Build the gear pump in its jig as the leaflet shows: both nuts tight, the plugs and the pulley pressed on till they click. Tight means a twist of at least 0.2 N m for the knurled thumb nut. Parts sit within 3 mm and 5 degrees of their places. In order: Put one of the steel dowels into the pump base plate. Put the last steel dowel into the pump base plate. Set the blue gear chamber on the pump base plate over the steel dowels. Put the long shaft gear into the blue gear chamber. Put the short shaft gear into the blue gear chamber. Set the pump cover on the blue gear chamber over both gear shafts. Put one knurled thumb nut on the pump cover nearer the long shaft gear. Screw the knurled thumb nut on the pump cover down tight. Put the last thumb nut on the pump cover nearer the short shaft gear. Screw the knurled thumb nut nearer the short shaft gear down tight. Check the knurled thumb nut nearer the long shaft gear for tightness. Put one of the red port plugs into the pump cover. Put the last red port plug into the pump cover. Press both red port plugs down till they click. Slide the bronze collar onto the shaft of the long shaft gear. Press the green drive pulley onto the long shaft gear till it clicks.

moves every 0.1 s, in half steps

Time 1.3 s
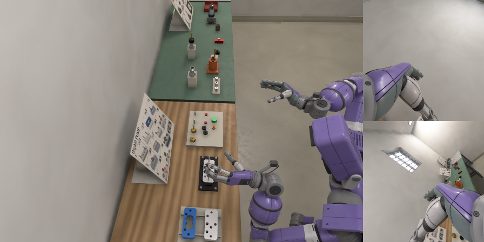C547 R583709476400499497497497600096t515488623i521606624m504606625r487607622e694714490 L524722397430492571565533568096t515512623i521394624m504394625r487393622e568804350

hold
B501499501
B502495503
B504491506
B507486509
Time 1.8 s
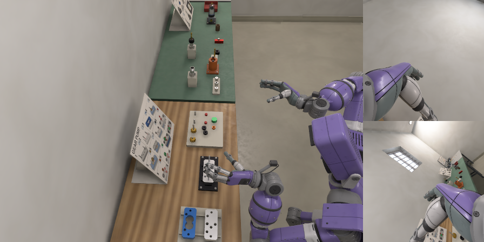C547 R582709477400499496496497600096t515488623i521606624m504606625r487607622e692714492 L524722397429492570564533569096t515512623i521394624m504394625r487393622e568804351

B509482511
B511477514
B512474516
B514471518
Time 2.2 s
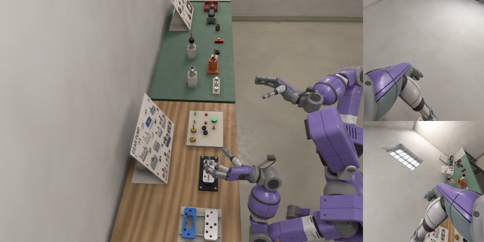C547 R578709482400499493493497600096t515488623i521606624m504606625r487607622e687714504 L523722401427492568562533571096t515512623i521394624m504394625r487393622e569804357

B515469520
B517467522
B517466522
B518464523
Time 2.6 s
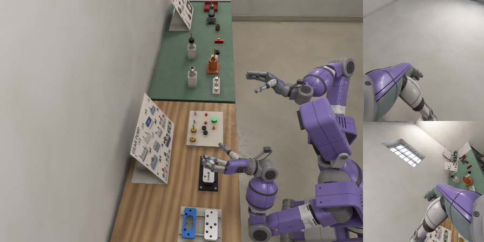C547 R570709493401499486486497599096t515488623i521606624m504606625r487607622e678714520 L520722408422492562557534575096t515512623i521394624m504394625r487393622e569804366

B518463523
B518463523
B518464523
B517466522
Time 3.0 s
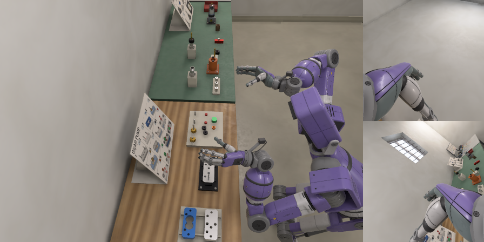C547 R561709504402499479479497598096t515488623i521606624m504606625r487607622e666714538 L517722415418492556551534579096t515512623i521394624m504394625r487393622e569804377

B516468521
B515470520
B513473517
B512476515
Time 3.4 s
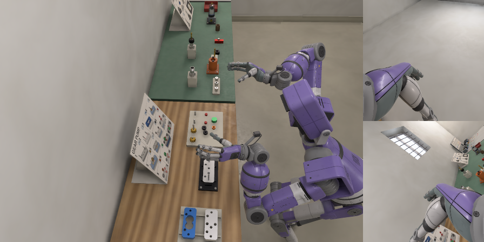C547 R552709511404499473473497596096t515488623i521606624m504606625r487607622e656714552 L514722420415492551546534582096t515512623i521394624m504394625r487393622e568804385

B510480513
B508483511
B506487508
B504492505
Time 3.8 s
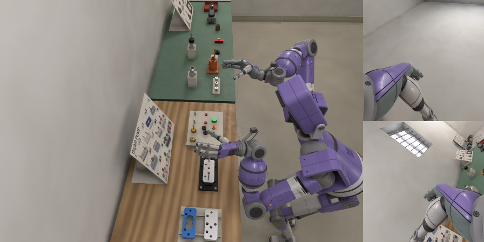C547 R547709516405499469469497595096t515488623i521606624m504606625r487607622e649714560 L512722423413492548543534584096t515512623i521394624m504394625r487393622e568804390

hold
hold
hold
hold
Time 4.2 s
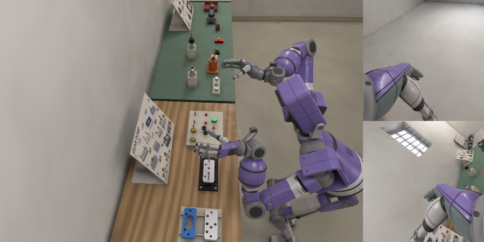C547 R547709516405499469469497595096t515488623i521606624m504606625r487607622e649714561 L512722423413492548543533584096t515512623i521394624m504394625r487393622e568804391

hold
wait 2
Rm500499500
Ri498500500m500488501r500494501
Ri496500500m500457488r500467498
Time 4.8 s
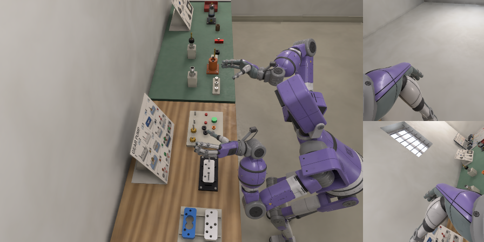C547 R547709516405499469469497595096t515488623i521606624m504603626r487605622e649714561 L512722423413492548543534584096t515512623i521394624m504394625r487393622e568804391

Ri495500500m502443464r502439474
Rm502458455r502446453
Ri498500500m502482467r504473451
Rr501494474
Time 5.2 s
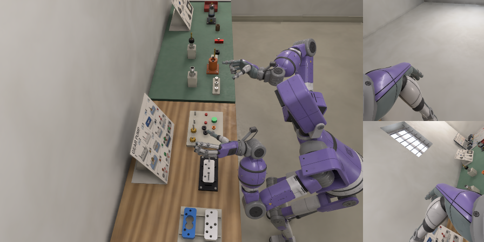C547 R547709516405499469469497595072t515488623i516604624m506545582r490541578e649714561 L512722423413492548543534584096t515512623i521394624m504394625r487393622e568804391

Rm500498493
Rr500500496
Rm500500497e492506506
Re474520519
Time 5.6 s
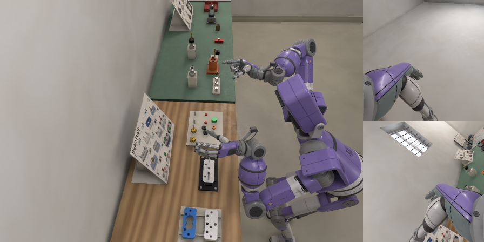C547 R547709516405499469469497595072t515488623i515606624m506543575r490540567e648715561 L512722423413492548543534584096t515512623i521394624m504394625r487393622e568804391

Re463532528
Re460534526
Re460534523
Re463532520
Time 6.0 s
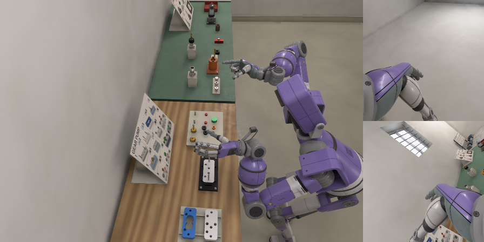C547 R547709516405500469469497595072t515488623i515606624m506543574r490540566e640722567 L512722423413492548543534584096t515512623i521394624m504394625r487393622e568804391

Re465530517
Re465528514
Rt500501500i500499500e467530513 Lt500499500i500501500m500501500r500501500
R497508500503498500500t500506502i500494502 L498508496497502497500t500494501i500506501m500507500r500507500
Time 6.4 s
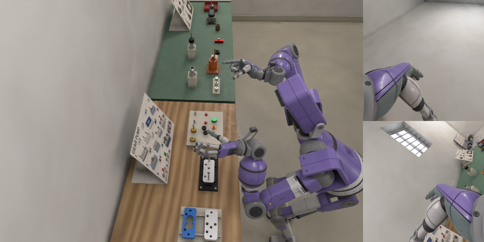C547 R547709516405500469469497595071t515488623i515605624m506543574r490540566e632728570 L512722423413492548543534584096t515512623i521395624m504394625r487393622e568804391

R493518505507494495500t500511501i500489501 L495518487494506495500t500489501i500511501m500512500r500512500
R487532505511488491500t500515501i500485501 L491532478488510489500t500485501i500514501m500512500r500512500
R479550508516482485500i500489500 L486548468481516482500t500493500i500505500m500501500r500506500
R476560511521480484500t500510500i500490500 L483558462478518480500t500486501i500507501m500503500r500506500
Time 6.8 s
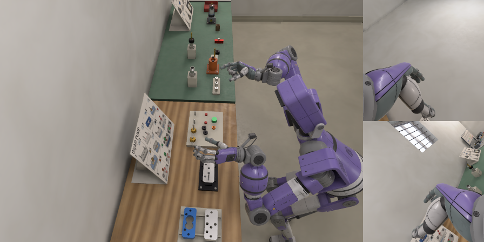C547 R544716517408509462461491592048t515503625i515589625m506543574r490540566e633735574 L510729419416504555552537577075t515497624i521409626m504406625r488407622e572806382

R476564511523478483500t500512500i500488500 L480562460478520477500t500498500i500502500m500504500r500503500e545506422
R475564510522478482500t500512500i500489500 L480562460478520477500i500503500r500503500e546498423
R474566511522478482500t500510500i500489500 L481564458476520478500t500499500i500499500m500501500e547494429
R474566511523476481500t500509500i500488500 L481564461476520478500t501482499i500507500m500504500
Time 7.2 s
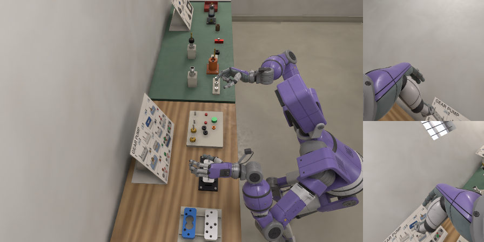C547 R539729518416525451447484583030t515515625i515577626m506543574r490540566e636745578 L507742412426525563567539563069t515494625i521412626m504409625r488410622e582807366

R474564511523478481500t500509500i500489500 L480562463476520478500t500501500i500498500m500501500
R474562511522478482500t500510500i500494500 L480560463478520477500i500499499m500502500r500501500
R472566510523478483500t500505499i500493499r500500499 L480562460476520475500
R472566510523478483500t500500499i500498500 L480562460475520477500
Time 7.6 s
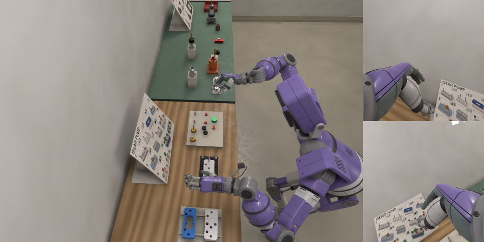C547 R533747521432548444429478567012t515527625i516565626m506543574r490540566e637750580 L503759402445551567584535542067t515494625i521412625m504411625r488411622e589803355

R472564510522478482500t500502499i500497499 L480562463476518478500
R472562510522478482500t501514497i502488496m500500498r500500498 L480564463476518478500
R473564508523478481500t500501501i499501500m500501500r500500501 L479564464476520478500
R473564508525478482500t500502500i500499500r500500501 L479562464478520477500
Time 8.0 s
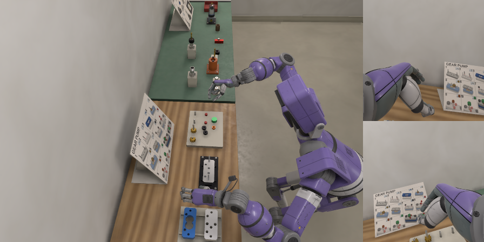C547 R528760522448564443417479552001t516534623i517557623m506543573r490540565e634749579 L499772395462568563593527526068t515495625i521412625m504412625r488411622e591798351

R472564510523480483500t499495501i498508502m500500501e470488491 L480560465478518480500
R471562511525482482500i499504501e464484489 L483548474482514484500
R469562513526482483500e460478485 L488534481487508488500
R467556516528484485500e458478483 L495516490493504493500
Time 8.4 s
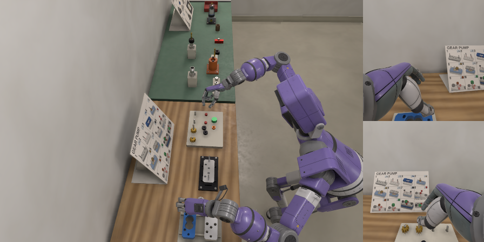C547 R522776525468581451407483533009t515529624i515564625m506544574r490540566e627745577 L496785388482581556598515510068t515495625i521412625m504412625r488411622e588795351

R465556520531486485500 L498506496
R467550521532488486500
R466546523532490486500
R466542525532492489500
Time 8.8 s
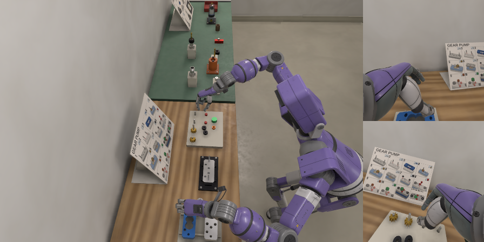C547 R515788531482594470403488520010t515529624i515564625m506544574r490540566e616741571 L496786387483582555599514509068t515495625i521412625m504412625r488411622e587794351

R466542525534492490500
R466540525532492489500
R467538524529494489500e452500472
R474530519525496493500e462506479
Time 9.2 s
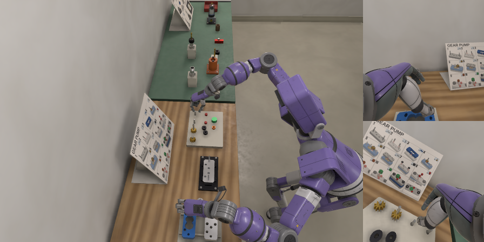C547 R508797537492599492401493512010t515529624i515564625m506544574r490540566e605739565 L496786387483582555599514509068t515495625i521412625m504412625r488411622e588794351

R482522513518496495500
R490510507
R496504502503500500500
hold
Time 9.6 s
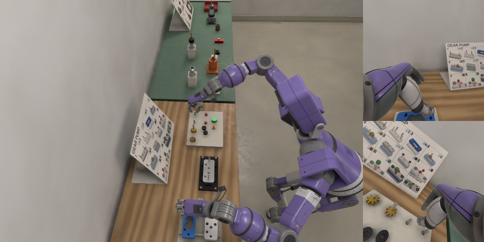C547 R505800539495600500401495509010t515529624i515564625m506544574r490540566e601739563 L496786387483582555599514509068t515495625i521412625m504412625r488411622e587794351

hold
hold
hold
hold
R500514500
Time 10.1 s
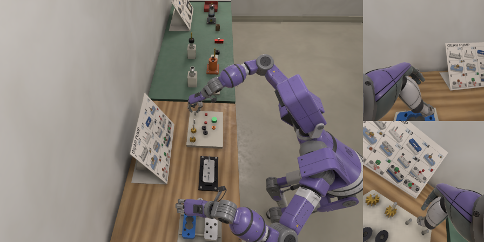C547 R505801539494600500401494510010t515529624i515564625m506544574r490540566e602739563 L496786387483582555599514509068t515495625i521412625m504412625r488411622e587794351

R500532497
R501556496501502499500
R500570494
R500566494
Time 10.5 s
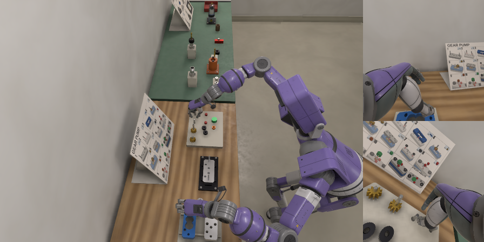C547 R505813538495600501401495510010t515529624i515564625m506544574r490540566e599742562 L496786387483582555599514509068t515495625i521412625m504412625r488411622e587794351

R500554497
R500534500
R501518501t500502500i500497500
R500508500t500504500i500495500
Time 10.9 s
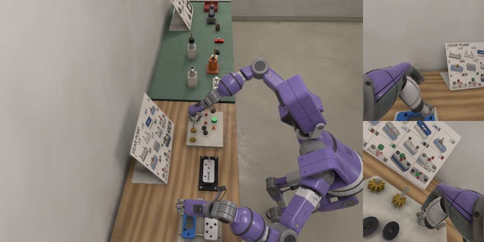C547 R505820538495600501401495510008t515530624i515562626m506544574r490540566e597745562 L496786387483582555599514509068t515495625i521412625m504412625r488411622e587794351

R500504500i500495500e502508504
Rt500503500i501495500
Rt500503500i501495500
Rt500503501i501494500
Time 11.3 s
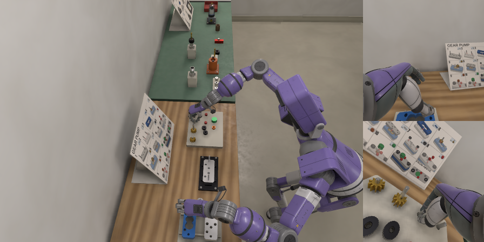C547 R505820538495600501401495510001t515534624i516557626m506544574r490540566e597746562 L496786387483582555599514509068t515495625i521412625m504412625r488411622e587794351

Rt500501501i500498500
Rt500503499i500495498
Rt501508497i501491496m500500497r500500497
R500498500t501511496i502489496
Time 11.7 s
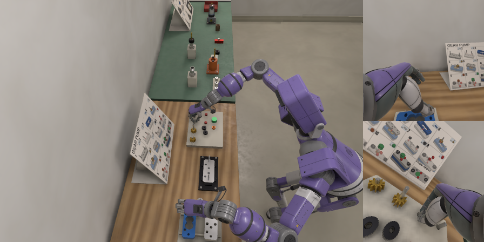C547 R505820538495600501401495510000t515534624i516555625m506544572r490540564e597746562 L496786387483582555599514509068t515495625i521412625m504412625r488411622e587794351

R500486500i502490496m500500497r500500497
R500472500t501512496i502489496m500500497r500500497
R500456500t501509497i502490497m500500497
R503440500t501506498i501494498m500500497r500500497
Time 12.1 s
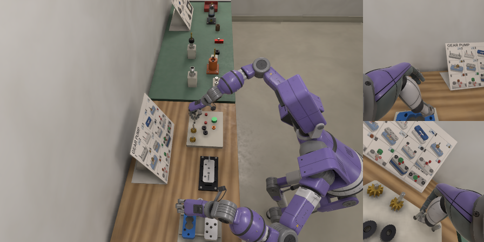C547 R505814538495600501401495510000t515535624i517555626m506544569r490540561e598743562 L496786387483582555599514509068t515495625i521412625m504412625r488411622e587794351

R517424502t501504499i501494498m500500497r500501497
R534414504r500501498
R563428509t501506498e562484533
R585450514t501507498i500493498r500501500
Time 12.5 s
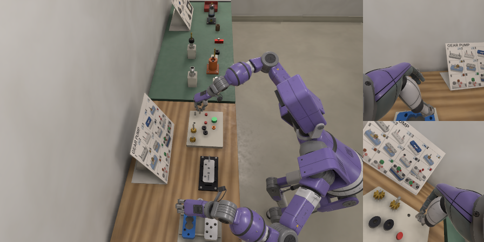C547 R516796540494600501401494510000t515534624i517555626m506544566r490541558e608738566 L496786387483582555599514509068t515495625i521412625m504412625r488411622e588794351

R597468516t501508498i501492498m500501499r500501499
R601478517t501509498i501491497m500501498r500501498
R598484514t501510497i502489496m500501498
R593486515500498497500t502511496i502488495m500500498
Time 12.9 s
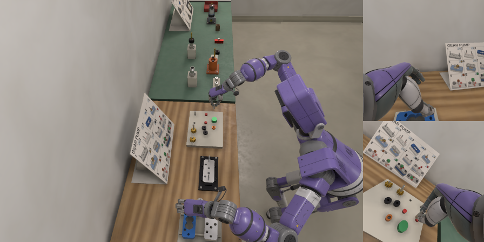C547 R537791543494600501401494510000t515535624i516554626m506545564r490543557e628743576 L496786387483582555599514509068t515495625i521412625m504412625r488411622e588794351

R571490511t502512496i502489496
R546494507r500501499
R521498503t501511497m500500499
Rt501510497i501491496
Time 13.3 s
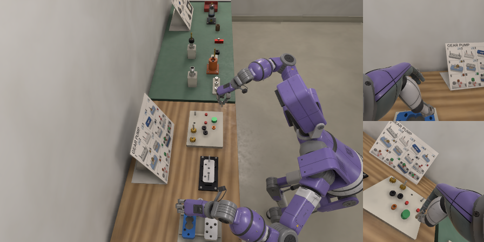C547 R546790544495600501401495510000t515535624i516555626m506545563r490543556e637751580 L496786387483582555599514509068t515495625i521412625m504412625r488411622e588794351

R500500500t501506499i501494498
Rt501505499i501495499m500500501r500499502
Rm500499502
R501500501m500499503r500499503
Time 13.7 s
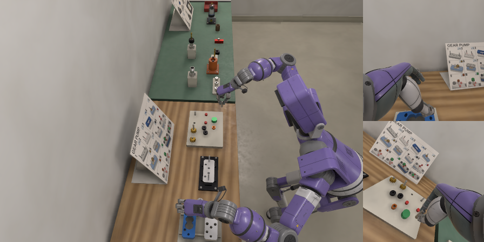C547 R546790544495600501401495510000t515535624i516555626m506544564r490543557e637751580 L496786387483582555599514509068t515495625i521412625m504412625r488411622e588794351

R503500506500502500500
R508500512499506501500
R512500516497508500500
R514500521497510500500e516516504
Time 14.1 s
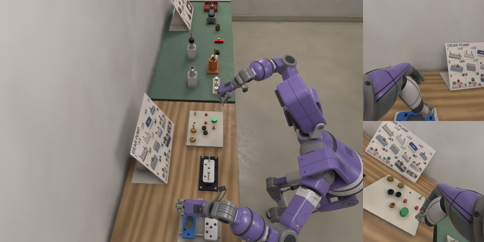C547 R547790547495600500401495513000t515535624i516555626m506544566r490542559e639754580 L496786387483582555599514509068t515495625i521412625m504412625r488411622e588794351

R515502522497510500500e517514502
R518502522496512499500e519520503
R519504520496512499500e519524503
R519508518494512497500e517532505
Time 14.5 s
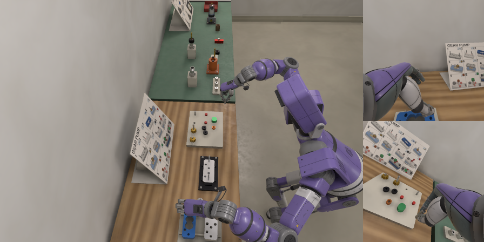C547 R552791552495600497403496523000t515535624i516555626m506544566r490542559e644758581 L496786387483582555599514509068t515495625i521412625m504412625r488411622e588794351

R516510509493510499500e511536502
R513512501493508499500e507534504
R508510494491506498500e499536501 Le501502501
R507510487491504498500e492538500
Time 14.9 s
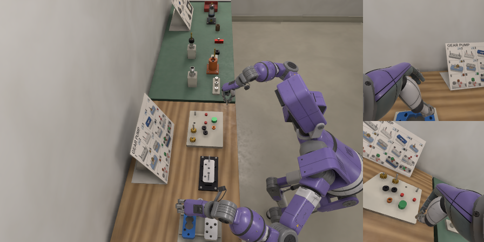C547 R554792552495600491404498529000t515535624i516555626m506544566r490542559e645766582 L496785387483582555599514509068t515495625i521412625m504412625r488411622e588794351

R500510476490502499500e482544499
R496510472493500499500e479538499
R495504470496498499500e473528497
R494500468497496500500e473526497 L500500500
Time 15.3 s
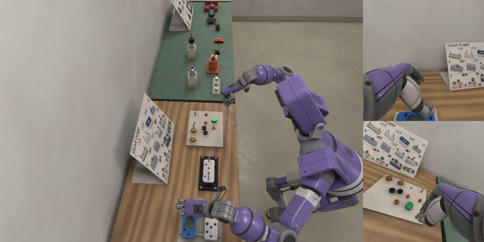C547 R553794545496599486404500528000t515535624i516555626m506544566r490542559e640774581 L496785387483582555599514509068t515495625i521412625m504412625r488411622e587794351

R493498466497494500500e467520494
R492498471499494499500e473514497
R493494475500496500500e476508497
R495494476500496500500e479506497
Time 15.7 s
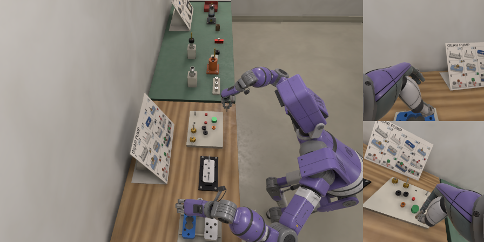C547 R552794540497599485403501525000t515535624i516555626m506544566r490542559e634778580 L496786387483582555599514509068t515495625i521412625m504412625r488411622e587794351

R495496482500496500500e481504497
R497498489e489502498
R500500494e497500500
hold
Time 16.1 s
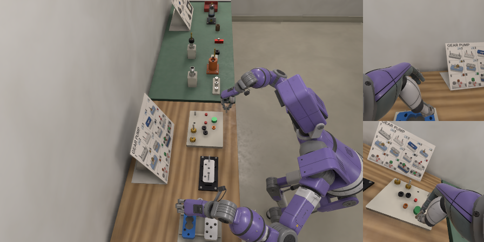C547 R552793537497599485403500523000t515535624i516555626m506544566r490542559e631778580 L496786387483582555599514509068t515495625i521412625m504412625r488411622e587794352

hold
R494500483501498501500
R487502464503498500500
R476504437503498500500
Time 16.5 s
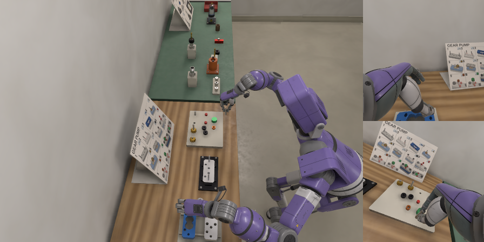C547 R550794531497599486403500522000t515535624i516555626m506544566r490542559e626781578 L496786387483582555599514509068t515495625i521412625m504412625r488411622e587794351

R468504416504496501500
R465504402504496501500
R463504398504496501500m500500501e400500446
R463504398506496503500t501506498i501493497e413474453
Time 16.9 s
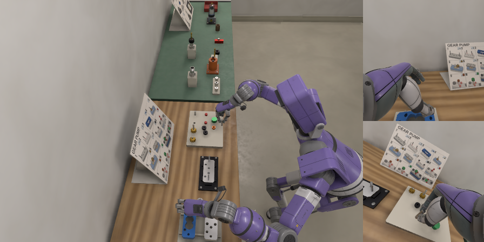C547 R541795510497599490402499519000t515535624i516555626m506544567r490542559e603786568 L496786387483582555599514509068t515495625i521412625m504412625r488411622e587794352

R465504400506496503500t501507498i501492497m500500499r500500499e419464447
R465504400504496501500t501509497i501491496m500501498r500500498e424464444
R462504400504496501500t501510497m500500497e428468436
R465506400504496501500t502511496i502490496m500501498r500501498e433470428
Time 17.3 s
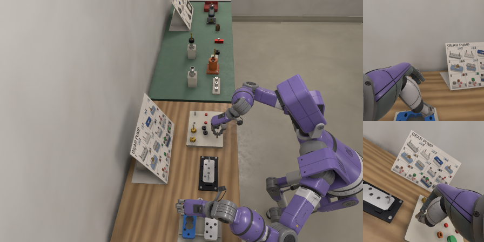C547 R533796488496600494401497516000t515535624i516555625m506544564r490542557e586778555 L496786387483582555599514509068t515495625i521412625m504412625r488411622e587794352

R463506398504496501500t502511496i502489496e437472420
R463504398503496503500m500500499e444478416
R463504398503496503500t501511497m500500499
R465504400504494501500
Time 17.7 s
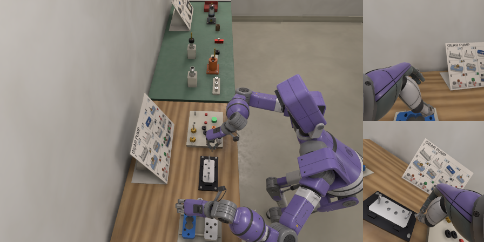C547 R525797466496600498401496513000t515535624i516555625m506545563r490543556e573773536 L496786387483582555599514509068t515495625i521412625m504412625r488411622e587794351

R463506398504494501500
R463510398503496503500e474474408
R465520405503496503500e482478416
R476546432
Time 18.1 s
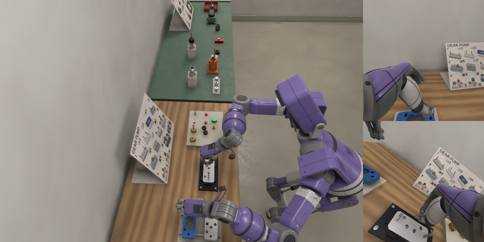C547 R518800445495600501401495510000t515535624i516555625m506545563r490543556e567768515 L496786387483582555599514509068t515495625i521412625m504412625r488411622e587794351

R486572460
R492568485
R498548496
R500524503t501509497i501490497
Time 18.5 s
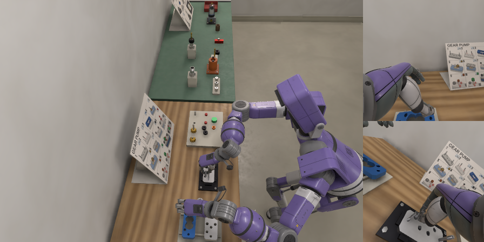C547 R516813441495600501401495510000t515535624i516555625m506545563r490543556e567774510 L496786387483582555599514509068t515495625i521412625m504412625r488411622e587794352

R500508503t501505498i501494498
R500500500t501504499i501495499m500499502r500499501
Ri501495498r500499502
Rt501505499m500499503
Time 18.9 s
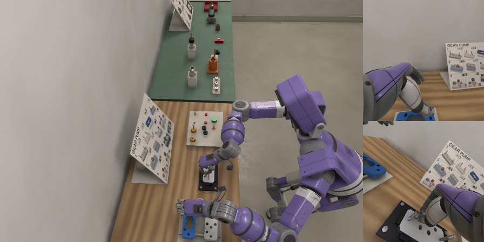C547 R516813441495600501401495510000t515534624i516555626m506544565r490542558e567775511 L496786387483582555599514509068t515495625i521412625m504412625r488411622e587794352

Rr500499502
hold
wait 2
R499502501
R497504503
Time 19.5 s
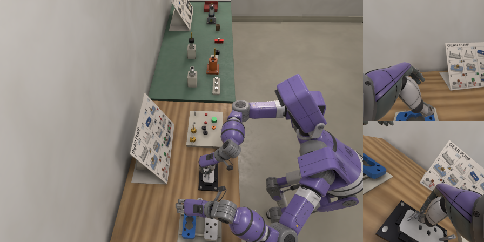C547 R516813441495600500401495510000t515534624i516555625m506544566r490541559e567775511 L496786387483582555599514509068t515495625i521412625m504412625r488411622e587794352

R499504501
R500504500
R500504500
R500504500
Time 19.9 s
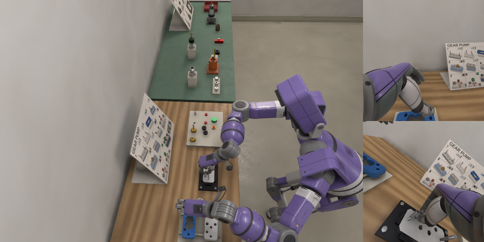C547 R516814442495600501401495510000t515534624i516555625m506544566r490541559e567775511 L496786387483582555599514509068t515495625i521412625m504412625r488411622e587794352

R500506500
R500506500
R500508500
R500508500
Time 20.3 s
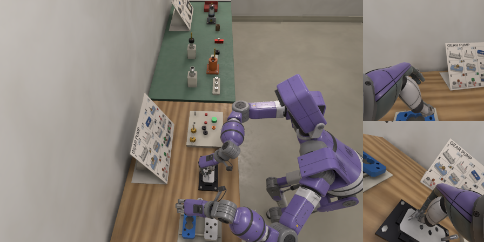C547 R516816442495600501401495510000t516534624i516555625m506544566r490541559e567776511 L496786387483582555599514509068t515495625i521412625m504412625r488411622e587794352

R500508500
R500508500
R500508500
hold
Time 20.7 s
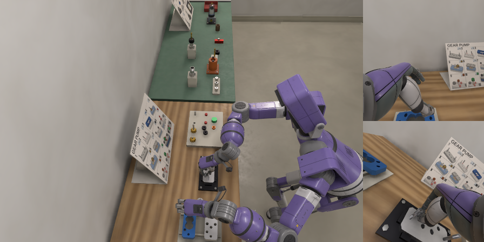C547 R516818442495600500401495510000t516534624i516555625m506544566r490541559e567777511 L496786387483582555599514509068t515495625i521412625m504412625r488411622e587794352

R500502500
hold
hold
hold
Rt500503499i500498499
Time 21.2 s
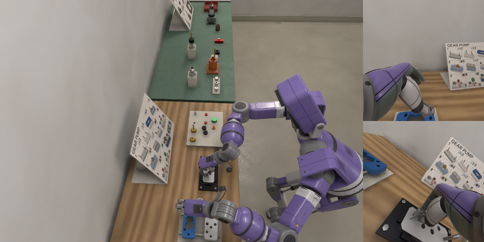C547 R516818442495600500401495510000t516534624i516555625m506544566r490541559e567777511 L496786387483582555599514509068t515495625i521412625m504412625r488411622e587794352

R500502500t499500500i500499500
Rt500499500i500501500
Rt500498500i500501500
Rt501497500i500502500
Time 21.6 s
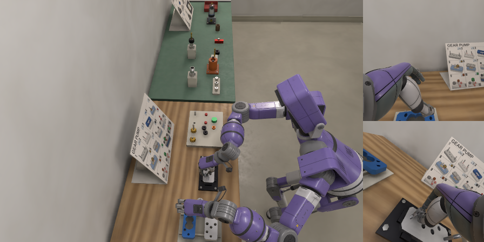C547 R516818442495600500401495510003t515533624i516557626m506544566r490541559e567777511 L496786387483582555599514509068t515495625i521412625m504412625r488411622e587794352

R500498500i500503500
R500484500t500496500i499508500m500500502r500499503
R500464500t500498500r500499505
R500438500m500500502r500499505
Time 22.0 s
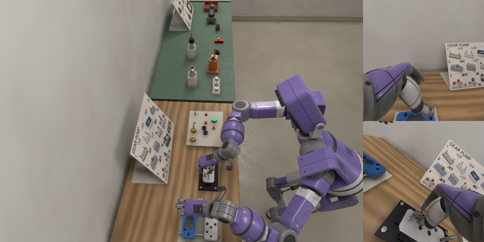C547 R516814442495600501401495510009t515529624i516563626m506544568r490540562e567775511 L496786387483582555599514509068t515495625i521412625m504412625r488411622e587794352

R500418508499500501500m500500502
R499426540489504503500m500500502r500500502
R497448577479506505500m500500502e515502587
R496472599473508508500m500500502r500500501
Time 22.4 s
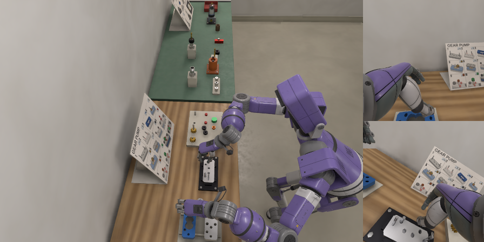C547 R515799453491599490401492513010t516529624i515565626m506544571r490540565e568770521 L496786387483582555599514509068t515495625i521412625m504412625r488411622e587794351

R495484609469510510500m500500502
R496490608468510508500m500500502
R495492609468510508500m500500502
R496494608469510510500m500500502
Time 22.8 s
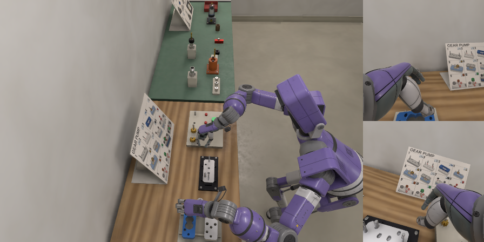C547 R514796476482593468403489523010t516529624i515565626m507543573r490540566e580777547 L496786387483582555599514509068t515495625i521412625m504412625r488411622e587794351

R496494608471510508500
R496496608475510507500
R494498606482508505500
R493504605493506502500
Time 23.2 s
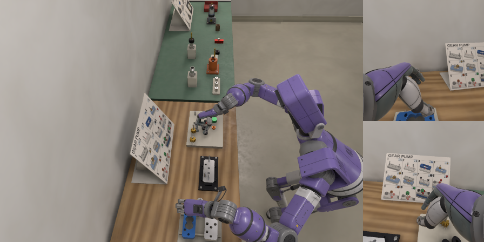C547 R513795499475585454406489531010t516529624i515565626m507543574r490540566e597780564 L496786387483582555599514509068t515495625i521412625m504412625r488411622e587794351

R491512604506504497500
R493518599515500492500
R493520599524498489500
R493522597529498489500
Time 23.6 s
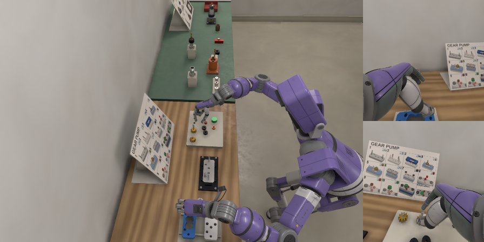C547 R512799522480592466405491530010t516529624i515565626m507543574r490540566e605778571 L496786387483582555599514509068t515495625i521412625m504412625r488411622e587794351

R493524597531500487500
R491526598531500487500
R491524595529498489500
R492524594529498489500
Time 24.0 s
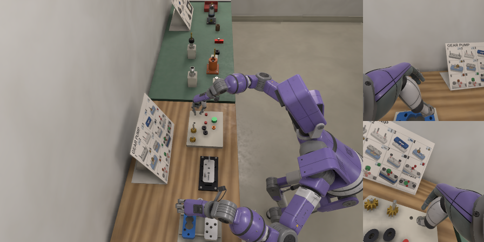C547 R510805544489599487404493527010t516529624i515565626m507544574r490540566e607776572 L496786387483582555599514509068t515495625i521412625m504412625r488411622e587794351

R492522585528498490500
R494516565521500492500
R496510543514500494500
R498504520508500497500
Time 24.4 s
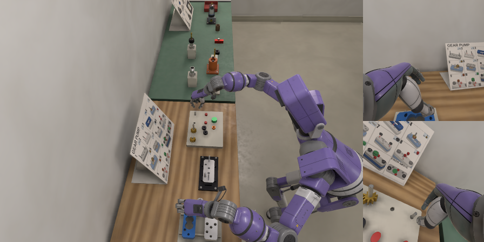C547 R509808557495600501403495525010t516529624i515565626m507544574r490540566e607776572 L496786387483582555599514509068t515495625i521412625m504412625r488411622e587794351

hold
hold
hold
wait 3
R493516496
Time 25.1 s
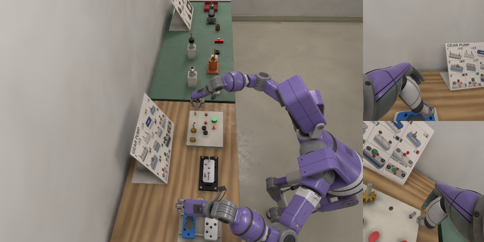C547 R509808557495600502403495525010t516529624i515565626m507544574r490540566e606776572 L496786387483582555599514509068t515495625i521412625m504412625r488411622e587794351

R487532491499500501500
R487544491
R491548495
R496538499
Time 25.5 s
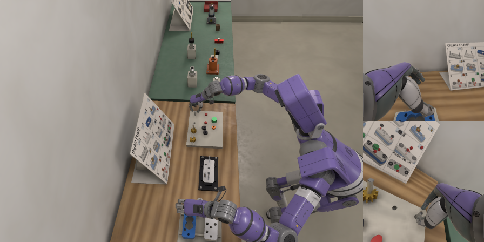C547 R507816556495600501403495525010t516529624i515565626m507544574r490540566e605779570 L496786387483582555599514509068t515495625i521412625m504412625r488411622e587794351

R500522500t499502500i500496500
R500510500t499504500i500494500
R500504500t500504500i501494500
Rt500504500i501494500
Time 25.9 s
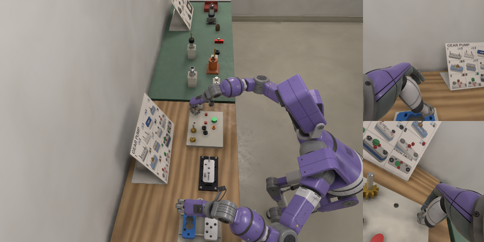C547 R507820556495600501403494526004t515532624i516560626m507544574r490540566e605780570 L496786387483582555599514509068t515495625i521412625m504412625r488411622e587794351

Rt500504500i501494500
Rt500504500i501494500
Rt500501500i500497499
Rt501505498i501493497m500500499r500500499
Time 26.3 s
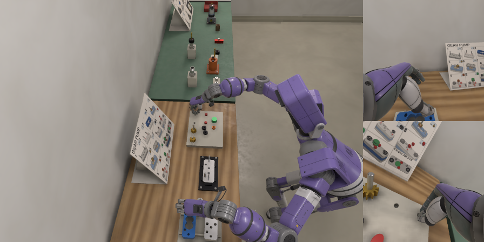C547 R507820556495600501403494525001t515534625i516556627m507544574r490540566e605780570 L496786387483582555599514509068t515495625i521412625m504412625r488411622e587794351

Rt501510497i501490496m500500497r500500497
R500498500t501512496i502489496
R500488500m500500497r500500497 L500504497494502500500
R500474500t501512496i502488496m500500497r500500497 L501510496489504498500
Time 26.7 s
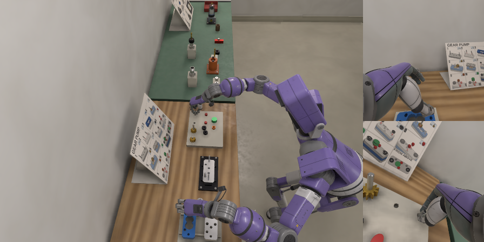C547 R507820556495600501403494525000t515535624i516555626m507544571r490540563e605780570 L496786387483582554599514509068t515495625i521412625m504412625r488411622e587794351

R500456500m500500497 L501520493480504495500
R500442497t502511497m500500497r500501497 L498526490473506494500
R502428483 L500530489467508491500
R504422463m500500497r500501497 L500532489466508493500
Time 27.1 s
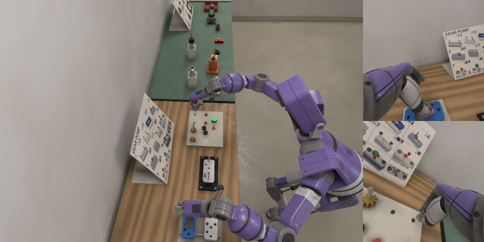C547 R507807554494600501403494526000t515535624i516555626m507544567r490541559e604776570 L496792384490592537599510501068t515495625i521412625m504412625r488411622e586792352

R507438436e480474489 L500532489466508493500
R511464415m500500497r500501498 L501534487466508493500
R512486402 L500532489467508491500
R511498399 L498528490469506493500
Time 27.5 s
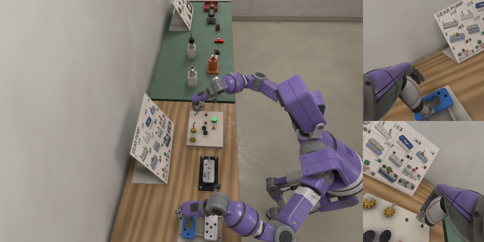C547 R509798536494600501403494526000t515535624i516555626m507544564r490542556e598772567 L496799381497599513600504493068t515495625i521412625m504412625r488411622e583790353

R510500401500498500500m500501499r500501499 L500522492477504495500
R511500399 L501514496486504498500
R514500396 L500508497493502499500
R513500400
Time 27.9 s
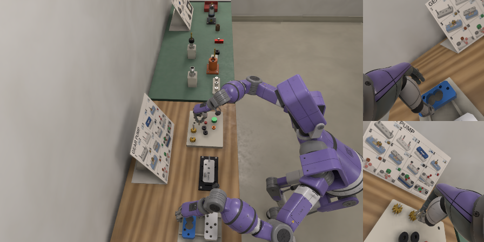C547 R512798514494600501403494525000t515535624i516555626m507545563r490543556e590773559 L496803379499600500600501490068t515495625i521412625m504412625r488411622e582789354

R510500401
R510500398499498499500
R511500399
R511500399
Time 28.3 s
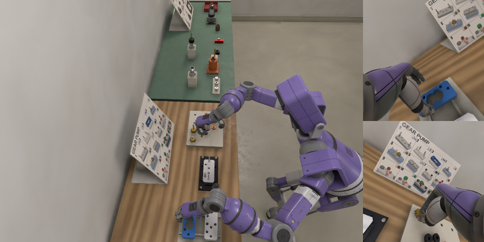C547 R514798492495600501403495524000t515535624i516555626m507545563r490543556e579772547 L496803379500600500600500490068t515495625i521412625m504412625r488411622e582789354

R511500399
R511502399
R513506398500498500500
R512516408e475482433
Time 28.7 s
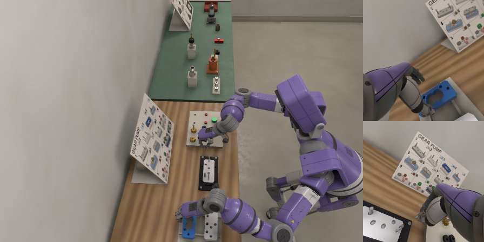C547 R516798469495600501403495524000t515535624i516555626m507545563r490543556e571771531 L496803379500600500600500490068t515495625i521412625m504412625r488411622e582789354

R509546435e486496457
R503568467e495526479
R501564487
R501542499
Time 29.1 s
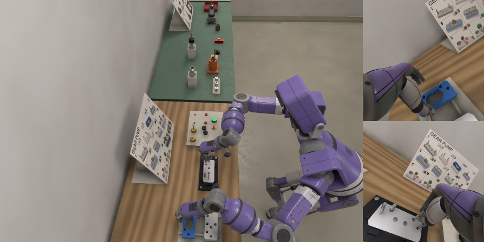C547 R517810460495600501403495523000t515535624i516555626m507545563r490543556e569774524 L496803379500600500600500490068t515495625i521412625m504412625r488411622e582789354

R501522501
hold
hold
R500500500
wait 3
R500502500
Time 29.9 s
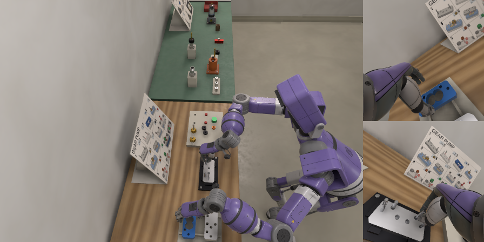C547 R518813460495600501403494523000t515535624i516555626m507545563r490543556e569775525 L496803379500600500600501490068t515495625i521412625m504412625r488411622e582789354

Rt503512496i502489496
R500504500
R500504500
R500504500
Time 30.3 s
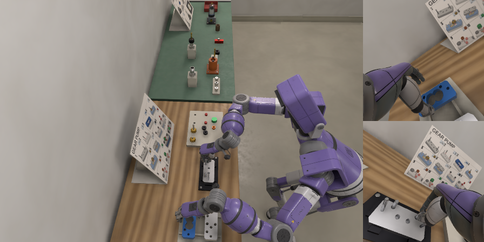C547 R518814460495600501403494523000t515536624i517555626m507545563r490543556e569776525 L496803379500600500600501490068t515495625i521412625m504412625r488411622e582789354

R500504500
R500506500
R499506501
R500506500
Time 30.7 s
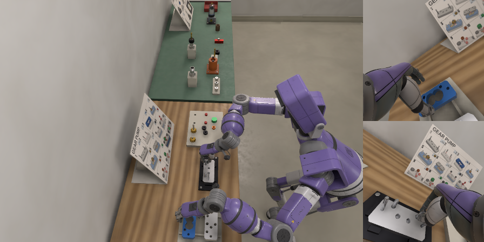C547 R518815460495600501403494523000t515536624i517555626m507545563r490543556e569776525 L496803379500600500600501490068t515495625i521412625m504412625r488411622e582789354

R500506500
R500508500
R500508500
R500508500
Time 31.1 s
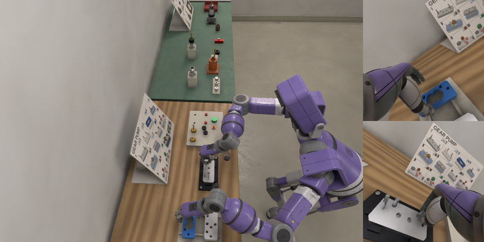C547 R518817460495600501403495523000t515536624i517555626m507545563r490543556e570777525 L496803379500600500600501490068t515495625i521412625m504412625r488411622e582789354

R500506500
R500504500
hold
hold
hold
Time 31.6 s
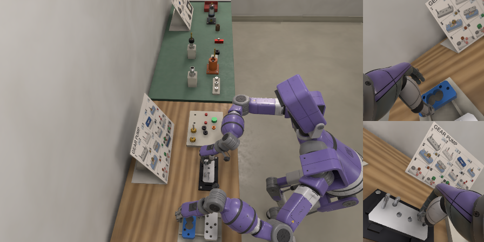C547 R518818460495600501403495523000t515536624i517555626m507545563r490543556e570778525 L496803379500600500600501490068t515495625i521412625m504412625r488411622e582789354

R500502500t501506498i501494498 L499514501
Rt500501500i500499500 L496530504
R500502500t500499500i500501500 L495552506
Rt500498500i500501500 L492566506499500499500
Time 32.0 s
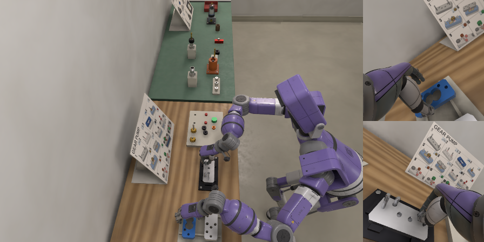C547 R518818460494600501403494523001t515534624i516557626m507545563r490543556e570778525 L495810380500600500600500490068t515495625i521412625m504412625r488411622e584792354

Rt500498500i500502500 L493560505
R500498500t500497500i499503500 L497546503
R500484500t500494500i499508499m500498503r500498504 L500530500
R500466500t500496500m500497505r500499505 L500518500t500499500i500504500m500503500r500503500
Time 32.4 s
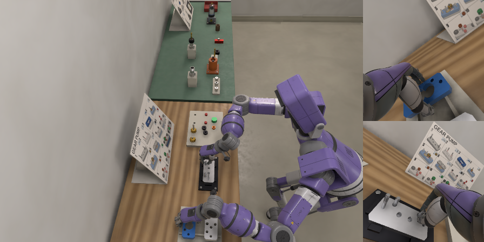C547 R518817460495600501403494523007t515530624i516560626m507544564r490542556e570777525 L495820380500600500600500490068t515495625i521412625m504412625r488411622e585796354

R500442500t500498500m500499507r500499505 L500508500t500496500i500506500m500505500r500505500
R500424506r500499506 Li500506500m500505500r500505500
R497426533492500503500i499500500m500500503 Lt500497500i500506500m500505500r500505500
R491442563483500506500m500500502r500499504 Lt500497500i500505500m500505500r500505500
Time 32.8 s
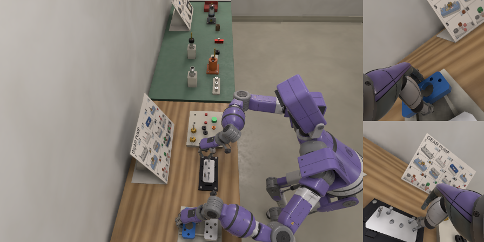C547 R518804461494600500403494523011t515528624i516565625m507543570r490541563e570770528 L495821380500600500600500490059t515491625i521417625m504417625r488416622e585797354

R488462590476500511500m500500502 Lt500497500i500500501m500505500r500505500
R489478601472500512500m499500502 Lt500501500i500499500m500505500r500505500
R489486601474498511500m499500502 Lt500496500i500503500m500501500r500501500
R487486602474498511500m500501502 Lt500486499i500509499m500502499r500501500
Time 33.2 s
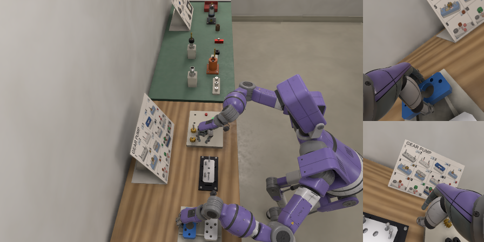C547 R514796482485597480403490524010t515528624i515565625m506542573r490540566e582773550 L495821380500600500600500490056t515491625i521419625m504421626r488421622e585797354

R487486602471500511500 Lt501477497i500512498m500504498r500502500
R488488598472500512500m500501501 L500500500t501477497m500505499
R488488598474500511500 Lt501477496i499513498m500508499r500503499
R489490588475500510500
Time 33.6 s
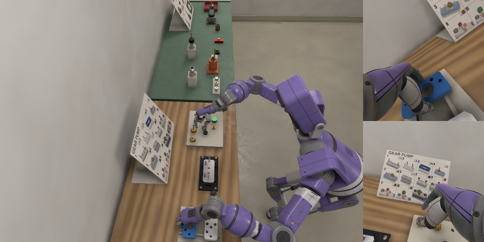C547 R512793504477589460404487526011t515528624i515565625m506543574r490540566e599777567 L495821380500600500600500490053t516489625i521421625m504421625r487421622e585797354

R491492568481500509500
R495494544489500506500
R498498520494500503500
R499500507
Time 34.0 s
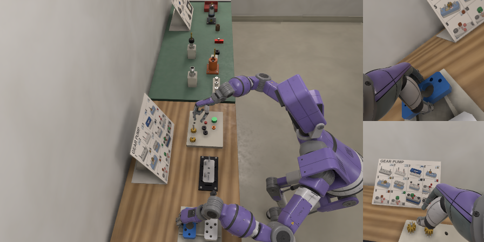C547 R510791514473583451405485527011t515528624i515565625m506543574r490540566e607777572 L495821380500600500600500490053t516489624i520421625m504421625r487421621e585797354

hold
hold
R499502501504498498500 L500486500
R497506503510498495500 L500470500
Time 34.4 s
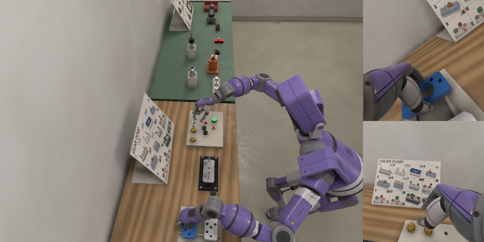C547 R510791514473584452405485527011t515528624i515565625m506543574r490540566e607777571 L495821380500600500600500490053t516489624i520421625m504421625r487421621e585797354

R495512506518496492500 L502444504t499477496
R492514509527494492500 L505426513
R491516513531494490500 L513426536e480470506
R491518513532494489500 L522436559
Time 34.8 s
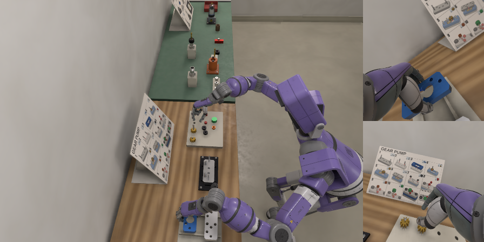C547 R509794516479591464403487522011t515528624i515565625m506543574r490540566e602775569 L495809383500600500600500490053t515489624i520421625m504421625r487421621e582792355

R492518514532494489500 L529460575
R492518514532494489500 L533482588
R491518510529492489500 L535494592
R492518509528494490500 L535496592
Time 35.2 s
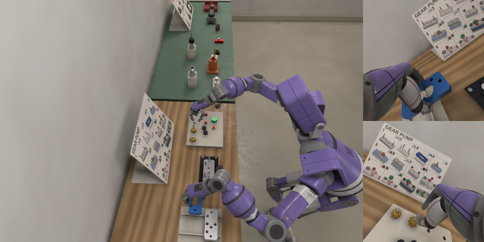C547 R507799521491599489401492513011t515528624i515565625m506543574r490540566e596773565 L503802402500600499600500491053t515489624i520421625m504421625r487421621e578792360

R495512509522496493500 L535498592
R497506506515496495500 L535498592
R499504504 L535498592501502499500
L534498593
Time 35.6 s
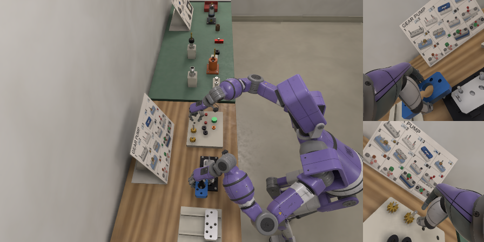C547 R506801523495600501401495509011t515528624i515565625m506543574r490540566e593772563 L511802423500600500599500490053t515489624i520421625m504421625r487421621e572795369

L535498592e471502552
L535498592e471488546
L532496586e472468537
L530498579e474458528
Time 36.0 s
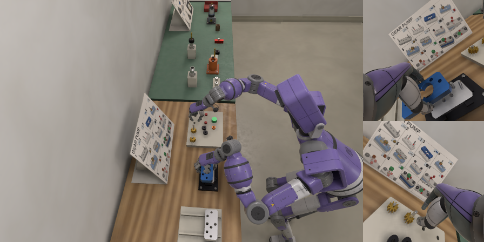C547 R506801522495600501401495510011t515528624i515565625m506543574r490540566e593772563 L518802443500600500599500490053t515489624i520421625m504421625r487421621e566792380

L522506556e482466516
L513512531e493488507
L505508513e499500504
hold
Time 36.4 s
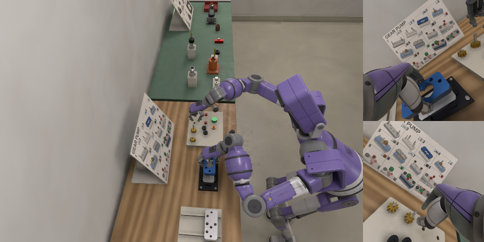C547 R506801522495600501401495509011t515528624i515565625m506543574r490540566e593772563 L522804451500600500599500490053t515489624i520421625m504421625r487421621e564788383

R500500500
hold
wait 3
L500500497
L497502494500502500500
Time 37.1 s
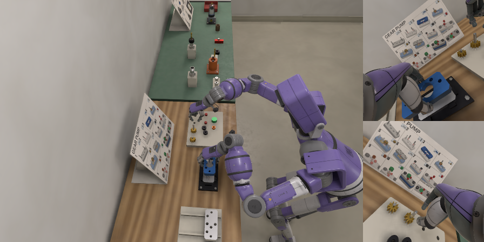C547 R506801522495600501401495510011t515528624i515565625m506543574r490540566e593772563 L522804451500600500599500490053t515489624i520421625m504421625r487421621e564788382

L496504496
L499504499
L500504500
L500504500
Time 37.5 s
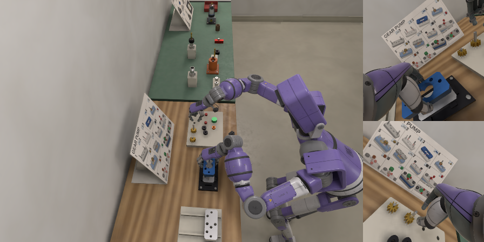C547 R506801522495600501401495509011t515528624i515565625m506543574r490540566e593772563 L521805450500600500599500489053t515489624i520421625m504421625r487421621e564789382

L500504500
L500504500
L500504500
L503506500
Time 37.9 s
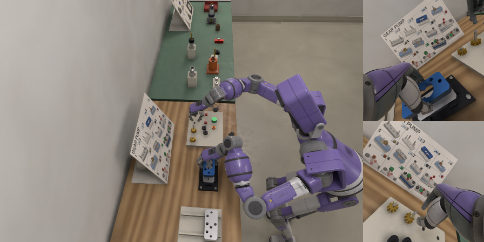C547 R506801522495600501401495509011t515528624i515565625m506543574r490540566e593772563 L521806450500600500599500489053t515489624i520421625m504421625r487421621e565789381

L503508500
L500510500
L500510500
L500510500
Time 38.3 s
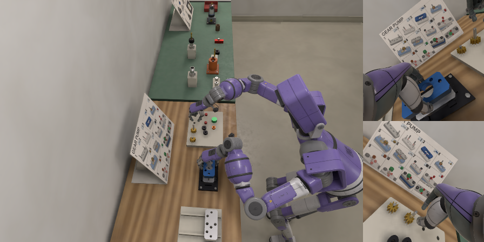C547 R506801522495600501401495509011t515528624i515565625m506543574r490540566e593772563 L521809450500600500599500489053t515489624i520421625m504421626r487421621e565791381

L500508500
L500506500
L500504500
L500502500
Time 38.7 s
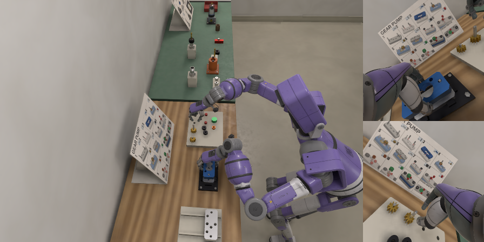C547 R506801522495600501401495509011t515528624i515565625m506543574r490540566e593772563 L521811450500600500599500489053t515489624i520421625m504421626r487421621e566792381

L500502500
L500504500
L500506500
L500508500
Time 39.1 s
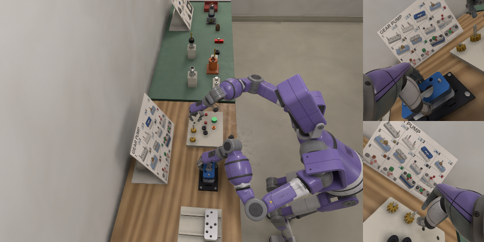C547 R506801522495600501401495509011t515528624i515565625m506543574r490540566e593772563 L521812450500600500599500489053t515489624i520421625m504421626r487421621e566793381

L501508499
L501508499
L500510500
L500510500
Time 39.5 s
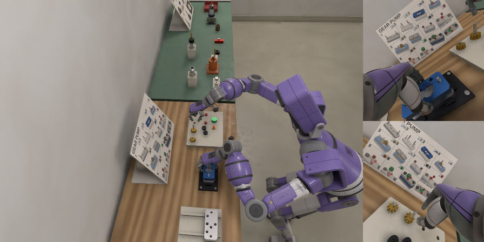C547 R506801522495600501401495509011t515528624i515565625m506543574r490540566e593772563 L521814450500600500599500489053t515489624i520421625m504421626r487421621e567794380

L500510500
L500510500
L500508500
L500508500
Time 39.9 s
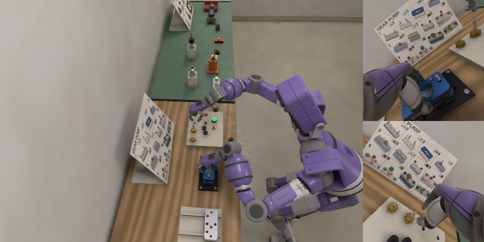C547 R506801522495600501401495509011t515528624i515565625m506543574r490540566e593772563 L521817450500600500599500489053t515489624i520421625m504421626r487421621e567795380

L500508500
L500506500
L500504500
L500504500
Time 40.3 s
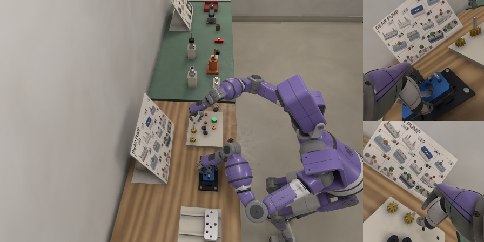C547 R506801522495600501401495509011t515528624i515565625m506543574r490540566e593772563 L521819450500600500599500489053t515489624i520421625m504421626r487421621e568796380

hold
hold
R493508496 L500504500t499489499i500507499m500504499r500501500
R487518493 Lt500501500i500501500m500501500r500500501
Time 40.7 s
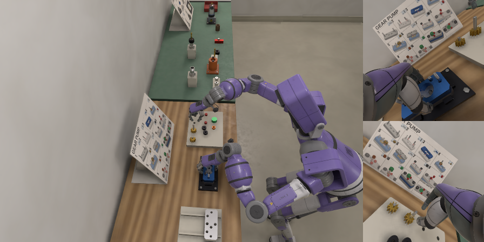C547 R506802522494600501401494510011t515528624i515565625m506543574r490540566e593772562 L521819450500600500599500489053t515489624i520421625m504421625r487421621e568796380

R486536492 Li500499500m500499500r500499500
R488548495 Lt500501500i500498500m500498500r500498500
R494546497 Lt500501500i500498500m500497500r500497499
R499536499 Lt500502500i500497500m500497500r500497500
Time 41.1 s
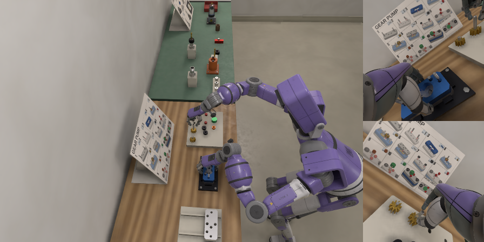C547 R503811521495600501401495509011t515528624i515565625m506543574r490540566e592776561 L521819450500600500599500489058t515491624i520419625m504419625r487419621e568796380

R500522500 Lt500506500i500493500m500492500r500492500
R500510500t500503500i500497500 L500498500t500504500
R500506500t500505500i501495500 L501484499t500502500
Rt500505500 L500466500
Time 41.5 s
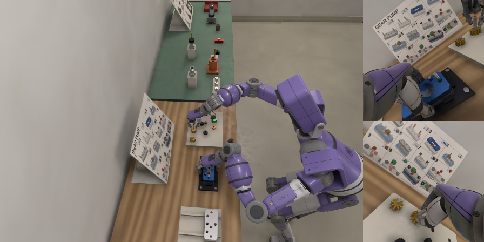C547 R503814521495600501401495510007t515531624i515563625m506543574r490540566e592778561 L521818450500600500599500489069t515496624i520412625m504411625r487411621e568796380

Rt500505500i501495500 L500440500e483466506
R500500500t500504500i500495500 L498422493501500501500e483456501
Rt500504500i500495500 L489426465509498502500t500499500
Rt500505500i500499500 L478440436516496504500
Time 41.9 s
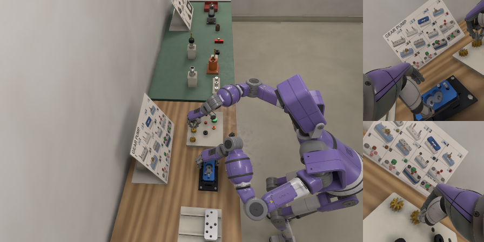C547 R503814521495600501401494510000t515535625i516558626m506543574r490540566e592778561 L520803447499600503599501489069t515496624i520412625m504411625r487411621e565789378

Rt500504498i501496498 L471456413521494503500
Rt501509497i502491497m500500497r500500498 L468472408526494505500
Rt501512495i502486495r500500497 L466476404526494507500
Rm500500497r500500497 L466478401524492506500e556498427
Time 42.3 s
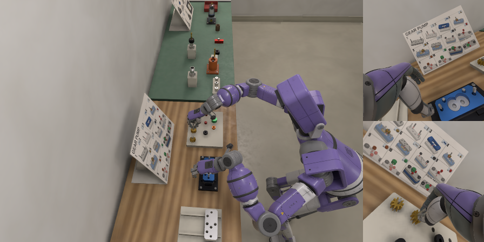C547 R503814521495600501401495509000t515537624i516557625m506544572r490540564e592778561 L513796428495598521600507494068t515495624i520412625m504411625r487411621e575789362

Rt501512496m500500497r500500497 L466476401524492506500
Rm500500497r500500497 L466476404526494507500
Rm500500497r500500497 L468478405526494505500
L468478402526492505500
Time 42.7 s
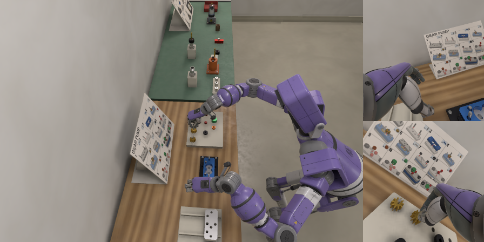C547 R503814521495600501401495509000t515537624i516556625m506544569r490540560e592778561 L505790407490592539599511501068t515495624i520412625m504411625r487411621e586788350

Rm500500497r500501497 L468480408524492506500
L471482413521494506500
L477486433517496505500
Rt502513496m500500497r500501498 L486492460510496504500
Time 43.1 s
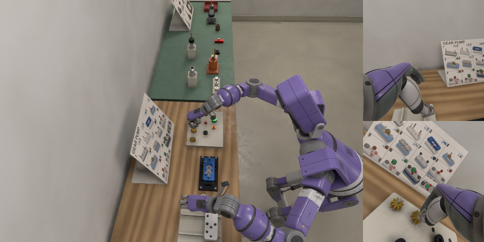C547 R503814521495600501401494509000t515537624i516556625m506544566r490541557e592778561 L499786390484583553599514507068t515495624i520412625m504411625r487411621e592787345

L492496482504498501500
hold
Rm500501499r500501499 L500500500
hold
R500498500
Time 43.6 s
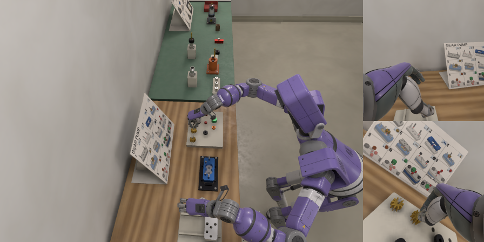C547 R503814521495600501401495509000t515537624i516556625m507545563r490543555e592778561 L498785388483582554599515508068t515495624i520412625m504411625r487411621e592787345

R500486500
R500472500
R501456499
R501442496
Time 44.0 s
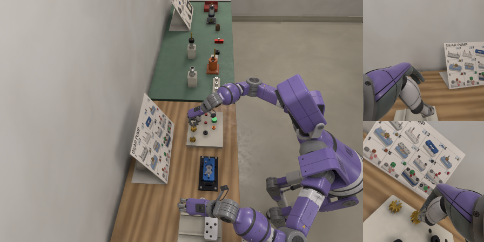C547 R503809521494600501401494509000t515537624i516556625m507545563r490543555e592776561 L498785388483582554599515508068t515495624i520412625m504411625r487411621e592787345

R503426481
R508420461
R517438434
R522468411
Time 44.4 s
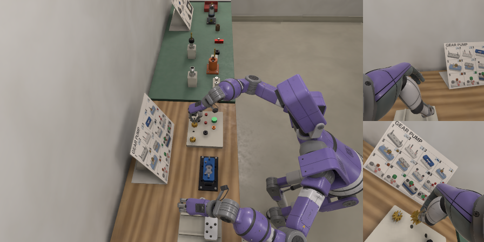C547 R506794512494600501401494509000t515537624i516556625m507545563r490543555e587769557 L498785388483582554599515508068t515495624i520412625m504411625r487411621e592787345

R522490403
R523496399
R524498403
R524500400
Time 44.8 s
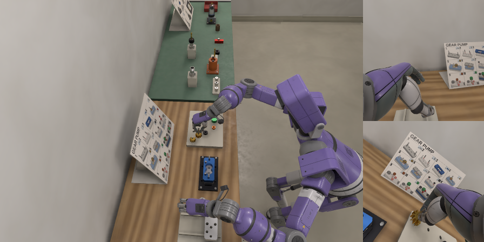C547 R510792491494600501401494510000t515537624i516556625m507545563r490543555e580768548 L498785388483582554599515508068t515495624i520412625m504411625r487411621e592787345

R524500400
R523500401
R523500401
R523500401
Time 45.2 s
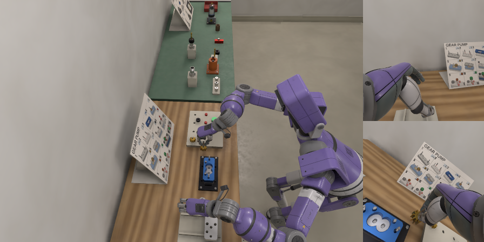C547 R516792468495600501401495510000t515537624i516556625m507545563r490543555e572766533 L498785388483582554599515508068t515495624i520412625m504411625r487411621e592787345

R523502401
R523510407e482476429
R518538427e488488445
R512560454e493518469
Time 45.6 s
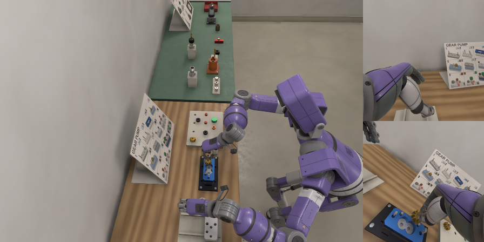C547 R520796449494600501401494510000t515537624i516556625m507545563r490543555e567763518 L498785388483582554599515508068t515495624i520412625m504411625r487411621e592787345

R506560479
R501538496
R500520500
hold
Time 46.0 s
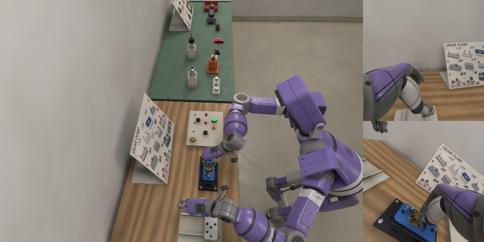C547 R521806446495600501401495510000t515537624i516556625m507545563r490543555e567768517 L498785388483582554599515508068t515495624i520412625m504411625r487411621e592787345

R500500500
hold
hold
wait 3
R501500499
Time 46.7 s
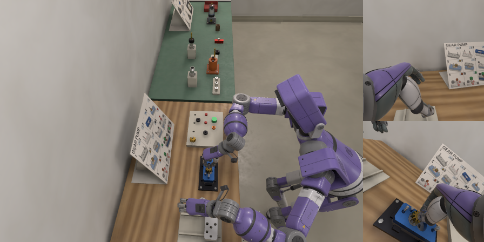C547 R521806446495600501401495510000t515537624i516556625m507545563r490543555e567768517 L498785388483582554599515508068t515495624i520412625m504411625r487411621e592787345

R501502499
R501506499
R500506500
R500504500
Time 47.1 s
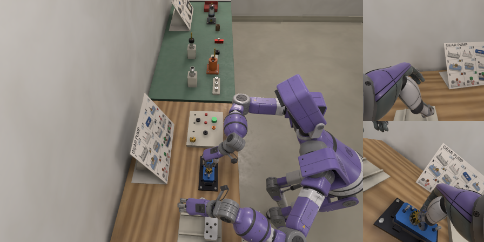C547 R521807446495600501401494509000t515537624i516556625m507545563r490543555e567768517 L498785388483582554599515508068t515495624i520412625m504411625r487411621e592787345

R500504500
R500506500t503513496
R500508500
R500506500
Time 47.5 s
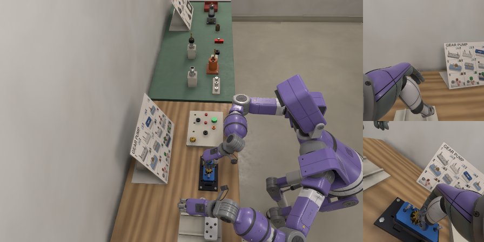C547 R521808446495600501401494509000t516537624i516556625m507545563r490543555e567769517 L498785388483582554599515508068t515495624i520412625m504411625r487411621e592787345

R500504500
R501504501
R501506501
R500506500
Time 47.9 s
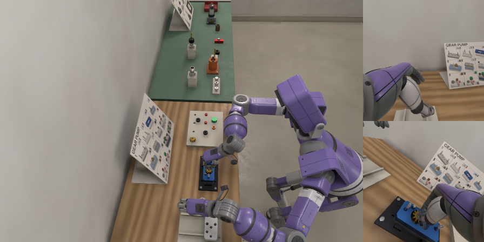C547 R521809446495600501401495509000t516537624i516556625m507545563r490543555e567770517 L498785388483582554599515508068t515495624i520412625m504411625r487411621e592787345

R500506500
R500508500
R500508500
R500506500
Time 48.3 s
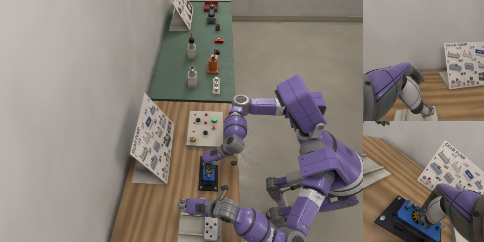C547 R521811446495600501401495510000t516537624i516556625m507545563r490543555e567771517 L498785388483582554599515508068t515495624i520412625m504411625r487411621e592787345

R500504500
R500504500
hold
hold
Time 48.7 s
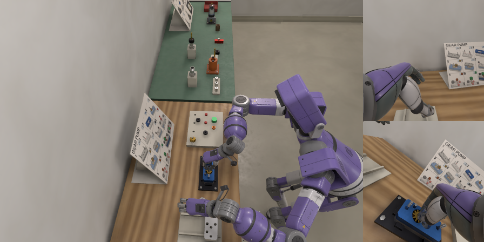C547 R521812446494600501401494510000t516537624i516556625m507545563r490543555e567771517 L498785388483582554599515508068t515495624i520412625m504411625r487411621e592787345

R500502500t501509497i501491497
R500504500t500503499i500497499
Rt500499500i500501500
Rt500499500i500501500
Rt501498500i500502500
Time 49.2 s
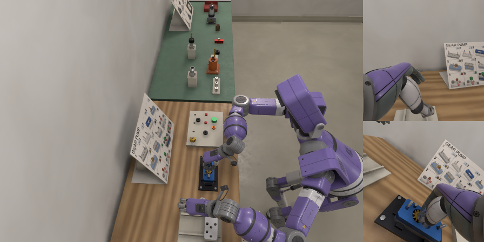C547 R521812446495600501401494509001t515535624i516558626m507545563r490543555e567771517 L498785388483582554599515508068t515495624i520412625m504411625r487411621e592787345

R500498500t501498500i500502500
R500484500t500494500i499506500m500500502r500499502
R500464500m500501504r500499505
R497440506497502500500m500499506r500498508
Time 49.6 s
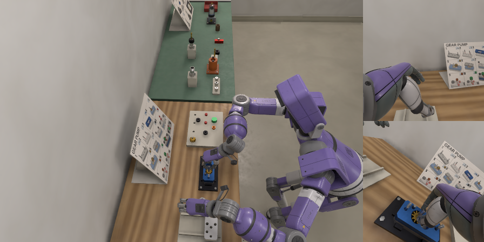C547 R521808446494600501401494509009t516530624i515563626m507545565r490542558e567769517 L498785388483582554599515508068t515495624i520412625m504411625r487411621e592787345

R496424516492502503500m500499503r500498506
R492442536480504506500m500498505r500499505
R488474554472506510500m500499505
R484490564468506511500m500500505r500500502
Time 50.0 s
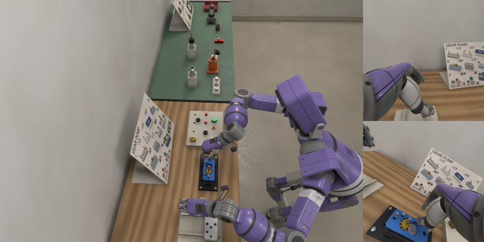C547 R519797453490599488401491514010t515529624i515565626m507543571r490540565e570767527 L498785388483582554599515508068t515495624i520412625m504411625r487411621e592787345

R486494566465506511500
R486494563465508511500
R486496563467508513500
R482500573471506511500
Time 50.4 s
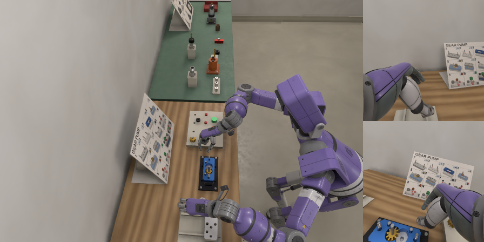C547 R516795466479591464403487522010t515529624i515565626m507544574r490540566e579774546 L498785388483582554599515508068t515495624i520412625m504411625r487411621e592787345

R479504582476504508500
R478510580496500499500
R478516575517496491500
R477518563528494488500
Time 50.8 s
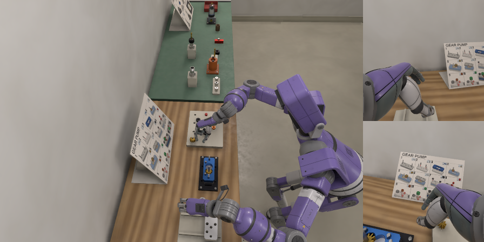C547 R511797483479589460403487522010t515529624i515565626m507544574r490540566e588776557 L498785388483582554599515508068t515495624i520412625m504411625r487411621e592787345

R481520556532492486500
R482520552533492484500
R481518550533494484500
R482518549532494486500
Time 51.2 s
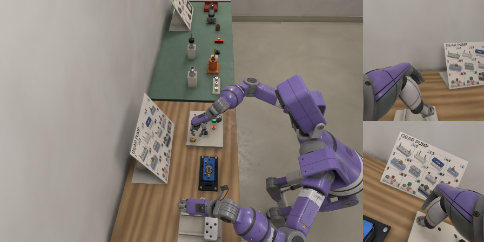C547 R507802496492598483401494514010t515529624i515565626m507544574r490540566e586772556 L498785388483582554599515508068t515495624i520412625m504411625r487411621e592787345

R485518543528494488500
R489516533522496491500
R492508523514496494500
R495504512508498497500
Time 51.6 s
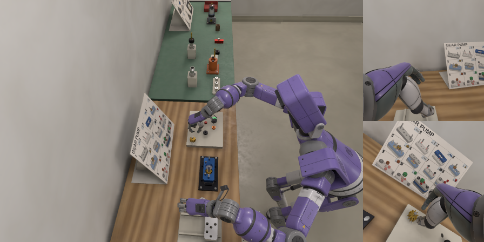C547 R505805505500600499400500510010t515529624i515565626m507544574r490540566e584770554 L498785388483582554599515508068t515495624i520412625m504411625r487411621e592787345

hold
R500500500
hold
hold
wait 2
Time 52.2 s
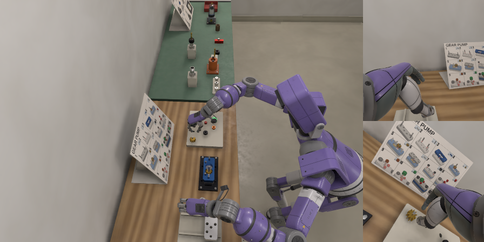C547 R505805505500600500400500510010t515529624i515565626m507544574r490540566e584770554 L498785388483582554599515508068t515495624i520412625m504411625r487411621e592787345

R493514496
R486530492
R486544492
R488548495
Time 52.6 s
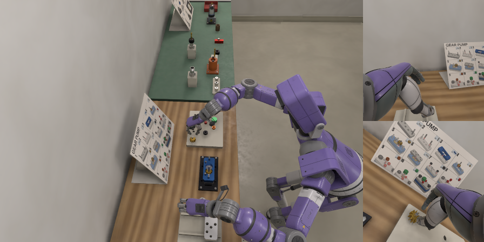C547 R502811504500600500401500510010t515529624i515565626m507544574r490540566e583772552 L498785388483582554599515508068t515495624i520412625m504411625r487411621e592787345

R493538496
R499520499t499503500i500496500
R500510500t500505500i501494500
Rt500505500i501494500
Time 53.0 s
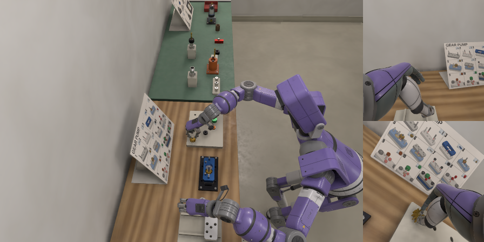C547 R502816504500600500400500510006t515531624i515562626m507544574r490540566e583775551 L498785388483582554599515508068t515495624i520412625m504411625r487411621e592787345

R500502500t500505500i501494500
Rt500504500i501494500
Rt500504500
Rt500503499i500496498
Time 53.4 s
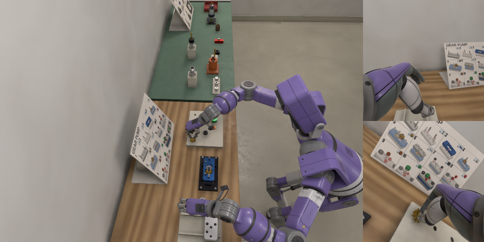C547 R501817504500600500400500510000t515535625i516557627m507544574r490540566e583775551 L498785388483582554599515508068t515495624i520412625m504411625r487411621e592787345

Rt501507497i501491496m500500498r500500499
Rt501512496i502487495m500500497r500500497
R500498500t501513495i502487495m500500497 L501500499
R500486500t501513496m500500497r500500497 L508504497496500499500
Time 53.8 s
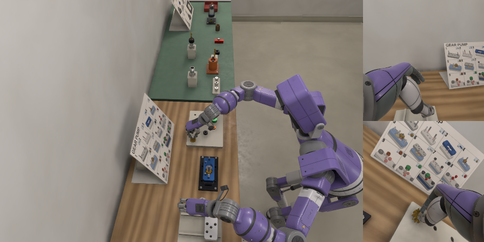C547 R502817504500600500401500510000t515536624i516556625m507544571r490540563e583775551 L498785388483582554599515508068t515495624i520412625m504411625r487411621e592787345

R500470500m500500497r500500497 L514510494489502498500
R501452499m500500497 L526520489480504495500
R501436496m500500497r500501497 L536528484473506494500
R506422484500502500500 L542530481469508493500e527480479
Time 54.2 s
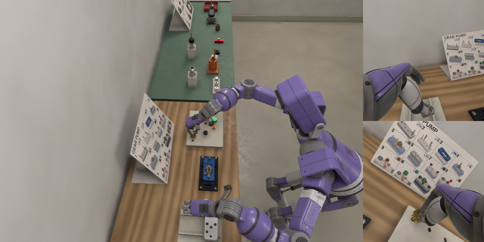C547 R502807503500600500400500510000t515536624i516556625m507544568r490540560e582770551 L504790385487590542599512504068t515495624i520412625m504411625r487411621e596786342

R513418466500506500500m500500497r500501497 L543532480467508491500
R524438438500510500500 L543534480467508491500
R535466415500512500500m500500497r500501498 L545536481467508491500
R539486405501514499500 L545534481467508491500
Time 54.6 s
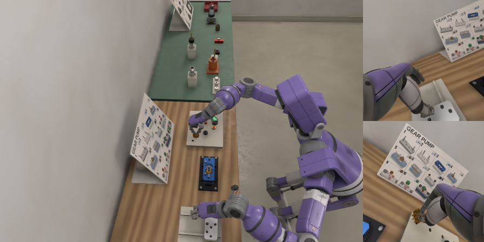C547 R507794490500600500401500517000t515536624i516556625m507544565r490542557e577763544 L514797379495598518600506495068t515495624i520412625m504411625r487411621e602782338

R539494405501514499500 L539530484470508491500
R538498402500514500500 L528522488477506492500
R540500401500514500500 L519516491486504495500
R540506404500514500500 L510508495493502499500
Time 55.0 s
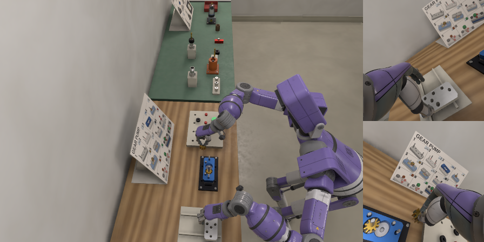C547 R515793469500600500404500527000t515536624i516556625m507544563r490542556e571761530 L520803376500600501600500490068t515495624i520412625m504411625r487411621e605780336

R537514406500514500500e480480422
R526542434499510499500e489476447
R517568461499506499500e495498473
R508562486
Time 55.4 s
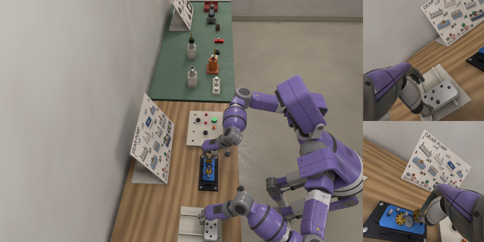C547 R521802454500600500406500535000t515536624i516556625m507544563r490542556e568759518 L521803375500600500599500490068t515495624i520412625m504411625r487411621e606780336

R503544497
R500524500
hold
hold
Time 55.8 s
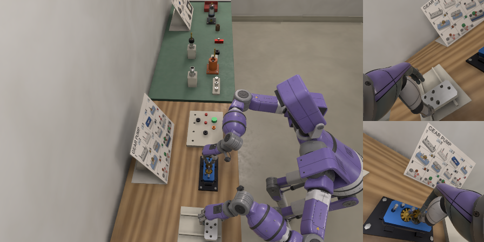C547 R522808453500600500406500535000t515536624i516556625m507544563r490542556e567761517 L521803376500600500599500490068t515495624i520412625m504411625r487411621e606780336

hold
hold
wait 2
R500500500500496500500
R500502500500488500500
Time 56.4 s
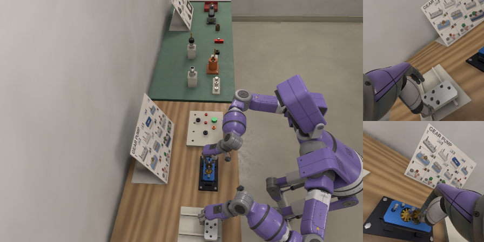C547 R522808453500600500406500533000t515536624i516556625m507544563r490542556e567761518 L521803376500600500599500490068t515495624i520412625m504411625r487411621e606780336

R500504503500486500500
R500504500
R500504500500498500500
R500504500 L501500499
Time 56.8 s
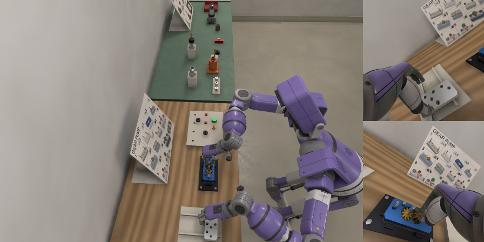C547 R522809454500600500404500528000t515536624i516556625m507544563r490542556e568762519 L521803376500600500599500490068t515495624i520412625m504411625r487411621e606780336

R500504500
R500506500
R500508500
R500506500
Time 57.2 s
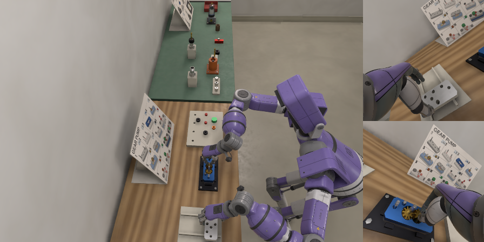C547 R522811454500600500404500528000t515536624i516556625m507544563r490542556e568763520 L521803376500600500599500490068t515495624i520412625m504411625r487411621e606780336

R500504500
R500504500
R500506500
R500506500
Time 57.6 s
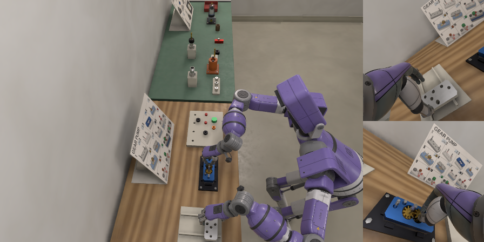C547 R522812454500600500404500528000t515536624i516556625m507544563r490542556e568763520 L521803376500600500599500490068t515495624i520412625m504411625r487411621e606780336

R500506500
R500508500
R500508500
R500506500
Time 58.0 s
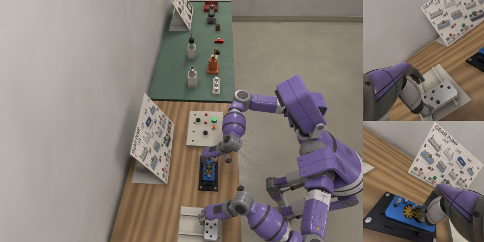C547 R522814454500600500404500528000t515536624i516556625m507544563r490542556e568764520 L521803376500600500599500490068t515495624i520412625m504411625r487411621e606780336

R500506500
hold
R500502500
hold
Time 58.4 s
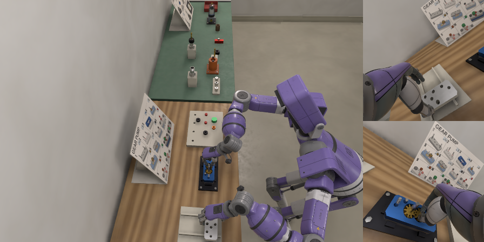C547 R522814454500600500404500528000t515536624i516556625m507544563r490542556e568765520 L521803376500600500599500490068t515495624i520412625m504411625r487411621e606780336

hold
R500502500t501510497i501491497m500501499r500501500 L497514503m500501500
Rt500503499i500497499m500501500 L497532506
Rt500499500i500501500m500499500r500499500 L495552509
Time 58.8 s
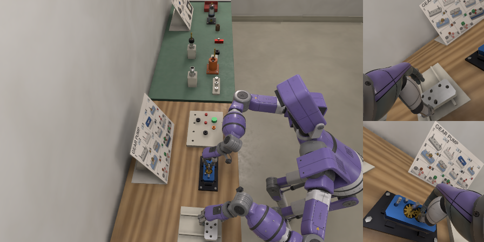C547 R522814454500600500404500528000t515535624i516557626m507545563r490543556e568765520 L521808376500600500600500490068t515495624i520412625m504412625r487411621e606780336

R500502500t500499500i500501500m500499500r500499500 L493566510
Rt500498500i500501500 L495562509
R500500500t500498500i500502500 L499548504
R500486500t500494500i499507500m500500502r500500501 L500530500
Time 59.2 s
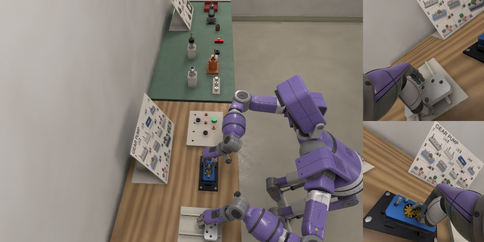C547 R522814454500600500404500528003t515533624i516558625m507544563r490542556e568765520 L520819378500600500599500490068t515495624i520412625m504412625r487411621e607784336

R500466500t500498500i499505500m500500504r500499504 L500518500t500496500i501504500m500503500r500503500
R499440507499500501500t500494500i499508500m500500504r500499505 L500508500t500494500i501506500m500505500r500505500
R497424521497500503500t500490500i499510500r500499506 L500504500t500494500i500506500m500505500r500505500
R492438553489498506500i500509500m499498504r500499505 Lt500495500i500506500m500505500r500505500
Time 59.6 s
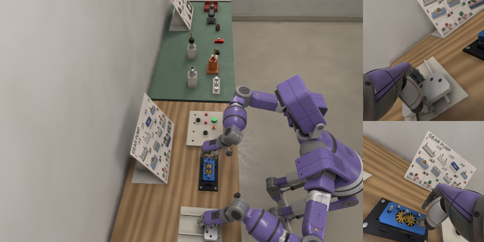C547 R521801457498600498404499527018t515524624i515570625m507544567r490541563e569759522 L520822378499600500599501490057t515489624i521417625m504417626r487416621e608784336

R486460585479498511500m499498504r500500504 Lt500496500i500501500m500505500r500505500
R483480601475498512500m499500506r500500502 Lt500501500m501500500r500506500
R482486605474498514500r500500501 Lt501492500i500504500m500501500
R484488603475498515500m500501502 Lt501483498i500509499m500504499r500502500
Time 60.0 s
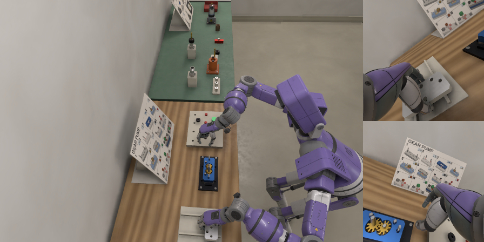C547 R517796478488597479404494527023t515520624i515573626m506543574r490540565e579762546 L520822378500600500599500490055t515488624i521419625m504418626r487420621e608784336

R483488604475498515500m500501501 Lt501477497i499512499m500506499r501503500
R482488608475498515500
R483488607475498512500 Lt501477497i499513499m500507499r500504500
R484488600475498512500
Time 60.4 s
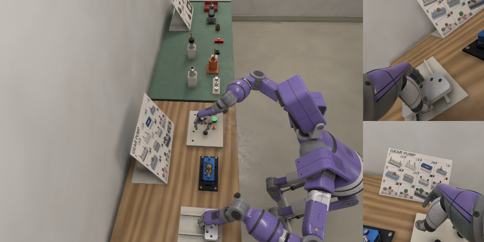C547 R513793501479590461404489527023t515520624i515573626m506543574r490540566e596767565 L520822378500600500599500490053t515487624i521419625m504419625r487419622e608784336

R483490593476500514500
R487492570482500511500 Lt501477496
R492494547489500506500
R497498521
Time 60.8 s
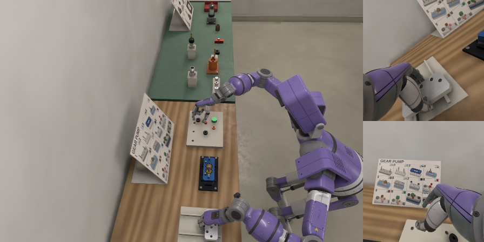C547 R511791514473583451405486528023t515520624i515573626m506543574r490540566e608770573 L520821378500600500599500490053t515487625i521419625m504419625r487419622e608784336

R499500504499500501500
R499500501
hold
R500502500 L500498500
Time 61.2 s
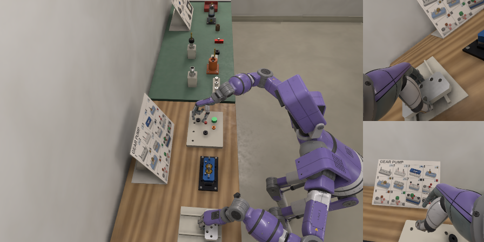C547 R510791514473583451405485528023t515520624i515573626m506543574r490540566e608770573 L520821378500600500599500490053t515487625i521419625m504419625r487419622e608784336

R504506498506500497500 L500488500
R510512501511498494500 L500470500
R517520502518494492500 L499444501e486484503
R521528503526492489500 L500424508
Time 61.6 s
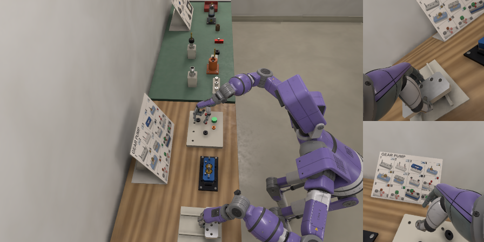C547 R513794515477587457404487525023t515520624i515573626m506543574r490540566e608770573 L520815378500600500599500490053t515487625i521419625m504419626r487420622e606783336

R524532503529492486500 L501418525
R527536503531492485500 L502422548
R527536503532494486500 L502446572
R527536503532492486500e484488491 L501470591
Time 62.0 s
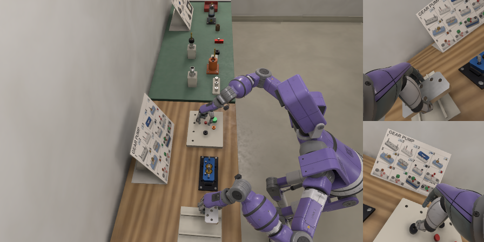C547 R520803516490598481402493516023t515520624i515573626m506543574r490540566e606769572 L520800390499600500600501490053t515487625i520419625m504419626r487420622e597783341

R527536503531492485500 L501488599
R524530503528494488500 L503496598
R518524501522494491500 L504498599
R513516501514496494500 L503500598t499478496i500513498r501504499e442508560
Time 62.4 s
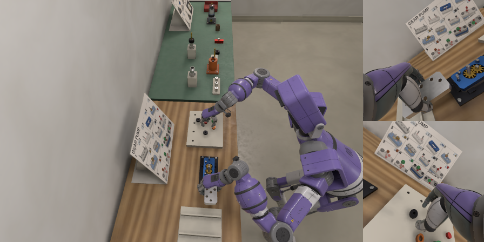C547 R525809518499600499401499510023t515520624i515573626m506543574r490540566e603767570 L521799412500600500600500490053t515487625i520419625m504419626r487420622e582788353

L503498598e443504565
R500502500501500499500 L503498598e446504570
R500500500 L503498600501502499500e449502576
L503498598e455488570
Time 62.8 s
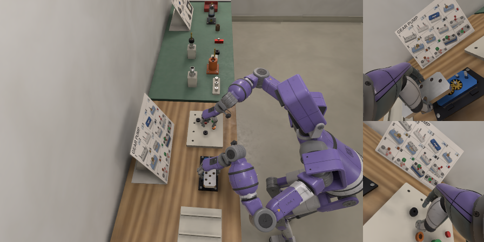C547 R525810518500600501401500510023t515520624i515573626m506543574r490540566e602767570 L521799434500600500599500490053t514487624i521420625m504419626r488420621e571789369

L504498593e459478563
L503498585e465472555
L501506558e480476533
L501510534e491488516
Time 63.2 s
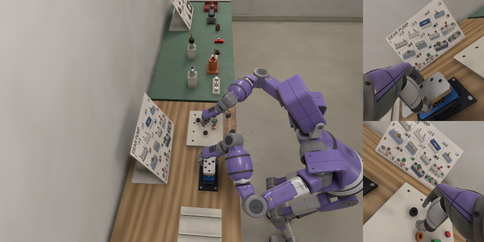C547 R525810518500600500401500510023t515520624i515573626m506543574r490540566e602767570 L521800450500600500599500490053t514487624i521420625m504419626r488420621e563784380

L502508513
hold
hold
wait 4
L499500499
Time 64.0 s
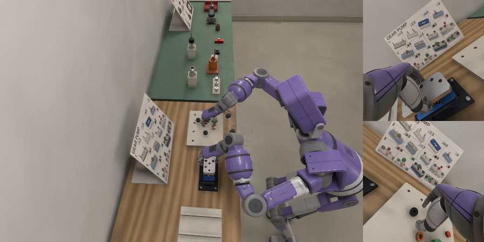C547 R525810518500600500401500510023t515520624i515573626m506543574r490540566e602767570 L522801451500600500599500489053t514487624i521420625m504419626r488420621e563784381

L498502496
L500504497
L500504500t501477496m501506499r499504500
L500504500
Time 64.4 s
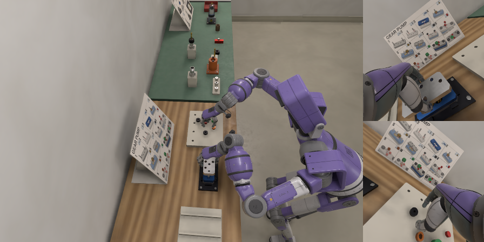C547 R525810518500600500401500510023t515520624i515573626m506543574r490540566e602767570 L521802450500600500599500489053t514487624i521420625m504419626r487420621e563784380

L500502500
L500502500
L500504500
L501504499
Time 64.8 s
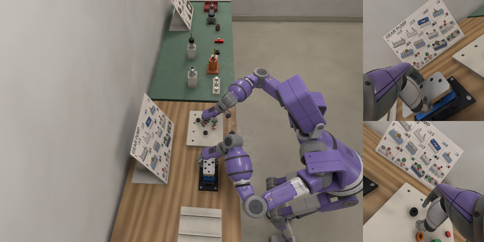C547 R525810518500600500401500510023t515520624i515573626m506543574r490540566e602767570 L521803450500600500599500489053t515487624i521420625m504419626r486420622e564785380

L501506499
L500506500
L500504500
L500502500
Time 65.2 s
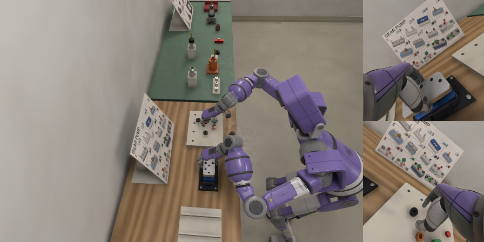C547 R525810518500600500401500510023t515520624i515573626m506543574r490540566e602767570 L521805450500600500599500489053t515487624i521420625m504419626r486420622e564786380

L501502501
L500502500
L500504500
L500506500
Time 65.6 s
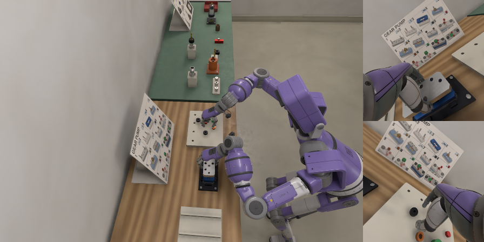C547 R525810518500600500401500510023t515520624i515573626m506543574r490540566e602767570 L521806450500600500599500489053t515487624i521420625m504419626r486420622e564787380

L500508500
L500508500
L501508499
L501508499
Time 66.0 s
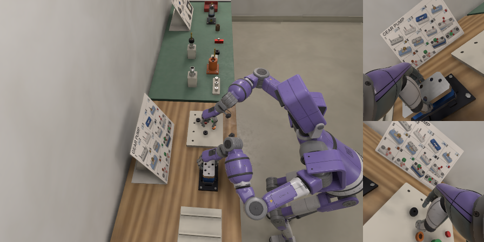C547 R525810518500600500401500510023t515520624i515573626m506543574r490540566e602767570 L521808450500600500599500489053t515487624i521420625m504419626r486420622e565788379

L500510500
L500508500
L500504500
L500502500
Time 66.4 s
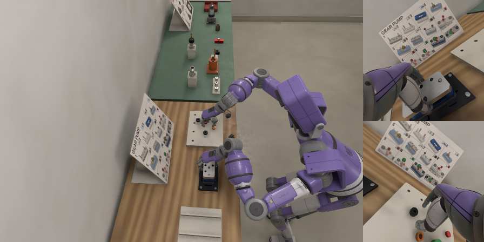C547 R525810518500600500401500510023t515520624i515573626m506543574r490540566e602767570 L521810450500600500599500489053t515487624i521420625m504419626r486420622e565789379

L500502500
L500504500
L500504500
L500506500
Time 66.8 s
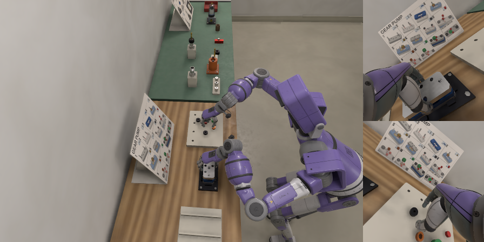C547 R525810518500600500401500510023t515520624i515573626m506543574r490540566e602767570 L521812450500600500599500489053t515487624i521420625m504419626r486420622e565790379

L500508500
L501506499
L501504499
L500504500
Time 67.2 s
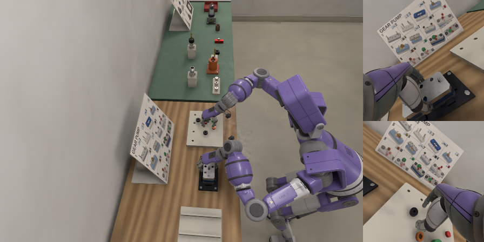C547 R525810518500600500401500510023t515520624i515573626m506543574r490540566e602767570 L521814450500600500599500489053t515487624i521420625m504419626r486420622e566791379

L500504500
hold
hold
R491514495 L500504500t500485498i500508499m500504499r501503500
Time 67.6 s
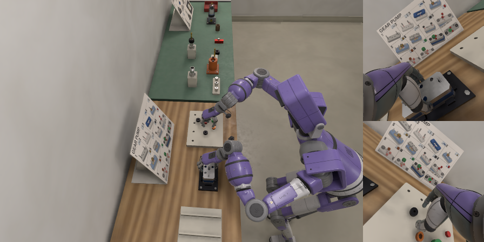C547 R525810518500600500401500510023t515520624i515573626m506543574r490540566e602767570 L521814450500600500599500489053t515487624i521420625m504419626r486420622e566791379

R483530489 Lt500496500i500502500m500501500r500501500
R481544488 Lt500501500i500499500m500499500r500499500
R486550492 Lt500501500i500499500m500498500r500498500
R491538498 Lt500501500i500498500m500498500r500497500
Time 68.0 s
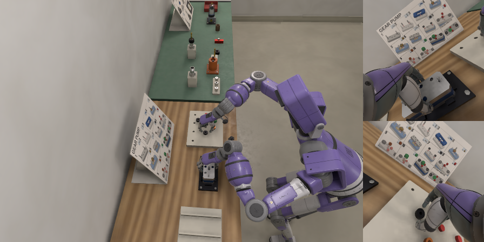C547 R521819516500600500401500510023t515520624i515573626m506543574r490540566e599771567 L521814450500600500599500489057t515490624i521418625m504418626r487418622e566791379

R497522500t501503500i500497500 Lt500502500i500497500m500497500r500497500
R500512500t501505500i500495500 Lt500507500i500493500m500494500r500493500
Rt500505500i500495500 L500498500t500506500i500495500
Rt500504500i500494500 L500486500t500503500i500497500
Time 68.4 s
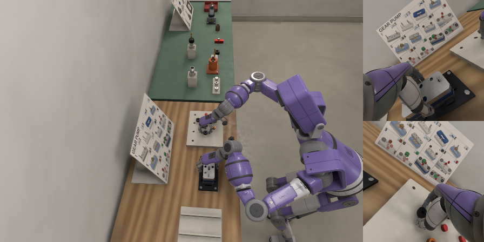C547 R521822516500600500401500510016t515525624i515569626m506543574r490540566e599772567 L521814450500600500599500489069t515495625i521412625m504412626r487411622e566791379

R500500500t500504500i500494500 L500468500r501499500
Rt500504500i500494500 L498444496e489466503
Rt499500500i500498500 L497426489503500500500e490458496
Rt500504499i500494498m500500499 L486432460509498502500
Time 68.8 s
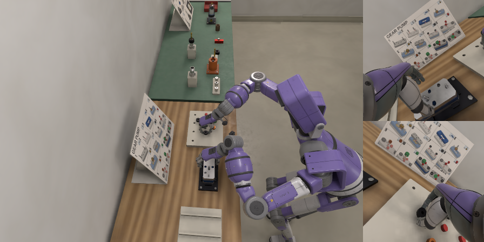C547 R521822516500600500401500510014t515526625i515566626m506544574r490540566e599772567 L521801448500600502599501490069t515495625i521412625m504412626r488411622e564785379

Rt501510497i501489496m500500497r500500497 L475452430517496505500
Rt502514496i502487496 L470468412523494505500
Rt501513497m500500497r500500497 L468476405526494505500
Rt501511497i502490497m500500497r500500497 L466480404524494506500
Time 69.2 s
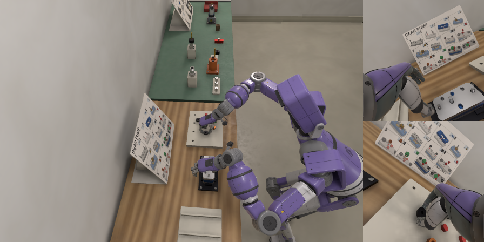C547 R521822516500600500401500510012t515527624i516564625m506544571r490540562e599772567 L514794429495598519600506494069t515495625i521412625m504412626r488411622e572785364

Rt500507499i500494499m500500497 L468482405524492506500e558502431
Rt500506499i500495499m500500497r500500497 L466480404526492507500e560496435
Rm500500497r500501498 L468480405526494507500
L466482407524494506500
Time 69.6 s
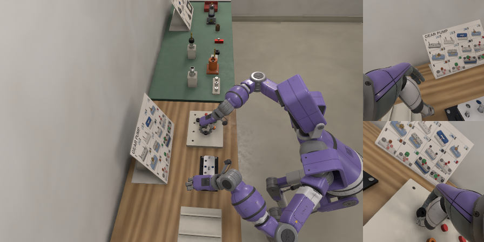C547 R521822516500600500401500510012t515527624i515565626m506544567r490541559e599772567 L506790409489592537599511501069t515495625i521412625m504412626r488411622e585785350

Rr500501499 L466482407524494506500
L468484411524494506500
L473486420520494505500
L479488440516494504500
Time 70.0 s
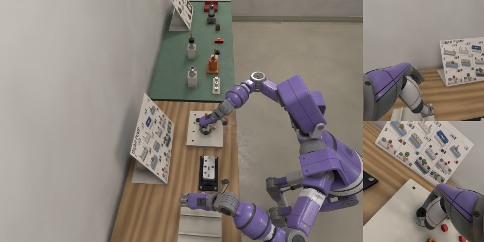C547 R521822516500600500401500510012t515527624i515565626m506544566r490542558e599772567 L500786393485585550599514506069t515495625i521412625m504412626r488411622e592784344

L486492460511496502500
L494498480
hold
hold
hold
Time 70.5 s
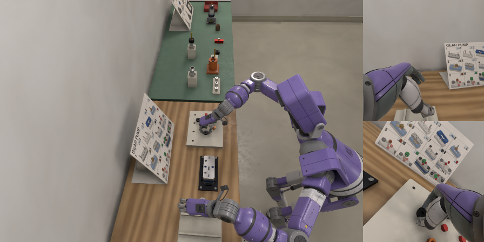C547 R521822516500600500401500510012t515527624i515565626m506544566r490542558e599772567 L498785388483582554599514509069t515495625i521412625m504412626r488411622e594784343

R501484499
R500464497
R500440494
R499422486
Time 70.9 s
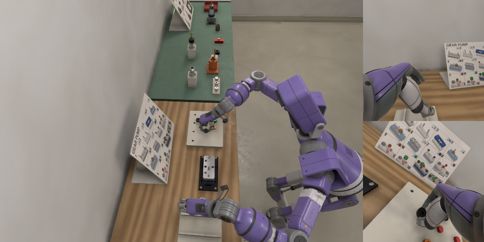C547 R521814515500600500401500510012t515527624i515565626m506544566r490542558e599770567 L498785388483582554599514509069t515495625i521412625m504412626r488411622e594784343

R498424458
R499440431
R499464409e446474450
R499486398e441484440
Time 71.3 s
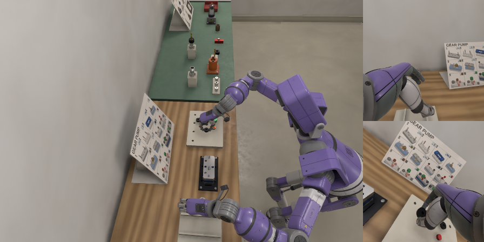C547 R521801501500600500401500510012t515527624i515565626m506544566r490542558e590763560 L498785388483582554599514509069t515495625i521412625m504412626r488411622e594784343

R499500398i501493498e445490439
R500502397t500506499i501494499
R499500398t500507498i501493498m500501499 L500498500
R499500398t500509498i501492498r500501499
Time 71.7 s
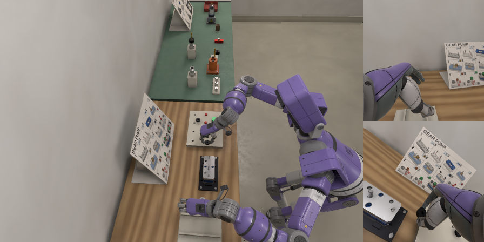C547 R520801479500600501401500510012t515527624i515565626m506544566r490542558e578761544 L498785388483582554599514509069t515495625i521412625m504412626r488411622e594784343

R499500395t500507498i501493498m500501498
R499500395t500508498i501492498r500501499
R500500397t501510498i501490498m500500498
R500500400t501508498i501492498r500500499
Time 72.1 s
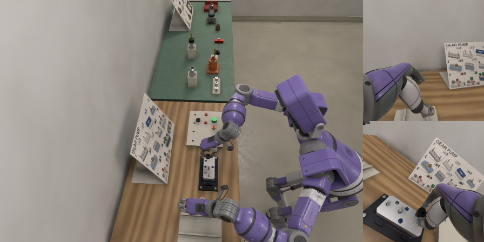C547 R520801456500600501401500510013t515527624i515564626m506545564r490543557e569760525 L498785388483582554599514509069t515495625i521412625m504412626r488411622e594784343

R499500401t501505499i501494498m500499500
R499502409m500500502r500500501
R500512441t500507498i501493498
R500520470t500509498i501492498m500500501
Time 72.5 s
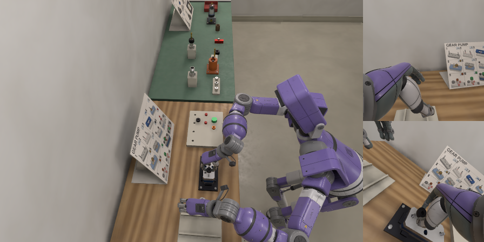C547 R520803437500600501401500510013t515527624i515564625m506545565r490543557e566760507 L498785387483582554599514509069t515495625i521412625m504412626r488411622e594784343

R498516490t500507499i501493499m500500499r500500499
R500506497t501506499i501494499m500500499r500499500
Rm500500501
hold
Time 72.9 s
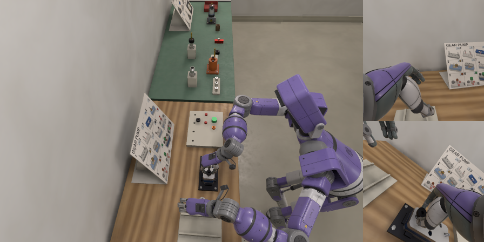C547 R520805436500600501401500510013t515527624i515565626m506545564r490542557e566761506 L498785388483582554599514509069t515495625i521412625m504412626r488411622e594784343

Rr500500501
hold
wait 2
R500504500
R501506501
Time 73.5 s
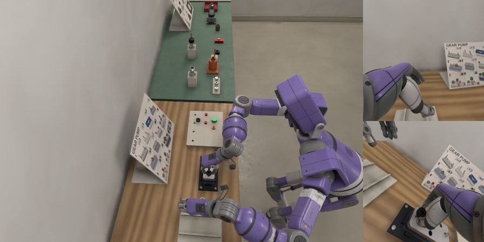C547 R520805436500600500401500510013t515527624i515565626m506544565r490542558e566761506 L498785388483582554599514509069t515495625i521412625m504412626r488411622e594784343

R501506501
R499504501
R500504500
R500504500
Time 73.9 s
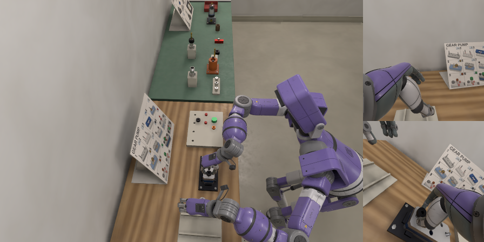C547 R520806436500600500401500510013t515527624i515565626m506544565r490542558e566762507 L498785388483582554599514509069t515495625i521412625m504412626r488411622e594784343

R500506500
R500508500
R500506500
R500506500
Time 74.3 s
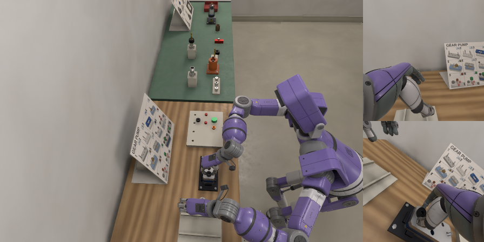C547 R520808436500600500401500510013t515527624i515565626m506544565r490542558e566763507 L498785388483582554599514509069t515495625i521412625m504412626r488411622e594784343

R500504500
R500504500
hold
R500502500
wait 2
Rt501511497i502489497
Rt500500499i500500499m500500502r500500502
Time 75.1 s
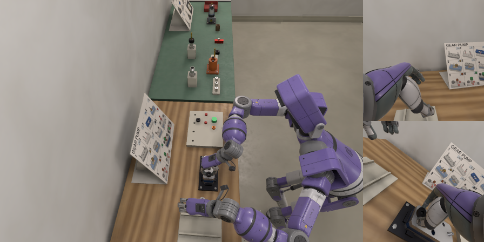C547 R520808436500600500401500510012t515528624i516565626m506544565r490542558e566763507 L498785388483582554599514509069t515495625i521412625m504412626r488411622e594784343

Rt500495500i500505500m500500503
Rt496496500i504504500m500500503r500499503
Rt489499500i510501500m500500503
Rt485505500i514495500r500500502
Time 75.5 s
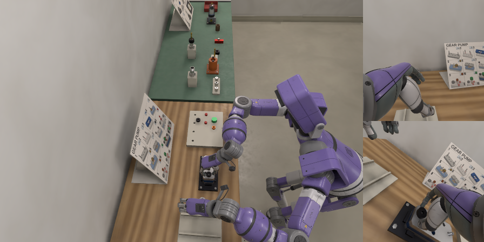C547 R520809436500600500401500510017t507524624i523568626m506544569r490541562e566763507 L498785388483582554599514509069t515495625i521412625m504412626r488411622e594784343

Rt486508500i512493500m500500502r500500502
Rt494509500i505492500
Rt503510500i498490499
Rt510512499i494487497m500500501r500500501
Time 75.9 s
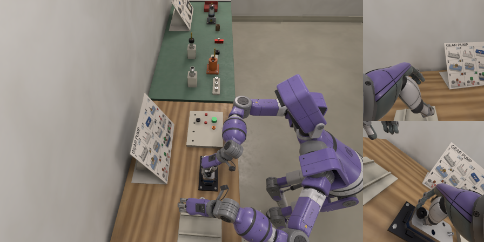C547 R520809436500600500401500510002t500535624i530558626m506544571r490541563e566763507 L498785388483582554599514509069t515495625i521412625m504412626r488411622e594784343

Rt512507500i494490497
hold
Rt510506499i494492497
Rt510506498i493492496
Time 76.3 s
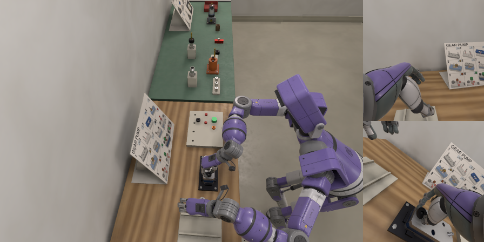C547 R520808436500600500401500510004t503533624i528559626m506544572r490541564e566763507 L498785388483582554599514509069t515495625i521412625m504412626r488411622e594784343

Rt511507498i492492496m500500501
Rt512508497i492491496r500500501
Rt512509497i493490496
Rt512511496i495489496
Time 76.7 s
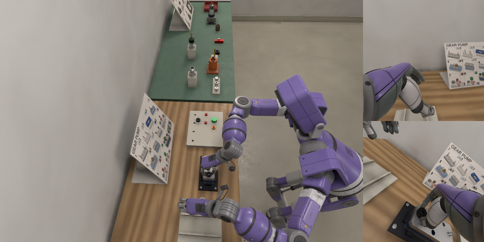C547 R520809436500600500401500510010t509529624i519564626m506544572r490541565e566763507 L498785388483582554599514509069t515495625i521412625m504412626r488411622e594784343

hold
Rt505499500i498501500
Rt503497500i499503500
Rt502495500i499505500
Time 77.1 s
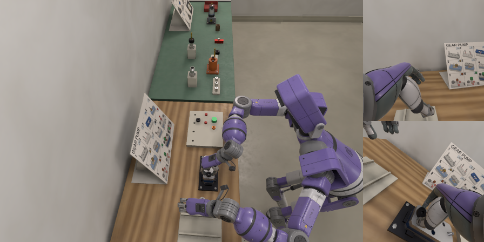C547 R520809436500600500401500510015t516526624i515566626m506544572r490541565e566763507 L498785388483582554599514509069t515495625i521412625m504412626r488411622e594784343

Rt499496500i501504500
Rt492498500i507502500
Rt485503500i513497500
Rt483508500i515493500
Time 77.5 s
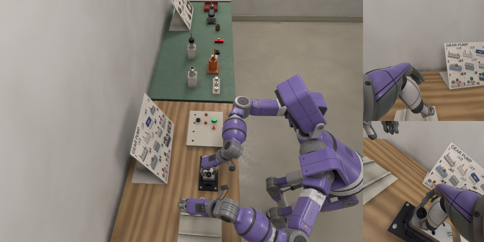C547 R520808436500600500401500510016t505524624i525567626m506544572r490541565e566763507 L498785388483582554599514509069t515495625i521412625m504412626r488411622e594784343

Rt490509500i510492500
Rt499510500i501490499
Rt507512499i494488497
Rt510512499i493487497
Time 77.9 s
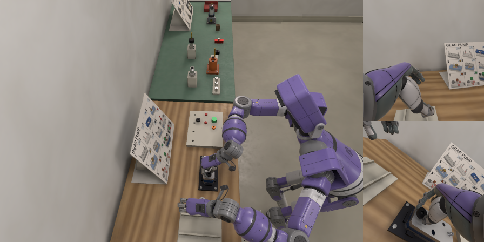C547 R520809436500600500401500510001t501535624i530558625m506544572r490541565e566763507 L498785388483582554599514509069t515495625i521412625m504412626r488411622e594784343

Rt510506499i494491497
Rt510506499
Rt511506499i494492497
Rt511507498i493492496
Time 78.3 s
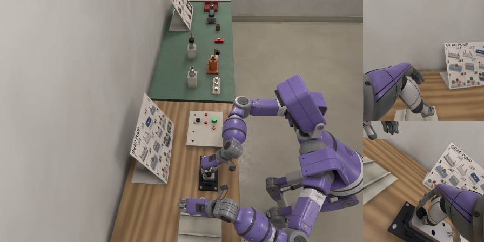C547 R520809436500600500401500510005t504532625i527560626m506544572r490541565e566763507 L498785388483582554599514509069t515495625i521412625m504412626r488411622e594784343

Rt512508498i493491496
Rt512509497i493490496
Rt512510496i494489496
Rt511512496i495489496
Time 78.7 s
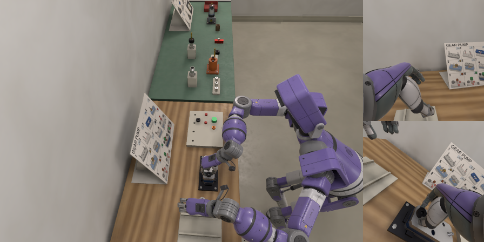C547 R520809436500600500401500510011t512528624i518564626m506544572r490541565e566763507 L498785388483582554599514509069t515495625i521412625m504412626r488411622e594784343

R501500499t509513496
Rt503498500i498502500
Rt502495500i499505500
Rt501495500
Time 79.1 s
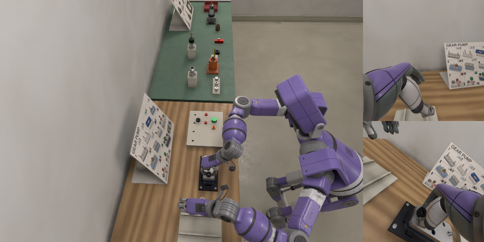C547 R520809436500600500401500510016t516525624i515567626m506544573r490541565e566763507 L498785388483582554599514509069t515495625i521412625m504412626r488411622e594784343

Rt495497500i505503500
Rt487501500i511499500
Rt483506500i515495500
Rt486508500i513493500
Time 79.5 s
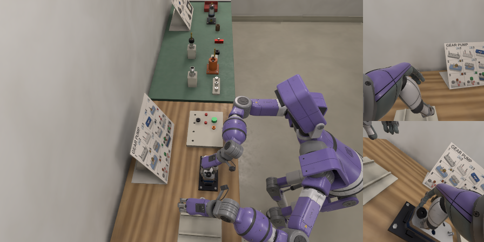C547 R520809436500600500401500510014t501526625i528566626m506544573r490541565e566763507 L498785388483582554599514509069t515495625i521412625m504412626r488411622e594784343

Rt496509500i505491500
Rt505511499i497489498
Rt510513499i492487497
Rt511507500
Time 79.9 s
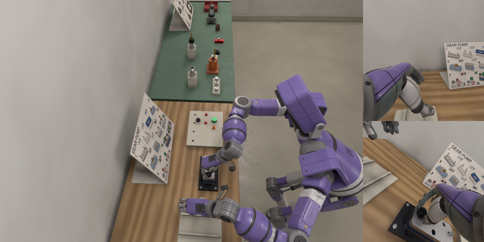C547 R520809436500600500401500510002t501535625i529558626m506544573r490541565e566763507 L498785388483582554599514509069t515495625i521412625m504412626r488411622e594784343

Ri495491497
Rt510506499i494492496
Rt511507498
Rt512507497i493491496
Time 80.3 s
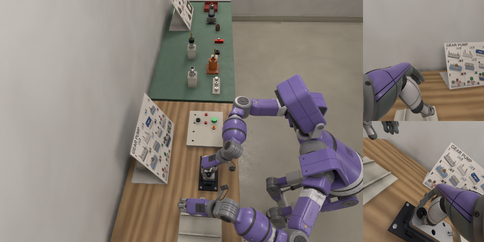C547 R520809436500600500401500510006t505532625i526561626m506544573r490541565e566763507 L498785388483582554599514509069t515495625i521412625m504412626r488411622e594784343

Rt512508497i493490496
Rt512510497i493490496
Rt511511496i495489496
Rt509513496i497488496
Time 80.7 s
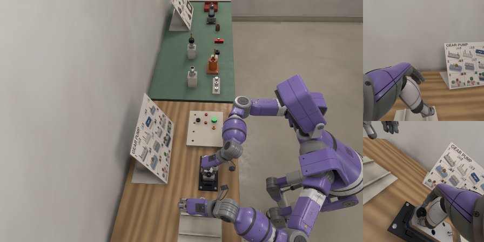C547 R520809436500600500401500510011t514528624i517564626m506544573r490541565e566763507 L498785388483582554599514509069t515495625i521412625m504412626r488411622e594784343

Rt504499500i497501500
Rt502496500i498504500
Rt501495500i499505500
Rt498496500i502503500
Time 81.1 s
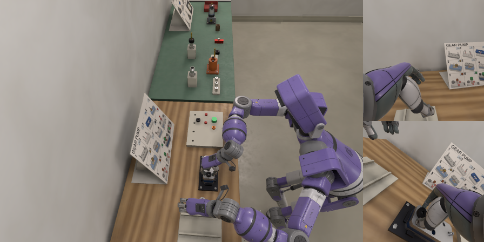C547 R520809436500600500401500510018t516524624i515568626m506544573r490541565e566763507 L498785388483582554599514509069t515495625i521412625m504412626r488411622e594784343

Rt491499500i509501500
Rt484504500i514496500
Rt484508500i515493500
Rt491509500i508492500
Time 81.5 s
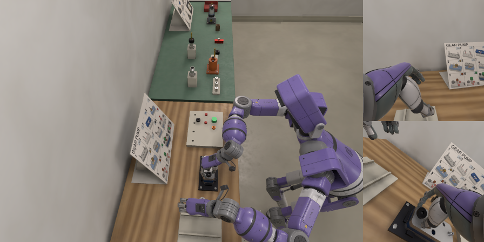C547 R520809436500600500401500510012t499528625i531564626m506544573r490541565e566763507 L498785388483582554599514509069t515495625i521412625m504412626r488411622e594784343

Rt502511499i500490498
Rt509513499i494487497
Rt510512498i493488496
Rt510506499i494491497
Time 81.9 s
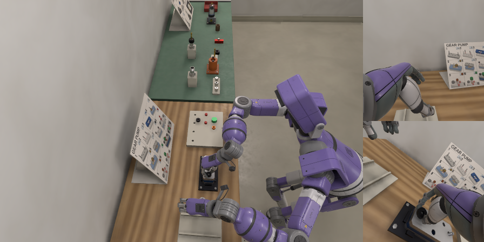C547 R520809436500600500401500510001t502535624i530558626m506544573r490541565e566763507 L498785388483582554599514509069t515495625i521412625m504412626r488411622e594784343

Ri494492497
Rt511506499i493492497
Rt512507498i493492496
Rt512508497i493491496
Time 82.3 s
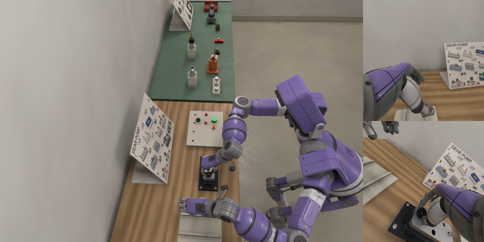C547 R520809436500600500401500510007t506531625i525562626m506544573r490541565e566763507 L498785388483582554599514509069t515495625i521412625m504412626r488411622e594784343

Rt512509497i493490496
Rt512511496i494489496
Ri496488496
Rt508513497
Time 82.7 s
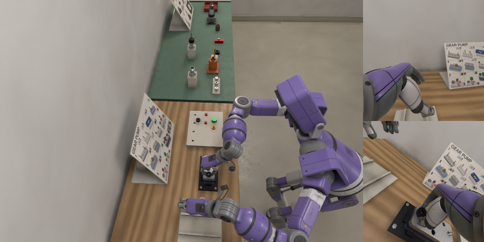C547 R520809436500600500401500510011t515528624i516564626m506544572r490541565e566763507 L498785388483582554599514509069t515495625i521412625m504412626r488411622e594784343

Rt503498500i499503500
Rt502495500i499505500
Rt500495500i500505500
Rt493497500i505502500
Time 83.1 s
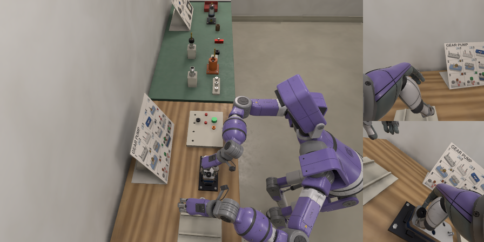C547 R520809436500600500401500510018t516523624i515569626m506544572r490541565e566763507 L498785388483582554599514509069t515495625i521412625m504412626r488411622e594784343

Rt486502500i512498500
Rt483507500i515494500
Rt488509500i511492500
Rt497510499i503491499
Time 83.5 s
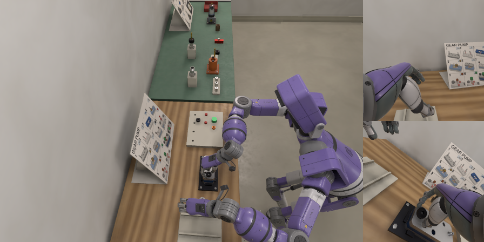C547 R520809436500600500401500510008t498530625i532562626m506544572r490541565e566763507 L498785388483582554599514509069t515495625i521412625m504412626r488411622e594784343

Rt506512499i496489498
Rt510512499i493487497
Rt511506500i494491498
Ri494491497
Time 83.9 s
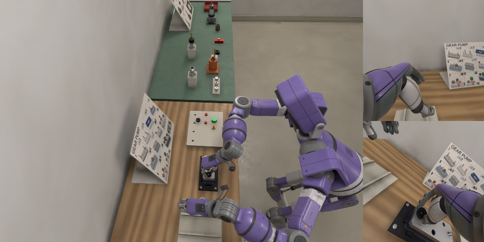C547 R520808436500600500401500510002t502534625i529559626m506544572r490541565e566763507 L498785388483582554599514509069t515495625i521412625m504412626r488411622e594784343

Rt511506499i494492496
Rt511506498i494491496
Rt512507497i493491496
Rt512508497i493491496
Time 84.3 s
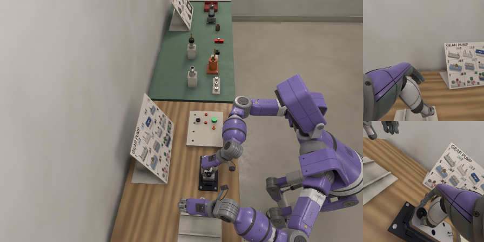C547 R520809436500600500401500510008t507530624i523562626m506544572r490541565e566763507 L498785388483582554599514509069t515495625i521412625m504412626r488411622e594784343

Rt512510497i493490496
Rt511512497
Rt509512496
Rt504498500i498501500
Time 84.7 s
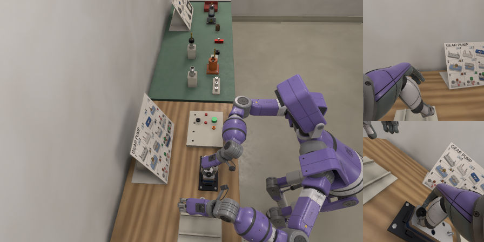C547 R520809437500600501401500510011t515528624i516564626m506544572r490541565e566763507 L498785388483582554599514509069t515495625i521412625m504412626r488411622e594784343

Rt502495500i498504500
Rt502495500i499505500
Rt497497500i503503500
Rt489500500i510500500
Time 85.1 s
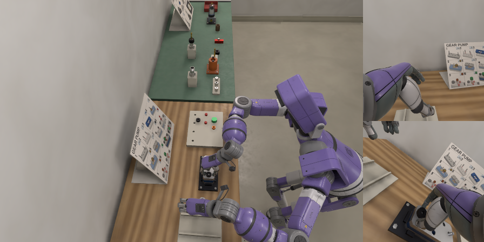C547 R520809436500600500401500510019t514523625i517569626m506544572r490541565e566763507 L498785388483582554599514509069t515495625i521412625m504412626r488411622e594784343

Rt484505500i515495500
Rt485508500i514492500
Rt493509499i506492499
Rt503511499i498490498
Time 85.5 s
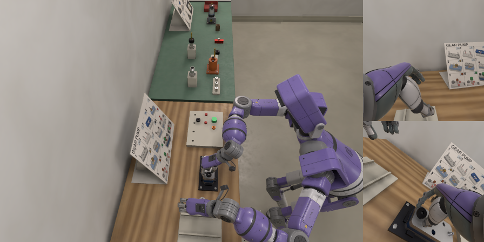C547 R520809436500600500401500510006t498532624i532560625m506544572r490541565e566763507 L498785388483582554599514509069t515495625i521412625m504412626r488411622e594784343

Rt509513499i493488497
Rt511508500
Ri494491498
R500502500t510506499i494492497
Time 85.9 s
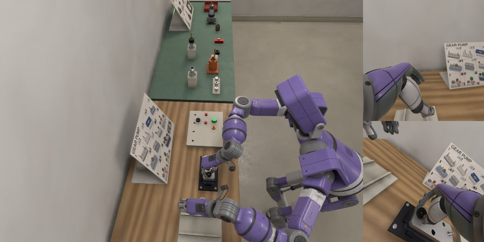C547 R520808436500600500401500510003t503534625i529559626m506544572r490541565e566763507 L498785388483582554599514509069t515495625i521412625m504412626r488411622e594784343

R500502500t510506498i493492496
Rt511507498i493491496
Rt512508497i493491496
Rt512510497i494490496
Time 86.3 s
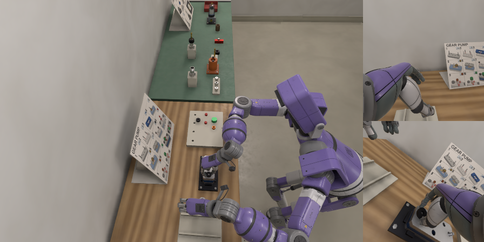C547 R520809436500600500401500510009t508529625i521563626m506544572r490541565e566763507 L498785388483582554599514509069t515495625i521412625m504412626r488411622e594784343

Rt512511496i495489496
hold
Rt505499500i497501500
Rt503497500i498503500
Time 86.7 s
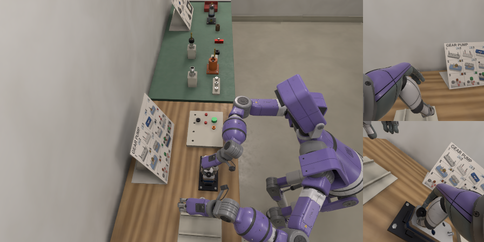C547 R520809436500600500401500510013t515527624i515565626m506544572r490541565e566763507 L498785388483582554599514509069t515495625i521412625m504412626r488411622e594784343

Rt502495500i498505500
Rt499496500i501504500
Rt491498500i507501500
Rt485503500i514497500
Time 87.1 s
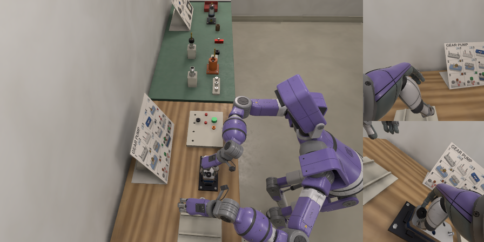C547 R520809436500600500401500510019t511523625i520569626m506544572r490541565e566763507 L498785388483582554599514509069t515495625i521412625m504412626r488411622e594784343

Rt484508500i515493500
Rt490509500i510492500
Rt499510500i501491499
Rt507512499i494488497
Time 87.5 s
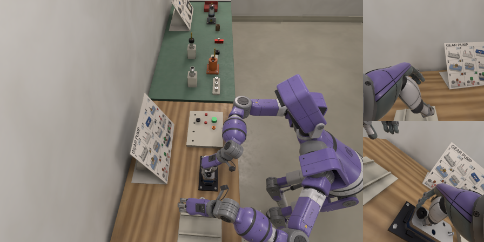C547 R520809436500600500401500510003t500533625i531559626m506544572r490541565e566763507 L498785388483582554599514509069t515495625i521412625m504412626r488411622e594784343

Rt510512498i492487496
Rt510506499i494491497
Rt510506499
Rt511506499i495492497
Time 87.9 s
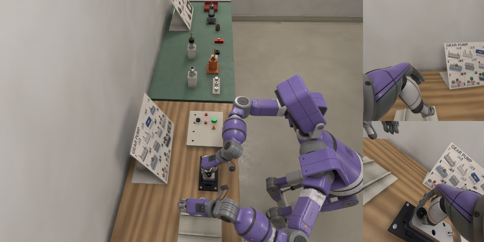C547 R520809436500600500401500510003t503533624i528559626m506544572r490541565e566763507 L498785388483582554599514509069t515495625i521412625m504412626r488411622e594784343

Rt511507498i493492496
Rt512508498i493492496
Rt512509497i493491496
Rt512510496i494489496
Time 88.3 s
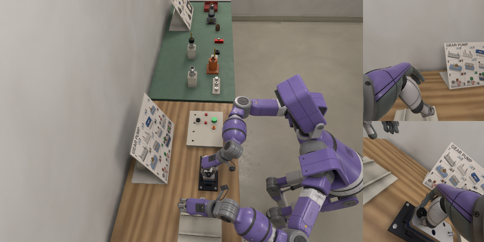C547 R520809436500600500401500510010t510529625i521563626m506544572r490541565e566763507 L498785388483582554599514509069t515495625i521412625m504412626r488411622e594784343

Rt511512496i495488496
Ri498488497
Rt503498500i498502500
Rt502495500i499505500
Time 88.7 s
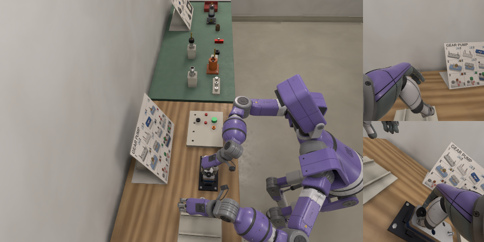C547 R520809436500600500401500510013t515527624i515566626m506544572r490541565e566763507 L498785388483582554599514509069t515495625i521412625m504412626r488411622e594784343

Rt501495500i499505500
Rt495497500i504503500
Rt487501500i511499500
Rt483506500i515494500
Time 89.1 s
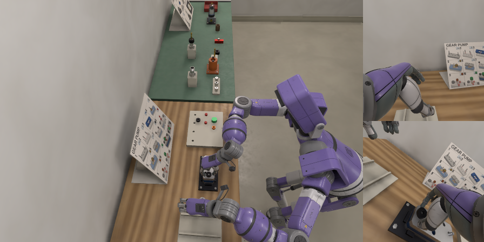C547 R520809436500600500401500510018t507524625i523568626m506544572r490541565e566763507 L498785388483582554599514509069t515495625i521412625m504412626r488411622e594784343

Rt486508500i513492500
Rt495510500i505491499
Rt505511499i497489498
Rt511513499i493487497
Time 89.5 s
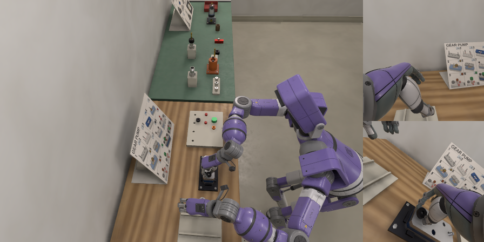C547 R520809436500600500401500510001t501535624i530558625m506544572r490541565e566763507 L498785388483582554599514509069t515495625i521412625m504412626r488411622e594784343

Rt511507499i494491497
Ri494492497
Rt510506499i494492497
Rt511506498i493492496
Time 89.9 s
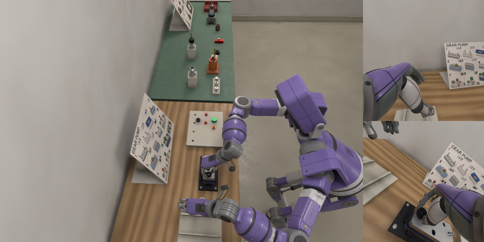C547 R520809436500600500401500510004t503533624i527560626m506544572r490541565e566763507 L498785388483582554599514509069t515495625i521412625m504412626r488411622e594784343

Rt512507498i493492496
Rt512508497i493491496
Rt512510497i494490496
Rt511511496i495489496
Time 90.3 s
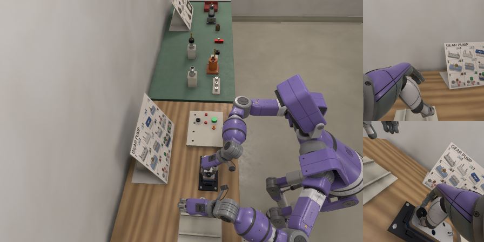C547 R520809436500600500401500510011t511528624i519564626m506544572r490541565e566763507 L498785388483582554599514509069t515495625i521412625m504412626r488411622e594784343

Ri497488497
Rt504499500i497501500
Rt503496500i499504500
Rt502495500i499505500
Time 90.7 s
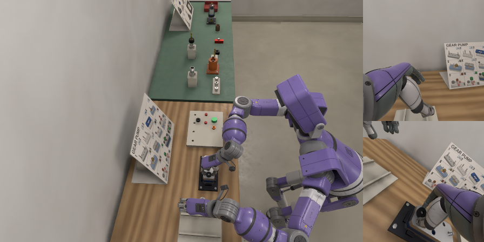C547 R520809436500600500401500510015t516525624i515567626m506544573r490541565e566763507 L498785388483582554599514509069t515495625i521412625m504412626r488411622e594784343

Rt498496500i502503500
Rt490499500i509501500
Rt484504500i514496500
Rt484508500i515493500
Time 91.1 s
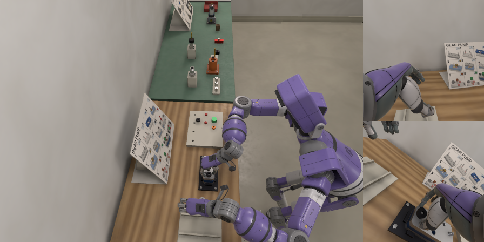C547 R520809436500600500401500510016t504525625i527567626m506544572r490541565e566763507 L498785388483582554599514509069t515495625i521412625m504412626r488411622e594784343

Rt491509500i508492500
Rt501511500i499490499
Rt509513499i494487497
Rt510512498i493488496
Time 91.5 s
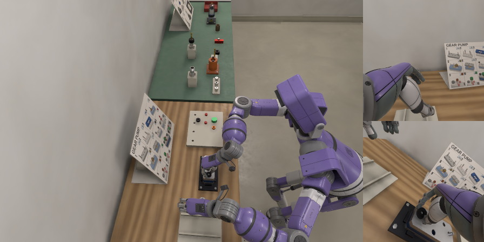C547 R520809436500600500401500510001t501535625i530558626m506544572r490541565e566763507 L498785388483582554599514509069t515495625i521412625m504412626r488411622e594784343

Rt510506499i494491497
Rt510506499i494492497
Rt511506499i494492496
Rt512507498i493492496
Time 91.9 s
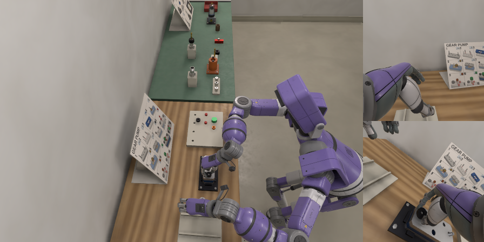C547 R520809436500600500401500510005t504532624i527560626m506544572r490541565e566763507 L498785388483582554599514509069t515495625i521412625m504412626r488411622e594784343

Rt512508497i492491496
Rt512509497i493490496
R500500500t512511496i495489496
Ri497488496
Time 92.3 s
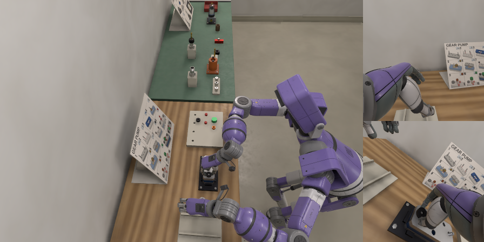C547 R520809436500600500401500510011t513528624i518564626m506544572r490541565e566763507 L498785388483582554599514509069t515495625i521412625m504412626r488411622e594784343

Rt508513497
Rt503498500i498503500
Rt502495500i498506500
Rt501495500i500505500
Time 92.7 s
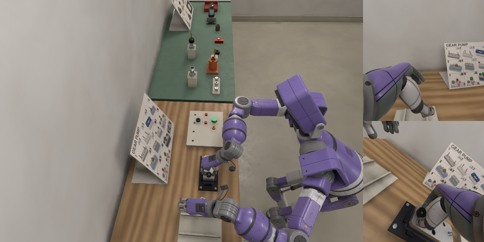C547 R520809436500600500401500510016t516525624i515568626m506544573r490541565e566763507 L498785388483582554599514509069t515495625i521412625m504412626r488411622e594784343

Rt494497500i506502500
Rt487502500i513498500
Rt483507500i515494500
Rt488509500i511492500
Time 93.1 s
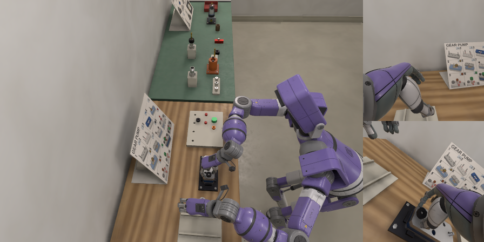C547 R520809436500600500401500510015t503525625i528566626m506544572r490541565e566763507 L498785388483582554599514509069t515495625i521412625m504412626r488411622e594784343

Rt497510499i503491499
Rt506512499i496489498
Rt510512499i492487497
Rt510506500i494491498
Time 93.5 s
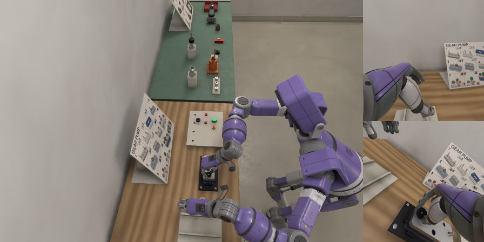C547 R520809436500600500401500510001t501535624i529558626m506544572r490541565e566763507 L498785388483582554599514509069t515495625i521412625m504412626r488411622e594784343

Rt510506499i494492497
Rt511506499i494492496
Rt511507498i493492496
Rt512508498
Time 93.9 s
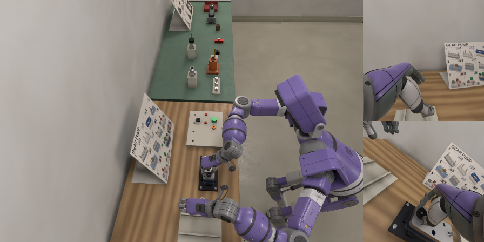C547 R520809436500600500401500510007t505531625i525561626m506544572r490541565e566763507 L498785388483582554599514509069t515495625i521412625m504412626r488411622e594784343

Rt512509497i493491496
Rt512510497i494490496
Rt511512496i495489496
Rt509513496
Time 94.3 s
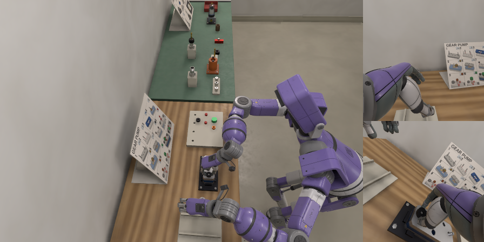C547 R520809436500600500401500510011t514528625i516564626m506544572r490541565e566763507 L498785388483582554599514509069t515495625i521412625m504412626r488411622e594784343

Rt504499499i498502500
Rt502496500i498505500
Rt502495500i499505500
Rt497497500i503503500
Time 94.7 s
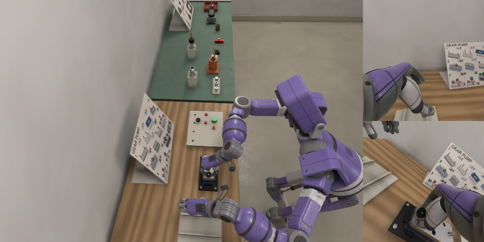C547 R520809436500600500401500510017t516524624i515568626m506544573r490541565e566763507 L498785388483582554599514509069t515495625i521412625m504412626r488411622e594784343

Rt489500500i510500500
Rt484505500i515495500
Rt485508500i514492500
Rt493509500i506492500
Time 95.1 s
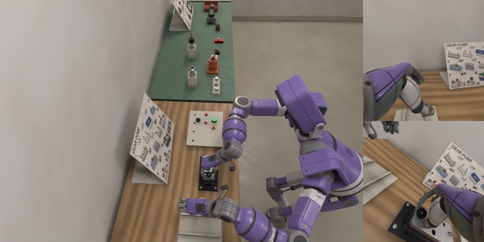C547 R520809436500600500401500510010t499529625i532563626m506544572r490541565e566763507 L498785388483582554599514509069t515495625i521412625m504412626r488411622e594784343

Rt503511499i498490498
Rt509513499i493488497
Rt511508500
Rt510506500i494491498
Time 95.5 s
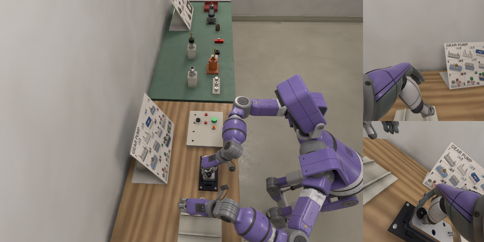C547 R520809436500600500401500510002t502534625i529558626m506544572r490541565e566763507 L498785388483582554599514509069t515495625i521412625m504412626r488411622e594784343

Rt510506499i494492497
Rt511506498i494492496
Rt511507498i493491496
Rt512508497i493491496
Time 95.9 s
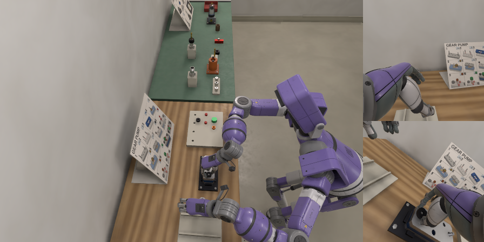C547 R520809436500600500401500510008t506530625i524562626m506544572r490541565e566763507 L498785388483582554599514509069t515495625i521412625m504412626r488411622e594784343

Rt512510497i493490496
Rt512511496i495489496
Rt510513496
R501500499t505499500i498501500
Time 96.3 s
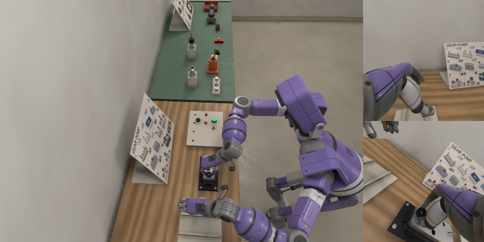C547 R520809437500600501401500510012t515528624i516564626m506544572r490541565e566763507 L498785388483582554599514509069t515495625i521412625m504412626r488411622e594784343

Rt502497500i498504500
Rt502495500i499505500
Rt499496500i501504500
Rt492499500i507501500
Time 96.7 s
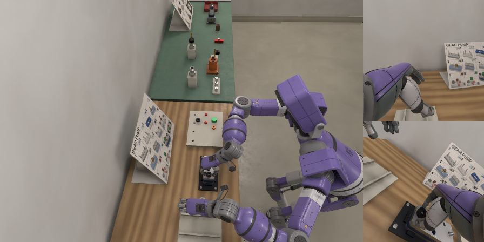C547 R520809436500600500401500510019t516523625i516569626m506544573r490541565e566763507 L498785388483582554599514509069t515495625i521412625m504412626r488411622e594784343

Rt485503500i513497500
Rt483508500i515493500
Rt490509500i510492500
Rt499510500i501491499
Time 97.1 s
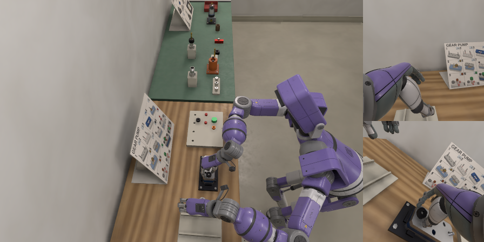C547 R520809436500600500401500510008t498530625i532562626m506544572r490541565e566763507 L498785388483582554599514509069t515495625i521412625m504412626r488411622e594784343

Rt508512499i495488497
Rt510512498i493487496
Rt510506499i494491497
Rt510506499i494492497
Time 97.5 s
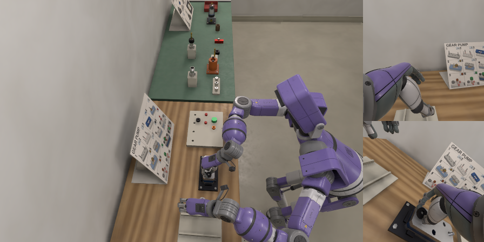C547 R520809436500600500401500510002t502534624i529558626m506544572r490541565e566763507 L498785388483582554599514509069t515495625i521412625m504412626r488411622e594784343

Rt511506499i494492497
Rt511507498i493492496
Rt512508497i493491496
Rt512509497i493491496
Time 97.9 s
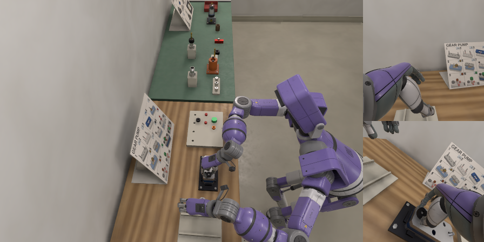C547 R520809436500600500401500510009t507530624i523562626m506544572r490541565e566763507 L498785388483582554599514509069t515495625i521412625m504412626r488411622e594784343

Rt512510496i494489496
Rt511512496i495489496
Ri498488497
Rt503498500i498502500
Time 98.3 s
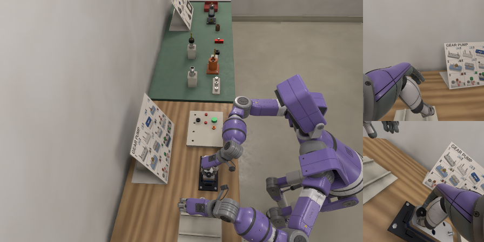C547 R520809436500600500401500510011t515528624i516564626m506544572r490541565e566763507 L498785388483582554599514509069t515495625i521412625m504412626r488411622e594784343

Rt502495500i499505500
Rt501495500i499505500
R500500500t495497500i504503500
Rt487501500i511499500
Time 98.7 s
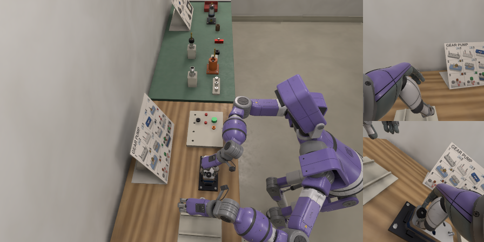C547 R520809436500600500401500510019t513523624i518569626m506544572r490541565e566763507 L498785388483582554599514509069t515495625i521412625m504412626r488411622e594784343

Rt483506500i515494500
Rt486508500i513492500
Rt495510500i505491499
Rt505511499i497489498
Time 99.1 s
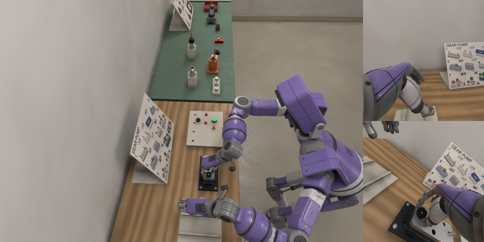C547 R520809436500600500401500510005t498532625i532560626m506544572r490541565e566763507 L498785388483582554599514509069t515495625i521412625m504412626r488411622e594784343

Rt510513499i493487497
Rt511507500i494491498
Ri494492497
Rt510506499i493492497
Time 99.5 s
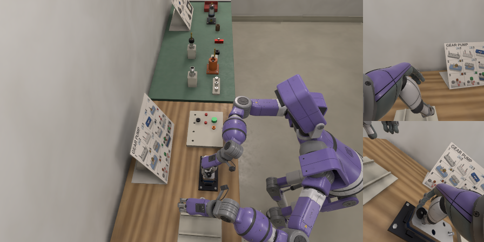C547 R520809436500600500401500510003t503534625i528559626m506544572r490541565e566763507 L498785388483582554599514509069t515495625i521412625m504412626r488411622e594784343

Rt511506498i493492496
Rt511507497i493491496
Rt512509497i494490496
Rt512510497i494490496
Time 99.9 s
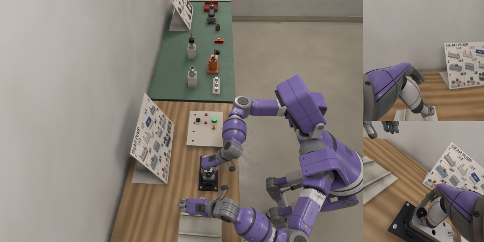C547 R520809436500600500401500510010t509529625i521563626m506544572r490541565e566763507 L498785388483582554599514509069t515495625i521412625m504412626r488411622e594784343

Rt511511496i495489496
Rt510512496
Rt504499500i497501500
Rt502496500i498504500
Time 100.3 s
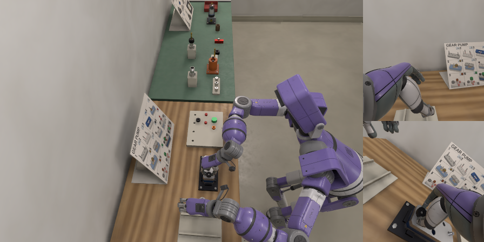C547 R520809437500600500401500510012t516527624i515565626m506544572r490541565e566763507 L498785388483582554599514509069t515495625i521412625m504412626r488411622e594784343

Rt501495500i499505500
Rt498496500i502503500
Rt490499500i509501500
Rt484504500i514496500
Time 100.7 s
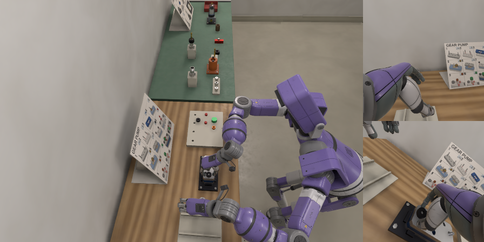C547 R520809436500600500401500510019t513523625i518569626m506544573r490541565e566763507 L498785388483582554599514509069t515495625i521412625m504412626r488411622e594784343

Rt484508500i515493500
Rt492509500i508492500
Rt502511499i500490498
Rt509513499i494488497
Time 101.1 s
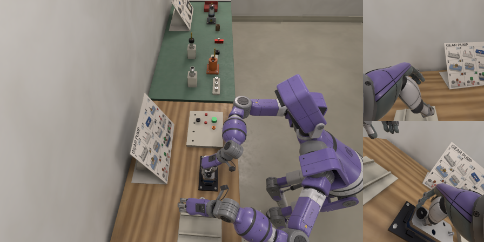C547 R520809436500600500401500510002t501534624i531559625m506544573r490541565e566763507 L498785388483582554599514509069t515495625i521412625m504412626r488411622e594784343

Rt510512498i493488496
Rt510506500i494491498
Rt510506499i494492497
Rt510506499i493492497
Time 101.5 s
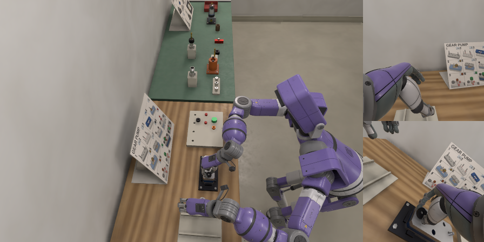C547 R520809436500600500401500510004t503533625i528560626m506544573r490541565e566763507 L498785388483582554599514509069t515495625i521412625m504412626r488411622e594784343

Rt511507498i493491496
Rt512508497i493491496
Rt512509497i493490496
Rt512510496i494489496
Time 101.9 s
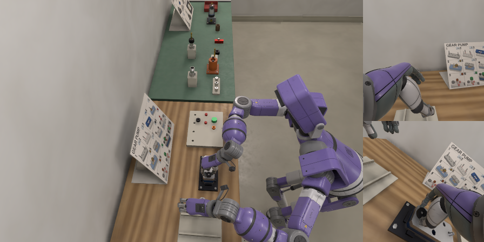C547 R520809436500600500401500510010t510529625i520564626m506544573r490541565e566763507 L498785388483582554599514509069t515495625i521412625m504412626r488411622e594784343

Rt511512496i496488496
hold
Rt503498500i498503500
Rt502495500i499506500
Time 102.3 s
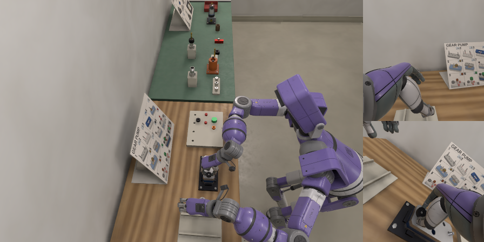C547 R520809436500600500401500510014t516527624i515566626m506544573r490541565e566763507 L498785388483582554599514509069t515495625i521412625m504412626r488411622e594784343

Rt500495500i500505500
Rt493497500i506502500
Rt486502500i513498500
Rt483507500i515493500
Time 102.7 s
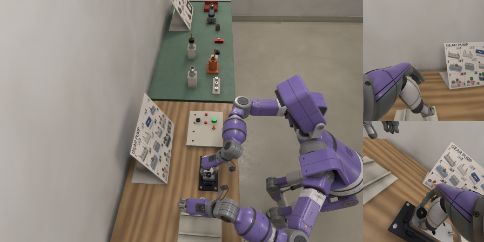C547 R520809436500600500401500510017t506524625i525568626m506544572r490541565e566763507 L498785388483582554599514509069t515495625i521412625m504412626r488411622e594784343

Rt488509500i511492500
Rt497510500i503491499
Rt506512499i496489497
Rt510512499i492487497
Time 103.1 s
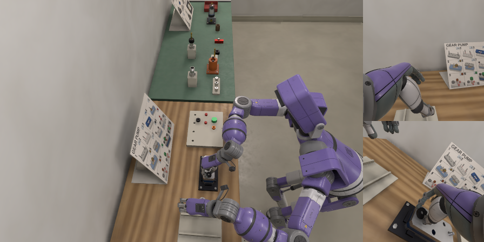C547 R520809436500600500401500510001t501535624i531558625m506544572r490541565e566763507 L498785388483582554599514509069t515495625i521412625m504412626r488411622e594784343

Rt510506500i493491498
Rt510506499
R500502500t510506499i494492496
Rt511507498i494491496
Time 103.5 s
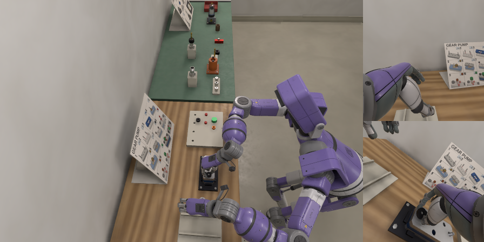C547 R520809436500600500401500510005t504532625i527560626m506544572r490541565e566763507 L498785388483582554599514509069t515495625i521412625m504412626r488411622e594784343

Rt512508498i493491496
Rt512509497i493491496
Rt512510497i493490496
Rt511512496
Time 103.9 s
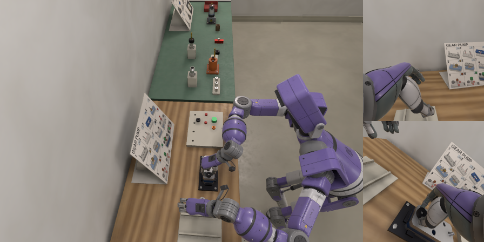C547 R520809436500600500401500510011t511528625i518564626m506544572r490541565e566763507 L498785388483582554599514509069t515495625i521412625m504412626r488411622e594784343

Rt510512496
Rt504499499i498501500
Rt502496500i498505500
Rt501495500
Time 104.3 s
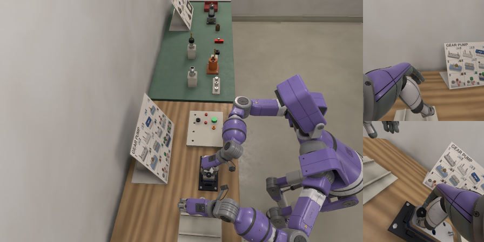C547 R520809436500600500401500510015t516525624i515567626m506544573r490541565e566763507 L498785388483582554599514509069t515495625i521412625m504412626r488411622e594784343

Rt496497500i503503500
Rt489500500i510500500
Rt484505500i515495500
Rt485508500i514493500
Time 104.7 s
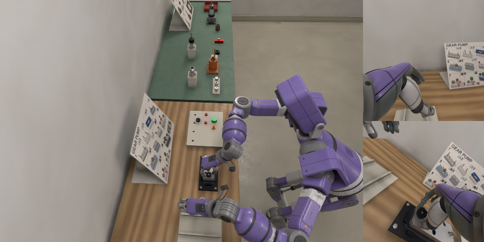C547 R520809436500600500401500510014t502526625i528566626m506544572r490541565e566763507 L498785388483582554599514509069t515495625i521412625m504412626r488411622e594784343

Rt494509500i507492500
Rt503511499i498490498
Rt510513499i493487497
Rt511508500i493490497
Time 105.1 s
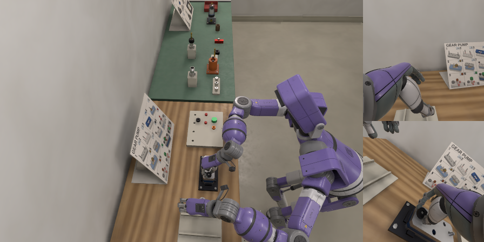C547 R520809436500600500401500510002t501535624i530558626m506544572r490541565e566763507 L498785388483582554599514509069t515495625i521412625m504412626r488411622e594784343

hold
Rt510506499i494492497
Rt511507498i494492496
Rt512507497i493492496
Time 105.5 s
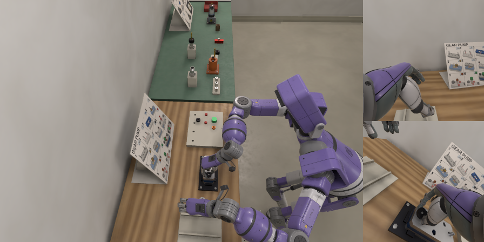C547 R520809436500600500401500510006t504532625i526561626m506544572r490541565e566763507 L498785388483582554599514509069t515495625i521412625m504412626r488411622e594784343

Rt512508497i493491496
Rt512510497i494490496
Rt511511496i495489496
Rt510512496
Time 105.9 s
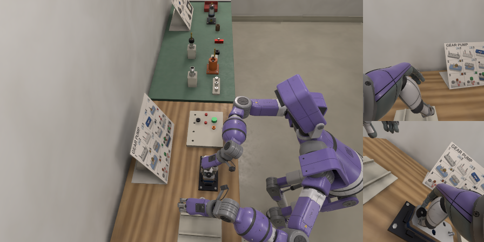C547 R520809436500600500401500510011t513528624i517564626m506544572r490541565e566763507 L498785388483582554599514509069t515495625i521412625m504412626r488411622e594784343

Rt505499500i497501500
Rt503497500i498503500
Rt502495500i499505500
Rt499496500i501504500
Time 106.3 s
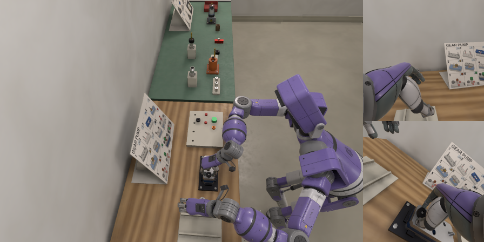C547 R520809436500600500401500510017t517524624i515568626m506544573r490541565e566763507 L498785388483582554599514509069t515495625i521412625m504412626r488411622e594784343

Rt491499500i507501500
Rt485503500i513497500
Rt484508500i515493500
Rt490509500i510492500
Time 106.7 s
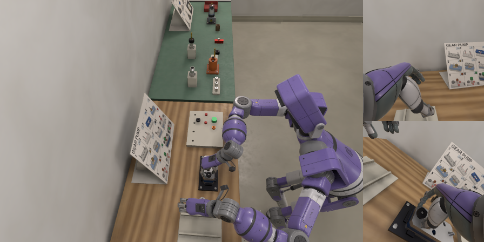C547 R520809436500600500401500510012t500527625i531564626m506544572r490541565e566763507 L498785388483582554599514509069t515495625i521412625m504412626r488411622e594784343

Rt499510500i501491499
Rt507512499i494488497
Rt510512498i492487496
Rt510506499i494491497
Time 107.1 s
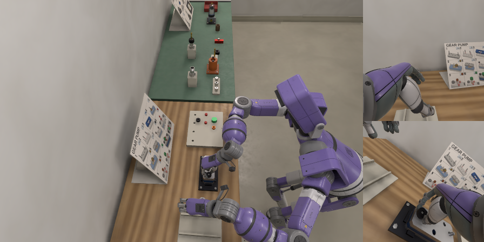C547 R520809436500600500401500510002t501535624i529558626m506544572r490541565e566763507 L498785388483582554599514509069t515495625i521412625m504412626r488411622e594784343

Rt510506499
Rt511506499i495492497
Rt512507498i494492496
Rt512508498i493492496
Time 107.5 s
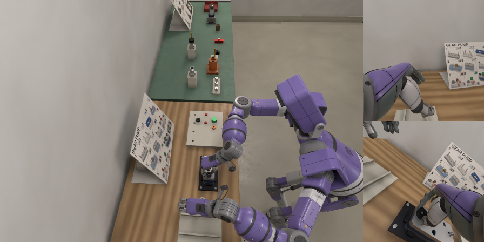C547 R520809436500600500401500510007t505531624i525561626m506544572r490541565e566763507 L498785388483582554599514509069t515495625i521412625m504412626r488411622e594784343

Rt513509497i493491496
Rt512510497i493490497
Rt511512496
hold
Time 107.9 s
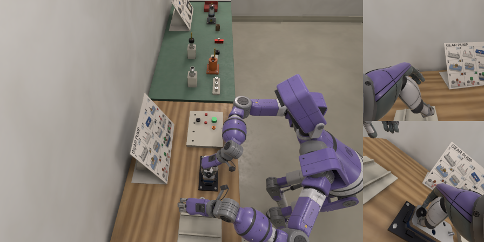C547 R520809436500600500401500510011t514528624i516564626m506544572r490541565e566763507 L498785388483582554599514509069t515495625i521412625m504412626r488411622e594784343

Rt503498500i498502500
Rt502495500i498505500
Rt501495500
Rt495497500i504503500
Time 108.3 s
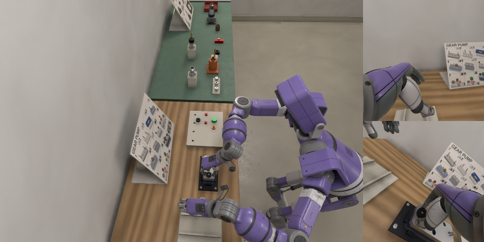C547 R520809436500600500401500510017t516524624i514568626m506544573r490541565e566763507 L498785388483582554599514509069t515495625i521412625m504412626r488411622e594784343

Rt488501500i512499500
Rt484506500i516494500
Rt486508500i513492500
Rt495509500i504491499
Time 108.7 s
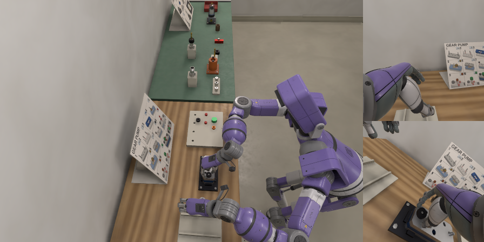C547 R520809436500600500401500510010t498529625i532562626m506544573r490541565e566763507 L498785388483582554599514509069t515495625i521412625m504412626r488411622e594784343

Rt505511499i497489498
Rt510513498i493487496
Rt511507499i494491497
Ri494492497
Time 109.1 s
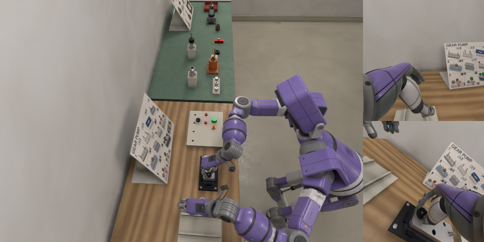C547 R520809436500600500401500510002t502534624i529558626m506544573r490541565e566763507 L498785388483582554599514509069t515495625i521412625m504412626r488411622e594784343

Rt510506499i494492497
Rt511507498i494492496
Rt512507498i493492496
Rt512508497i492491496
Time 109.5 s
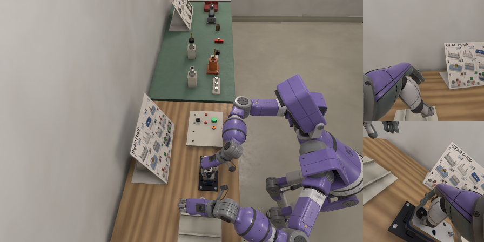C547 R520809436500600500401500510008t507530624i524562626m506544573r490541565e566763507 L498785388483582554599514509069t515495625i521412625m504412626r488411622e594784343

Rt512510497i493490496
Rt511511496i495489496
Ri497488497
Rt504499500i497501500
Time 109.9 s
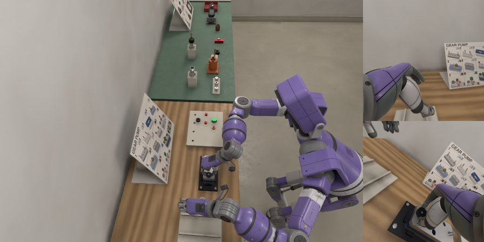C547 R520809436500600500401500510012t515528624i515564626m506544572r490541565e566764507 L498785388483582554599514509069t515495625i521412625m504412626r488411622e594784343

Rt503496500i499504500
Rt502495500i499505500
R500500500t498497500i502504500
Rt490500500i509501500
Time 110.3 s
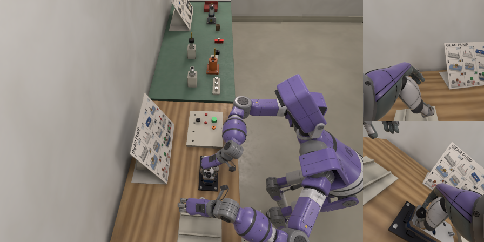C547 R520809436500600500401500510019t515523624i516569626m506544573r490541565e566763507 L498785388483582554599514509069t515495625i521412625m504412626r488411622e594784343

Rt484504500i514496500
Rt484508500i515492500
Rt491509500i508491500
Rt501510500i499490499
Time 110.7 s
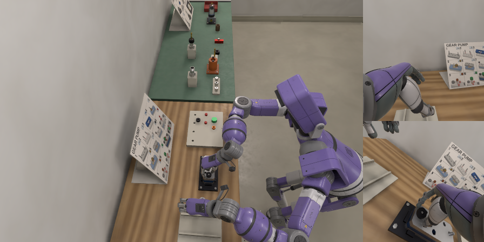C547 R520809436500600500401500510007t498531625i532561626m506544572r490541565e566763507 L498785388483582554599514509069t515495625i521412625m504412626r488411622e594784343

Rt509512499i494488497
Rt510512498i493488496
Rt510506499i494491497
Rt510506499i494492497
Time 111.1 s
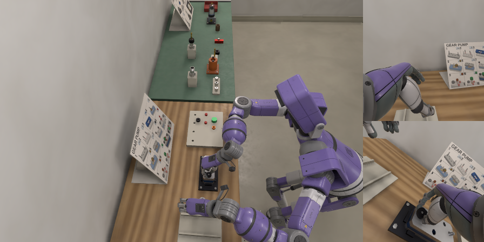C547 R520809436500600500401500510002t502534624i529559626m506544572r490541565e566763507 L498785388483582554599514509069t515495625i521412625m504412626r488411622e594784343

Rt511506499i494492496
Rt511507498i493492496
Rt512508497i492491496
Rt513509497i493490496
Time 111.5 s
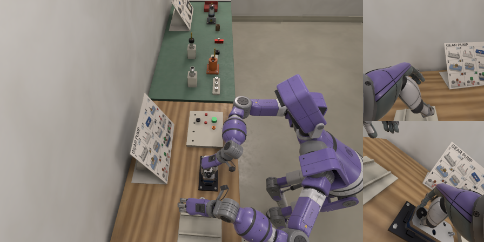C547 R520809436500600500401500510009t508530624i522563626m506544572r490541565e566764507 L498785388483582554599514509069t515495625i521412625m504412626r488411622e594784343

Ri494489496
Rt510512496
Rt508513496
Rt503498500i498503500
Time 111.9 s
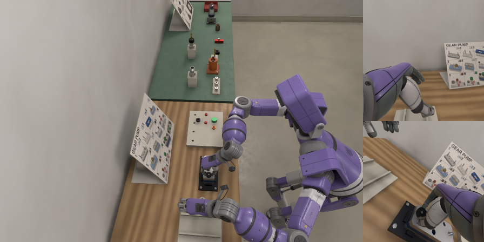C547 R520809437500600501401500510011t515528624i515564626m506544572r490541565e566764507 L498785388483582554599514509069t515495625i521412625m504412626r488411622e594784343

Rt502495500i499506500
Rt500495500i500505500
Rt494497500i506502500
Rt486502500i512498500
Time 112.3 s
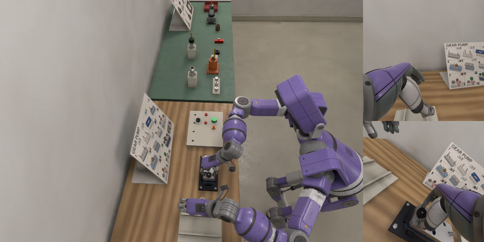C547 R520809436500600500401500510019t514523624i517569626m506544573r490541565e566763507 L498785388483582554599514509069t515495625i521412625m504412626r488411622e594784343

Rt483507500i515494500
Rt488509500i511492500
Rt497510499i503491499
Rt506512499i496489498
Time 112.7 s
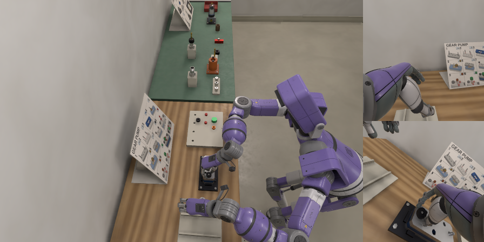C547 R520809436500600500401500510003t499533624i531559625m506544573r490541565e566763507 L498785388483582554599514509069t515495625i521412625m504412626r488411622e594784343

Rt510512499i493487497
Rt511506500i494491498
Ri494492497
Rt511506499i494492496
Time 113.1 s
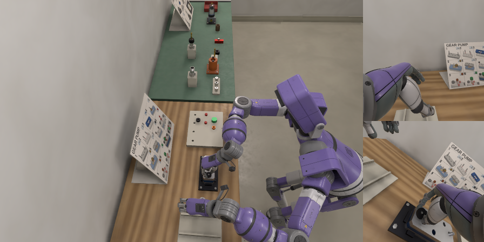C547 R520809436500600500401500510003t502534625i528559626m506544573r490541565e566763507 L498785388483582554599514509069t515495625i521412625m504412626r488411622e594784343

Rt511507498i494491496
Rt512507497i493491496
Rt512508497i493491496
Rt512510497i493490496
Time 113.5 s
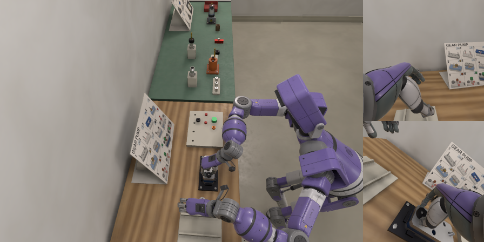C547 R520809436500600500401500510010t509529624i520563626m506544573r490541565e566763507 L498785388483582554599514509069t515495625i521412625m504412626r488411622e594784343

Rt511512496
Ri498488497
Rt504498500i498502500
Rt503495500i499504500
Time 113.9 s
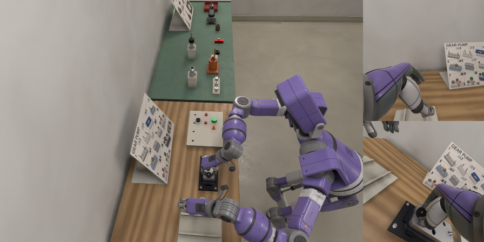C547 R520809436500600500401500510012t515528624i515565626m506544572r490541565e566764507 L498785388483582554599514509069t515495625i521412625m504412626r488411622e594784343

Rt502495500i499505500
Rt496497500i503503500
Rt489500500i510500500
Rt484505500i515495500
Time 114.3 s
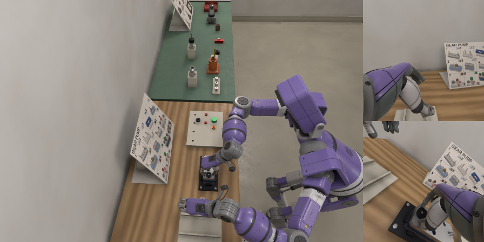C547 R520809436500600500401500510018t509523624i522568626m506544572r490541565e566763507 L498785388483582554599514509069t515495625i521412625m504412626r488411622e594784343

Rt485508500i514492500
Rt493509500i506492499
Rt503511499i498490498
Rt509513499i493488497
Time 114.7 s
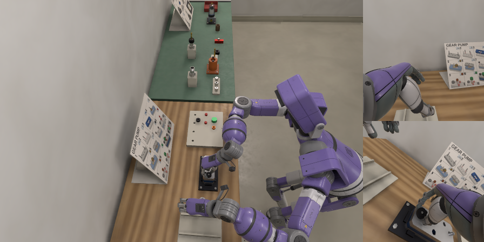C547 R520809436500600500401500510002t501535624i530558625m506544572r490541565e566763507 L498785388483582554599514509069t515495625i521412625m504412626r488411622e594784343

Rt511508500
Ri494491498
Rt510506499i494492497
R500502500t511506498i494492496
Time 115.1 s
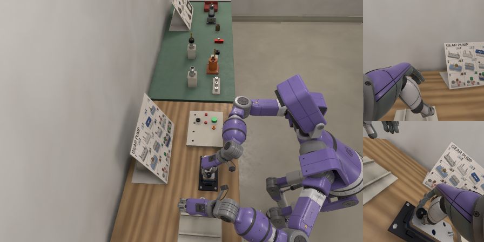C547 R520809436500600500401500510004t503533625i527560626m506544572r490541565e566763507 L498785388483582554599514509069t515495625i521412625m504412626r488411622e594784343

Rt511507498i493491496
Rt512508497i493491496
Rt512510497i493490496
Rt512511496i495489496
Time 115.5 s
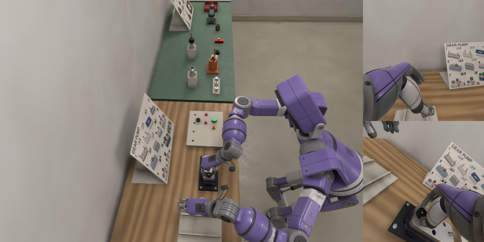C547 R520809436500600500401500510011t510528625i519563626m506544572r490541565e566764507 L498785388483582554599514509069t515495625i521412625m504412626r488411622e594784343

Ri496488496
Rt505499500i497501500
Rt503497500i499504500
Rt502495500i499506500
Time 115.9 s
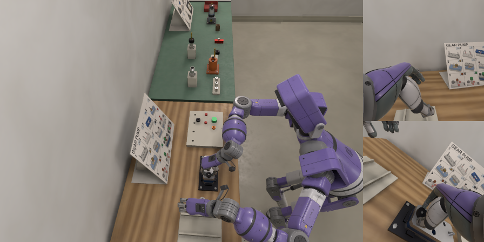C547 R520809436500600500401500510015t516525625i515566626m506544573r490541565e566764507 L498785388483582554599514509069t515495625i521412625m504412626r488411622e594784343

Rt499496500i501504500
Rt491499500i507501500
Rt485504500i514497500
Rt484508500i515493500
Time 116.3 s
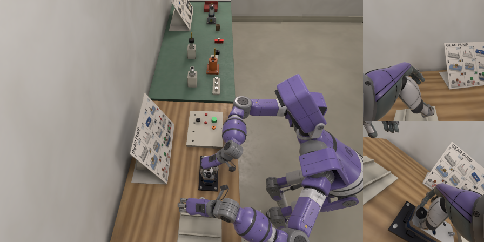C547 R520809436500600500401500510016t505525625i526567626m506544572r490541565e566764507 L498785388483582554599514509069t515495625i521412625m504412626r488411622e594784343

Rt490509500i510492500
Rt499510500i501490499
Rt507512499i494488497
Rt510512498i492487496
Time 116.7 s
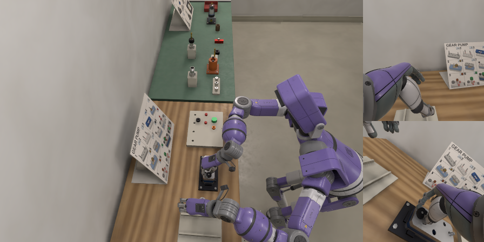C547 R520809436500600500401500510001t501535625i530558625m506544572r490541565e566764507 L498785388483582554599514509069t515495625i521412625m504412626r488411622e594784343

Rt510506499i494491497
Rt510506499
Rt511506499i494492497
Rt511507498i493492496
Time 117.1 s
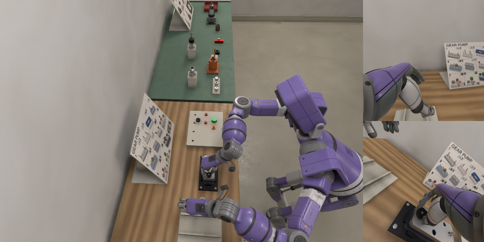C547 R520809436500600500401500510004t503533624i528559626m506544572r490541565e566764507 L498785388483582554599514509069t515495625i521412625m504412626r488411622e594784343

Rt512508497i492492496
Rt512509497i493491496
Rt512511496i494490496
Rt511512497
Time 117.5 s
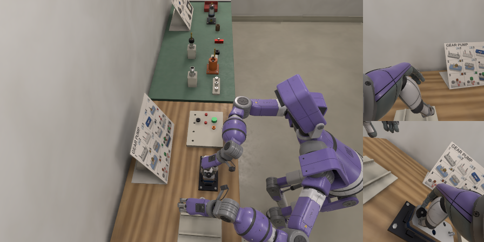C547 R520810436500600500401500510011t512528624i517564626m506544572r490541565e566764507 L498785388483582554599514509069t515495625i521412625m504412626r488411622e594784343

Ri499488497
Rt503498500i498502500
Rt502495499i498505500
Rt501495500i499505500
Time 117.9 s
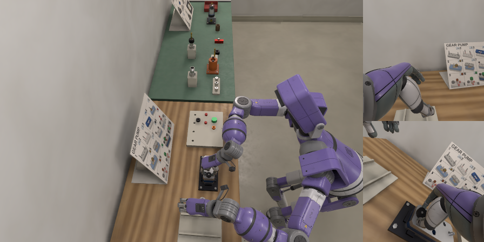C547 R520809436500600500401500510016t516525624i515567626m506544573r490541565e566764507 L498785388483582554599514509069t515495625i521412625m504412626r488411622e594784343

Rt495497500i504503500
Rt488501500i512499500
Rt484506500i516494500
Rt486508500i513492500
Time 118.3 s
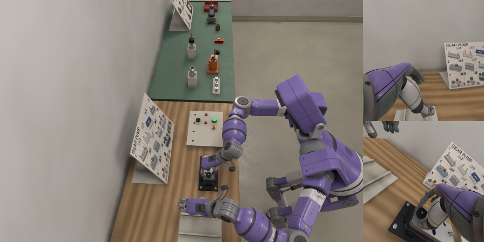C547 R520809436500600500401500510014t502526625i529565626m506544572r490541565e566764507 L498785388483582554599514509069t515495625i521412625m504412626r488411622e594784343

Rt495509500i504491499
Rt504512499i496489498
Rt510513499i492488497
Rt511507500
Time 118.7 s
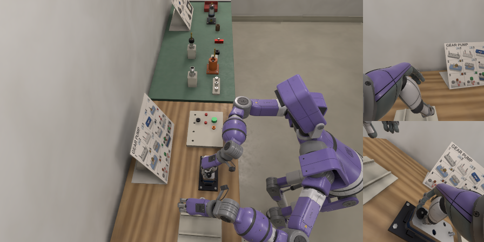C547 R520809436500600500401500510001t501535624i529558626m506544572r490541565e566764507 L498785388483582554599514509069t515495625i521412625m504412626r488411622e594784343

Ri495492497
Rt511506499i495492497
Rt511507498i494492496
Rt512507497i493491496
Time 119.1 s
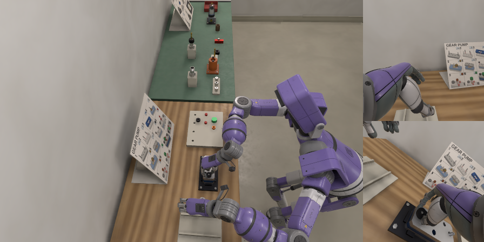C547 R520809436500600500401500510006t505532625i526561626m506544572r490541565e566764507 L498785388483582554599514509069t515495625i521412625m504412626r488411622e594784343

Rt512508497i493491496
Rt512510497i493490496
Rt511512496
Rt510513496i497488496
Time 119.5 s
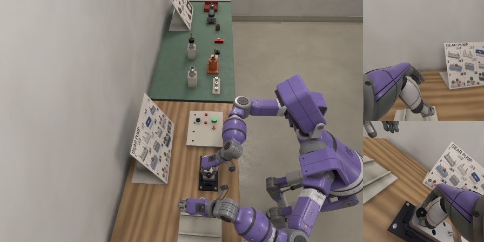C547 R520809436500600500401500510011t513528624i517564626m506544572r490541565e566764507 L498785388483582554599514509069t515495625i521412625m504412626r488411622e594784343

Rt504499500i497501500
Rt503496500i499504500
Rt502495500i500505500
Rt498496500i502504500
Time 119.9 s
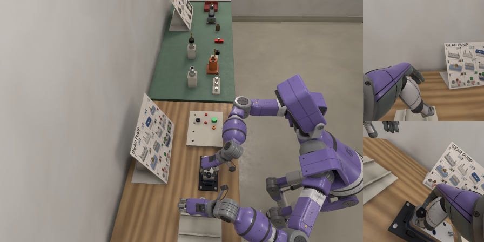C547 R520809436500600500401500510018t517524624i515568626m506544573r490541565e566764507 L498785388483582554599514509069t515495625i521412625m504412626r488411622e594784343

Rt490500500i508501500
Rt484504500i514496500
Rt484508500i515492500
Rt491509500i508492500
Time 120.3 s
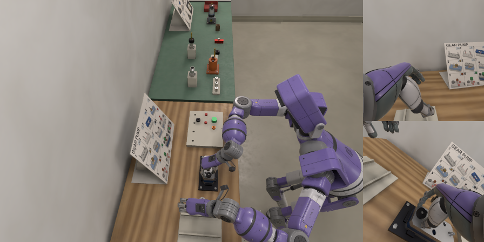C547 R520809436500600500401500510013t501526625i529565626m506544572r490541565e566764507 L498785388483582554599514509069t515495625i521412625m504412626r488411622e594784343

Rt501511500i499490499
Rt509513499i494488497
Rt510512498i493488496
Rt510506499i494491497
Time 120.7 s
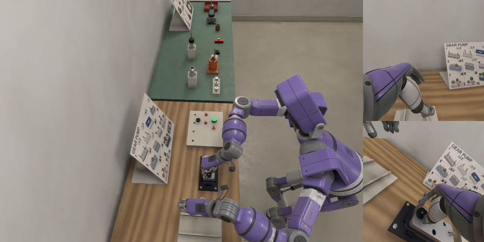C547 R520809436500600500401500510001t501535624i529558626m506544572r490541565e566764507 L498785388483582554599514509069t515495625i521412625m504412626r488411622e594784343

Rt511506499i494492497
Rt511506499i494492497
Rt512507498i493492496
Rt512508497i493491496
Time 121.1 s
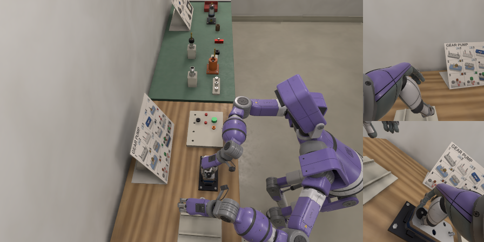C547 R520809436500600500401500510007t506531625i524562626m506544572r490541565e566764507 L498785388483582554599514509069t515495625i521412625m504412626r488411622e594784343

Rt512509497i493490496
Rt512511496i494489496
R501500499t511512496
hold
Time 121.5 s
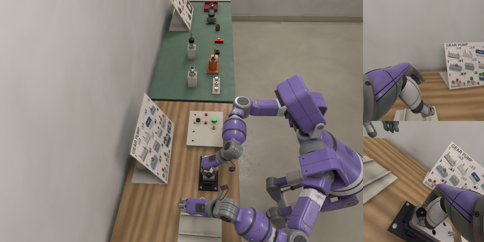C547 R520810436500600500401500510011t514528624i516564626m506544572r490541565e566764507 L498785388483582554599514509069t515495625i521412625m504412626r488411622e594784343

Rt503498500i498503500
Rt502495500i499506500
Rt500495500
Rt494497500i506503500
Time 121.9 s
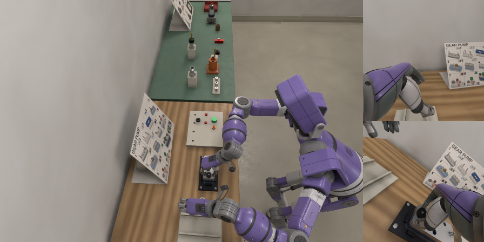C547 R520809436500600500401500510018t516523624i515569626m506544573r490541565e566764507 L498785388483582554599514509069t515495625i521412625m504412626r488411622e594784343

Rt486502500i512498500
Rt483507500i515493500
Rt488509500i511492500
Rt497510500i503491499
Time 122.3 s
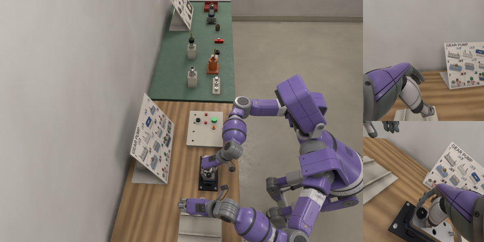C547 R520809436500600500401500510009t498530625i532562626m506544573r490541565e566764507 L498785388483582554599514509069t515495625i521412625m504412626r488411622e594784343

Rt506512499i496489498
Rt510513499i493487497
Rt511506500i494491498
Rt510506499i494492497
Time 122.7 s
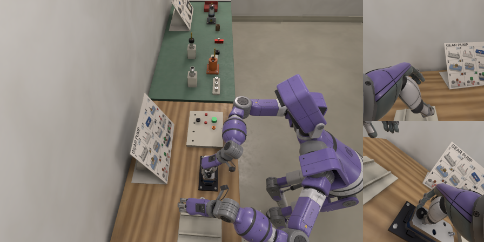C547 R520809436500600500401500510002t502534625i529559626m506544573r490541565e566764507 L498785388483582554599514509069t515495625i521412625m504412626r488411622e594784343

Rt511506498i494492496
Rt511507498i493492496
Rt512508498i493491496
Rt512509497i493491496
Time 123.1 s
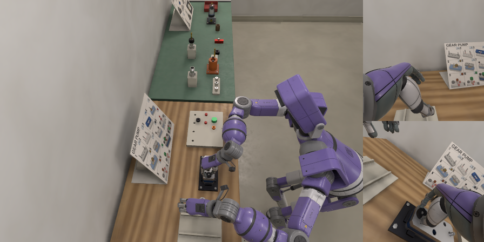C547 R520810436500600500401500510006t508532624i522561625m506544573r490541565e566764507 L498785388483582554599514509069t515495625i521412625m504412626r488411622e594784343

Rt511509497i495491497
Rt510509497i496491497
hold
Rt503497500i497503500
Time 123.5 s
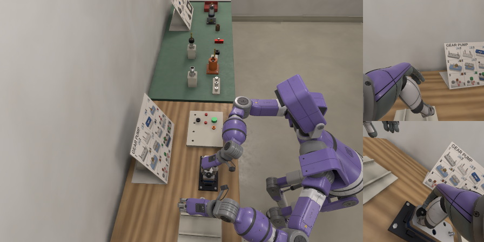C547 R520810436500600500401500510010t515529625i516563626m506544572r490541565e566764507 L498785388483582554599514509069t515495625i521412625m504412626r488411622e594784343

Rt502494500i498506501
Rt502494500i499506500
Rt496496500i503504500
Rt489500500i510500500
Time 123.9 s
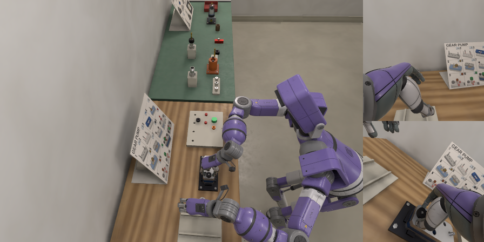C547 R520809436500600500401500510019t516523625i516568626m506544573r490541565e566764507 L498785388483582554599514509069t515495625i521412625m504412626r488411622e594784343

Rt484505500i515495500
Rt485508500i514492500
Rt493509499i506492499
Rt503511499i498490498
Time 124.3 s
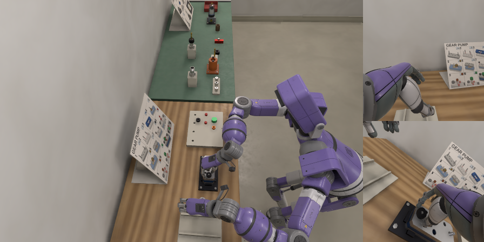C547 R520809436500600500401500510006t498531624i532560626m506544573r490541565e566764507 L498785388483582554599514509069t515495625i521412625m504412626r488411622e594784343

Rt509513499i493488497
Rt511508500
Rt510506500
Rt510506499i494492497
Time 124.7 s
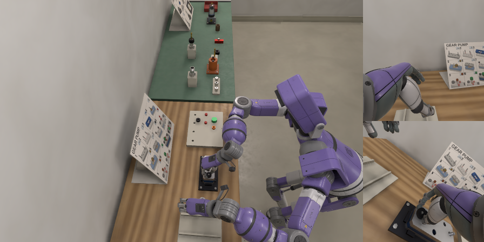C547 R520809436500600500401500510002t502534625i529559626m506544573r490541565e566764507 L498785388483582554599514509069t515495625i521412625m504412626r488411622e594784343

Rt511506498i493492496
Rt512507498i493492496
Rt512508497i493491496
Rt513509497i493490496
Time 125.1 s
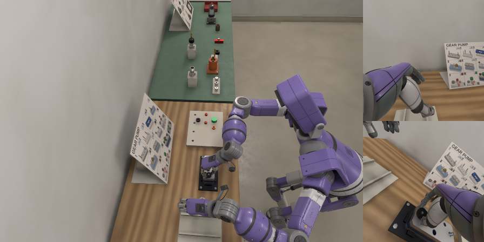C547 R520810436500600500400500510008t506530624i522563626m506544573r490541565e566764507 L498785388483582554599514509069t515495625i521412625m504412626r488411622e594784343

Rt513510497i494489496
Rt512511497
Rt508511497i499489497
Rt507506498i499494498
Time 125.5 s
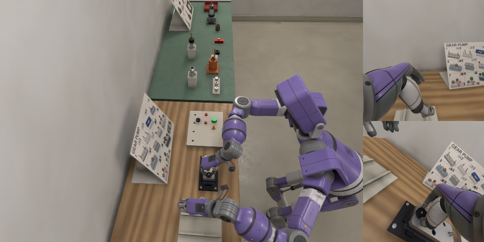C547 R520810437500600501401500510010t509529624i516563626m506544572r490541565e566764507 L498785388483582554599514509069t515495625i521412625m504412626r488411622e594784343

Rt507497500i498502500
Rt507493500i498506500
hold
hold
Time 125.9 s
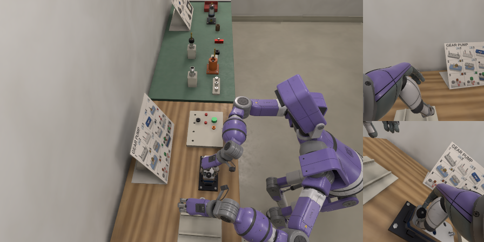C547 R520809436500600500401500510019t516523624i514568626m506544573r490541565e566764507 L498785388483582554599514509069t515495625i521412625m504412626r488411622e594784343

Rt499499500i500502500
Ri501501500
Rt500501500i501500500
Rt500501501i500501500m500499501
Rr500499501
Rm500500501
R500492500t500498500i500503500m500500501
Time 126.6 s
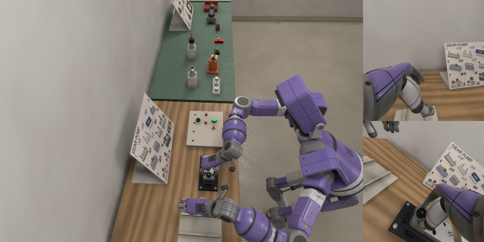C547 R520809436500600500401500510019t516523625i515570626m506544574r490540566e566764507 L498785388483582554599514509069t515495625i521412625m504412626r488411622e594784343

R500476500
R499462518494502503500
R499452545486504506500
R497460574479504508500
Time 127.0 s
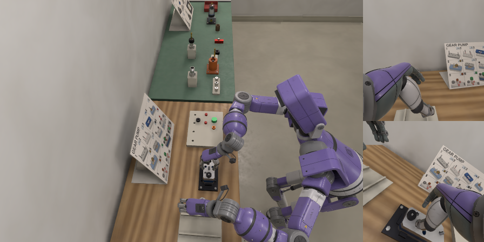C547 R520801442496600493401497512022t515521625i515573626m506544574r490540566e567761513 L498785388483582554599514509069t515495625i521412625m504412626r488411622e594784343

R497474592474506511500
R497488601469508513500
R497490603469508513500
R496490605469508513500
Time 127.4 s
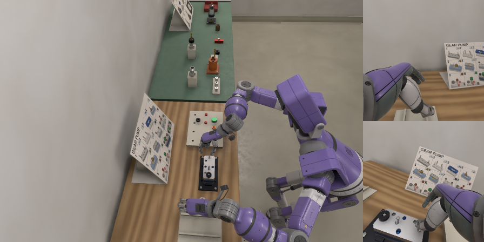C547 R519797464485595472402491519022t515521625i515573626m506544574r490540566e575765540 L498785388483582554599514509069t515495625i521412625m504412626r488411622e594784343

R497492603469508513500
R497494603472508512500
R496496602478508509500
R494502601487504505500
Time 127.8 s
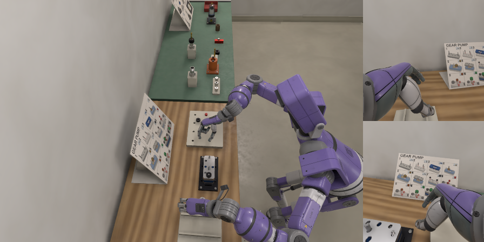C547 R517796486476586456405487527022t515521625i515573626m506544574r490540566e592772562 L498785388483582554599514509069t515495625i521412625m504412626r488411622e594784343

R494510601499500499500
R494516595511498494500
R491522595519496491500
R491524592525496488500
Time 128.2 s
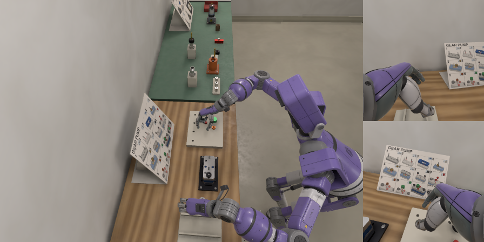C547 R516800508481591463403489524022t515521624i515573626m506544574r490540566e604772570 L498785388483582554599514509069t515495625i521412625m504412626r488411622e594784343

R492526591529496486500
R491528592532494486500
R491528590529494486500
R492526591529494486500e507490504
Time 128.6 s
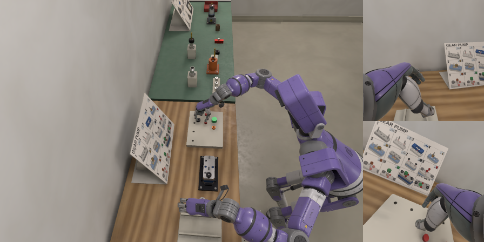C547 R515806529493598484402495518022t515521624i515573626m506544574r490540566e606770572 L498785388483582554599514509069t515495625i521412625m504412626r488411622e594784343

R493524584528494488500e501488501
R494522568524496489500
R496516545517498494500
R497508524508500497500
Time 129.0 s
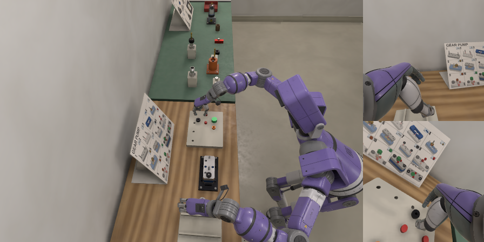C547 R514810543499600499401500514022t515521624i515573626m506544574r490540566e607769572 L498785388483582554599514509069t515495625i521412625m504412626r488411622e594784343

R499504510504500498500
hold
hold
hold
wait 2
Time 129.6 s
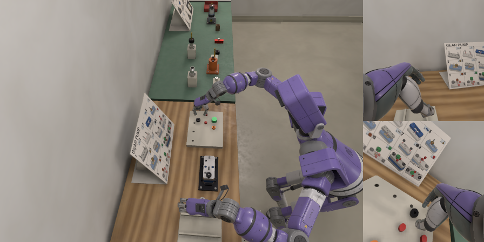C547 R514810543500600500401500514022t515521624i515573626m506544574r490540566e607769572 L498785388483582554599514509069t515495625i521412625m504412626r488411622e594784343

R493514496500498500500
R486528492500494500500
R486542492500494500500
R488546495500496500500
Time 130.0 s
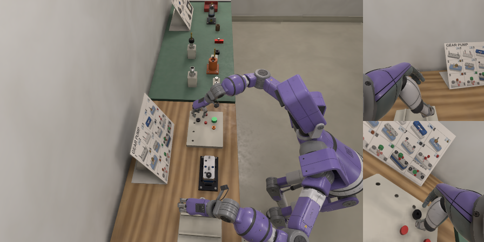C547 R512816542500600500401500511022t515521624i515573626m506544574r490540566e605771571 L498785388483582554599514509069t515495625i521412625m504412626r488411622e594784343

R496536496500496500500
R499520499t500504500i500496500
R500510500t500506500i500494500
R500506500i500494500
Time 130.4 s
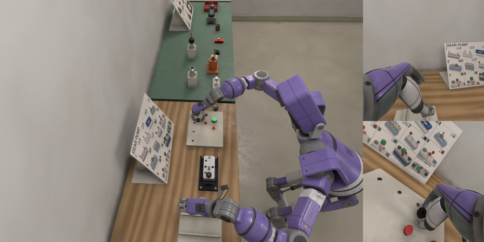C547 R511821542500600500400500509018t516524625i515570626m506544574r490540566e604773571 L498785388483582554599514509069t515495625i521412625m504412626r488411622e593784343

Rt500505500i500494500
Rt499504500i500494500
Rt500502500i500498500
Rt500504499i500494498m500500499
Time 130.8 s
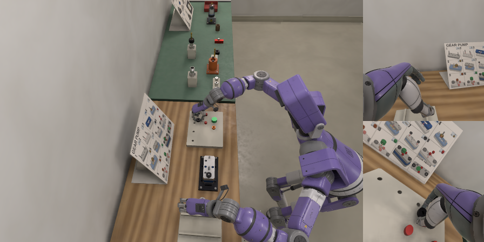C547 R511822541500600500400500509012t515527625i515566626m506544574r490540566e604773571 L498785388483582554599514509069t515495625i521412625m504412626r488411622e594784343

Rt501509497i502489496m500500497r500500497
Rt501513496i502486496
R500498500t501514496m500500497r500500497
R500484500m500500497r500500497
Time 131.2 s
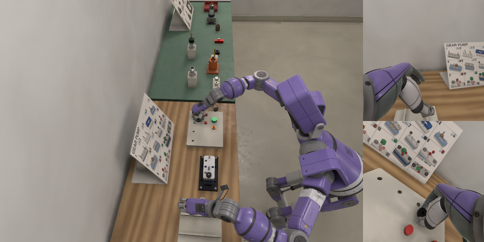C547 R511822541500600500400500510011t515528624i515564625m507544571r490540563e604773571 L498785388483582554599514509069t515495625i521412625m504412626r488411622e594784343

R500466500m500500497
R501444493m500500497r500500497
R503428479500498500500
R507430452500492500500m500500497r500501497
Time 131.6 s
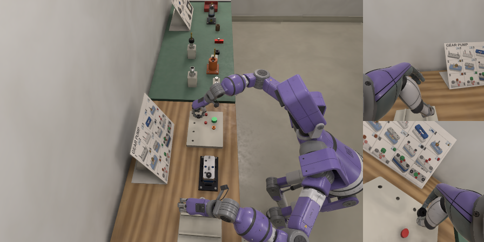C547 R511810539500600500400500509011t515528624i515564626m507544568r490540559e603769570 L498785388483582554599514509069t515495625i521412625m504412626r488411622e593784343

R510452427500488500500
R512472410500486500500m500500497r500501498e477484484
R515488405500486500500
R516498400500484500500
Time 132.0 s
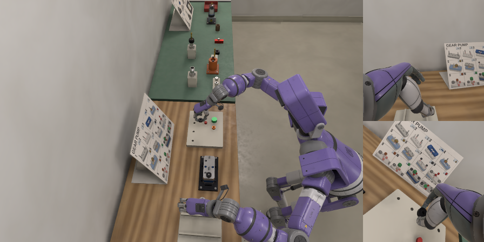C547 R514803521499600500400499499011t515528624i515564626m507544564r490541557e598766567 L498785388483582554599514509069t515495625i521412625m504412626r488411622e594784343

R514500402500484500500m500501498r500501499
R514498402499486499500
R514496402499486499500
R514498402500484500500
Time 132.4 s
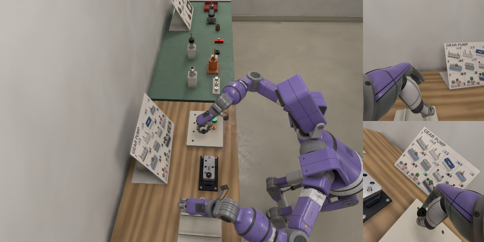C547 R517803499500600500401500488011t515528624i515564626m507545562r490542556e590766560 L498785388483582554599514509069t515495625i521412625m504412626r488411622e594784343

R514498402500484500500e460492458
R516498400500484500500e458488451
R516498403500484500500
R513500409500486500500
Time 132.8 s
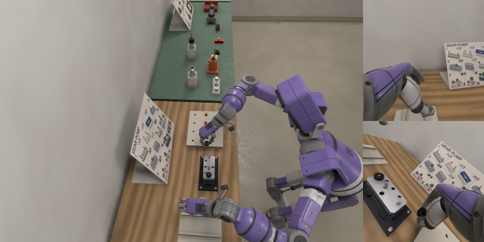C547 R520802478500600500403500476011t515528624i515564625m507545562r490542556e581765550 L498785388483582554599514509069t515495625i521412625m504412626r488411622e594784343

R512502416499488499500
R509506440497490500500
R506512467499494501500
R502508489
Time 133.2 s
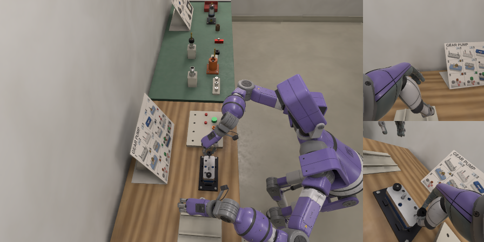C547 R522804465500600500405500469011t515528624i515564626m507545562r490542556e576765541 L498785388483582554599514509069t515495625i521412625m504412626r488411622e594784343

R501502496
hold
hold
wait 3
R499502501
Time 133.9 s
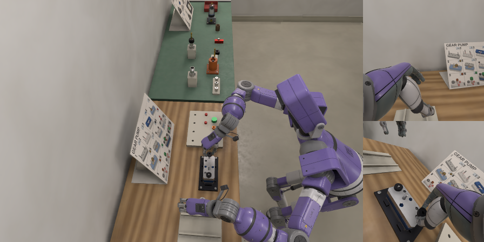C547 R523804464500600500405500469011t515528624i515564626m507545562r490542556e576765541 L498785388483582554599514509069t515495625i521412625m504412626r488411622e594784343

R499506501
R501506501
R500504500
R500504500
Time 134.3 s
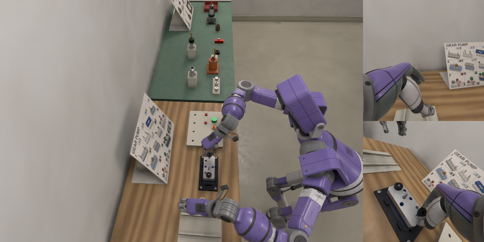C547 R523805464500600500405500469011t515528624i515564626m507545562r490542556e576766541 L498785388483582554599514509069t515495625i521412625m504412626r488411622e594784343

R500506500
R500506500
R500506500
R500506500
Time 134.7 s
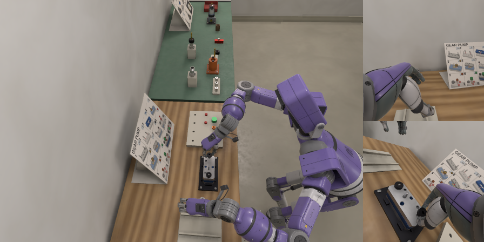C547 R523807464500600500405500469011t515528624i515564625m507545562r490542556e576767541 L498785388483582554599514509069t515495625i521412625m504412626r488411622e594784343

R500506500
R500506500
R500506500
R500504500
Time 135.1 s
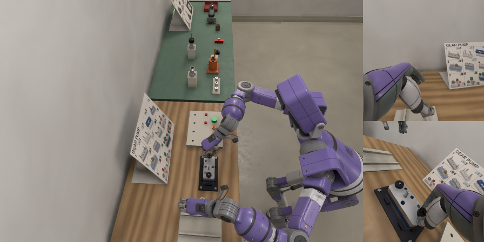C547 R523808464500600500405500469011t516528624i515564625m507545562r490542556e576767541 L498785388483582554599514509069t515495625i521412625m504412626r488411622e594784343

R500504500
hold
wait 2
Rt501506498i501494498m500500501r500500501
Rt500496500i500504500m500500502r500499502
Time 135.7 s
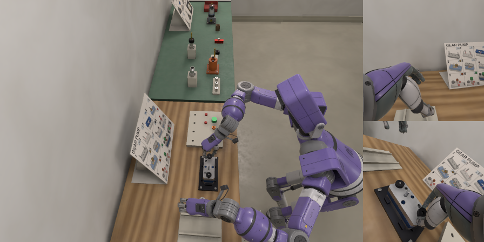C547 R523808464500600500405500469012t516528624i515565625m507545563r490542556e576768541 L498785388483582554599514509069t515495625i521412625m504412626r488411622e594784343

Rt498496500i501505500m500500503r500499503
Rt493498500i507503500
Rt487502500i512498500m500500502r500500502
Rt485506500i514494500m500499502
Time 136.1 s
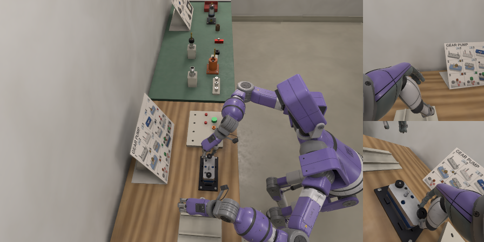C547 R523808464500600500405500469015t506526624i525567626m507545566r490542559e576768541 L498785388483582554599514509069t515495625i521412625m504412626r488411622e594784343

Rt490508500i509492500r500500501
Rt499509500i502491499m500500502r500500501
Rt507511499i495489497r500500501
Rt510512499i493488497r500500501
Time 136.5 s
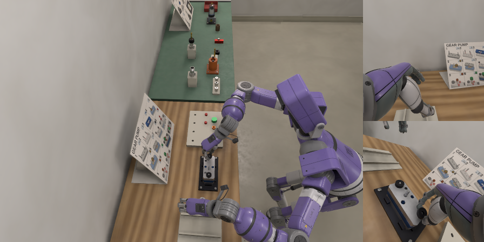C547 R523808464500600500405500469003t501534624i529558625m507544568r490542561e576768541 L498785388483582554599514509069t515495625i521412625m504412626r488411622e594784343

Rt511508499i494491497
hold
Rt511508499i494491497r500500501
Rt512508498i494491496m500500501
Rt512509497i493491496
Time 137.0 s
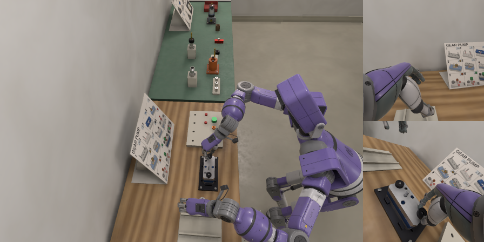C547 R523808464500600500405500469006t504531625i526560626m507545568r490542562e576768541 L498785388483582554599514509069t515495625i521412625m504412626r488411622e594784343

Rt513510497i494490496
Rt512511496i494489496
Rt511513496
Ri497488496
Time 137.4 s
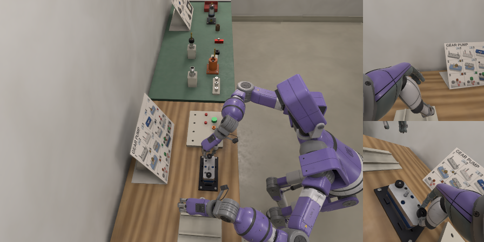C547 R522809464500600500405500469011t513528624i518564626m507545569r490542562e576768541 L498785388483582554599514509069t515495625i521412625m504412626r488411622e594784343

Rt503500500i498501500
Rt501496500i499504500
Ri500505500
Rt496498500i504503500
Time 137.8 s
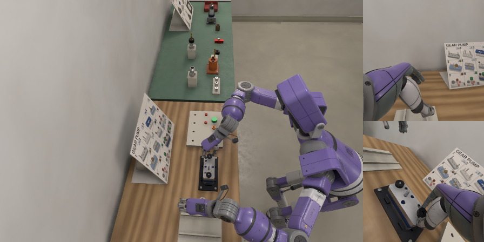C547 R523808464500600500405500469016t515525624i515567626m507545569r490542562e576768541 L498785388483582554599514509069t515495625i521412625m504412626r488411622e594784343

Rt489501500i510499500
Rt485505500i514495500
Rt487507500i512493500
Rt496509499i505492499
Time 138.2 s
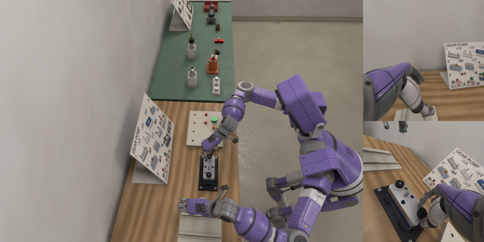C547 R523808464500600500405500469011t500528625i530564626m507545569r490542562e576768541 L498785388483582554599514509069t515495625i521412625m504412626r488411622e594784343

Rt504511499i497490498
Rt510513499i493487497
Rt511508499i494490497
Rt511508499i495491497
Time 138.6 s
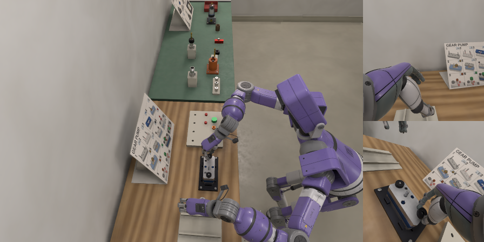C547 R523808464500600500405500469003t502534625i529558626m507545569r490542562e576768541 L498785388483582554599514509069t515495625i521412625m504412626r488411622e594784343

Ri494491497
Rt511508498i494492496
Rt512509498i493491496
Rt513510497i494491496
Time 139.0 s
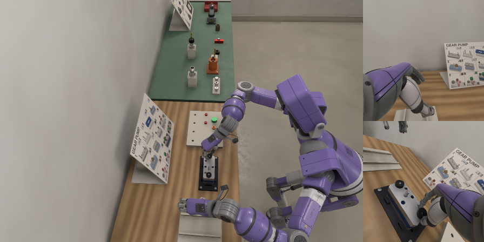C547 R523808464500600500405500469007t505531624i525561626m507545569r490542562e576768541 L498785388483582554599514509069t515495625i521412625m504412626r488411622e594784343

Rt513511497i494490496
Rt512512496i495489496
Rt510513496i496488496
Rt503500499i497500499
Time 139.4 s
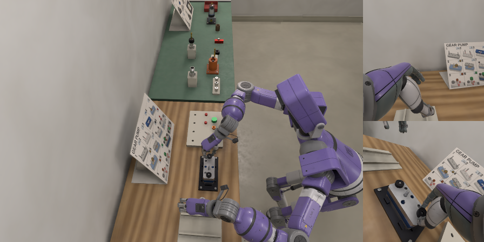C547 R523809464500600500405500469011t515528625i516564626m507545569r490542562e576768541 L498785388483582554599514509069t515495625i521412625m504412626r488411622e594784343

Rt501498500i499503500
Rt500496500i500505500
R500500500t498497500i502503500
Rt492499500i508501500
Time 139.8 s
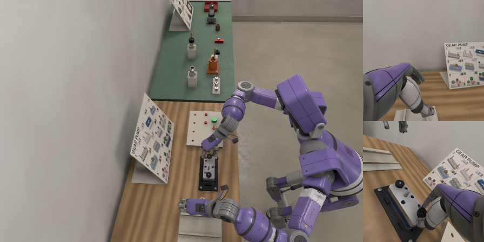C547 R523809464500600500405500469017t515524624i516568626m507545569r490542562e576768541 L498785388483582554599514509069t515495625i521412625m504412626r488411622e594784343

Rt487504500i513496500
Rt486507500i514493500
Rt492508500i508492500
Rt501510499i500491499
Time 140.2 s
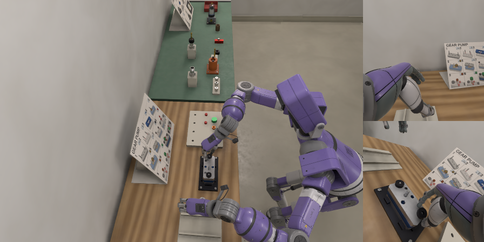C547 R523809464500600500405500469009t499530625i532562626m507545569r490542562e576768541 L498785388483582554599514509069t515495625i521412625m504412626r488411622e594784343

Rt508512498i494488497
Rt510512498i493488496
Rt510508499i494491497
Rt511508499i494491497
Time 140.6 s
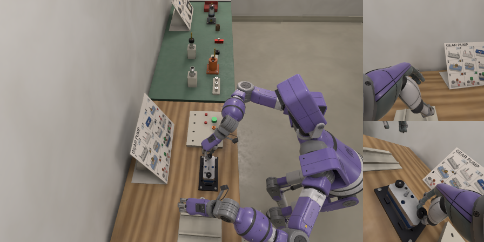C547 R523809464500600500405500469003t502534624i529558625m507545569r490542562e576768541 L498785388483582554599514509069t515495625i521412625m504412626r488411622e594784343

Ri494491496
Rt511508498i493491496
Rt512509497i493491496
Rt513510497i494490496
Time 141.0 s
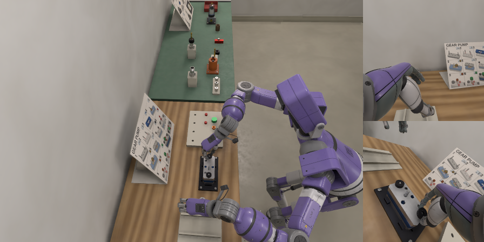C547 R523809464500600500405500469008t506530624i523562626m507545569r490542562e576768541 L498785388483582554599514509069t515495625i521412625m504412626r488411622e594784343

Rt512512496i495489496
Rt511513496i496488496
hold
Rt502499500i498502500
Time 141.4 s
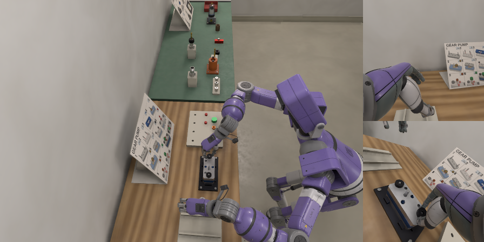C547 R522809464500600500405500469011t515528625i516564626m507545569r490542562e576768541 L498785388483582554599514509069t515495625i521412625m504412626r488411622e594784343

Rt500496500i499505500
Rt499496500i500505500
Rt494498500i505502500
Rt488502500i511498500
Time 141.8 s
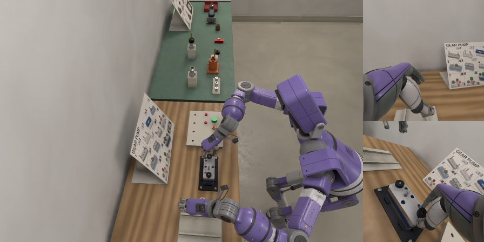C547 R523809464500600500405500469018t514524625i517569626m507545569r490542562e576768541 L498785388483582554599514509069t515495625i521412625m504412626r488411622e594784343

Rt485506500i514494500
Rt489508499i510492499
Rt497509499i503492499
Rt505511499i496490498
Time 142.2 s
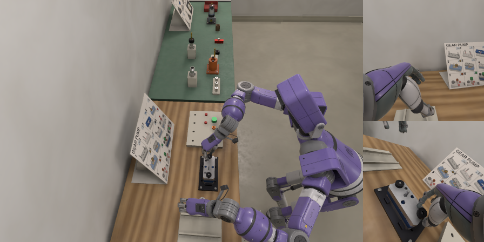C547 R523809464500600500405500469006t499532624i531561625m507545569r490542562e576768541 L498785388483582554599514509069t515495625i521412625m504412626r488411622e594784343

Rt510512499i494488497
Rt511508500i494490498
Ri495491497
Rt511508498i494491496
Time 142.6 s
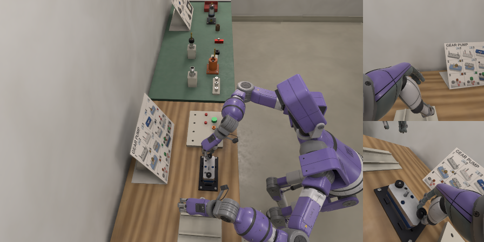C547 R523808464500600500405500469004t503533625i528559626m507545569r490542562e576768541 L498785388483582554599514509069t515495625i521412625m504412626r488411622e594784343

Rt511508498i494491496
Rt512509497i493491496
Rt513510497i494490496
Ri494489496
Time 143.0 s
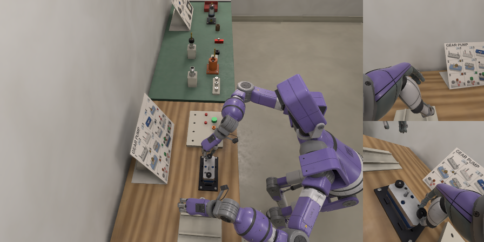C547 R522809464500600500405500469009t507530624i522563626m507545569r490542562e576768541 L498785388483582554599514509069t515495625i521412625m504412626r488411622e594784343

Rt512512496
Ri497488496
Rt504500500i498501500
Rt501497500i499504500
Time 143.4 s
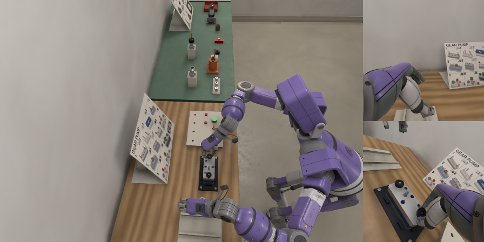C547 R522809464500600500405500469012t515527624i515565626m507545569r490542562e576768541 L498785388483582554599514509069t515495625i521412625m504412626r488411622e594784343

Rt500496500i500505500
Rt497497499i503503499
Rt491500500i509500500
Rt486505500i513495500
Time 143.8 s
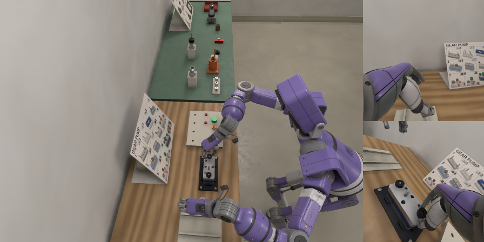C547 R523809464500600500405500469018t513524624i517569625m507545569r490542562e576768541 L498785388483582554599514509069t515495625i521412625m504412626r488411622e594784343

Rt487508500i513493500
Rt493508500i506492500
Rt502510499i499491498
Rt509512499i494488497
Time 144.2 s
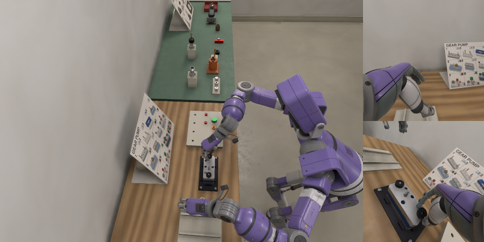C547 R523809464500600500405500469004t500533624i530559625m507545569r490542562e576768541 L498785388483582554599514509069t515495625i521412625m504412626r488411622e594784343

Rt510512498i493488496
Rt511507499i494491497
Ri494491497
Rt511508498
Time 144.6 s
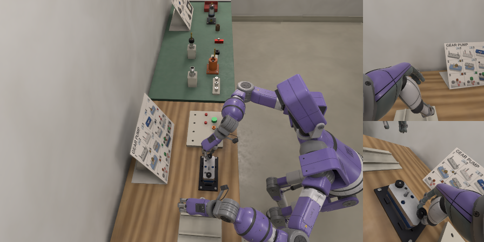C547 R523809464500600500405500469004t503533624i527559626m507545569r490542562e576768541 L498785388483582554599514509069t515495625i521412625m504412626r488411622e594784343

Rt512509498i494491496
Rt512510497i493491496
Rt513510497i493490496
Rt512512496i495489496
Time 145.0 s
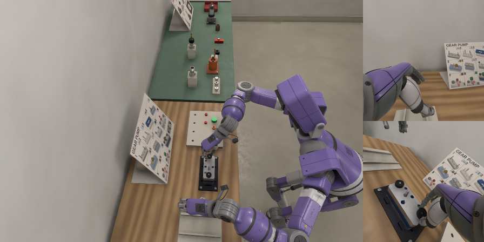C547 R522809464500600500405500469010t509529624i520563626m507545569r490542562e576768541 L498785388483582554599514509069t515495625i521412625m504412626r488411622e594784343

Rt511513496i497488496
hold
Rt502498500i498502500
Rt500496500i499505500
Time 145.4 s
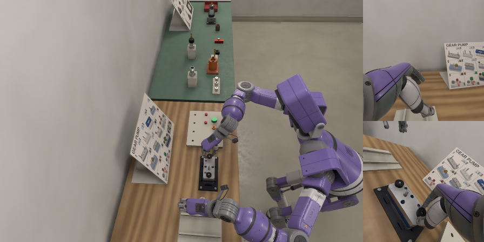C547 R522809464500600500405500469012t516527624i516565626m507545569r490542562e576768541 L498785388483582554599514509069t515495625i521412625m504412626r488411622e594784343

Rt498496500i501504500
Rt493499500i507502500
Rt487503500i512498500
Rt486507500i514494500
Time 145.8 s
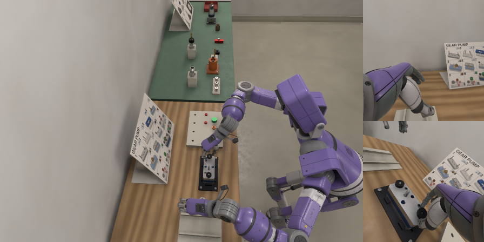C547 R523809464500600500405500469016t508525625i523568626m507545569r490542562e576768541 L498785388483582554599514509069t515495625i521412625m504412626r488411622e594784343

Rt490508499i509492499
Rt499509499i502491499
Rt506511499i495489498
Rt510512499i493488497
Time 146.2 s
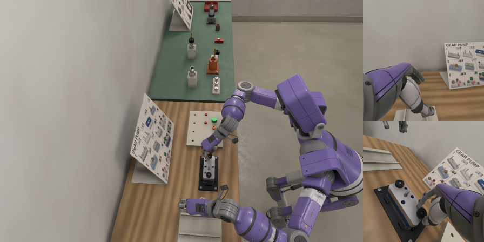C547 R523809464500600500405500469003t501534624i530558625m507545569r490542562e576768541 L498785388483582554599514509069t515495625i521412625m504412626r488411622e594784343

Rt511508499i494491497
hold
Rt511508498i494491496
Rt512508498i494491496
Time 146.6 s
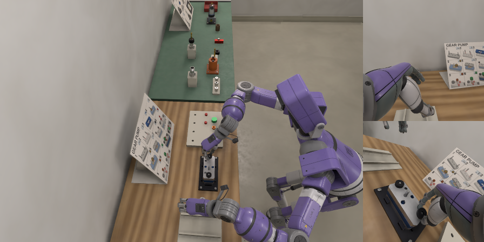C547 R523809464500600500405500469005t503532624i527559626m507545569r490542562e576768541 L498785388483582554599514509069t515495625i521412625m504412626r488411622e594784343

Rt512509498i493491496
Rt512510497i493490496
Rt512511497i494489496
Rt512513496i496488496
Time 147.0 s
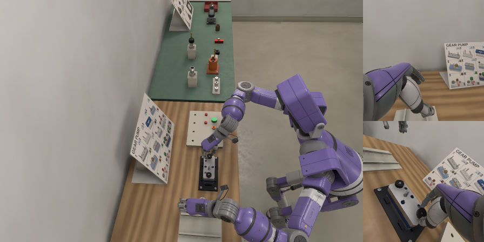C547 R522809464500600500405500469011t510528625i519563626m507545569r490542562e576768541 L498785388483582554599514509069t515495625i521412625m504412626r488411622e594784343

Ri498488496
Rt503500500i498501500
Rt501496500i499504500
Rt500496500i500504500
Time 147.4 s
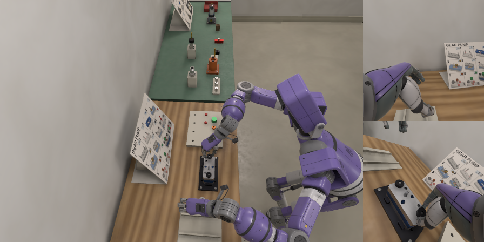C547 R523809464500600500405500469014t515526625i516566626m507545569r490542562e576768541 L498785388483582554599514509069t515495625i521412625m504412626r488411622e594784343

Rt495498499i504503499
Rt489501500i510499500
Rt485505500i513495500
Rt487507500i512493500
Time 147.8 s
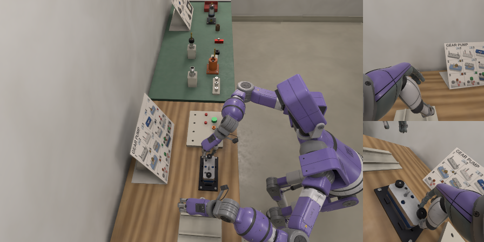C547 R523809464500600500405500469015t505526625i526566626m507545569r490542562e576768541 L498785388483582554599514509069t515495625i521412625m504412626r488411622e594784343

Rt495509499i505492499
Rt504511499i497490498
Rt510513499i493488497
Rt512508500
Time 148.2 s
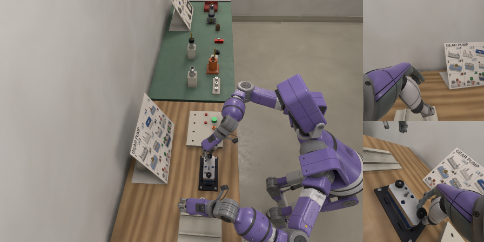C547 R523809464500600500405500469003t501534624i529559625m507545569r490542562e576768541 L498785388483582554599514509069t515495625i521412625m504412626r488411622e594784343

R500502500i495491497
R500502500t511508499i495491497
Rt511508498i494491497
Rt512508497i493491496
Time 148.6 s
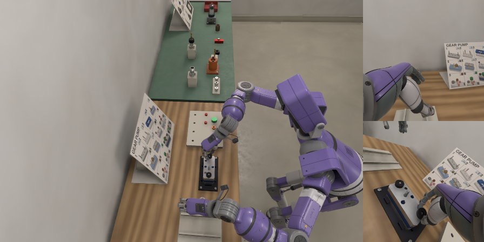C547 R523809464500600500405500469005t503532625i527560626m507545569r490542562e576768541 L498785388483582554599514509069t515495625i521412625m504412626r488411622e594784343

Rt513509497i493491496
Rt513511497i494490496
Rt512512496i495489496
Rt510513496
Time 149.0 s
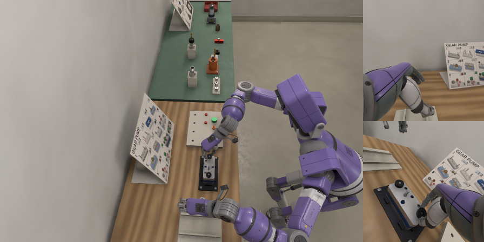C547 R522809464500600500405500469011t512528625i518564626m507545569r490542562e576768541 L498785388483582554599514509069t515495625i521412625m504412626r488411622e594784343

Rt504500500i497501500
Rt502498500i499503500
Rt501496500i499505500
Rt498497499i502503499
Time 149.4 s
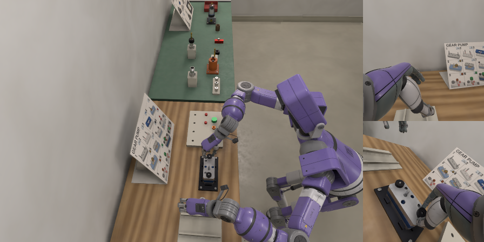C547 R523809464500600500405500469015t515526625i516567626m507545569r490542562e576768541 L498785388483582554599514509069t515495625i521412625m504412626r488411622e594784343

Rt492499500i508501500
Rt486504500i513496500
Rt486507500i513493500
Rt492508500i508492500
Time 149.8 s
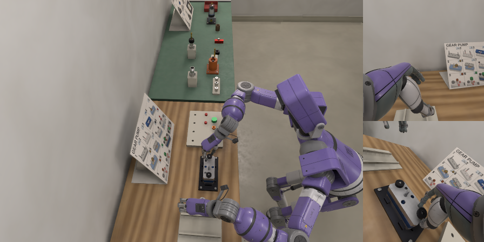C547 R523809464500600500405500469014t504526625i527566626m507545569r490542562e576768541 L498785388483582554599514509069t515495625i521412625m504412626r488411622e594784343

Rt501510499i500491499
Rt508512499i494488497
Rt510512498i493488496
Rt510508499i494491497
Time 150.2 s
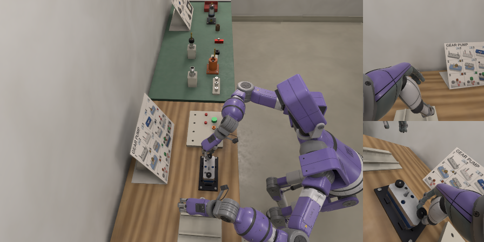C547 R523809464500600500405500469003t502534624i529558625m507545569r490542562e576768541 L498785388483582554599514509069t515495625i521412625m504412626r488411622e594784343

Rt510507499
Rt511508499i494491497
Rt512508498i494491496
Rt512509497i493491496
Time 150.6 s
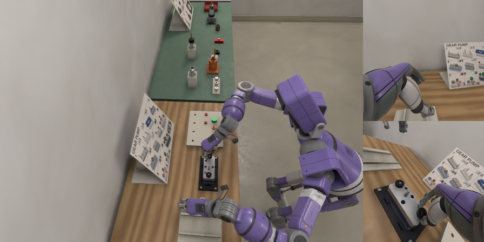C547 R523809464500600500405500469006t504531625i526561626m507545569r490542562e576768541 L498785388483582554599514509069t515495625i521412625m504412626r488411622e594784343

Rt512510497i493490496
Rt512512496i494489496
Rt511513496i496488496
hold
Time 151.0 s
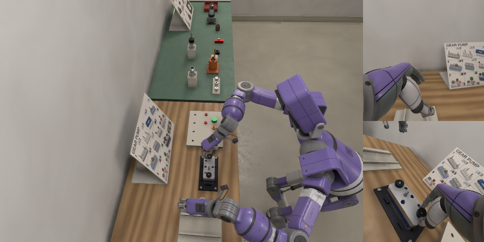C547 R522809464500600500405500469011t513528625i517564626m507545569r490542562e576768541 L498785388483582554599514509069t515495625i521412625m504412626r488411622e594784343

Rt502499500i498502500
Rt500496500i499505500
Ri501505500
Rt495498500i506502500
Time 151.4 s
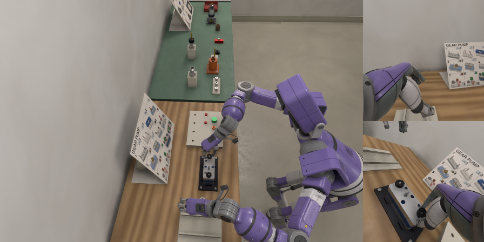C547 R523809464500600500405500469017t515525625i515568626m507545569r490542562e576768541 L498785388483582554599514509069t515495625i521412625m504412626r488411622e594784343

Rt488502500i511498500
Rt485506500i514494500
Rt489508499i510492499
Rt497509499i503492499
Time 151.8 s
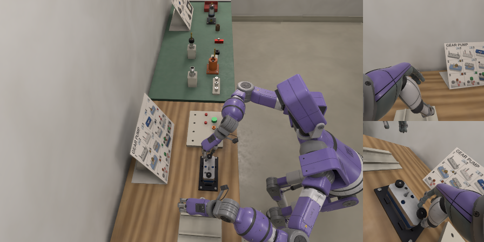C547 R523809464500600500405500469010t500529625i530563626m507545569r490542562e576768541 L498785388483582554599514509069t515495625i521412625m504412626r488411622e594784343

Rt505511499i496490498
Rt509512499i493488497
Rt511508500i494491498
Rt511508499i495491497
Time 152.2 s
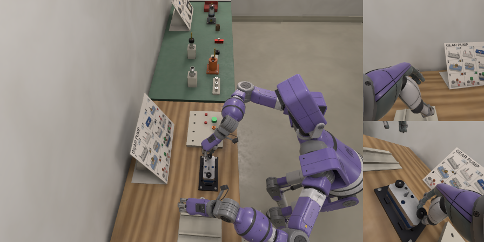C547 R523809464500600500405500469003t502533625i528559626m507545569r490542562e576768541 L498785388483582554599514509069t515495625i521412625m504412626r488411622e594784343

Ri495491496
Rt511508498i494491496
Rt512509497i494491496
Rt513510497i494490496
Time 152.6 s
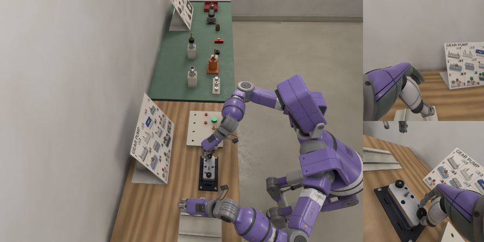C547 R523809464500600500405500469008t505531624i524562626m507545569r490542562e576768541 L498785388483582554599514509069t515495625i521412625m504412626r488411622e594784343

Rt512511497i494490496
Rt512512496i495489496
Rt510513496i497488496
Rt504500500i497501500
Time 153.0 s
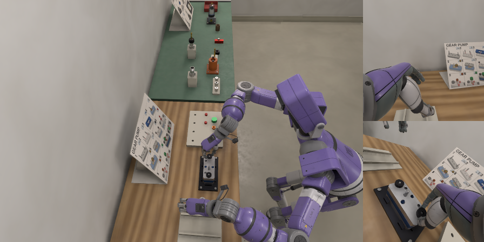C547 R522809464500600500405500469011t514528624i516564626m507545569r490542562e576768541 L498785388483582554599514509069t515495625i521412625m504412626r488411622e594784343

Rt502497500i499504500
Rt501496500i500505500
Rt497497500i503503500
Rt490500500i509500500
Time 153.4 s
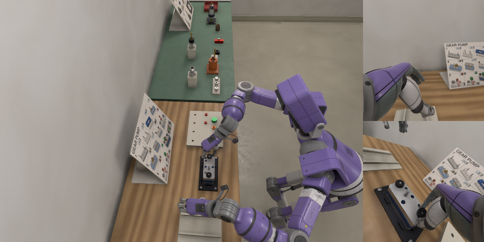C547 R523809464500600500405500469018t515524625i516569626m507545569r490542562e576768541 L498785388483582554599514509069t515495625i521412625m504412626r488411622e594784343

Rt485505500i513495500
Rt486508500i513493500
Rt493508499i506492499
Rt503510499i499490498
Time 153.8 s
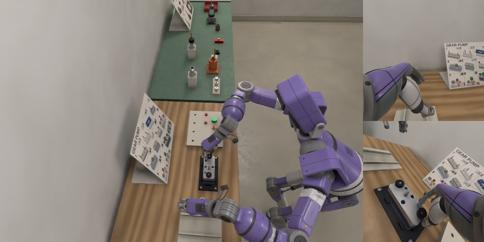C547 R523809464500600500405500469008t499531625i531562626m507545569r490542562e576768541 L498785388483582554599514509069t515495625i521412625m504412626r488411622e594784343

Rt509512498i494488497
Rt510511499i493488497
Rt511507499i494491497
Rt511507499
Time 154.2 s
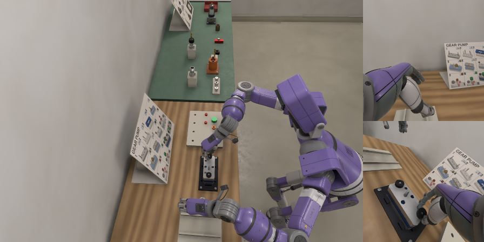C547 R523809464500600500405500469003t502534624i528559626m507545569r490542562e576768541 L498785388483582554599514509069t515495625i521412625m504412626r488411622e594784343

Rt511508498i494492496
Rt512509498i494491496
Rt512509497i493491496
Rt513511497i494490496
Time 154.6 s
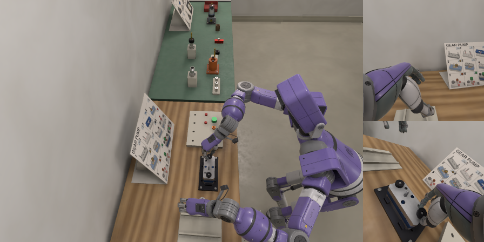C547 R522809464500600500405500469008t506530624i523562626m507545569r490542562e576768541 L498785388483582554599514509069t515495625i521412625m504412626r488411622e594784343

Rt512512496i494489496
Rt511513496
hold
Rt503498500i499502500
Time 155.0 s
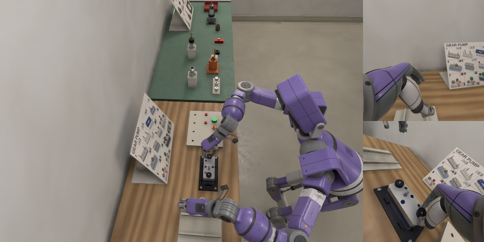C547 R522809464500600500405500469011t514528624i516564626m507545569r490542562e576768541 L498785388483582554599514509069t515495625i521412625m504412626r488411622e594784343

Rt500496500i499505500
Rt498496500i501504500
Rt493499500i507502500
Rt487503500i512498500
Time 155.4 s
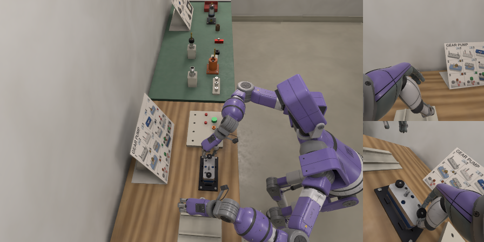C547 R523809464500600500405500469017t513524624i518568626m507545569r490542562e576768541 L498785388483582554599514509069t515495625i521412625m504412626r488411622e594784343

Rt486507500i514494500
Rt490508500i509492500
Rt499509499i502491499
Rt507511499i495489498
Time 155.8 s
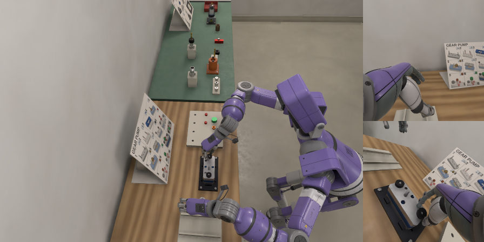C547 R523809464500600500405500469005t499532625i531560626m507545569r490542562e576768541 L498785388483582554599514509069t515495625i521412625m504412626r488411622e594784343

Rt510512498i493488496
Rt511508499i494491497
Rt511507499
Rt511507499i494491497
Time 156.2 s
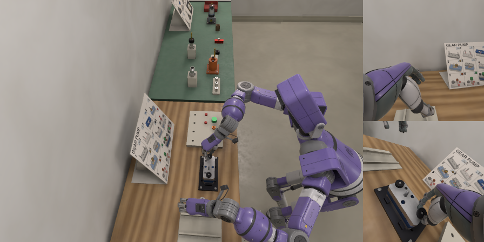C547 R523809464500600500405500469004t502533624i528559626m507545569r490542562e576768541 L498785388483582554599514509069t515495625i521412625m504412626r488411622e594784343

Rt512508498i494491496
Rt512509497i493491496
Rt513510497i494490496
Rt512511497i494489496
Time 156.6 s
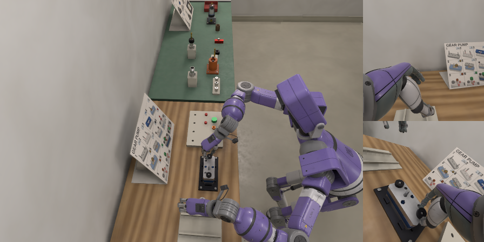C547 R522809464500600500405500469009t507530624i522562626m507545569r490542562e576768541 L498785388483582554599514509069t515495625i521412625m504412626r488411622e594784343

Rt511513496
Ri498488496
Rt503500500i498501500
Rt501496500i499504500
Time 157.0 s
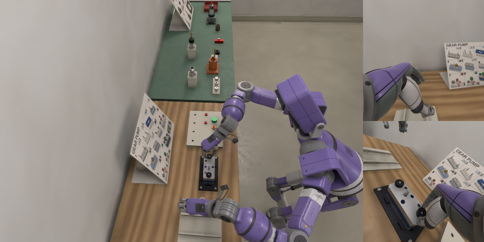C547 R522809464500600500405500469012t515528625i516565626m507545569r490542562e576768541 L498785388483582554599514509069t515495625i521412625m504412626r488411622e594784343

Ri500505500
Rt496498499i504503499
Rt489501500i510499500
R500502500t485505500i513495500
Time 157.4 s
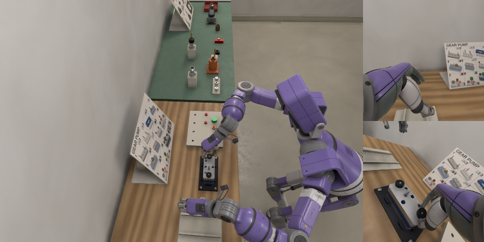C547 R523809464500600500405500469017t510525624i520568625m507545569r490542562e576768541 L498785388483582554599514509069t515495625i521412625m504412626r488411622e594784343

Rt487507500i512493500
Rt495509499i505492499
Rt504511499i497490498
Rt510512499i493487497
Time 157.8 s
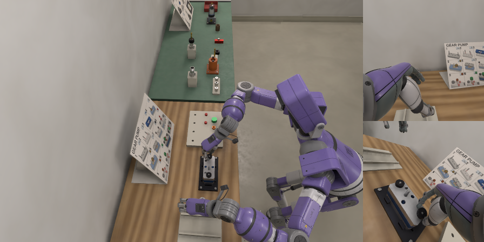C547 R523809464500600500405500469003t500534624i530559625m507545569r490542562e576768541 L498785388483582554599514509069t515495625i521412625m504412626r488411622e594784343

Rt511508500i494490498
Rt511508499i495491497
R500500500t511508499i495491497
Rt511508498i494491496
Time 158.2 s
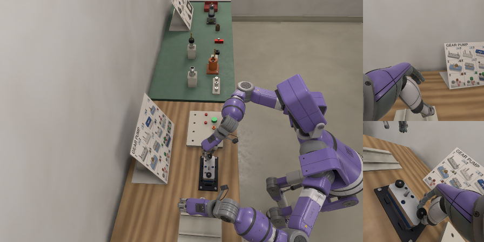C547 R523809464500600500405500469004t503533624i528559626m507545569r490542562e576768541 L498785388483582554599514509069t515495625i521412625m504412626r488411622e594784343

Rt512509498i493491496
Rt513510497
Rt513511497i494490496
Rt512512496i495489496
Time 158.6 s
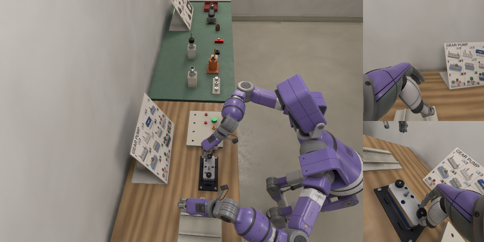C547 R522809464500600500405500469009t507529625i522563626m507545569r490542562e576768541 L498785388483582554599514509069t515495625i521412625m504412626r488411622e594784343

Ri496488496
Rt504500499i497500499
Rt502498500i499503500
Rt501496500i500505500
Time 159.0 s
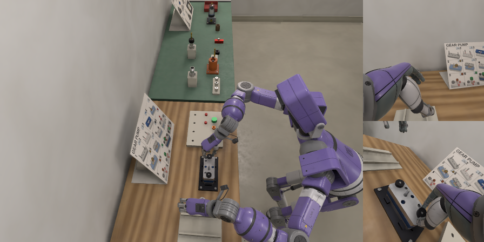C547 R523809464500600500405500469014t515526624i515566626m507545569r490542562e576768541 L498785388483582554599514509069t515495625i521412625m504412626r488411622e594784343

Rt498497500i502503500
Rt492499500i508501500
Rt487504500i513496500
Rt486507500i514493500
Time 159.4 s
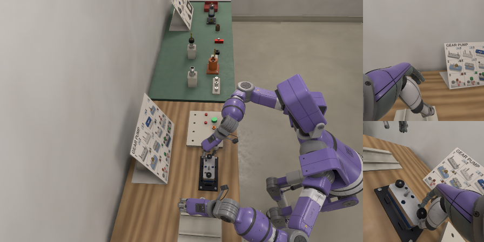C547 R523809464500600500405500469017t510524625i521568626m507545569r490542562e576768541 L498785388483582554599514509069t515495625i521412625m504412626r488411622e594784343

Rt492508499i508492499
Rt500510499i500491498
Rt508512499i494489497
Rt510512499i493488497
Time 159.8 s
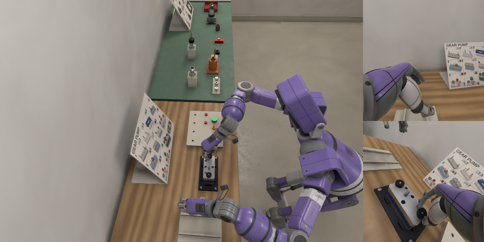C547 R523809464500600500405500469003t501534624i530558625m507545569r490542562e576768541 L498785388483582554599514509069t515495625i521412625m504412626r488411622e594784343

Rt510508500i494491498
Rt510508499
Rt511508498i494492496
Rt512509497i494492496
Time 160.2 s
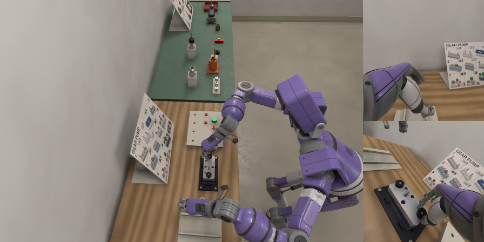C547 R523809464500600500405500469005t503532625i527559626m507545569r490542562e576768541 L498785388483582554599514509069t515495625i521412625m504412626r488411622e594784343

Rt512509497i493491496
Rt513511497i494490496
Ri494489496
Rt511513496
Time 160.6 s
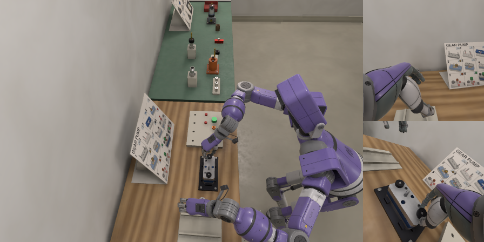C547 R522809464500600500405500469011t510528625i519563626m507545569r490542562e576768541 L498785388483582554599514509069t515495625i521412625m504412626r488411622e594784343

Ri498488496
Rt502499499i498502500
Rt500496500i499505500
Ri500505500
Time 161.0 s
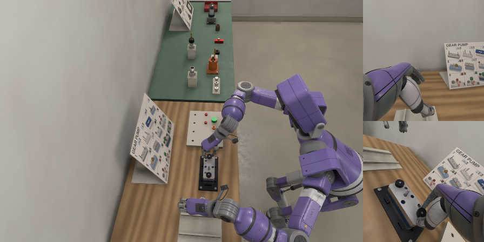C547 R523809464500600500405500469015t515526624i515566626m507545569r490542562e576768541 L498785388483582554599514509069t515495625i521412625m504412626r488411622e594784343

R500500500t495498500i506502500
Rt488502500i511498500
Rt485506500i514494500
Rt489508500i510492500
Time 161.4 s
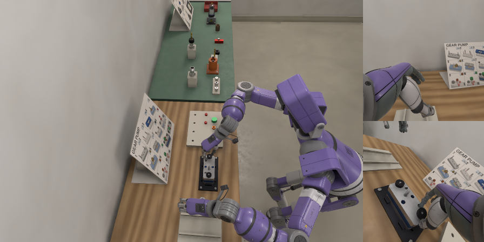C547 R523809464500600500405500469014t504526625i527566626m507545569r490542562e576768541 L498785388483582554599514509069t515495625i521412625m504412626r488411622e594784343

Rt497509499i503492499
Rt505511499i496489498
Rt509512498i493488496
Rt511508499i494491497
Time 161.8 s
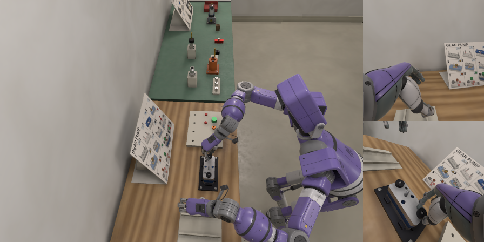C547 R523809464500600500405500469003t501534624i529559625m507545569r490542562e576768541 L498785388483582554599514509069t515495625i521412625m504412626r488411622e594784343

hold
Rt511508499i495491497
Rt511508498i494491496
Rt512509497i493491496
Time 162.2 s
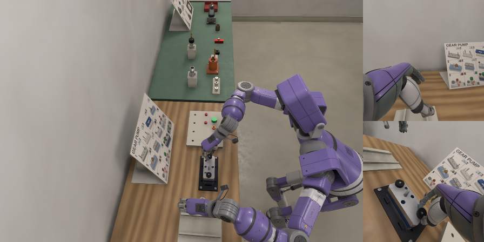C547 R523809464500600500405500469006t504532624i526560626m507545569r490542562e576768541 L498785388483582554599514509069t515495625i521412625m504412626r488411622e594784343

Rt513510497
Rt512511497i494489496
Rt511513496
Rt509513496i497488496
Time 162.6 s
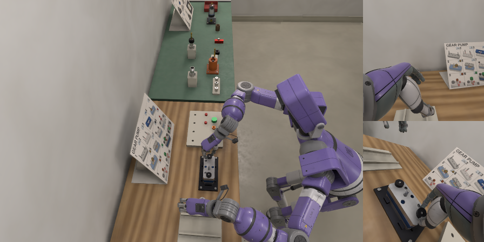C547 R522809464500600500405500469011t512528625i517564626m507545569r490542562e576768541 L498785388483582554599514509069t515495625i521412625m504412626r488411622e594784343

Rt504500500i498501500
Rt502497500i499504500
Rt501496500i500505500
Rt497497500i503503500
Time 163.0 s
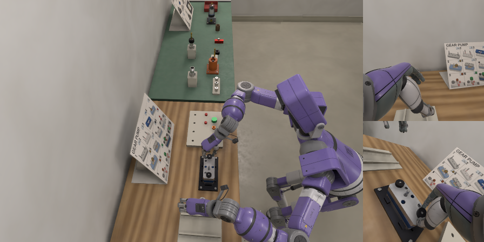C547 R523809464500600500405500469016t515525625i515567626m507545569r490542562e576768541 L498785388483582554599514509069t515495625i521412625m504412626r488411622e594784343

Rt491500500i509500500
Rt486505500i513495500
Rt487508500i513493500
Rt493508499i506492499
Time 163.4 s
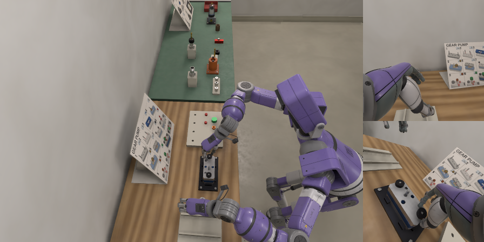C547 R523809464500600500405500469012t501528625i529564626m507545569r490542562e576768541 L498785388483582554599514509069t515495625i521412625m504412626r488411622e594784343

Rt502510499i499490498
Rt509512499i494488497
Rt510512499i494488497
Rt510508499i494491497
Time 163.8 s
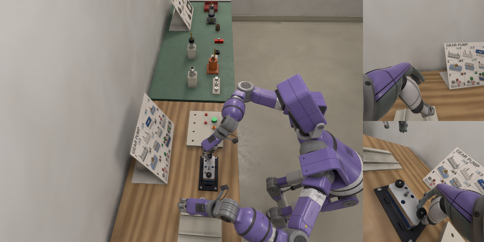C547 R523809464500600500405500469002t502534625i529558625m507545569r490542562e576768541 L498785388483582554599514509069t515495625i521412625m504412626r488411622e594784343

Rt511508499
Rt511508498i493492496
Rt512508497
Rt513509497i494491496
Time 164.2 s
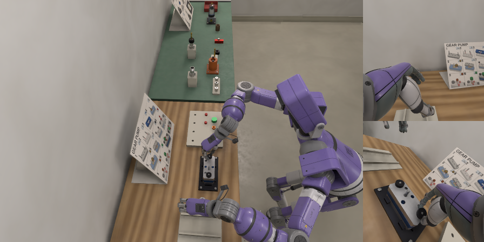C547 R523809464500600500405500469007t505531624i525561626m507545569r490542562e576768541 L498785388483582554599514509069t515495625i521412625m504412626r488411622e594784343

Rt513511497i494490496
Ri494489496
Rt510513496
hold
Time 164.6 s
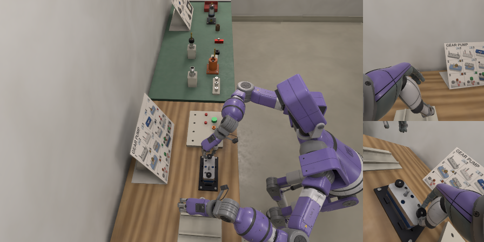C547 R522809464500600500405500469011t512528625i517564626m507545569r490542562e576768541 L498785388483582554599514509069t515495625i521412625m504412626r488411622e594784343

Rt503498499i498502500
Rt502496500i499505500
Rt500496500i501505500
Rt494499500i507502500
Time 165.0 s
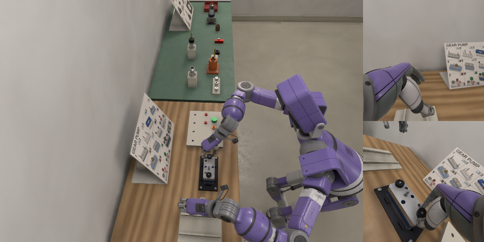C547 R523809464500600500405500469017t515524624i516568626m507545569r490542562e576768541 L498785388483582554599514509069t515495625i521412625m504412626r488411622e594784343

Rt488503500i512497500
Rt485507500i513493500
Rt490508500i509492500
Rt499509500i502492499
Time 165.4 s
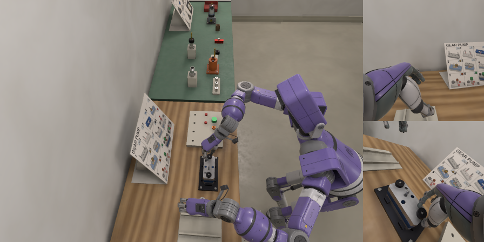C547 R523809464500600500405500469009t499530625i531563626m507545569r490542562e576768541 L498785388483582554599514509069t515495625i521412625m504412626r488411622e594784343

Rt507511499i495489498
Rt510512498i493488496
Rt510508499i494491497
Rt511507499
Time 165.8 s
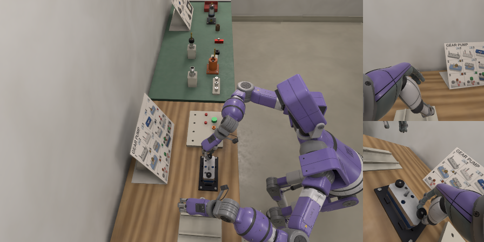C547 R523809464500600500405500469002t502534624i528558626m507545569r490542562e576768541 L498785388483582554599514509069t515495625i521412625m504412626r488411622e594784343

Ri494492497
Rt512508498i494492496
Rt512509497i494491496
Rt512510497i494490496
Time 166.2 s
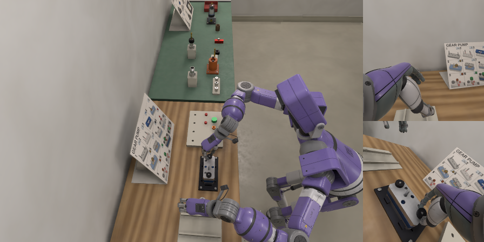C547 R523809464500600500405500469008t506530625i524562626m507545569r490542562e576768541 L498785388483582554599514509069t515495625i521412625m504412626r488411622e594784343

Rt511511496i494489496
Rt510513496i495489496
Rt509514496
Rt503500500i498502500
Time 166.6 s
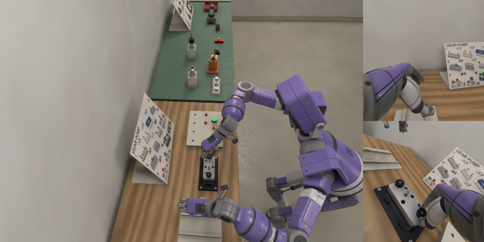C547 R522809464500600500405500469012t514528625i516564626m507545569r490542562e576768541 L498785388483582554599514509069t515495625i521412625m504412626r488411622e594784343

Rt502497500i499504500
Rt501496500i500505500
Rt496498500i504503500
Rt489501500i510499500
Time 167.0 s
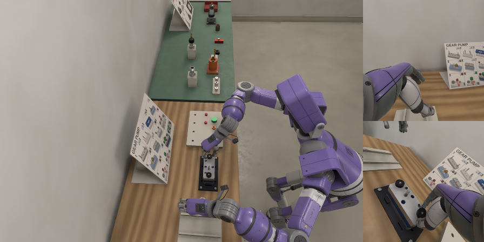C547 R523809464500600500405500469018t514524625i516569626m507545569r490542562e576768541 L498785388483582554599514509069t515495625i521412625m504412626r488411622e594784343

Rt485505500i514495500
R500502500t487507500i512493500
Rt496509499i505492499
Rt504511499i497490498
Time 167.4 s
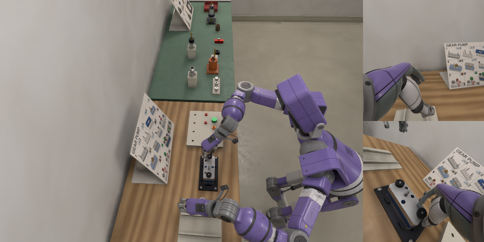C547 R523809464500600500405500469008t499531625i531562626m507545569r490542562e576768541 L498785388483582554599514509069t515495625i521412625m504412626r488411622e594784343

Rt510513498i493487497
Rt511508499
Ri495491497
Rt511507499i495492497
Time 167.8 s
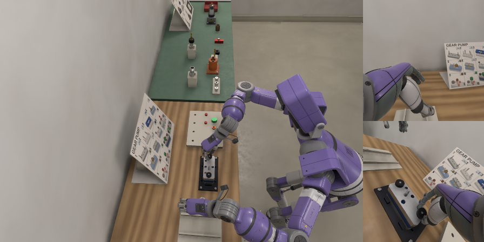C547 R523809464500600500405500469003t503534624i528558626m507545569r490542562e576768541 L498785388483582554599514509069t515495625i521412625m504412626r488411622e594784343

Rt511508498i494492496
Rt512509498i493491496
Rt512509497i493491496
Rt512511497i494490496
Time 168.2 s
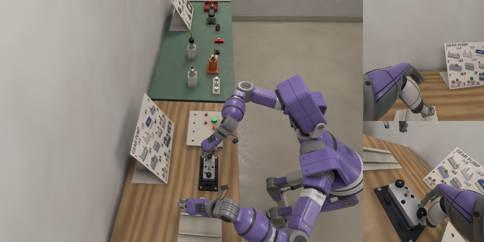C547 R523809464500600500405500469009t507530625i522562626m507545569r490542562e576768541 L498785388483582554599514509069t515495625i521412625m504412626r488411622e594784343

Rt511512496i495489496
Rt510513496
Rt504500500i497501500
Rt502498500i499503500
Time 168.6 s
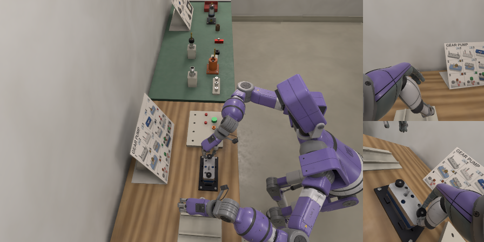C547 R523809464500600500405500469012t514527625i516564626m507545569r490542562e576768541 L498785388483582554599514509069t515495625i521412625m504412626r488411622e594784343

Rt501496500i499505500
Rt498497499i502503499
Rt492499499i508501500
Rt487504500i513497500
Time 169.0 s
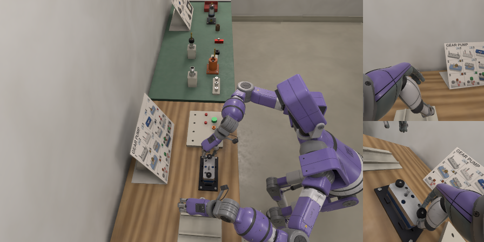C547 R523809464500600500405500469018t512524624i518568625m507545569r490542562e576768541 L498785388483582554599514509069t515495625i521412625m504412626r488411622e594784343

Rt486507500i514493500
Rt492508500i508492500
Rt500510500i500491499
Rt508512499i494488497
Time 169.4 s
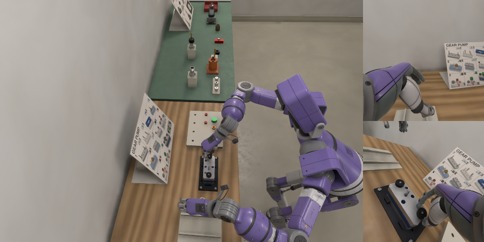C547 R523809464500600500405500469005t500533624i531560625m507545569r490542562e576768541 L498785388483582554599514509069t515495625i521412625m504412626r488411622e594784343

Rt510512498i493488496
Rt511507499i495491497
Ri494492497
Rt511507499i494492497
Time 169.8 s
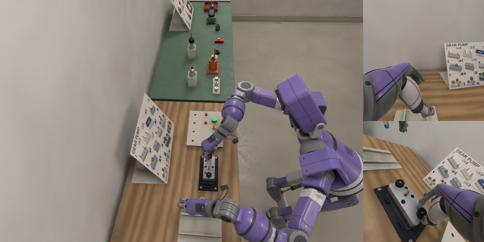C547 R523809464500600500405500469004t503533624i528559625m507545569r490542562e576768541 L498785388483582554599514509069t515495625i521412625m504412626r488411622e594784343

Rt511508498i493492497
Rt512509497i494491496
Rt512510497i494490496
Rt511512496i495489496
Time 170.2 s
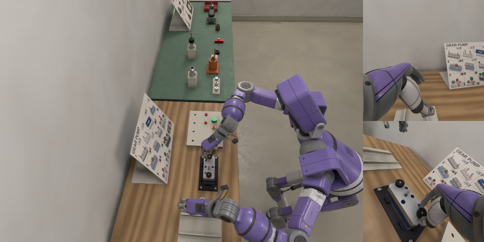C547 R522809464500600500405500469009t508529625i522562626m507545569r490542562e576768541 L498785388483582554599514509069t515495625i521412625m504412626r488411622e594784343

Rt510513496i496489496
hold
Rt503499500i498502500
Rt501496500i499505500
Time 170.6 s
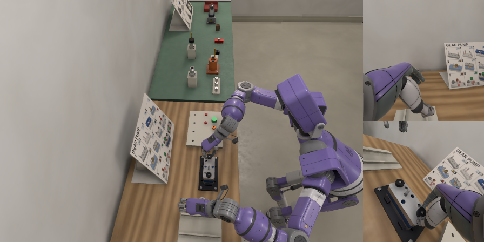C547 R523809464500600500405500469012t515527625i516564626m507545569r490542562e576768541 L498785388483582554599514509069t515495625i521412625m504412626r488411622e594784343

Rt500496500i500505500
Rt495498500i505502500
Rt489502500i511498500
Rt485506500i514494500
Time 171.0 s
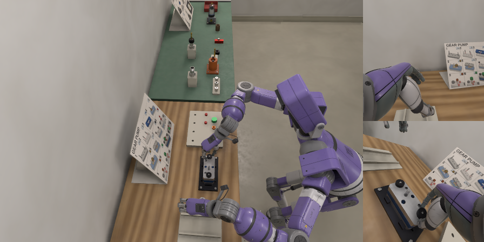C547 R523809464500600500405500469017t510524625i521568626m507545569r490542562e576768541 L498785388483582554599514509069t515495625i521412625m504412626r488411622e594784343

Rt489508500i511493500
Rt497509499i503492499
Rt505511499i496489498
Rt510512498i493487496
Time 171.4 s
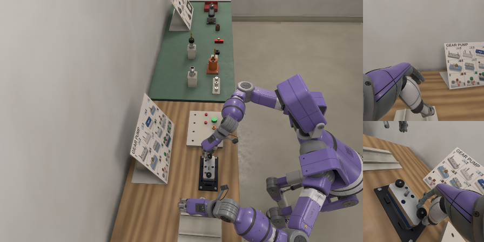C547 R523809464500600500405500469003t501534624i530558625m507545569r490542562e576768541 L498785388483582554599514509069t515495625i521412625m504412626r488411622e594784343

Rt511508499i494491497
hold
Rt511507499i494492497
Rt511508498i494491496
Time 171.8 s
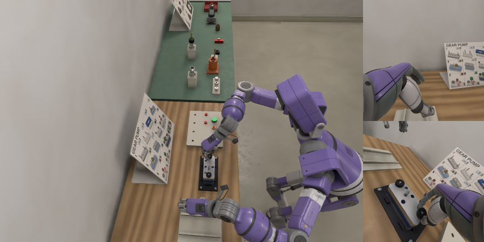C547 R523809464500600500405500469005t504532625i527560626m507545569r490542562e576768541 L498785388483582554599514509069t515495625i521412625m504412626r488411622e594784343

Rt511509497i493491496
Rt512510497i494490496
Rt511511496i494490496
Rt510513496
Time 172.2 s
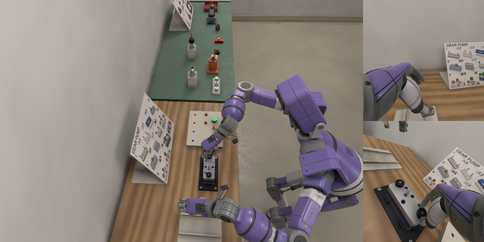C547 R522809464500600500405500469010t510529624i520563626m507545569r490542562e576768541 L498785388483582554599514509069t515495625i521412625m504412626r488411622e594784343

Rt509513496i497488496
Rt503500500i497501500
Rt501497500i498504500
Rt501496500i500505500
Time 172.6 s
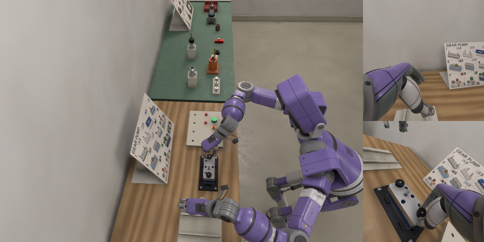C547 R523809464500600500405500469014t515526624i515566626m507545569r490542562e576768541 L498785388483582554599514509069t515495625i521412625m504412626r488411622e594784343

Rt497497500i503503500
Rt491500500i509500500
Rt486505500i514496500
Rt487508500i513493500
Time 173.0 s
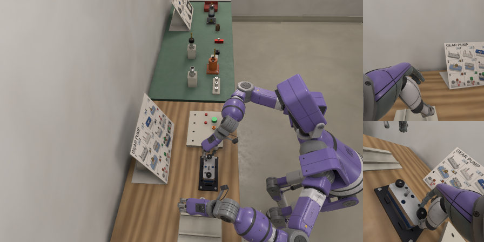C547 R523809464500600500405500469016t506525625i525567626m507545569r490542562e576768541 L498785388483582554599514509069t515495625i521412625m504412626r488411622e594784343

Rt493508499i506492499
Rt502510499i498490498
Rt509512499i494488497
Rt510512499i494488497
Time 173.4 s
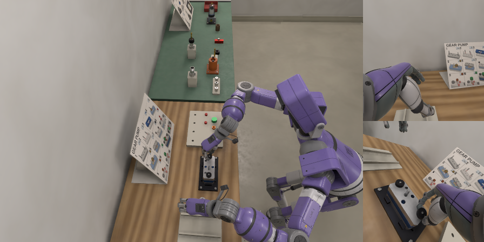C547 R523809464500600500405500469002t501534624i530558625m507545569r490542562e576768541 L498785388483582554599514509069t515495625i521412625m504412626r488411622e594784343

Rt511508499i494491497
Rt511507499
Rt512507498i494492496
Rt512509498i494491496
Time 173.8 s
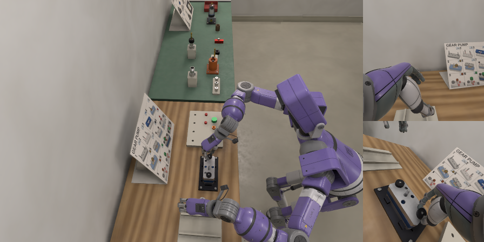C547 R522809464500600500405500469005t504532624i527560626m507545569r490542562e576768541 L498785388483582554599514509069t515495625i521412625m504412626r488411622e594784343

Rt512510497i493491496
Rt512511497i493490496
Rt511512496i494489496
Rt510513496i496488496
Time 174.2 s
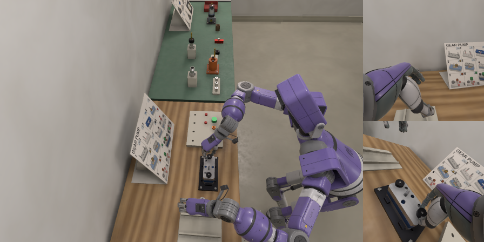C547 R523809464500600500405500469011t511528625i518564626m507545569r490542562e576768541 L498785388483582554599514509069t515495625i521412625m504412626r488411622e594784343

hold
Rt502498499i499503500
Rt500496499i500505500
Rt499496500i502505500
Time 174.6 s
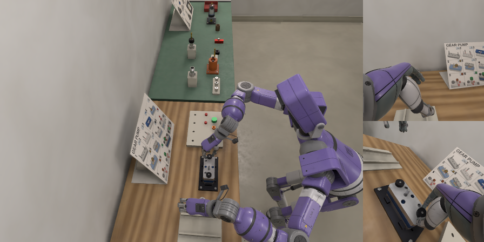C547 R523809464500600500405500469015t515526624i515566625m507545569r490542562e576768541 L498785388483582554599514509069t515495625i521412625m504412626r488411622e594784343

Rt493499500i507502500
Rt487503500i512497500
Rt485507500i513493500
Rt490508500i509492500
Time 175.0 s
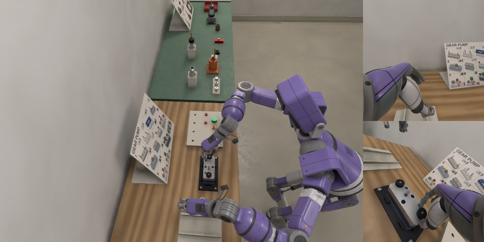C547 R523809464500600500405500469013t503527624i528565626m507545569r490542562e576768541 L498785388483582554599514509069t515495625i521412625m504412626r488411622e594784343

Rt499509500i502492499
Rt507511499i495489497
Rt510512498i493488496
Rt511508499i494491497
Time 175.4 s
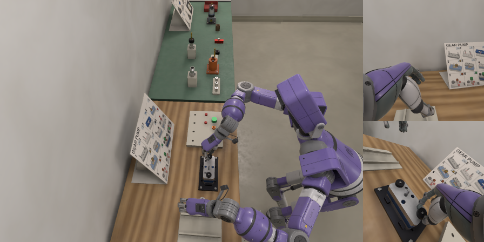C547 R523809464500600500405500469002t501535624i529558625m507545569r490542562e576768541 L498785388483582554599514509069t515495625i521412625m504412626r488411622e594784343

hold
Rt511507499i494491497
Rt512508498i494491497
Rt512509497i493491496
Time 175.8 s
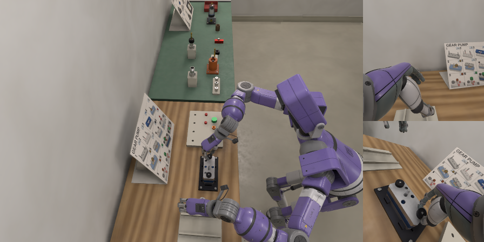C547 R522809464500600500405500469006t505531625i526561626m507545569r490542562e576768541 L498785388483582554599514509069t515495625i521412625m504412626r488411622e594784343

Rt512510497i494490496
Rt511512496i494489496
Rt510513496
Ri498488496
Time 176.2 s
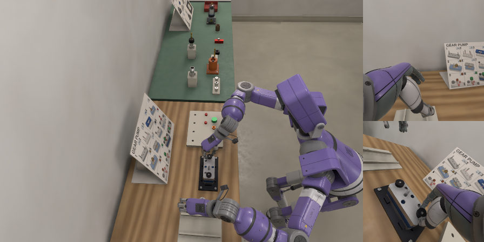C547 R522809464500600500405500469011t513528625i517563626m507545569r490542562e576768541 L498785388483582554599514509069t515495625i521412625m504412626r488411622e594784343

Rt503500500i498502500
Rt502497500i499505500
Rt501496500i500505500
Rt496497500i504503500
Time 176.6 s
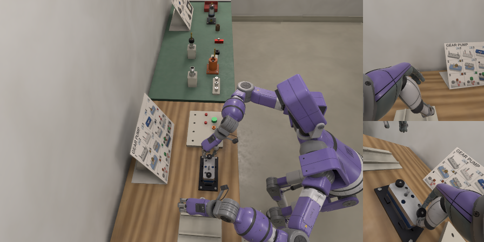C547 R523809464500600500405500469016t516525625i516568626m507545569r490542562e576768541 L498785388483582554599514509069t515495625i521412625m504412626r488411622e594784343

Rt489501500i510499500
Rt485505500i513495500
Rt487508499i512493499
Rt495509499i505492499
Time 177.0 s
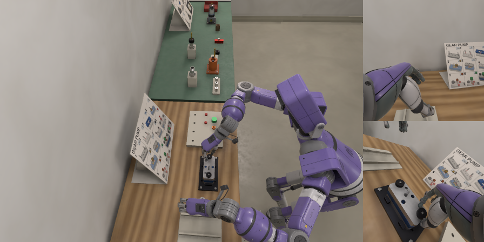C547 R523809464500600500405500469011t500528625i530564626m507545569r490542562e576768541 L498785388483582554599514509069t515495625i521412625m504412626r488411622e594784343

Rt504511499i498490498
Rt509512499i493487497
Rt512508500
Ri494491497
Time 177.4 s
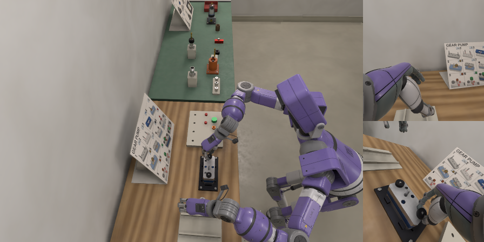C547 R523809464500600500405500469002t501534624i529558625m507545569r490542562e576768541 L498785388483582554599514509069t515495625i521412625m504412626r488411622e594784343

Rt511507499
Rt511508498i494491496
R500502500t512509497i494491496
Rt512510497i493491496
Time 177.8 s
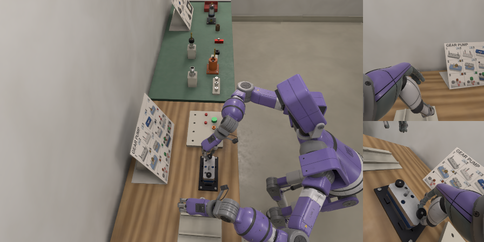C547 R522809464500600500405500469007t505531624i525561626m507545569r490542562e576768541 L498785388483582554599514509069t515495625i521412625m504412626r488411622e594784343

Rt512511496i493490496
Rt511512496
Rt510513496i497488496
Rt504500500i497501500
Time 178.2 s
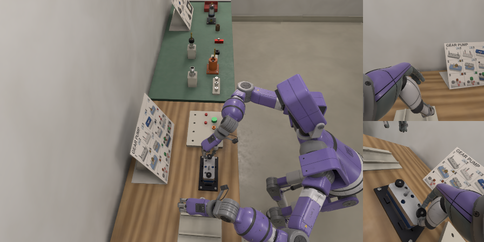C547 R522809464500600500405500469011t514528624i517563625m507545569r490542562e576768541 L498785388483582554599514509069t515495625i521412625m504412626r488411622e594784343

Rt502498500i498503500
Rt501496500i499505500
Rt498497500i502503500
Rt492499500i508501500
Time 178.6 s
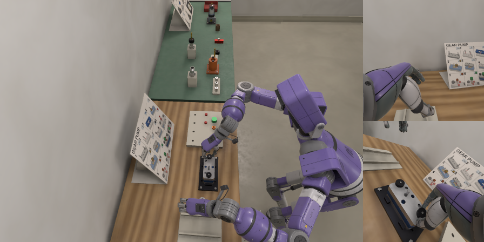C547 R523809464500600500405500469017t515524625i516568626m507545569r490542562e576768541 L498785388483582554599514509069t515495625i521412625m504412626r488411622e594784343

Rt486504500i513497500
Rt486507500i514493500
Rt492508499i508492499
Rt501510499i500491498
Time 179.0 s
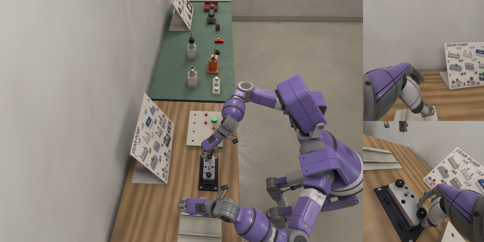C547 R523809464500600500405500469009t499530624i531562626m507545569r490542562e576768541 L498785388483582554599514509069t515495625i521412625m504412626r488411622e594784343

Rt508512499i494489498
Rt510512499i493488497
Rt510508500i494491498
Rt511508499i494491497
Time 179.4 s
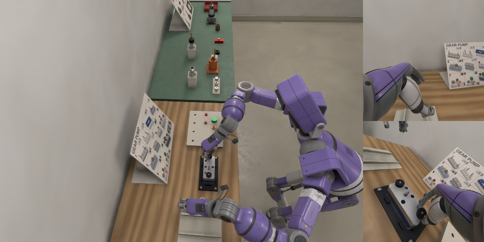C547 R522809464500600500405500469003t501534624i528559626m507545569r490542562e576768541 L498785388483582554599514509069t515495625i521412625m504412626r488411622e594784343

Rt512508498i494491496
Rt512508498i494491496
Rt513509497i494491496
Rt513510497i494490496
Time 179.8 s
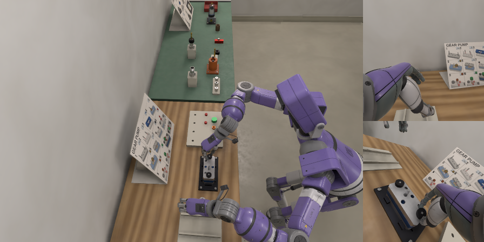C547 R522809464500600500405500469008t505531625i524562626m507545569r490542562e576768541 L498785388483582554599514509069t515495625i521412625m504412626r488411622e594784343

Rt512512496i495489496
Ri496488496
Rt508514496
Rt502499500i497502500
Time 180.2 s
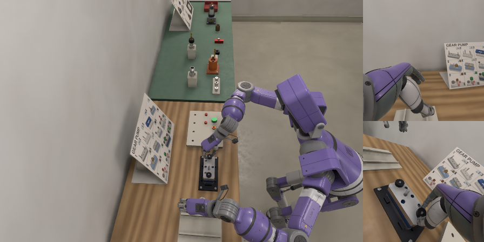C547 R522809464500600500405500469011t514528625i517564626m507545569r490542562e576768541 L498785388483582554599514509069t515495625i521412625m504412626r488411622e594784343

Rt501496500i499505500
Rt499496500i500505500
Rt495498500i506502500
Rt488502500i511498500
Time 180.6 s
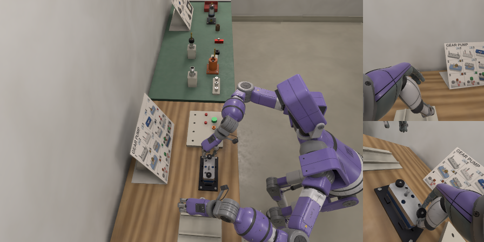C547 R523809464500600500405500468017t515524625i516568626m507545569r490542562e576768541 L498785388483582554599514509069t515495625i521412625m504412626r488411622e594784343

Rt485506500i514494500
Rt489508499i510493499
Rt497509499i503492499
Rt505511499i496490498
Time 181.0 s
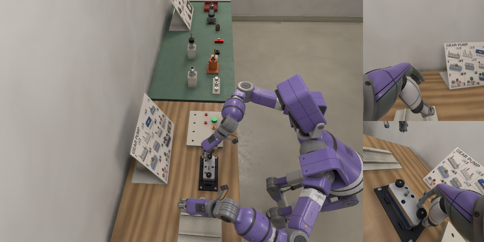C547 R523809464500600500405500469006t499532624i531561625m507545569r490542562e576768541 L498785388483582554599514509069t515495625i521412625m504412626r488411622e594784343

Rt509512499i493488497
Rt511508500
Rt511507499i495491497
Rt512508499i495491497
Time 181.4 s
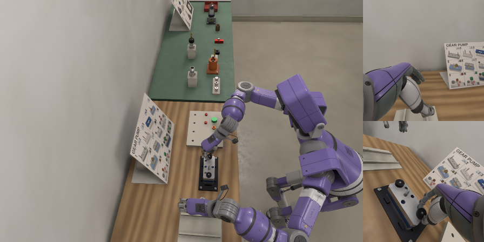C547 R522809464500600500405500469004t502533624i528559626m507545569r490542562e576768541 L498785388483582554599514509069t515495625i521412625m504412626r488411622e594784343

Rt512508498i494491496
Rt513509497i494491496
Rt513510497i494490496
Rt512511497i494489496
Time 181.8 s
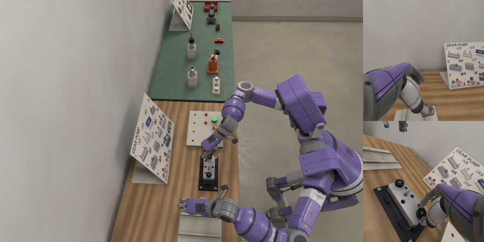C547 R522809464500600500405500469008t506530624i523562626m507545569r490542562e576768541 L498785388483582554599514509069t515495625i521412625m504412626r488411622e594784343

Rt511512496
Rt510513496i497488496
Rt504500500i497501500
Rt502497500i498504500
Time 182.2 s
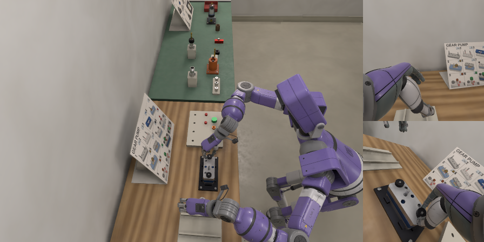C547 R522809464500600500405500469012t515527625i515564626m507545569r490542562e576768541 L498785388483582554599514509069t515495625i521412625m504412626r488411622e594784343

Rt501496500i500505500
Rt497497500i503503500
Rt491500500i509500500
Rt486505500i514495500
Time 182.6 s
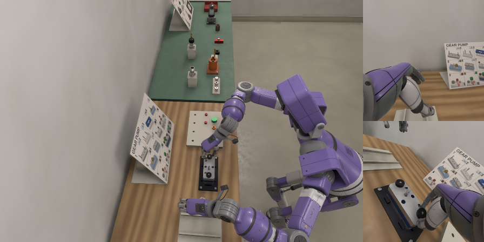C547 R523809464500600500405500469018t511524625i519568626m507545569r490542562e576768541 L498785388483582554599514509069t515495625i521412625m504412626r488411622e594784343

Rt486508500i513493500
Rt493508499i506492499
Rt502510499i498491498
Rt509512498i494488497
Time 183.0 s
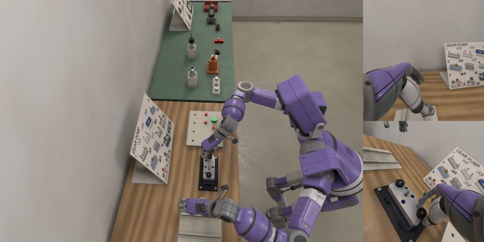C547 R523809464500600500405500469004t500533624i530559625m507545569r490542562e576768541 L498785388483582554599514509069t515495625i521412625m504412626r488411622e594784343

Rt510512499i494488497
Rt511507499i495491497
Rt511507499i494491497
Rt512507498i493492496
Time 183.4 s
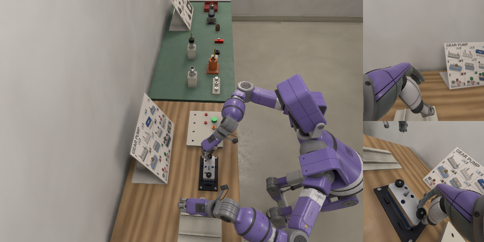C547 R522809464500600500405500469003t502534624i528559626m507545569r490542562e576768541 L498785388483582554599514509069t515495625i521412625m504412626r488411622e594784343

Rt512508498i493491496
Rt513509497i494491496
Rt513510497i495490496
Rt512512497i495489496
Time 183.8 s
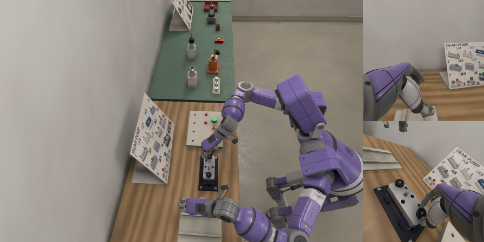C547 R522809464500600500405500469009t508529624i521563626m507545569r490542562e576768541 L498785388483582554599514509069t515495625i521412625m504412626r488411622e594784343

Rt511513496i496488496
hold
Rt503498500i498502500
Rt501496500i499505500
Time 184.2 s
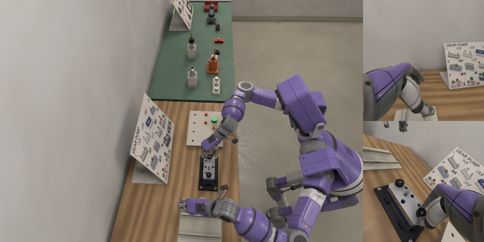C547 R522809464500600500405500469012t515527624i516564626m507545569r490542562e576768541 L498785388483582554599514509069t515495625i521412625m504412626r488411622e594784343

Rt499496500i501505500
Rt494499500i507502500
Rt488503500i512497500
Rt486507500i514493500
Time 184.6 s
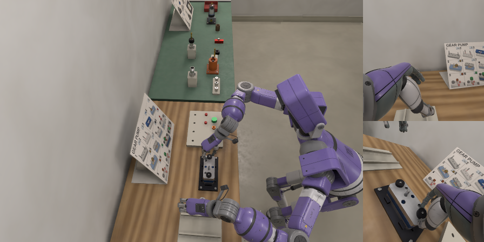C547 R523809464500600500405500469017t511524625i520568626m507545569r490542562e576768541 L498785388483582554599514509069t515495625i521412625m504412626r488411622e594784343

Rt490508500i509492500
Rt498509499i501492499
Rt506511499i495489498
Rt510512498i493488496
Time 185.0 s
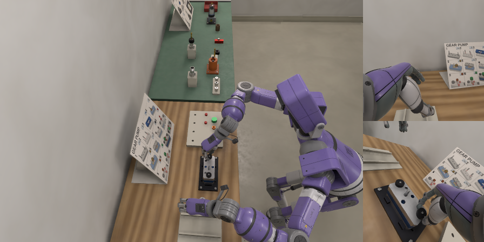C547 R523809464500600500405500469003t500534624i530559625m507545569r490542562e576768541 L498785388483582554599514509069t515495625i521412625m504412626r488411622e594784343

Rt511508499i494491497
Rt511507499
Rt511507499i494491497
Rt512508498i494491496
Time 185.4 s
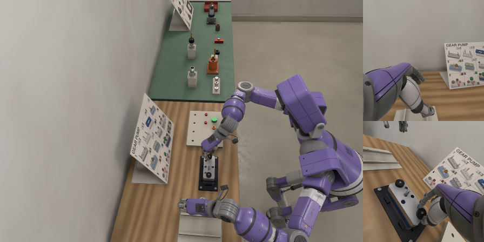C547 R522809464500600500405500469004t503533624i527559626m507545569r490542562e576768541 L498785388483582554599514509069t515495625i521412625m504412626r488411622e594784343

Rt513509497i494491496
Rt513510497i494490496
Rt512511497i494489496
Rt511512497
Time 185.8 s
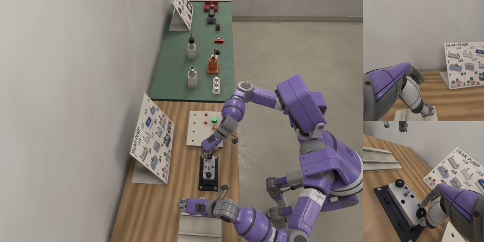C547 R522809464500600500405500469010t509529624i519563626m507545569r490542562e576768541 L498785388483582554599514509069t515495625i521412625m504412626r488411622e594784343

R501500499i498488496
Rt506499500i498502500
Rt505496500i499505500
Rt504496500i499505500
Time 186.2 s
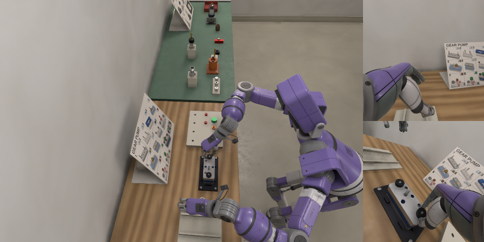C547 R523809464500600500405500468014t514526625i516566626m507545569r490542562e576768541 L498785388483582554599514509069t515495625i521412625m504412626r488411622e594784343

Rt497498500i504503500
Rt490501500i510499500
Rt486505500i514495500
Rt487507500i512493500
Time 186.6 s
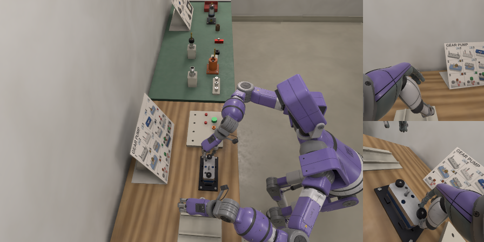C547 R523809464500600500405500469016t508525625i523567626m507545569r490542562e576768541 L498785388483582554599514509069t515495625i521412625m504412626r488411622e594784343

Rt495509499i505492499
Rt504511499i497490498
Rt510513498i493488496
Rt511508499i494491497
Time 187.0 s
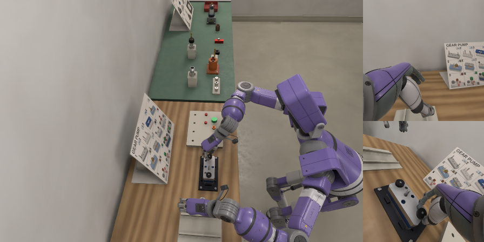C547 R523809464500600500405500469002t501535624i529558625m507545569r490542562e576768541 L498785388483582554599514509069t515495625i521412625m504412626r488411622e594784343

Rt511507499
Rt511507499i494492497
Rt512507499
Rt513508498i494491496
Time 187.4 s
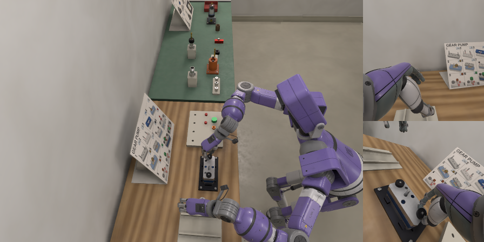C547 R522809464500600500405500468004t502533624i526560626m507545569r490542562e576768541 L498785388483582554599514509069t515495625i521412625m504412626r488411622e594784343

Rt514508497i494491496
Rt515509497i494490496
Ri494490496
Rt514511497
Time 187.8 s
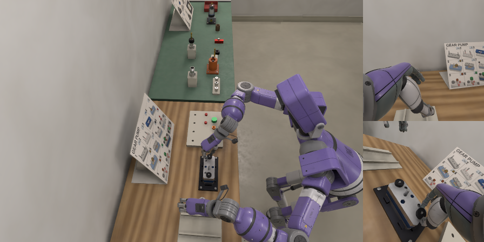C547 R522810464500600500405499468008t506531623i519563625m507545569r490542562e576768541 L498785388483582554599514509069t515495625i521412625m504412626r488411622e594784343

Rt510511498i498489497
Rt509505499i499494498
Rt507496500i499503500
Rt507493501i500506500
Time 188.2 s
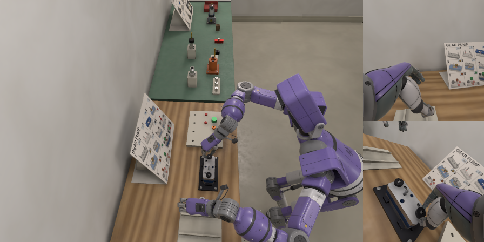C547 R522810464500600500405500469011t509529623i515564625m507545569r490542562e576768542 L498785388483582554599514509069t515495625i521412625m504412626r488411622e594784343

hold
hold
hold
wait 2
Rm500499504r500499502
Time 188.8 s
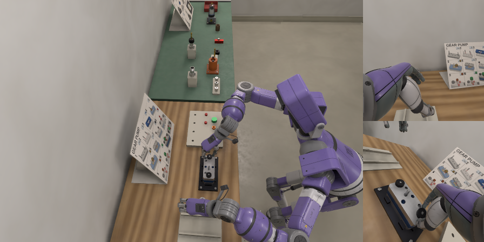C547 R523809464500600500405500469018t515524624i515569625m507545569r490542562e576768541 L498785388483582554599514509069t515495625i521412625m504412626r488411622e594784343

Ri500501500r500499504
Rm499499503
Rt500498501i500503501m499499503
Rt500490502i500513502m499501516
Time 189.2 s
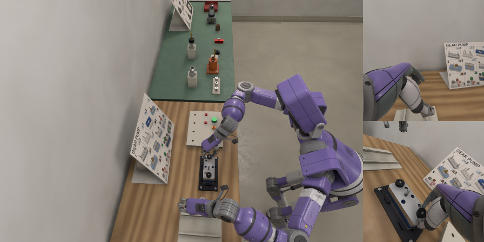C547 R523809464500600500405500469019t515523625i515571626m506543574r490541566e576768541 L498785388483582554599514509069t515495625i521412625m504412626r488411622e594784343

Rt500479502i504522502m498519540
Rt500475499i505526499m499549546
Rt500476497i506518498m501559532
Rt500484496i505513497m501543511
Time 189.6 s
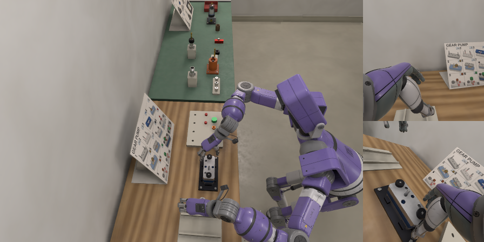C547 R523809464500600500405500469081t515496625i520599626m505586625r490541566e576768541 L498785388483582554599514509069t515495625i521412625m504412626r488411622e594784343

R500502500m502519500
Rm501506499
Rt500499500
Rt500502500i500499500m500499500
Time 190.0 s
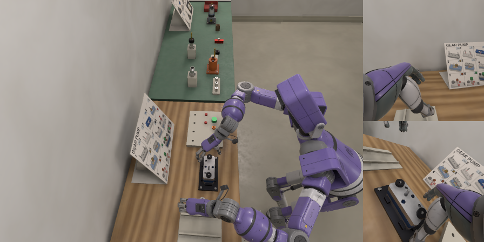C547 R523810464500600500405500469096t515488623i524605624m506605625r490541566e576768541 L498785388483582554599514509069t515495625i521412625m504412626r488411622e594784343

Rt500511501i500494501m500492500
R501500501501500499500t500517501i500489500m500487500
Rt500515501i500487500m500487500
Rt500514500i500488500m500487500
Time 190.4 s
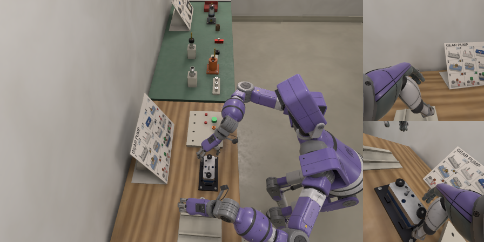C547 R523810464500600500405500469075t515504624i523593625m506593625r490541566e576768541 L498785388483582554599514509069t515495625i521412625m504412626r488411622e594784343

Rt500512500i500487500m500488500
Rt500511500i500487500m500488500
Rt500509500i500488500m500488500
Rt500503500i500499500m500498500
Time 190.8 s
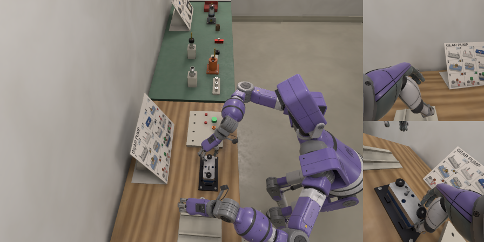C547 R523810464500600500405500469045t515517624i523577625m506578625r490541566e576768541 L498785388483582554599514509069t515495625i521412625m504412626r488411622e594784343

Rt501513498i500495499m500495499r500500498
Rt500501500i500497500m500497500r500499500
Rt500505500i500495500m500495500r500499500
Rt501514497i499491499m500491498r500500498
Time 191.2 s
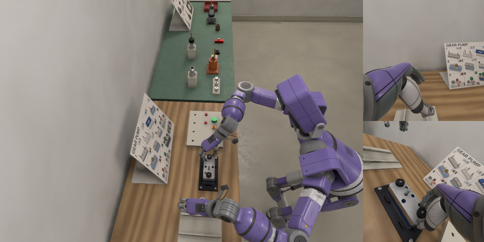C547 R523810464500600500405500469035t515523624i523573625m506573625r490540565e576768541 L498785388483582554599514509069t515495625i521412625m504412626r488411622e594784343

Rt500502500i500499500m500499500r500500501
Rt499493501i501503501m500503501
Rt499490501i501505501r500500502
Rt500494501
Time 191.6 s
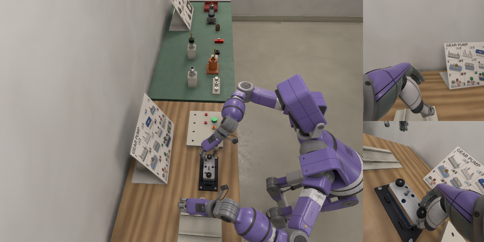C547 R523810464500600500405500469036t515522624i524573626m506573625r490540566e576768541 L498785388483582554599514509069t515495625i521412625m504412626r488411622e594784343

Rt500498500
hold
Rt500501500
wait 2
Rt500501500i500499500m500499500
Rt500505500i500495500m500495500
Rt500505500
Rt500505500i500495500m500495500
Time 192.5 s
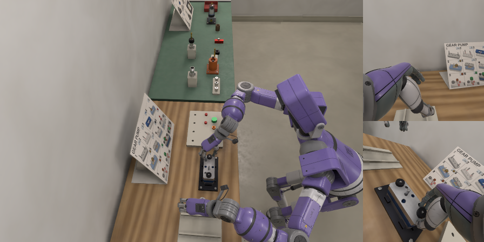C547 R523810464500600500405500469030t515524624i524569625m506569625r490540566e576768541 L498785388483582554599514509069t515495625i521412625m504412626r488411622e594784343

Rt500505500i500495500m500495500
Rt500504500i500495500m500495500
Rt500505500i500494500m500495500
Rt500501500i500499500m500499500
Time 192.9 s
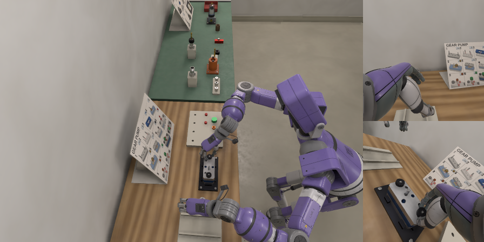C547 R523809464500600500405500469022t515527625i524565626m506564626r490540566e576768541 L498785388483582554599514509069t515495625i521412625m504412626r488411622e594784343

Rt501512497i499494498m500495498r500500498
Rt502523492i498489496m499490495r500500497
Rt503530488i497485495m499486494r500500497
Rr500500497
Rt504529488i498484494r500500497
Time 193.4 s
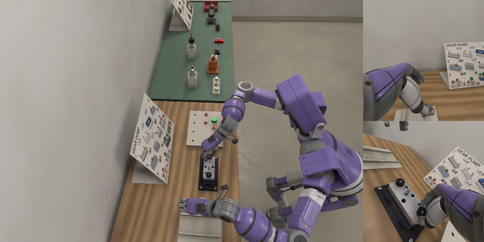C547 R523810464500600500405500469018t514530624i523564626m506562625r490540562e576768541 L498785388483582554599514509069t515495625i521412625m504412626r488411622e594784343

Ri498483494r500500497
Rt503521493i498487496m500491496r500500497
Rt503520493i497488496r500501497
Rm500492497r500501497
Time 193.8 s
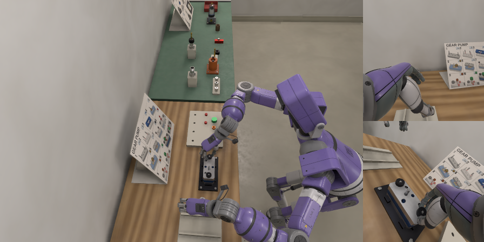C547 R523810464500600500405500469018t514530624i524564625m506562625r490541558e576768541 L498785388483582554599514509069t515495625i521412625m504412626r488411622e594784343

hold
hold
Rr500501499
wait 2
R501500499500518500500r500501499
R501500499500534500500
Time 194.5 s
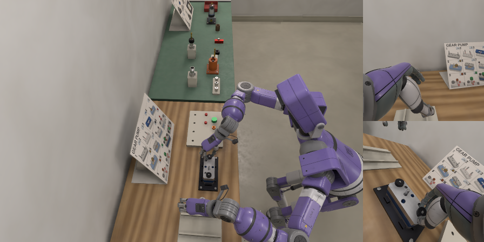C547 R523810464500600500404500474018t514530624i523564625m506563625r490542556e575768540 L498785388483582554599514509069t515495625i521412625m504412626r488411622e594784343

R500500500500540500500t504522493m500491496r500501500
R500500500500542500500t506525491i498486495m500489495
R500500500501540501500t508528490i498485495m500487494
R500500500501538501500t509529489m499486494
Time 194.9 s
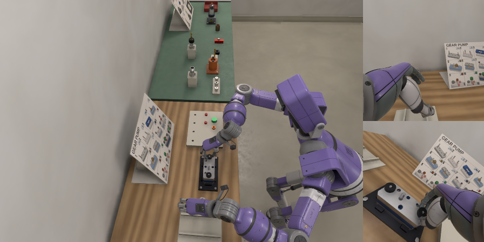C547 R523810464500600500400500504018t511530624i524562625m506563625r490543556e572767535 L498785388483582554599514509069t515495625i521412625m504412626r488411622e594784343

R499500501501536499500t510529489
R499500501501538499500
R499500501500536500500
R500500503500532500500t512529488
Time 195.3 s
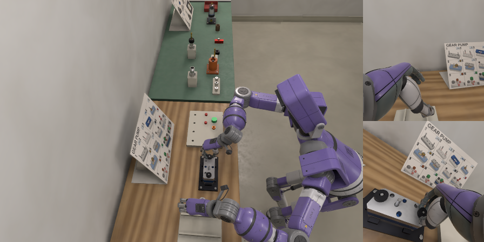C547 R523810463500600500404500527017t510530624i525561625m505563625r490543556e570767528 L498785388483582554599514509069t515495625i521412625m504412626r488411622e594784343

R500500503500518500500
hold
hold
R499500501501510499500t513529488m500485493e497490489
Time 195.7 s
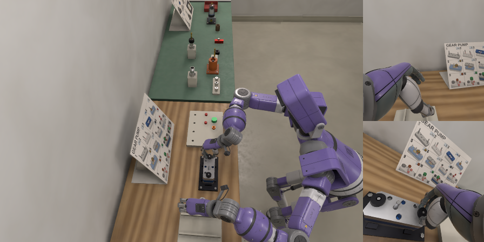C547 R523810464500600500407500538017t510531624i525561625m505563625r490543556e569767526 L498785388483582554599514509069t515495625i521412625m504412626r488411622e594784343

R499500501501518499500
R500500500500520500500e497482486
R501500501500518500500t514529488i496486495
hold
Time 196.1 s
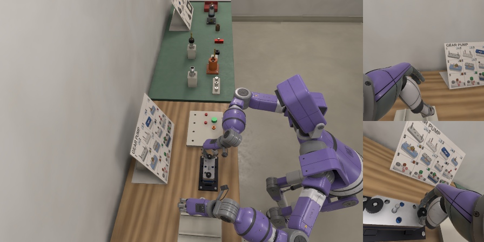C547 R523810464500600500413500549017t511531624i525562625m506564625r490543556e569764523 L498785388483582554599514509069t515495625i521412625m504412626r488411622e594784343

R499500501500504500500
hold
Rt514530488
Rt511523492i498489496m499488495
Rt504508498i499496499m500496499e500488497
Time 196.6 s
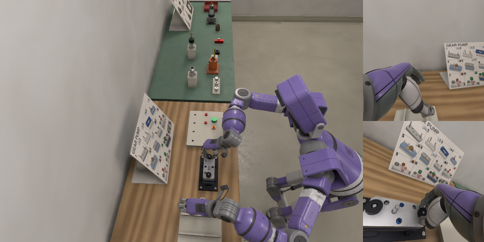C547 R523810464500600500413500550018t512530624i524562625m506564625r490543556e568764523 L498785388483582554599514509069t515495625i521412625m504412626r488411622e594784343

R500502503t499500500i500501500m500501500
Rt500499500i500502500
Rt500499500i500502500m500502500
Rt501499500i500502500m500503500
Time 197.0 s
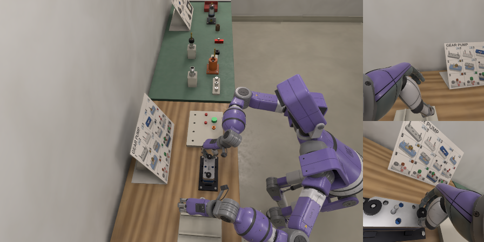C547 R523810464500600500414500551023t511527624i524565625m506565625r490543556e569762523 L498785388483582554599514509069t515495625i521412625m504412626r488411622e594784343

Rt501495500i499505500m500506500r500499502
Rt502491500i499508500m500507500r500499505
Rt503493500r500497506
Rt502497500r500498506
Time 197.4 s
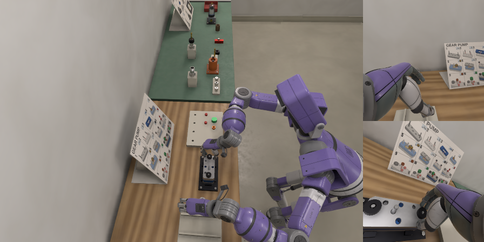C547 R523810464500600500414500551037t513520624i523572625m506572625r490541560e569762523 L498785388483582554599514509069t515495625i521412625m504412626r488411622e594784343

R500498497t501501500r500499505
R500484497e501474496
R500470497t501501500r500500502
R500462489500490500500
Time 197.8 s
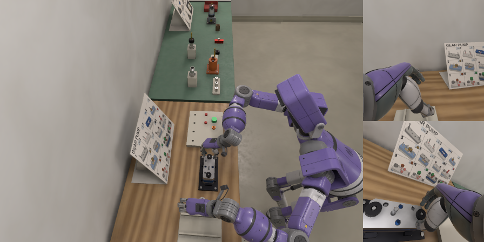C547 R523807463500600500414500551038t515521624i523573625m506573625r490540565e569758522 L498785388483582554599514509069t515495625i521412625m504412626r488411622e594784343

R499464475500478500500
R497476465500470500500
R497492462500466500500
R496498461500464500500
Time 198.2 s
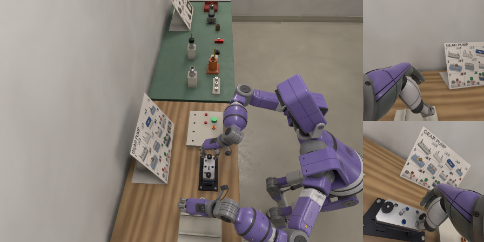C547 R522801457500600500405500532038t515521624i523573625m506573625r490540566e569756521 L498785388483582554599514509069t515495625i521412625m504412626r488411622e594784343

R496500461500464500500
R496500461500464500500
R497500459499464501500
R498498460497466500500
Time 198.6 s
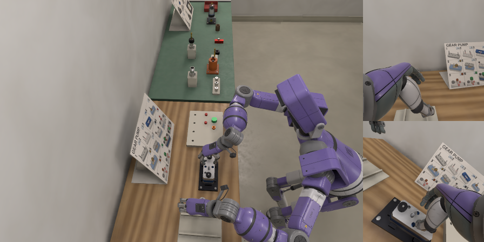C547 R521801448500600501400500505038t515521624i523573625m506573625r490540566e568756519 L498785388483582554599514509069t515495625i521412625m504412626r488411622e594784343

R497498459499464499500
R496500461500464500500
R496504463499466501500
R497520470500472500500
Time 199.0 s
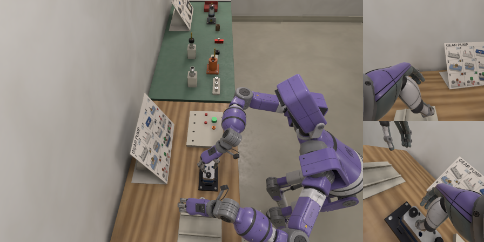C547 R520801439500600501403500477038t515521624i523573625m506573625r490540566e568758517 L498785388483582554599514509069t515495625i521412625m504412626r488411622e594784343

R498534479500480500500
R500536489
R500530497
R500516500
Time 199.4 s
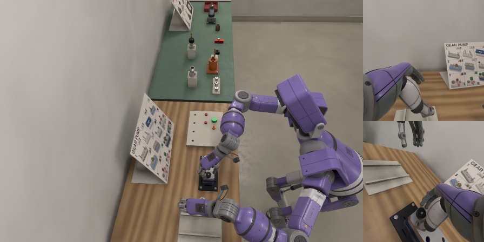C547 R520808436500600501405500469038t515521624i523573625m506573625r490540566e567762516 L498785388483582554599514509069t515495625i521412625m504412626r488411622e594784343

hold
hold
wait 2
R500500500499498499500t500505500i500495500m500495500
R500502500
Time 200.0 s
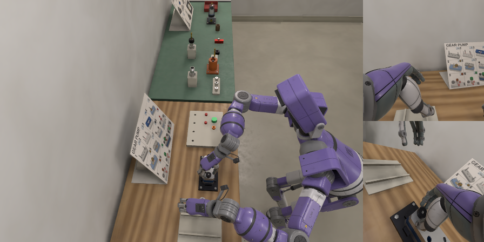C547 R520809436500600500405500468035t515522624i523572625m506572625r490540566e567762516 L498785388483582554599514509069t515495625i521412625m504412626r488411622e594784343

Ri500495500m500495500
Rt500504500i500495500m500495500
Rt500504500i500495500m500495500
Rt500504500i500495500m500495500
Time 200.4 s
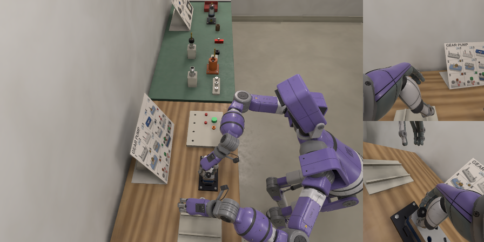C547 R520809436501600500405500468024t515527624i523566626m506566626r490540566e567762516 L498785388483582554599514509069t515495625i521412625m504412626r488411622e594784343

Rt500504500i500500499m500500499
Rt500505499i500496499m500496498
Rt501516495i499491497m500491496r500500498
Rt503525490i498485495m500486494r500500497
Rt503527489i498484495m499485494r500500497
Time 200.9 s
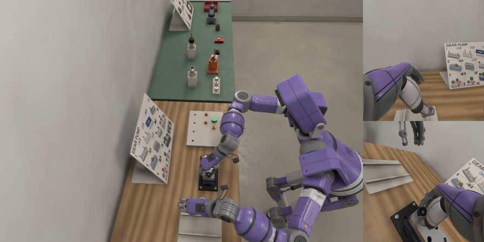C547 R520810436501600500405501468018t515531624i524564625m506564625r490540564e567762516 L498785388483582554599514509069t515495625i521412625m504412626r488411622e594784343

Rt503527489m499484494r500500497
Ri497485495r500500497
Rr500500497
Rt504527489r500501497
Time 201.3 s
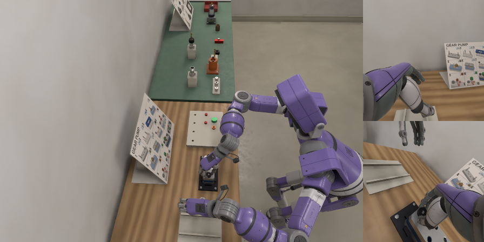C547 R520810436500600500405500468018t515531624i524563625m506564625r490540560e567762516 L498785388483582554599514509069t515495625i521412625m504412626r488411622e594784343

hold
R500500500500504500500r500501497
R500500500500518500500
R500500500500534500500
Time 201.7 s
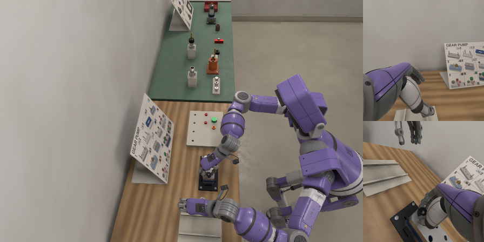C547 R520810436500600500403500477018t514531624i524563625m506564626r490541557e567762515 L498785388483582554599514509069t515495625i521412625m504412626r488411622e594784343

R500500500500540500500m500485493r500501499
R501500501500542500500
R501500501500540500500
R501500501501538499500
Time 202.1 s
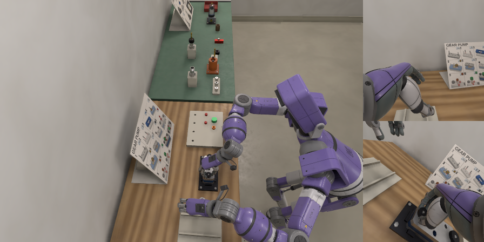C547 R520810436500600499400500507018t512531624i524563625m506565626r490542556e566761509 L498785388483582554599514509069t515495625i521412625m504412626r488411622e594784343

R501500501501538499500t508527489r500501500
R501500501501538501500
R500500503501534501500
R502500504501532499500m499482492
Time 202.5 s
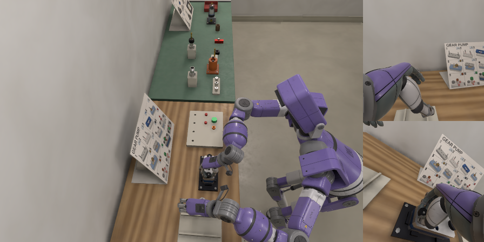C547 R520810435500600499405500533018t514531624i524562625m506566626r490543556e566761501 L498785387483582554599514509069t515495625i521412625m504412626r488411622e594784343

R502500504501520499500
hold
hold
R500500503500508500500
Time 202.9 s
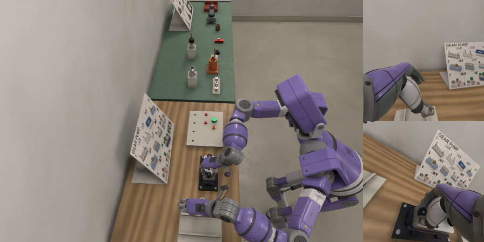C547 R520810436500600500408500539018t514531624i524562625m506565626r490543556e566761499 L498785388483582554599514509069t515495625i521412625m504412626r488411622e594784343

R500500503500516500500
R501500501501518499500t508527489
R501500501501518499500
R503500503500512500500
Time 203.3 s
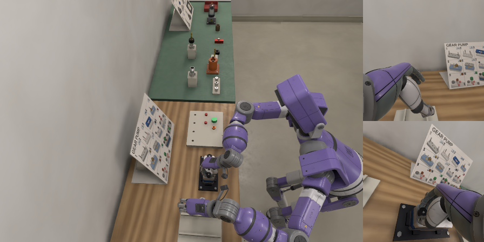C547 R520810435500600500413500550018t513531623i524562625m506565626r490543556e567761495 L498785388483582554599514509069t515495625i521412625m504412626r488411622e594784343

hold
hold
R500500503500508497500
R501500501500516497500
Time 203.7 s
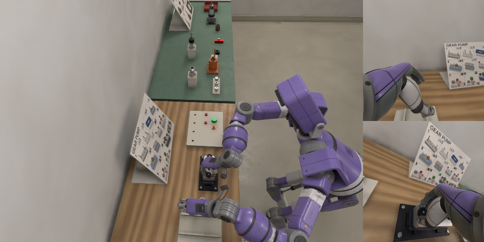C547 R520810436500600500416500554018t513531624i524562625m506565626r490543556e567761494 L498785388483582554599514509069t515495625i521412625m504412626r488411622e594784343

R501500501500520500500t510527489
R501500501500518500500
hold
R501500501501504499500
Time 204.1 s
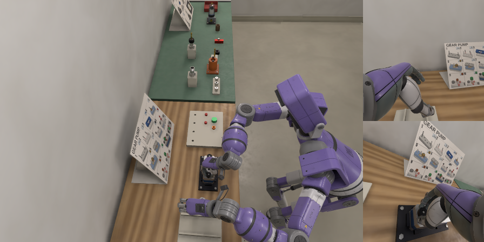C547 R520810435500600500421500561018t513531624i524562625m506565626r490543556e567761491 L498785388483582554599514509069t515495625i521412625m504412626r488411622e594784343

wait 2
Rt510523491m499487494
Rt509519495i498494499m499486493
Rt506502501i498510503m499481483r500499501
Rt502480503i494530502m499475465r500498504
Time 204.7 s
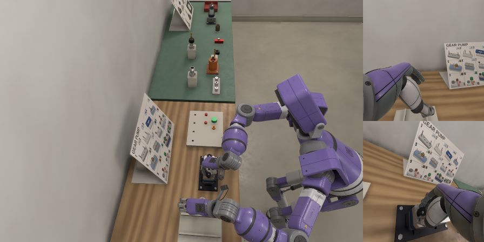C547 R520810436500600500422500562021t516528625i523568627m508560620r490543557e567761491 L498785388483582554599514509069t515495625i521412625m504412626r488411622e594784343

Rt499464500i495535499m498480457r500499506
R505500491t499467499i494530496m498487463r500500507
Rt499479497i495515496m501499485r500499506
Rt500489497i497507498m501499494
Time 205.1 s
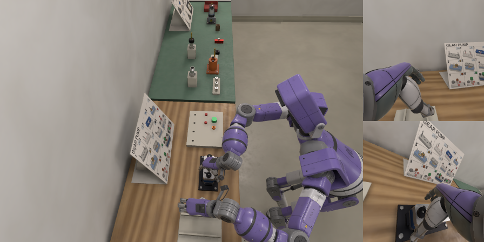C547 R520809436500600500422500562066t515492624i516604624m505543578r490541565e567761490 L498785388483582554599514509069t515495625i521412625m504412626r488411622e594784343

Rm501500495
hold
Rt500505501i499493502
R500488500t500511502i499488502
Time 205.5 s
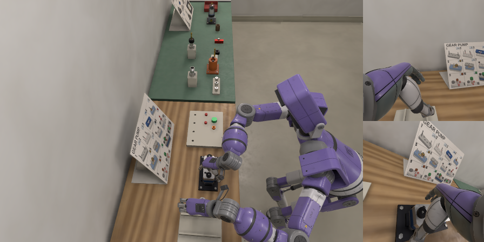C547 R520809436500600500422500562066t515491624i515601625m506543574r490541566e567761490 L498785388483582554599514509069t515495625i521412625m504412626r488411622e594784343

R500472503499500501500t500515501i500488501
R502460524493498505500t500512500i500489500e499464543
R505454551485496508500t500509500i500490500e496466586
R505460580478496512500t500510500i500489500e498492623
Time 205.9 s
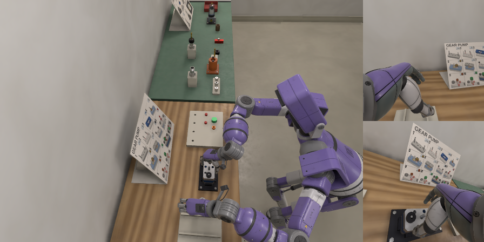C547 R521800443495600492420501560043t515507625i515586626m506543574r490541566e567755500 L498785388483582554599514509069t515495625i521412625m504412626r488411622e594784343

R504476599474494517500t500512500i500489500
R507488604471492517500t500510500i500489500
R509490606470492518500t500509500i500488500
R509492606471492517500t500509500i500494500
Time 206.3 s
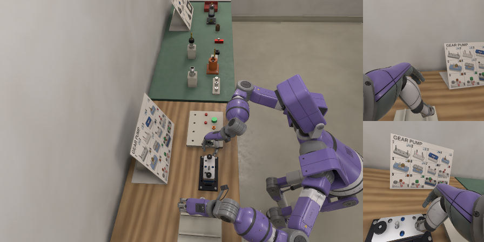C547 R522797462484595473417502556025t515518625i515573626m506543574r490541566e572759533 L498785388483582554599514509069t515495625i521412625m504412626r488411622e594784343

R506490606471492517500t500499499i500497499
R504494605478490515500t501509498i502488497m500500499r500500499
R504500605485490511500t500503500i500498500m500500501r500500501
R504508599497486503500t500507499i500495499m500501500r500499500
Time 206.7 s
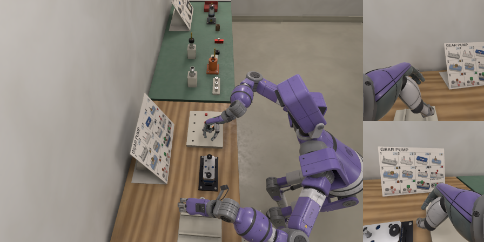C547 R523796488477586455413501548014t515526624i516565625m506543574r490540566e590766560 L498785388483582554599514509069t515495625i521412625m504412626r488411622e594784343

R504516599511482500500t500498501i499504501m500500501r500500501
R501520593520482496500t500499501
R501524588525482493500
R501526582528482490500e535490521
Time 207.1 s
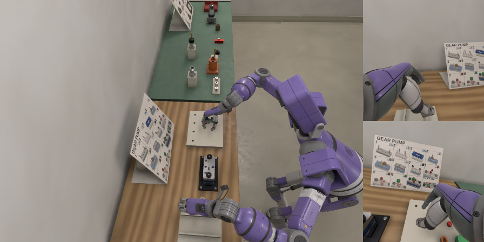C547 R524801508486593467406498535015t515525625i515568625m506543575r490540566e604767571 L498785388483582554599514509069t515495625i521412625m504412626r488411622e594784343

R502526581528480490500
R502524581529480492500
R502526581529480492500
R502526578527482492500
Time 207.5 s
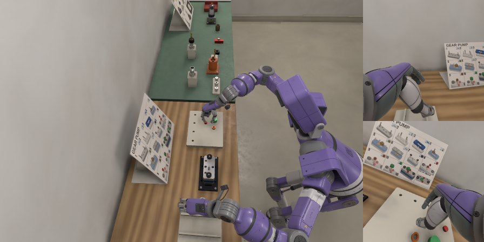C547 R525807526496599486402499520015t515525625i515568625m506543575r490540566e610766574 L498785388483582554599514509069t515495625i521412625m504412626r488411622e594784343

R502524572525482493500
R501518555521486495500
R500512538514490497500
R501506520507494498500
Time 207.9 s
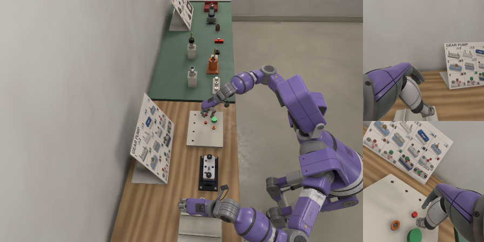C547 R525810538500600499401500511015t515525625i515568625m506543575r490540566e614767576 L498785388483582554599514509069t515495625i521412625m504412626r488411622e594784343

hold
hold
hold
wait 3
R493514496
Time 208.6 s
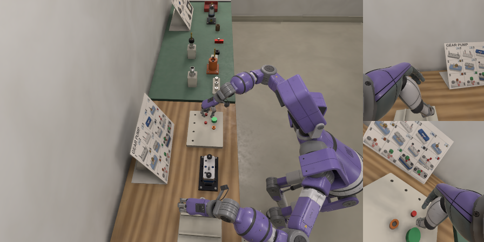C547 R525811538500600499401500510015t515525625i515568625m506543575r490540566e614767576 L498785388483582554599514509069t515495625i521412625m504412626r488411622e594784343

R487530491501502499500
R487544491
R488546495501500501500
R494536497
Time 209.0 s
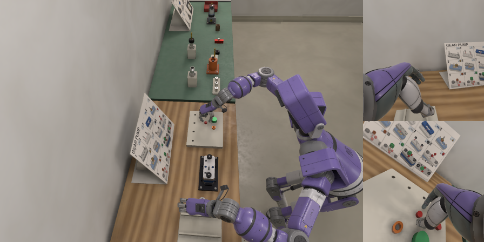C547 R523819537501600500401501511015t515525625i515568625m506543575r490540566e611769574 L498785388483582554599514509069t515495625i521412625m504412626r488411622e594784343

R499520499t500505499i500498500
R499510499t500507499i500496500
R500504500t500506500i500496500e500496500
Rt500504500i500496500e500492500
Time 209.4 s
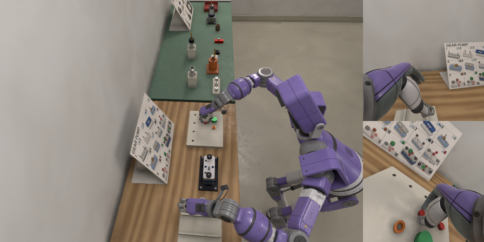C547 R522822537500600500401500511007t515531624i515564625m506543574r490540566e611770574 L498785388483582554599514509069t515495625i521412625m504412626r488411622e594784343

R500500500t500503500i500496500
Rt500504500i500496500
Rt500501500i500499500
Rt500505498i500496498m500500499r500500499
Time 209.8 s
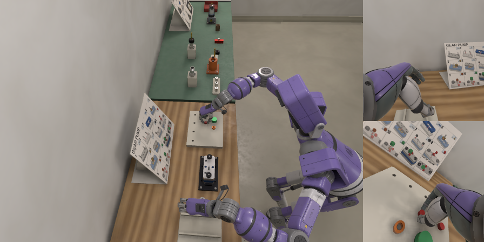C547 R522822536500600500401500511006t515532625i515562626m506543574r490540566e611770574 L498785388483582554599514509069t515495625i521412625m504412626r488411622e594784343

Rt501509497i501492497m500500497r500500497
R500498500t501512496i502490497
R500486500t501511497m500500497r500500497
R500472500m500500497r500500497
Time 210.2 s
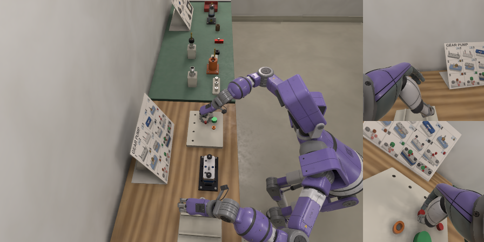C547 R522820536500600500401500511004t515534624i516561625m506543571r490541563e611769574 L498785388483582554599514509069t515495625i521412625m504412626r488411622e594784343

R500450497t501510497i501490497m500500497r500500497
R501432490500502500500m500500497r500500497
R500424467500504500500
R502432442501508499500m500500497r500501497
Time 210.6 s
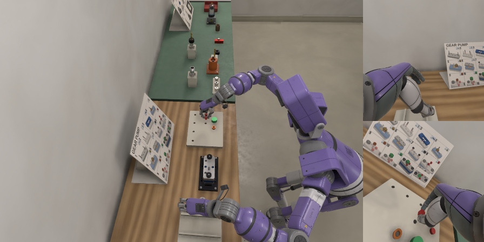C547 R522805531500600500401500513004t515534624i516561625m507544568r490541559e609765573 L498785388483582554599514509069t515495625i521412625m504412626r488411622e594784343

R502458418500512497500
R503482402500514500500m500500497r500501498e442482463
R504496395500514500500e436484454
R504500395500514500500m500501498r500501499e433486443 Le503494497
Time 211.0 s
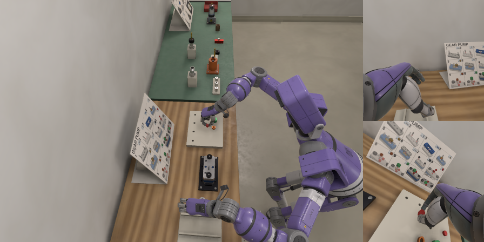C547 R523802510500600500403500524004t515534624i515561625m507544564r490542557e596761565 L498785388483583554599514509069t515495625i521412625m504412626r488411622e593785343

R504500398500514500500
R504500398500514500500
R506504396501514499500
R504500398500514500500
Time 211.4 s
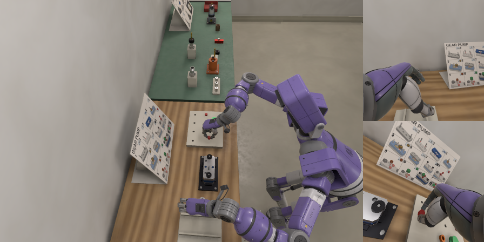C547 R524802487500600501406500534004t515534624i515561625m507545564r490543556e582759550 L498785388483582554599514509069t515495625i521412625m504412626r488411622e594783343

R504498395500514500500
R504500398500514500500
R504500395500514500500e459488397
R504502398500514500500e469470395
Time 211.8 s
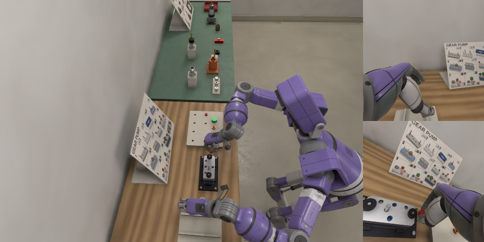C547 R525802464501600501410500544004t515534624i515561625m507545564r490543556e571757528 L498785388483582554599514509069t515495625i521412625m504412626r488411622e594784343

R505506404500514500500e482472402
R505510415499512501500e489474408
R504520449e495488444
R502528480500502500500e496508478
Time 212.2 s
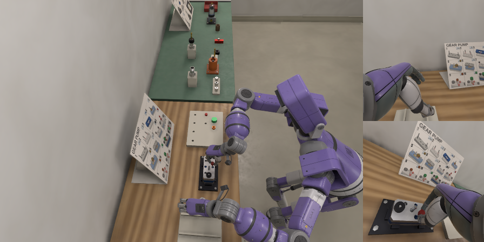C547 R526805449500600501414500551004t515534624i515561625m507545564r490543556e568752510 L498785387483582554599514509069t515495625i521412625m504412626r488411622e594783343

R500522497e498508496
Re500502503
hold
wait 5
R501502499
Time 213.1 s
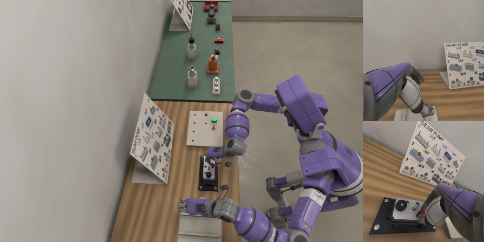C547 R526807449500600500414500551004t515534624i515561625m507545564r490543556e567753509 L498785388483582554599514509069t515495625i521412625m504412626r488411622e594784343

R501504499
R501506499
R500506500
R500506500
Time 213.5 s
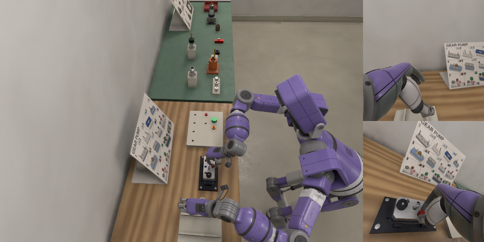C547 R526808449500600500414500551004t515534624i515561625m507545564r490543556e567754509 L498785388483582554599514509069t515495625i521412625m504412626r488411622e594784343

R500506500
R500506500
R500506500
R500504500
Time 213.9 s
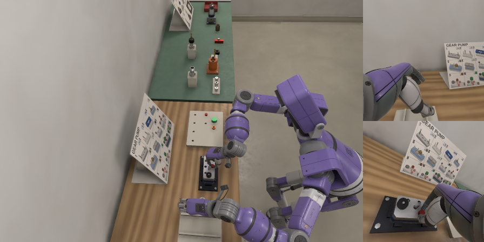C547 R526809449501600500414500551003t515535624i516560625m507545563r490543556e567754509 L498785388483582554599514509069t515495625i521412625m504412626r488411622e594784343

R500502500
hold
hold
R500502500t501505499i501495499
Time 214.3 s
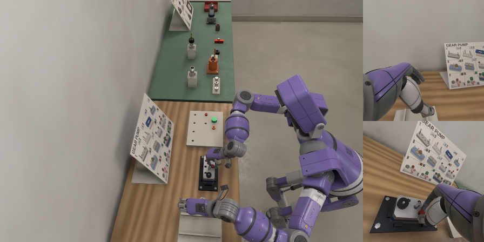C547 R526810449500600500414500551004t515534624i515561625m507545563r490543556e567754509 L498785388483582554599514509069t515495625i521412625m504412626r488411622e594784343

R500504500t500499500i500499500
Ri500501500
Rt500499500i500502500
Rt500497500i500503500m500500501
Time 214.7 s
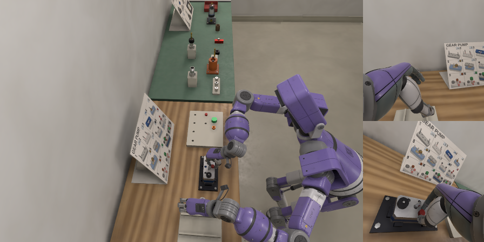C547 R526810449500600501414500551006t515532624i516562625m507545563r490543556e567755509 L498785388483582554599514509069t515495625i521412625m504412626r488411622e594784343

R500498500t500494500i499506500m500499504r500499504
R499484501m500499507r500499505
R499466510497500503500t500496500m499499507r500499505
R502458540489500506500r500499505
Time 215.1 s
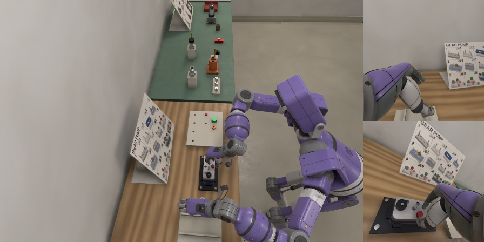C547 R526806450499600500414500551014t515526624i515568625m507543570r490541561e568753510 L498785388483582554599514509069t515495625i521412625m504412626r488411622e594784343

R503458573479502511500r500499504
R501468599474502514500m500500502r500499503
R503480606471500514500m500500502
R504486610469500515500r500500501
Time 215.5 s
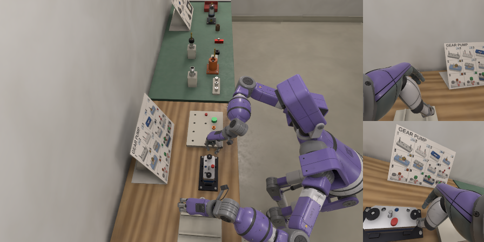C547 R526799469490598481414501551015t515526624i515569625m506543573r490540565e575753537 L498785388483582554599514509069t515495625i521412625m504412626r488411622e594784343

R505486613468500517500m500501502
R505486613469500515500
R502490613474500514500
R502496610483496509500
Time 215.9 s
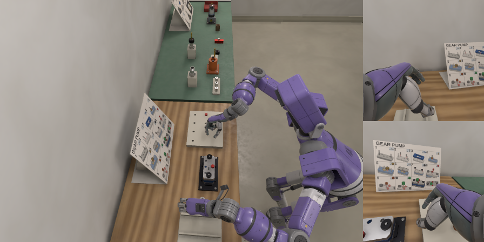C547 R527796492478589460414501551016t515525624i515569625m506543574r490540566e596760565 L498785388483582554599514509069t515495625i521412625m504412626r488411622e594784343

R502504610493494505500
R500512603506492500500
R498520602518490495500e556500527
R497526603526486489500
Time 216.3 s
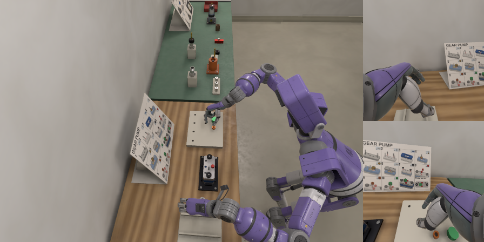C547 R527798513479589460411500546016t515525624i515569625m506543574r490540566e614763575 L498785388483582554599514509069t515495625i521412625m504412626r488411622e594784343

R498528599531486487500
R498530599532486489500
R497530598532486489500
R498530596532486489500
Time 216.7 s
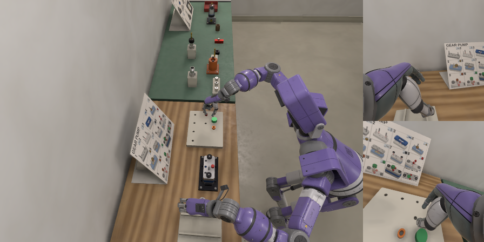C547 R527805539492598482406499535016t515525624i515569625m506543574r490540566e619764578 L498785388483582554599514509069t515495625i521412625m504412626r488411622e594784343

R499528586529486489500
R500522565522490491500
R500514544515494495500
R499506521507496498500
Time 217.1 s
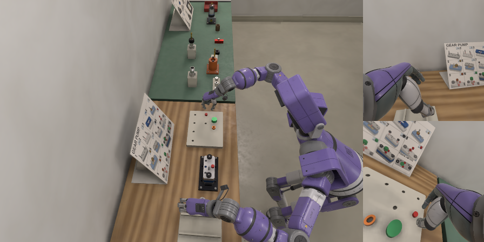C547 R527810555500600499404500527016t515525624i515569625m506543574r490540566e621765578 L498785388483582554599514509069t515495625i521412625m504412626r488411622e594784343

hold
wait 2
R500500500
hold
hold
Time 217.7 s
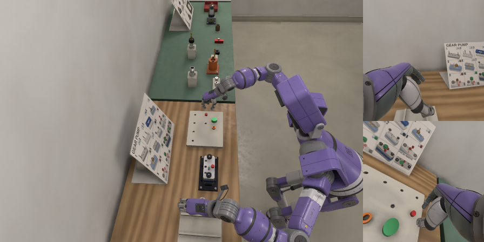C547 R527810556500600500403500526016t515525624i515569625m506543574r490540566e621765578 L498785388483582554599514509069t515495625i521412625m504412626r488411622e594784343

R493514496e491494498
R487530493501500499500
R486542492
R488548495
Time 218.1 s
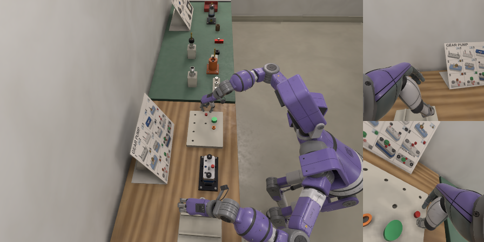C547 R525817554501600500403501526016t515525624i515569625m506543574r490540566e618765577 L498785388483582554599514509069t515495625i521412625m504412626r488411622e594784343

R494536497
R499520499t500502500i500498500
R500510500t500504500i500496500
Rt500504500i500496500
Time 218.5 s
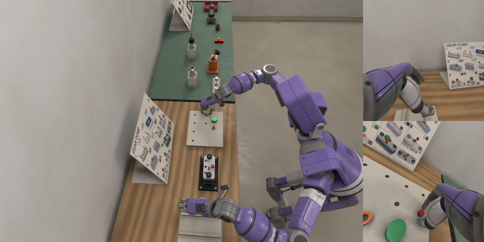C547 R524822554501600500403500526012t515528624i515566625m506543574r490540566e617767577 L498785388483582554599514509069t515495625i521412625m504412626r488411622e594784343

R500502500t500504500i500495500
Rt500504500i500495500
Ri500495500
Rt500503500i501495500
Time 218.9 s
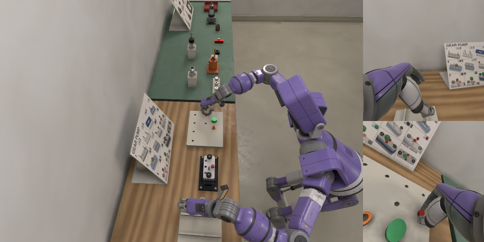C547 R524822554500600500403500526006t515532624i515562626m506544574r490540566e617767577 L498785388483582554599514509069t515495625i521412625m504412626r488411622e594784343

Rt500501499i500498499
Rt501505498i501494498m500500498r500500499
R500498500t501510497i501490496m500500497r500500497
R500486500t501511497i502490497m500500497
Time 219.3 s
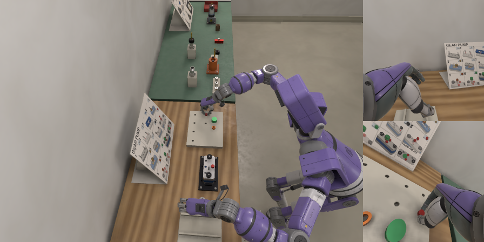C547 R524822554500600500403500526005t515532624i516560625m506544573r490540565e617767577 L498785388483582554599514509069t515495625i521412625m504412626r488411622e594784343

R500468500m500500497r500500497
R500446497m500500497r500500497
R498428487500498500500i501490497m500500497
R498424460500494500500m500500497r500500497
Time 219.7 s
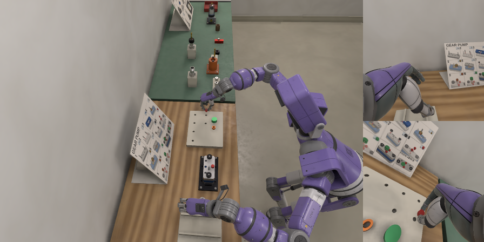C547 R524809552500600500403500525004t515533624i516560625m506544569r490540560e617764577 L498785388483582554599514509069t515495625i521412625m504412626r488411622e594784343

R496434434500488500500
R493460410500484500500m500500497r500501497e461480483
R492484397500484500500e452482478
R493498396500484500500m500500497r500501498e451488474
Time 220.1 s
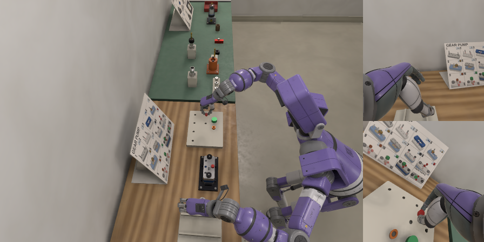C547 R523801535500600500401500515004t515533624i516560625m506544566r490541557e610760573 L498785388483582554599514509069t515495625i521412625m504412626r488411622e594783343

R493500393500482500500e446490470
R493502390500480500500m500501498r500501499e445492465
R493502396500482500500e446492461
R493500396500482500500
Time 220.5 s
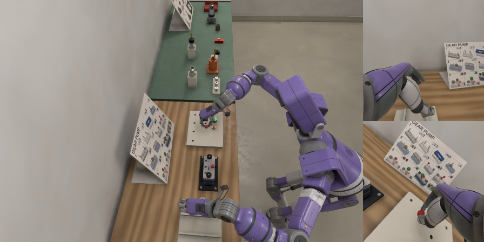C547 R521801508500600501400500500005t515533624i516560625m506545563r490542556e598758566 L498785388483582554599514509069t515495625i521412625m504412626r488411622e594784343

R493500393500482500500
R493500390499482499500
R491500391499482499500
R493500393499482501500
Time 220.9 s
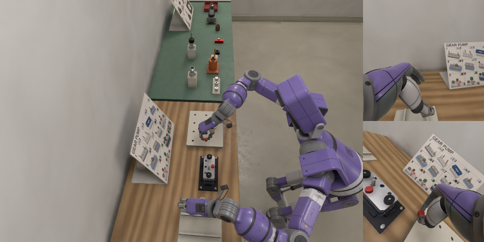C547 R519801484501600501401501486005t515533624i516560625m506545563r490542556e585757554 L498785388483582554599514509069t515495625i521412625m504412626r488411622e594784343

R493502393499482501500e453492435
R494502394499482501500
R494500394500482500500
R493504401500484500500
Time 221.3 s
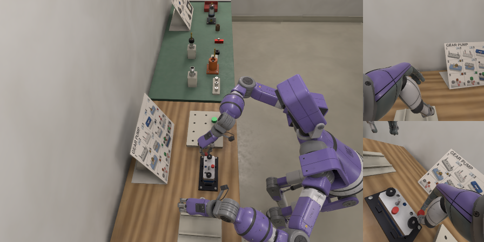C547 R518802461501600501404501473005t515533624i516560625m506545563r490542556e575756538 L498785388483582554599514509069t515495625i521412625m504412626r488411622e594783343

R493510410499486501500
R496522442499490501500
R499530480
R500522497
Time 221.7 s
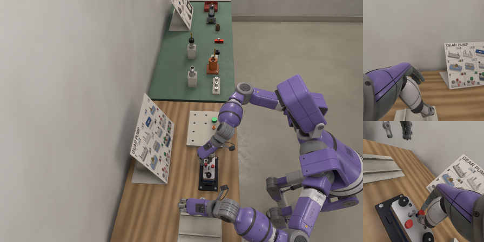C547 R517807450500600501405501467005t515533624i516560625m506545563r490542556e570758528 L498785388483582554599514509069t515495625i521412625m504412626r488411622e594783343

hold
hold
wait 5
R500502500
R499504499
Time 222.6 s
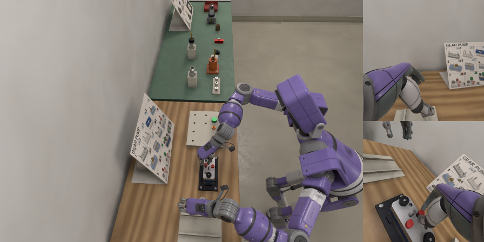C547 R517807450500600500405500467005t515533624i516560625m506545563r490542556e570759528 L498785388483582554599514509069t515495625i521412625m504412626r488411622e594783343

R499506499
R500508500
R501508501
R500506500
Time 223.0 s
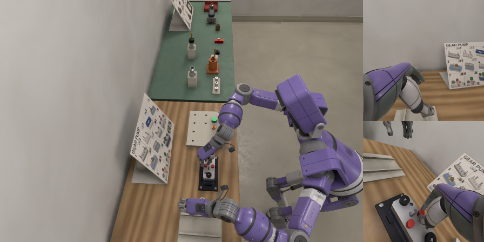C547 R517808450500600500405500467005t515533624i516560625m506545563r490542556e570760528 L498785388483582554599514509069t515495625i521412625m504412626r488411622e594783343

R500506500
R500506500i502491497m500500499r500501500
R500504500i502490497
R500504500
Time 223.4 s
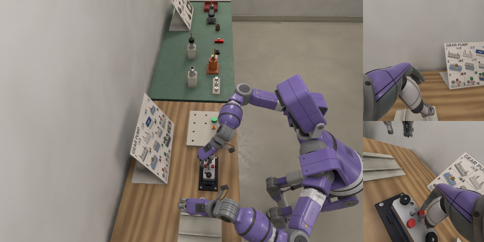C547 R517809450500600500405500467004t515533624i516560625m507545563r490543556e570760528 L498785388483582554599514509069t515495625i521412625m504412626r488411622e594783343

R500502500
hold
hold
R500502500t501505499i501494498
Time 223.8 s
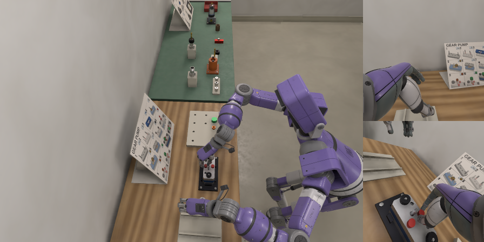C547 R517810450500600500405500467005t515533624i516560625m507545562r490543556e570760528 L498785388483582554599514509069t515495625i521412625m504412626r488411622e594783343

Rt500501500i500500501
R500504500t500499500i500501500
Rt500499500i500502500
Rt500498500i500502499
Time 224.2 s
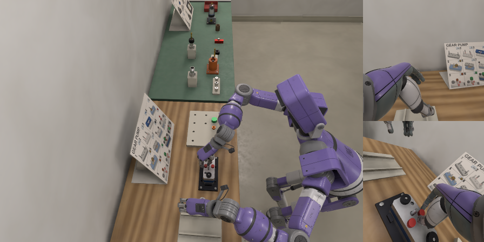C547 R517810450500600500405500467007t515531624i517562626m507545562r490543556e570761528 L498785388483582554599514509069t515495625i521412625m504412626r488411622e594783343

R500498500t500499500i499501500m500499502r500499502
R500484500t500497500i499503500m500499505r500498504
R500472500500502500500i499503500m500499506r500499505
R506480500500514500500m500499507r500499505
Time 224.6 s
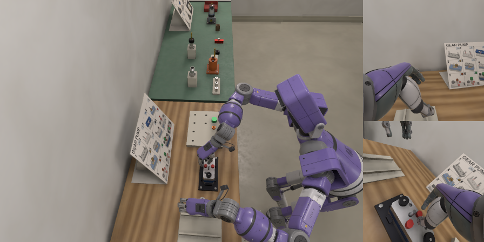C547 R517806450500600500405500470011t515529624i515566626m507544568r490542561e570759528 L498785388483582554599514509069t515495625i521412625m504412626r488411622e594783343

R510492498500526500500r500499505
R513498498500532500500t500499501m499500505r500499504
R513500498500534500500m500500502
R513500498500534500500m500500502
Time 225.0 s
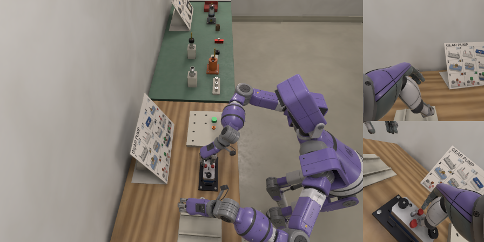C547 R520806450500600500400500493012t515528625i515566626m506543573r490541565e569757524 L498785388483582554599514509069t515495625i521412625m504412626r488411622e594783343

R511500500501532501500r500500501
R510500498500524500500
R507500498500514500500m500501501
R503506500500506500500
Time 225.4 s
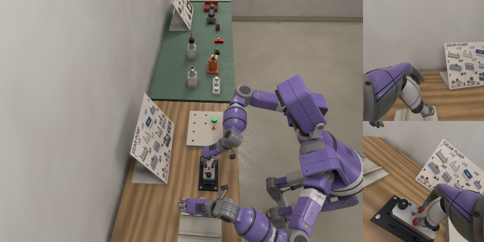C547 R521806450500600500400500509012t515527625i515566626m507543574r490541566e569756521 L498785388483582554599514509069t515495625i521412625m504412626r488411622e594783343

R500512500
R499514499
R500518500t501500499
R500524500501500499500
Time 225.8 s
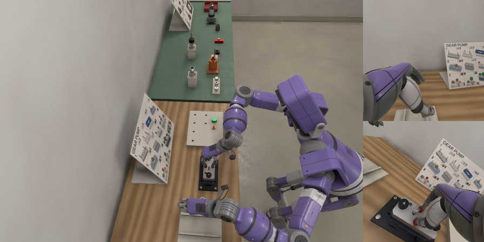C547 R521807450499600499400499510014t514526624i515566625m507544574r490541566e569757520 L498785388483582554599515509069t515495625i521412625m504412626r488411622e594783343

R500530500
R500534500
R500538500
Rt502502500
Rt502503501
hold
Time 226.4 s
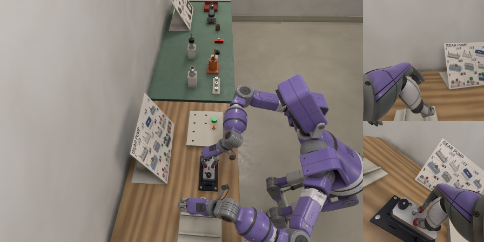C547 R521807450499600499401499510014t514526624i515566625m507544574r490541566e568757520 L498785388483582554599515509069t515495625i521412625m504412626r488411622e594783343

Ri500501501
R500536500t502499501i500505501
R500524500t503499500
R500508503501500499500t503498500i500506500
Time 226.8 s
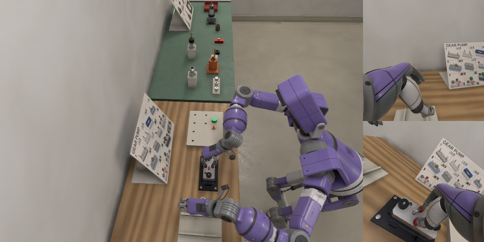C547 R521807450500600499400500510013t514527624i515566625m507544574r490541566e568757520 L498785388483582554599515509069t515495625i521412625m504412626r488411622e594783343

R504482520494502503500t503497500i500507500
R507458539486504506500
R511456562476504511500t499498500i500501500
R516474577472506512500i500498500
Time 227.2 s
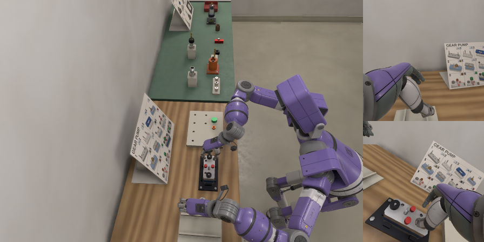C547 R523800457495599489401496513020t517524624i515573625m507544575r490541566e572756532 L498785388483582554599514509069t515495625i521412625m504412626r488411622e594783343

R517486581469508513500t498500500i500497500e554520610
R517486579469508513500e564520605
R517488579469506513500e572526596
R517490581472506512500e582526592
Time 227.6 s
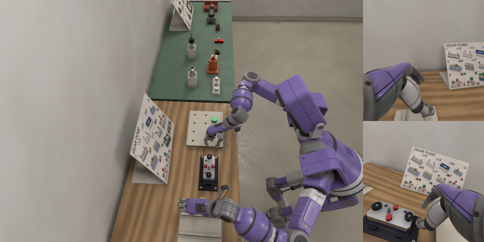C547 R526797474483593467403489520018t515524624i515570625m507544575r490541566e586761556 L498785388483582554599515509069t515495625i521412625m504412626r488411622e594783343

R518494590478506509500
R518500596486504506500
R518512593501500499500
R516522589515496492500
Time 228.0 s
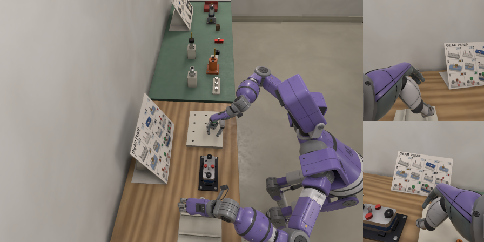C547 R530797494478589459404487524018t515524624i515570625m507544575r490541566e606765572 L498785388483582554599514509069t515495625i521412625m504412626r488411622e594783343

R515528581525492488500
R513530574531492485500
R511530573533492484500
R511530570532492486500
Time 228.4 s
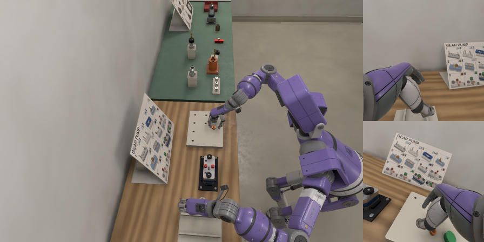C547 R533803510488596475402492517018t515524624i515570625m507544575r490541566e614765576 L498785388483582554599514509069t515495625i521412625m504412626r488411622e594783343

R511528565529494486500e517490508
R511526562528494488500e516492506
R508520548521496492500
R505516530514498494500
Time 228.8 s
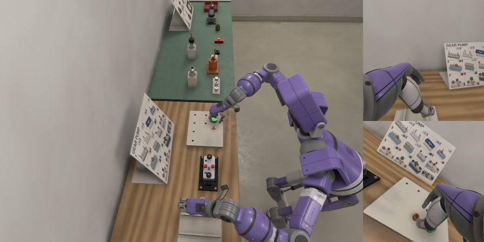C547 R536809526498600497401499510018t515524624i515570625m507544575r490541566e617764577 L498785388483582554599514509069t515495625i521412625m504412626r488411622e594783343

R503508514
hold
hold
hold
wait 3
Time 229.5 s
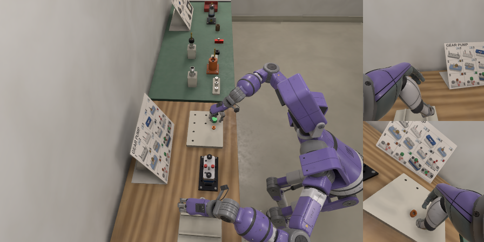C547 R537810528500600500400500510018t515524624i515570625m507544575r490541566e617764577 L498785388483582554599514509069t515495625i521412625m504412626r488411622e594783343

R493514496
R486530492
R484542491
R488546492
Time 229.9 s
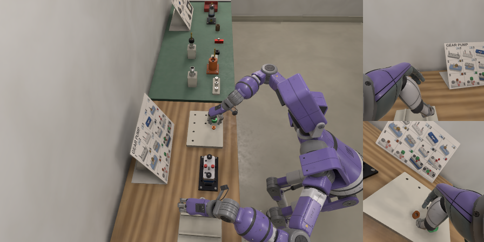C547 R535815527500600500400500510018t515524624i515570625m507544575r490541566e615766576 L498785388483582554599514509069t515495625i521412625m504412626r488411622e594783343

R493536496
R499520499t500502500i500498500
R500510500t500505500i500496500
Ri500495500
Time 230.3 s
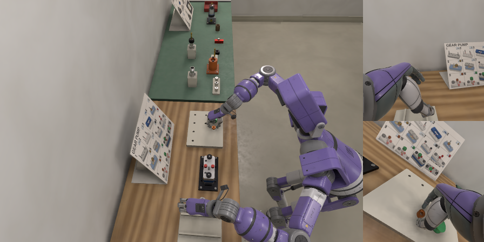C547 R534821526500600500400500510015t515526624i515568625m507544575r490541566e614768575 L498785388483582554599514509069t515495625i521412625m504412626r488411622e594783343

Rt500504500i500495500
R500500500t500504500i500495500
Rt500504500i500495500
Rt500499500i500497500
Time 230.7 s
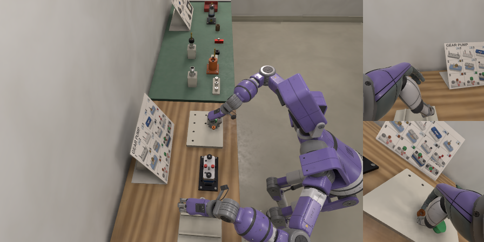C547 R534822526500600500400500510009t515530625i515564626m507544575r490541566e614768575 L498785388483582554599514509069t515495625i521412625m504412626r488411622e594783343

Rt500503499i500496499m500500499
Rt500508497i501492497m500500497r500500497
R500498500t501512496i502490496
R500484500t501511497m500500497r500500497
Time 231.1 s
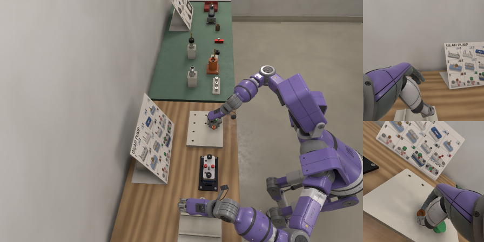C547 R534821526500600500400500510007t515531624i516562625m507544572r490541563e614768575 L498785388483582554599514509069t515495625i521412625m504412626r488411622e594783343

R500464500t501511497i501490497m500500497r500500497
R500440494t501507499i501493499m500500497
R498420485t501504499i501496499m500500497r500500497
R494424459i501496499m500500497e467464483
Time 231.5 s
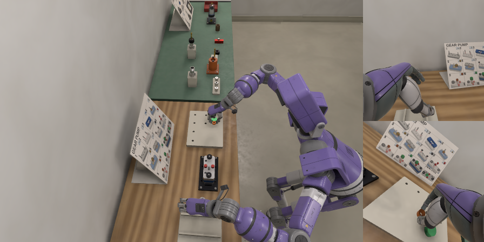C547 R533807523499600500400500510008t515530624i516562625m507544568r490541560e613764575 L498785388483582554599514509069t515495625i521412625m504412626r488411622e594783343

R489438433t501505499i500495499r500501498
R485466413i500496499
R485486402r500501500
R484496396
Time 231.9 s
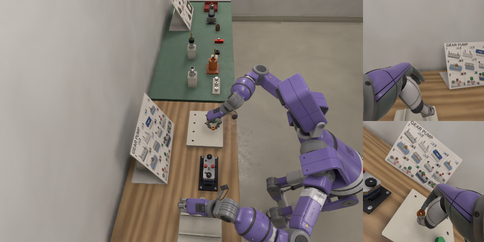C547 R530800504500600500400500510008t515530624i515562625m507544567r490542559e599759566 L498785388483582554599514509069t515495625i521412625m504412626r488411622e594783343

R483500397i501495499
R484500396e429484426
R485500399
R484498396
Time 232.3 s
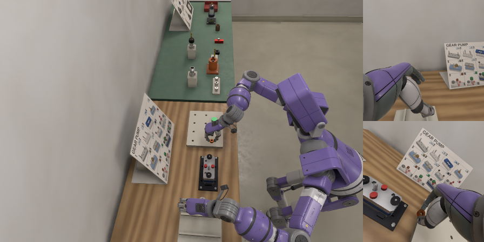C547 R527800481500600500400500510008t515530624i516563626m507544567r490542559e583756551 L498785388483582554599514509069t515495625i521412625m504412626r488411622e594782343

R485498399
R485498399t501506499i501494498
R485500402m500500499r500500499
R485500402
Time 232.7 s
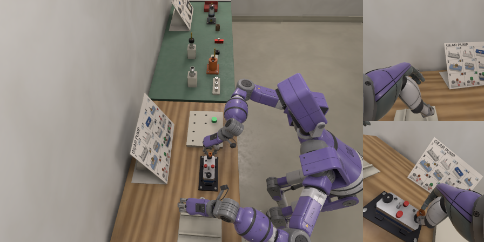C547 R523800458500600500400500510008t515530624i516562625m507544566r490542559e572755531 L498785388483582554599514509069t515495625i521412625m504412626r488411622e594782343

R486500409t501505499i500495499
R492508438t501507498i500494498
R496514463t501505499i500495499
R498510485
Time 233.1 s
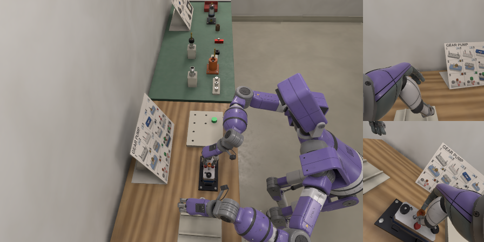C547 R521802446500600500400500510008t516530624i515563625m507544566r490542558e568755517 L498785388483582554599514509069t515495625i521412625m504412626r488411622e594782343

hold
Rm500500501r500500501
Rt500505499
hold
hold
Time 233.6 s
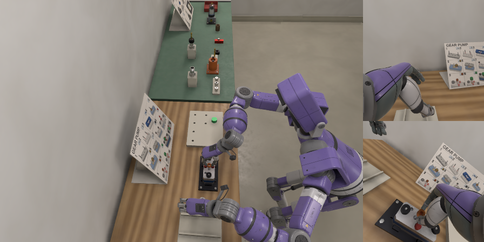C547 R521802446500600500400500510008t515530624i515562626m507544566r490542559e568756517 L498785388483582554599514509069t515495625i521412625m504412626r488411622e594782343

hold
hold
R500504500
R500506500
R500506500
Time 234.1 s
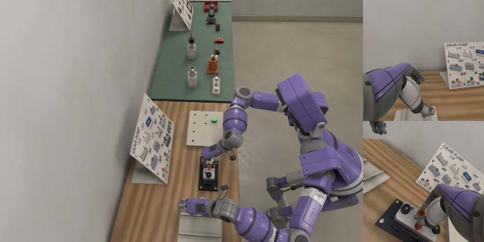C547 R521803446500600500400500510008t515530624i515562626m507544566r490542559e568756517 L498785388483582554599514509069t515495625i521412625m504412626r488411622e594782343

R500504500
R500504500
R500506500
R500508500
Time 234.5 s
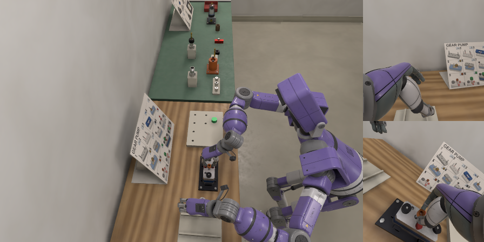C547 R521804446500600500400500510008t515530624i515562626m507544566r490542559e568757517 L498785388483582554599514509069t515495625i521412625m504412626r488411622e594782343

R500508500
R500508500
R500508500
hold
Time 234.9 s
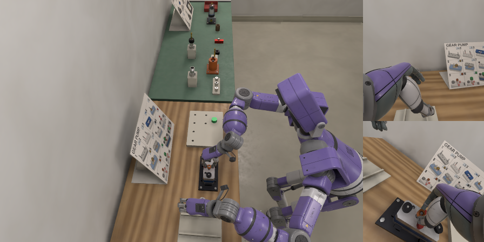C547 R521805446500600500400500510008t515530624i515562626m507544566r490542559e568758517 L498785388483582554599514509069t515495625i521412625m504412626r488411622e594782343

hold
hold
R498500496t500504499i501496499
R498502493m499500501r500500501
R500504492
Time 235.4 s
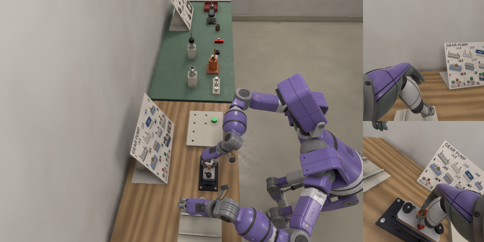C547 R521806445500600500400500510008t515530624i516562626m507544567r490542559e568758516 L498785388483582554599514509069t515495625i521412625m504412626r488411622e594782343

R500506492t501505499i500495499m500500501
R500506494
R500508497m500500501
R500508500t501504499
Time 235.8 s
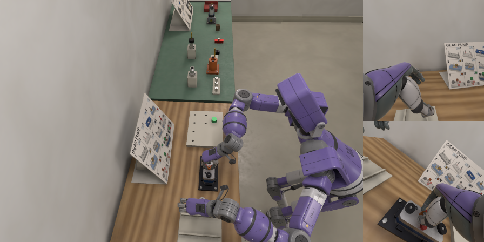C547 R521807444500600500400500510005t515532624i515561625m507544568r490542560e567758515 L498785388483582554599514509069t515495625i521412625m504412626r488411622e594782343

R499510501i501496499
R499510501
R500508500
hold
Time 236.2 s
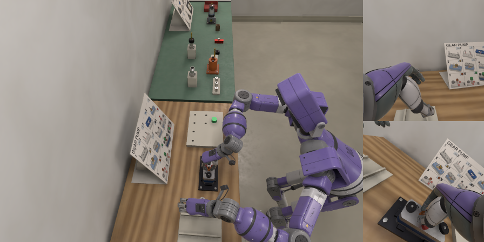C547 R521809444500600500400500510005t516532624i516561625m506544568r490542560e567760515 L498785388483582554599514509069t515495625i521412625m504412626r488411622e594782343

hold
hold
R500502500t500502500i500498500
Rt500499500i500499500
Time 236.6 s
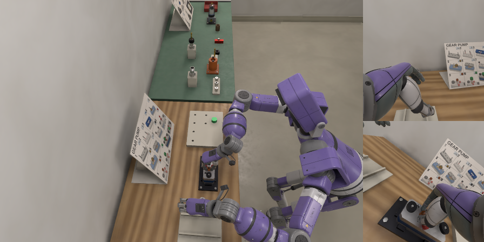C547 R521810444500600500400500510006t516532624i516561626m506544568r490542560e567760515 L498785388483582554599514509069t515495625i521412625m504412626r488411622e594782343

Ri500501500
Rt500498500i500502500
Rt500498500i500503500
R501498501t500497500i500503500
R501484501t500494500i499507500m500500502r500499502
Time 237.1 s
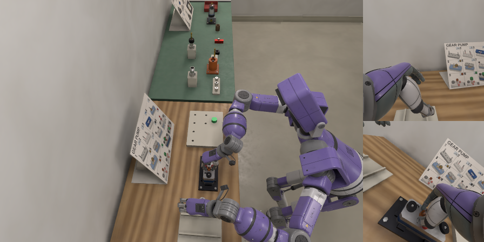C547 R521810444500600500400500510010t515529624i516564626m506544568r490542560e567760515 L498785388483582554599514509069t515495625i521412625m504412626r488411622e594782343

R500468506497500500500t500499500i499502500m500499503r500499504
R506458532490502505500t500495500i499506500m500499504r500499504
R511456562482506508500t500490500i500510500r500499503
R516466589474508511500m500500502r500500502
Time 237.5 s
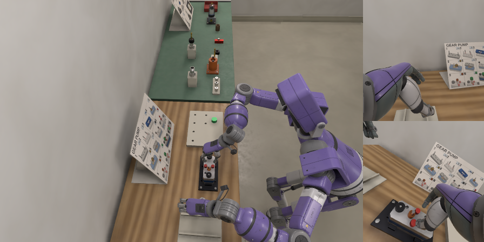C547 R522800453495599490401496513023t515520624i515574626m506543572r490540565e570757525 L498785388483582554599514509069t515495625i521412625m504412626r488411622e594782343

R518478601469510513500m500501502
R520486605468510511500r500500501
R521488604469508513500
R520488605469510513500
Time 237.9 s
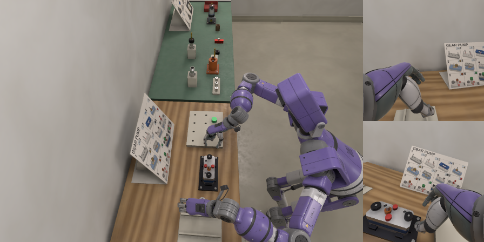C547 R527797475483593468403490521029t515516624i515577626m506544574r490540566e584762553 L498785388483582554599514509069t515495625i521412625m504412626r488411622e594782343

R520490605471508511500
R520496605479506508500
R518504601492504503500
R515514598506500497500e581492545
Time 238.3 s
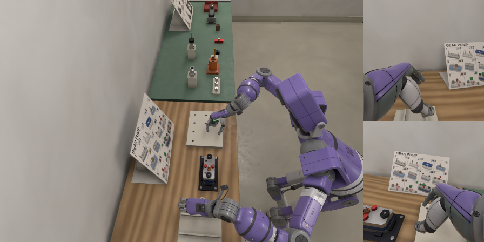C547 R530796495477588457404488527029t515516624i515577626m506544574r490540566e606767572 L498785388483582554599514509069t515495625i521412625m504412626r488411622e594782343

R515522596517498491500
R515524593525496488500
R515528593529494486500
R514530591531494485500
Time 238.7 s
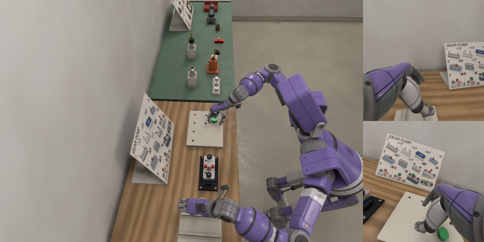C547 R535803519487596475403493521029t515516624i515577626m506544574r490540566e619766578 L498785388483582554599514509069t515495625i521412625m504412626r488411622e594783343

R515530590531494485500
R513528586529494486500
R513528583528496488500
R511522562522496491500
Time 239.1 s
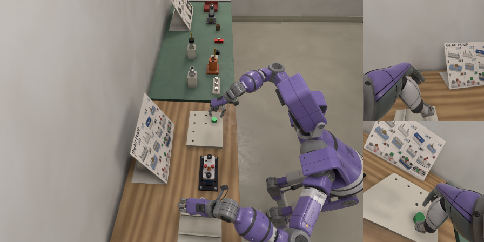C547 R538809539498600495401499516029t515516624i515577626m506544574r490540566e626766579 L498785388483582554599514509069t515495625i521412625m504412626r488411622e594783343

R506514538514498494500
R502506518507500495500
hold
hold
hold
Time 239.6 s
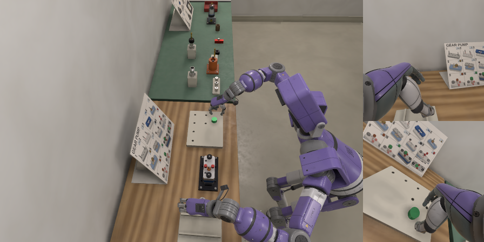C547 R539810542501600500401501516029t515516624i515577626m506544574r490540566e627766580 L498785388483582554599514509069t515495625i521412625m504412626r488411622e594783343

hold
hold
R500500500
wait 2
R493514496
R486530492501500501500
R484544491
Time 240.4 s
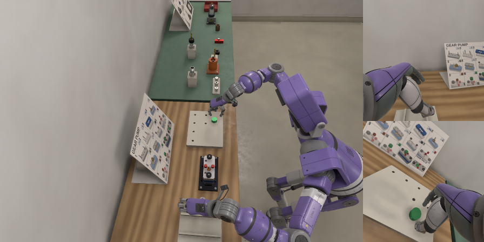C547 R537813542500600500401500516029t515516624i515577626m506544574r490540566e625767579 L498785388483582554599514509069t515495625i521412625m504412626r488411622e594783343

R488546495
R494534497
R499522499t500503500i500497500
R500512500t500506500i500494500
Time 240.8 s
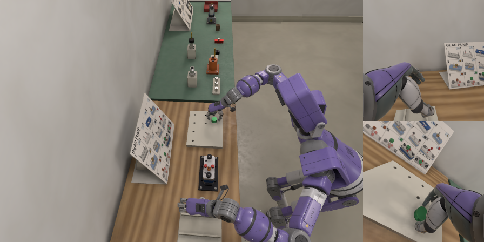C547 R536821541500600501401500516029t515517624i515577626m506544574r490540566e623769579 L498785388483582554599514509069t515495625i521412625m504412626r488411622e594783343

hold
Rt500504500i500494500
R500500500t500504500i500494500
Ri500494500
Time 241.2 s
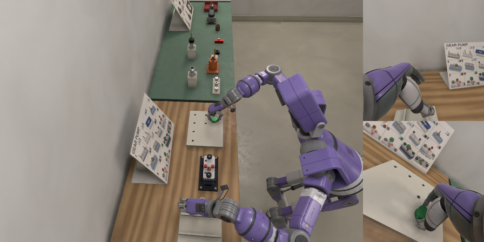C547 R536822541500600501401500516019t515523624i516569626m506544574r490540566e623769579 L498785388483582554599514509069t515495625i521412625m504412626r488411622e594783343

Rt500504500i500494500
Rt500501500i500497499
Rt500507498i501491497m500500499r500500499
R500498500t501514497i502486496m500500497r500500497
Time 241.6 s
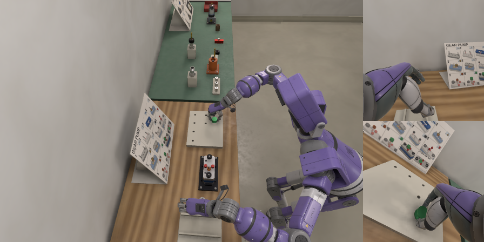C547 R536822541500600501401500516016t515524624i515566625m506544574r490540566e623769579 L498785388483582554599514509069t515495625i521412625m504412626r488411622e594783343

R500484500t501518495i502483495
R500462497i502484495m500500497r500500497e503486503
R500436494t502518496i502483495m500500497r500500497e497476500
R498416485t502517496m500500497
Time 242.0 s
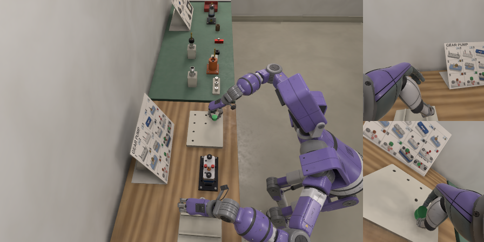C547 R536814540500600500401500516014t515525624i515565625m507544570r490540562e623767579 L498785388483582554599514509069t515495625i521412625m504412626r488411622e594783343

R493422455m500500497r500500497
R489442427499498499500
R485466407m500500497r500501497
R484488396500498500500e422486464
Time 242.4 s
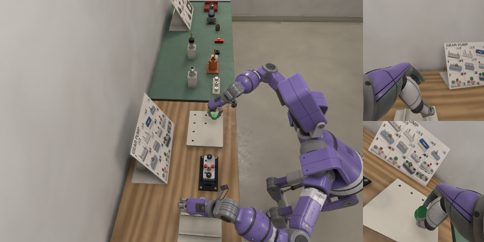C547 R533801526500600500401500515014t515525624i515565625m507544567r490541558e612763575 L498785388483582554599514509069t515495625i521412625m504412626r488411622e594783343

R484498396m500500497r500501498e422486455 Le500502500
R484498396500498500500e423490451
R483498395e424490444
R484502396500498500500m500501499r500501499e427494438
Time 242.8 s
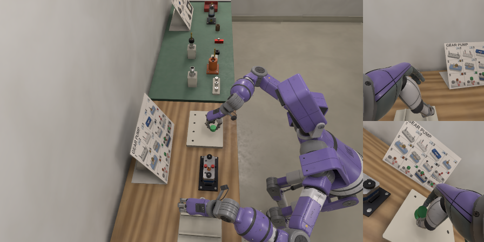C547 R530800503500600500401500514014t515525624i515565625m507544564r490542556e594760563 L498785388483582554599514509069t515495625i521412625m504412626r488411622e594783343

R484498396e431490431
R486500394500498500500
R484498396500496500500
R484500396
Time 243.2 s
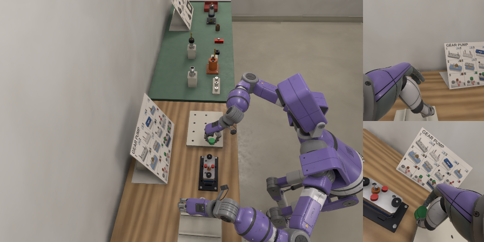C547 R526800479500600500401500512015t515525624i515565625m507545563r490543556e580758547 L498785388483582554599514509069t515495625i521412625m504412626r488411622e594783343

R483500395
R484500393499498501500
R486498397
R486500409
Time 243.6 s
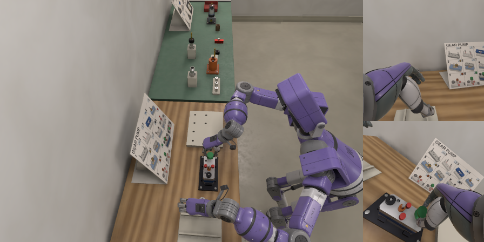C547 R523800456500600500401500511015t515525624i515565625m507545563r490543556e570757526 L498785388483582554599514509069t515495625i521412625m504412626r488411622e594783343

R490508434501498501500
R494514459
R498510485499498501500
hold
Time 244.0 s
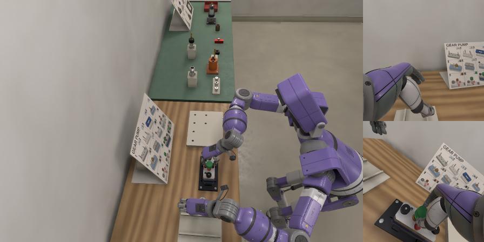C547 R521802446500600501400500509015t515525624i515565625m507545563r490543556e568758516 L498785388483582554599514509069t515495625i521412625m504412626r488411622e594783343

hold
hold
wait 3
R499500499
R499502499
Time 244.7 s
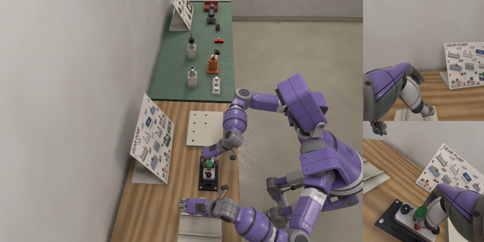C547 R521802446500600500400500509015t515525624i515565625m507545563r490543556e568758517 L498785388483582554599514509069t515495625i521412625m504412626r488411622e594783343

R499506499
R499506499
R500504500
R500504500
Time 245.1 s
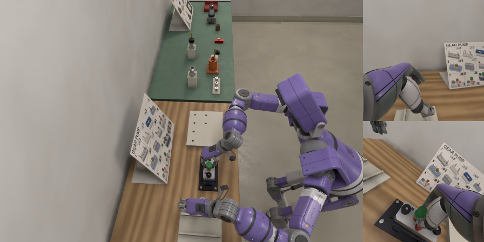C547 R521803446500600500400500509015t515525624i515565625m507545563r490543556e568759516 L498785388483582554599514509069t515495625i521412625m504412626r488411622e594783343

R500506500
R500508500
R500508500
R500508500
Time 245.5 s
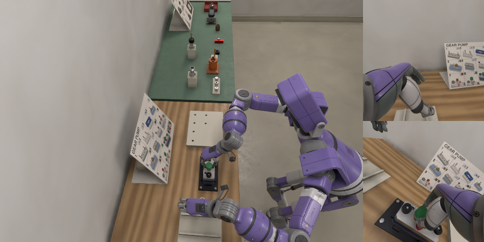C547 R521805446500600500400499509015t515525624i515565625m507545563r490543556e568759516 L498785388483582554599514509069t515495625i521412625m504412626r488411622e594783343

R500508500
R500508500
hold
hold
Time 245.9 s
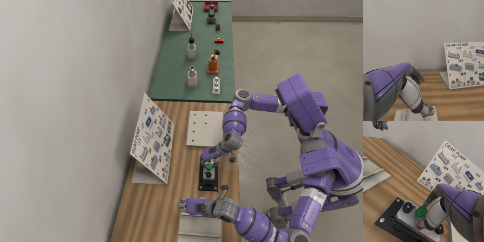C547 R521806446499600500400499509015t515525624i515565625m507545563r490543556e567760517 L498785388483582554599514509069t515495625i521412625m504412626r488411622e594783343

hold
R500506500
R500510500
R500512500
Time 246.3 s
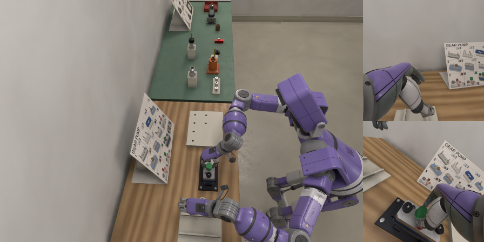C547 R521806446499600500400499509015t515525624i515565625m507545563r490543556e567760517 L498785388483582554599514509069t515495625i521412625m504412626r488411622e594783343

R500516500
R500520500
R500524500
R500526500
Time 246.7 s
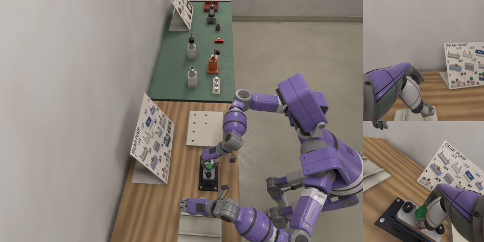C547 R521807446499600500400499509015t514525624i515565625m507545563r490543556e567761517 L498785388483582554599515509069t515495625i521412625m504412626r488411622e594783343

R500528500
hold
hold
R500514500t501513497i502487496
R500502500t501504499i501495499
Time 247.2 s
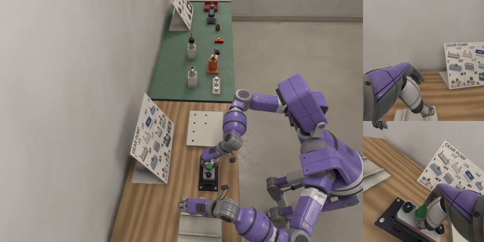C547 R521807446499600500400499509015t515525624i515565625m507545563r490543556e567761517 L498785388483582554599514509069t515495625i521412625m504412626r488411622e594783343

R501502499t500499500i500501500
Rt500499500
Rt500499500i500502500
Rt500498500i500502500
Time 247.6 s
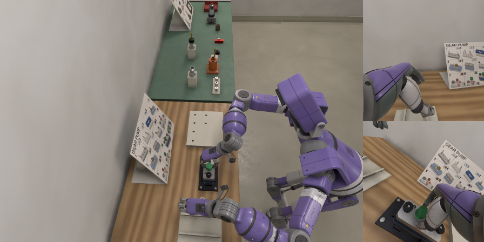C547 R521807446499600500400499509019t515523624i515568626m507545563r490543556e567760517 L498785388483582554599514509069t515495625i521412625m504412626r488411622e594783343

Rt500494500i500507500m500499502r500499502
Rt500489500i500513499m500499505r500499505
Rt500492500i500511500m500498507r500498506
R499496501m500499507r500499506
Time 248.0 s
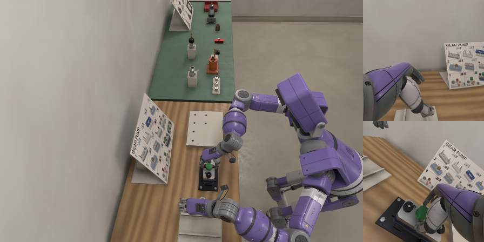C547 R521807446500600500400500509032t514514624i515579625m507544568r490541560e567761516 L498785388483582554599514509069t515495625i521412625m504412626r488411622e594783343

R499484501i500501500m499500505r500499505
R500468506497502500500t500499500i500501500m499501503
R508452527492504503500t500495500i500505500m500500502r500500502
R516442553486504506500
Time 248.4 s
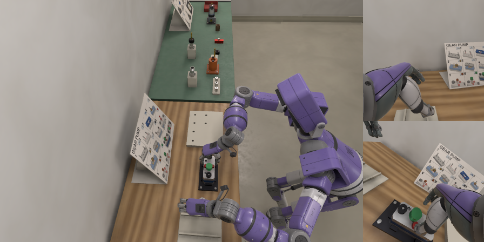C547 R521800448498600497401499511036t514512624i515582625m506544573r490540565e568758520 L498785387483582554599514509069t515495625i521412625m504412626r488411622e594783343

R524448577481506509500m500500501
R528458591476506511500
R529466595475506510500t501499500
R529468595475508510500
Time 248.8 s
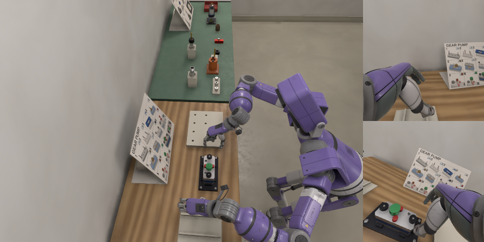C547 R528789469489597478402492517042t515508624i515586625m506544574r490540566e578758544 L498785388483582554599514509069t515495625i521412625m504412626r488411622e594783343

R529466598474508511500
R529466595475508510500
R529468589476506508500
R527472582478506509500
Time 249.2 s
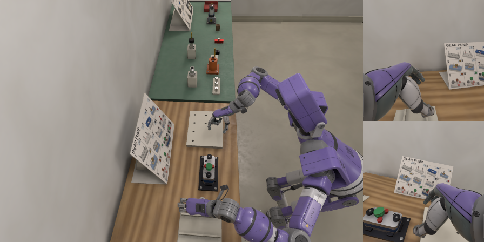C547 R534782489479590461404488524042t515508624i515586625m506544574r490540566e597762566 L498785388483582554599514509069t515495625i521412625m504412626r488411622e594783343

R520478564482504508500
R513486542489502503500
R505494521494502500500
hold
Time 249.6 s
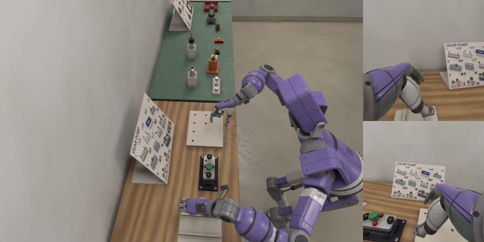C547 R536779496476586455405487527042t515508624i515586625m506544574r490540566e610763574 L498785388483582554599514509069t515495625i521412625m504412626r488411622e594783343

hold
hold
hold
hold
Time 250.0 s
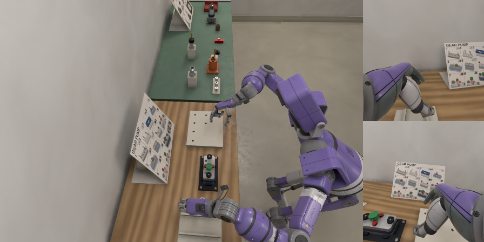C547 R536779496476586455405487527042t515508624i515586625m506544574r490540566e610763574 L498785388483582554599514509069t515495625i521412625m504412626r488411622e594783343

hold
hold
hold
hold
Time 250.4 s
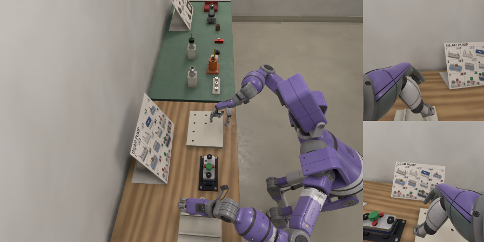C547 R536779496476586455405487527042t515508624i515586625m506544574r490540566e610763573 L498785388483582554599514509069t515495625i521412625m504412626r488411622e594783343

done
